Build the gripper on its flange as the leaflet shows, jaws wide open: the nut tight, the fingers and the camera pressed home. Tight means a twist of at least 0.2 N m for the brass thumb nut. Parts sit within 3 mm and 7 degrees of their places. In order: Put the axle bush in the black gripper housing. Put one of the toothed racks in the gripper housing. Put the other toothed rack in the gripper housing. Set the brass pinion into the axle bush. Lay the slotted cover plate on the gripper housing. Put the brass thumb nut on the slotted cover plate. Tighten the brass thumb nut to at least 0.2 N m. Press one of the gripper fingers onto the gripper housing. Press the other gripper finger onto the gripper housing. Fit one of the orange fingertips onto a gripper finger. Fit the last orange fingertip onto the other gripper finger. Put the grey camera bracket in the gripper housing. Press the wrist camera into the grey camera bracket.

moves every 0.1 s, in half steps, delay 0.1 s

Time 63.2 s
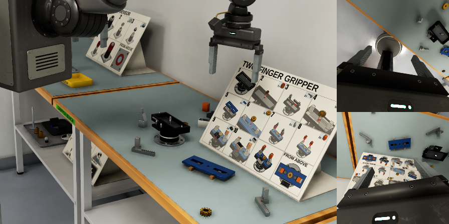C520 R545585548500600500417500556110e520487498 L440585628500600500583500444110e396509669

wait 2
R499500498
R500500496503498501500
R502502495505496502500
R503502492507494502500
R503504490510492503500
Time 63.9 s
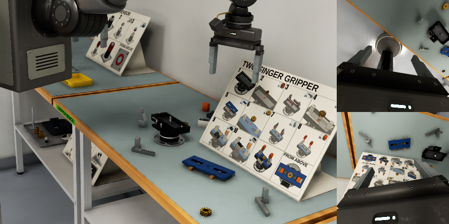C520 R546586547499600502416498555110e520488495 L441585628500600500583500444110e396509668

R502506489511492502500
R502508489514490503500e503534452
R500512489515486505500
R500514494517484504500e504548449
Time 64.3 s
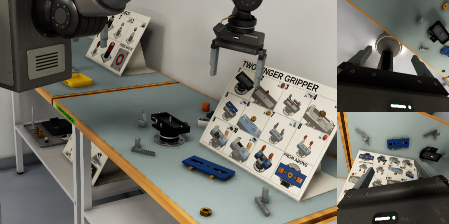C520 R546587545497599511413492549110e520494486 L441585628500600500583500444110e396509669

R497518497519480504500
R494522502523478504500e506562448
R493524509523474504500e509570451
R490528519527470503500e513580456
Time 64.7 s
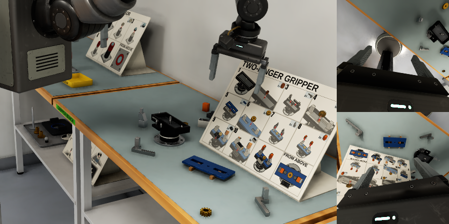C520 R545591545491597524408483534110e521506475 L441585628500600500583500444110e396509668

R485530527527468503500e514582464
R481530540530464501500e518586474
R478530549530460499500e522590485
R474526561533456496500e525592497
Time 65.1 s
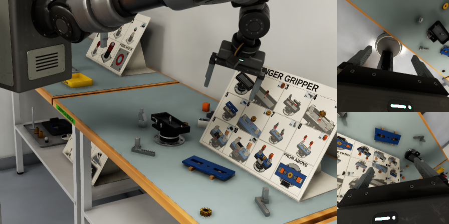C520 R543597551483590539403478508110e524523470 L441585628500600500583500444110e396509668

R468522572534452493500e528592511
R464516585535448491500e531588524
R459512593536444488500
R454506597537442486500e538576554
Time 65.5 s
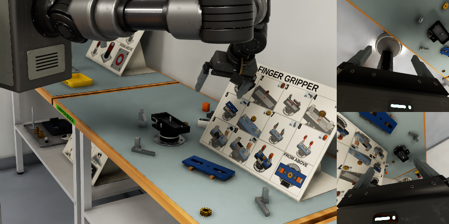C520 R536601566471581551406485470110e531541475 L441586628500600500583500444110e396510668

R446496605540436480500e539562568
R436498606540428476500e541550585 Le503498501
R425500604540418471500e543538599
R409498602544404464500e543526616
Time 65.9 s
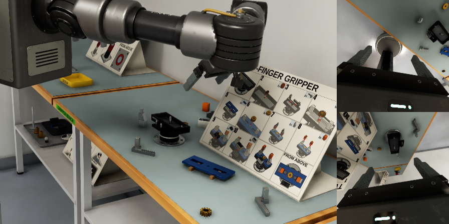C520 R526602585458572555426508433110e538553488 L441586628500600500583500444110e396510669

R399486604547392456500e542504636
R401494588545396457500e532488633
R416500565540406459500e522478618
R424500549537406458500e514462615
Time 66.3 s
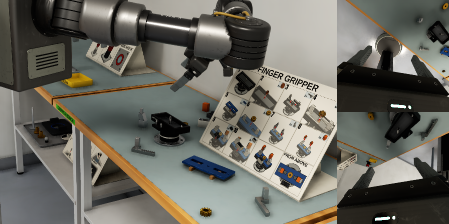C520 R508601603443571541491545411110e545551514 L441585628500600500583500444110e396509669

R437504531535406457500e506450609
R452502521530408456500e499438601
R465502514526412458500e492428595
R478506504520414458500e485426587
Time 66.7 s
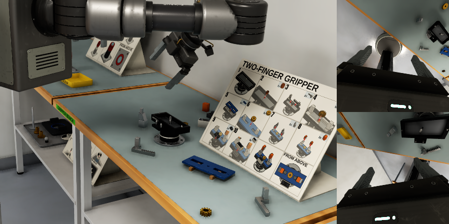C520 R496602610446581521558555440110e545540535 L441586628500600500583500444110e396510668

R492498501516418459500e477418580
R506500493513422461500e472420571
R517490493509424462500e468416562
R524488491505430464500e463418555
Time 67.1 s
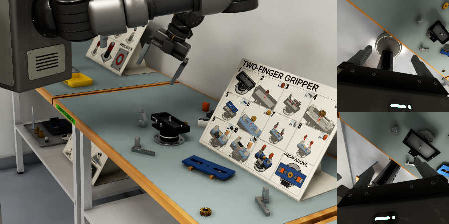C520 R495602610462593505592538489110e540524549 L441585628500600500583500444110e396509669

R532488490502434467500e460422546
R538480487498440468500e461424537
R542478486495446470500e460430530
R541476484494454472500e461438526
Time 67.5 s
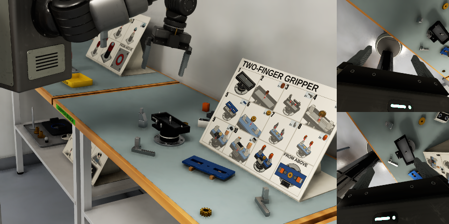C520 R502598607488599492592514536110e532509557 L441585628500600500583500444110e396509668

R541476484492460475500
R539476485492466479500e469452514
R535476486493470481500
R530478488494476485500e473464508
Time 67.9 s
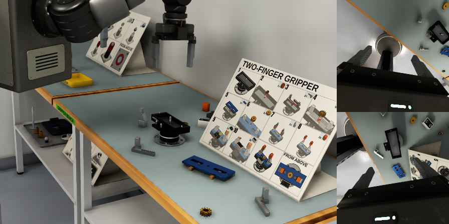C520 R510594604503599487583504555110e526499560 L441585628500600500583500444110e396509668

R522482491495482487500
R517488493495488491500
R509492496496494495500
hold
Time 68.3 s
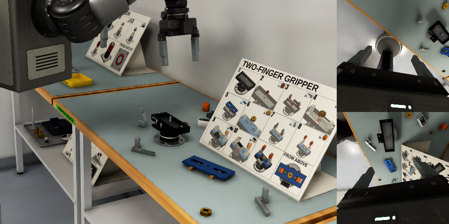C520 R514591603513598484576500565110e523496561 L440585628500600500583500444110e396509668

hold
hold
R504506505499498498497
R507512512499494498490
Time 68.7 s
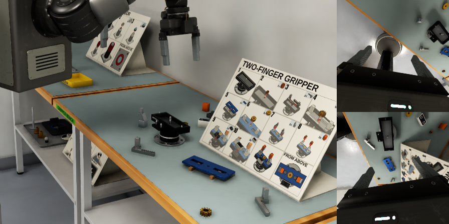C520 R514591603514598484576500565108e523496561 L441585628500600500583500444110e396509668

R513520523497492497500
R516526530497490497491
R520534541496488495500
R524540546496486495490
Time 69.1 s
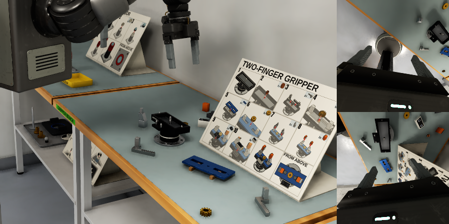C520 R518596608517597483571500570091e521499568 L441585628500600500583500444110e396509668

R526542550495484493500e476526561
R526544550495484493491
R527544552495484493500
R528544549495484493490
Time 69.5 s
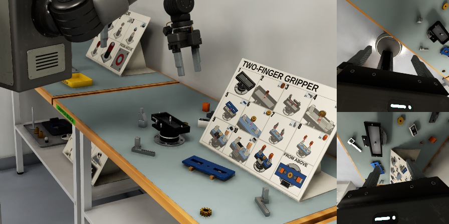C520 R523605618522596481564501577072e517505580 L440585628500600500583500444110e396509668

R528544549495484493500
R530544549497484493491
R531544548497486493500e484554543
R534546545497486493493
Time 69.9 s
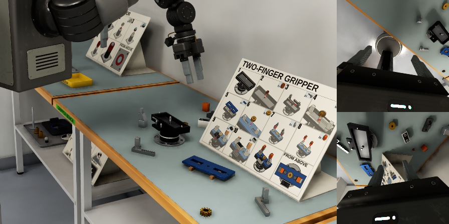C520 R529613628529594481555500584053e512514590 L441585628500600500583500444110e396509668

R538548537498486494500
R540548532498488494494e493556526
R544550524499490496500
R546552519500492496497e508566510
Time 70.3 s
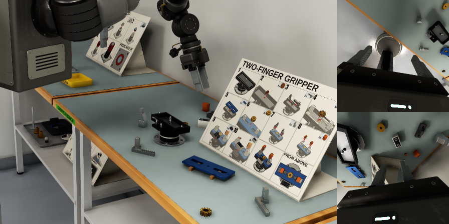C520 R537623635533592481548501588040e510526596 L440585628500600500583500444110e396509668

R549548511501494497500
R553548503499494498496e516564498
R553546503
R552548501502496499497
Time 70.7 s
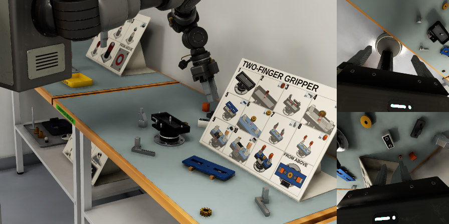C520 R547633636535592482545501590033e512538597 L441585628500600500583500444110e396509669

R550546502502496499500e502556499
R546540502502496499500
R537536501
R531530503500496500497e493546505
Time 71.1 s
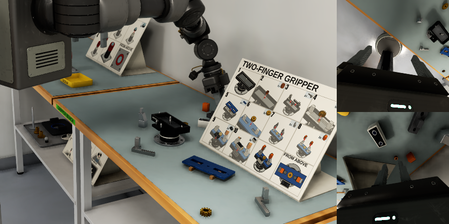C520 R556641637535592484543500591030e512549598 L441585628500600500583500444110e396509669

R524522501
R517516500
hold
R502504499
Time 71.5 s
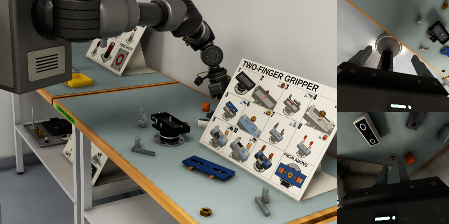C520 R560645637535592484541500591027e511555598 L441585628500600500583500444110e396509668

hold
R500500500
hold
R502502499
R504506499
R505514496
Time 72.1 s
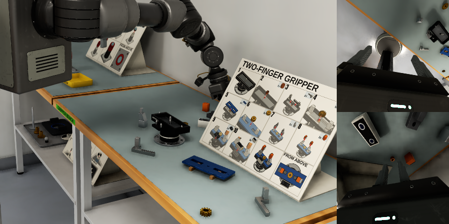C520 R560646637535592484541500591027e510555598 L441585628500600500583500444110e396510668

R507520495
R509524495
R509524496
R507524497
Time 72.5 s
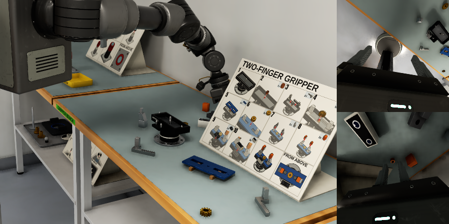C520 R562650636535592484541500591027e509560599 L441585628500600500583500444110e396510668

R508520499
R507518497e486526503
R506514498
R504510499
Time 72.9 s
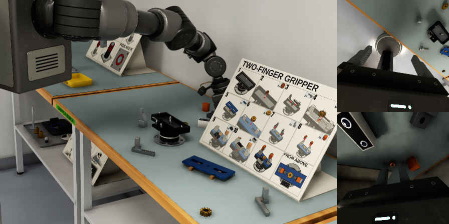C520 R563654635535592484541500591027e507565599 L441585628500600500583500444110e396509668

hold
hold
hold
R500500500500500500495
hold
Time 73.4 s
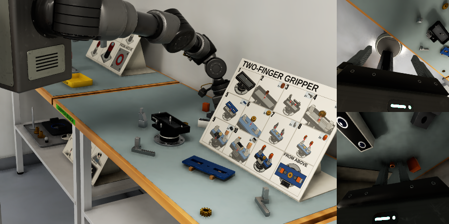C520 R564654635535592484541500591027e506566600 L441585628500600500583500444110e396509668

hold
R499498498500500500495
hold
R500498500502500499495
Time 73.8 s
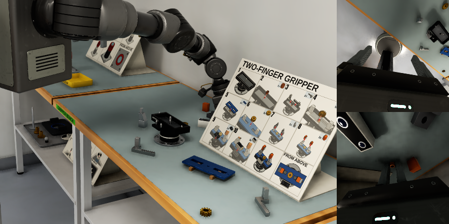C520 R564654635535592484541500591017e507566599 L441585628500600500583500444110e396509668

hold
R500500500500500500497
hold
R500500500500500500497
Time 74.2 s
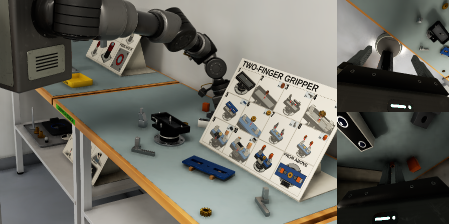C520 R564654635535592484541500591012e507565599 L441585628500600500583500444110e396509668

R500500500500500500505
hold
hold
R496492501
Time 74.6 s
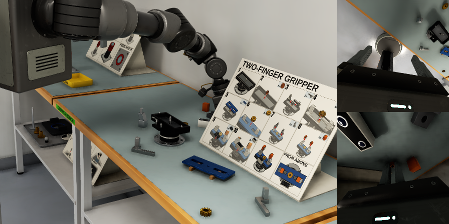C520 R564654635535592484541500591012e507566599 L441585628500600500583500444110e396509668

R493482503
R487468505
R485460506
R479448508
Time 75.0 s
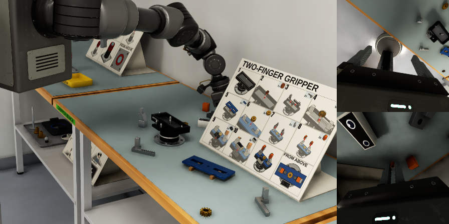C520 R562649636536592484541500591012e510559599 L441585628500600500583500444110e396509668

R472444506500502500500
R462442502500504500500
R454448497500508500500
R444456489498512501500
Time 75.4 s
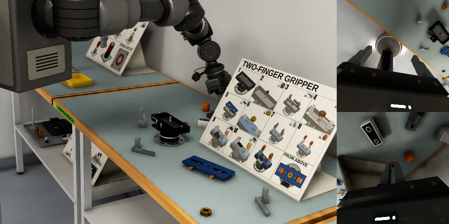C520 R555638637536592484543499590012e513547597 L441585628500600500583500444110e396509668

R442466484498514501500
R439474481498514501500
R438478479500516500500
R437480475500518500500e502466495
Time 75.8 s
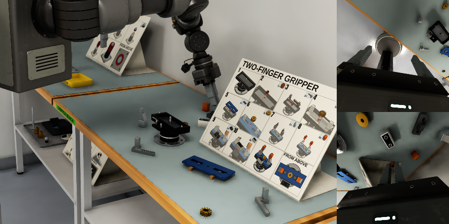C520 R543632634534592480552499586012e515540595 L441585628500600500583500444110e396509668

R436478473500518500500e496456500
R438480468499518503500e494456500
R441484463499520503500e497462497
R445488457498522501500
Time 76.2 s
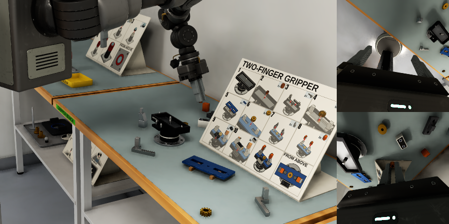C520 R531628628531592476562499578012e515532594 L440585628500600500583500444110e396509669

R448492454498524501500e503474490
R451494450498524501500e504474488
R451496446500526500500
R453496445500524500500e514484482
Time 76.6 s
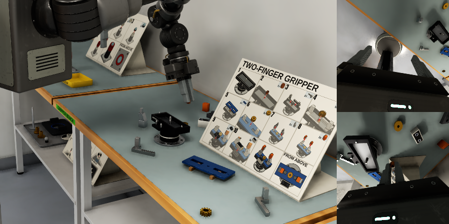C520 R521627618527592471574499567012e516527591 L441585628500600500583500444110e396509668

R453500445501524502500e509480486
R456504448499522503500
R461508455498520501500
R470520467498514501500
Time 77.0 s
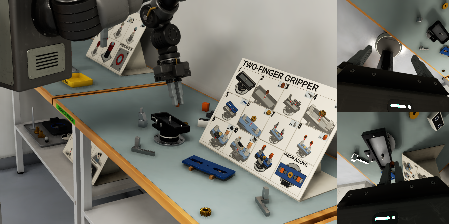C520 R512628608522592467584500555012e518525589 L440585628500600500583500444110e396509669

R479526480
R487528488
R491520493
R495512498
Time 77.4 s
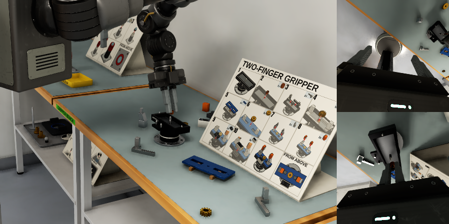C520 R509633604521592466585500552012e519529589 L441585628500600500583500444110e396509669

hold
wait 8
R499500498
R497502499
R497506499
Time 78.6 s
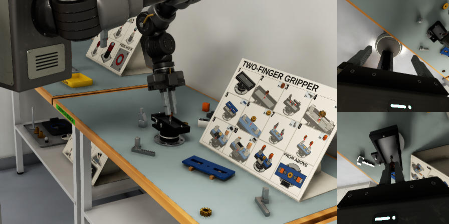C520 R508633604521592467585500552012e519529589 L441585628500600500583500444110e396509668

R498508501
R500508500
R500506500
R500506500
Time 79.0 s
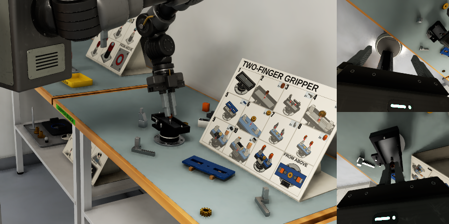C520 R508635605521592467585500552012e519531590 L441585628500600500583500444110e396509668

R500506500
R500508500
R500508500
R500506500
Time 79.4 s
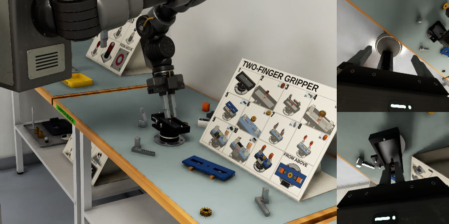C520 R508636605521592467585500552012e519532590 L441585628500600500583500444110e396509668

R500506500
R500506500
R499508498
R500508500
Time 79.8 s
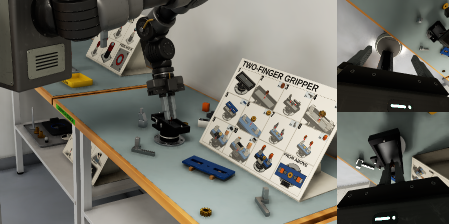C520 R508638604521592467585500552012e518533590 L441585628500600500583500444110e396509668

R500508500
R500506500
R500506500
R500506500
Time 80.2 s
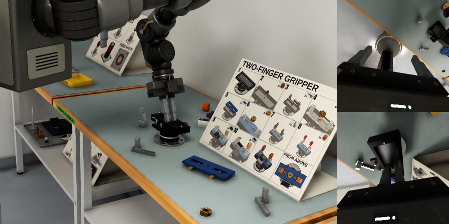C520 R508639605521592467585500552012e518534591 L441585628500600500583500444110e396509668

R500506500
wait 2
R500502500500500500514
R500502500500500500507
hold
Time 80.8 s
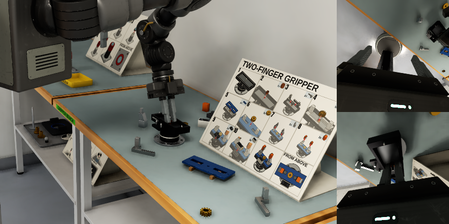C520 R508640604521592467585500552012e518535591 L440585628500600500583500444110e396509669

hold
R500496500
R499490498
R497480499
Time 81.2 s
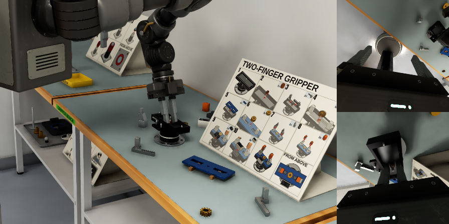C520 R508640605521592467585500552019e518534591 L441585628500600500583500444110e396509668

R498472501e499474496
R500468500
R500470500
R500472500
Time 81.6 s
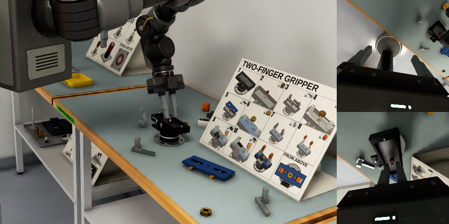C520 R508634604521592467585500553019e518529590 L440585628500600500583500444110e396509668

R500480500
R500486500
hold
hold
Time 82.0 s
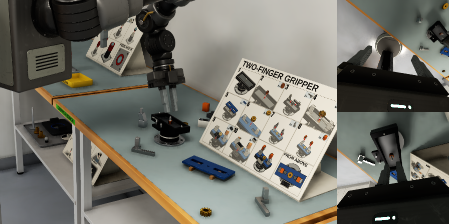C520 R508631605521592467585500552019e519527589 L441585628500600500583500444110e396509668

hold
R497500499501506502500
R494500496503512501500
R493500492503518501500
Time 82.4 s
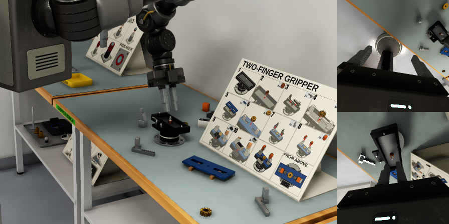C520 R508631604519592466587500549019e519527588 L440585628500600500583500444110e396509668

R490500491503522501505
R487498490505530502500
R483498489507536502500
R482500488507538502500
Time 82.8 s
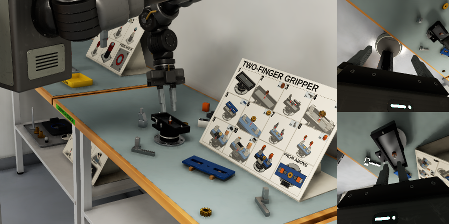C520 R505630602512594467595500532024e523528585 L441585628500600500583500444110e396509668

R482500488505540502500
R482500488507540502500
R483498489507538502500
R483500489507538502503e521502471
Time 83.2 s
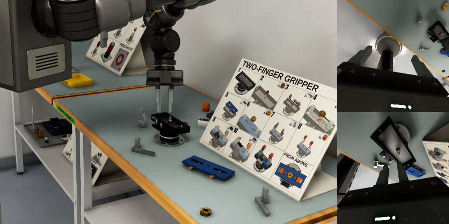C520 R502630600502595469600500505024e527530579 L441585628500600500583500444110e396509668

R483500489506538500500
R483500489506538500500
R482498488506540500497
R485498489506538500500
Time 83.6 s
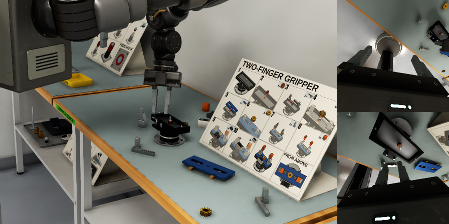C520 R499630598494596474598500478026e531531573 L440585628500600500583500444110e396509668

R485500489506538498500
R485500489507538497500
R483500489506538498500
R486498491506538498500
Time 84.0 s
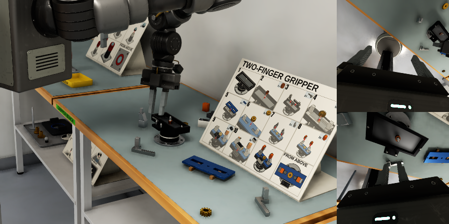C520 R496630596490598481588500453024e535532567 L441585628500600500583500444110e396509668

R486498491506540498503
R486498491507540495500
R486500491505538496500e508500482
R486500491505538496500
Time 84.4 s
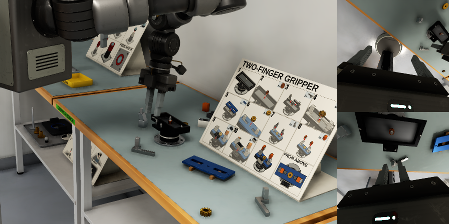C520 R493630594488598488572500431027e537534562 L441585628500600500583500444110e396509668

R486500491504538494500
R487498488504538494500
R487498488504538494500
R487500488502538495505
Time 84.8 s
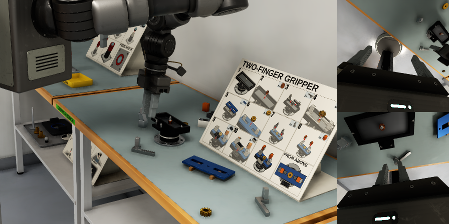C520 R490630592489599494551500414027e538534560 L441585628500600500583500444110e396509668

R487500490502538495503
R487500490502538495500
R487500488502538495500
R487500488502538493500
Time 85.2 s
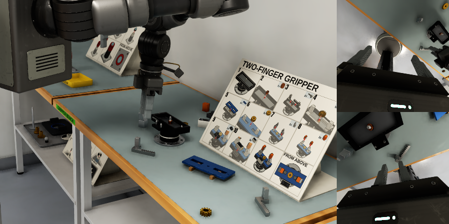C520 R488630590492600498527500404030e538535560 L441585628500600500583500444110e396509668

R487502490502538493500e492492518
R487504490500538494500
R489506489500538494500
R489508489500538494500
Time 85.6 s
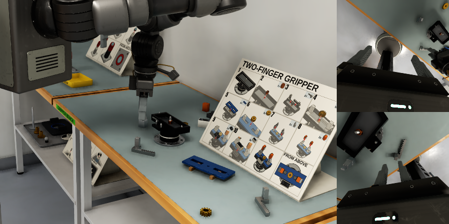C520 R485631587496600500501500400030e536534564 L440585628500600500583500444110e396509668

R489512489500538496505
R492520490499538496500
R493526492499534496500
R496534495499530498497
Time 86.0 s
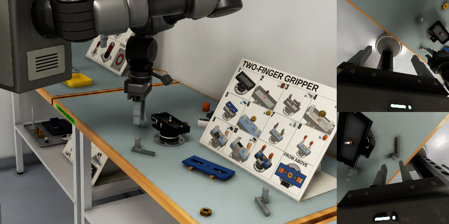C520 R484634585499600500475500403035e535537568 L441585628500600500583500444110e396509668

R497540499499524498500
R500536500500518500500
R500528500500512500500
R502514499
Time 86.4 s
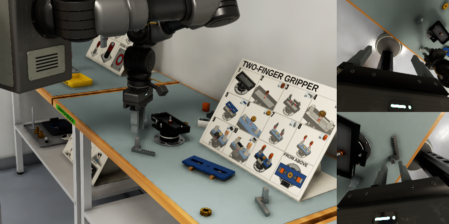C520 R483641585500600500462500407032e535544569 L441585628500600500583500444110e396509668

hold
hold
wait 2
R498506501500502500503
R497514499500502500496
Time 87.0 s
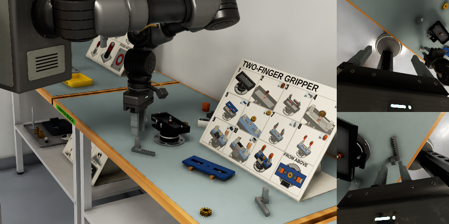C520 R484642585500600500461500408032e535544569 L441585628500600500583500444110e396509668

R497526499
R499532498500500500495
R499532498
R499528498500500500495
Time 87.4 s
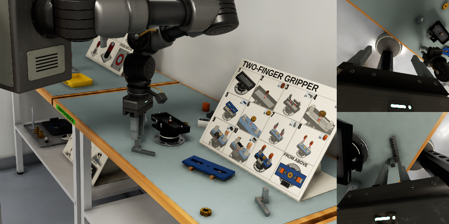C520 R483647585500600500461500408030e534550570 L441585628500600500583500444110e396509668

R500522500e498514501
R500516500
R500508500
hold
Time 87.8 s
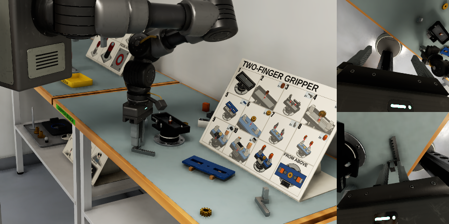C520 R483651585500600500461500408024e534552570 L441585628500600500583500444110e396509669

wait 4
R500500500
hold
hold
R500500500500500500491
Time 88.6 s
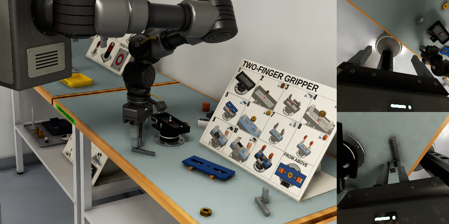C520 R483652585500600500461500408024e534552570 L441585628500600500583500444110e396509669

hold
hold
R500500500500500500493
hold
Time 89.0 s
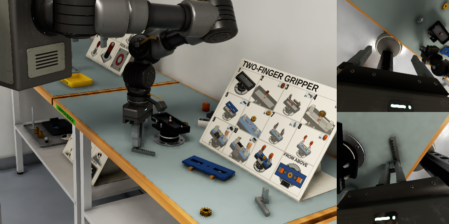C520 R483652585500600500461500408012e534552570 L441585628500600500583500444110e396509669

R499500498500500500495
hold
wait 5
R500494500
R500488500500502500500
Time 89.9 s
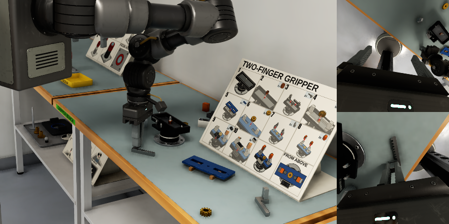C520 R483652585500600500461500408011e534552569 L441585628500600500583500444110e396509669

R501478502
R498472501500504500500
R498464501500504500500
R498458501500504500500
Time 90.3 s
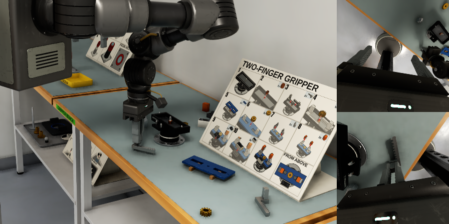C520 R483647585500600500459500409011e534548570 L441585628500600500583500444110e396509669

R501452502500504500500
R501446502500506500500
R501442504500508500500
R502444506499510498500e495440498
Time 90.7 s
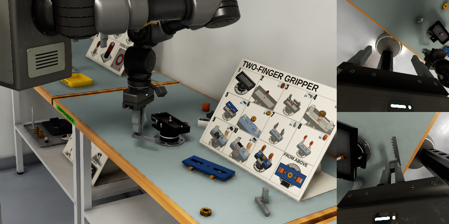C520 R483637585500600500456500410011e535539569 L441585628500600500583500444110e396509669

R509452518500514500500
R517462532500518500500
R526474546500522500500
R529490547498524501500
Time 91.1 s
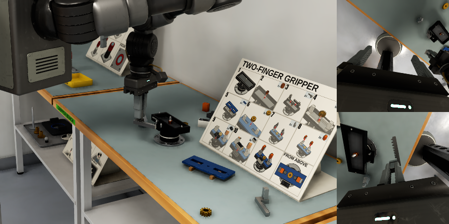C520 R486628590500600500447500415011e534531567 L440585628500600500583500444110e396510668

R530496550500526500500
R528498551500526500500e498494507
R528498549502524499500
R528498549502524499500
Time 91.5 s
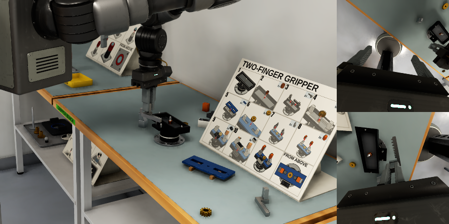C520 R492627600499600500432499426011e534530567 L441585628500600500583500444110e396509669

R528498549500524500500
R528496549500524500500
R525498548499524498500
R523500543499522498500
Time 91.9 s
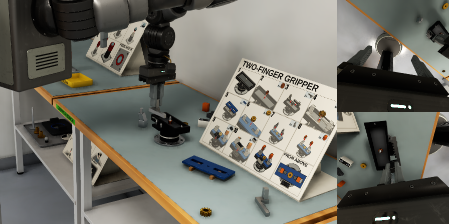C520 R497627609499600500421500438011e533530570 L441585628500600500583500444110e396509669

R518508536500518500500
R515516527502512499500
R508522514502508499500e495512510
R504522505
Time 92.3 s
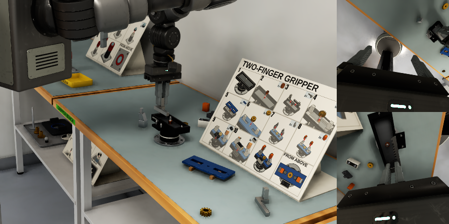C520 R501630616500600500415500448011e532532572 L441585628500600500583500444110e396509669

R500520500
R500514500
hold
hold
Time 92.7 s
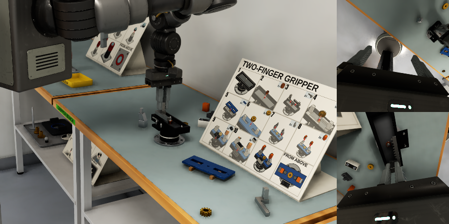C520 R501633617500600500414500449011e532535573 L441585628500600500583500444110e396509668

hold
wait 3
R497500499
R497502499500498500500
R498504501
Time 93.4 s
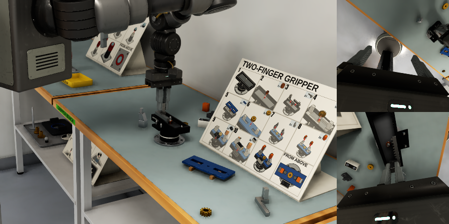C520 R501634616500600500414500448011e532535573 L441585628500600500583500444110e396509669

R500506500
R500508500
R500508500
R500506500
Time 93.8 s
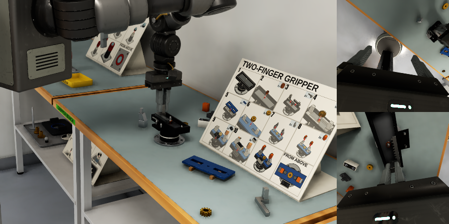C520 R501635617500600500415500448011e532536573 L441585628500600500583500444110e396509668

R499506498
R499506498
R500506500
R500506500
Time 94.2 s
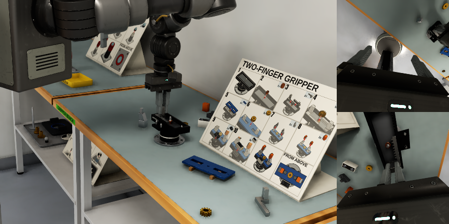C520 R501637616500600500415500448011e532537573 L441585628500600500583500444110e396509668

hold
R500502500
R500498500
hold
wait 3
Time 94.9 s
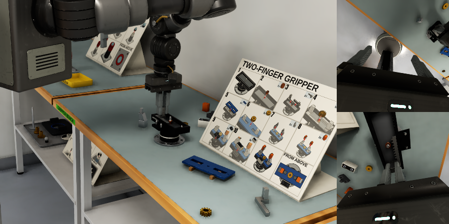C520 R501637616500600500415500448011e532537574 L441585628500600500583500444110e396509668

hold
hold
R498500501500502500500
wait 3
R500500500500500500514
R500500500500500500513
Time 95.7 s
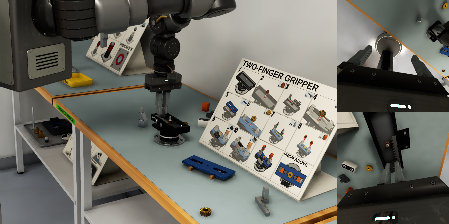C520 R501637617500600500414500449011e532537574 L441585628500600500583500444110e396509668

hold
hold
R500498500
R500494500
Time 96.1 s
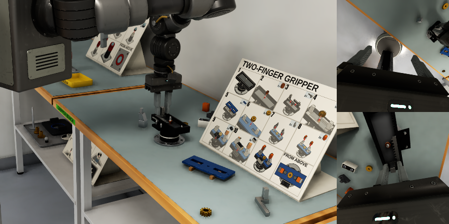C520 R501637617500600500414500449024e532537574 L441585628500600500583500444110e396509668

R500486500
R498476501
R498470501
R498470501
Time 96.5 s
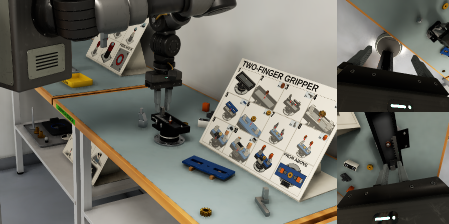C520 R501633617500600500414500449024e532535573 L441585628500600500583500444110e396509668

R499472498
R502478499
R500484500
R500492500
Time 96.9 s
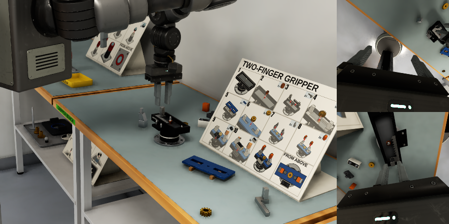C520 R501629617500600500414500449024e532532572 L441585628500600500583500444110e396509668

hold
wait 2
R504498488
R510496475500502500505
R518494459500504500500
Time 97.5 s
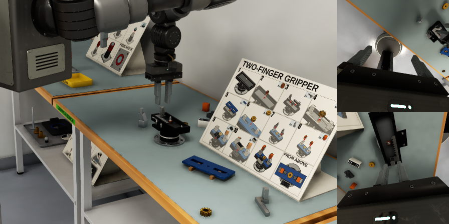C520 R501628615500600500414500449024e533531570 L440585628500600500583500444110e396509669

R524494446500504500500
R531492430500506500500e529490431
R535492418500508500500
R539490412500508500500
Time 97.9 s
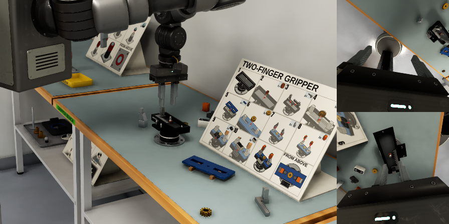C520 R508626602500600501412500453029e539530557 L441585628500600500583500444110e396509668

R541492413500508500500
R546494414498508501500
R551496416498508501506e518502397
R554500419500508500500
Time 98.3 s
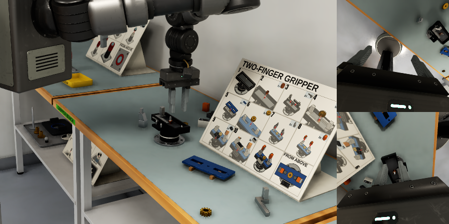C520 R515625587500600501410500457029e544531536 L441585628500600500583500444110e396509668

R553504421500508500500
R555506421500508500500
R557506420497508499497
R557506420499508498500
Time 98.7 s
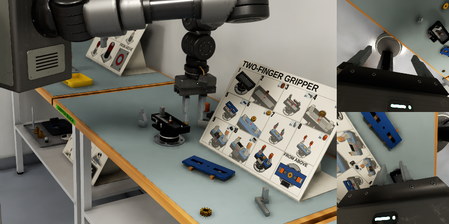C520 R526626571500600501407500462035e544534515 L441585628500600500583500444110e396509668

R558506422500508500500e487518404
R558506422500508500500
R558506422499508498500
R556508423499508498500
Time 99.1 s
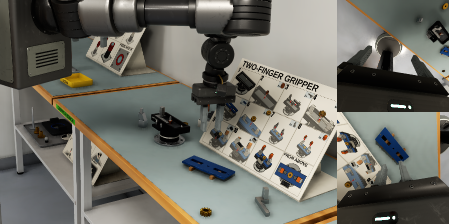C520 R538627555499600501406500467032e541538496 L441585628500600500583500444110e397509669

R556504424500508500500
R556504423498508501500e471534432
R556506423499508498500
R556506424499508498500
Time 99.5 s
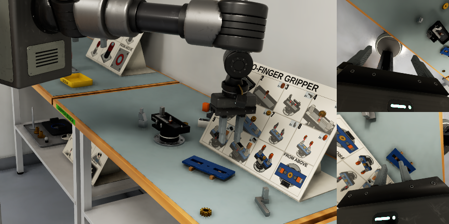C520 R549628539499600501404499472032e535545481 L441586628500600500583500444110e396509669

R556504424499508498500
R558506422498508501500
R554510423500508500500
R549520434499506498500
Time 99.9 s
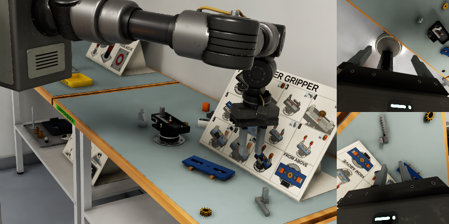C520 R562630522499600501402499478032e530548473 L441585628500600500583500444110e396509669

R541536445499506498500
R524546467
R509548486
R501540497
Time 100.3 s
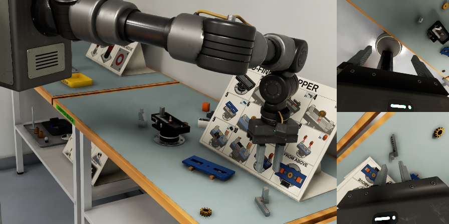C520 R567637514499600501402499481032e529549472 L441585628500600500583500444110e396509669

R500530500
R500516500
R501506502
hold
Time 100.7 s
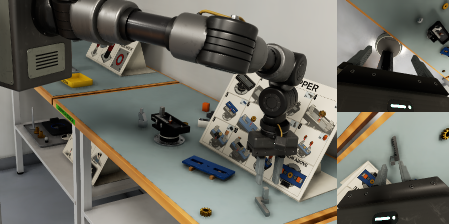C520 R568642514500600501402500481032e530549473 L441585628500600500583500444110e396509669

hold
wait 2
R500506500500500500503
R498514501500500500495
R497524499
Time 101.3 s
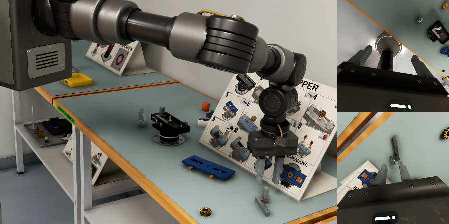C520 R568643514500600501402500481032e530549474 L441585628500600500583500444110e396509669

R499528498
R499528498500502500494
R497526499500502500497
R498520501
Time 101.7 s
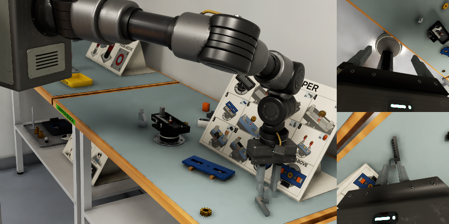C520 R567649514500600500402500482024e531549476 L441585628500600500583500444110e396509669

R498516501
hold
R500502500
hold
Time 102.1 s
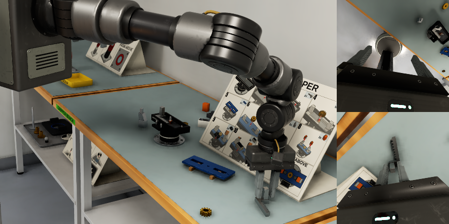C520 R567652514500600500402500482024e532549477 L441585628500600500583500444110e396509669

hold
R500500500500500500491
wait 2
R500498500500500500491
R500498500500500500493
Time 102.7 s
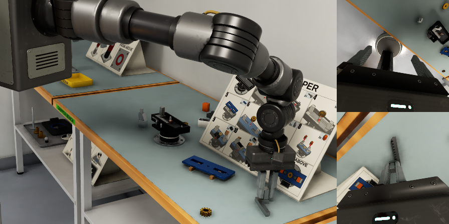C520 R567652514500600500402500482012e532549477 L441585628500600500583500444110e396509669

R498498501500500500495
R498500501
R498500501499500498495
hold
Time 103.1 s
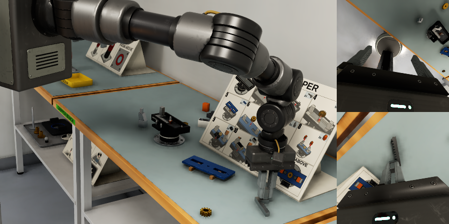C520 R567652514500600500402500482012e532549477 L441585628500600500583500444110e396509669

hold
hold
hold
R500492500
R500486500500498500500
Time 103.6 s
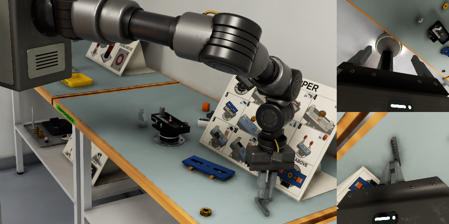C520 R567652514500600500402500482011e532549476 L441585628500600500583500444110e396509669

R500476500500496500500
R500470500500494500500
R500460500500492500500
R498452501500490500500
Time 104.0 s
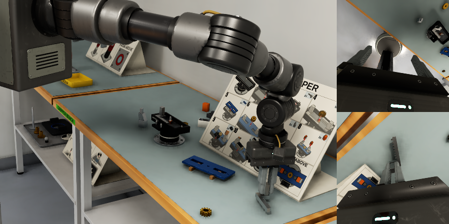C520 R567647514500600501402500479011e530549474 L441585628500600500583500444110e396509669

R497444503500486500500
R494440507500482500500
R488444513498472501500
R480454521498464501500
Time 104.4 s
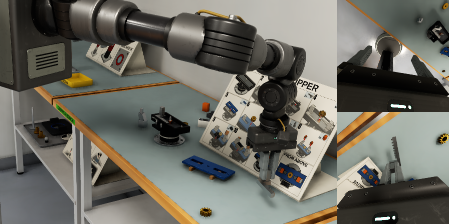C520 R567636515500600501405501468011e529549471 L441585628500600500583500444110e396509669

R476466526500460500500
R473478530500460500500
R473486530500460500500
R471492531500458500500
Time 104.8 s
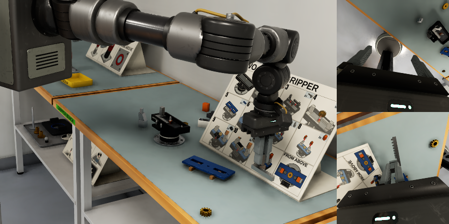C520 R562630520500600500417501444011e529548472 L441585628500600500583500444110e396509669

R471492531501458502500
R472492532501460502500
R472494532500460500500
R471494531500460500500
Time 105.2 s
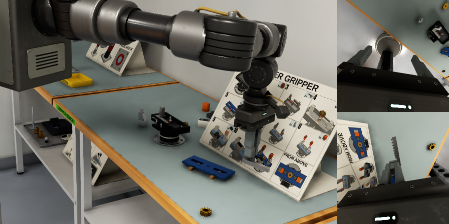C520 R557628526500600501436500423011e531547474 L441585628500600500583500444110e396509669

R469494531500458500500
R473492530500462500500
R481494522500472500500
R490496513500484500500
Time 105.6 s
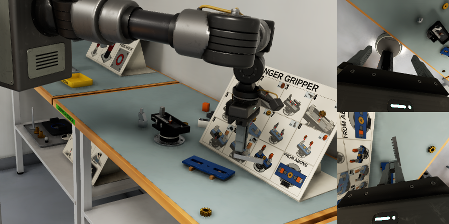C520 R551627532500600501460501408011e532546477 L441585628500600500583500444110e396509669

R493500505500492500500
R493500505500494500500
R493498505500492500500
R494498507500492500500
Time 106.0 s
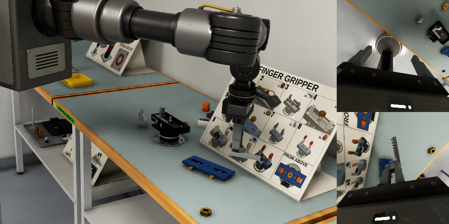C520 R550627534500600501466500406011e533546478 L441585628500600500583500444110e396509669

R494498507500492500500
R494498507500494500500
R494498507500494500500
R494498507500492500500
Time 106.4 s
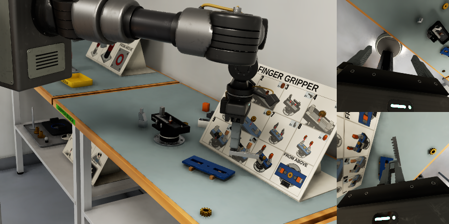C520 R549627535500600501471501404011e533546479 L441585628500600500583500444110e396509669

R493496509500490500500
R487494516500480500500
R478494526500468500500
R474494532500460500500
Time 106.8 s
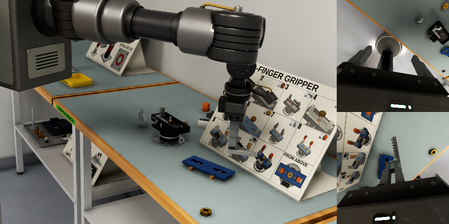C520 R547627537500600501481501402011e534545481 L441585628500600500583500444110e396509669

R473494534500458500500
R474494532500460500500e513486529
R474496534500460500500
R474496534500460500500
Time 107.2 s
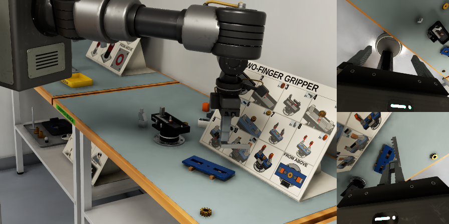C520 R541626544500600500509500400011e537543487 L441585628500600500583500444110e397508669

R474498534500458500500e514488535
R477494535500458500500 Le497504497
R477496535500460500500e512484536
R477498535500460500500
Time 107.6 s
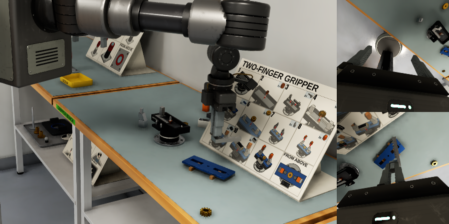C520 R537626551500600500537500407011e540542494 L441586628500600500583500444110e396509669

R480494536502460499500
R476498533500460500500
R477496535500460500500
R480498536500460500500e508484544
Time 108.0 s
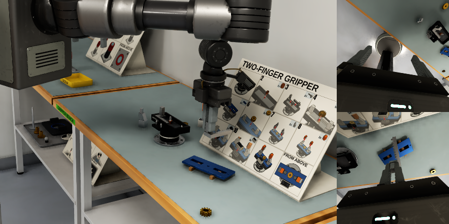C520 R532625558500600500562500421011e543539502 L441585628500600500583500444110e397509669

R480500536500458500500
R481496535500458500500
R480494538500460500500
R480498538500460500500
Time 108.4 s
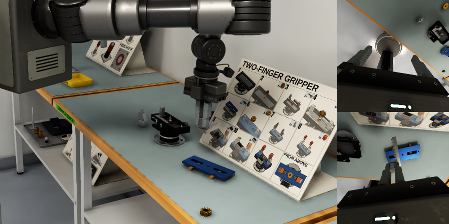C520 R528625565500600500582500442011e544537511 L441585628500600500583500444110e396509668

R482500537502460499500
R482500537502460499500
R483500539500460500500
R481500540500460500500
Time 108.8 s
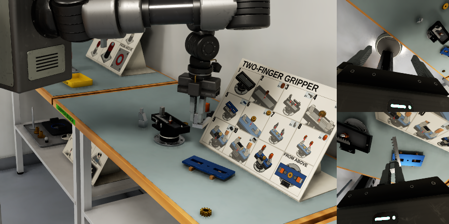C520 R525625572500600501594500467011e545536520 L441585628500600500583500444110e396509668

R483500539500460500500
R482498537502458499500
R482498537500458500500e498490546
R482500537500460500500
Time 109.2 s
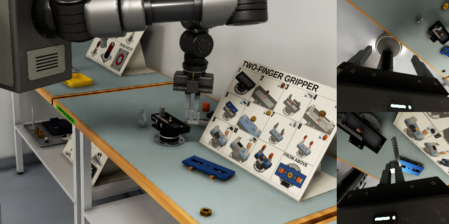C520 R521625580500600501600500495011e545535529 L441585628500600500583500444110e396509668

R480500538500460500500
R480500538502460499500
R482500537502460499500
R484502536500462500500
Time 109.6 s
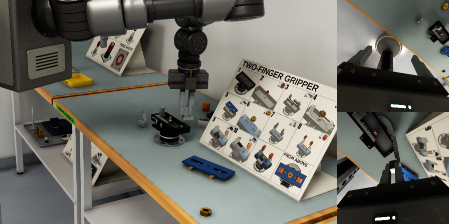C520 R518625588500600501597500523011e544534539 L441585628500600500583500444110e396509669

R484506532500464500500
R487514527500468500500
R490522519500474500500e494506530
R494526511500482500500
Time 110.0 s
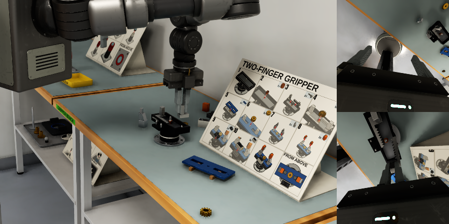C520 R515627594500600500589500546011e543535546 L441585628500600500583500444110e396509669

R497526503502490499500
R499524498
R500514500502498499500
R500508500
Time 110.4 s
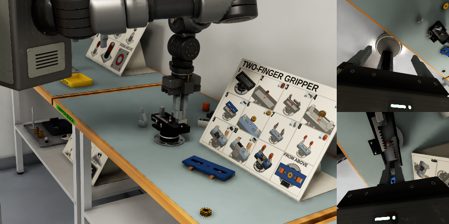C520 R514633594500600501586500552011e543537547 L441585628500600500583500444110e396509669

hold
hold
hold
hold
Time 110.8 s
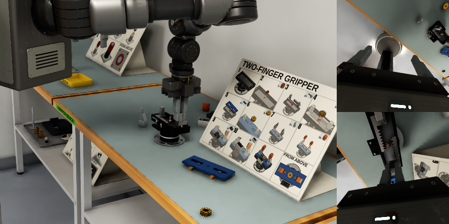C520 R514633595500600501585499552011e543538547 L441585628500600500583500444110e396509669

R499498498
hold
R499500498
R498504501
R498506501
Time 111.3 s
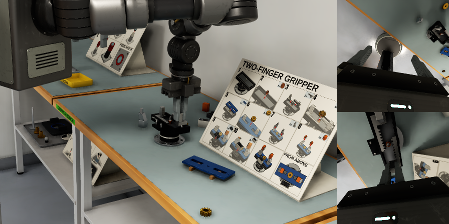C520 R514634594500600501586499552011e543538547 L441585628500600500583500444110e396509669

R500506500
R500504500
R499504498
R500506500
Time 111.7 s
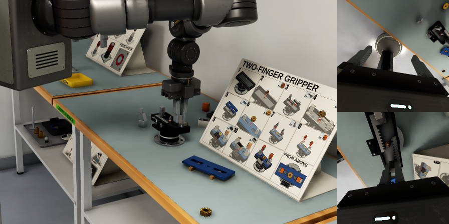C520 R514635594500600501585499552011e543539548 L441585628500600500583500444110e396509669

R500506500
R498506501
R498504501
R500504500
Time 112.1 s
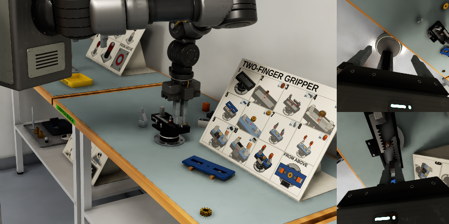C520 R514636594500600501585500552011e543540548 L441585628500600500583500444110e396509669

R500504500
R499506498
hold
R500500500
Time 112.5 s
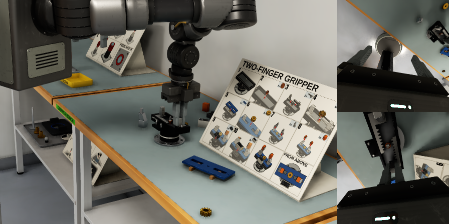C520 R514637594500600501586500552011e543540548 L441585628500600500583500444110e396509669

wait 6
R500500500500500500515
R500500500500500500513
hold
hold
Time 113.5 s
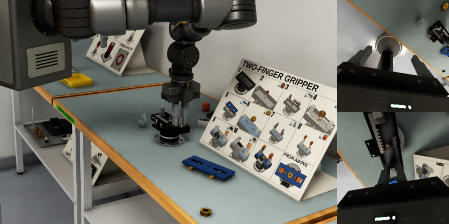C520 R514637594500600501586500552026e543540548 L441585628500600500583500444110e396509669

R500496500
R500490500
R500482500
R497474499
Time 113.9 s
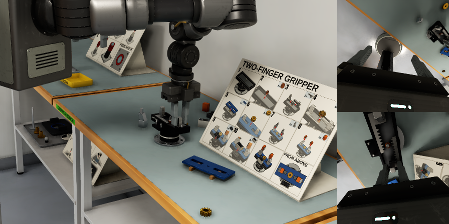C520 R514636594500600501585500552024e543539548 L441585628500600500583500444110e396509669

R497470499
R498470501
R500474500
R500480500
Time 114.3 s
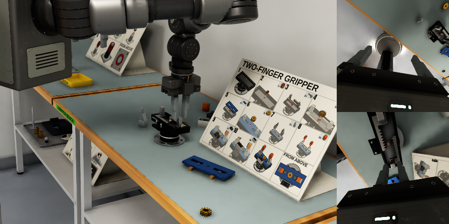C520 R514630594500600501586499552024e543536547 L441585628500600500583500444110e396509669

R500488500
hold
R498498501
hold
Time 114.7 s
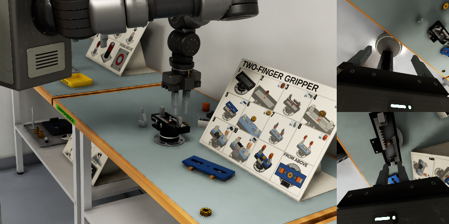C520 R514628594500600501586500552024e543535546 L441585628500600500583500444110e396509669

hold
R501498487500504500504
R504496473500508500500
R507496452500514500500
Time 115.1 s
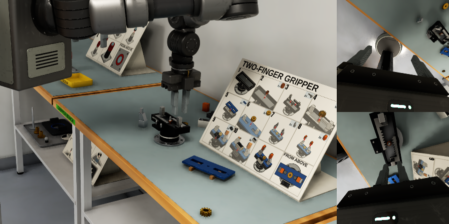C520 R514628593500600501586500550025e543535544 L441585628500600500583500444110e396509669

R510496438500518500504
R514494420500522500500
R515494406500526500503
R517498399500530500500
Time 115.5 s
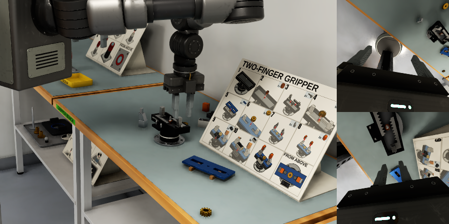C520 R517627580500600501592499539036e545536528 L441585628500600500583500444110e396509669

R515502400500532500500e495510388
R514508398498532501500
R515510400498532501503
R515512400500534500500
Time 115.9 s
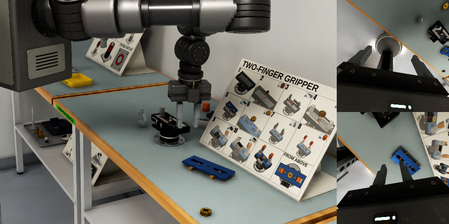C520 R520628557500600501599500515039e543539505 L441585628500600500583500444110e396509669

R515514400500534500500
R515516400500534500500
R516514402498532501500
R516514402498534501500e435528388
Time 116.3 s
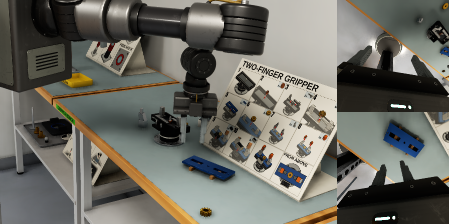C520 R523631539500600501600500494039e534547480 L441585628500600500583500444110e396509669

R514514402500532500503e430516396
R513516401500534500500e426500402
R514516398498534501505e425484411
R517514399498534501500e428470425 Le497504497
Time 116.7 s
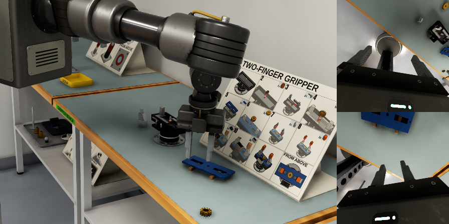C520 R526634517499600501595501469044e519548460 L441585628500600500583500444110e397509669

R516514404499534498500e432458436
R513526411499530498500
R513534433499526498500
R507552457500518500500
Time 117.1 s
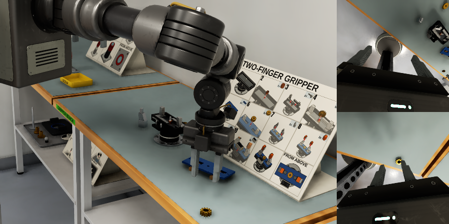C520 R529638501500600501587501451044e508542450 L440585628500600500583500444110e397509669

R504552481500510500500
R500546496500506500500
R500532500
R500516500
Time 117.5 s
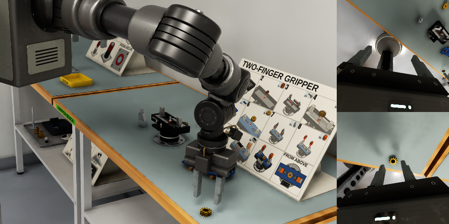C520 R530648497500600501583501445044e510544451 L441585628500600500583500444110e397509669

R498504501
hold
hold
R500500500
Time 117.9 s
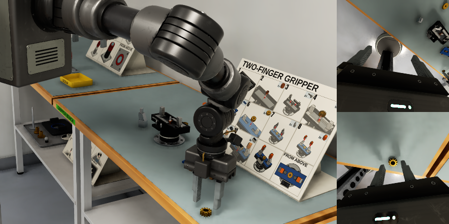C520 R529649497500600501583501445044e510544451 L441585628500600500583500444110e397509669

hold
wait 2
R498504501500500500503
R499508503500500500496
R501514502
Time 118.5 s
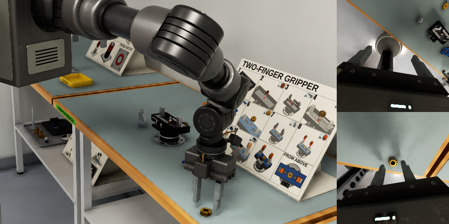C520 R529650497500600501583501445046e510544451 L441585628500600500583500444110e397509669

R500516500500500500491
R499518498
R500516500
R500512500
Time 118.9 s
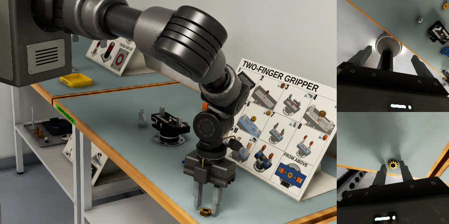C520 R529653497500600501583501445037e512544453 L441585628500600500583500444110e397509669

R501508502
R498504501
hold
hold
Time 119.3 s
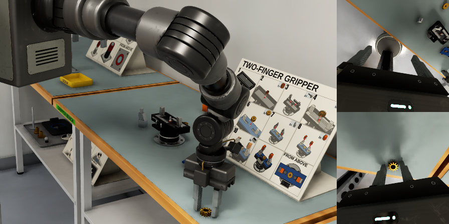C520 R529654497500600501583501445037e513545453 L441585628500600500583500444110e397509669

hold
R500500500500500500496
hold
R500500500500500500496
R500500500500500500496
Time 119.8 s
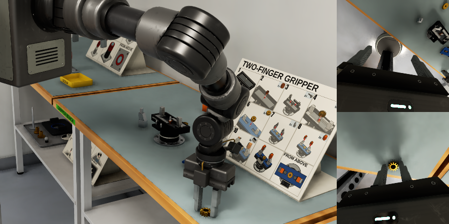C520 R529654497500600501583501445033e513545453 L441585628500600500583500444110e397509669

hold
R500500500500500500496
R500498500500500500496
hold
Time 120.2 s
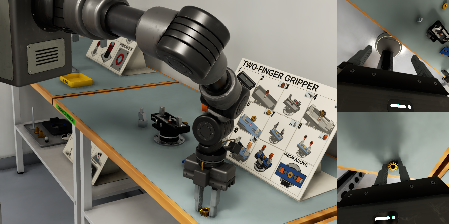C520 R529654497500600501583501445027e513545453 L441585628500600500583500444110e397509669

R500500500500500500496
hold
R498500501500500500496
hold
R500498500500500500505
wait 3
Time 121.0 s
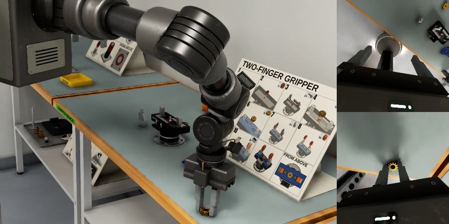C520 R529654497500600501583501445026e513545453 L441585628500600500583500444110e397509669

R500492500
R500484500
R499474498
R498466501
R498456501e479494485
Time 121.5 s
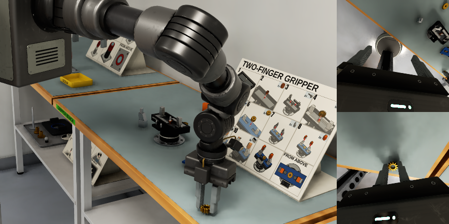C520 R530651497500600501583501445026e510543452 L441585628500600500583500444110e397509669

R498448501 Le500500500
R497440510e485490489
R495440519 Le497506499
R492442540500502500500e521476515
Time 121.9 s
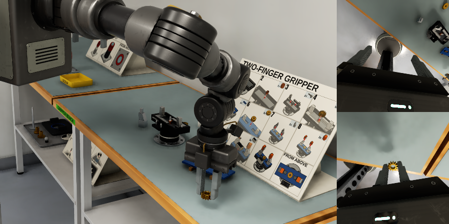C520 R529640498500600501583501445026e507542449 L441585628500600500583500444110e397508669

R487460554
R486472568500502500500
R486486570500502500500
R486488570500504500500
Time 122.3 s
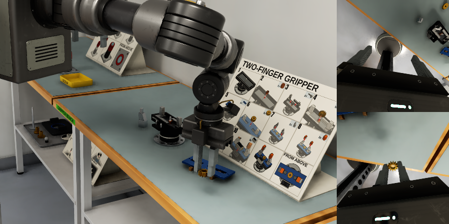C520 R527632509500600501582500443026e515541456 L440585628500600500583500444110e397508669

R486490570
R483490573500504500500e557516564
R485490572
R486490574
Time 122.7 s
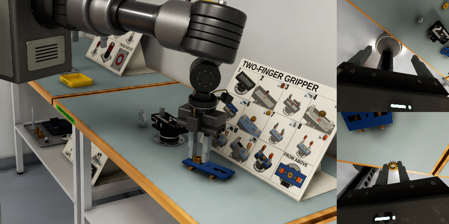C520 R524630523501600501581500441026e526543468 L441585628500600500583500444110e397508669

R486488574501502502500
R485490572501504502500e547512578
R484490570500504500500
R484490570
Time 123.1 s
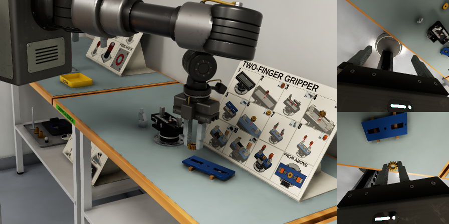C520 R521628538500600501580501439026e536545483 L441586628500600500583500444110e397509669

R485490572500502500500
R486492574
R486490574500504500500e527484592
R485492572500504500500
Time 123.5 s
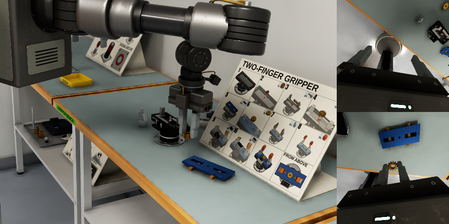C520 R518627552500600501579500438026e542544501 L441585628500600500583500444110e397508669

R483494573
R483498571500502500500
R485494572502504499500
R485496572
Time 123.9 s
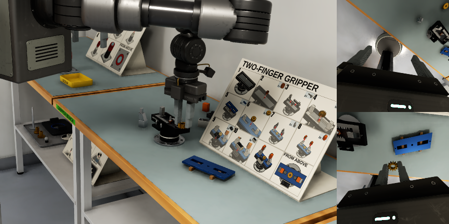C520 R515625567500600501577500437026e545543519 L441585628500600500583500444110e397508669

R485496572500504500500
R485496572
R485496572500502500500
R487498572502502499500
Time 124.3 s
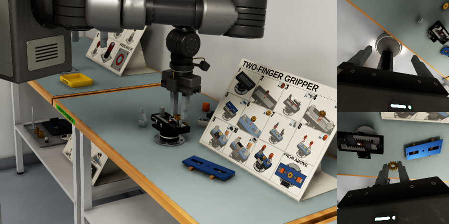C520 R512625583500600500576500435026e545543535 L441585628500600500583500444110e397508669

R487500572502504499500
R485500572
R484500570500502500500
R486506568500502500500
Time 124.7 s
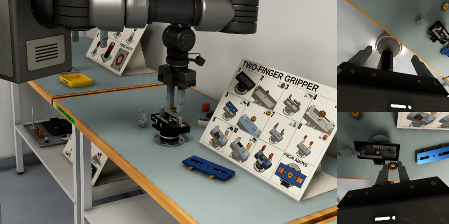C520 R510625595500600501575500433026e542544549 L441585628500600500583500444110e397508669

R488516558500504500500
R493528537
R496538517
R500540504
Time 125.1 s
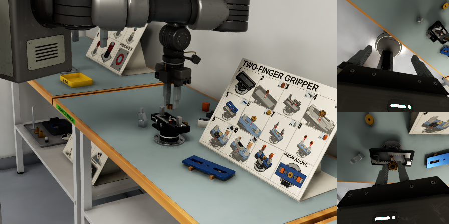C520 R508629606500600500573500432026e540547557 L440585628500600500583500444110e397508669

R500534500
R500526500
R498518501
R500510500
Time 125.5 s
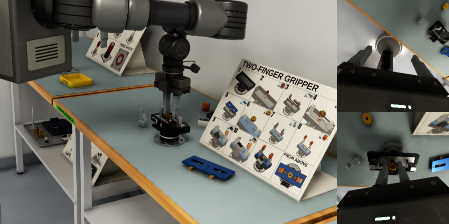C520 R508635606500600501573500432026e539551558 L441585628500600500583500444110e397508669

hold
hold
hold
hold
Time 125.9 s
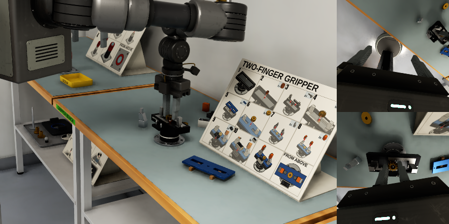C520 R508636606500600501573500432026e539551557 L441585628500600500583500444110e397508669

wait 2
R500500500e501492502
R500502500
R499504498e499488503
R497504499
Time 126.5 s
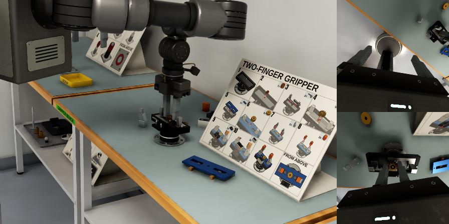C520 R508636606500600501573500432026e539550558 L441585628500600500583500444110e397508669

R500504500e500484504
R498506501
R500502500e500484504
R500504500
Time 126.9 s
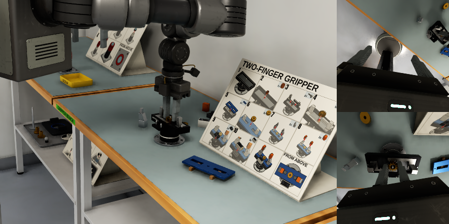C520 R508637606500600501573500432026e539548559 L441585628500600500583500444110e398508670

R500504500e500486504
R500500500e500500500 L500500500
hold
hold
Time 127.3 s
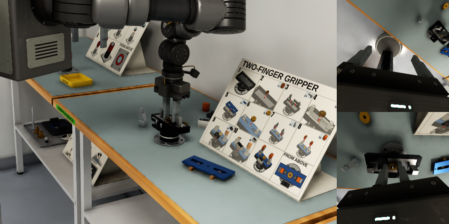C520 R508638606500600501573500432026e539547559 L441585628500600500583500444110e398507670

hold
hold
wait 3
R497500499e499492503
hold
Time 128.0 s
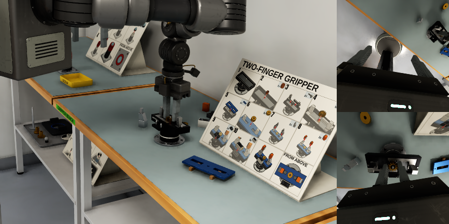C520 R508638606500600501573500432026e539546559 L441585628500600500583500444110e398507670

Re500484506
R500502500
R500502500
hold
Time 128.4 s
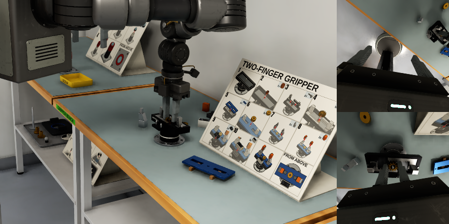C520 R508638606500600501573500432026e539544560 L441585628500600500583500444110e397508669

hold
R500502500
hold
hold
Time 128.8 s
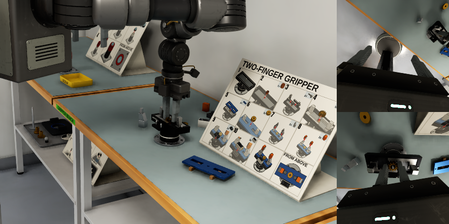C520 R508638606500600501573500432026e539545560 L441585628500600500583500444110e398508670

hold
R500498500500500500515
R500498500500500500510
R500500500
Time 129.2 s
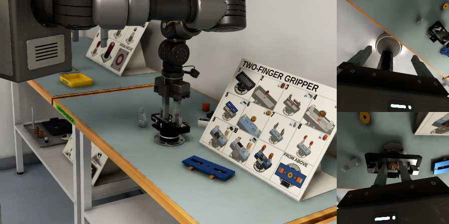C520 R508638606500600501573500432036e539545560 L441585628500600500583500444110e398508669

hold
hold
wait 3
R499490498
R499482498
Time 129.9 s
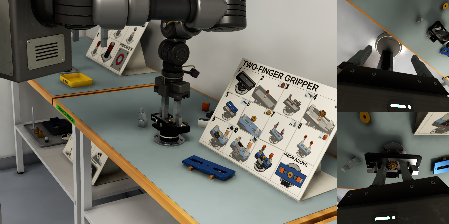C520 R508638606500600501573500432036e539545560 L441585628500600500583500444110e398508669

R500470500
R498464501
R500460500
R500466500
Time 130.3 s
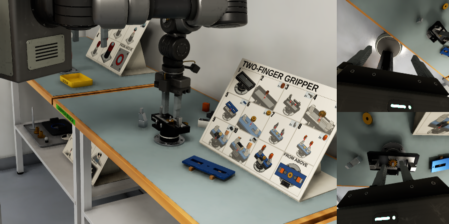C520 R508632606500600501573500432036e539540559 L441585628500600500583500444110e398508669

R500472500
R498480501
R500488500
R500496500
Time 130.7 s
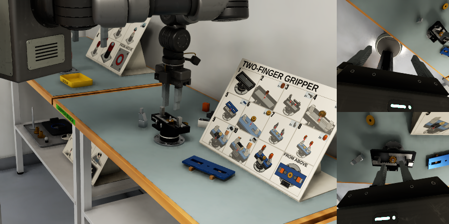C520 R508627606500600501573500432036e540538558 L441585628500600500583500444110e398508669

hold
hold
R503500492500506500505
R508500486500510500500
R512500476500518500500e503464486
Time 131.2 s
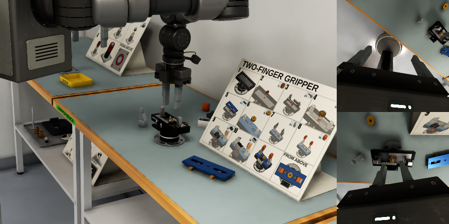C520 R509627604500600501571500430039e540538557 L441585628500600500583500444110e398508670

R516498468500524500507e505454479
R521496460500532500500
R522498453500536500505 L497500499
R526498451500538500500
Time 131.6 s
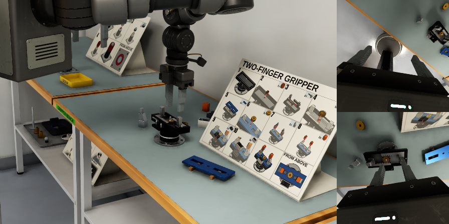C520 R512627598500600501558500419051e542532550 L440585628500600500583500444110e398508670

R527498449500538500504
R527498449500540500500
R526498451500540500504
R524502452500538500500
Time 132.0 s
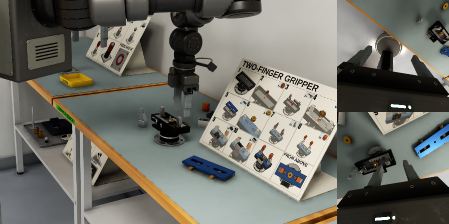C520 R517626588501600501534501406059e544533538 L441585628500600500583500444110e397508670

R525504449500538500503
R525508449500538500500
R526510451501540502503
R524512452499540503500
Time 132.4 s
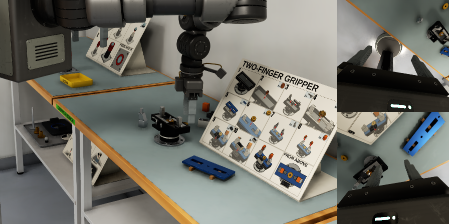C520 R522627578501600501508501400065e545535526 L441585628500600500583500444110e397508670

R522514453498538501503
R522516453500538500500
R523516455500538500500
R525518454500540500500
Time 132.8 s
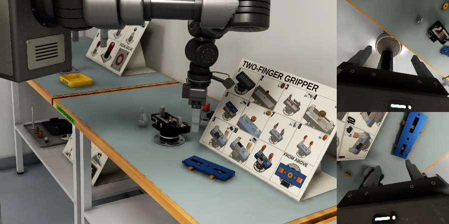C520 R527630569500600501481501402068e545538514 L441585628500600500583500444110e397508670

R524518456500540500505
R523522455500540500500
R521524455500538500500
R521532460500536500500
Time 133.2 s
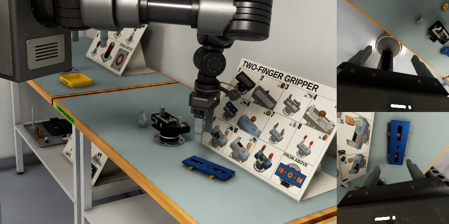C520 R532635559500600501452501413073e543541504 L441585628500600500583500444110e397508670

R517540467500532500500
R512546480500524500500
R505544492500516500504
R500538500499508498500
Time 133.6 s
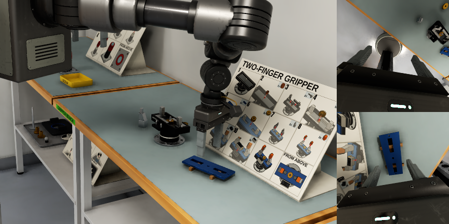C520 R535643554500600501438501422073e542544501 L441585628500600500583500444110e397508670

R498528501499504498500
R498514501500502500500
R499504498
hold
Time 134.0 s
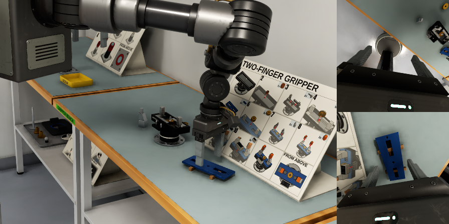C520 R535648554500600501435500424077e543545503 L441585628500600500583500444110e397508670

hold
hold
R500500500500500500503
hold
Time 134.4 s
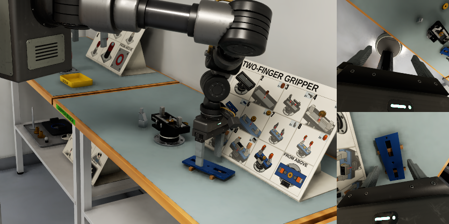C520 R535648554500600501435501424079e543545503 L441585628500600500583500444110e398508670

R500502500500500500496
R500504500
R500510500
R498516501500500500496
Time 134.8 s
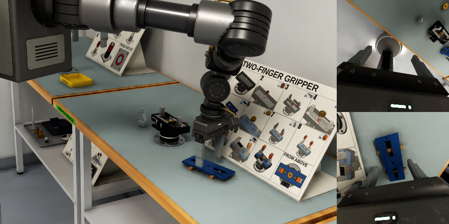C520 R535649554500600501435501424075e543546503 L441585628500600500583500444110e398508670

R498518501500500500496
R500518500500500500496
R500514500500500500495
R500510500
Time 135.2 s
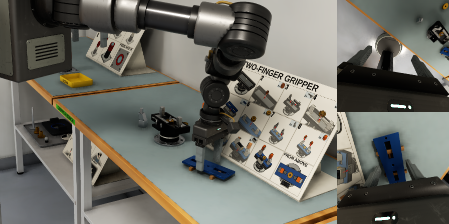C520 R535652554500600501435500424066e543547504 L441585628500600500583500444110e397508670

hold
R500502500
hold
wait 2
R500500500500500500492
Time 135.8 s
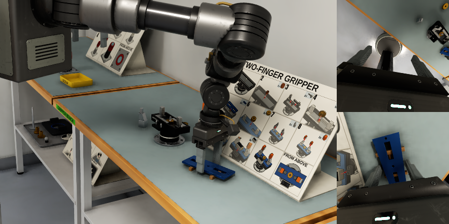C520 R535653554500600501435500424066e543548504 L441585628500600500583500444110e397508670

hold
R500500500500500500492
R498500501500500500492
hold
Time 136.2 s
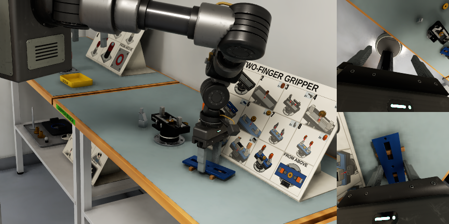C520 R535653554500600501435500424056e543548505 L441585628500600500583500444110e397508670

hold
R500500500500500500492
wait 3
R500494500
R500486500
R500478500
R499472498500502500500
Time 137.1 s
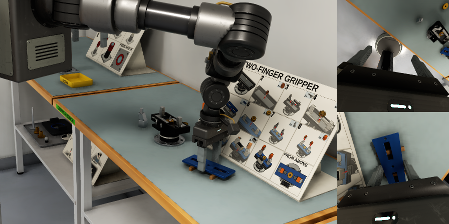C520 R535651554500600501435500424055e543547504 L441585628500600500583500444110e397508670

R498464501
R500456500500504500500
R500448500
R499442498500504500500
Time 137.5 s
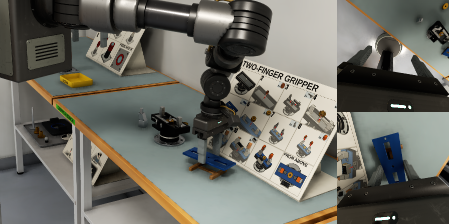C520 R535644554500600501434501425055e542544501 L441585628500600500583500444110e397508670

R498440501
R497440503499504498500
R493442509500504500500
R488448520500506500500
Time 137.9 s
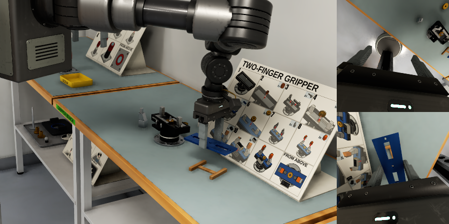C520 R535632554501600501432501427055e542541498 L441585628500600500583500444110e398508670

R481460535498508501500
R477474545498508501500
R473484551500508500500
R472492554500508500500
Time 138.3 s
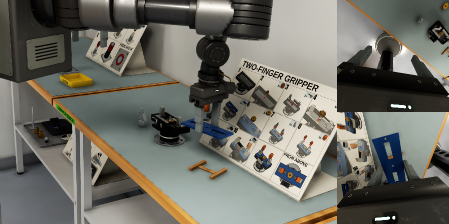C520 R531625561500600501428501430055e544538506 L441585628500600500583500444110e398508670

R470496555500508500500
R471498552501506502500
R471496552501506502500
R471496552500508500500
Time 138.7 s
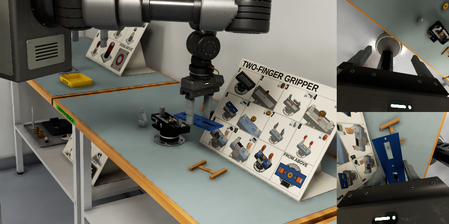C520 R525624572500600501425500434055e545538519 L441585628500600500583500444110e398508670

R472496554500508500500
R472496554500508500500
R472496554500508500500e494456573
R473498551502508499500
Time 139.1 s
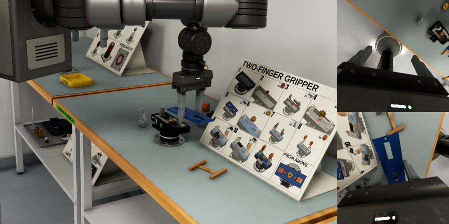C520 R520624582500600500421500439055e545535533 L441585628500600500583500444110e397508670

R475496552502508499500
R470496550500508500500
R471496552500508500500
R473498551500508500500e484484564
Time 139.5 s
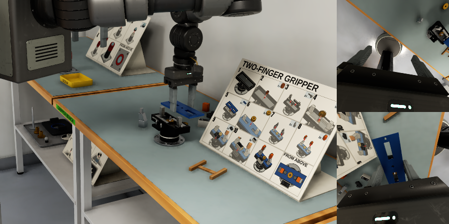C520 R514623593500600501418501443055e543532546 L441585628500600500583500444110e397508669

R475498551501506502500e481476561
R476498548500506500500
R478510538500506500500
R485518527
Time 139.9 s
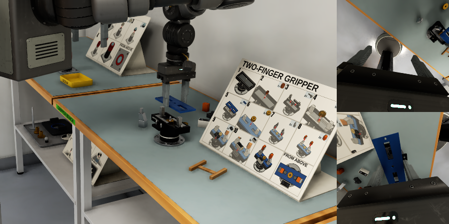C520 R509623603500600500415500447055e539529558 L441585628500600500583500444110e398507670

R492526514
R498524505
R500520500
R500514500
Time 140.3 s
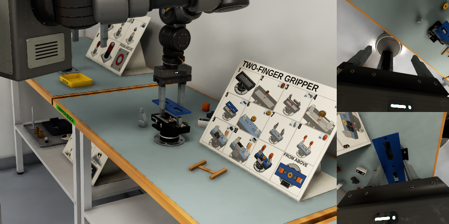C520 R508628605500600501415500448055e539533560 L441585628500600500583500444110e398507670

R500508500
hold
hold
hold
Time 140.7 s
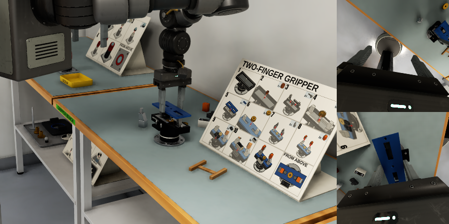C520 R508630605500600501415500448055e539534560 L441585628500600500583500444110e398507670

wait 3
R497498499500502500500
hold
R497500499
R498500501
R498502501
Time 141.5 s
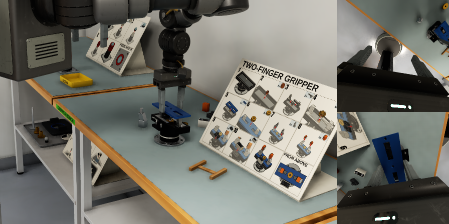C520 R508630605500600501414500449055e539534560 L441585628500600500583500444110e398507670

R498504501
R500506500
R500508500
R500508500
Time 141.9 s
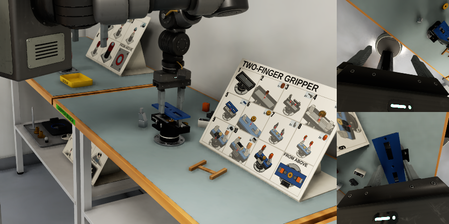C520 R508631605500600501414500449055e539535561 L441585628500600500583500444110e398507670

R497508499
R498508501
R498508501
R500508500
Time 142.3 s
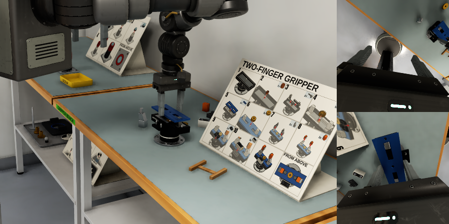C520 R507633606500600501414500449055e538536561 L441585628500600500583500444110e398507670

R499508498
R499508498e499498503
R499508498
R500506500
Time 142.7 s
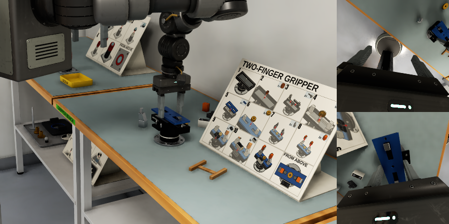C520 R507635605500600501414500449055e538537562 L441585628500600500583500444110e398508670

R500506500
R500510500
R500510500
R500508500
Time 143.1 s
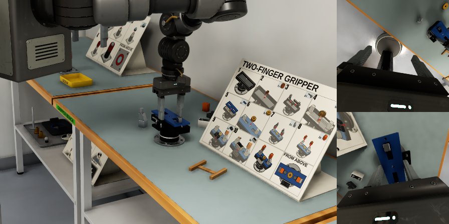C520 R508637605500600501414500449055e538538562 L441585628500600500583500444110e398508670

R498506501
R498506501
R498504501
hold
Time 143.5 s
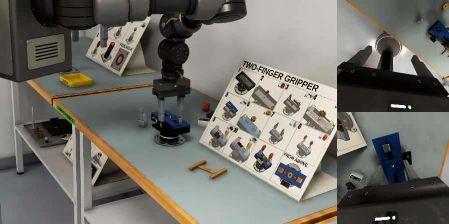C520 R508638605500600500414500448055e538539562 L441585628500600500583500444110e398508670

hold
R497500499500500500514
R497500499500500500511
hold
hold
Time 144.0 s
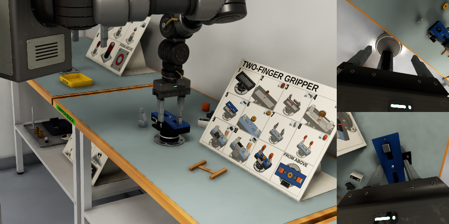C520 R507638605500600500415500448069e538539562 L441585628500600500583500444110e398508670

R500498500
R500492500
R500484500
R500474500
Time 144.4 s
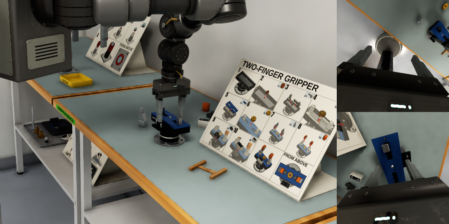C520 R507637605500600501414500448066e538538562 L441585628500600500583500444110e398508670

R500468500
R500466500
R500468500
R500476500
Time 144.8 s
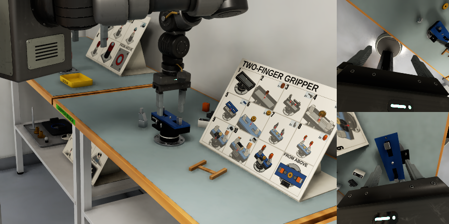C520 R507631605500600501414500448066e538534561 L441585628500600500583500444110e398508670

R500482500
hold
hold
hold
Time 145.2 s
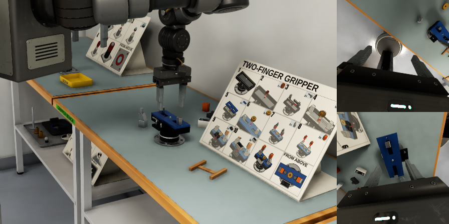C520 R507628605500600501414500448066e538532560 L441585628500600500583500444110e398508670

R501500504500496500503
R503498507500490500497
R502496510500482500500
R503496514500474500492
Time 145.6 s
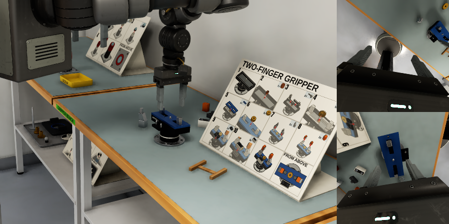C520 R508628606500600500418500443063e538532561 L441585628500600500583500444110e398508670

R507496517500466500500
R508494521500462500500e494488513
R511494522502460499500
R509494522502460499496
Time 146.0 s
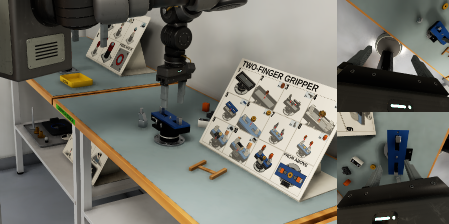C520 R509627610500600501435500424061e537530563 L441585628500600500583500444110e398507670

R511496522499460498500
R509494524499458498500
R512496525500458500500
R510498526500458500496
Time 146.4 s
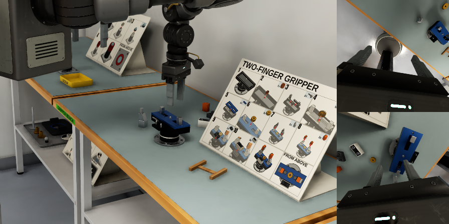C520 R512626615500600501459501409057e536529566 L441585628500600500583500444110e398507670

R510500526500460500500
R510502526500460500500e488490520
R513502527502460499500
R511502528502458499496
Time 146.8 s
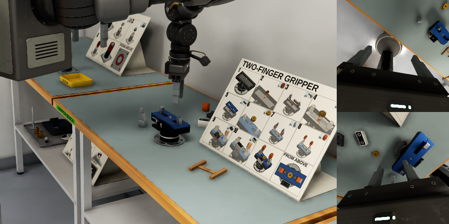C520 R514626620500600501486501401053e534528570 L441585628500600500583500444110e398508670

R511502528500458500500
R513506529499458498500
R513508529499460498500
R512508530502460499496
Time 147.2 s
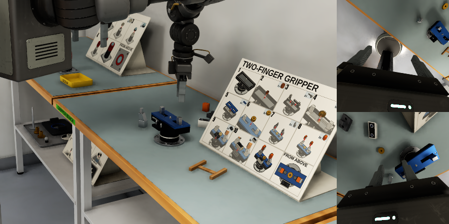C520 R516627626500600500515500401049e531528575 L441585628500600500583500444110e398507670

R511508528500460500500
R513508527500458500500
R511514528500458500500
R510518526502460499497
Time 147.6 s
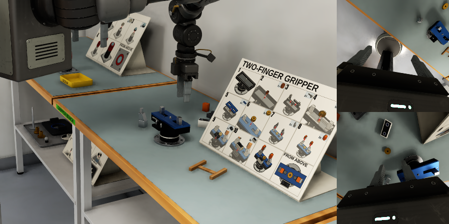C520 R519629632500600500543500410045e528529579 L441585628500600500583500444110e398507670

R509528524502460499500
R510536520501460497500e490530519
R507548512499464498500
R503554507500468500500
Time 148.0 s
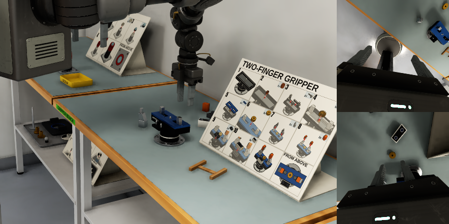C520 R521636636500600501565500424042e525534583 L441585628500600500583500444110e398507670

R501556502500476500500
R499546503502482499500
R500534500502486499500
R500522500500490500500
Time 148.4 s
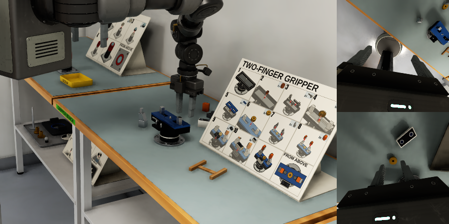C520 R521646636500600501576500435042e524540586 L441585628500600500583500444110e398507670

R500512500
hold
hold
hold
hold
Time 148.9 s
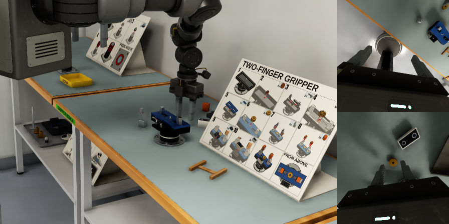C520 R521648636500600500577500436042e523541586 L441585628500600500583500444110e398507670

R500504500500500500503
R500510500500500500496
R500518500
R500522500500500500491
R500522500
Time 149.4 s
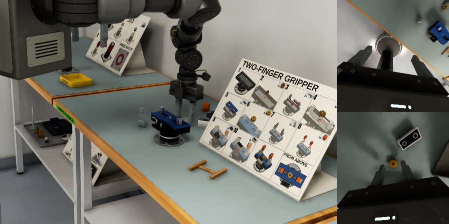C520 R521651637500600500577500436037e523544587 L441585628500600500583500444110e398507670

R500520500
R500516500
R499512498
hold
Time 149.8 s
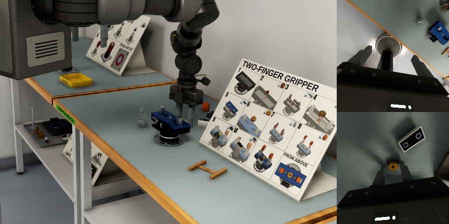C520 R521654636500600500577500436037e522546587 L441585628500600500583500444110e398507670

R500502500
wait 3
R500500500500500500494
hold
hold
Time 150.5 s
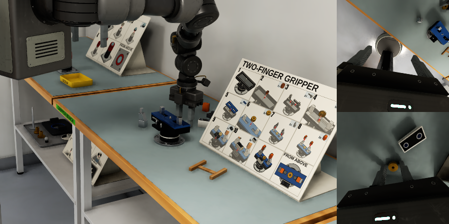C520 R521654636500600500577500436036e522547587 L441585628500600500583500444110e398507670

R500498500500500500494
hold
R500498500502500499494
hold
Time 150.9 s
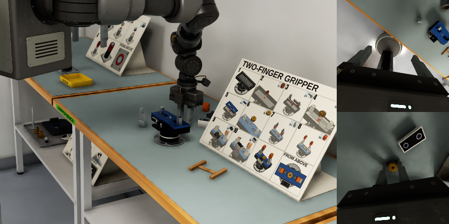C520 R521654637500600500577500436025e522546587 L441585628500600500583500444110e398507670

R499500498500500500494
hold
hold
hold
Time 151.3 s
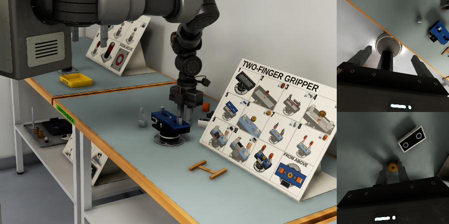C520 R521654636500600501577500436025e522546587 L441585628500600500583500444110e398507670

hold
R500492500500496500500
R498482501500492500500
R500470500500486500500
R499464498500482500500
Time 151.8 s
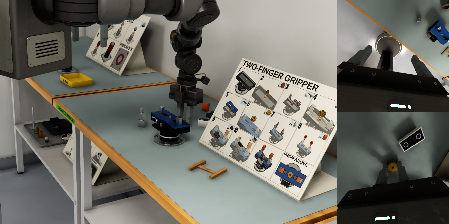C520 R521651636500600501580500440025e523544587 L441585628500600500583500444110e398507670

R499454498500478500500
R497446499500474500500
R497442499500470500500e510466487
R499444498500468500500
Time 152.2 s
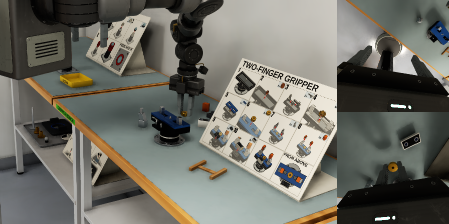C520 R520641636500600501589500455025e525536585 L441585628500600500583500444110e398507670

R498450494500466500500e511470485
R496456489500464500500
R493462483500462500500
R493470481497460499500
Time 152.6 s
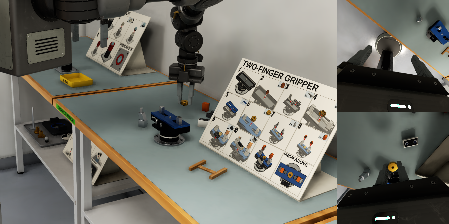C520 R520632634500600501598500479025e527530581 L441585628500600500583500444110e398507670

R489480478497460499500
R488486479500460500500
R489490476500460500500e511490479
R490492474500460500500
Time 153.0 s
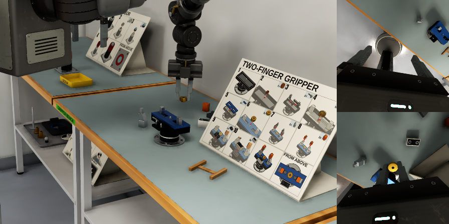C520 R518629630500600501600499506025e528526579 L440585628500600500583500444110e398507670

R490494474500460500500e513498478
R488492475500460500500
R487498473498462501500
R488496475498462501500
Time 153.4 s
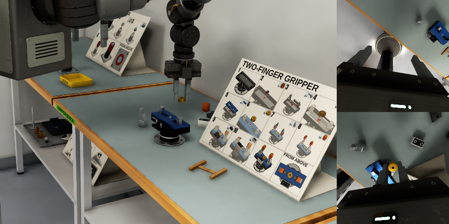C520 R516628625500600501594499533025e530525575 L441585628500600500583500444110e398507670

R488496475500460500500
R488496475500460500500e512498480
R489498472500460500500e515508477
R489498472500462500500
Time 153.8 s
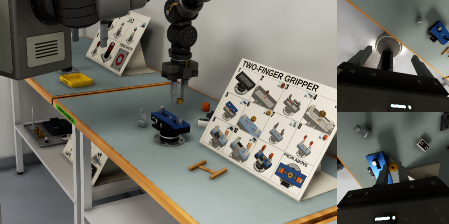C520 R513627620500600501582499558025e532524571 L441585628500600500583500444110e398507670

R489498472500460500500
R488494475500460500500
R488496475498462501500
R488496475498462501500
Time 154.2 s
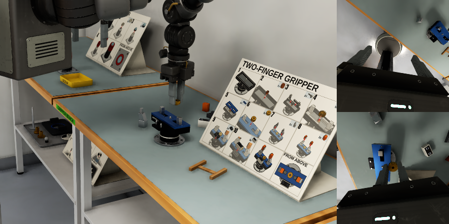C520 R511627614500600501563499578025e534523568 L441585628500600500583500444110e398507670

R488496475500460500500e509502484
R490496474500460500500e512510480
R490500474500462500500
R489502476500462500500
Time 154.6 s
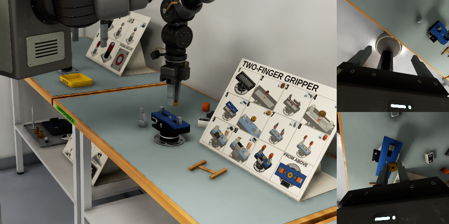C520 R509626609500600501539499592025e536524565 L441585628500600500583500444110e398507670

R489508478499462498500
R491514482499466498500
R494522490500472500500
R498526494500478500500e506530498
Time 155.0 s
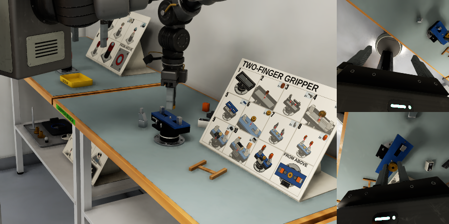C520 R507629606500600501517499599025e536525564 L440585628500600500583500444110e398507670

R500524500500484500500
R500520500500488500500e505528496
hold
hold
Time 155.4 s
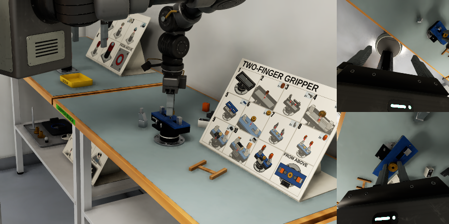C520 R507633605500600501508499600025e537531564 L441585628500600500583500444110e398507670

hold
hold
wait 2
R500500500
hold
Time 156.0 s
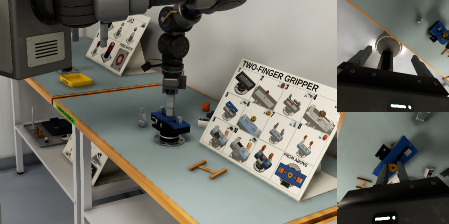C520 R507633606500600501508499600025e537531564 L441585628500600500583500444110e398507670

hold
hold
R499502498
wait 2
R500500500
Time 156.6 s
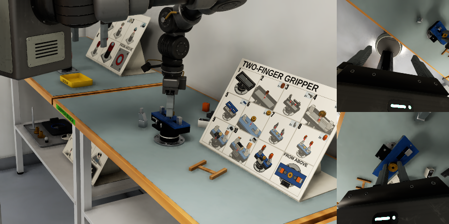C520 R507633605500600501508499600025e537531564 L441585628500600500583500444110e398507670

R500502500
hold
R500502500
R500504500
hold
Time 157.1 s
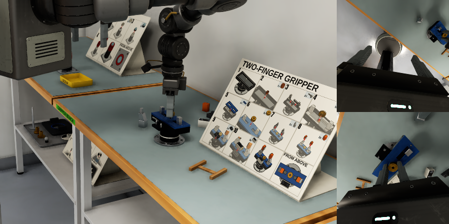C520 R507634605500600501508499600025e537531564 L441585628500600500583500444110e398507670

R500500500
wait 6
R499500498500504500500
R499500498500510500500
R499502498500516500500
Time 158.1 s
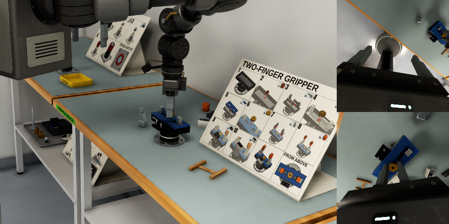C520 R507634605500600501511499599025e537531564 L441585628500600500583500444110e398507670

R500504500500524500500
R500504500500532500500
R500502500500538500500
R500502500500542500500
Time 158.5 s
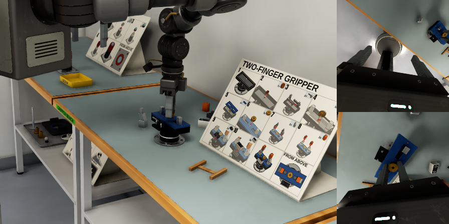C520 R507634606500600501530499595025e537532563 L440585628500600500583500444110e398507670

R500502500500542500500
R500502500500542500500
R500502500501542502500
R500502500501544502500
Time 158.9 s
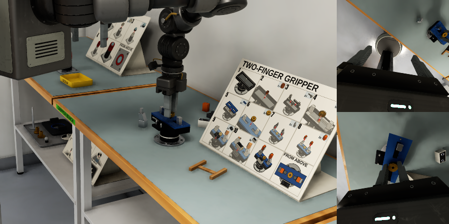C520 R507634606500600501556499583025e538534563 L440585628500600500583500444110e398507670

R500502500500544500500
R500502500500544500500
R500502500500542500500
R500504500500542500500
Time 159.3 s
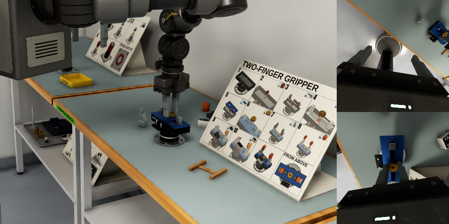C520 R507634606500600501578499563025e538535562 L440585628500600500583500444110e398507670

R500502500500544500500
R500502500500544500500
R500502500500544500500
R499502498500542500500
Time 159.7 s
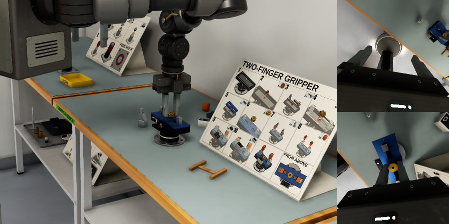C520 R508634606501600501593499537025e538536562 L441585628500600500583500444110e398507670

R499502498501542502500
R499502498501542502500
R499502498500544500500
R500502500500542500500
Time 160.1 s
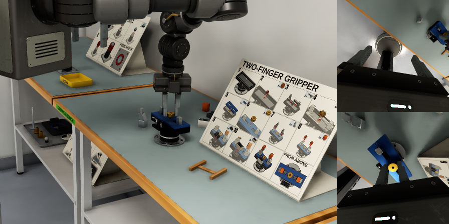C520 R508634606500600501600500505025e539537561 L441585628500600500583500444110e398507670

R500502500500542500500
R499502498500542500500
R499502498500544500500
R499502498500542500500
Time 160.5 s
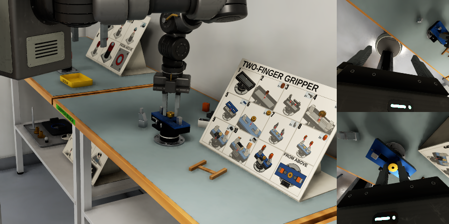C520 R508634606501600501598500480025e539539561 L441585628500600500583500444110e398507670

R499502498500542500500
R499502498501542502500
R499502498501544502500
R499502498498544501500
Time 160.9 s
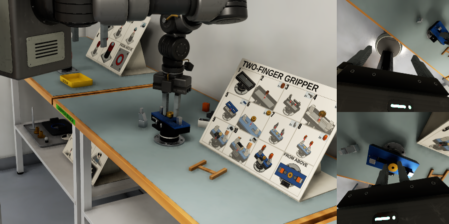C520 R508634606500600501588500452025e539540560 L441585628500600500583500444110e398507670

R499502498498542501500
R499502498500542500500
R499502498500542500500
R499502498501542502500
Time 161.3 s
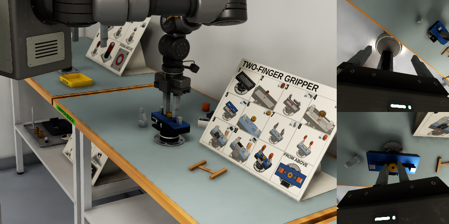C520 R508634606501600501570500429025e539541560 L441585628500600500583500444110e398507670

R499504498501542502500
R499502498500544500500
R499502498498544501500
R499502498498542501500
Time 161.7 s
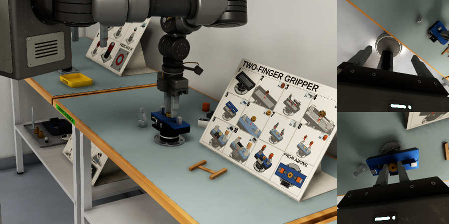C520 R508634606500600501546501411025e539542559 L441585628500600500583500444110e398507670

R499502498500542500500
R499502498500542500500
R499502498500542500500
R499502498501542502500
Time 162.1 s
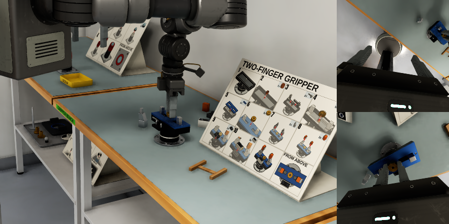C520 R508634606501600501519501402025e539543559 L440585628500600500583500444110e398507670

R499502498501542502500
R499502498500544500500
R499502498500542500500
R499502498500542500500
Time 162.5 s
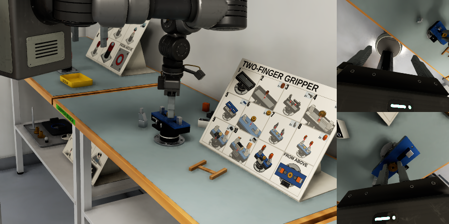C520 R508634605501600501490501401025e539544558 L441585628500600500583500444110e398507670

R499502498500542500500
R499502498500542500500
R499502498501544502500
R499502498501542502500
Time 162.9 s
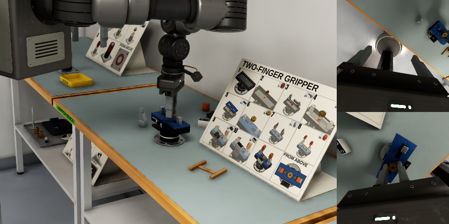C520 R508634605501600501462501408025e539546558 L440585628500600500583500444110e398507670

R499502498500542500500
R499502498498542501500
R499502498498544501500
R499502498500544500500
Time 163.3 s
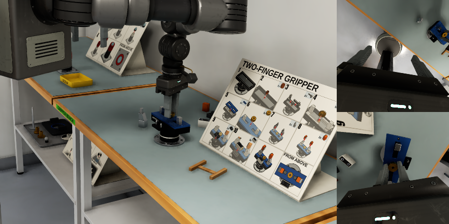C520 R508634605500600501436501423025e539547558 L440585628500600500583500444110e398507670

R499502498500542500500
R499502498501542502500
R499504498501542502500
R499502498500542500500
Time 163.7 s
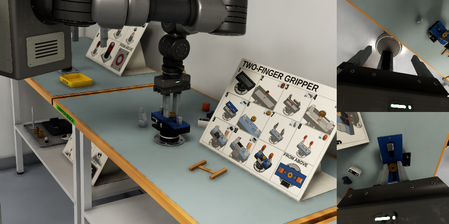C520 R508634605500600501417501444025e540548557 L440585628500600500583500444110e398507670

R499502498500542500500
R499502498500542500500
R499502498500542500500
R499502498498542501500
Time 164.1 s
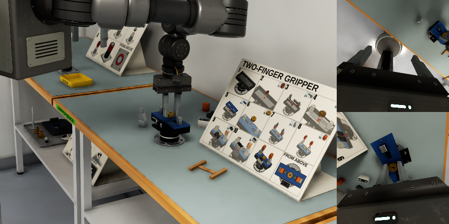C520 R508634605500600501404501474025e539549557 L440585628500600500583500444110e398507670

R499502498498542501500
R499502498500544500500
R499502498500544500500
R499502498500540500500
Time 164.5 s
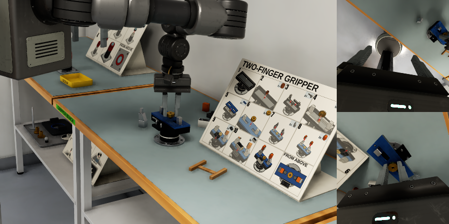C520 R508634605500600501400500500025e539550557 L441585628500600500583500444110e398507670

R499502498500534500500
R499502498500526500500
R499502498500520500500
R499502498500514500500
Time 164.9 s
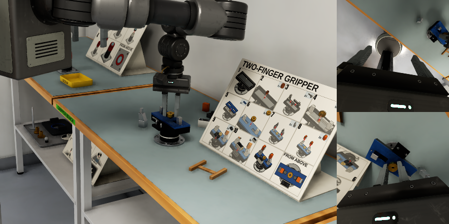C520 R508634605501600501402500520025e539550557 L440585628500600500583500444110e398507670

hold
hold
R499502498500500500515
R499502498498500501509
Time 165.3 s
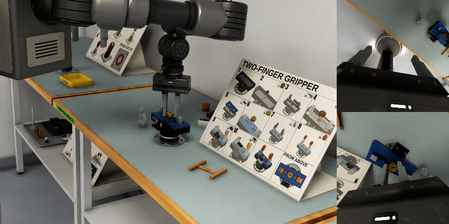C520 R508634605501600501403500523025e539551557 L441585628500600500583500444110e398507670

hold
hold
hold
R499500503
R500500504e501490502
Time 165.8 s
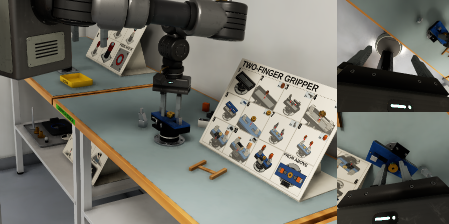C520 R508635605500600500403500523034e539551557 L441585628500600500583500444110e398507670

R500500504
hold
hold
hold
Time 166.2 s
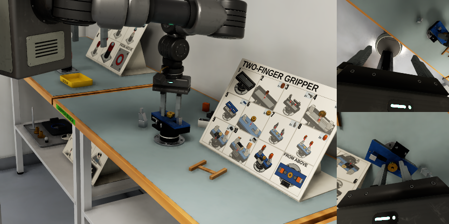C520 R508635606500600500403500523034e539550558 L441585628500600500583500444110e398507670

R500498500502484499500e503486501
R500498500502466499500e502470506
R498498501500444500500e501466508
R498498501500428500500
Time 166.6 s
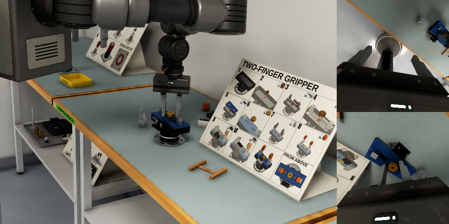C520 R508635606501600501400501502034e539545559 L441585628500600500583500444110e397508670

R497500499500408500500
R500500500500392500500e499488503
R500500500499384498500
R500500500499384498500
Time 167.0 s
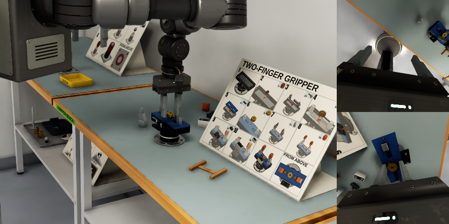C520 R508635606500600501422501437034e539543559 L441585628500600500583500444110e398507670

R499502498499384498500
R500500500500384500500e500486504
R500498500500384500500
R500498500500384500500
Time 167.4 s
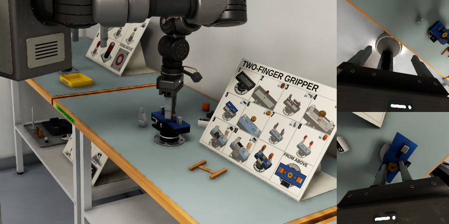C520 R508635606500600501491501400034e539541560 L441585628500600500583500444110e398508670

R500498500499384498500
R500500500499384498500e498486507
R500500500499384498500
R500500500500384500500
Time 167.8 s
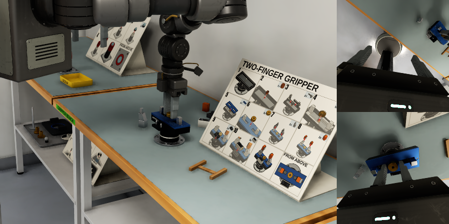C520 R508635606500600500565500424034e538538561 L441585628500600500583500444110e398507670

R500500500500382500500e499486503
R500500500500384500500
R500500500500384500500
R500498500500388500500
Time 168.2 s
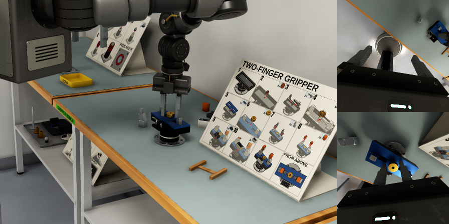C520 R508635606500600500600500495034e538536562 L441585628500600500583500444110e397508669

R500500500500398500500e498486505
R500500500502412499500
R500500500502432499500
R499500498500452500500
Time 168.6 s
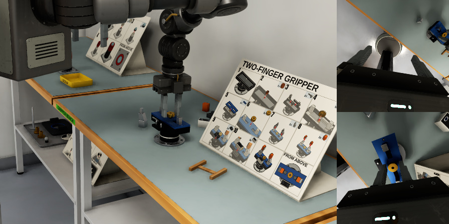C520 R508635606500600501584499554034e538534562 L441585628500600500583500444110e398507670

R500498500500474500500
hold
hold
hold
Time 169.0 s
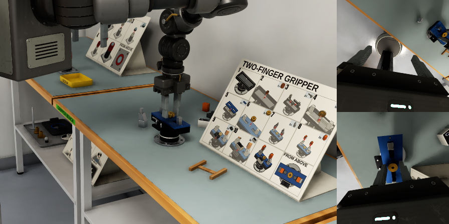C520 R508635606500600501577499563034e538534562 L441585628500600500583500444110e398507670

R500500500500500500495
hold
hold
R499500498500502500495
hold
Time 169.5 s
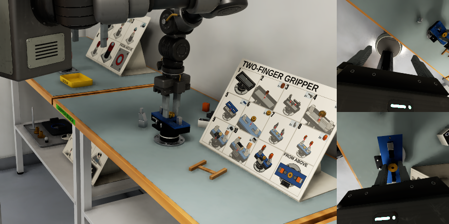C520 R508635606500600501578499563025e538534562 L441585628500600500583500444110e398507670

R500500500500500500495
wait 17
R500500500500508500500
R500500500500520500500
R500500500500530500500
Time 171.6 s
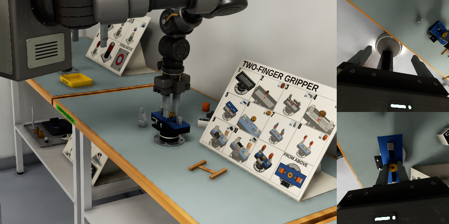C520 R508635606500600501580499560025e538534562 L441585628500600500583500444110e398507670

R500500500500532500500
R500500500500534500500
R500500500500534500500
R500500500500534500500
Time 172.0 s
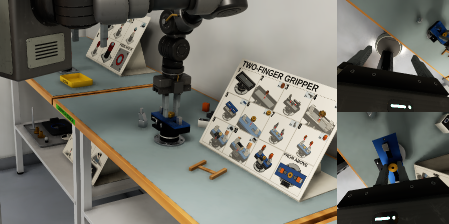C520 R508635606500600501591499541025e538535562 L441585628500600500583500444110e398507670

R500500500500532500500
R500500500500534500500
R500500500500534500500
R500500500500534500500
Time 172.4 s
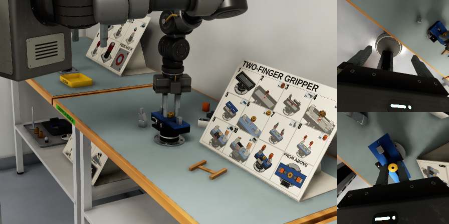C520 R508635606500600501598499519025e538536562 L441585628500600500583500444110e398507670

R500500500500532500500
R500500500500532500500
R500500500500534500500
R499500498500534500500
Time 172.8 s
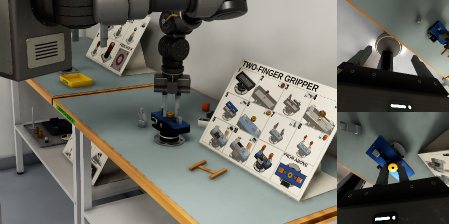C520 R508635606501600501600499496025e538537561 L441585628500600500583500444110e398507670

R497500499501532502500
R498500501501532502500
R498500501500534500500
R498500501500526500500
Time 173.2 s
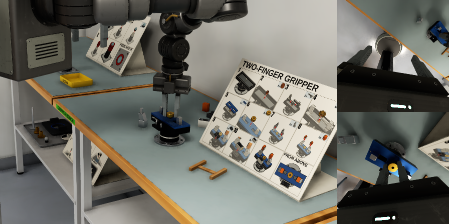C520 R508635606501600501596500473025e538538561 L441585628500600500583500444110e398507670

R498500501501514502500
hold
hold
R497500499500506500500
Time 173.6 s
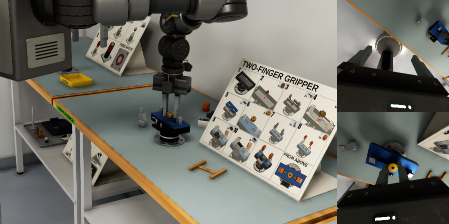C520 R508635606500600501593500464025e539538561 L441585628500600500583500444110e398507670

R499500498500534500500
R499498498501564502500
R499498498501582502500
R500498500501586502500
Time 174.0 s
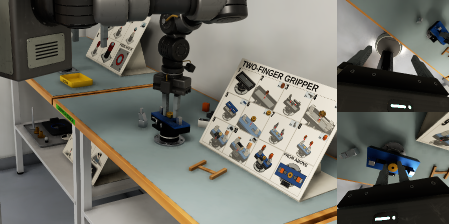C520 R508635606501600501580500439025e539540560 L441585628500600500583500444110e398507670

R500500500501586502500
R500500500501588502500
R500500500501588502500
R500500500501586502500
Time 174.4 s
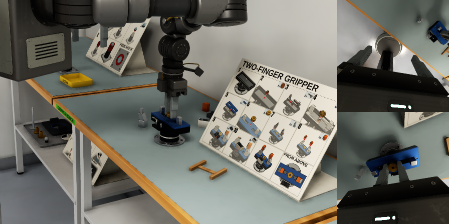C520 R508635605500600501532501405025e539542559 L441585628500600500583500444110e398507670

R500500500500586500500
R500500500500586500500
R500500500500586500500
R498500501501588502500
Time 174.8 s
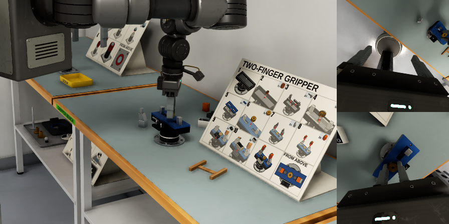C520 R508635605500600501473501404025e539544559 L441585628500600500583500444110e398507670

R498500501501586502500
R498500501501588502500
R500500500500586500500
R498500501500586500500
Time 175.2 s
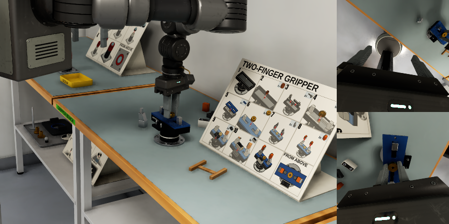C520 R508635605500600501423501436025e539547558 L441585628500600500583500444110e398507670

R498500501501586502500
R498500501501588502500
R500500500501586502500
R500500500501586502500
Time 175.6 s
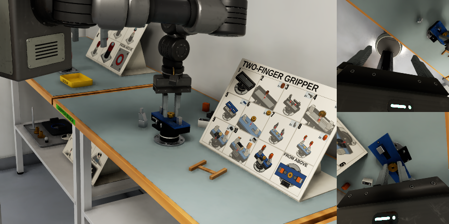C520 R508635605500600501400500491025e539549558 L441585628500600500583500444110e398507670

R500500500501580502500
R500498500500554500500
hold
R500498500500504500500
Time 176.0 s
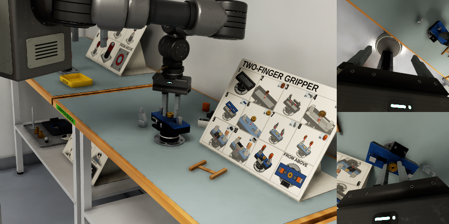C520 R508635605500600501406500535025e539550557 L441585628500600500583500444110e398507670

hold
hold
R500500500500500500514
hold
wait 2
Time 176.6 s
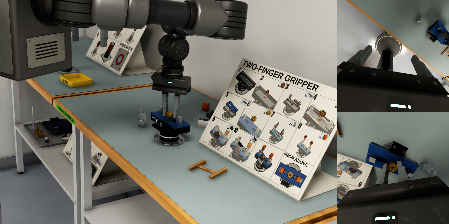C520 R508635605500600501407500536033e539550557 L441585628500600500583500444110e398507670

hold
hold
hold
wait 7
R500500500500486500500
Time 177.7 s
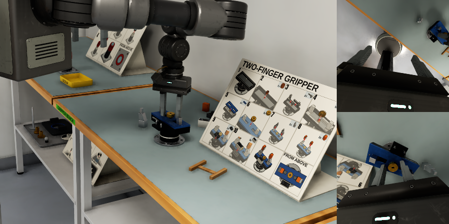C520 R508635605500600501407500536039e539550557 L441585628500600500583500444110e398507670

R500500500500462500500
R500498500500442500500
R498498501500432500500
R498500501499432498500
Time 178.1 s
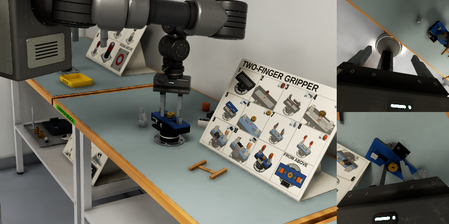C520 R508635605500600501400500502039e539550557 L441585628500600500583500444110e398507670

R498500501499434498500
R500500500500434500500
R500500500500432500500
R499500498500432500500
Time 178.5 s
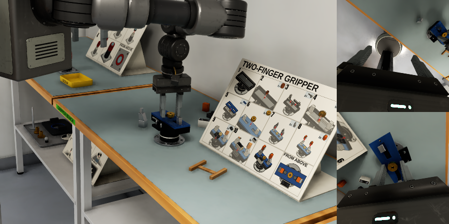C520 R508635605500600501410501457039e539549558 L441585628500600500583500444110e398507670

R500498500500434500500
R500500500500434500500
R500500500500434500500
R500500500500434500500
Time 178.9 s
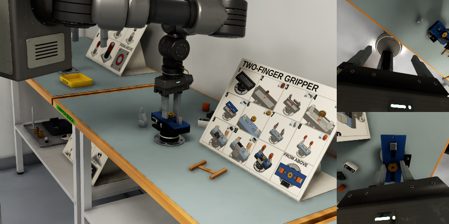C520 R508635605500600501438501421039e539549558 L441585628500600500583500444110e398507670

R500498500501432497500
R500500500501432497500
R500500500500432500500
R500500500500434500500
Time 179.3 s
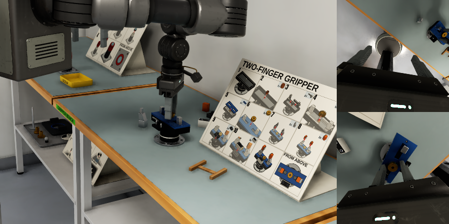C520 R508635605500600501481501402039e539548558 L441585628500600500583500444110e398507670

R500498500500434500500
R500500500500434500500
R500500500500434500500
R500500500499434498500
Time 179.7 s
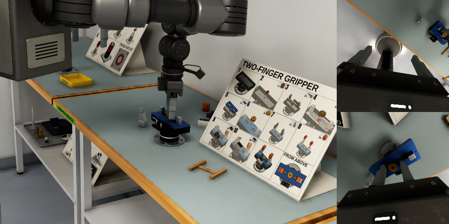C520 R508635605500600501532501405039e539548557 L441585628500600500583500444110e398507670

R498498501499434498500
R498500501500432500500
R498500501500432500500
R499500498500432500500
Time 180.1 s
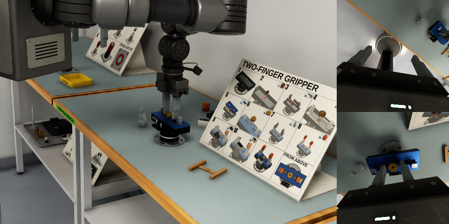C520 R508635606500600501567501426039e539547558 L441585628500600500583500444110e398507670

R499500498500434500500
R499500498500434500500
R500498500500448500500
R500498500500472500500
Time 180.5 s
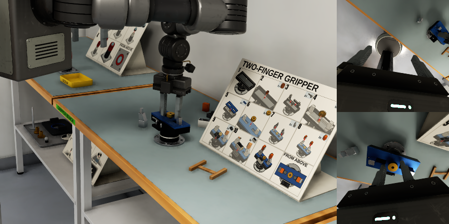C520 R508635605500600501592501461039e539546558 L441585628500600500583500444110e398507670

hold
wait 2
R501500502
hold
hold
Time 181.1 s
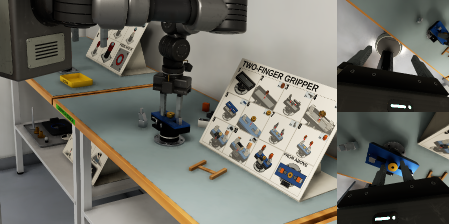C520 R508635606500600501593501464039e539546558 L441585628500600500583500444110e398507670

hold
R499500498500500500495
hold
hold
R500500500500500500495
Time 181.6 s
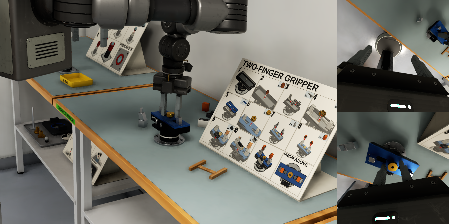C520 R508635605500600501593501464034e539546558 L441585628500600500583500444110e398507670

hold
R500500500500500500495
hold
R500500500500500500495
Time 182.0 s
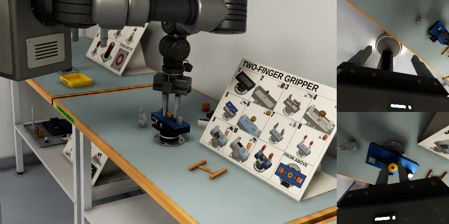C520 R508635605500600501593501464025e539546558 L441585628500600500583500444110e398507670

hold
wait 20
R500500500500518500500
R500500500500550500500
R500500500500574500500
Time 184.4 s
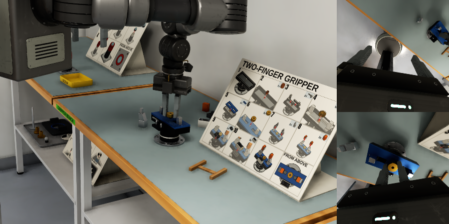C520 R508635606500600501590501457025e539547558 L441585628500600500583500444110e398507670

R500500500500584500500
R500500500500586500500
R500500500500588500500
R500500500500588500500
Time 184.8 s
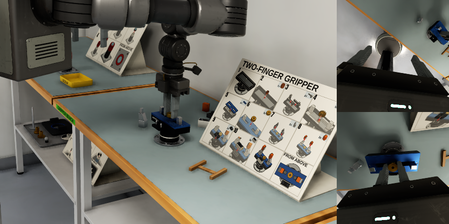C520 R508635605500600501552501415025e539549557 L441585628500600500583500444110e398507670

R500500500500586500500
R500500500500588500500
R500500500500588500500
R500500500501586502500
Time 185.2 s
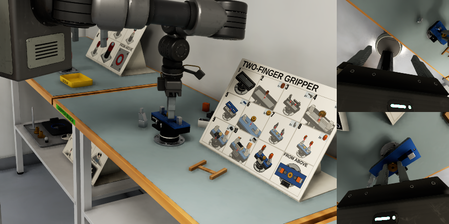C520 R508635605501600501494501400025e539551557 L441585628500600500583500444110e398507670

R500500500501586502500
R500500500500588500500
R500500500500586500500
R500500500500586500500
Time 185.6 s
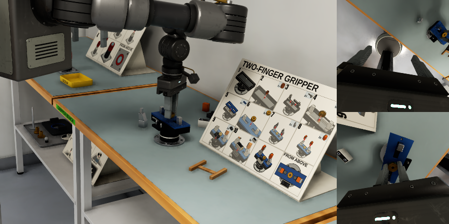C520 R508635605501600501439501420025e539553557 L441585628500600500583500444110e398507670

R500500500500586500500
R500500500501588502500
R500500500501588502500
R500500500500586500500
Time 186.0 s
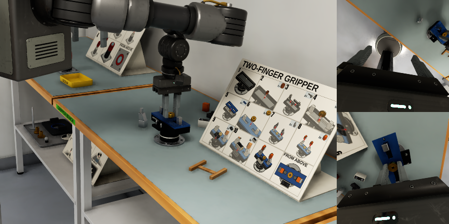C520 R508635605500600501405500468025e539555556 L441585628500600500583500444110e398507670

R500500500500586500500
R500500500501586502500
R500500500500568500500
R500500500500536500500
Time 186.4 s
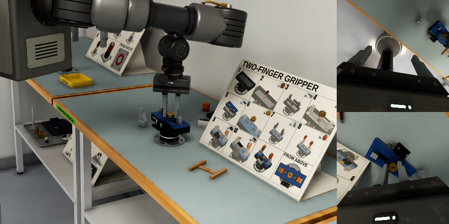C520 R508635605500600500404500527025e539555557 L440585628500600500583500444110e398507670

hold
hold
R500500500500500500515
R500500500500500500514
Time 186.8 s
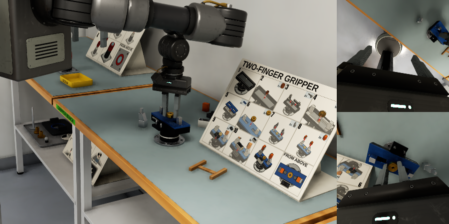C520 R508635605500600500407500536025e539554557 L441585628500600500583500444110e398507670

hold
hold
hold
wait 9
R500500500500486500500
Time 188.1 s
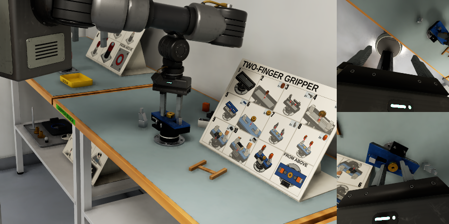C520 R508635605500600500407500536039e539554557 L441585628500600500583500444110e398507670

R500500500500462500500
R500500500500442500500
R500498500500434500500
R500498500500432500500
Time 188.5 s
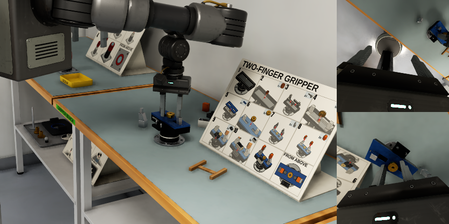C520 R508635605500600500400500508039e539554557 L441585628500600500583500444110e398507670

R500500500499432498500
R499500498499434498500
R497500499500434500500
R500500500500434500500
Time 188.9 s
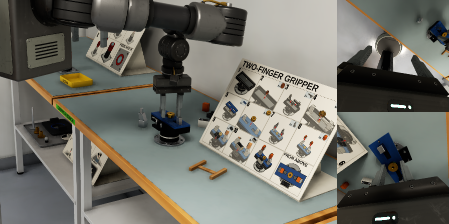C520 R508635605501600500407501463039e539554557 L441585628500600500583500444110e398507670

R500500500500432500500
R500500500500434500500
R499500498500434500500
R500500500499434498500
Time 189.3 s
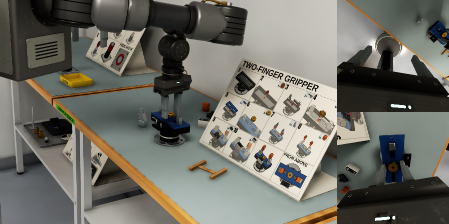C520 R508635605500600501434501425039e539553557 L441585628500600500583500444110e398507670

R498500501501432497500
R498500501500432500500
R500500500500432500500
R501498502500434500500
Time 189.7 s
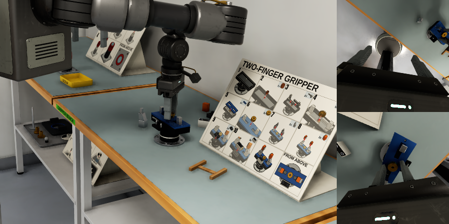C520 R508635605500600501475501403039e539553557 L441585628500600500583500444110e398507670

R500498500500434500500
R500500500500434500500
R500500500500432500500
R500500500501432497500
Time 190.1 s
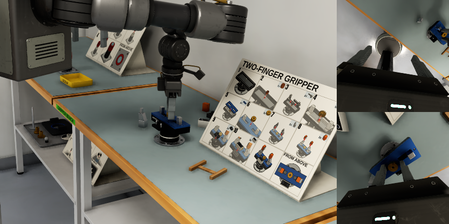C520 R508635606500600501521501402039e539552557 L441585628500600500583500444110e398507670

R500498500501432497500
R500500500500434500500
R500500500500434500500
R500500500500432500500
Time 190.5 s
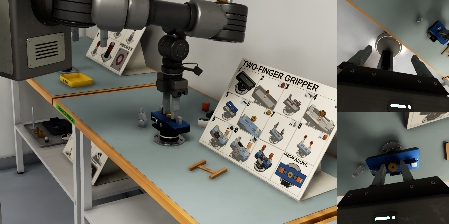C520 R508635606500600501562501422039e539552557 L441585628500600500583500444110e398507670

R500500500500434500500
R500500500500432500500
R497500499499446498500
hold
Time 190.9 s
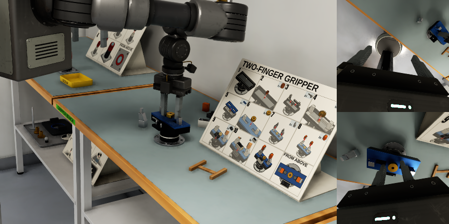C520 R508635606500600501592500461039e539551557 L441585628500600500583500444110e398507670

R498498501500492500500
hold
R500500500
hold
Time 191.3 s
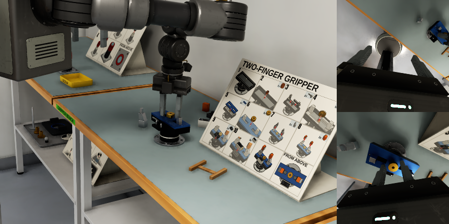C520 R508635606500600501594500465039e539551557 L441585628500600500583500444110e398507670

hold
hold
R500500500500500500495
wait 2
R500498500500500500495
hold
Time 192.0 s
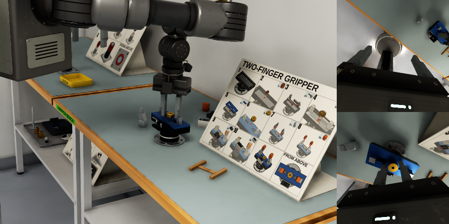C520 R508635606500600501594501465030e539551557 L441585628500600500583500444110e398507670

R500500500500500500495
hold
R500500500500500500495
hold
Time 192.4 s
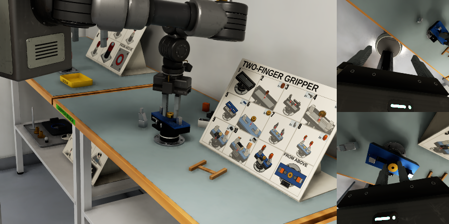C520 R508635606500600501594501465025e539551557 L441585628500600500583500444110e398507670

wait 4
R500500500500502500505
hold
R500500500500500500500
hold
hold
hold
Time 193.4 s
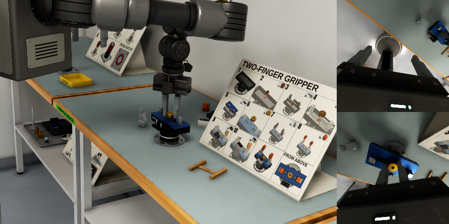C520 R508635606500600501593501465025e539551557 L441585628500600500583500444110e398507670

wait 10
R500500500500518500500
R500500500500550500500
R500500500500576500500
R500500500500584500500
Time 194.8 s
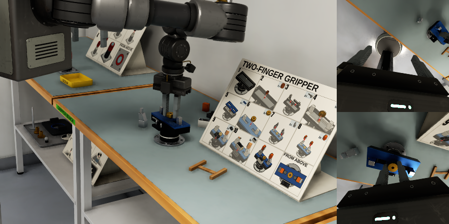C520 R508635606500600501580501440025e539552557 L441585628500600500583500444110e398507670

R500500500500586500500
R500500500501588502500
R500500500501588502500
R500500500501586502500
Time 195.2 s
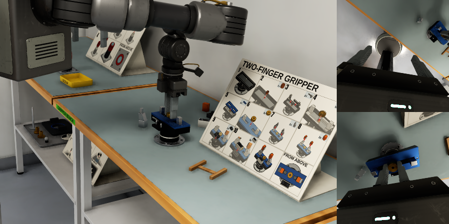C520 R508635605500600501532501405025e539554556 L441585628500600500583500444110e398507670

R500500500500586500500
R500500500500586500500
R500500500500586500500
R500500500501588502500
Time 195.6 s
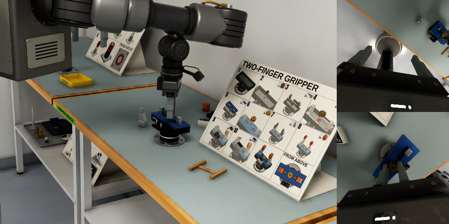C520 R508635605501600501473501404025e539555556 L441585628500600500583500444110e398507670

R500500500501588502500
R498500501500586500500
R498500501500584500500
R498500501500586500500
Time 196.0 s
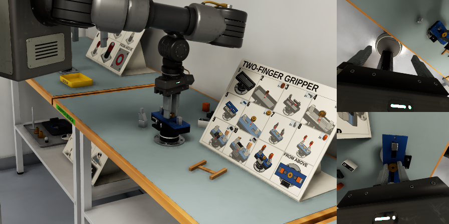C520 R508635605501600500423501436025e539554557 L441585628500600500583500444110e398507670

R500500500501586502500
R500500500501586502500
R500500500500588500500
R500500500500588500500
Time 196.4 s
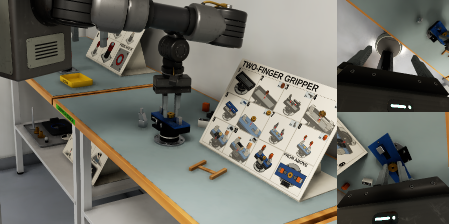C520 R508635605501600500401501490025e539555557 L440585628500600500583500444110e398507670

R500500500500586500500
R500500500500568500500
R500500500500536500500
hold
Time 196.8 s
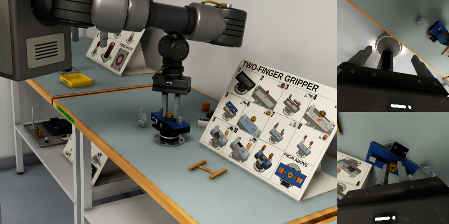C520 R508635605501600500406501535025e539554557 L440585628500600500583500444110e398507670

hold
R500500500500500500515
R500500500500500500514
hold
hold
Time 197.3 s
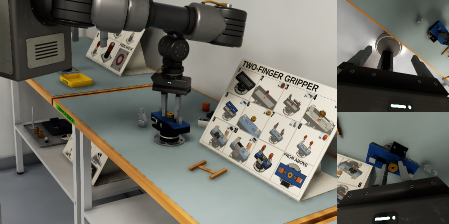C520 R508635605501600500406501535039e539554557 L441585628500600500583500444110e398507670

hold
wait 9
R500500500500486500500
R500500500500462500500
R500500500500442500500
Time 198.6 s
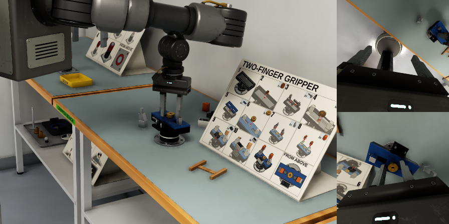C520 R508635605501600500403501525039e539554557 L441585628500600500583500444110e398507670

R500498500500434500500
R500498500499432498500
R500500500499432498500
R498500501500434500500
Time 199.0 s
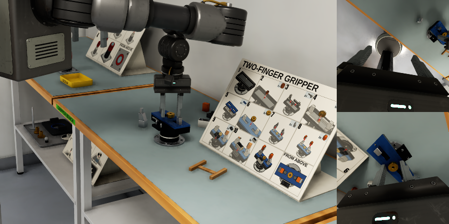C520 R508635605501600500402501479039e539554557 L441585628500600500583500444110e398507670

R498500501500434500500
R500500500500434500500
R500500500500432500500
R500500500500434500500
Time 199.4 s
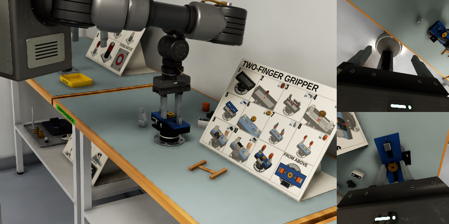C520 R508635606501600501422501437039e539553557 L441585628500600500583500444110e398507670

R499500498499432498500
R499500498499434498500
R500500500500434500500
R501500502500434500500
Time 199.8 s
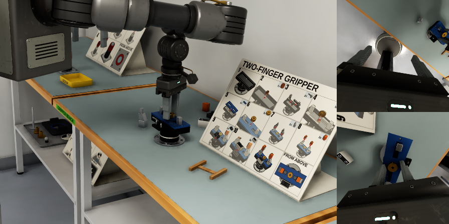C520 R508635605501600501458501409039e539553557 L441585628500600500583500444110e398507670

R501498502502432499500
R500498500502434499500
R500500500500434500500
R499500498499432498500
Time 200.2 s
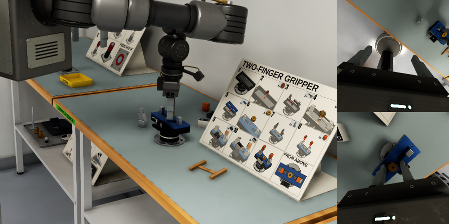C520 R508635606501600501509501400039e539552556 L441585628500600500583500444110e398507670

R500500500499432498500
R500498500500432500500
R500500500500434500500
R499500498500434500500
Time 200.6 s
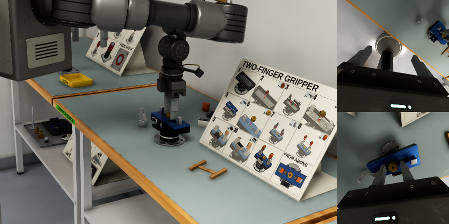C520 R508635606500600502548501412039e539552556 L441585628500600500583500444110e398507670

R497500499500432500500
R498500501500434500500
R498500501500432500500
R500500500500432500500
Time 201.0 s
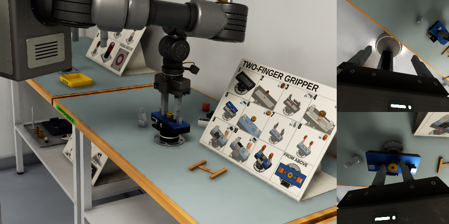C520 R508635606500600502582501443039e539551556 L441585628500600500583500444110e398507670

R500500500500446500500
hold
R500498500500492500500
R500498500
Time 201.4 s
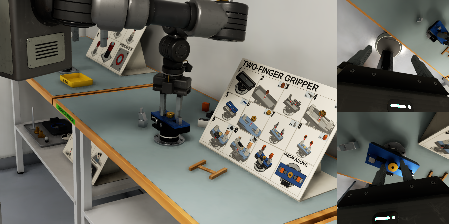C520 R508635606499600502594501465039e539551556 L441585628500600500583500444110e398507670

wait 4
R500500500500500500495
hold
hold
R498500501500500500495
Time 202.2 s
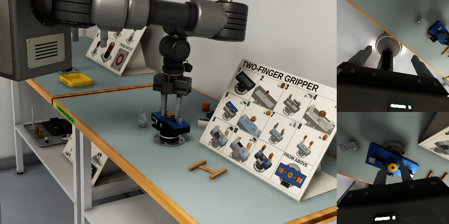C520 R508635606499600502594501465034e540551556 L441585628500600500583500444110e398507670

hold
R500500500500500500495
hold
R498500501500500500495
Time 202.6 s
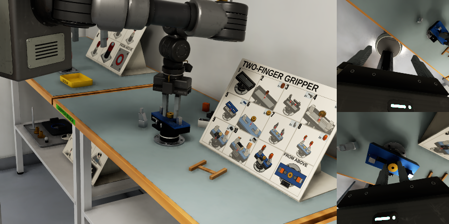C520 R508635606500600501594501465025e539551556 L441585628500600500583500444110e398507670

hold
hold
hold
hold
R500500500
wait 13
R500500500500518500500
R500500500500550500500
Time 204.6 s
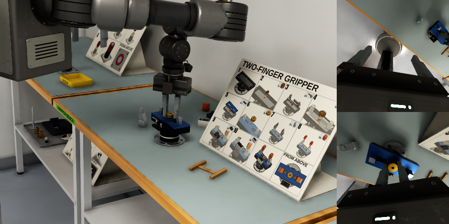C520 R508635606499600501592501462025e539551556 L441585628500600500583500444110e398507670

R500500500500576500500
R500500500500586500500
R500500500500586500500
R500500500500586500500
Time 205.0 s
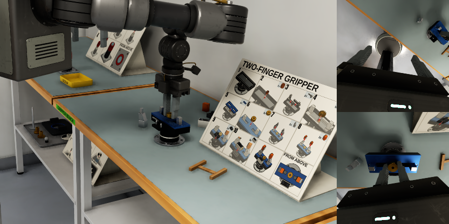C520 R508635606500600502558501419025e539553556 L441585628500600500583500444110e398507670

R500500500500586500500
R500500500500588500500
R500500500501588502500
R500500500501586502500
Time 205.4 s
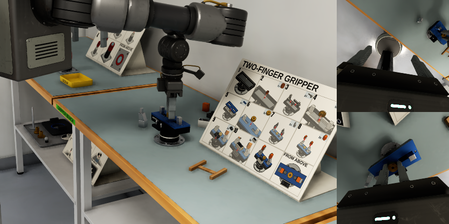C520 R508635605501600501502501400025e539554556 L441585628500600500583500444110e398507670

R500500500500586500500
R500500500500586500500
R500500500500586500500
R500500500500586500500
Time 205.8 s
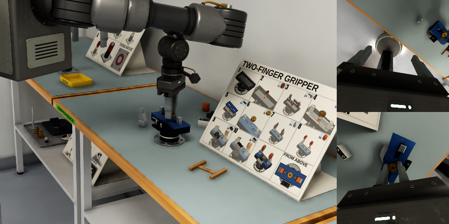C520 R508635605501600501446501416025e539555557 L440585628500600500583500444110e398507670

R498500501501586502500
R498500501501586502500
R498500501500588500500
R498500501500586500500
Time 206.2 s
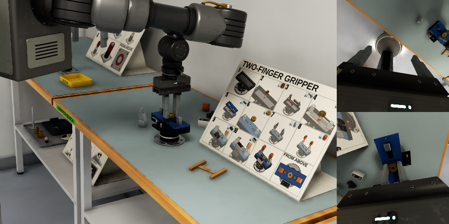C520 R508635605501600500408501461025e539554557 L441585628500600500583500444110e398507670

R498500501501586502500
R498500501501588502500
R498500501501588502500
R500500500500568500500
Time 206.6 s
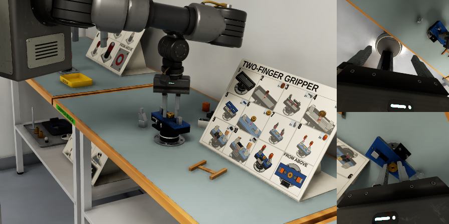C520 R508635605501600500402501520025e539555557 L441585628500600500583500444110e398507670

R500500500500536500500
hold
hold
R500500500500500500515
R500500500500500500514
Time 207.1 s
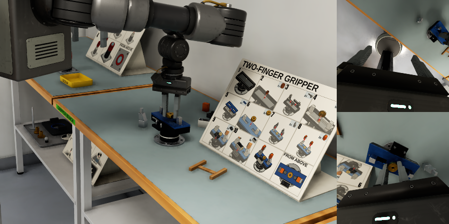C520 R508635605501600500406501535025e539554557 L441585628500600500583500444110e398507670

hold
hold
hold
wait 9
R500500500500486500500
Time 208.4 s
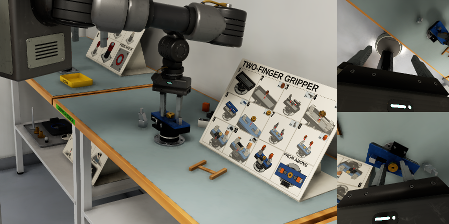C520 R508635605501600500406501535039e539554557 L441585628500600500583500444110e398507670

R500500500500462500500
R500500500500442500500
R500498500500434500500
R500498500499432498500
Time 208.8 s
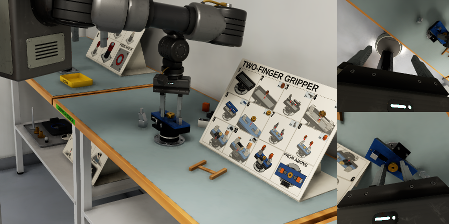C520 R508635605501600500400501502039e539554557 L441585628500600500583500444110e398507670

R500500500499434498500
R498500501500432500500
R498500501500434500500
R500500500500432500500
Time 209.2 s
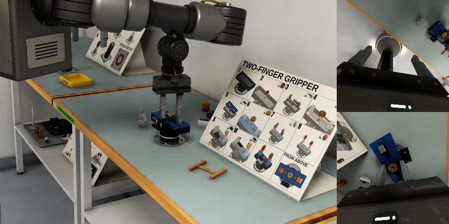C520 R508635605501600500410501457039e539553557 L441585628500600500583500444110e398507670

R500500500500434500500
R502500499500434500500
R500500500499432498500
R500500500501432497500
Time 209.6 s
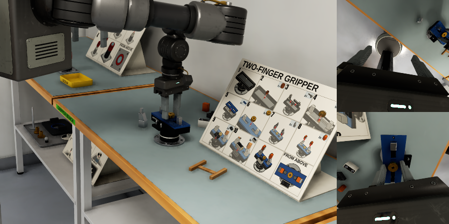C520 R508636605501600501439501421039e539553557 L441585628500600500583500444110e398507670

R500498500500434500500
R500498500500434500500
R500500500500434500500
R500500500500434500500
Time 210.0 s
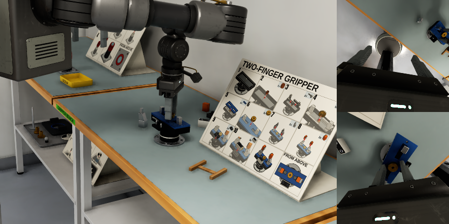C520 R508635605501600501480502402039e539553557 L441585628500600500583500444110e398507670

R500500500500432500500
R500500500500432500500
R500500500502434499500
R500498500501434497500
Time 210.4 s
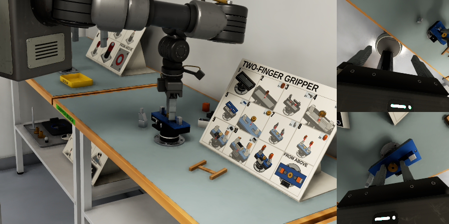C520 R508636606501600502527502404039e539552556 L441585628500600500583500444110e398507670

R500498500499432498500
R498500501500432500500
R498500501500434500500
R499500498500434500500
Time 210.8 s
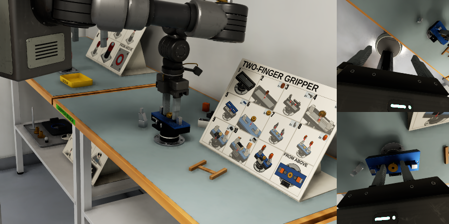C520 R508635606500600502567502426039e539552556 L441585628500600500583500444110e398507670

R499500498500432500500
R499500498500432500500
R498500501500446500500
hold
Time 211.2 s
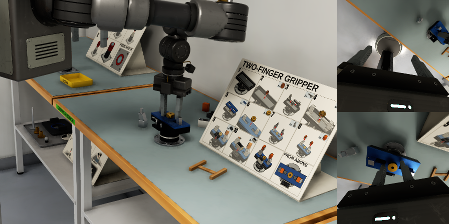C520 R508635605499600502592501462039e540551556 L441585628500600500583500444110e398507670

R498500501500492500500
R500500500
hold
hold
hold
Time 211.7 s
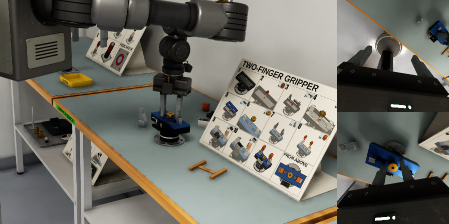C520 R508636606499600502594501465039e540551556 L441585628500600500583500444110e398507670

hold
R500498500500500500495
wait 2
R500500500500500500505
R500500500500500500505
R498500501500500500505
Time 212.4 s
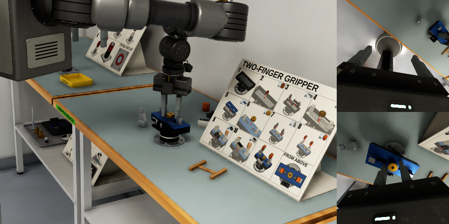C520 R508635606499600502594501465029e540551556 L441585628500600500583500444110e398507670

R498500501500502500505
R500500500500500500505
R500500500500500500505
hold
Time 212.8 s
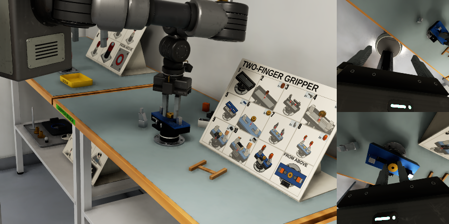C520 R508635606499600502594501465025e540551556 L441585628500600500583500444110e398507670

hold
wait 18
R500500500500518500500
R500500500500550500500
R500500500500576500500
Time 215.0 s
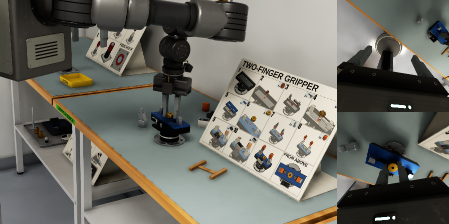C520 R508635606500600502590501457025e540551556 L441585628500600500583500444110e398507670

R500500500500584500500
R500500500500586500500
R500500500500586500500
R500500500501586502500
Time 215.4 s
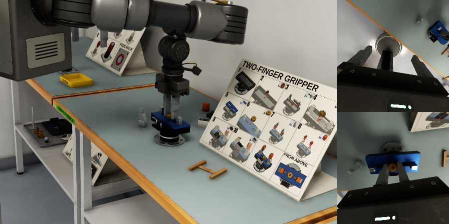C520 R508635606501600502552501415025e539553556 L441585628500600500583500444110e398507670

R500500500501588502500
R500500500501586502500
R500500500500588500500
R500500500500586500500
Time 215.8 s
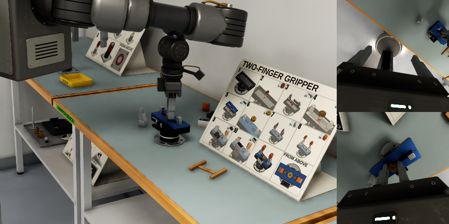C520 R508635605501600501495502400025e539555556 L441585628500600500583500444110e398507670

R500500500500586500500
R500500500500586500500
R500500500501588502500
R500500500501586502500
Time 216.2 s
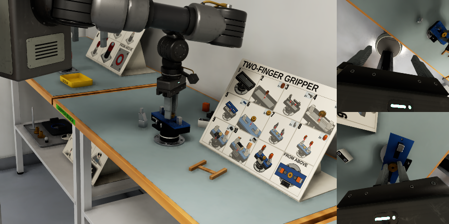C520 R508635605502600501440502420025e539555557 L440585628500600500583500444110e398507670

R500500500501586502500
R500500500500586500500
R498500501500588500500
R498500501500586500500
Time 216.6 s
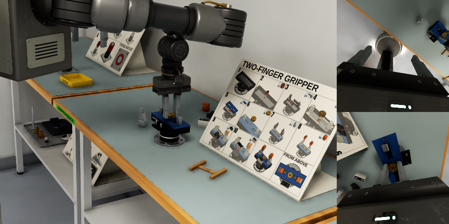C520 R508635605501600500405501468025e539554557 L440585628500600500583500444110e398507670

R498500501500586500500
R500500500501586502500
R500500500501570502500
R500500500500538500500
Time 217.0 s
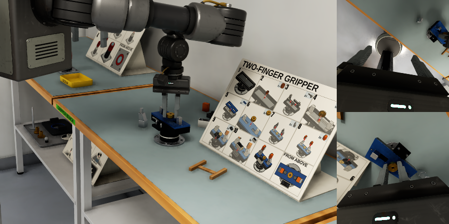C520 R508636605501600499405501531025e539555557 L440585628500600500583500444110e398507670

hold
hold
hold
R500500500500500500515
R500500500500500500514
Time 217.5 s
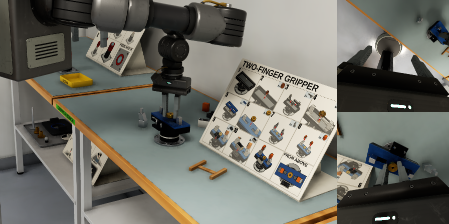C520 R508636605501600499407501536025e539554557 L441585628500600500583500444110e398507670

hold
hold
hold
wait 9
R500500500500486500500
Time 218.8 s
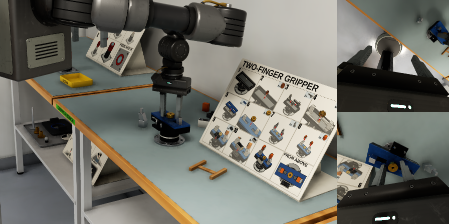C520 R508636605501600499407501536039e539554557 L441585628500600500583500444110e398507670

R500500500500462500500
R500500500500442500500
R500498500500434500500
R500498500499432498500
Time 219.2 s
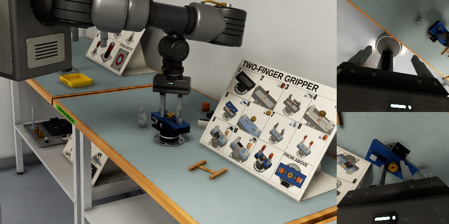C520 R508636605501600500400501509039e539554557 L441585628500600500583500444110e398507670

R500500500499432498500
R498500501500432500500
R500500500500432500500
R500500500500434500500
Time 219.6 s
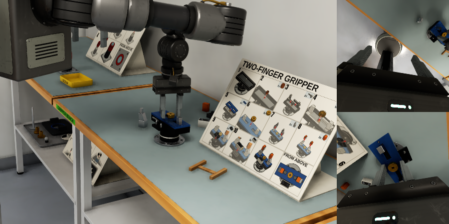C520 R508635605501600500407501463039e539553557 L441585628500600500583500444110e398507670

R500500500500434500500
R500500500500434500500
R500500500499434498500
R500500500501434497500
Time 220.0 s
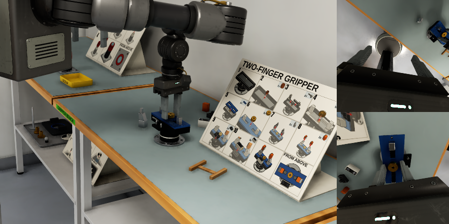C520 R508636605501600500434501425039e539553557 L441585628500600500583500444110e398507670

R500498500502432499500
R500498500500432500500
R500500500500434500500
R500500500500434500500
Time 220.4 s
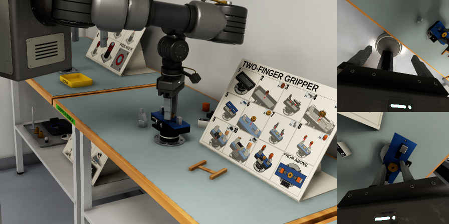C520 R508635605502600501475502403039e539552557 L441585628500600500583500444110e398507670

R500500500500432500500
R500498500499432498500
R500500500499434498500
R500500500500434500500
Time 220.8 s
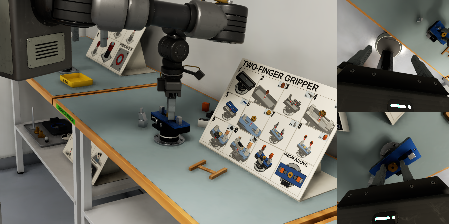C520 R508635606501600502521502402039e539552557 L441585628500600500583500444110e398507670

R500500500500434500500
R500500500500434500500
R498500501500432500500
R497500499500432500500
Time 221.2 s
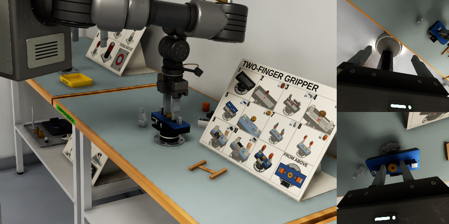C520 R508636606500600502562501422039e539551556 L441585628500600500583500444110e398507670

R497500499500434500500
R499500498500434500500
R500498500500446500500
hold
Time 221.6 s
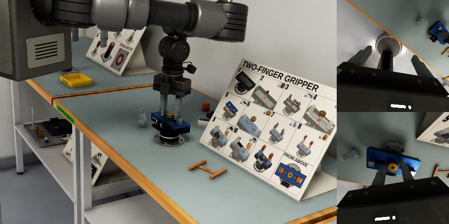C520 R508636605500600502590501457039e540551556 L441585628500600500583500444110e398507670

R500500500502492499500
hold
R498500501500500500500
hold
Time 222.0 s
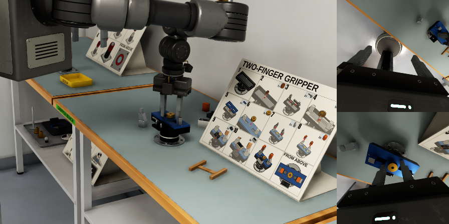C520 R508636605500600503593501464039e540551556 L441585628500600500583500444110e398507670

hold
hold
R500500500500500500495
hold
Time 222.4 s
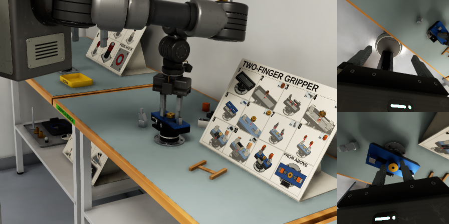C520 R508636606500600502593501464036e540551556 L441585628500600500583500444110e398507670

hold
R500500500500500500495
hold
R500500500500500500495
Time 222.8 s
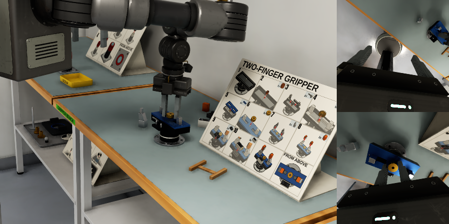C520 R508636606499600502593501464029e540551556 L441585628500600500583500444110e398507670

hold
R498498501500500500495
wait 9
R500498500
hold
hold
hold
hold
hold
hold
hold
hold
R500498500500518500500
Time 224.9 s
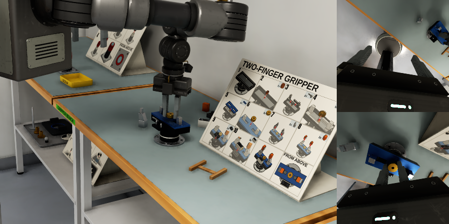C520 R508636606500600502593501464025e540551556 L441585628500600500583500444110e398507670

R500500500500550500500
R500500500500576500500
R500500500500586500500
R500500500500586500500
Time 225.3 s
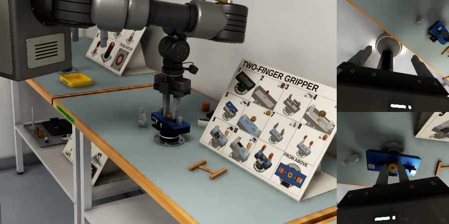C520 R508636606500600502569501428025e539552556 L441585628500600500583500444110e398507670

R500500500500586500500
R500500500501586502500
R500500500501586502500
R500500500501586502500
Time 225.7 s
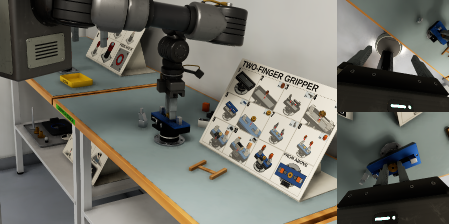C520 R508636605501600502517501402025e539554556 L441585628500600500583500444110e398507670

R500500500500588500500
R500500500500588500500
R500500500500586500500
R500500500500586500500
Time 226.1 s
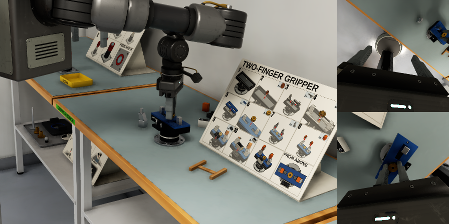C520 R508636605502600501459501409025e539555557 L441585628500600500583500444110e398507670

R500500500501586502500
R500500500501586502500
R500500500500588500500
R500500500500586500500
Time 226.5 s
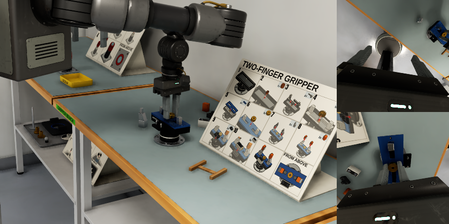C520 R508636605501600500414501448025e539555557 L441585628500600500583500444110e398507670

R498500501500586500500
R498500501500586500500
R498500501500586500500
R500500500501586502500
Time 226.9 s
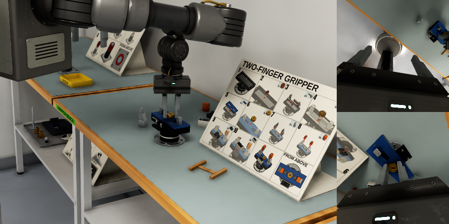C520 R508636605501600499400501505025e538554558 L441585628500600500583500444110e398507670

R500498500501568502500
R500498500500536500500
hold
hold
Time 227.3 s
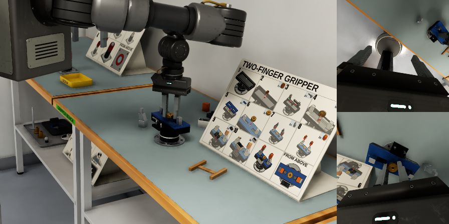C520 R508636605500600499407501536025e539554557 L441585628500600500583500444110e398507670

hold
R500498500500500500515
R500498500500500500514
hold
hold
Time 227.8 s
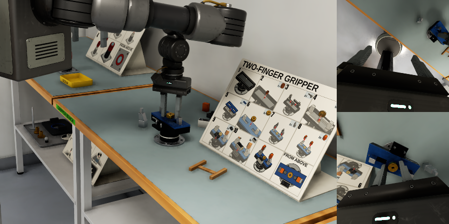C520 R508636605500600499407501536039e539554557 L441585628500600500583500444110e398507670

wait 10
R500500500500500500495
hold
hold
R498500501500500500495
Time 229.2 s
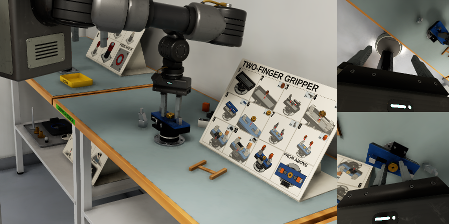C520 R508636605500600499407501536034e539554557 L441585628500600500583500444110e398507670

hold
R499500498500500500495
hold
R499500498500500500495
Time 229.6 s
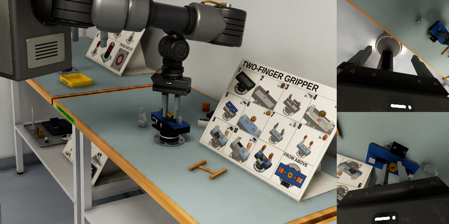C520 R508636605500600499407501536025e539554557 L441585628500600500583500444110e398507670

hold
hold
hold
R500500500
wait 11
R500500500500500500515
R500500500500500500514
hold
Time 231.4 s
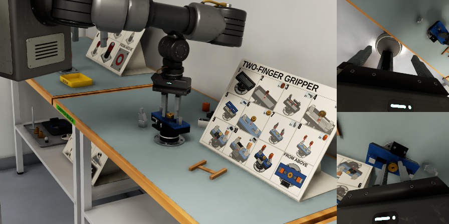C520 R508636605500600499407501536039e539554557 L441585628500600500583500444110e398507670

hold
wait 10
R500500500500486500500
R500500500500462500500
R500500500500442500500
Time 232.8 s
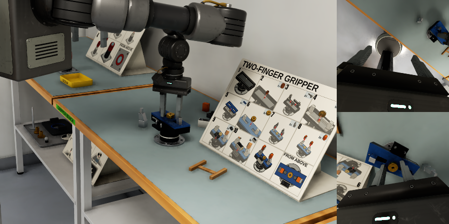C520 R508636605500600499403501526039e539554557 L441585628500600500583500444110e398507670

R500498500500434500500
R499498498500432500500
R497500499498434501500
R498500501498432501500
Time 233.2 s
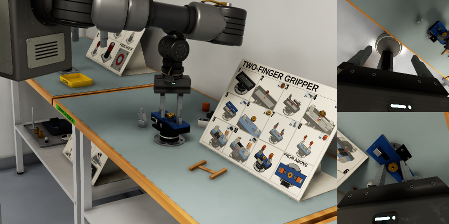C520 R508636605501600499402500480039e539554558 L441585628500600500583500444110e398507670

R500500500500432500500
R502500499500434500500
R502500499500434500500
R500500500500434500500
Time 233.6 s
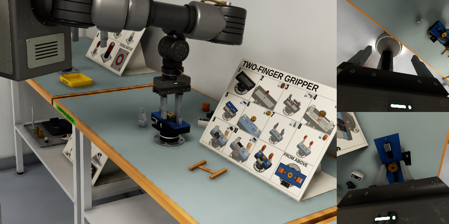C520 R508636605501600499422500438039e539553558 L441585628500600500583500444110e398507670

R498500501500434500500
R498500501498434501500
R498498501498432501500
R500498500500432500500
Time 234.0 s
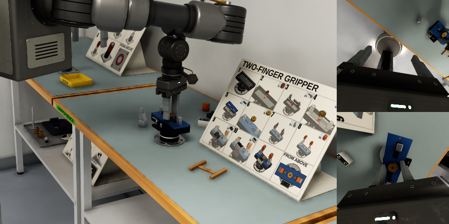C520 R508636605501600499458499409039e539553558 L441585628500600500583500444110e398507670

R500500500500434500500
R500500500500434500500
R500500500500434500500
R500500500500432500500
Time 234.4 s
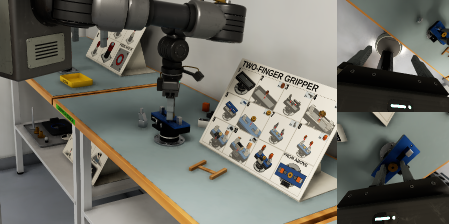C520 R508636605501600499503499400039e539552558 L441585628500600500583500444110e398507670

R500500500498432501500
R500500500498434501500
R500500500500434500500
R499500498501434502500
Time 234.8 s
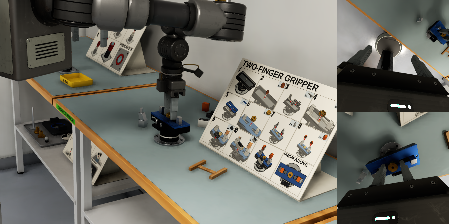C520 R508636606501600499548499412039e539551558 L441585628500600500583500444110e398507670

R499498498501434502500
R500498500500434500500
R498500501500432500500
R498500501500432500500
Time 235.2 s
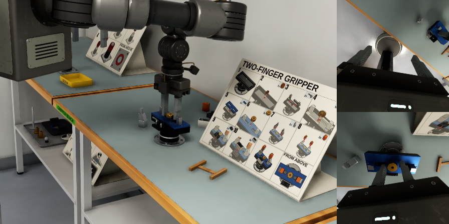C520 R508636605501600500582499443039e539551558 L441585628500600500583500444110e398507670

R500500500500448500500
R501500502500472500500
hold
hold
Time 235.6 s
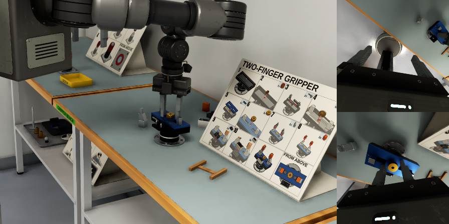C520 R508636606501600500594499465039e539551558 L441585628500600500583500444110e398507670

R500498500
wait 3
R499500498500500500495
hold
R500500500
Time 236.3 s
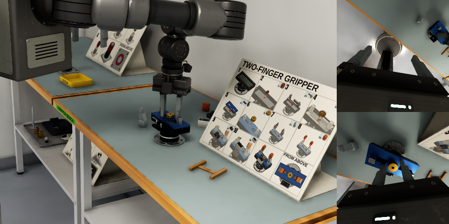C520 R508636605501600500593499464039e539550558 L441585628500600500583500444110e398507670

R500500500500500500505
R500500500500500500505
R500500500500500500505
R500500500500500500505
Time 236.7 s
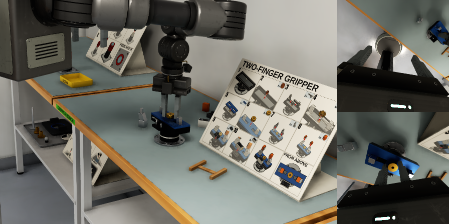C520 R508636605501600500593499464028e539550558 L441585628500600500583500444110e398507670

R500500500500500500505
R500500500500500500505
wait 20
R500500500500508500500
R500500500500520500500
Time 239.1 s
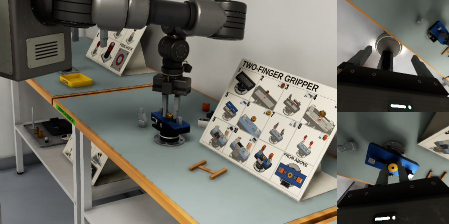C520 R508636605501600500593499463025e539551558 L441585628500600500583500444110e398507670

R500500500500530500500
R500500500500532500500
R500500500500534500500
R500500500499534498500
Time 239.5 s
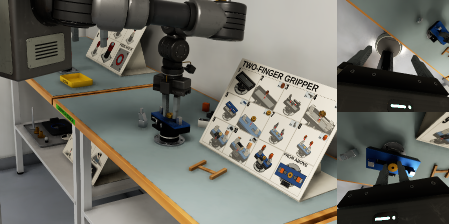C520 R508636605501600500583499444025e539551558 L441585628500600500583500444110e398507670

R500500500499534498500
R500500500500534500500
R500500500500532500500
R500500500500532500500
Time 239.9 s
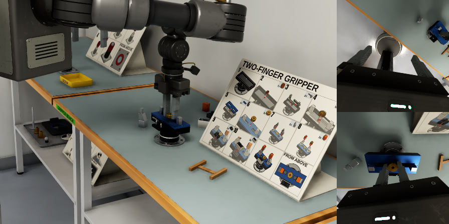C520 R508636605501600499568499426025e539552558 L441585628500600500583500444110e398507670

R500500500500534500500
R500500500500534500500
R500500500499534498500
R500500500499534498500
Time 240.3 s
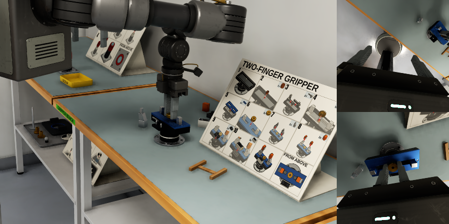C520 R508636605501600499549499413025e539553558 L441585628500600500583500444110e398507670

R500500500500534500500
R500500500500532500500
R500500500500532500500
R500500500502532499500
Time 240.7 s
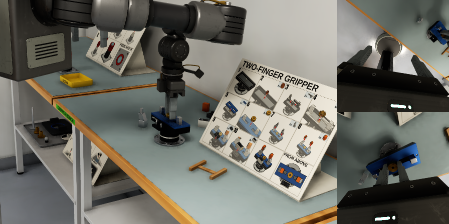C520 R508636605501600499527499404025e539553558 L441585628500600500583500444110e398507670

R500500500502526499500
R500500500500514500500
hold
hold
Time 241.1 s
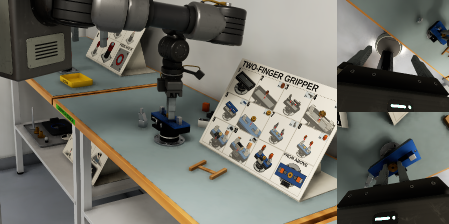C520 R508636605501600499516499401025e539554558 L440585628500600500583500444110e398507670

R500500500500506500500
R500500500500532500500
R500500500500560500500
R500500500499576498500
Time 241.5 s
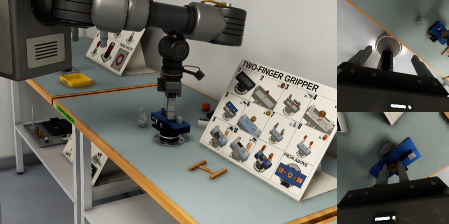C520 R508636605501600499496499400025e539554557 L441585628500600500583500444110e398507670

R500500500499580498500
R500500500500580500500
R500500500502580499500
R500500500502582499500
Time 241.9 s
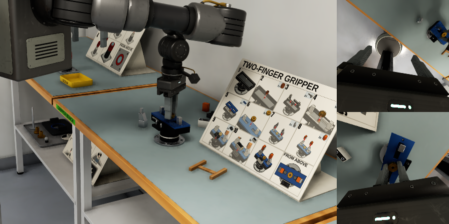C520 R508636605501600499444499417025e539554557 L441585628500600500583500444110e398507670

R500500500502580499500
R500500500500580500500
R500500500499582498500
R500500500499582498500
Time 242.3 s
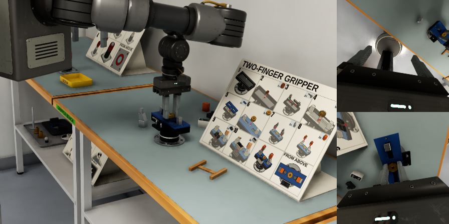C520 R508636605500600499408500460025e539554557 L441585628500600500583500444110e398507670

R500500500502580499500
R500500500502580499500
R500500500502580499500
R500500500499576498500
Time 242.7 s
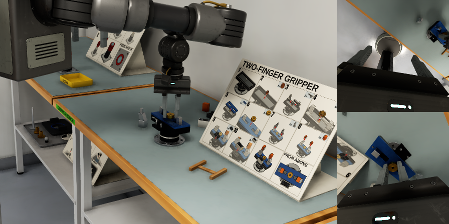C520 R508636605500600499401500514025e539555557 L441585628500600500583500444110e398507670

R500500500499550498500
hold
R500500500500504500500
hold
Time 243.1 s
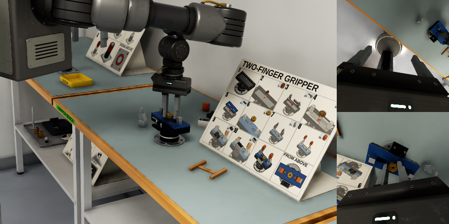C520 R508636605500600499407501536025e539554557 L441585628500600500583500444110e398507670

hold
R500500500500500500514
hold
hold
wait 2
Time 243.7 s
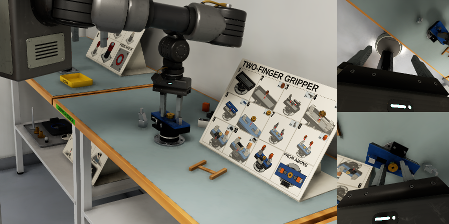C520 R508636605500600499407501536039e539554557 L441585628500600500583500444110e398507670

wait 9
R500500500500486500500
R500500500500462500500
R500500500500442500500
R498498501500434500500
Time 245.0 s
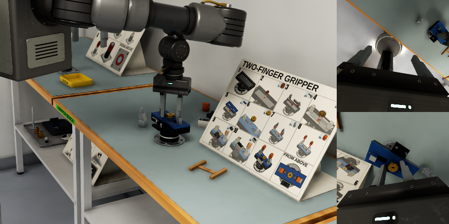C520 R508636605500600499401500515039e539554557 L441585628500600500583500444110e398507670

R498498501500432500500
R499500498498432501500
R499500498498432501500
R500500500500434500500
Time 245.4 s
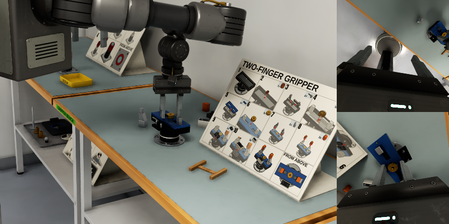C520 R508636605500600498405500468039e539554558 L441585628500600500583500444110e398507670

R500500500500434500500
R500500500500432500500
R500500500498432501500
R500500500500434500500
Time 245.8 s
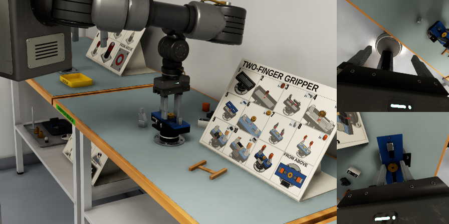C520 R508636605501600499430500429039e539553558 L441585628500600500583500444110e398507670

R500500500500434500500
R500498500500434500500
R498498501500432500500
R498500501500432500500
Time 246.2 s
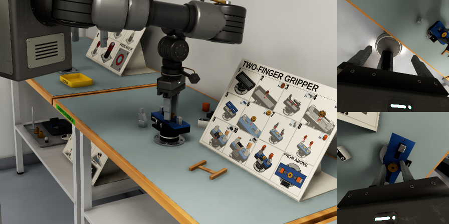C520 R508636605501600499468499405039e539552558 L441585628500600500583500444110e398507670

R500500500498432501500
R500500500498434501500
R500500500500434500500
R500500500500434500500
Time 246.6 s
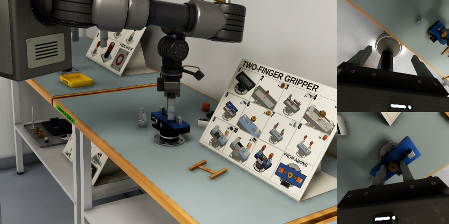C520 R508636606501600499514499401039e539552559 L441585628500600500583500444110e398507670

R502500499500432500500
R500500500500432500500
R500500500500434500500
R500498500498434501500
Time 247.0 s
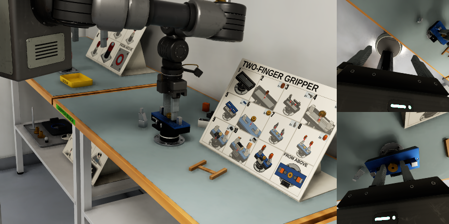C520 R508636606502600500557499418039e539551558 L441585628500600500583500444110e398507670

R500498500498432501500
R500500500501432502500
R498500501501432502500
R500500500500448500500
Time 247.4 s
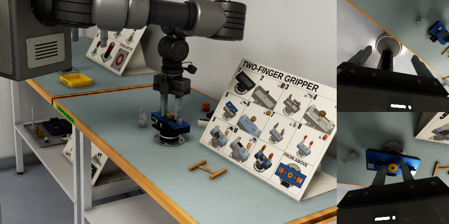C520 R508636606501600500588499453039e539551558 L441585628500600500583500444110e398507670

R500500500500472500500
hold
hold
hold
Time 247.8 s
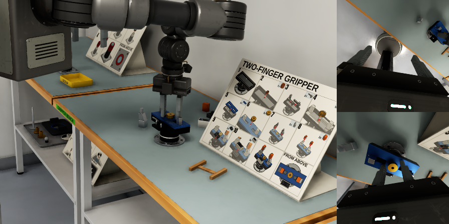C520 R508636606501600500593499464039e539551558 L441585628500600500583500444110e398507670

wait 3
R498498501500500500495
hold
hold
R499500498500500500495
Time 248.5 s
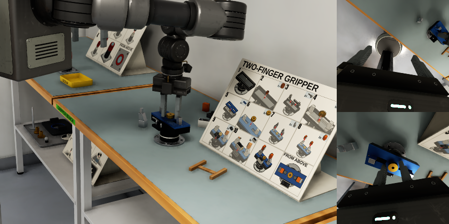C520 R508636606501600500593499464034e539551558 L441585628500600500583500444110e398507670

hold
R500500500500500500495
hold
R500500500500500500495
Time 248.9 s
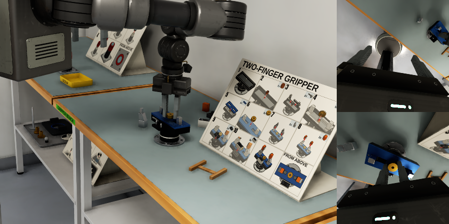C520 R508636605501600500593499464025e539551558 L441585628500600500583500444110e398507670

hold
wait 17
R500500500500518500500
R500500500499550498500
R500500500499576498500
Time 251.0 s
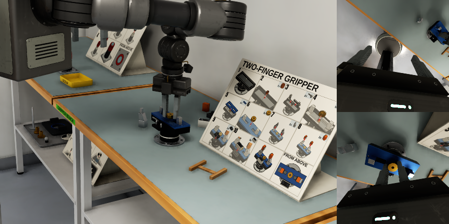C520 R508636605501600500587499451025e539551558 L441585628500600500583500444110e398507670

R500500500499584498500
R500500500501586497500
R500500500501586497500
R500500500500588500500
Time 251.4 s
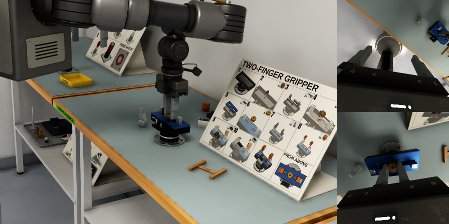C520 R508636605502600499545499411025e539553558 L441585628500600500583500444110e398507670

R500500500500588500500
R500500500500586500500
R500500500502586499500
R500500500501586497500
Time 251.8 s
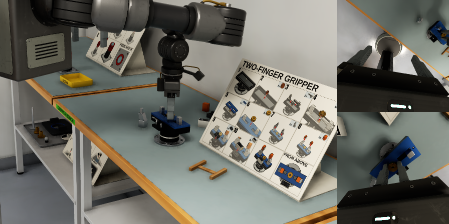C520 R508636605501600499487499401025e538554558 L441585628500600500583500444110e398507670

R500500500499586498500
R500500500500586500500
R500500500500586500500
R500500500502588499500
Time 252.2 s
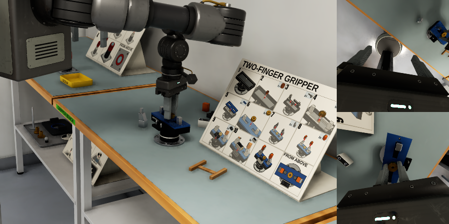C520 R508636605501600498434499425025e538554558 L441585628500600500583500444110e398507670

R500500500502588499500
R500500500502588499500
R500500500500586500500
R500500500500586500500
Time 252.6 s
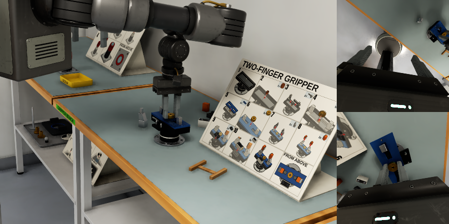C520 R508636605500600499403500476025e538555558 L441585628500600500583500444110e398507670

R500500500499586498500
R500500500499586498500
R500500500501568497500
R500500500502536499500
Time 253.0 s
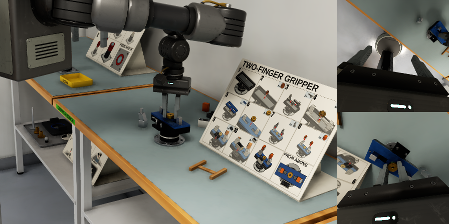C520 R508636605500600499405500532025e539555558 L441585628500600500583500444110e398507670

hold
R500500500500502500500
hold
hold
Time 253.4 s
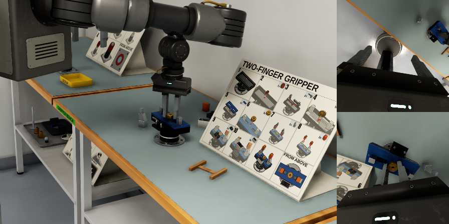C520 R508636605500600499407500536025e539555557 L441585628500600500583500444110e398507670

R500500500500500500515
R500500500500500500514
hold
hold
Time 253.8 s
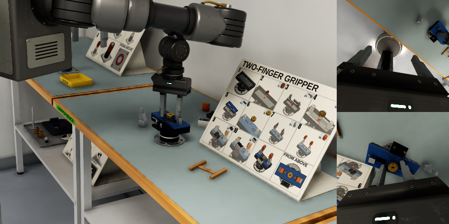C520 R508636605500600499407500536039e539555557 L441585628500600500583500444110e398507670

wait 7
R500500500500486500500
R500500500500462500500
R500500500500442500500
R497498499500434500500
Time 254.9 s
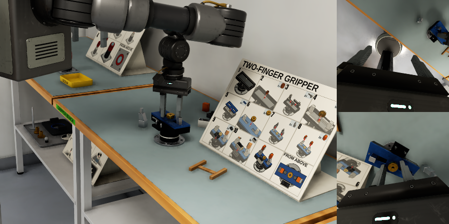C520 R508636605500600499402500521039e539554557 L441585628500600500583500444110e398507670

R497498499500432500500
R500500500498432501500
R500500500498432501500
R500500500500432500500
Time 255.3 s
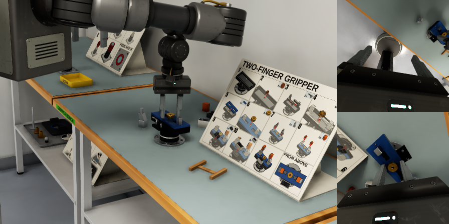C520 R508636605500600499403500474039e538554558 L441585628500600500583500444110e398507670

R499500498500434500500
R499500498500434500500
R500500500500434500500
R500500500500432500500
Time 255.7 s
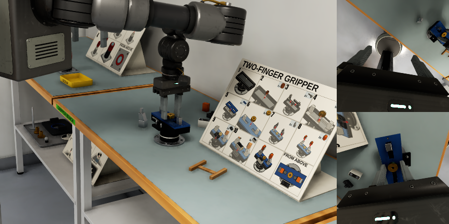C520 R508636605501600499425500434039e539553558 L441585628500600500583500444110e398507670

R500500500498432501500
R498500501498434501500
R499498503500434500500
R500498500500434500500
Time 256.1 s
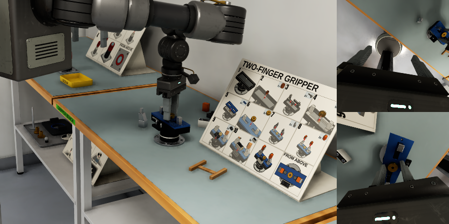C520 R508636605501600498463499407039e538553558 L441585628500600500583500444110e398507670

R500498500500434500500
R500500500500432500500
R500500500500432500500
R500500500500434500500
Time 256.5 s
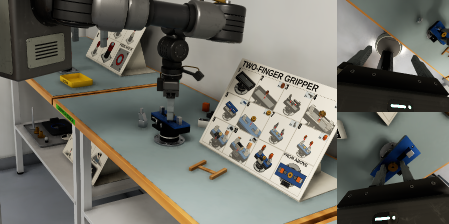C520 R508636606501600499509499400039e539552558 L441585628500600500583500444110e398507670

R500500500498434501500
R500500500498434501500
R499500498500432500500
R499500498501432502500
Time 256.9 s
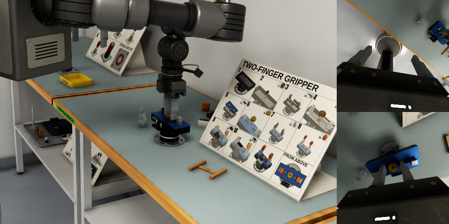C520 R508636606501600499552498415039e539551559 L441585628500600500583500444110e398507670

R502500499500432500500
R500500500500434500500
R500500500500434500500
R498500501498448501500
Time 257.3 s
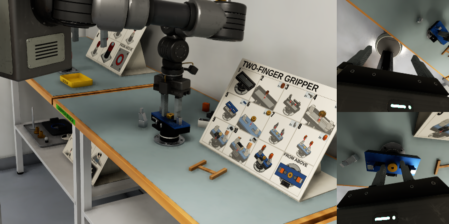C520 R508636605501600500585499447039e539551558 L441585628500600500583500444110e398507670

R501498502500472500500
R498498501500492500500
R500500500
hold
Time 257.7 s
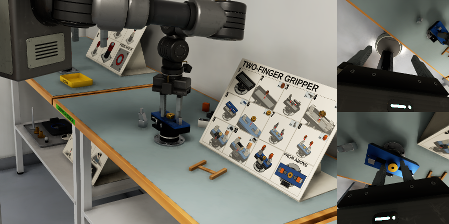C520 R508636605501600500593499464039e539551558 L441585628500600500583500444110e398507670

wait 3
R500498500500500500495
hold
hold
R500500500500500500495
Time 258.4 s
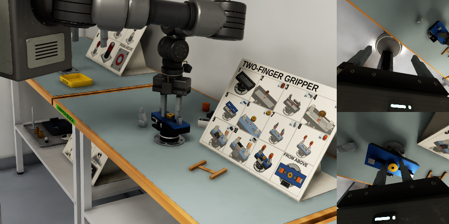C520 R508636606501600499593499464034e539551558 L441585628500600500583500444110e398507670

hold
R500500500500500500495
hold
R500500500500500500495
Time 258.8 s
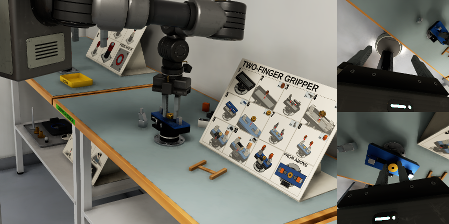C520 R508636606501600500593499464025e539551558 L440585628500600500583500444110e398507670

hold
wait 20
R500500500500518500500
R500500500500550500500
R500500500502576499500
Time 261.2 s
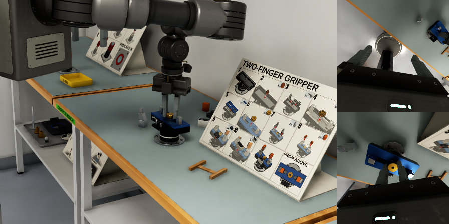C520 R508636606501600499590499456025e539551558 L441585628500600500583500444110e398507670

R500500500502584499500
R500500500502586499500
R500500500500586500500
R500500500500588500500
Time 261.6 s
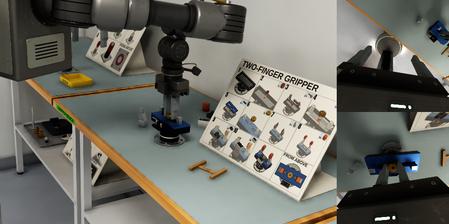C520 R508636606501600500552499414025e539553558 L441585628500600500583500444110e398507670

R500500500500588500500
R499500498499588498500
R499500498499576498500
R499500498500554500500
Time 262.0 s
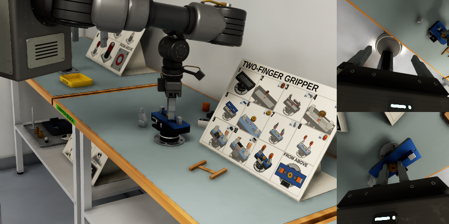C520 R508636605501600499495499400025e538554558 L441585628500600500583500444110e398507670

R500500500500538500500
R500500500500530500500
R500500500500530500500
R500500500500530500500
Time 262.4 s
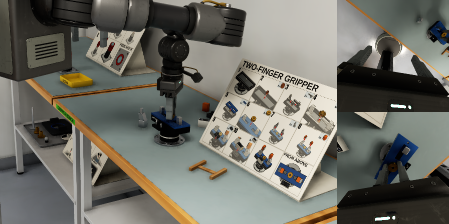C520 R508636605501600499469499405026e538554558 L441585628500600500583500444110e398507670

R500500500500530500500
R500500500500530500500
R500500500500530500500
R500500500500540500500
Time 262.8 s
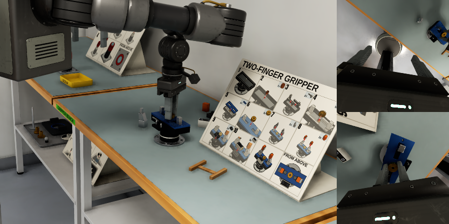C520 R508636605501600499451499413025e539554557 L441585628500600500583500444110e398507670

R500500500500562500500
R498500501502580499500
R498500501501574497500
R500500500499554498500
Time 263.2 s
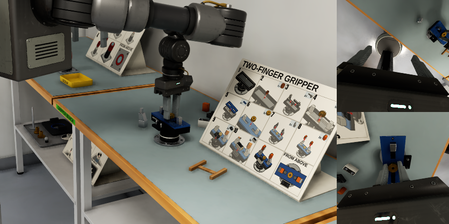C520 R508636605501600499419500442026e539555557 L441585628500600500583500444110e398507670

R499500498500536500500
R499500498500530500500
R500500500500530500500
R500500500500530500500
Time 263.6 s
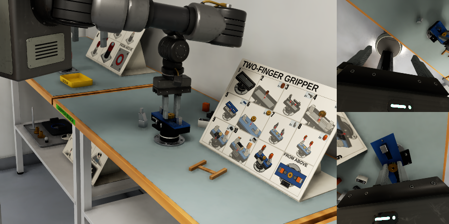C520 R508636605501600499407500464025e539554558 L441585628500600500583500444110e398507670

R498500501500530500500
R500500500500530500500
R500500500500530500500
R500500500500530500500
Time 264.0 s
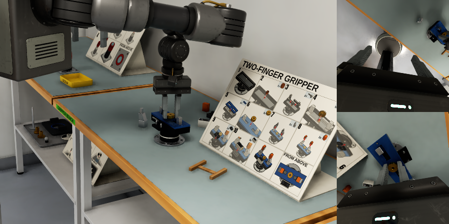C520 R508636605500600499401500487026e539555557 L441585628500600500583500444110e398507670

R500500500502530499500
R500500500500530500500
R500500500500528500500
R500500500500528500500
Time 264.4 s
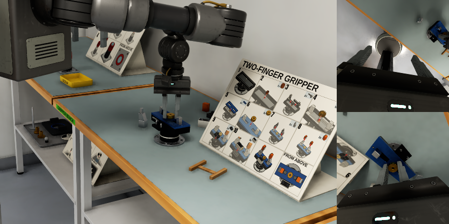C520 R508636605500600499400500505025e539555557 L441585628500600500583500444110e398507670

R500500500502528499500
R500500500500530500500
R500500500500530500500
R500500500500530500500
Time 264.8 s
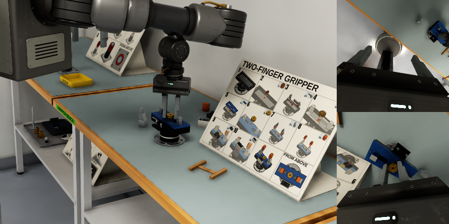C520 R508636605500600499403500524025e539555557 L441585628500600500583500444110e398507670

R500500500500524500500
hold
hold
hold
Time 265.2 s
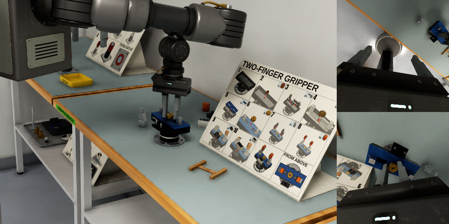C520 R508636605500600499407500536025e539555557 L441585628500600500583500444110e398507670

R500500500500500500515
R500500500500500500514
hold
hold
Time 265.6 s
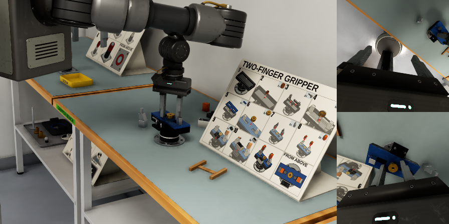C520 R508636605500600499407500536039e539555557 L441585628500600500583500444110e398507670

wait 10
R500500500500486500500
R500500500500462500500
R500500500500442500500
R498498501500434500500
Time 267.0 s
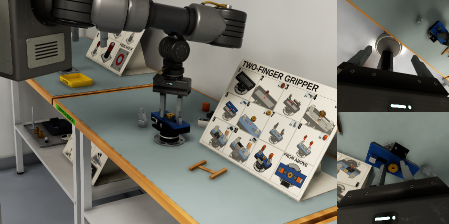C520 R508636605500600499402500520039e539555557 L441585628500600500583500444110e398507670

R498498501500432500500
R500500500498432501500
R500500500498434501500
R500500500500434500500
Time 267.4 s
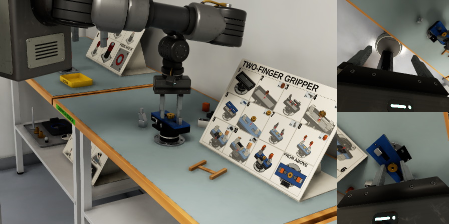C520 R508636605500600498404500474039e538554558 L441585628500600500583500444110e398507670

R498500501500432500500
R500500500500432500500
R500500500500434500500
R500500500500434500500
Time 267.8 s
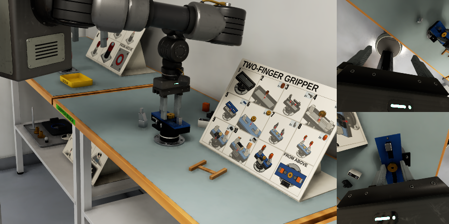C520 R508636605501600498426499433039e538554558 L441585628500600500583500444110e398507670

R500500500498432501500
R500500500498434501500
R502500499500434500500
R502498499500434500500
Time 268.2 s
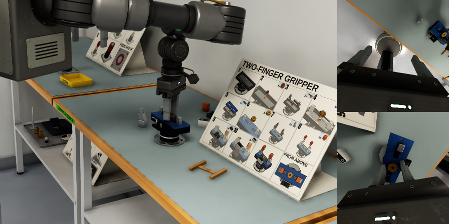C520 R508636605501600498463498407039e538553559 L441585628500600500583500444110e398507670

R500498500500434500500
R498498501500434500500
R499500503500432500500
R501500502500432500500
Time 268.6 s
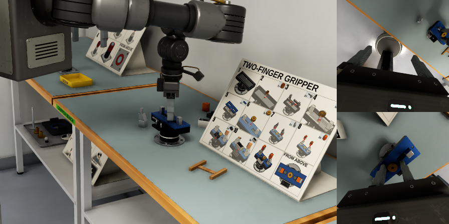C520 R508636605502600499509499400039e538552559 L441585628500600500583500444110e398507670

R500500500498434501500
R499500498498434501500
R499500498500434500500
R500500500501432502500
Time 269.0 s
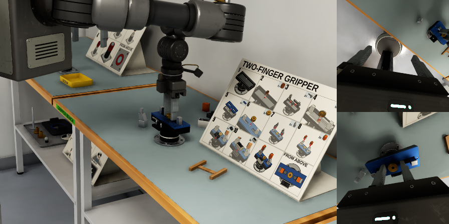C520 R508636605502600499553498415039e538552559 L441585628500600500583500444110e398507670

R500500500501434502500
R500500500500434500500
R500500500500432500500
R498498501500446500500
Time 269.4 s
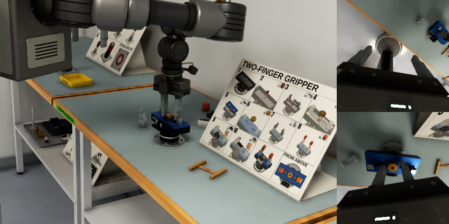C520 R508636605502600500585498448039e539551558 L441585628500600500583500444110e398507670

R500500500500472500500
R499500498
hold
hold
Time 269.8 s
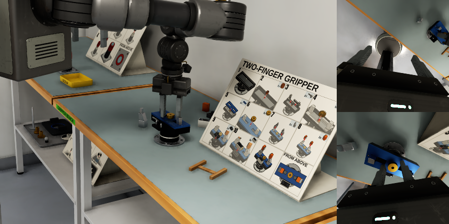C520 R508636605502600500594498465039e539551558 L441585628500600500583500444110e398507670

hold
R499500503
hold
hold
hold
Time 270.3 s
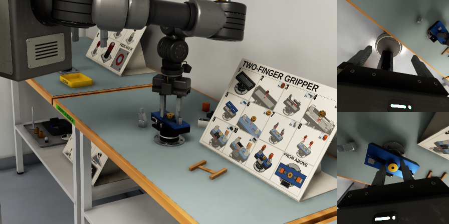C520 R508636606502600500593498464039e539551558 L441585628500600500583500444110e398507670

R499498498500500500495
hold
R500500500
R500500500500500500495
hold
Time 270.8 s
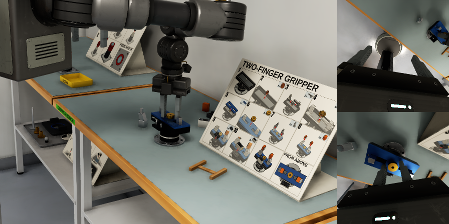C520 R508636605502600500593498464029e539551558 L441585628500600500583500444110e398507670

R500500500500500500495
hold
R500500500500500500495
hold
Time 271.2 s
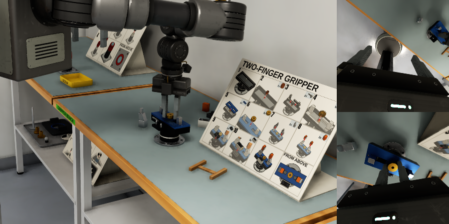C520 R508636605502600500593498464025e539551558 L441585628500600500583500444110e398507670

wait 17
R500500500500518500500
R500500500500550500500
R500500500500576500500
R500500500499586498500
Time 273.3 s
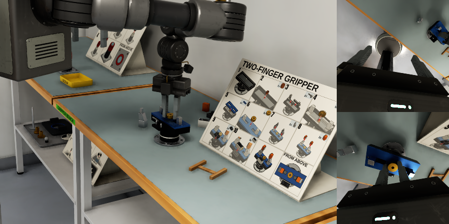C520 R508636605501600500584499446025e539552558 L441585628500600500583500444110e398507670

R500500500499586498505
R500500500499588498500
R500500500500576500500
R498500501500554500500
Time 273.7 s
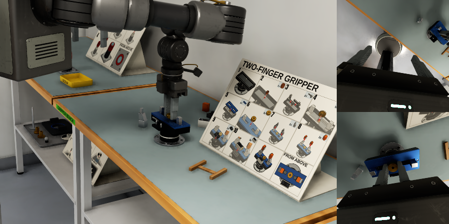C520 R508636605502600499539498408025e538554558 L441585628500600500583500444110e398507670

R499500498499536498500
R500500500499530498500
R500500500500530500500
R500500500500530500500
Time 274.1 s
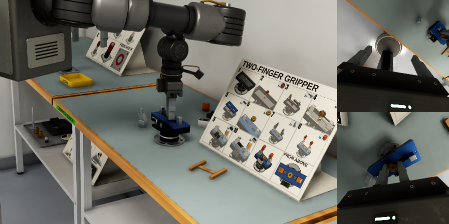C520 R508636605502600498514498401026e538554558 L440585628500600500583500444110e398507670

R500500500502530499500
R500500500500528500500
R499500498500528500500
R500500500500540500500
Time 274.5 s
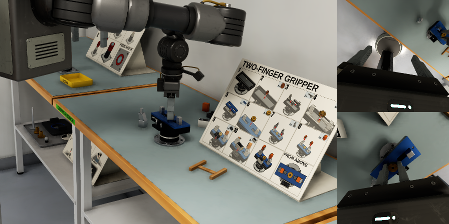C520 R508636605501600498494499400025e538554558 L441585628500600500583500444110e398507670

R500500500500562500500
R502500499500580500500
R500500500500576500500
R500500500499554498500
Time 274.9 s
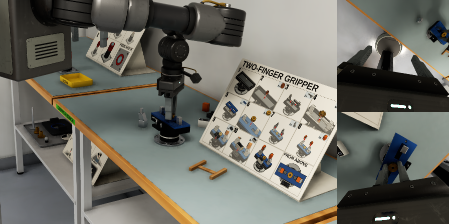C520 R508636605501600499453499412026e538555558 L441585628500600500583500444110e398507670

R498500501499538498500
R498500501500530500500
R498500501500530500500
R500500500500530500500
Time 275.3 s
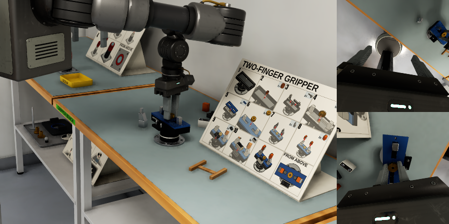C520 R508636605501600498431499427025e538554558 L441585628500600500583500444110e398507670

R500500500500530500500
R500500500500530500500
R500500500500528500500
R500500500500540500500
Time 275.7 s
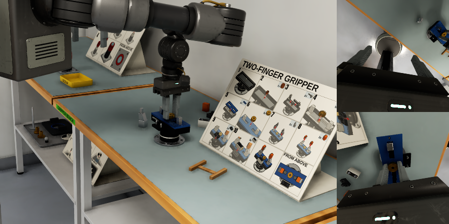C520 R508636605501600498418499443026e538554558 L441585628500600500583500444110e398507670

R500500500502562499500
R500500500502580499500
R500500500500586500500
R500500500500588500500
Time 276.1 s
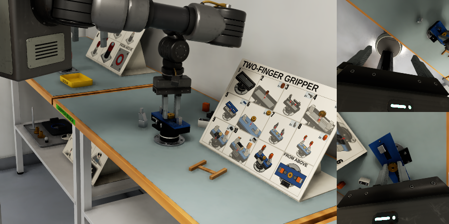C520 R508636605500600499402500482026e538555557 L441585628500600500583500444110e398507670

R500500500500588500500
R500500500502570499500
R500500500500536500500
R500500500500512500500
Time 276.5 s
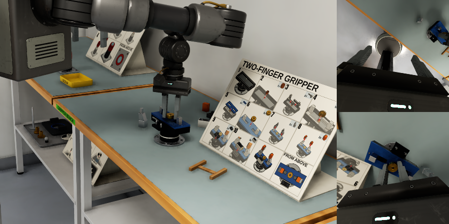C520 R508636605500600499406500534026e539555557 L441585628500600500583500444110e398507670

hold
hold
R500500500500500500515
R500500500500500500514
hold
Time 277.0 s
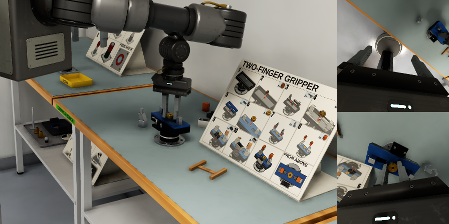C520 R508636605499600499407500536025e539555557 L441585628500600500583500444110e398507670

hold
hold
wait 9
R500500500500486500500
R500500500500462500500
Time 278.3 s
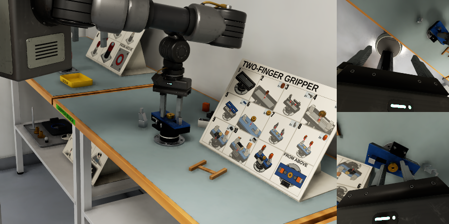C520 R508636605499600499406500535039e539555557 L441585628500600500583500444110e398507670

R500500500500442500500
R498498501500432500500
R497498499500432500500
R499500498498432501500
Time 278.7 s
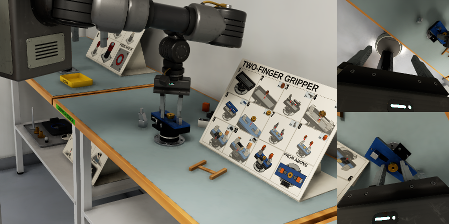C520 R508636605500600499400500496039e538554558 L441585628500600500583500444110e398507670

R499500498498434501500
R500500500500434500500
R500500500500432500500
R500500500500432500500
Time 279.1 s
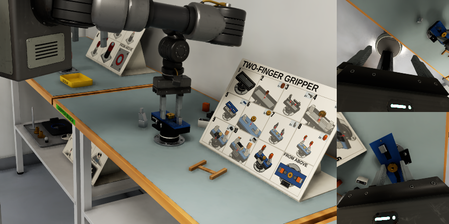C520 R508636605500600498412499452039e538554558 L441585628500600500583500444110e398507670

R500500500500434500500
R500500500500434500500
R500500500498432501500
R500500500498432501500
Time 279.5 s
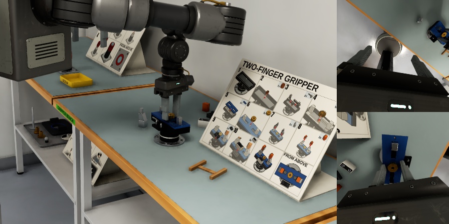C520 R508636605501600498443499418039e538553558 L441585628500600500583500444110e398507670

R500500500500434500500
R500498500500434500500
R500498500500434500500
R500498500500432500500
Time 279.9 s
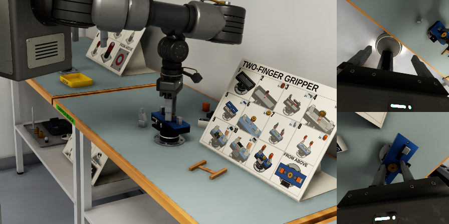C520 R508636605501600498486498401039e538553559 L441585628500600500583500444110e398507670

R500500500500432500500
R500500500500434500500
R500500500500432500500
R500500500498432501500
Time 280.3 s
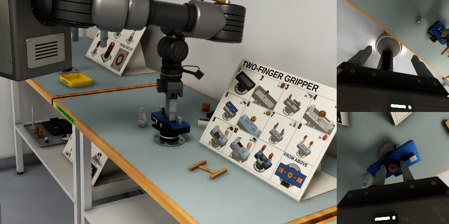C520 R508636605502600499532498405039e538552559 L441585628500600500583500444110e398507670

R500500500498432501500
R498500501500434500500
R498500501501434502500
R500500500500434500500
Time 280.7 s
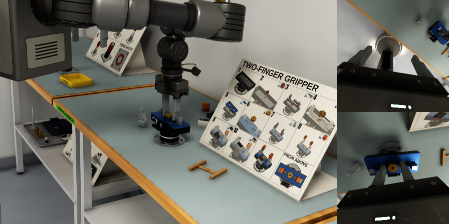C520 R508636606502600499571498430039e539552559 L441585628500600500583500444110e398507670

R502500499500434500500
R500500500500446500500
hold
R498498501500492500500
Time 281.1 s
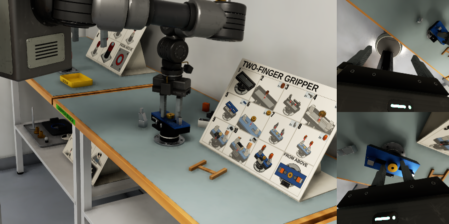C520 R508636605502600500593498464039e539551558 L441585628500600500583500444110e398507670

hold
R500500500
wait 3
R500498500500500500495
hold
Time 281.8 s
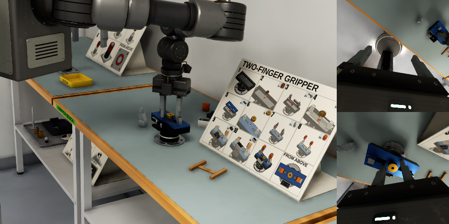C520 R508636606502600500593498465039e539551558 L441585628500600500583500444110e398507670

hold
hold
R500500500500500500495
hold
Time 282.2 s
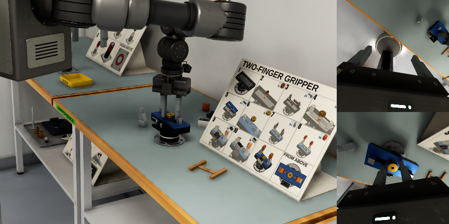C520 R508636606502600500594498465029e539551558 L441585628500600500583500444110e398507670

R500500500500500500495
hold
R500500500500500500495
hold
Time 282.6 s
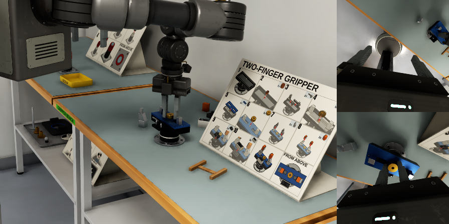C520 R508636606502600500594498465025e539551558 L441585628500600500583500444110e398507670

hold
hold
R500500500500500500505
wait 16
R500500500500518500500
R500500500500550500500
R502500499500576500500
R502500499500574500500
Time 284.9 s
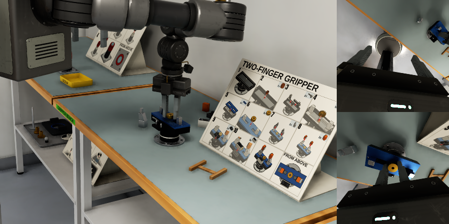C520 R508636606502600500584499446026e539552558 L441585628500600500583500444110e398507670

R499500498499554498500
R499500498499538498500
R499500498499530498500
R500500500500528500500
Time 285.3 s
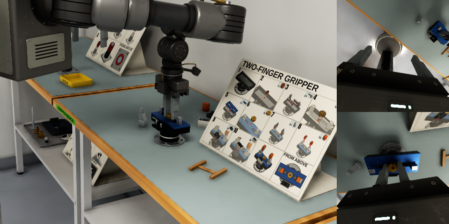C520 R508636606502600499560498420026e539553558 L440585628500600500583500444110e398507670

R500500500500530500500
R502500499500530500500
R500500500500530500500
R500500500500528500500
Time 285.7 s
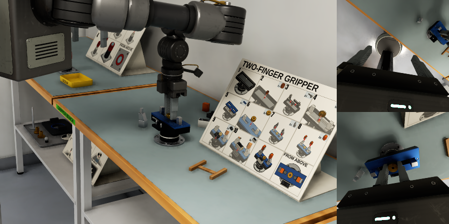C520 R508636606502600499542498409025e538553558 L441585628500600500583500444110e398507670

R499500498500540500500
R499500498499562498500
R499500498499580498500
R502500499499574498500
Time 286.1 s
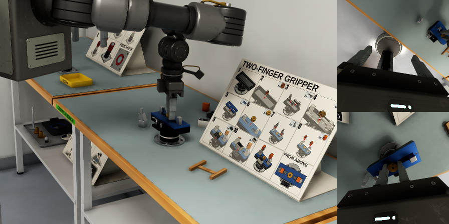C520 R508636605502600498503498400026e538554558 L440585628500600500583500444110e398507670

R500500500500556500500
R500500500500538500500
R498500501500530500500
R498500501500528500500
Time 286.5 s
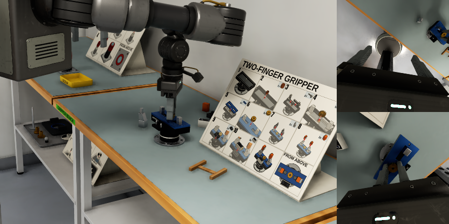C520 R508636605501600498474499403025e538554558 L441585628500600500583500444110e398507670

R498500501500530500500
R500500500500530500500
R500500500500530500500
R500500500500528500500
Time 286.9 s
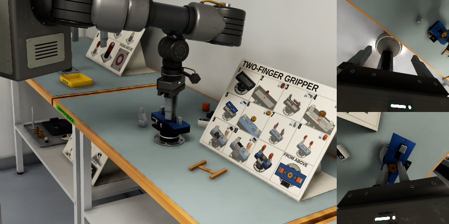C520 R508636605501600498456499410026e538554558 L441585628500600500583500444110e398507670

R500500500500490500500
hold
hold
hold
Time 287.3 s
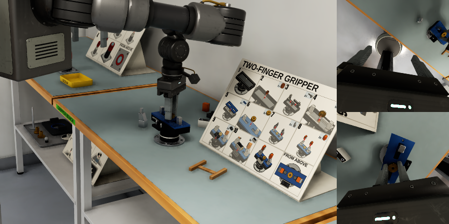C520 R508636605501600498457499410025e538554558 L440585628500600500583500444110e398507670

hold
R500500500500500500514
hold
hold
hold
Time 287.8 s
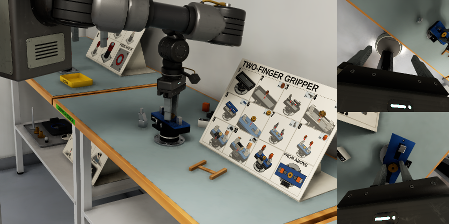C520 R508636605501600498457499410039e538554558 L441585628500600500583500444110e398507670

hold
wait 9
R500500500500486500500
R500500500500462500500
R498500501500442500500
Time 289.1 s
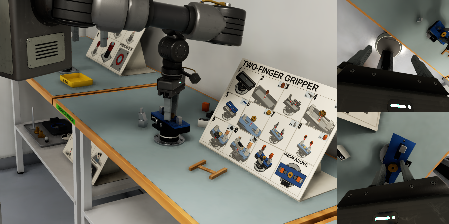C520 R508636605501600498468499405039e538554558 L441585628500600500583500444110e398507670

R498498501500434500500
R499498498500432500500
R499500498500432500500
R499500498498448501500
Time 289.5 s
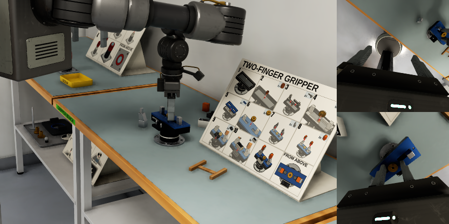C520 R508636605502600499513499401039e538553558 L441585628500600500583500444110e398507670

R500500500498472501500
R501500502500492500500
hold
hold
hold
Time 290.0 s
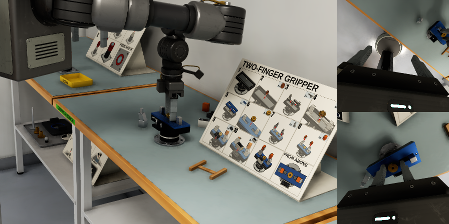C520 R508636605502600499525498403039e538553558 L441585628500600500583500444110e398507670

hold
hold
R499500498500500500461
hold
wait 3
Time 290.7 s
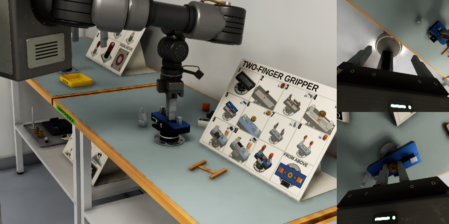C520 R508636605502600499525498403025e538553558 L441585628500600500583500444110e398507670

hold
hold
hold
R500498500
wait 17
R500498500500504500500
R500498500500514500500
R500498500500522500500
R500500500500522500500
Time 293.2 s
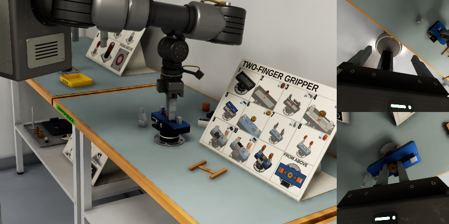C520 R508636605502600499521499402025e538554558 L441585628500600500583500444110e398507670

R500500500500516500500
R500500500500512500500
R500500500500510500500
R500500500500510500500
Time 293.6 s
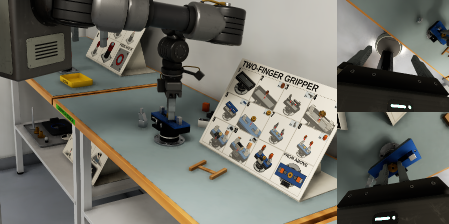C520 R508636605501600499511499401025e538554558 L441585628500600500583500444110e398507670

R500500500500510500500
R500500500499510498500
R500500500499510498500
R500500500500510500500
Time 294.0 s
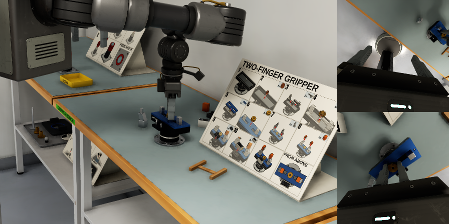C520 R508636605502600499506499400025e538554558 L441585628500600500583500444110e398507670

R500500500500496500500
R500500500500494500500
hold
hold
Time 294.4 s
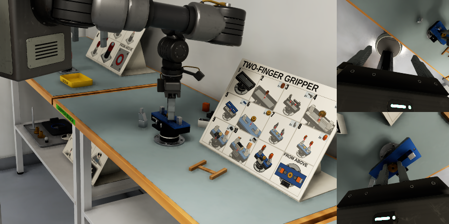C520 R508636605502600499506499400024e538554558 L441585628500600500583500444110e398507670

hold
R500500500500500500514
hold
hold
hold
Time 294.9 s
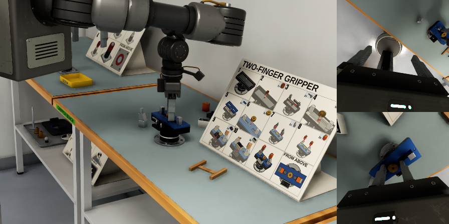C520 R508636605502600499506499400038e538554558 L441585628500600500583500444110e398507670

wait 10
R498492501501500502500
R498484501503500503500e505480492
R498474501503500503500e508462493
R499468498e506452500
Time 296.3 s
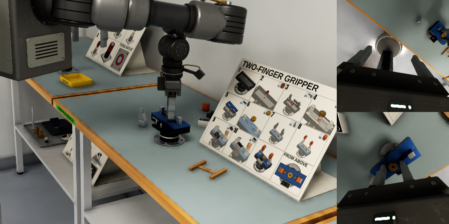C520 R508633606500600501506501400038e539550557 L441585628500600500583500444110e398507670

R500466500
R500466500
R500474500
R500482500
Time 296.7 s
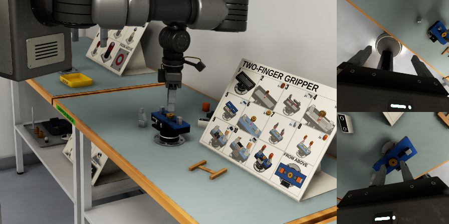C520 R508627606500600501506501400038e540544557 L440585628500600500583500444110e398507670

hold
hold
hold
R492498507500504500500
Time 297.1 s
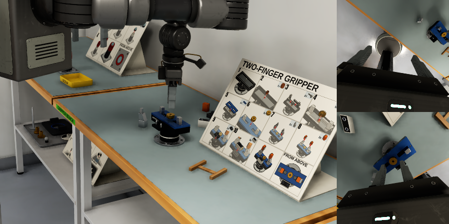C520 R508626606500600500506500400038e540544557 L441585628500600500583500444110e398507670

R487498516500510500500
R478498526500516500500
R471498535500520500504
R461496548500526500500
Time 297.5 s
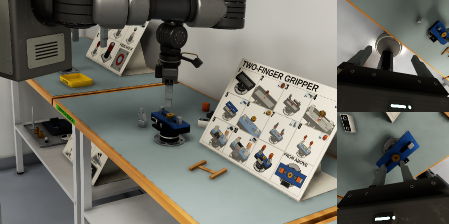C520 R504626610500600500497500400039e538544563 L441585628500600500583500444110e398507670

R454494554500532500500
R450494558500534500500
R451496557500534500500
R453500557500534500500
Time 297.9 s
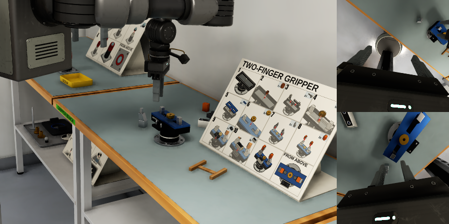C520 R495625621500600500474500403042e531545576 L441585628500600500583500444110e398507670

R454508554500534500500
R460524546500528500500
R469538536500522500500
R482544524502514499500
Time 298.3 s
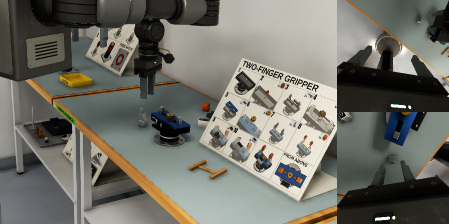C520 R487629631500600500455500410042e523548586 L440585628500600500583500444110e398507670

R491542514503508501500
R495534508
R497524503500502500500
R496512501
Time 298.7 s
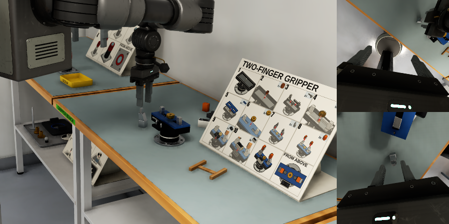C520 R485636633500600500452500412042e521553587 L441585628500600500583500444110e398507670

R498504501
hold
hold
hold
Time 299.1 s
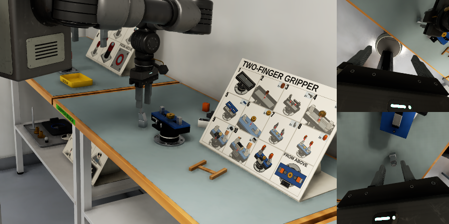C520 R485637633500600500452500412042e521553588 L440585628500600500583500444110e398507670

hold
hold
R500506500500500500503
R501514497500500500497e500496500
R501524497e499492503
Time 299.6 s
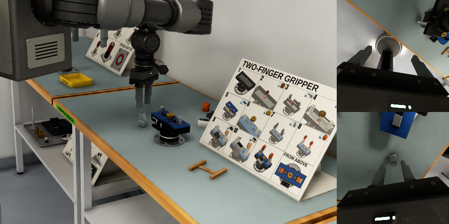C520 R485638633500600500452500412044e521554588 L440585628500600500583500444110e398507670

R499528498e498490505
R500532500500502500500e496494506
R500532500500502500497e494494507
R500534500
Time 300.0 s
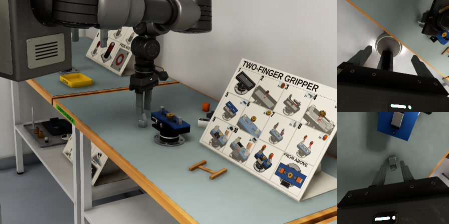C520 R485643633500600500451500413036e520552589 L441585628500600500583500444110e398507670

R499534498
R499532498
R500528500
R500522500
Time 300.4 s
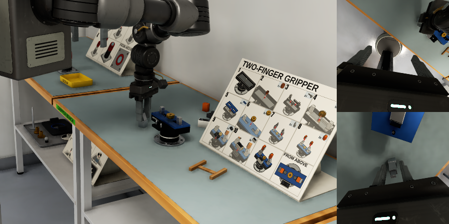C520 R485650633500600500451500413036e518556589 L441585628500600500583500444110e398507670

R498516501502500499503
hold
R500502500500500500500
R500500500500500500497
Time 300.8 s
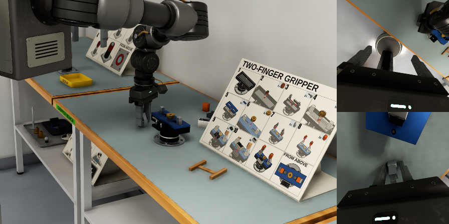C520 R485653633500600501451501413039e518557589 L441585628500600500583500444110e398507670

hold
hold
hold
hold
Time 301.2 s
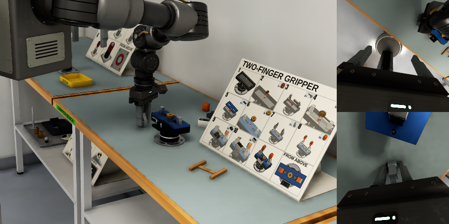C520 R485653633500600501451501413034e518557589 L441585628500600500583500444110e398507670

hold
R500500500500500500466
hold
hold
hold
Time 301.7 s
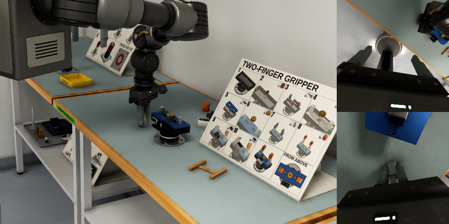C520 R485653633500600501451501413021e518557589 L441585628500600500583500444110e398507670

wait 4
R500490500
R500480500500502500500
R500466500500504500500
R499456498500504500500
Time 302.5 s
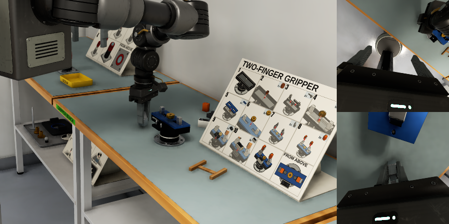C520 R485650633500600501450501413021e519555589 L441585628500600500583500444110e398507670

R500442500500506500500e509452501
R501434497498508501500e508432503
R502428499498508501500
R503428497500510500500
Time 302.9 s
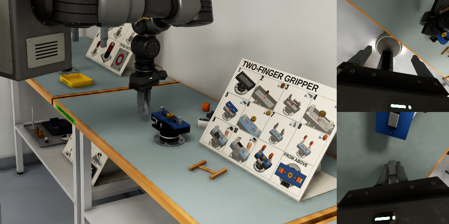C520 R485637633500600500446500416021e520544589 L441585628500600500583500444110e398508670

R508432488500512500500
R517440478500514500500
R527452464498514501500e518414474
R534468455498516501500
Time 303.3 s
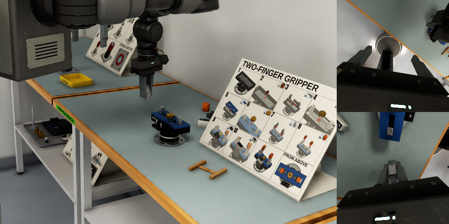C520 R488625629500600501438501421021e524534585 L441585628500600500583500444110e398507670

R540480448500518500500
R540494444501518502500
R545498444500516500500
R545502444498516501500e533496442
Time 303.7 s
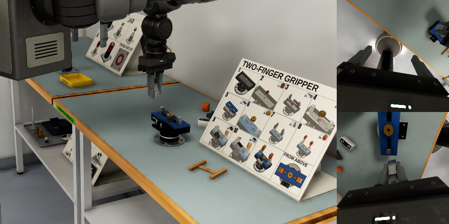C520 R496623618500600501429501429021e531529574 L441585628500600500583500444110e398507670

R544502442498516501500
R540502444500516500500
R542500443500518500500
R544502442500518500500
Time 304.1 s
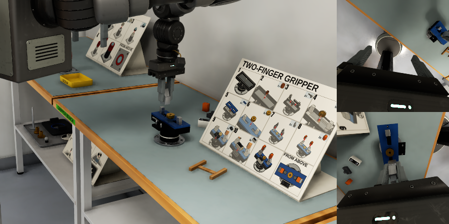C520 R505623607500600501422500438021e538529562 L440585628500600500583500444110e397508670

R542502447500516500500
R537502451499514498500e520498445
R530506461497512499500
R523512470498508501500
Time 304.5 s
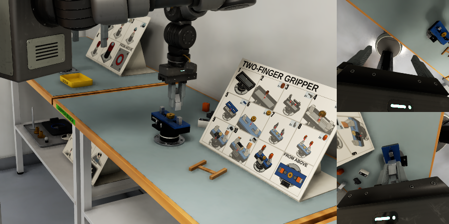C520 R513624597500600500416500446021e542529550 L441585628500600500583500444110e398507670

R512518482500504500500
R504516494
R500512500
hold
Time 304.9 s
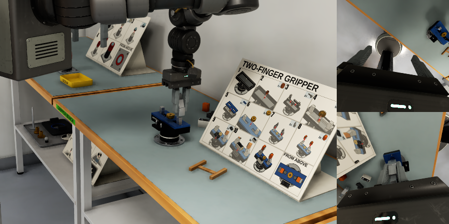C520 R514627594500600500415500448021e543532548 L441585628500600500583500444110e398507670

hold
hold
hold
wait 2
R499500498
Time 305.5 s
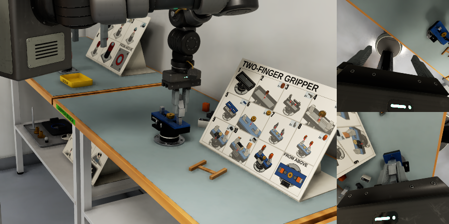C520 R514627595500600500415500448021e543532548 L441585628500600500583500444110e398507670

R501500497500502500500
R501502497
R501504497
R499506498
R500508500
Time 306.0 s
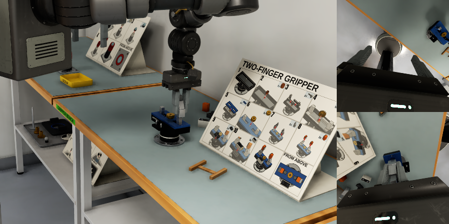C520 R515628594500600500414500448021e543532547 L441585628500600500583500444110e398507670

R500508500
R500506500
R500506500
R500508500
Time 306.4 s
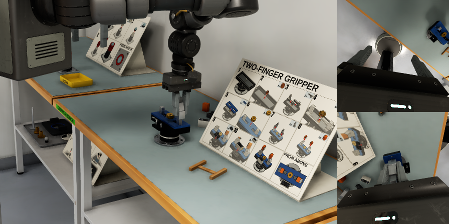C520 R515629594500600501414500448021e543533548 L440585628500600500583500444110e398507670

R500508500
R500506500
R500506500
R500506500
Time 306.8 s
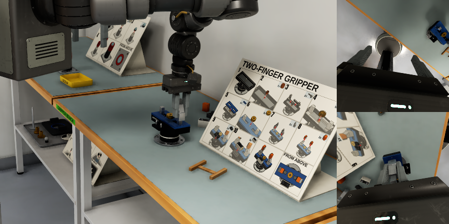C520 R515631594500600500414500448021e543534548 L441585628500600500583500444110e398507670

R498506501
R498506501
R500506500
R500506500
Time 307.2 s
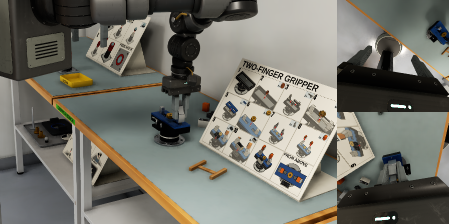C520 R515632594500600500414500448021e543535548 L441585628500600500583500444110e398507670

R500506500
R500506500
R500508500
R499508498
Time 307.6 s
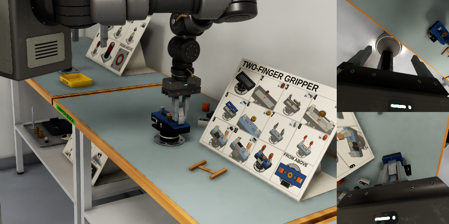C520 R515633594500600500414500448021e543536549 L441585628500600500583500444110e398507670

hold
R500500500
hold
hold
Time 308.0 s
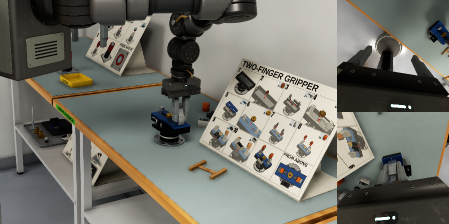C520 R515634594500600500414500448021e543536549 L440585628500600500583500444110e398507670

hold
hold
hold
R500502500
R500504500
R500506500
hold
R500508500
R500510500
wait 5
R500508500
hold
R500504500
hold
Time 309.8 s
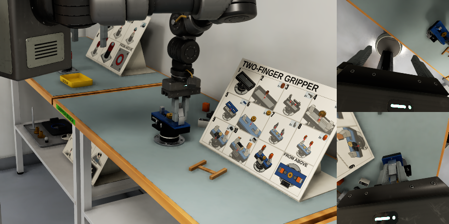C520 R515634594500600500414500448021e543536549 L440585628500600500583500444110e398507670

R500502500
R499500498
hold
hold
R500500500
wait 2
R500498500
R500496500
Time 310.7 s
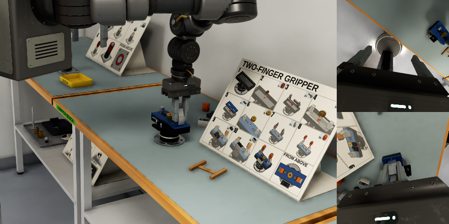C520 R515634594500600500414500448021e543536548 L441585628500600500583500444110e398507670

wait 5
R500500500
hold
R500502500
R500504500
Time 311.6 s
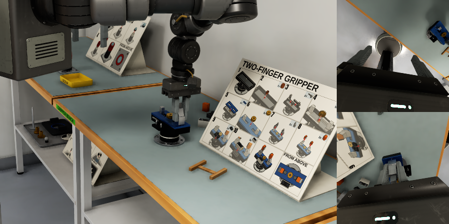C520 R515634594500600500414500448021e543536548 L441585628500600500583500444110e398507670

hold
hold
hold
R500500500
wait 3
R500500500500500500524
hold
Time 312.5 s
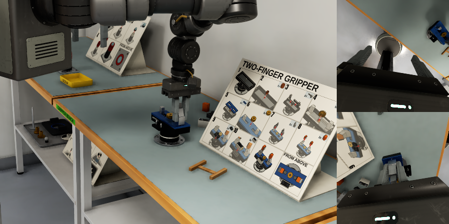C520 R515634594500600500414500448021e543536548 L441585628500600500583500444110e398507670

hold
hold
R500500500
hold
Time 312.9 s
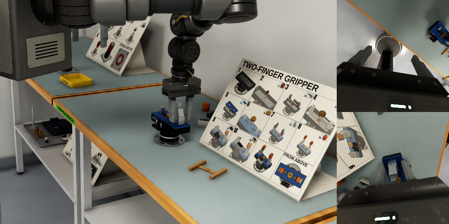C520 R515634594500600500414500448045e543536548 L441585628500600500583500444110e398507670

R500496500
R500490500
R500478500500500500504
R497466499
R497454499500500500507
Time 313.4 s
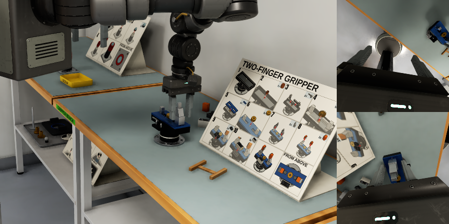C520 R515630594500600500414500448049e543534547 L441585628500600500583500444110e398507670

R497442499
R499434498500500500504
R499430498e496442489
R499430496500500500510e492432490
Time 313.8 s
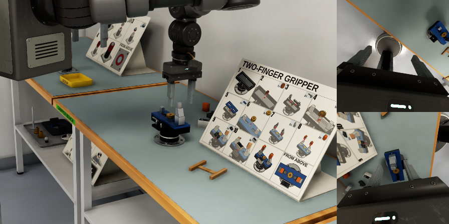C520 R515617594500600501414500448057e543526545 L441585628500600500583500444110e398507670

R496432489
R494434479498500501515e494448472
R493442466e493446464
R492448458500500500515
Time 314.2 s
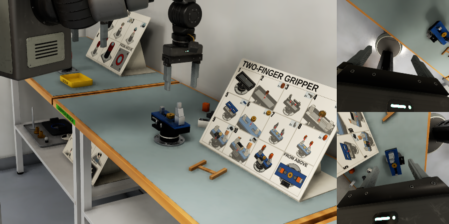C520 R514604590500600501414500449082e541514540 L440585628500600500583500444110e398507670

R489456455
R490464457500500500510
R492470462498500501500
R493476471498500501504e495482472
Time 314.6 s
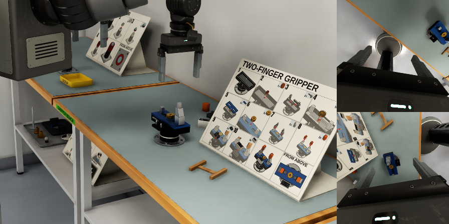C520 R512596581500600501414500448110e541510531 L441585628500600500583500444110e398507670

R496480478
R497486486
R497494493
hold
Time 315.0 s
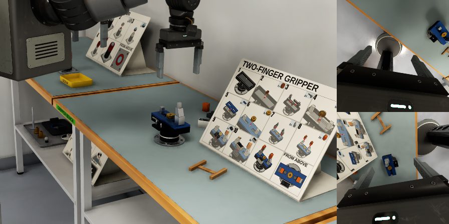C520 R511594578500600501414500449110e540507527 L440585628500600500583500444110e398507670

hold
hold
hold
hold
B500500497
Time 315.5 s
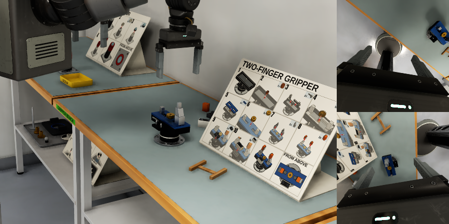C520 R511594578500600500414500449110e540507528 L441585628500600500583500444110e398507670

B501500489
B501500479
R501500497 B502500470
L503500497 B502500461
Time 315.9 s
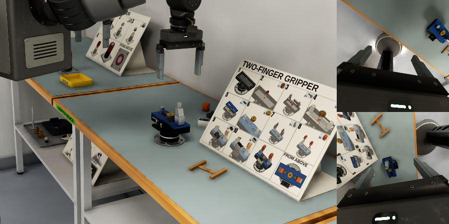C520 R513594572500600500412500453110e539507520 L445585626500600500580500439110e404507669

B503500452
R501500497 B503500444
B503500438
B503500431
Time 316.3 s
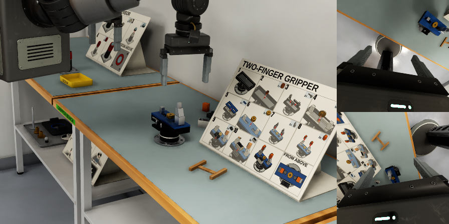C520 R516594553500600500406500467110e534507497 L457585617500600500569500428110e424507666

B504500426
B505500421
R499500498 B505500419
R499500498 L500500500 B505500415
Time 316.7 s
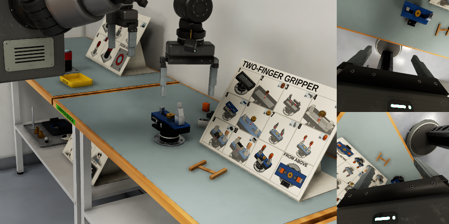C520 R515594526500600500401500489110e520508467 L472585601500600500551500414110e450507656

B504500415
B504500414
B505499415
B505500416
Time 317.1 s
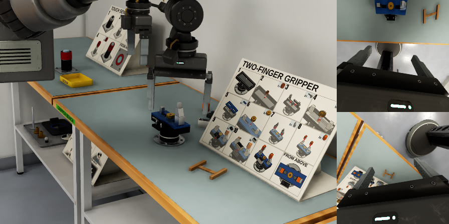C520 R507594496500600500401500514110e498508438 L484585580500600500529500404110e476507639

B505500420
B504500425
R499498503 B504500429
B503500436
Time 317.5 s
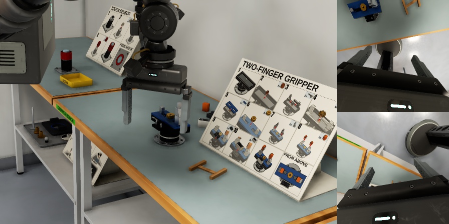C520 R494594472500600501406500535110e472508418 L490585559500600500507500400110e495507618

B503500442
B503500450
B503500458
R501500504 B502500468
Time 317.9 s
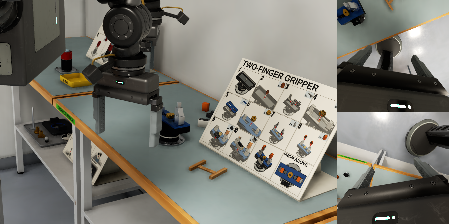C520 R482594458500600501413500549110e453508408 L491585544500600500492500400110e505507602

B501500476
B501500486
R501498502 L500498504
hold
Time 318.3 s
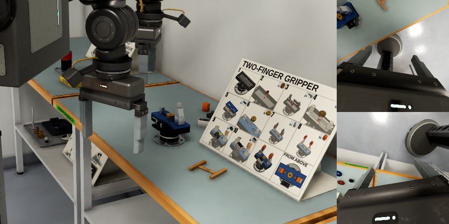C520 R478594454500600501415500553110e446507405 L491585540500600500487500401110e508507597

L501500504
R501500502
hold
hold
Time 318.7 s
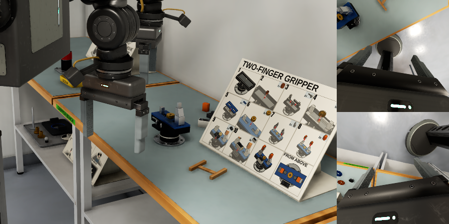C520 R479594455500600500415500553110e447507405 L491585540500600500487500401110e508507597

L500500506500494500500
L502502516500488500500e498488516
L505504528500482500500e496478527
L506504536500476500496e495470536
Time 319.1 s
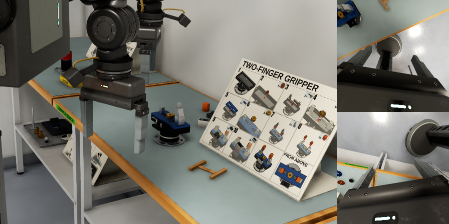C520 R479594454500600500415500553110e447508406 L491586543500600500495500400110e508505600

L505506545500468500500e492466546
L508506553500462500497e488460552
L508508559500460500500e485458555
L508506559500460500500e488470556
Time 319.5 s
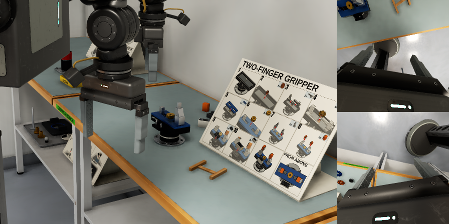C520 R479594454500600500415500553110e447507405 L493587553500600500519500402103e506498609

L508508559500460500500
L508506559500458500496
L510506558500458500500
L510506558501460502500
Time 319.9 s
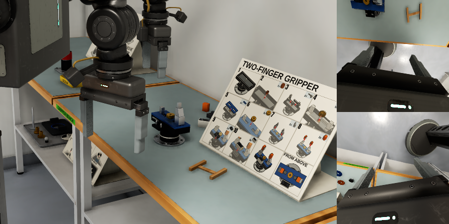C520 R479594455500600500415500553110e447508405 L494588564501600500546500411099e505498621

L510508558501460502500
L507508557500460500496
L506508555500460500500e491504555
L506506555500460500497
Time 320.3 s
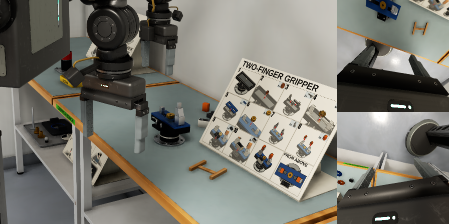C520 R479594455500600500415500553110e447508405 L496590576500600500569500427095e504500633

L507506557500460500500
L507508557500460500500
L509508557500458500500
L509508557502458499496e479500551
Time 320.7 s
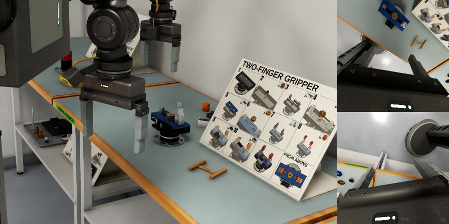C520 R479594455500600500415500553110e447508405 L498591587500600499586500449092e501502645

L508508559502460499500
L508506559500460500500
L507506557500460500500e477508556
L510506558500458500496
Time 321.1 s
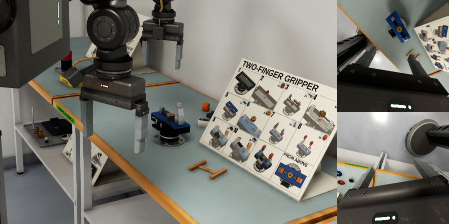C520 R479594454500600500415500553110e447508405 L499593598500600500597500476088e497503656

L511508556500460500500
L512510553500460500500
L512510549500460500500e474508542
L514510548500460500496e471496535
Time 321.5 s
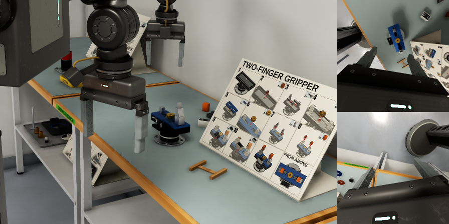C520 R479594455500600500415500553110e447507405 L502595609500600499600500504084e491505666

L515508545500458500500
L517510545500458500500
L519512542499460498500
L520514541497460499497
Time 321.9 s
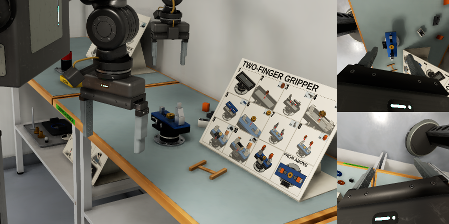C520 R478594454500600500415500553110e447508405 L505597618500600499595500531080e486507673

L522512539497460499500e479512529
L521512537499460498500
L524512534499460498500
L525514536499458498496
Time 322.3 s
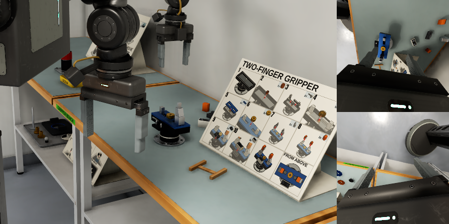C520 R479594455500600500415500553110e447507405 L510599626501600498582500557077e483510678

L526512535497458499500
L526514533499460498500
L528514532499460498500
L529514532499460496500
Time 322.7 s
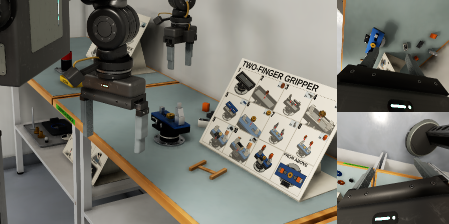C520 R479594455500600500415500553110e447507405 L515602632503600497563500578073e481514682

L529514530499460496500
L529514530499460496496
L529514530499460496500e496508506
L529514532499460496495
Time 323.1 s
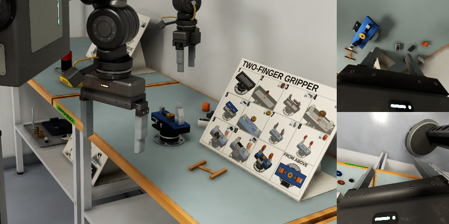C520 R479594455500600500415500553110e447507405 L521605638506600497539500592070e479517684

L529514532500460496500
L529514530501460497500
L529514530501458497500
L529514530499460496497
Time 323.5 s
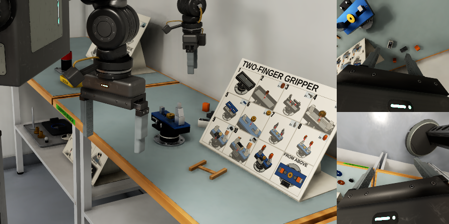C520 R479594455500600500415500553110e447507405 L527608645508600499512500599068e480519685

L529514532500460496507
L529516532500460496500
L531516531501458497500
L531518531501460497496
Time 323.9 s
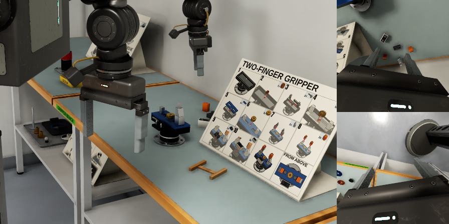C520 R479594455500600500415500553110e447507405 L533611651510599502483500599065e480522684

L533518530501460497500e513506489
L533520530500460496495
L535522529500460496505
L537524529503460497500
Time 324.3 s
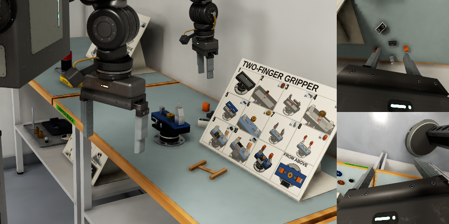C520 R479594454500600500415500553110e447508406 L539615657511599505457500590060e483524682

L539526530503460497500
L544530530503458497495
L548536531503458497500
L554540528503460497494
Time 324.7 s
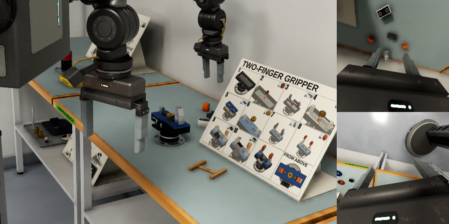C520 R479594455500600500415500553110e447508406 L548621663511599510433500574055e489528677

L557544525501464497500
L558544523501466497500
L552540518503470497500
L544534515504474499500
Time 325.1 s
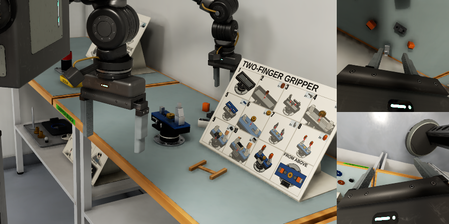C520 R479594455500600500415500553110e447508406 L559630668509599513417500556052e498535667

L532526511502480499500
L523518508501488497503
L513508506501494497500
L505502502500498500495
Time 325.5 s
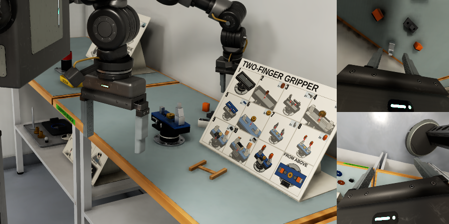C520 R479594454500600500415500553110e447508406 L564634669508599515412500547055e502540661

hold
hold
L500500500502500499506
hold
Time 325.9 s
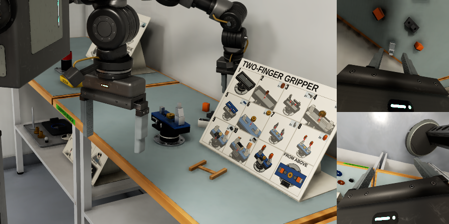C520 R479594455500600500415500553110e447508406 L564634670508599515412500547050e503541660

hold
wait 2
L501508502500500500503
L504516505500500500494
L505528507500502500500
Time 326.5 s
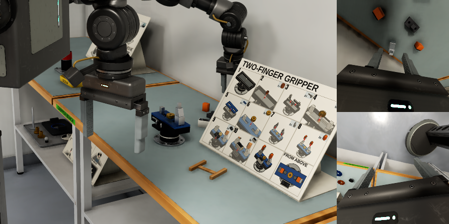C520 R479594455500600500415500553110e447508406 L565635670508598516412500547053e503542659

L505534509500502500488
L505540509
L505540507
L503538507
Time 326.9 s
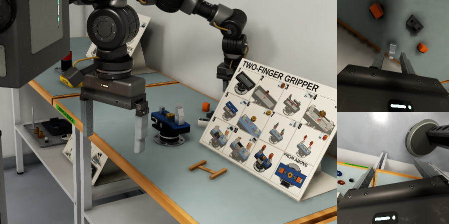C520 R479594455500600500415500553110e447508406 L566642671508598515412500547041e504548656

L504538505499502498496
L502536506
L502532506
L501526504500500500500e503534475
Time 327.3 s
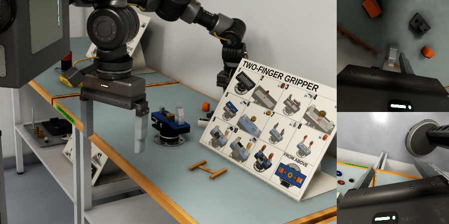C520 R479594455500600500415500553110e447508406 L566649673508598515412500548037e505554653

L501520504
L501510502
L500504500500500500503
hold
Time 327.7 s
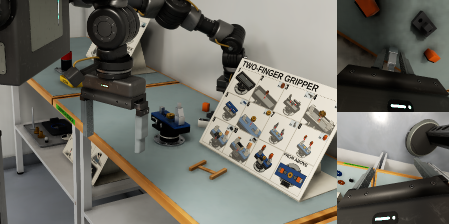C520 R479594455500600500415500553110e447507405 L567653673508599515412500548037e505558650

hold
L500498500500500500496
hold
L500500500
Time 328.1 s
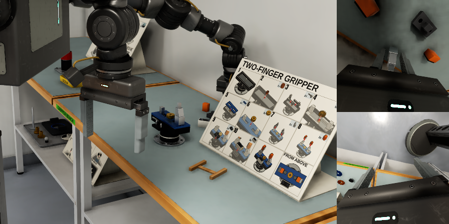C520 R479594455500600500415500553110e447507405 L567653673508599515412500548040e505558650

hold
hold
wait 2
L500500500500500500464
hold
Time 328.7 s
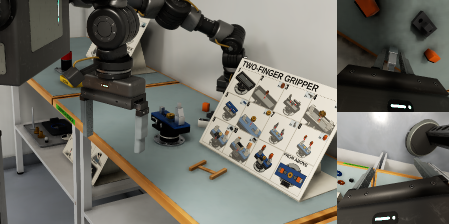C520 R479594455500600500415500553110e447507405 L567653673508599515412500548036e505558650

hold
hold
hold
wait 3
L498488501500502500500
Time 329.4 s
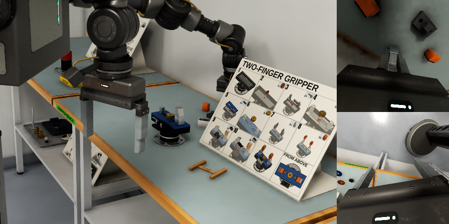C520 R479594455500600500415500553110e447507405 L567653673508599515412500548021e505558650

L497476499500504500500
L495458498500506500500
L491446493500508500500
L486434491500514500500
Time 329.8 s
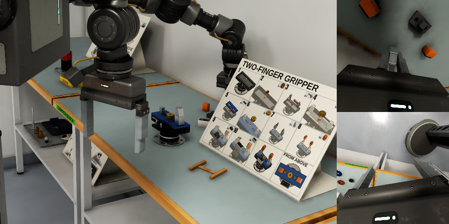C520 R479594455500600500415500553110e447507405 L566646673509598515414500551021e504551656

L477428485500520500500
L463436478500528500500
L455450472498534501500
L448466471499538503500
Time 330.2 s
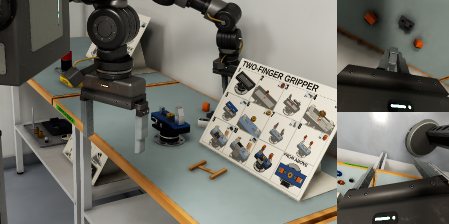C520 R479594455500600500415500553110e447507405 L559633668512598513425500566021e497539669

L448474471499540503500
L447482469500540500500
L446482467500540500500
L446482467500540500500e465478533
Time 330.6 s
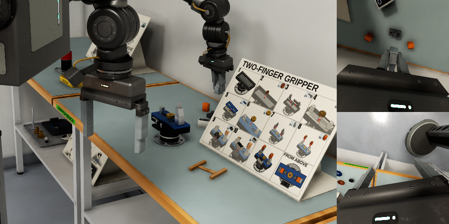C520 R479594455500600500415500553110e447507405 L549629662515598510446500584021e489534679

L449482468498540501500
L447482469499540503500
L449480468499540503500
L449484468500540500500
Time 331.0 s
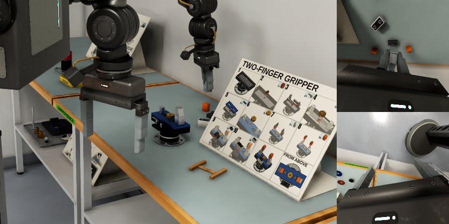C520 R479594455500600500415500553110e446508406 L537625655517598505475500597021e482531684

L451484468500538500500
L451486468500538500500
L454486464498540501500
L455490462499540503500
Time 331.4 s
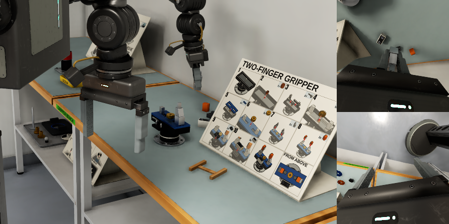C520 R479594455500600500415500553110e446508406 L529622649518598501498500600021e477530689

L457492461501538502500
L458494458500538500500
L458496458500540500500e497492503
L460496458498540501500
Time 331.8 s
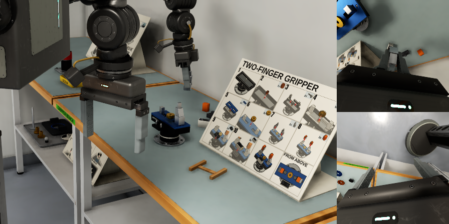C520 R479594455500600500415500553110e446508406 L520621641517598496525499597021e476530690

L462498457498540501500
L464502456500538500500
L466502455500538500500
L465502454500540500500
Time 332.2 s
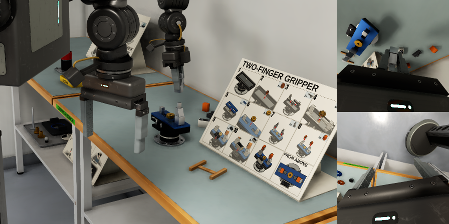C520 R479594455500600500415500553110e447507405 L513621633516598492550500586021e477529689

L465502454501540502500
L465500454500540500500
L466500455498538501500
L466500457498538501500e521494481
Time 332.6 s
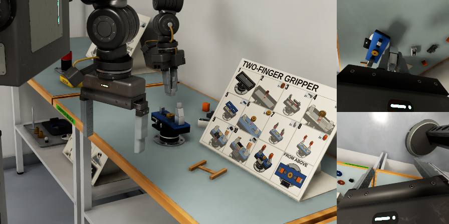C520 R479594455500600500415500553110e447507405 L506621623513598488572500569021e481529686

L470502460500534500500
L474510467500528500500
L482520475501520502500
L490524487
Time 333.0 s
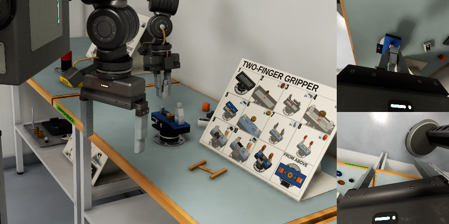C520 R479594454500600500415500553110e447507405 L501623617509599486584500554021e486530681

L499524496500504500500
hold
L499506503
hold
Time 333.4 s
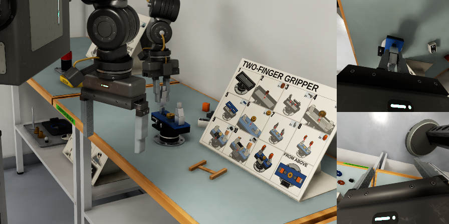C520 R479594455500600500415500553110e447507405 L501627616509599486585500552021e486532681

hold
hold
hold
L500498500
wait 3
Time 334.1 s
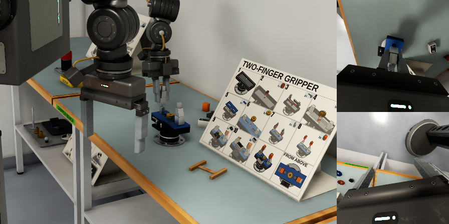C520 R479594455500600500415500553110e447507405 L500627616509599486585500552021e486532681

L502500499
L504502499
L504504499
L502506499
L502506499
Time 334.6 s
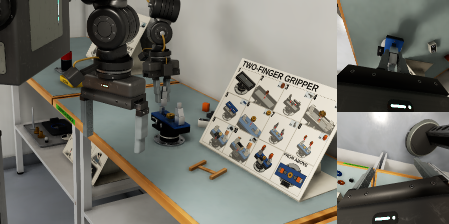C520 R479594455500600500415500553110e447507405 L501627616509599486585500552021e487532680

L500506500
L500506500
L500508500
L500508500
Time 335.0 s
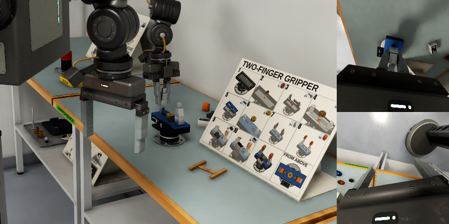C520 R479594455500600500415500553110e447507405 L501629616509599486585500552021e487533680

L500506500
L500506500
L500506500
L497506499
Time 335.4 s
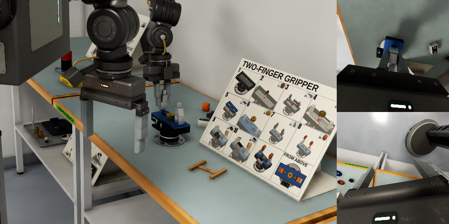C520 R479594455500600500415500553110e447507405 L501630616509599486585500552021e487534680

L498506501
L500506500
L500506500
L500506500
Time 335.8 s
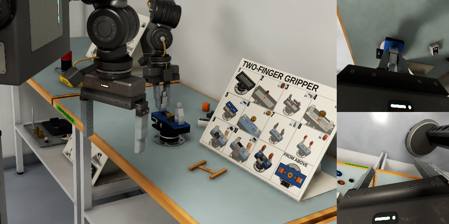C520 R479594455500600500415500553110e447507405 L501632616509599486585500552021e487535680

L500508500
L500508500
L500506500
L500506500
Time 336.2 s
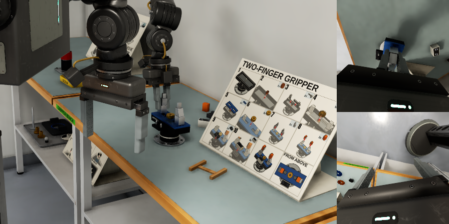C520 R479594455500600500415500553110e447507405 L501633616509599486585500552021e488536680

L500506500
L500508500
L500508500
hold
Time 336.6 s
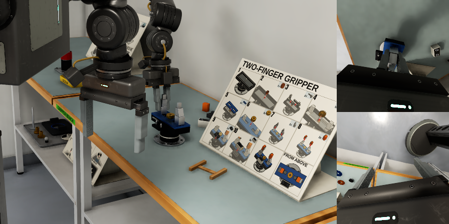C520 R478594455500600500415500553110e447507405 L501634616509599485585500552021e488537680

L500500500
hold
hold
hold
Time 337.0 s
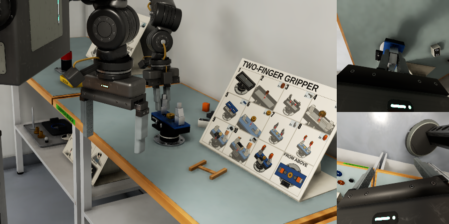C520 R479594455500600500415500553110e447507405 L501634616509599485585500552021e487537680

hold
hold
L500502500500500500525
hold
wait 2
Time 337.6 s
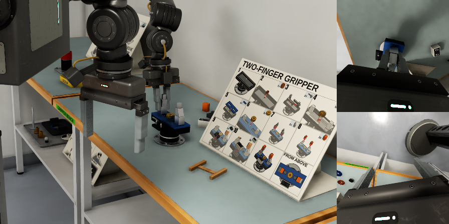C520 R479594455500600500415500553110e447507405 L501634616509599485585500552028e488537680

hold
hold
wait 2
L500488500
L499478503503500501500
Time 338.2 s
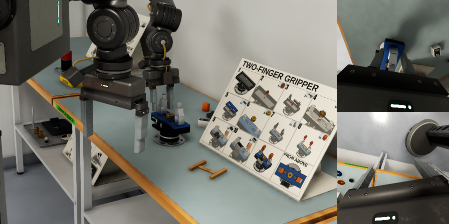C520 R479594455500600500415500553110e447507405 L501634616509599486585500552046e488537680

L500462504505500502500
L500452504508500505500
L499436503508500505500
L500428506509500507500
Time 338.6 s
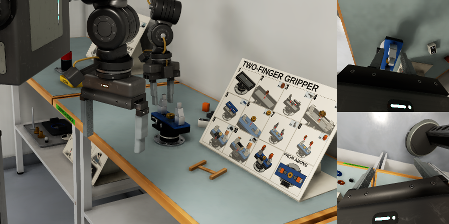C520 R479594455500600500415500553110e447507405 L501626617507599489585500552046e489530678

L511434522509498507500
L522452541509494507500e487458505
L534482555508492503500
L542506563505490502500
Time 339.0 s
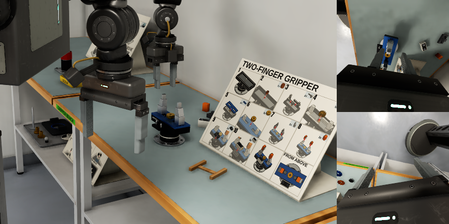C520 R478594454500600500415500553110e447507405 L504614622503600495584500554046e486522680

L543520567503490501500
L543520567501490502500
L542520565503490501500
L542518563502490499500
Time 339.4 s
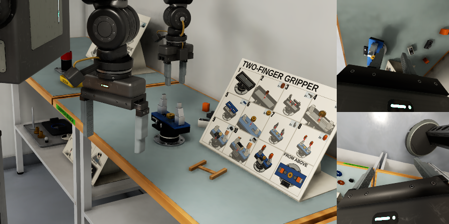C520 R479594455500600500415500553110e447507405 L513617635502600497580501560046e481525685

L542518563502490499500
L542520565502490499500
L544520564503490501500
L544520564503490501500
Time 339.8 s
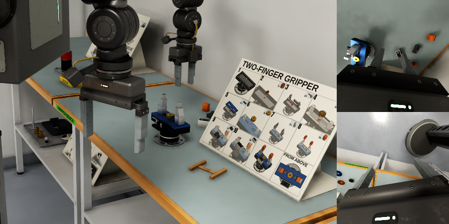C520 R479594455500600500415500553110e447507405 L521621648502600498576500565046e479528687

L544520564503488501500e505504496
L544518564502488499500
L546516564502490499500
L544518564502490499500
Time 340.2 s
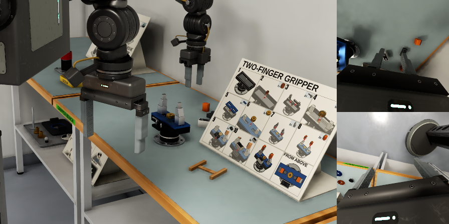C520 R479594454500600500415500553110e447507405 L531625662501600499570500571046e481530686

L542524565502490499500
L539528562503490501500e520528486
L533536552501492502500
L527544541500492500500
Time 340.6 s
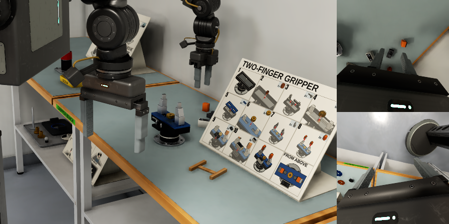C520 R479594455500600500415500553110e447507405 L538630673500600500566500575046e485534682

L519546531502494499500
L512542521502494499500
L510534513
L505524509
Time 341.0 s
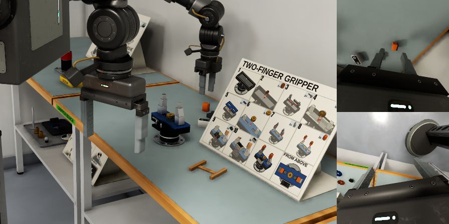C520 R479594455500600500415500553110e447507405 L542639679499600500562500578046e489540679

L504514505499498498500
hold
hold
hold
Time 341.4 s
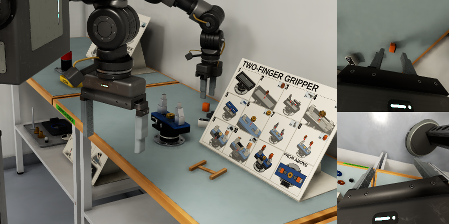C520 R479594455500600500415500553110e447507405 L543642680500600500561500579046e489541679

hold
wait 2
L498506501500500500503
L498514501500502500494
L499524498
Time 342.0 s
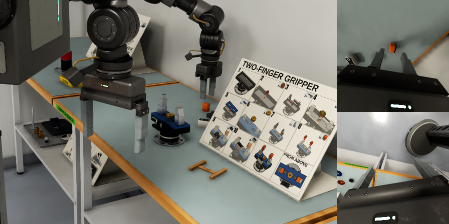C520 R479594455500600500415500553110e447507405 L542643680500600500562500579046e489542679

L501528497500502500491
L500532500
L500532500
L500530500
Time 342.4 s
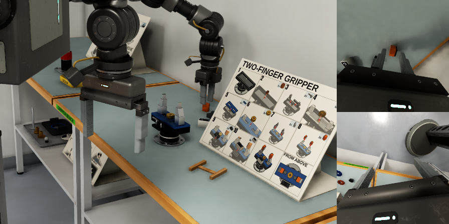C520 R479594455500600500415500553110e447507405 L543649680500600500562500578037e490546677

L500526500502500499497
L500522500500500500507
L500516500500500500500
hold
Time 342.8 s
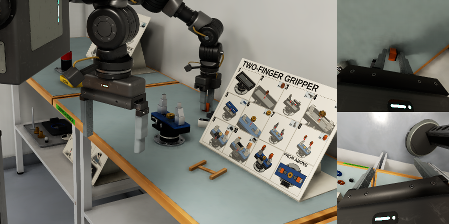C520 R479594455500600500415500553110e447507405 L543653680500600500562500578034e491549675

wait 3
L500500500
hold
hold
L500500500500500500466
hold
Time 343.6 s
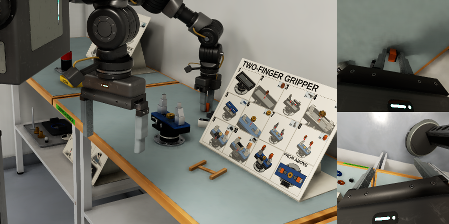C520 R479594455500600500415500553110e447507405 L543654680500600500562500578034e491549675

hold
hold
hold
hold
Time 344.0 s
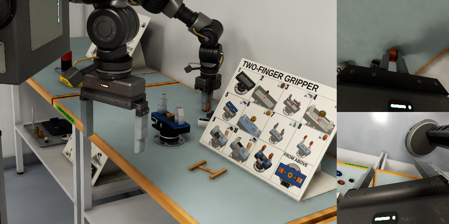C520 R479594455500600500415500553110e447507405 L543654680500600500562500578018e491549675

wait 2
L499488498
L497476497500498500500
L495458493500494500500
L493446492500492500500
L489434483500488500500
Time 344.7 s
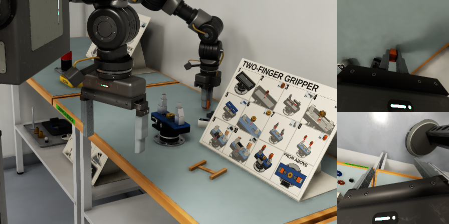C520 R479594455500600500415500553110e447507405 L542648679500600500560500580018e489544678

L484428474500484500500
L479434457500478500500
L471446443501472502500
L468458433499468503500
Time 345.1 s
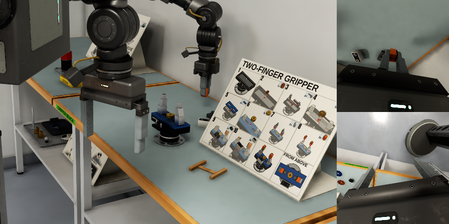C520 R479594455500600500415500553110e447507405 L538634671501600501548499588018e484537683

L466462429498466501500
L465464428498466501500
L465464428501466502500
L464466428501466502500
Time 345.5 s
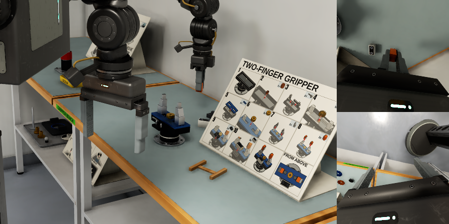C520 R479594455500600500415500553110e447507405 L532627658501600500528500596018e482535685

L465466428498466501500e509470490
Re498500501 L465466426498466501500e512462487
L467466425498468501500
L467472425501468502500e522470474
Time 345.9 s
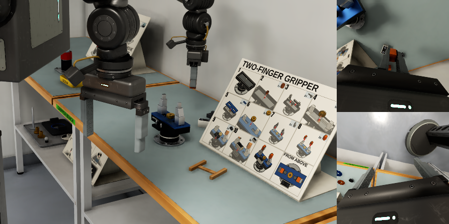C520 R479594455500600500415500553110e447507406 L525620644501600500505500600018e484529683

L470470424501468502500
L473478420501468502500e533472459
L476482417498468501500
L482484415498470501500e540478448
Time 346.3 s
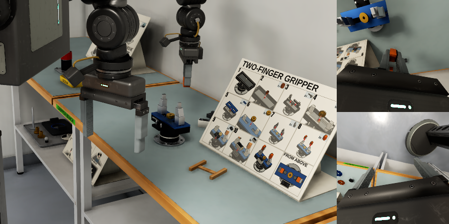C520 R479594455500600500415500553110e447508406 L519615629500600501483499599018e490524675

L484486414498470501500e544468438
L486492413500472500500
L486494415500472500500
L490492418500474500500
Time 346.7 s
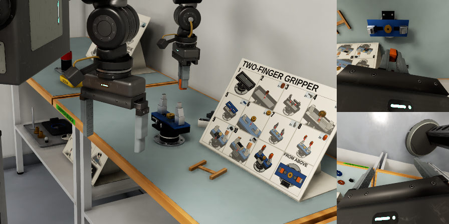C520 R479594455500600500415500553110e447507406 L516613611500600500464500593018e499520662

L490494425498476501500e533490436
L490504442498482501500
L492514458500486500500
L496522478500492500500
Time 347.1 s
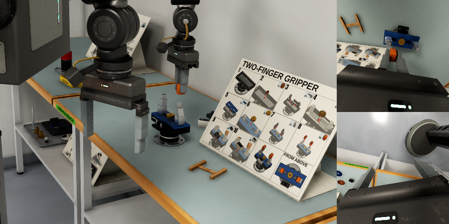C520 R479594454500600500415500553110e447507406 L514613598500600500450500587018e505519651

L499522492
L500516500
hold
hold
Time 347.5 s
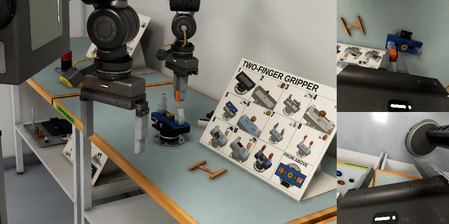C520 R479594455500600500415500553110e447507406 L514617596500600500448500586018e506522650

hold
hold
hold
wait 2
L498502501
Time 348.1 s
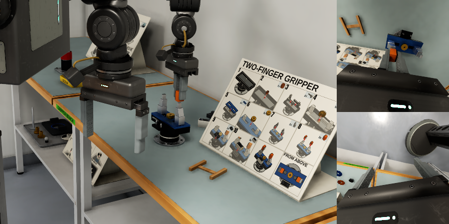C520 R479594455500600500415500553110e447507405 L514616596500600500448500586018e506521650

L498504501
L498506501
L500506500
L500508500
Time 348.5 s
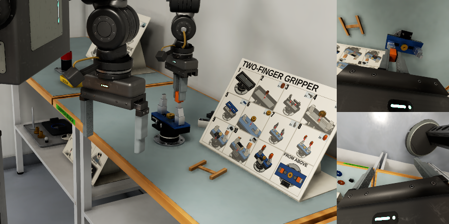C520 R479594455500600500415500553110e447507405 L514617596500600500448500586018e506522650

L500508500
L498508501
L500506500
L500506500
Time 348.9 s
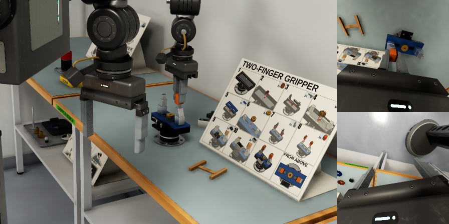C520 R479594455500600500415500553110e447507406 L514619596500600500448500586018e507523650

L500506500
L500508500
L500508500
L500508500
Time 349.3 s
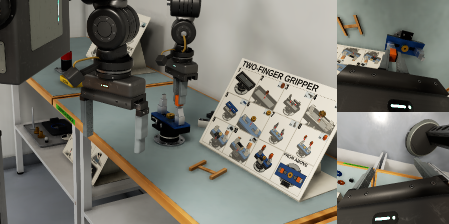C520 R479594455500600500415500553110e447507406 L514621596500600500448500586018e507525650

L500506500
L498506501
L498506501
L498508501
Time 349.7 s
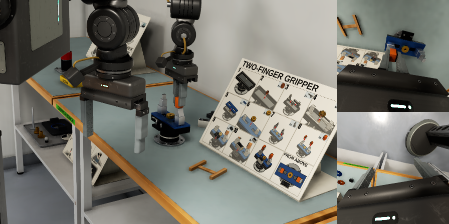C520 R479594455500600500415500553110e447507406 L514622596500600500448500586018e507526650

L500508500
L500510500
L500512500
L500500500
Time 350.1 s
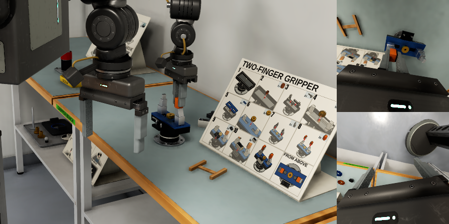C520 R478594454500600500415500553110e447507406 L514622596500600500448500586018e507526650

hold
hold
hold
hold
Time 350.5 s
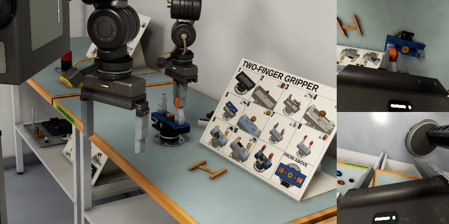C520 R479594455500600500415500553110e447507406 L514622596500600500448500586018e507526650

hold
L500502500
L500504500
L500506500
L500508500
L500510500
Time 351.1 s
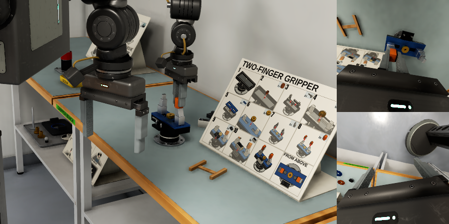C520 R478594455500600500415500553110e447507406 L514622596500600500448500586018e507526650

L500512500
L500514500
L500516500
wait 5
L500514500
L500510500
L500508500
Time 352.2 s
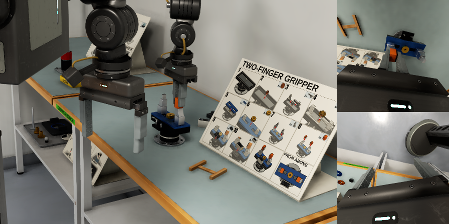C520 R478594454500600500415500553110e447507406 L513622596500600500448500586018e507526650

L500504500
hold
hold
L500500500
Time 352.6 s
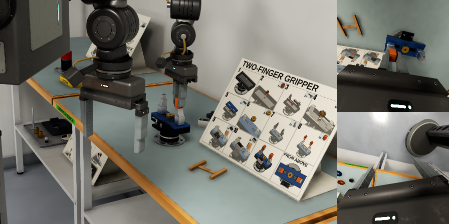C520 R479594455500600500415500553110e447507406 L514622596500600500448500586018e507526650

hold
hold
hold
L500500500500500500524
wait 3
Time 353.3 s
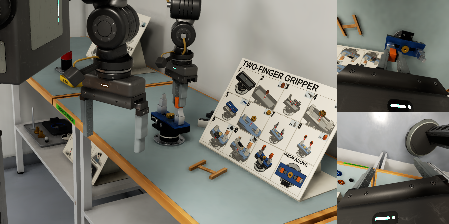C520 R479594455500600500415500553110e447507406 L514622596500600500448500586038e507526650

hold
hold
L501492502
L499482503
L500468504500500500504
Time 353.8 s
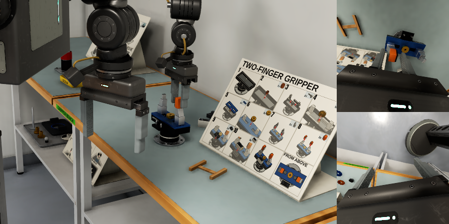C520 R479594455500600500415500553110e447507406 L514621596500600500448500586042e507525650

L500456506
L502444512500498500500
L506440521498494501500
L512460542499484503500
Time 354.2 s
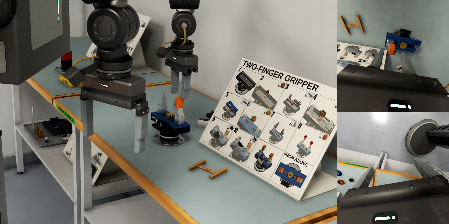C520 R479594454500600500415500553110e447507406 L514612598500600500448500585046e504518654

L518488562499476503500
L520508574497472503500
L521512576497472503503e467510558
L520514574497472503500
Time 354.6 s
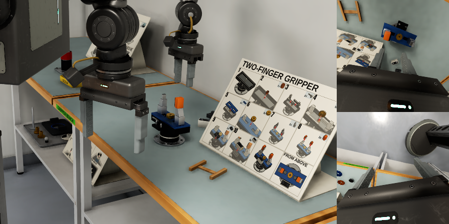C520 R479594454500600500415500553110e447507405 L517609610498600498435500576046e497519665

L520512569499472503500
L520514569499472503496
L521512571497472503500
L523514570496472501500
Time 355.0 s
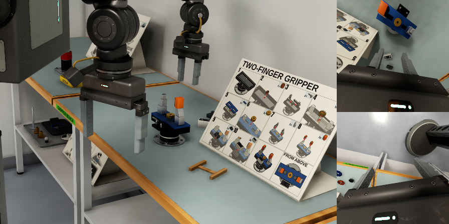C520 R478594454500600500415500553110e447506405 L522612624497600496421500562049e491522675

L527516571496470501508
L534516566496470501500
L540518559496468501500
L548520552496468501500
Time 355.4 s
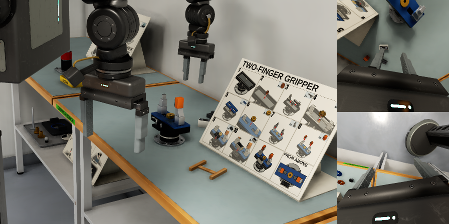C520 R478594455500600500415500553110e447506405 L528615638496600492410500544046e486526680

L556522545494468502500
L561524536494468502500e517512483
L564526533494468500500
L567524528496468500500
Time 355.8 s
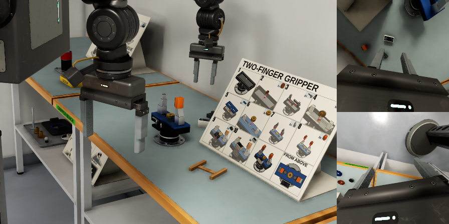C520 R479594455500600500415500553110e447507406 L540620647497599487402500521046e489529677

L566524526494470500500
L566528526494470500500
L568530525493470498500
L566534520495470498500
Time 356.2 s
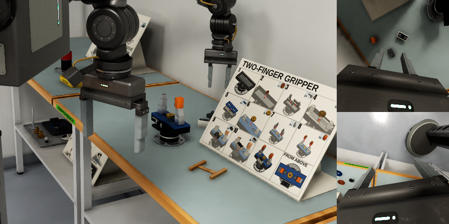C520 R479594455500600500415500553110e447507406 L552625652499598482400499502046e496535670

L563540512496472500500
L553546499497476499500
L544548487499480498500
L532546483499486498500
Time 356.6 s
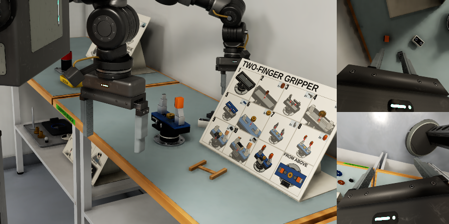C520 R479594455500600500415500553110e447507406 L564633653503598479401499484046e503544659

L524538484502490499500
L515528488502494499500
L511520489502496499500
L507510495499498498500
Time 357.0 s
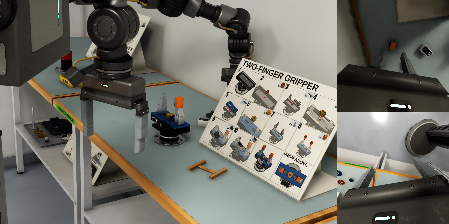C520 R479594455500600500415500553110e447507406 L568640650504598480403500478046e506550651

hold
hold
hold
hold
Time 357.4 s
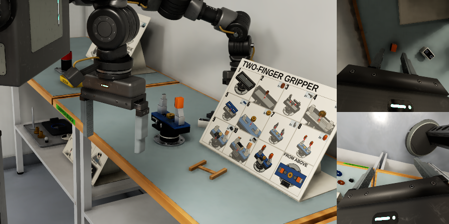C520 R479594455500600500415500553110e447507406 L569641650505598480403500477046e506550651

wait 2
L499506498500500500503
L499514496500498500494
L500524494
L502528493500500500493
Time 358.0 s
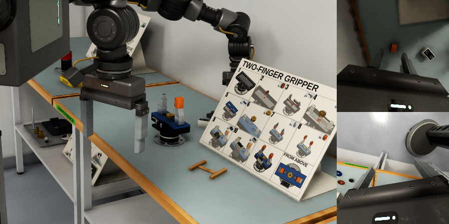C520 R479594455500600500415500553110e447507406 L568643649505598480403500476040e506552650

L501532491
L502532493
L502530493
L500526494500500500497
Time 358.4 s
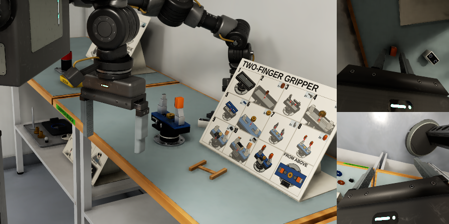C520 R479594455500600500415500553110e447507406 L569649648505598480403500477037e507557646

L500520496500500500507
L501516497
hold
L500502500
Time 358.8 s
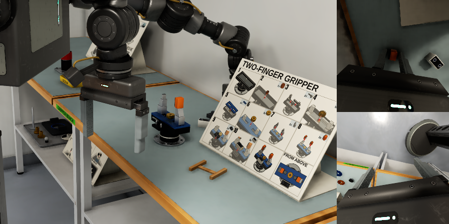C520 R479594455500600500415500553110e447507406 L569653647505598480403500477034e508560643

hold
hold
hold
L500500500500500500466
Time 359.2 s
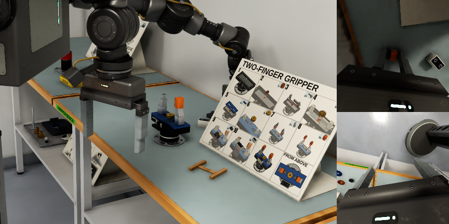C520 R479594455500600500415500553110e447507406 L569653647505598479403500477034e507560643

hold
hold
hold
hold
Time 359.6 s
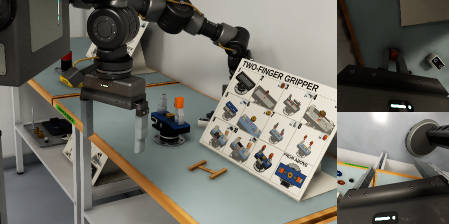C520 R479594455500600500415500553110e447507406 L569653647505598480403500477018e508560643

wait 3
L497488503
L496476506500502500500
L494460511500504500500
L490448513500506500500
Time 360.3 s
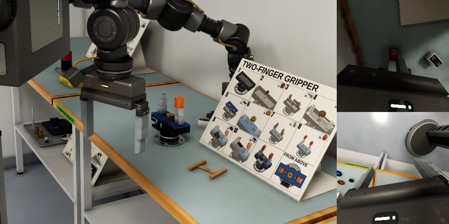C520 R479594455500600500415500553110e447507406 L568649648505598480402500478018e507556647

L482434515500510500500
L472426515500514500500
L457428510500520500500e468428572
L441436502499524503500
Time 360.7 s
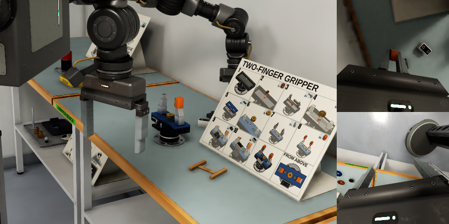C520 R479594455500600500415500553110e447507406 L563635651503598480401501487018e502544660

L429446493499530503500
L423460489501532502500
L422460487500534500500
L421460485498534501500
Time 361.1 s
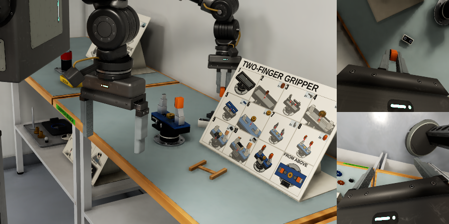C520 R479594455500600500415500553110e448506405 L549626649499598480400500508018e493535674

L420462482498534501500
L422464477499536503500
L425468467501538502500
L427472460501540502500e479476517
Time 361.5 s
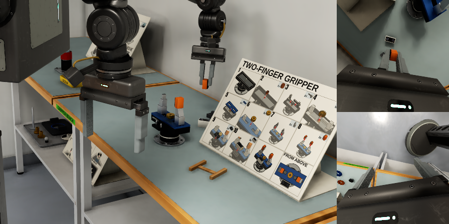C520 R478594455500600500415500553110e448506405 L533619645494598481405501533018e485530682

L429478450499538503500
L433480444499538503500
L437482438499540503500
L439486438500540500500
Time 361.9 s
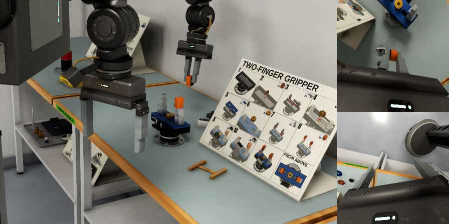C520 R479594455500600500415500553110e447507406 L520614634489598483418500557018e484527683

L441488437498540501500
L439488438499540503500
L443490441499538503500
L447492446501534502500e525484471
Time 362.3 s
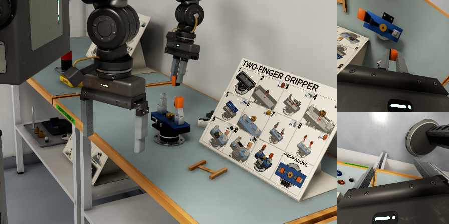C520 R479594455500600500415500553110e447507406 L508612622484598487436500577018e487525679

L457502455500528500500
L467510465500520500500
L482518481498510501500
L493522494
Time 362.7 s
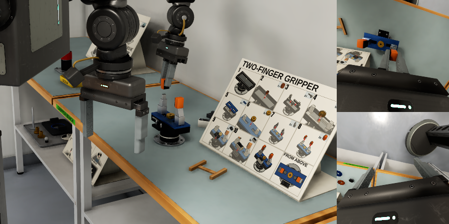C520 R479594454500600500415500553110e447507406 L501614615482598489448500585018e491525675

L500516500
L501506502500500500500
hold
hold
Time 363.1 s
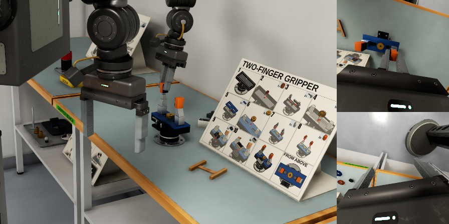C520 R479594455500600500415500553110e447507406 L501616615482598489448500585018e491526675

hold
L500500500
hold
hold
hold
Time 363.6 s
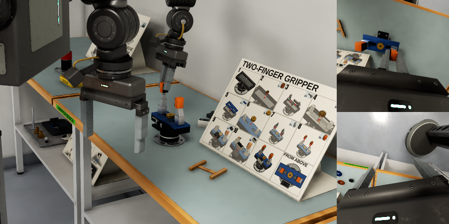C520 R479594455500600500415500553110e447507406 L501616615482598489448500585018e491526675

L501502497
hold
L502506499
L502506499
L500508500
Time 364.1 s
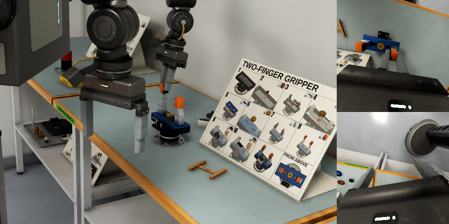C520 R479594455500600500415500553110e447507406 L502616614482598489448500585018e492527674

L500508500
L498508501
L500506500
L500506500
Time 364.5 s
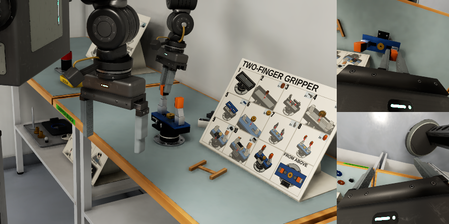C520 R479594455500600500415500553110e447507406 L502618614482598489448500585018e492528674

L500508500
L500508500
L500508500
L500506500
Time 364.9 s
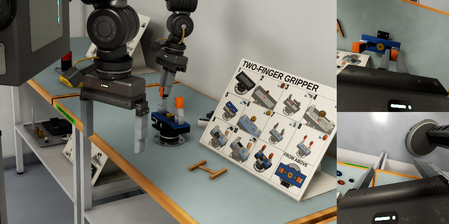C520 R479594455500600500415500553110e447507406 L502619614482598489448500585018e492529674

L500506500
L500508500
L500508500
L500508500
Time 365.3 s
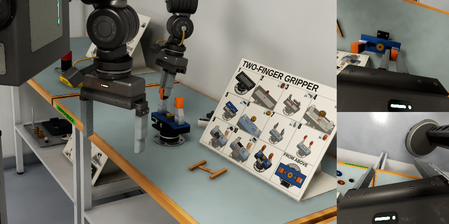C520 R479594455500600500415500553110e447507406 L502621614482598489448500585018e493530674

L500508500
L500510500
L500512500
hold
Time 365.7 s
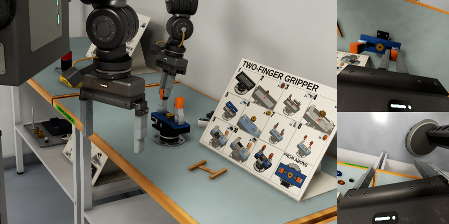C520 R478594454500600500415500553110e447507406 L502621614482598489448500585018e493530674

L502502499
hold
L500502500
hold
hold
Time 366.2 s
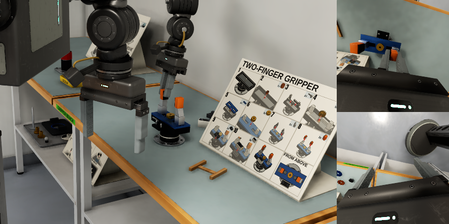C520 R479594455500600500415500553110e447507406 L502621614482598489448500586018e493530674

hold
L500502500500500500522
hold
hold
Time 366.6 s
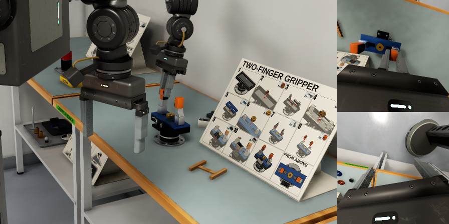C520 R479594455500600500415500553110e447507406 L502621614482598489448500586029e493530674

hold
hold
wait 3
L503490501500500500504
L503478503501500497500
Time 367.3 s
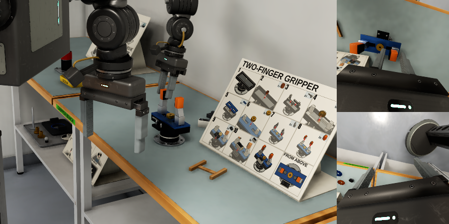C520 R479594455500600500415500553110e447507406 L502621614482598489448500586040e493530674

L506464504503500497500
L507456508503500497504
L519450516504500494500
L531458529503500492503e484462508
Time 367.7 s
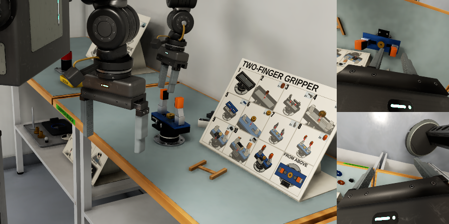C520 R479594455500600500415500553110e447507406 L503614616485598491448500585048e491525675

L539484541504498494500
L545512549504496494500
L549528554504496494500
L551530555504496494506
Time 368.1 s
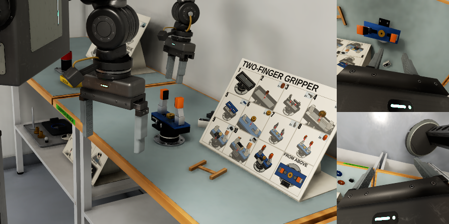C520 R478594454500600500415500553110e447507406 L512612624489599493447500585051e488523677

L550530556504496494500
L549530554504496494503
L549530554504496494500
L551530553504496494503e502510499
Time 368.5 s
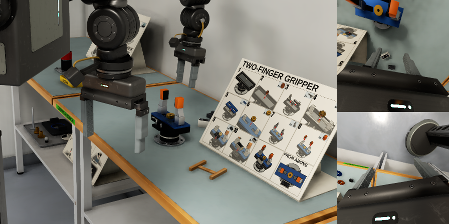C520 R479594455500600500415500553110e447507406 L522618635493600495445500583060e488527679

L551530553504496494500
L551530553504496494500
L550530551504496494500
L547532550504496494505
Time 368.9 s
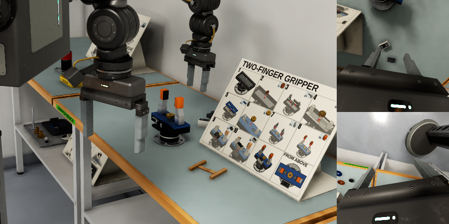C520 R479594455500600500415500553110e447507406 L532624646496600497442500582063e489529678

L547538548504496494500
L544542547504496494500
L539548539
L532552528501498497500
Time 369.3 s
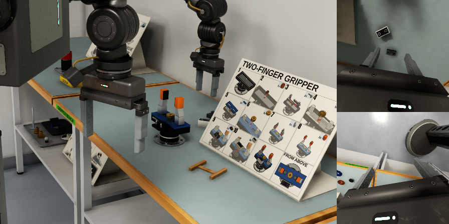C520 R479594455500600500415500553110e447507406 L541632655499600500440500580068e492534675

L525548520
L521540515499498498505
L515530511499498498500
L507524508
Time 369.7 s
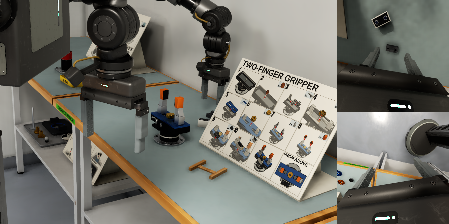C520 R479594455500600500415500553110e447507406 L546641659500600499439500579068e495540672

L504512505502498499497
hold
hold
hold
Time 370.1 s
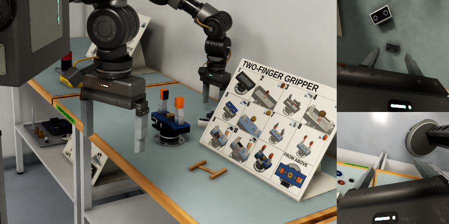C520 R479594455500600500415500553110e447507406 L547643660500600500438500579070e495541671

hold
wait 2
L500508500500500500503
L500518500500500500493
L500532500
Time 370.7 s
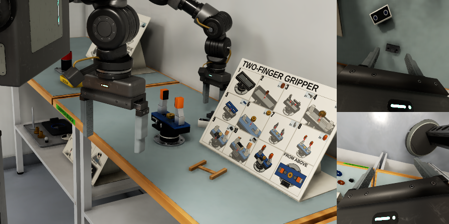C520 R479594455500600500415500553110e447507406 L547645660500600500438500579072e496542671

L503538501500502500489
L500540500
L500534500
L500526500
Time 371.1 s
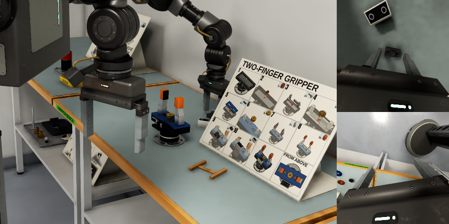C520 R479594455500600500415500553110e447507406 L547653660500600500439500579061e497547669

L500518500
L500510500
hold
hold
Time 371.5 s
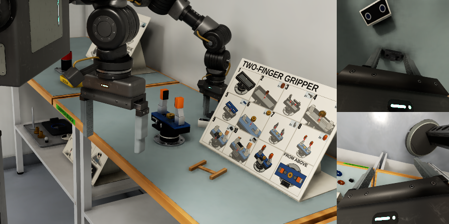C520 R479594455500600500415500553110e447507406 L547655660500600500439500579061e497549668

L498500501
hold
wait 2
L500500500500500500460
L500500500500500500460
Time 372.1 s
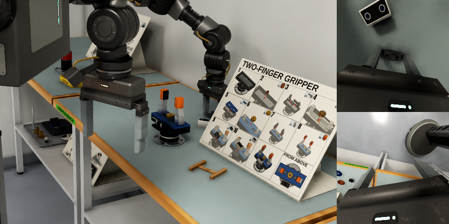C520 R479594455500600500415500553110e447507406 L547655660500600500439500579061e497549668

L500500500500500500460
L500500500500500500460
L500500500500500500460
L500498500500500500490
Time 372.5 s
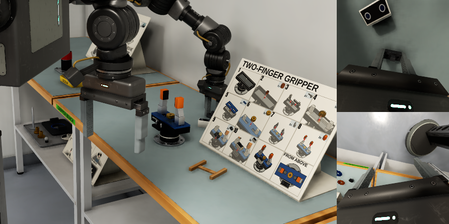C520 R479594455500600500415500553110e447507406 L547655660500600500439500579043e497549668

L500498500500500500490
L500500500500500500490
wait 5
L497490499
L496478500
L495464498
L492454497
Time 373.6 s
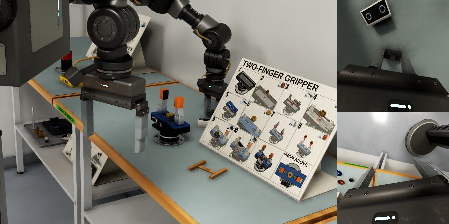C520 R479594455500600500415500553110e447507406 L546652660500600500439500579043e496546670

L488442492
L484434487
L479434474
L473442463500502500500
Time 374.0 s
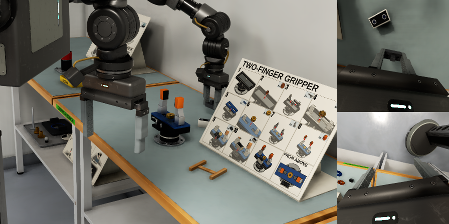C520 R479594455500600500415500553110e447507406 L544641658500600500439500579043e493539674

L469448454500504500500
L466454451
L465458449499504503500
L465458449499504503500
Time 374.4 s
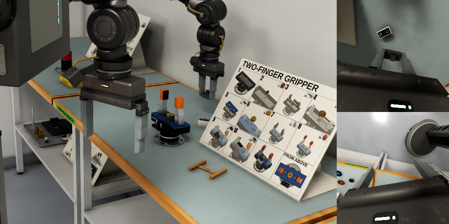C520 R479594455500600500415500553110e447507406 L538630649501600501441500580043e490534677

L465458447e501468497
L465458447500504500500
L464458445
L465462447500504500500
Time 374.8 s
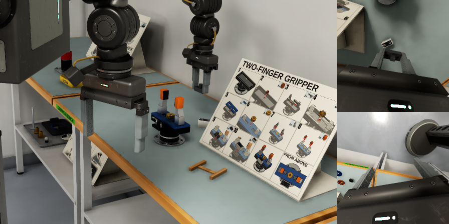C520 R479594455500600500415500553110e448506406 L531622639501600500443500582043e490528677

L465458447499504503500
L464460445499504503500e508464482
L464462445e510456475
L461466444500502500500
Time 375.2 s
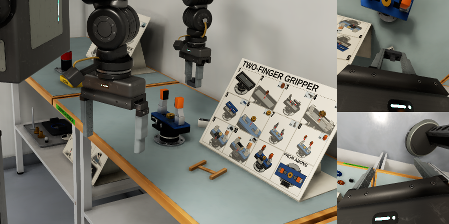C520 R479594455500600500415500553110e447507406 L524614628500600500445500583043e492522673

L457470444500504500500
L450480444
L449490445
L447494447499502503500
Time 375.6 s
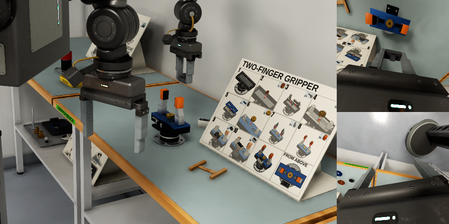C520 R479594454500600500415500553110e447507406 L515609617501600500446500584043e494518669

L447498447e522488463
L447500446
L447502446500502500500
L447506447
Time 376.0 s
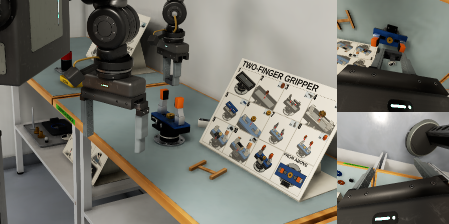C520 R479594455500600500415500553110e447507406 L504609606500600500447500585043e499516660

L458524458500502500500
L472546472
L489564487
L500570500
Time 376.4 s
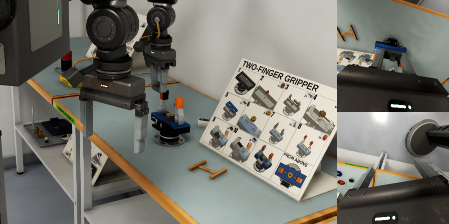C520 R478594454500600500415500553110e447507406 L497615599500600501448500585043e505522652

L505570507e508552499
L505564507
L503556503
L503546501e501548504
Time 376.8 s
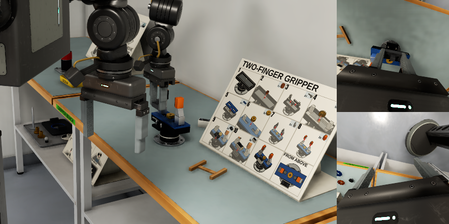C520 R479594455500600500415500553110e447507406 L497629599500600500448500585043e507532652

L503536501
L503526503
L503512501
hold
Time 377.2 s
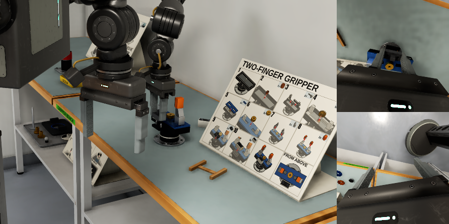C520 R479594455500600500415500553110e446508406 L498635600500600500448500585043e507538652

hold
hold
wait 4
L500500500500502500500
L502502499
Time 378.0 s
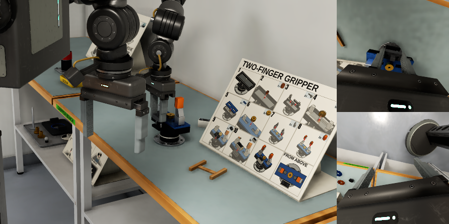C520 R479594455500600500415500553110e446508406 L498635600500600500448500585043e507538652

L502506499
L500508500
L498508501
L500506500
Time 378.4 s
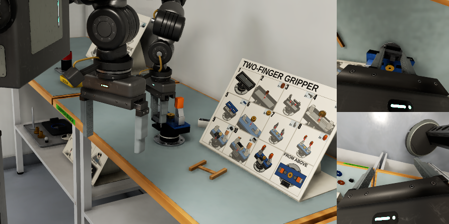C520 R479594455500600500415500553110e446508406 L498637600500600500449500586043e507539652

L500506500
L500506500
L498506501
L500506500
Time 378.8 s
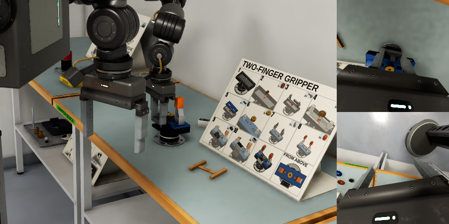C520 R479594455500600500415500553110e446508406 L498638600500600500449500586043e507540652

L500508500
L500508500
L500506500
L499506498
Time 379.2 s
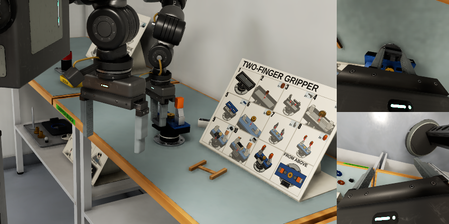C520 R479594455500600500415500553110e446508406 L498639600500600500449500586043e507541652

L499506498
L500506500
L500506500
L500508500
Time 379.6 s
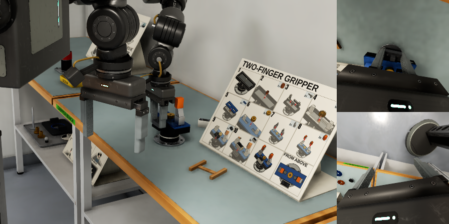C520 R479594455500600500415500553110e446508406 L498640600500600500449500586043e507542652

L500510500
L500500500
hold
hold
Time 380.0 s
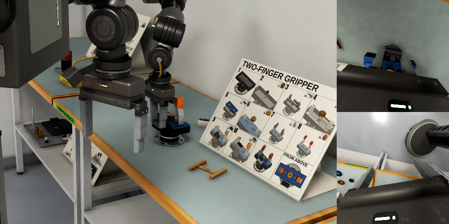C520 R478594455500600500415500553110e446508406 L498640600500600500449500586043e507542652

hold
hold
hold
L500500500500500500517
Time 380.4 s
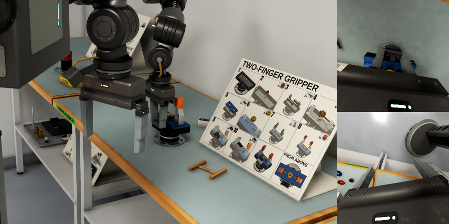C520 R479594455500600500415500553110e446508406 L498640600500600500449500586043e507542652

hold
hold
hold
hold
hold
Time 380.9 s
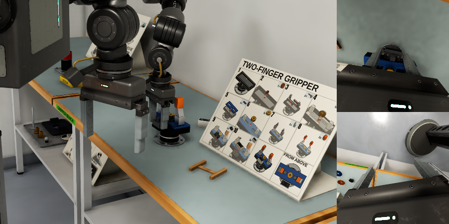C520 R479594455500600500415500553110e446508406 L498640600500600500449500586060e507542652

L497490499
L497480499
L497464499
L497454499
L495440498
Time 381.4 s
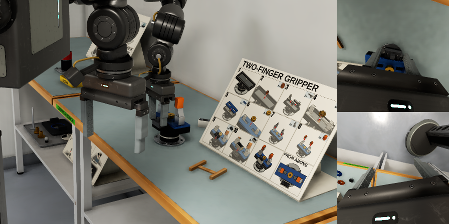C520 R479594455500600500415500553110e446508406 L498636599500600500449500586060e507538652

L495430498
L495424498
L495424498
L497424499e485432506
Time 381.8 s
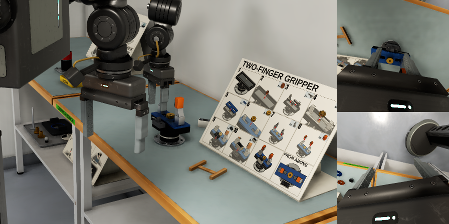C520 R479594455500600500415500553110e446508406 L497622599500600500449500586060e505527653

L504428505500496500504e480426510
L521450522501490502500
L540472538501486502500
L553492548501482502500
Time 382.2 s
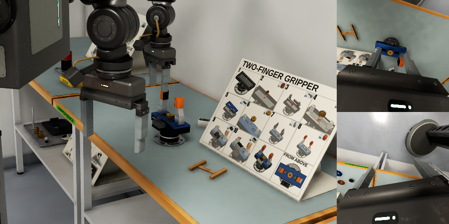C520 R478594454500600500415500553110e446508406 L499609601500600500445500583064e501517658

L558498550500480500500
L556502551500480500500e475504540
L556504551499480498500
L554508550499478498500
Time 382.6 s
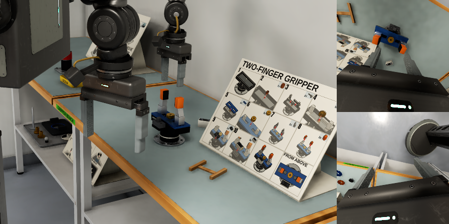C520 R479594455500600500415500553110e446508406 L511609611499600500434500576064e495518666

L552516551500476500505
L548530552502476499500
L546538551502476499503
L542542548499474498500
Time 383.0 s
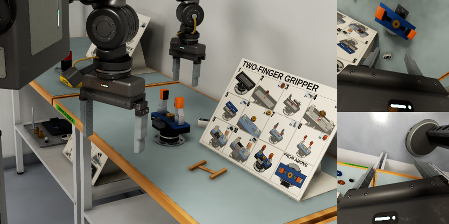C520 R479594455500600500415500553110e446508406 L521613621500600500423500564069e493522671

L539544545500472500500e496524512
L537544546500474500500
L537544546502474499503
L536546544501474497500
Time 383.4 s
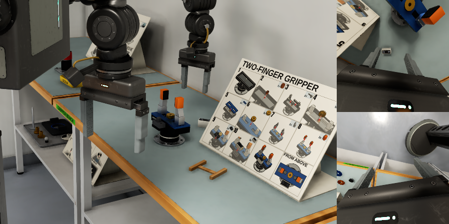C520 R479594455500600500415500553110e446508406 L529622631499600500413499549067e493528673

L537550539501476497500
L533554530499480498500
L527556520500484500500
L518550508500488500500
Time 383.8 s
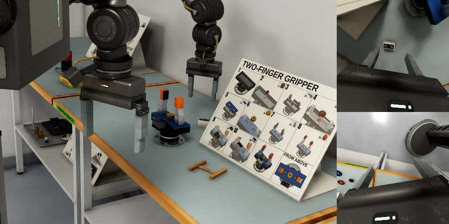C520 R479594455500600500415500553110e446508406 L536632638500600500406500534070e495535672

L515544501501492497504
L511534500501496497500
L508524499500498500500
L504512500500498500500
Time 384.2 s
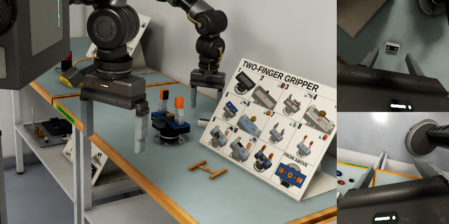C520 R479594454500600500415500553110e446508406 L538641639500600500404500530074e497540669

hold
hold
hold
L500498500500500500503
hold
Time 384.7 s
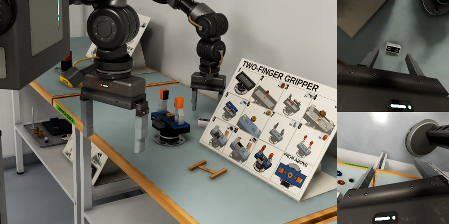C520 R479594455500600500415500553110e446508406 L539642638500600500404500529074e497540669

L500500500
L500500500500500500494
hold
hold
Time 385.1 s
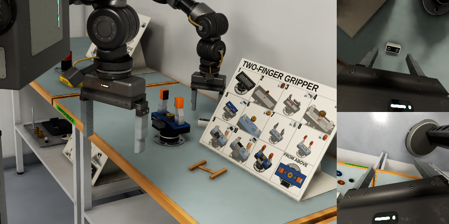C520 R479594455500600500415500553110e446508406 L539642639500600500404500529071e497540669

hold
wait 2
L497506499e501498497
Re502496499 L497514499500500500495
L497522499
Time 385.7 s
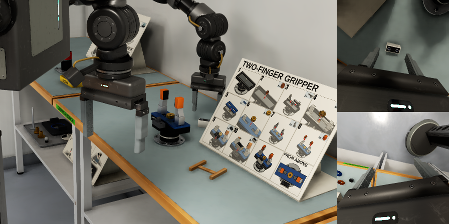C520 R478594455500600500415500553110e446508406 L538643638500600500404500529071e497540668

L499526498500500500493
L496536501
L498532501
L500528500
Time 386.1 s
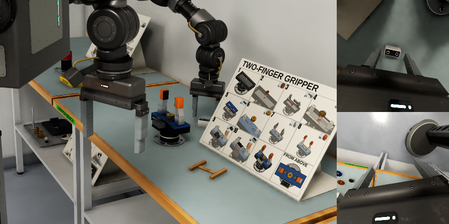C520 R479594455500600500415500553110e446507406 L538649638499600500404499529064e498543667

L500526500
L500520500
L500514500499500498503
L500508500
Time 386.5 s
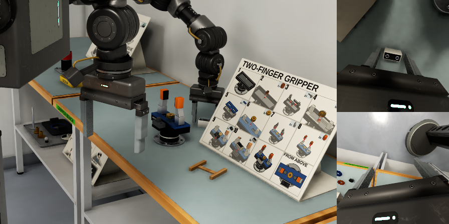C520 R479594455500600500415500553110e446507406 L538653638500600500404500529067e499546666

L498504501500500500495
hold
hold
hold
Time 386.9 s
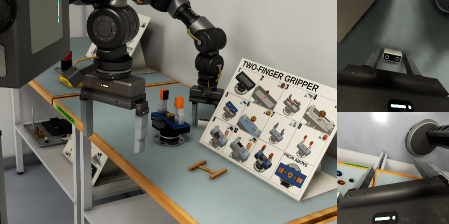C520 R479594455500600500415500553110e446507406 L538654638500600500404500529062e499546666

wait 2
L500498500500500500460
L500498500500500500460
L500500500500500500460
L500500500500500500460
L500500500500500500490
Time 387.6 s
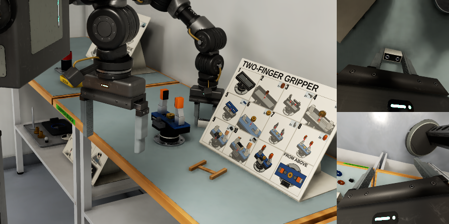C520 R479594455500600500415500553110e446507406 L538654638500600500404500529045e499546666

L500500500500500500490
L500500500500500500490
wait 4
L498492501500502500500
L497482499
L496466500500502500500
L494456500500504500500
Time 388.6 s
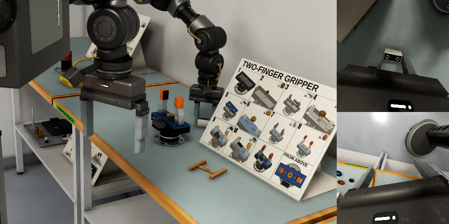C520 R479594455500600500415500553110e446507406 L538651638500600500405500530045e498544667

L489442500500506500500
L487434499500508500500
L484430493500510500500
L480434486500512500500
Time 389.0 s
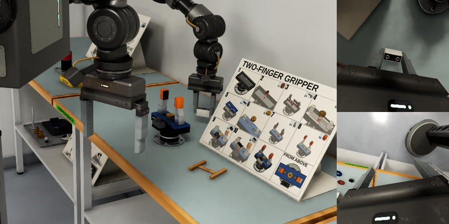C520 R479594455500600500415500553110e446507406 L536640638500600500406500534045e495537671

L474438478501516502500
L469444471501520502500
L467446465498522501500
L467448464498522501500
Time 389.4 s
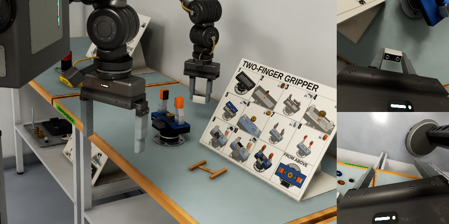C520 R479594455500600500415500553110e446507406 L531628633500600500411500545045e493530673

L467448464501522502500e500462494
L468448461501524502500
L467448459500524500500
L465452460500522500500
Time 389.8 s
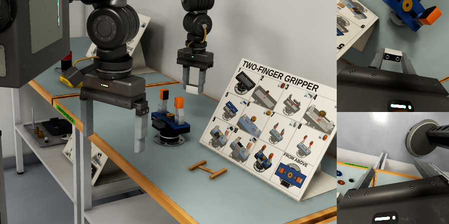C520 R479594455500600500415500553110e447507406 L524617626500600500419500559045e493523672

L463456459500522500500
L458464458501522502500
L454476453499522503500
L451486452499520503500
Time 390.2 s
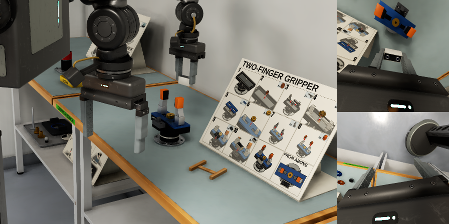C520 R479594455500600500415500553110e447507406 L516609618500600500429500570045e494518669

L449494451500518500500e516484470
L446496450500518500500
L447498452500518500500
L449500451498518501500
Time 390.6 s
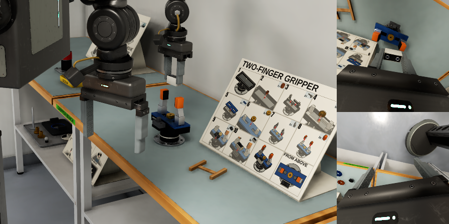C520 R479594455500600500415500553110e446508406 L506608608500600500439500579045e498516662

L452512454498516501500
L458526458501514502500
L477546475501510502500
L495560491
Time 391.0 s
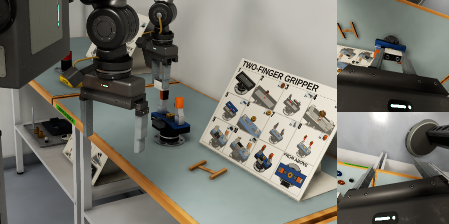C520 R478594455500600500415500553110e446507406 L497611599500600500448500585045e504519653

L503566503
L504562505e511546496
L503554503
L504544500
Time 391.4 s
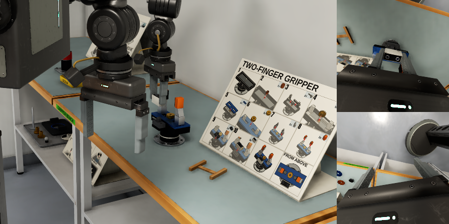C520 R479594455500600500415500553110e447507406 L498624599499600500448500586045e506528652

L503534501
L503522501
L503510501
L501504502
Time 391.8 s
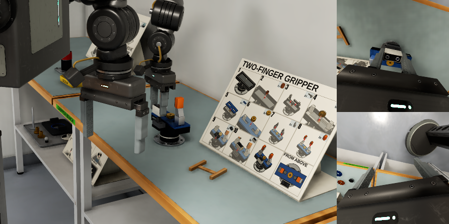C520 R479594454500600500415500553110e447507406 L498630599500600500449500586045e506533652

hold
hold
hold
hold
hold
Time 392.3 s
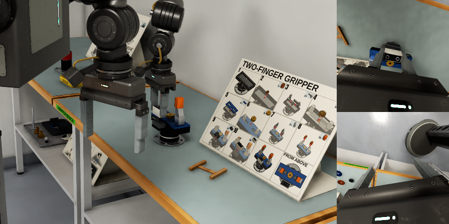C520 R479594455500600500415500553110e447507406 L498630599500600500448500586045e506533652

hold
L498500501
L499502503
L499506503500498500500
L500508500
L500508500
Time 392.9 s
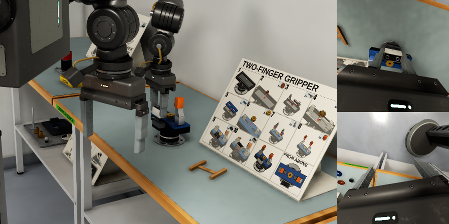C520 R479594455500600500415500553110e447507406 L498631600500600500448500585045e506534653

L500508500
L500508500
L500506500
L498506501
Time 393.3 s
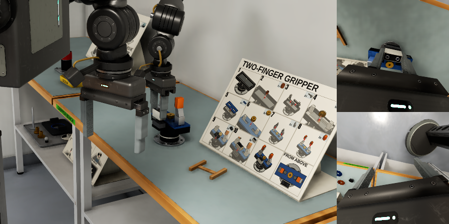C520 R479594455500600500415500553110e447507406 L498633600500600500448500585045e506535652

L498506501
L500508500
L500506500
L500506500
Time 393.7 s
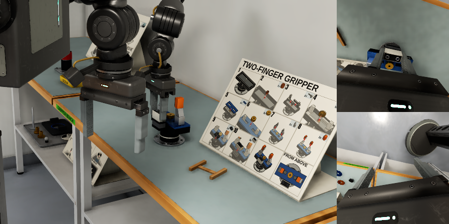C520 R479594455500600500415500553110e447507406 L498634600500600500448500585045e507536652

L500506500
L500508500
L500508500
L500506500
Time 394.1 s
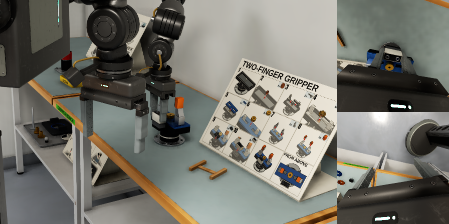C520 R479594455500600500415500553110e447507406 L498636600500600500448500585045e507537652

L500506500
L501510502
L501512502
L500500500
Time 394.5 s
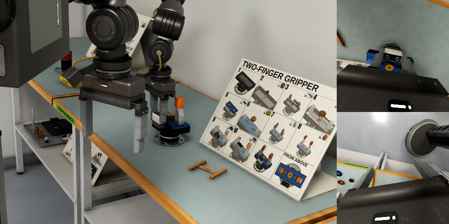C520 R478594454500600500415500553110e447507406 L498636600500600500448500585045e507538652

hold
hold
hold
hold
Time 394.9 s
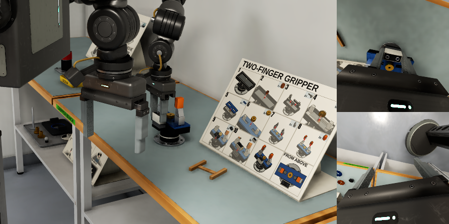C520 R479594455500600500415500553110e447507406 L498635600500600500448500585045e507538652

hold
hold
L501500502500500500519
hold
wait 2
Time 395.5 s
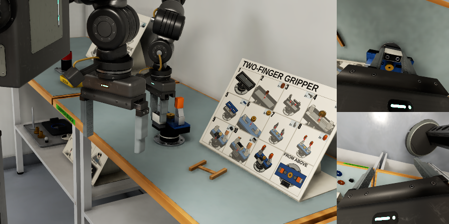C520 R479594455500600500415500553110e447507406 L498636600500600500448500585056e507538652

hold
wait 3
L499492498
L497482499500500500503
L497468499
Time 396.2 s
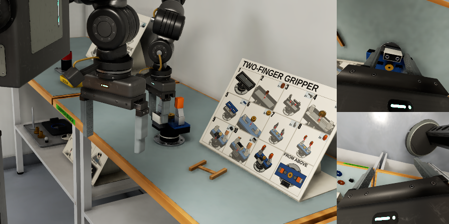C520 R479594455500600500415500553110e447507406 L498635600500600500448500585064e507536652

L497458499500500500504
L499446498
L497438497500500500505
L497434497
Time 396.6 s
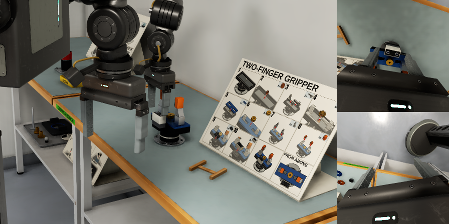C520 R479594455500600500415500553110e447507406 L498626599500600500448500585075e506529653

L497434493500500500507
L501434487e493440492
L504434481500500500510
L507438474
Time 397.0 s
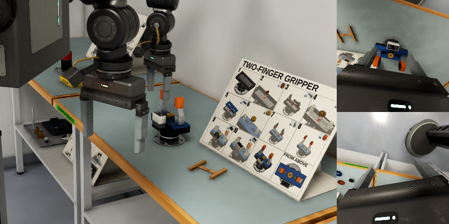C520 R479594455500600500415500553110e447507406 L498612598500600500448500585089e504517652

L509442469501500502509
L513446467
L512452470500500500506e494450472
L509458473
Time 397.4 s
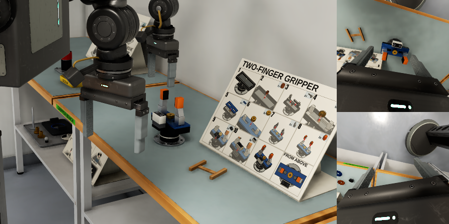C520 R479594454500600500415500553110e447507406 L500601592500600500448500585107e503508647

L507466478
L504474483
L504482488
L502490493
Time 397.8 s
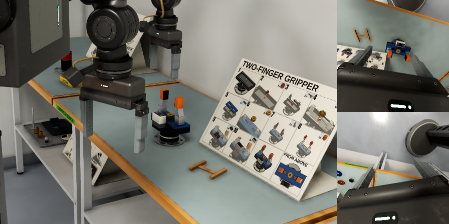C520 R478594454500600500415500553110e447507406 L501594587500600500448500585107e502503644

L501496497
hold
hold
hold
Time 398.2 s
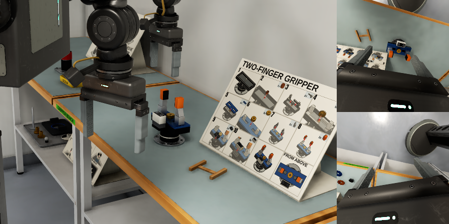C520 R479594455500600500415500553110e447507406 L501594587500600500448500585107e502503644

hold
hold
hold
hold
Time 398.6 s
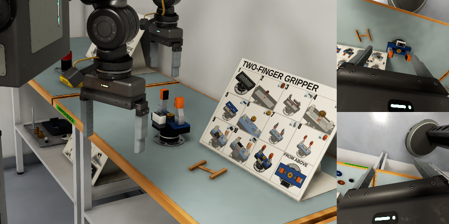C520 R479594455500600500415500553110e447507406 L501594587500600500448500585107e502503644

hold
hold
hold
hold
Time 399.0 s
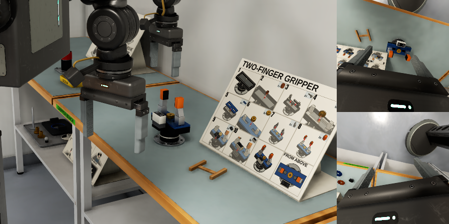C520 R479594455500600500415500553110e447507406 L501594587500600500448500585107e502503644

done
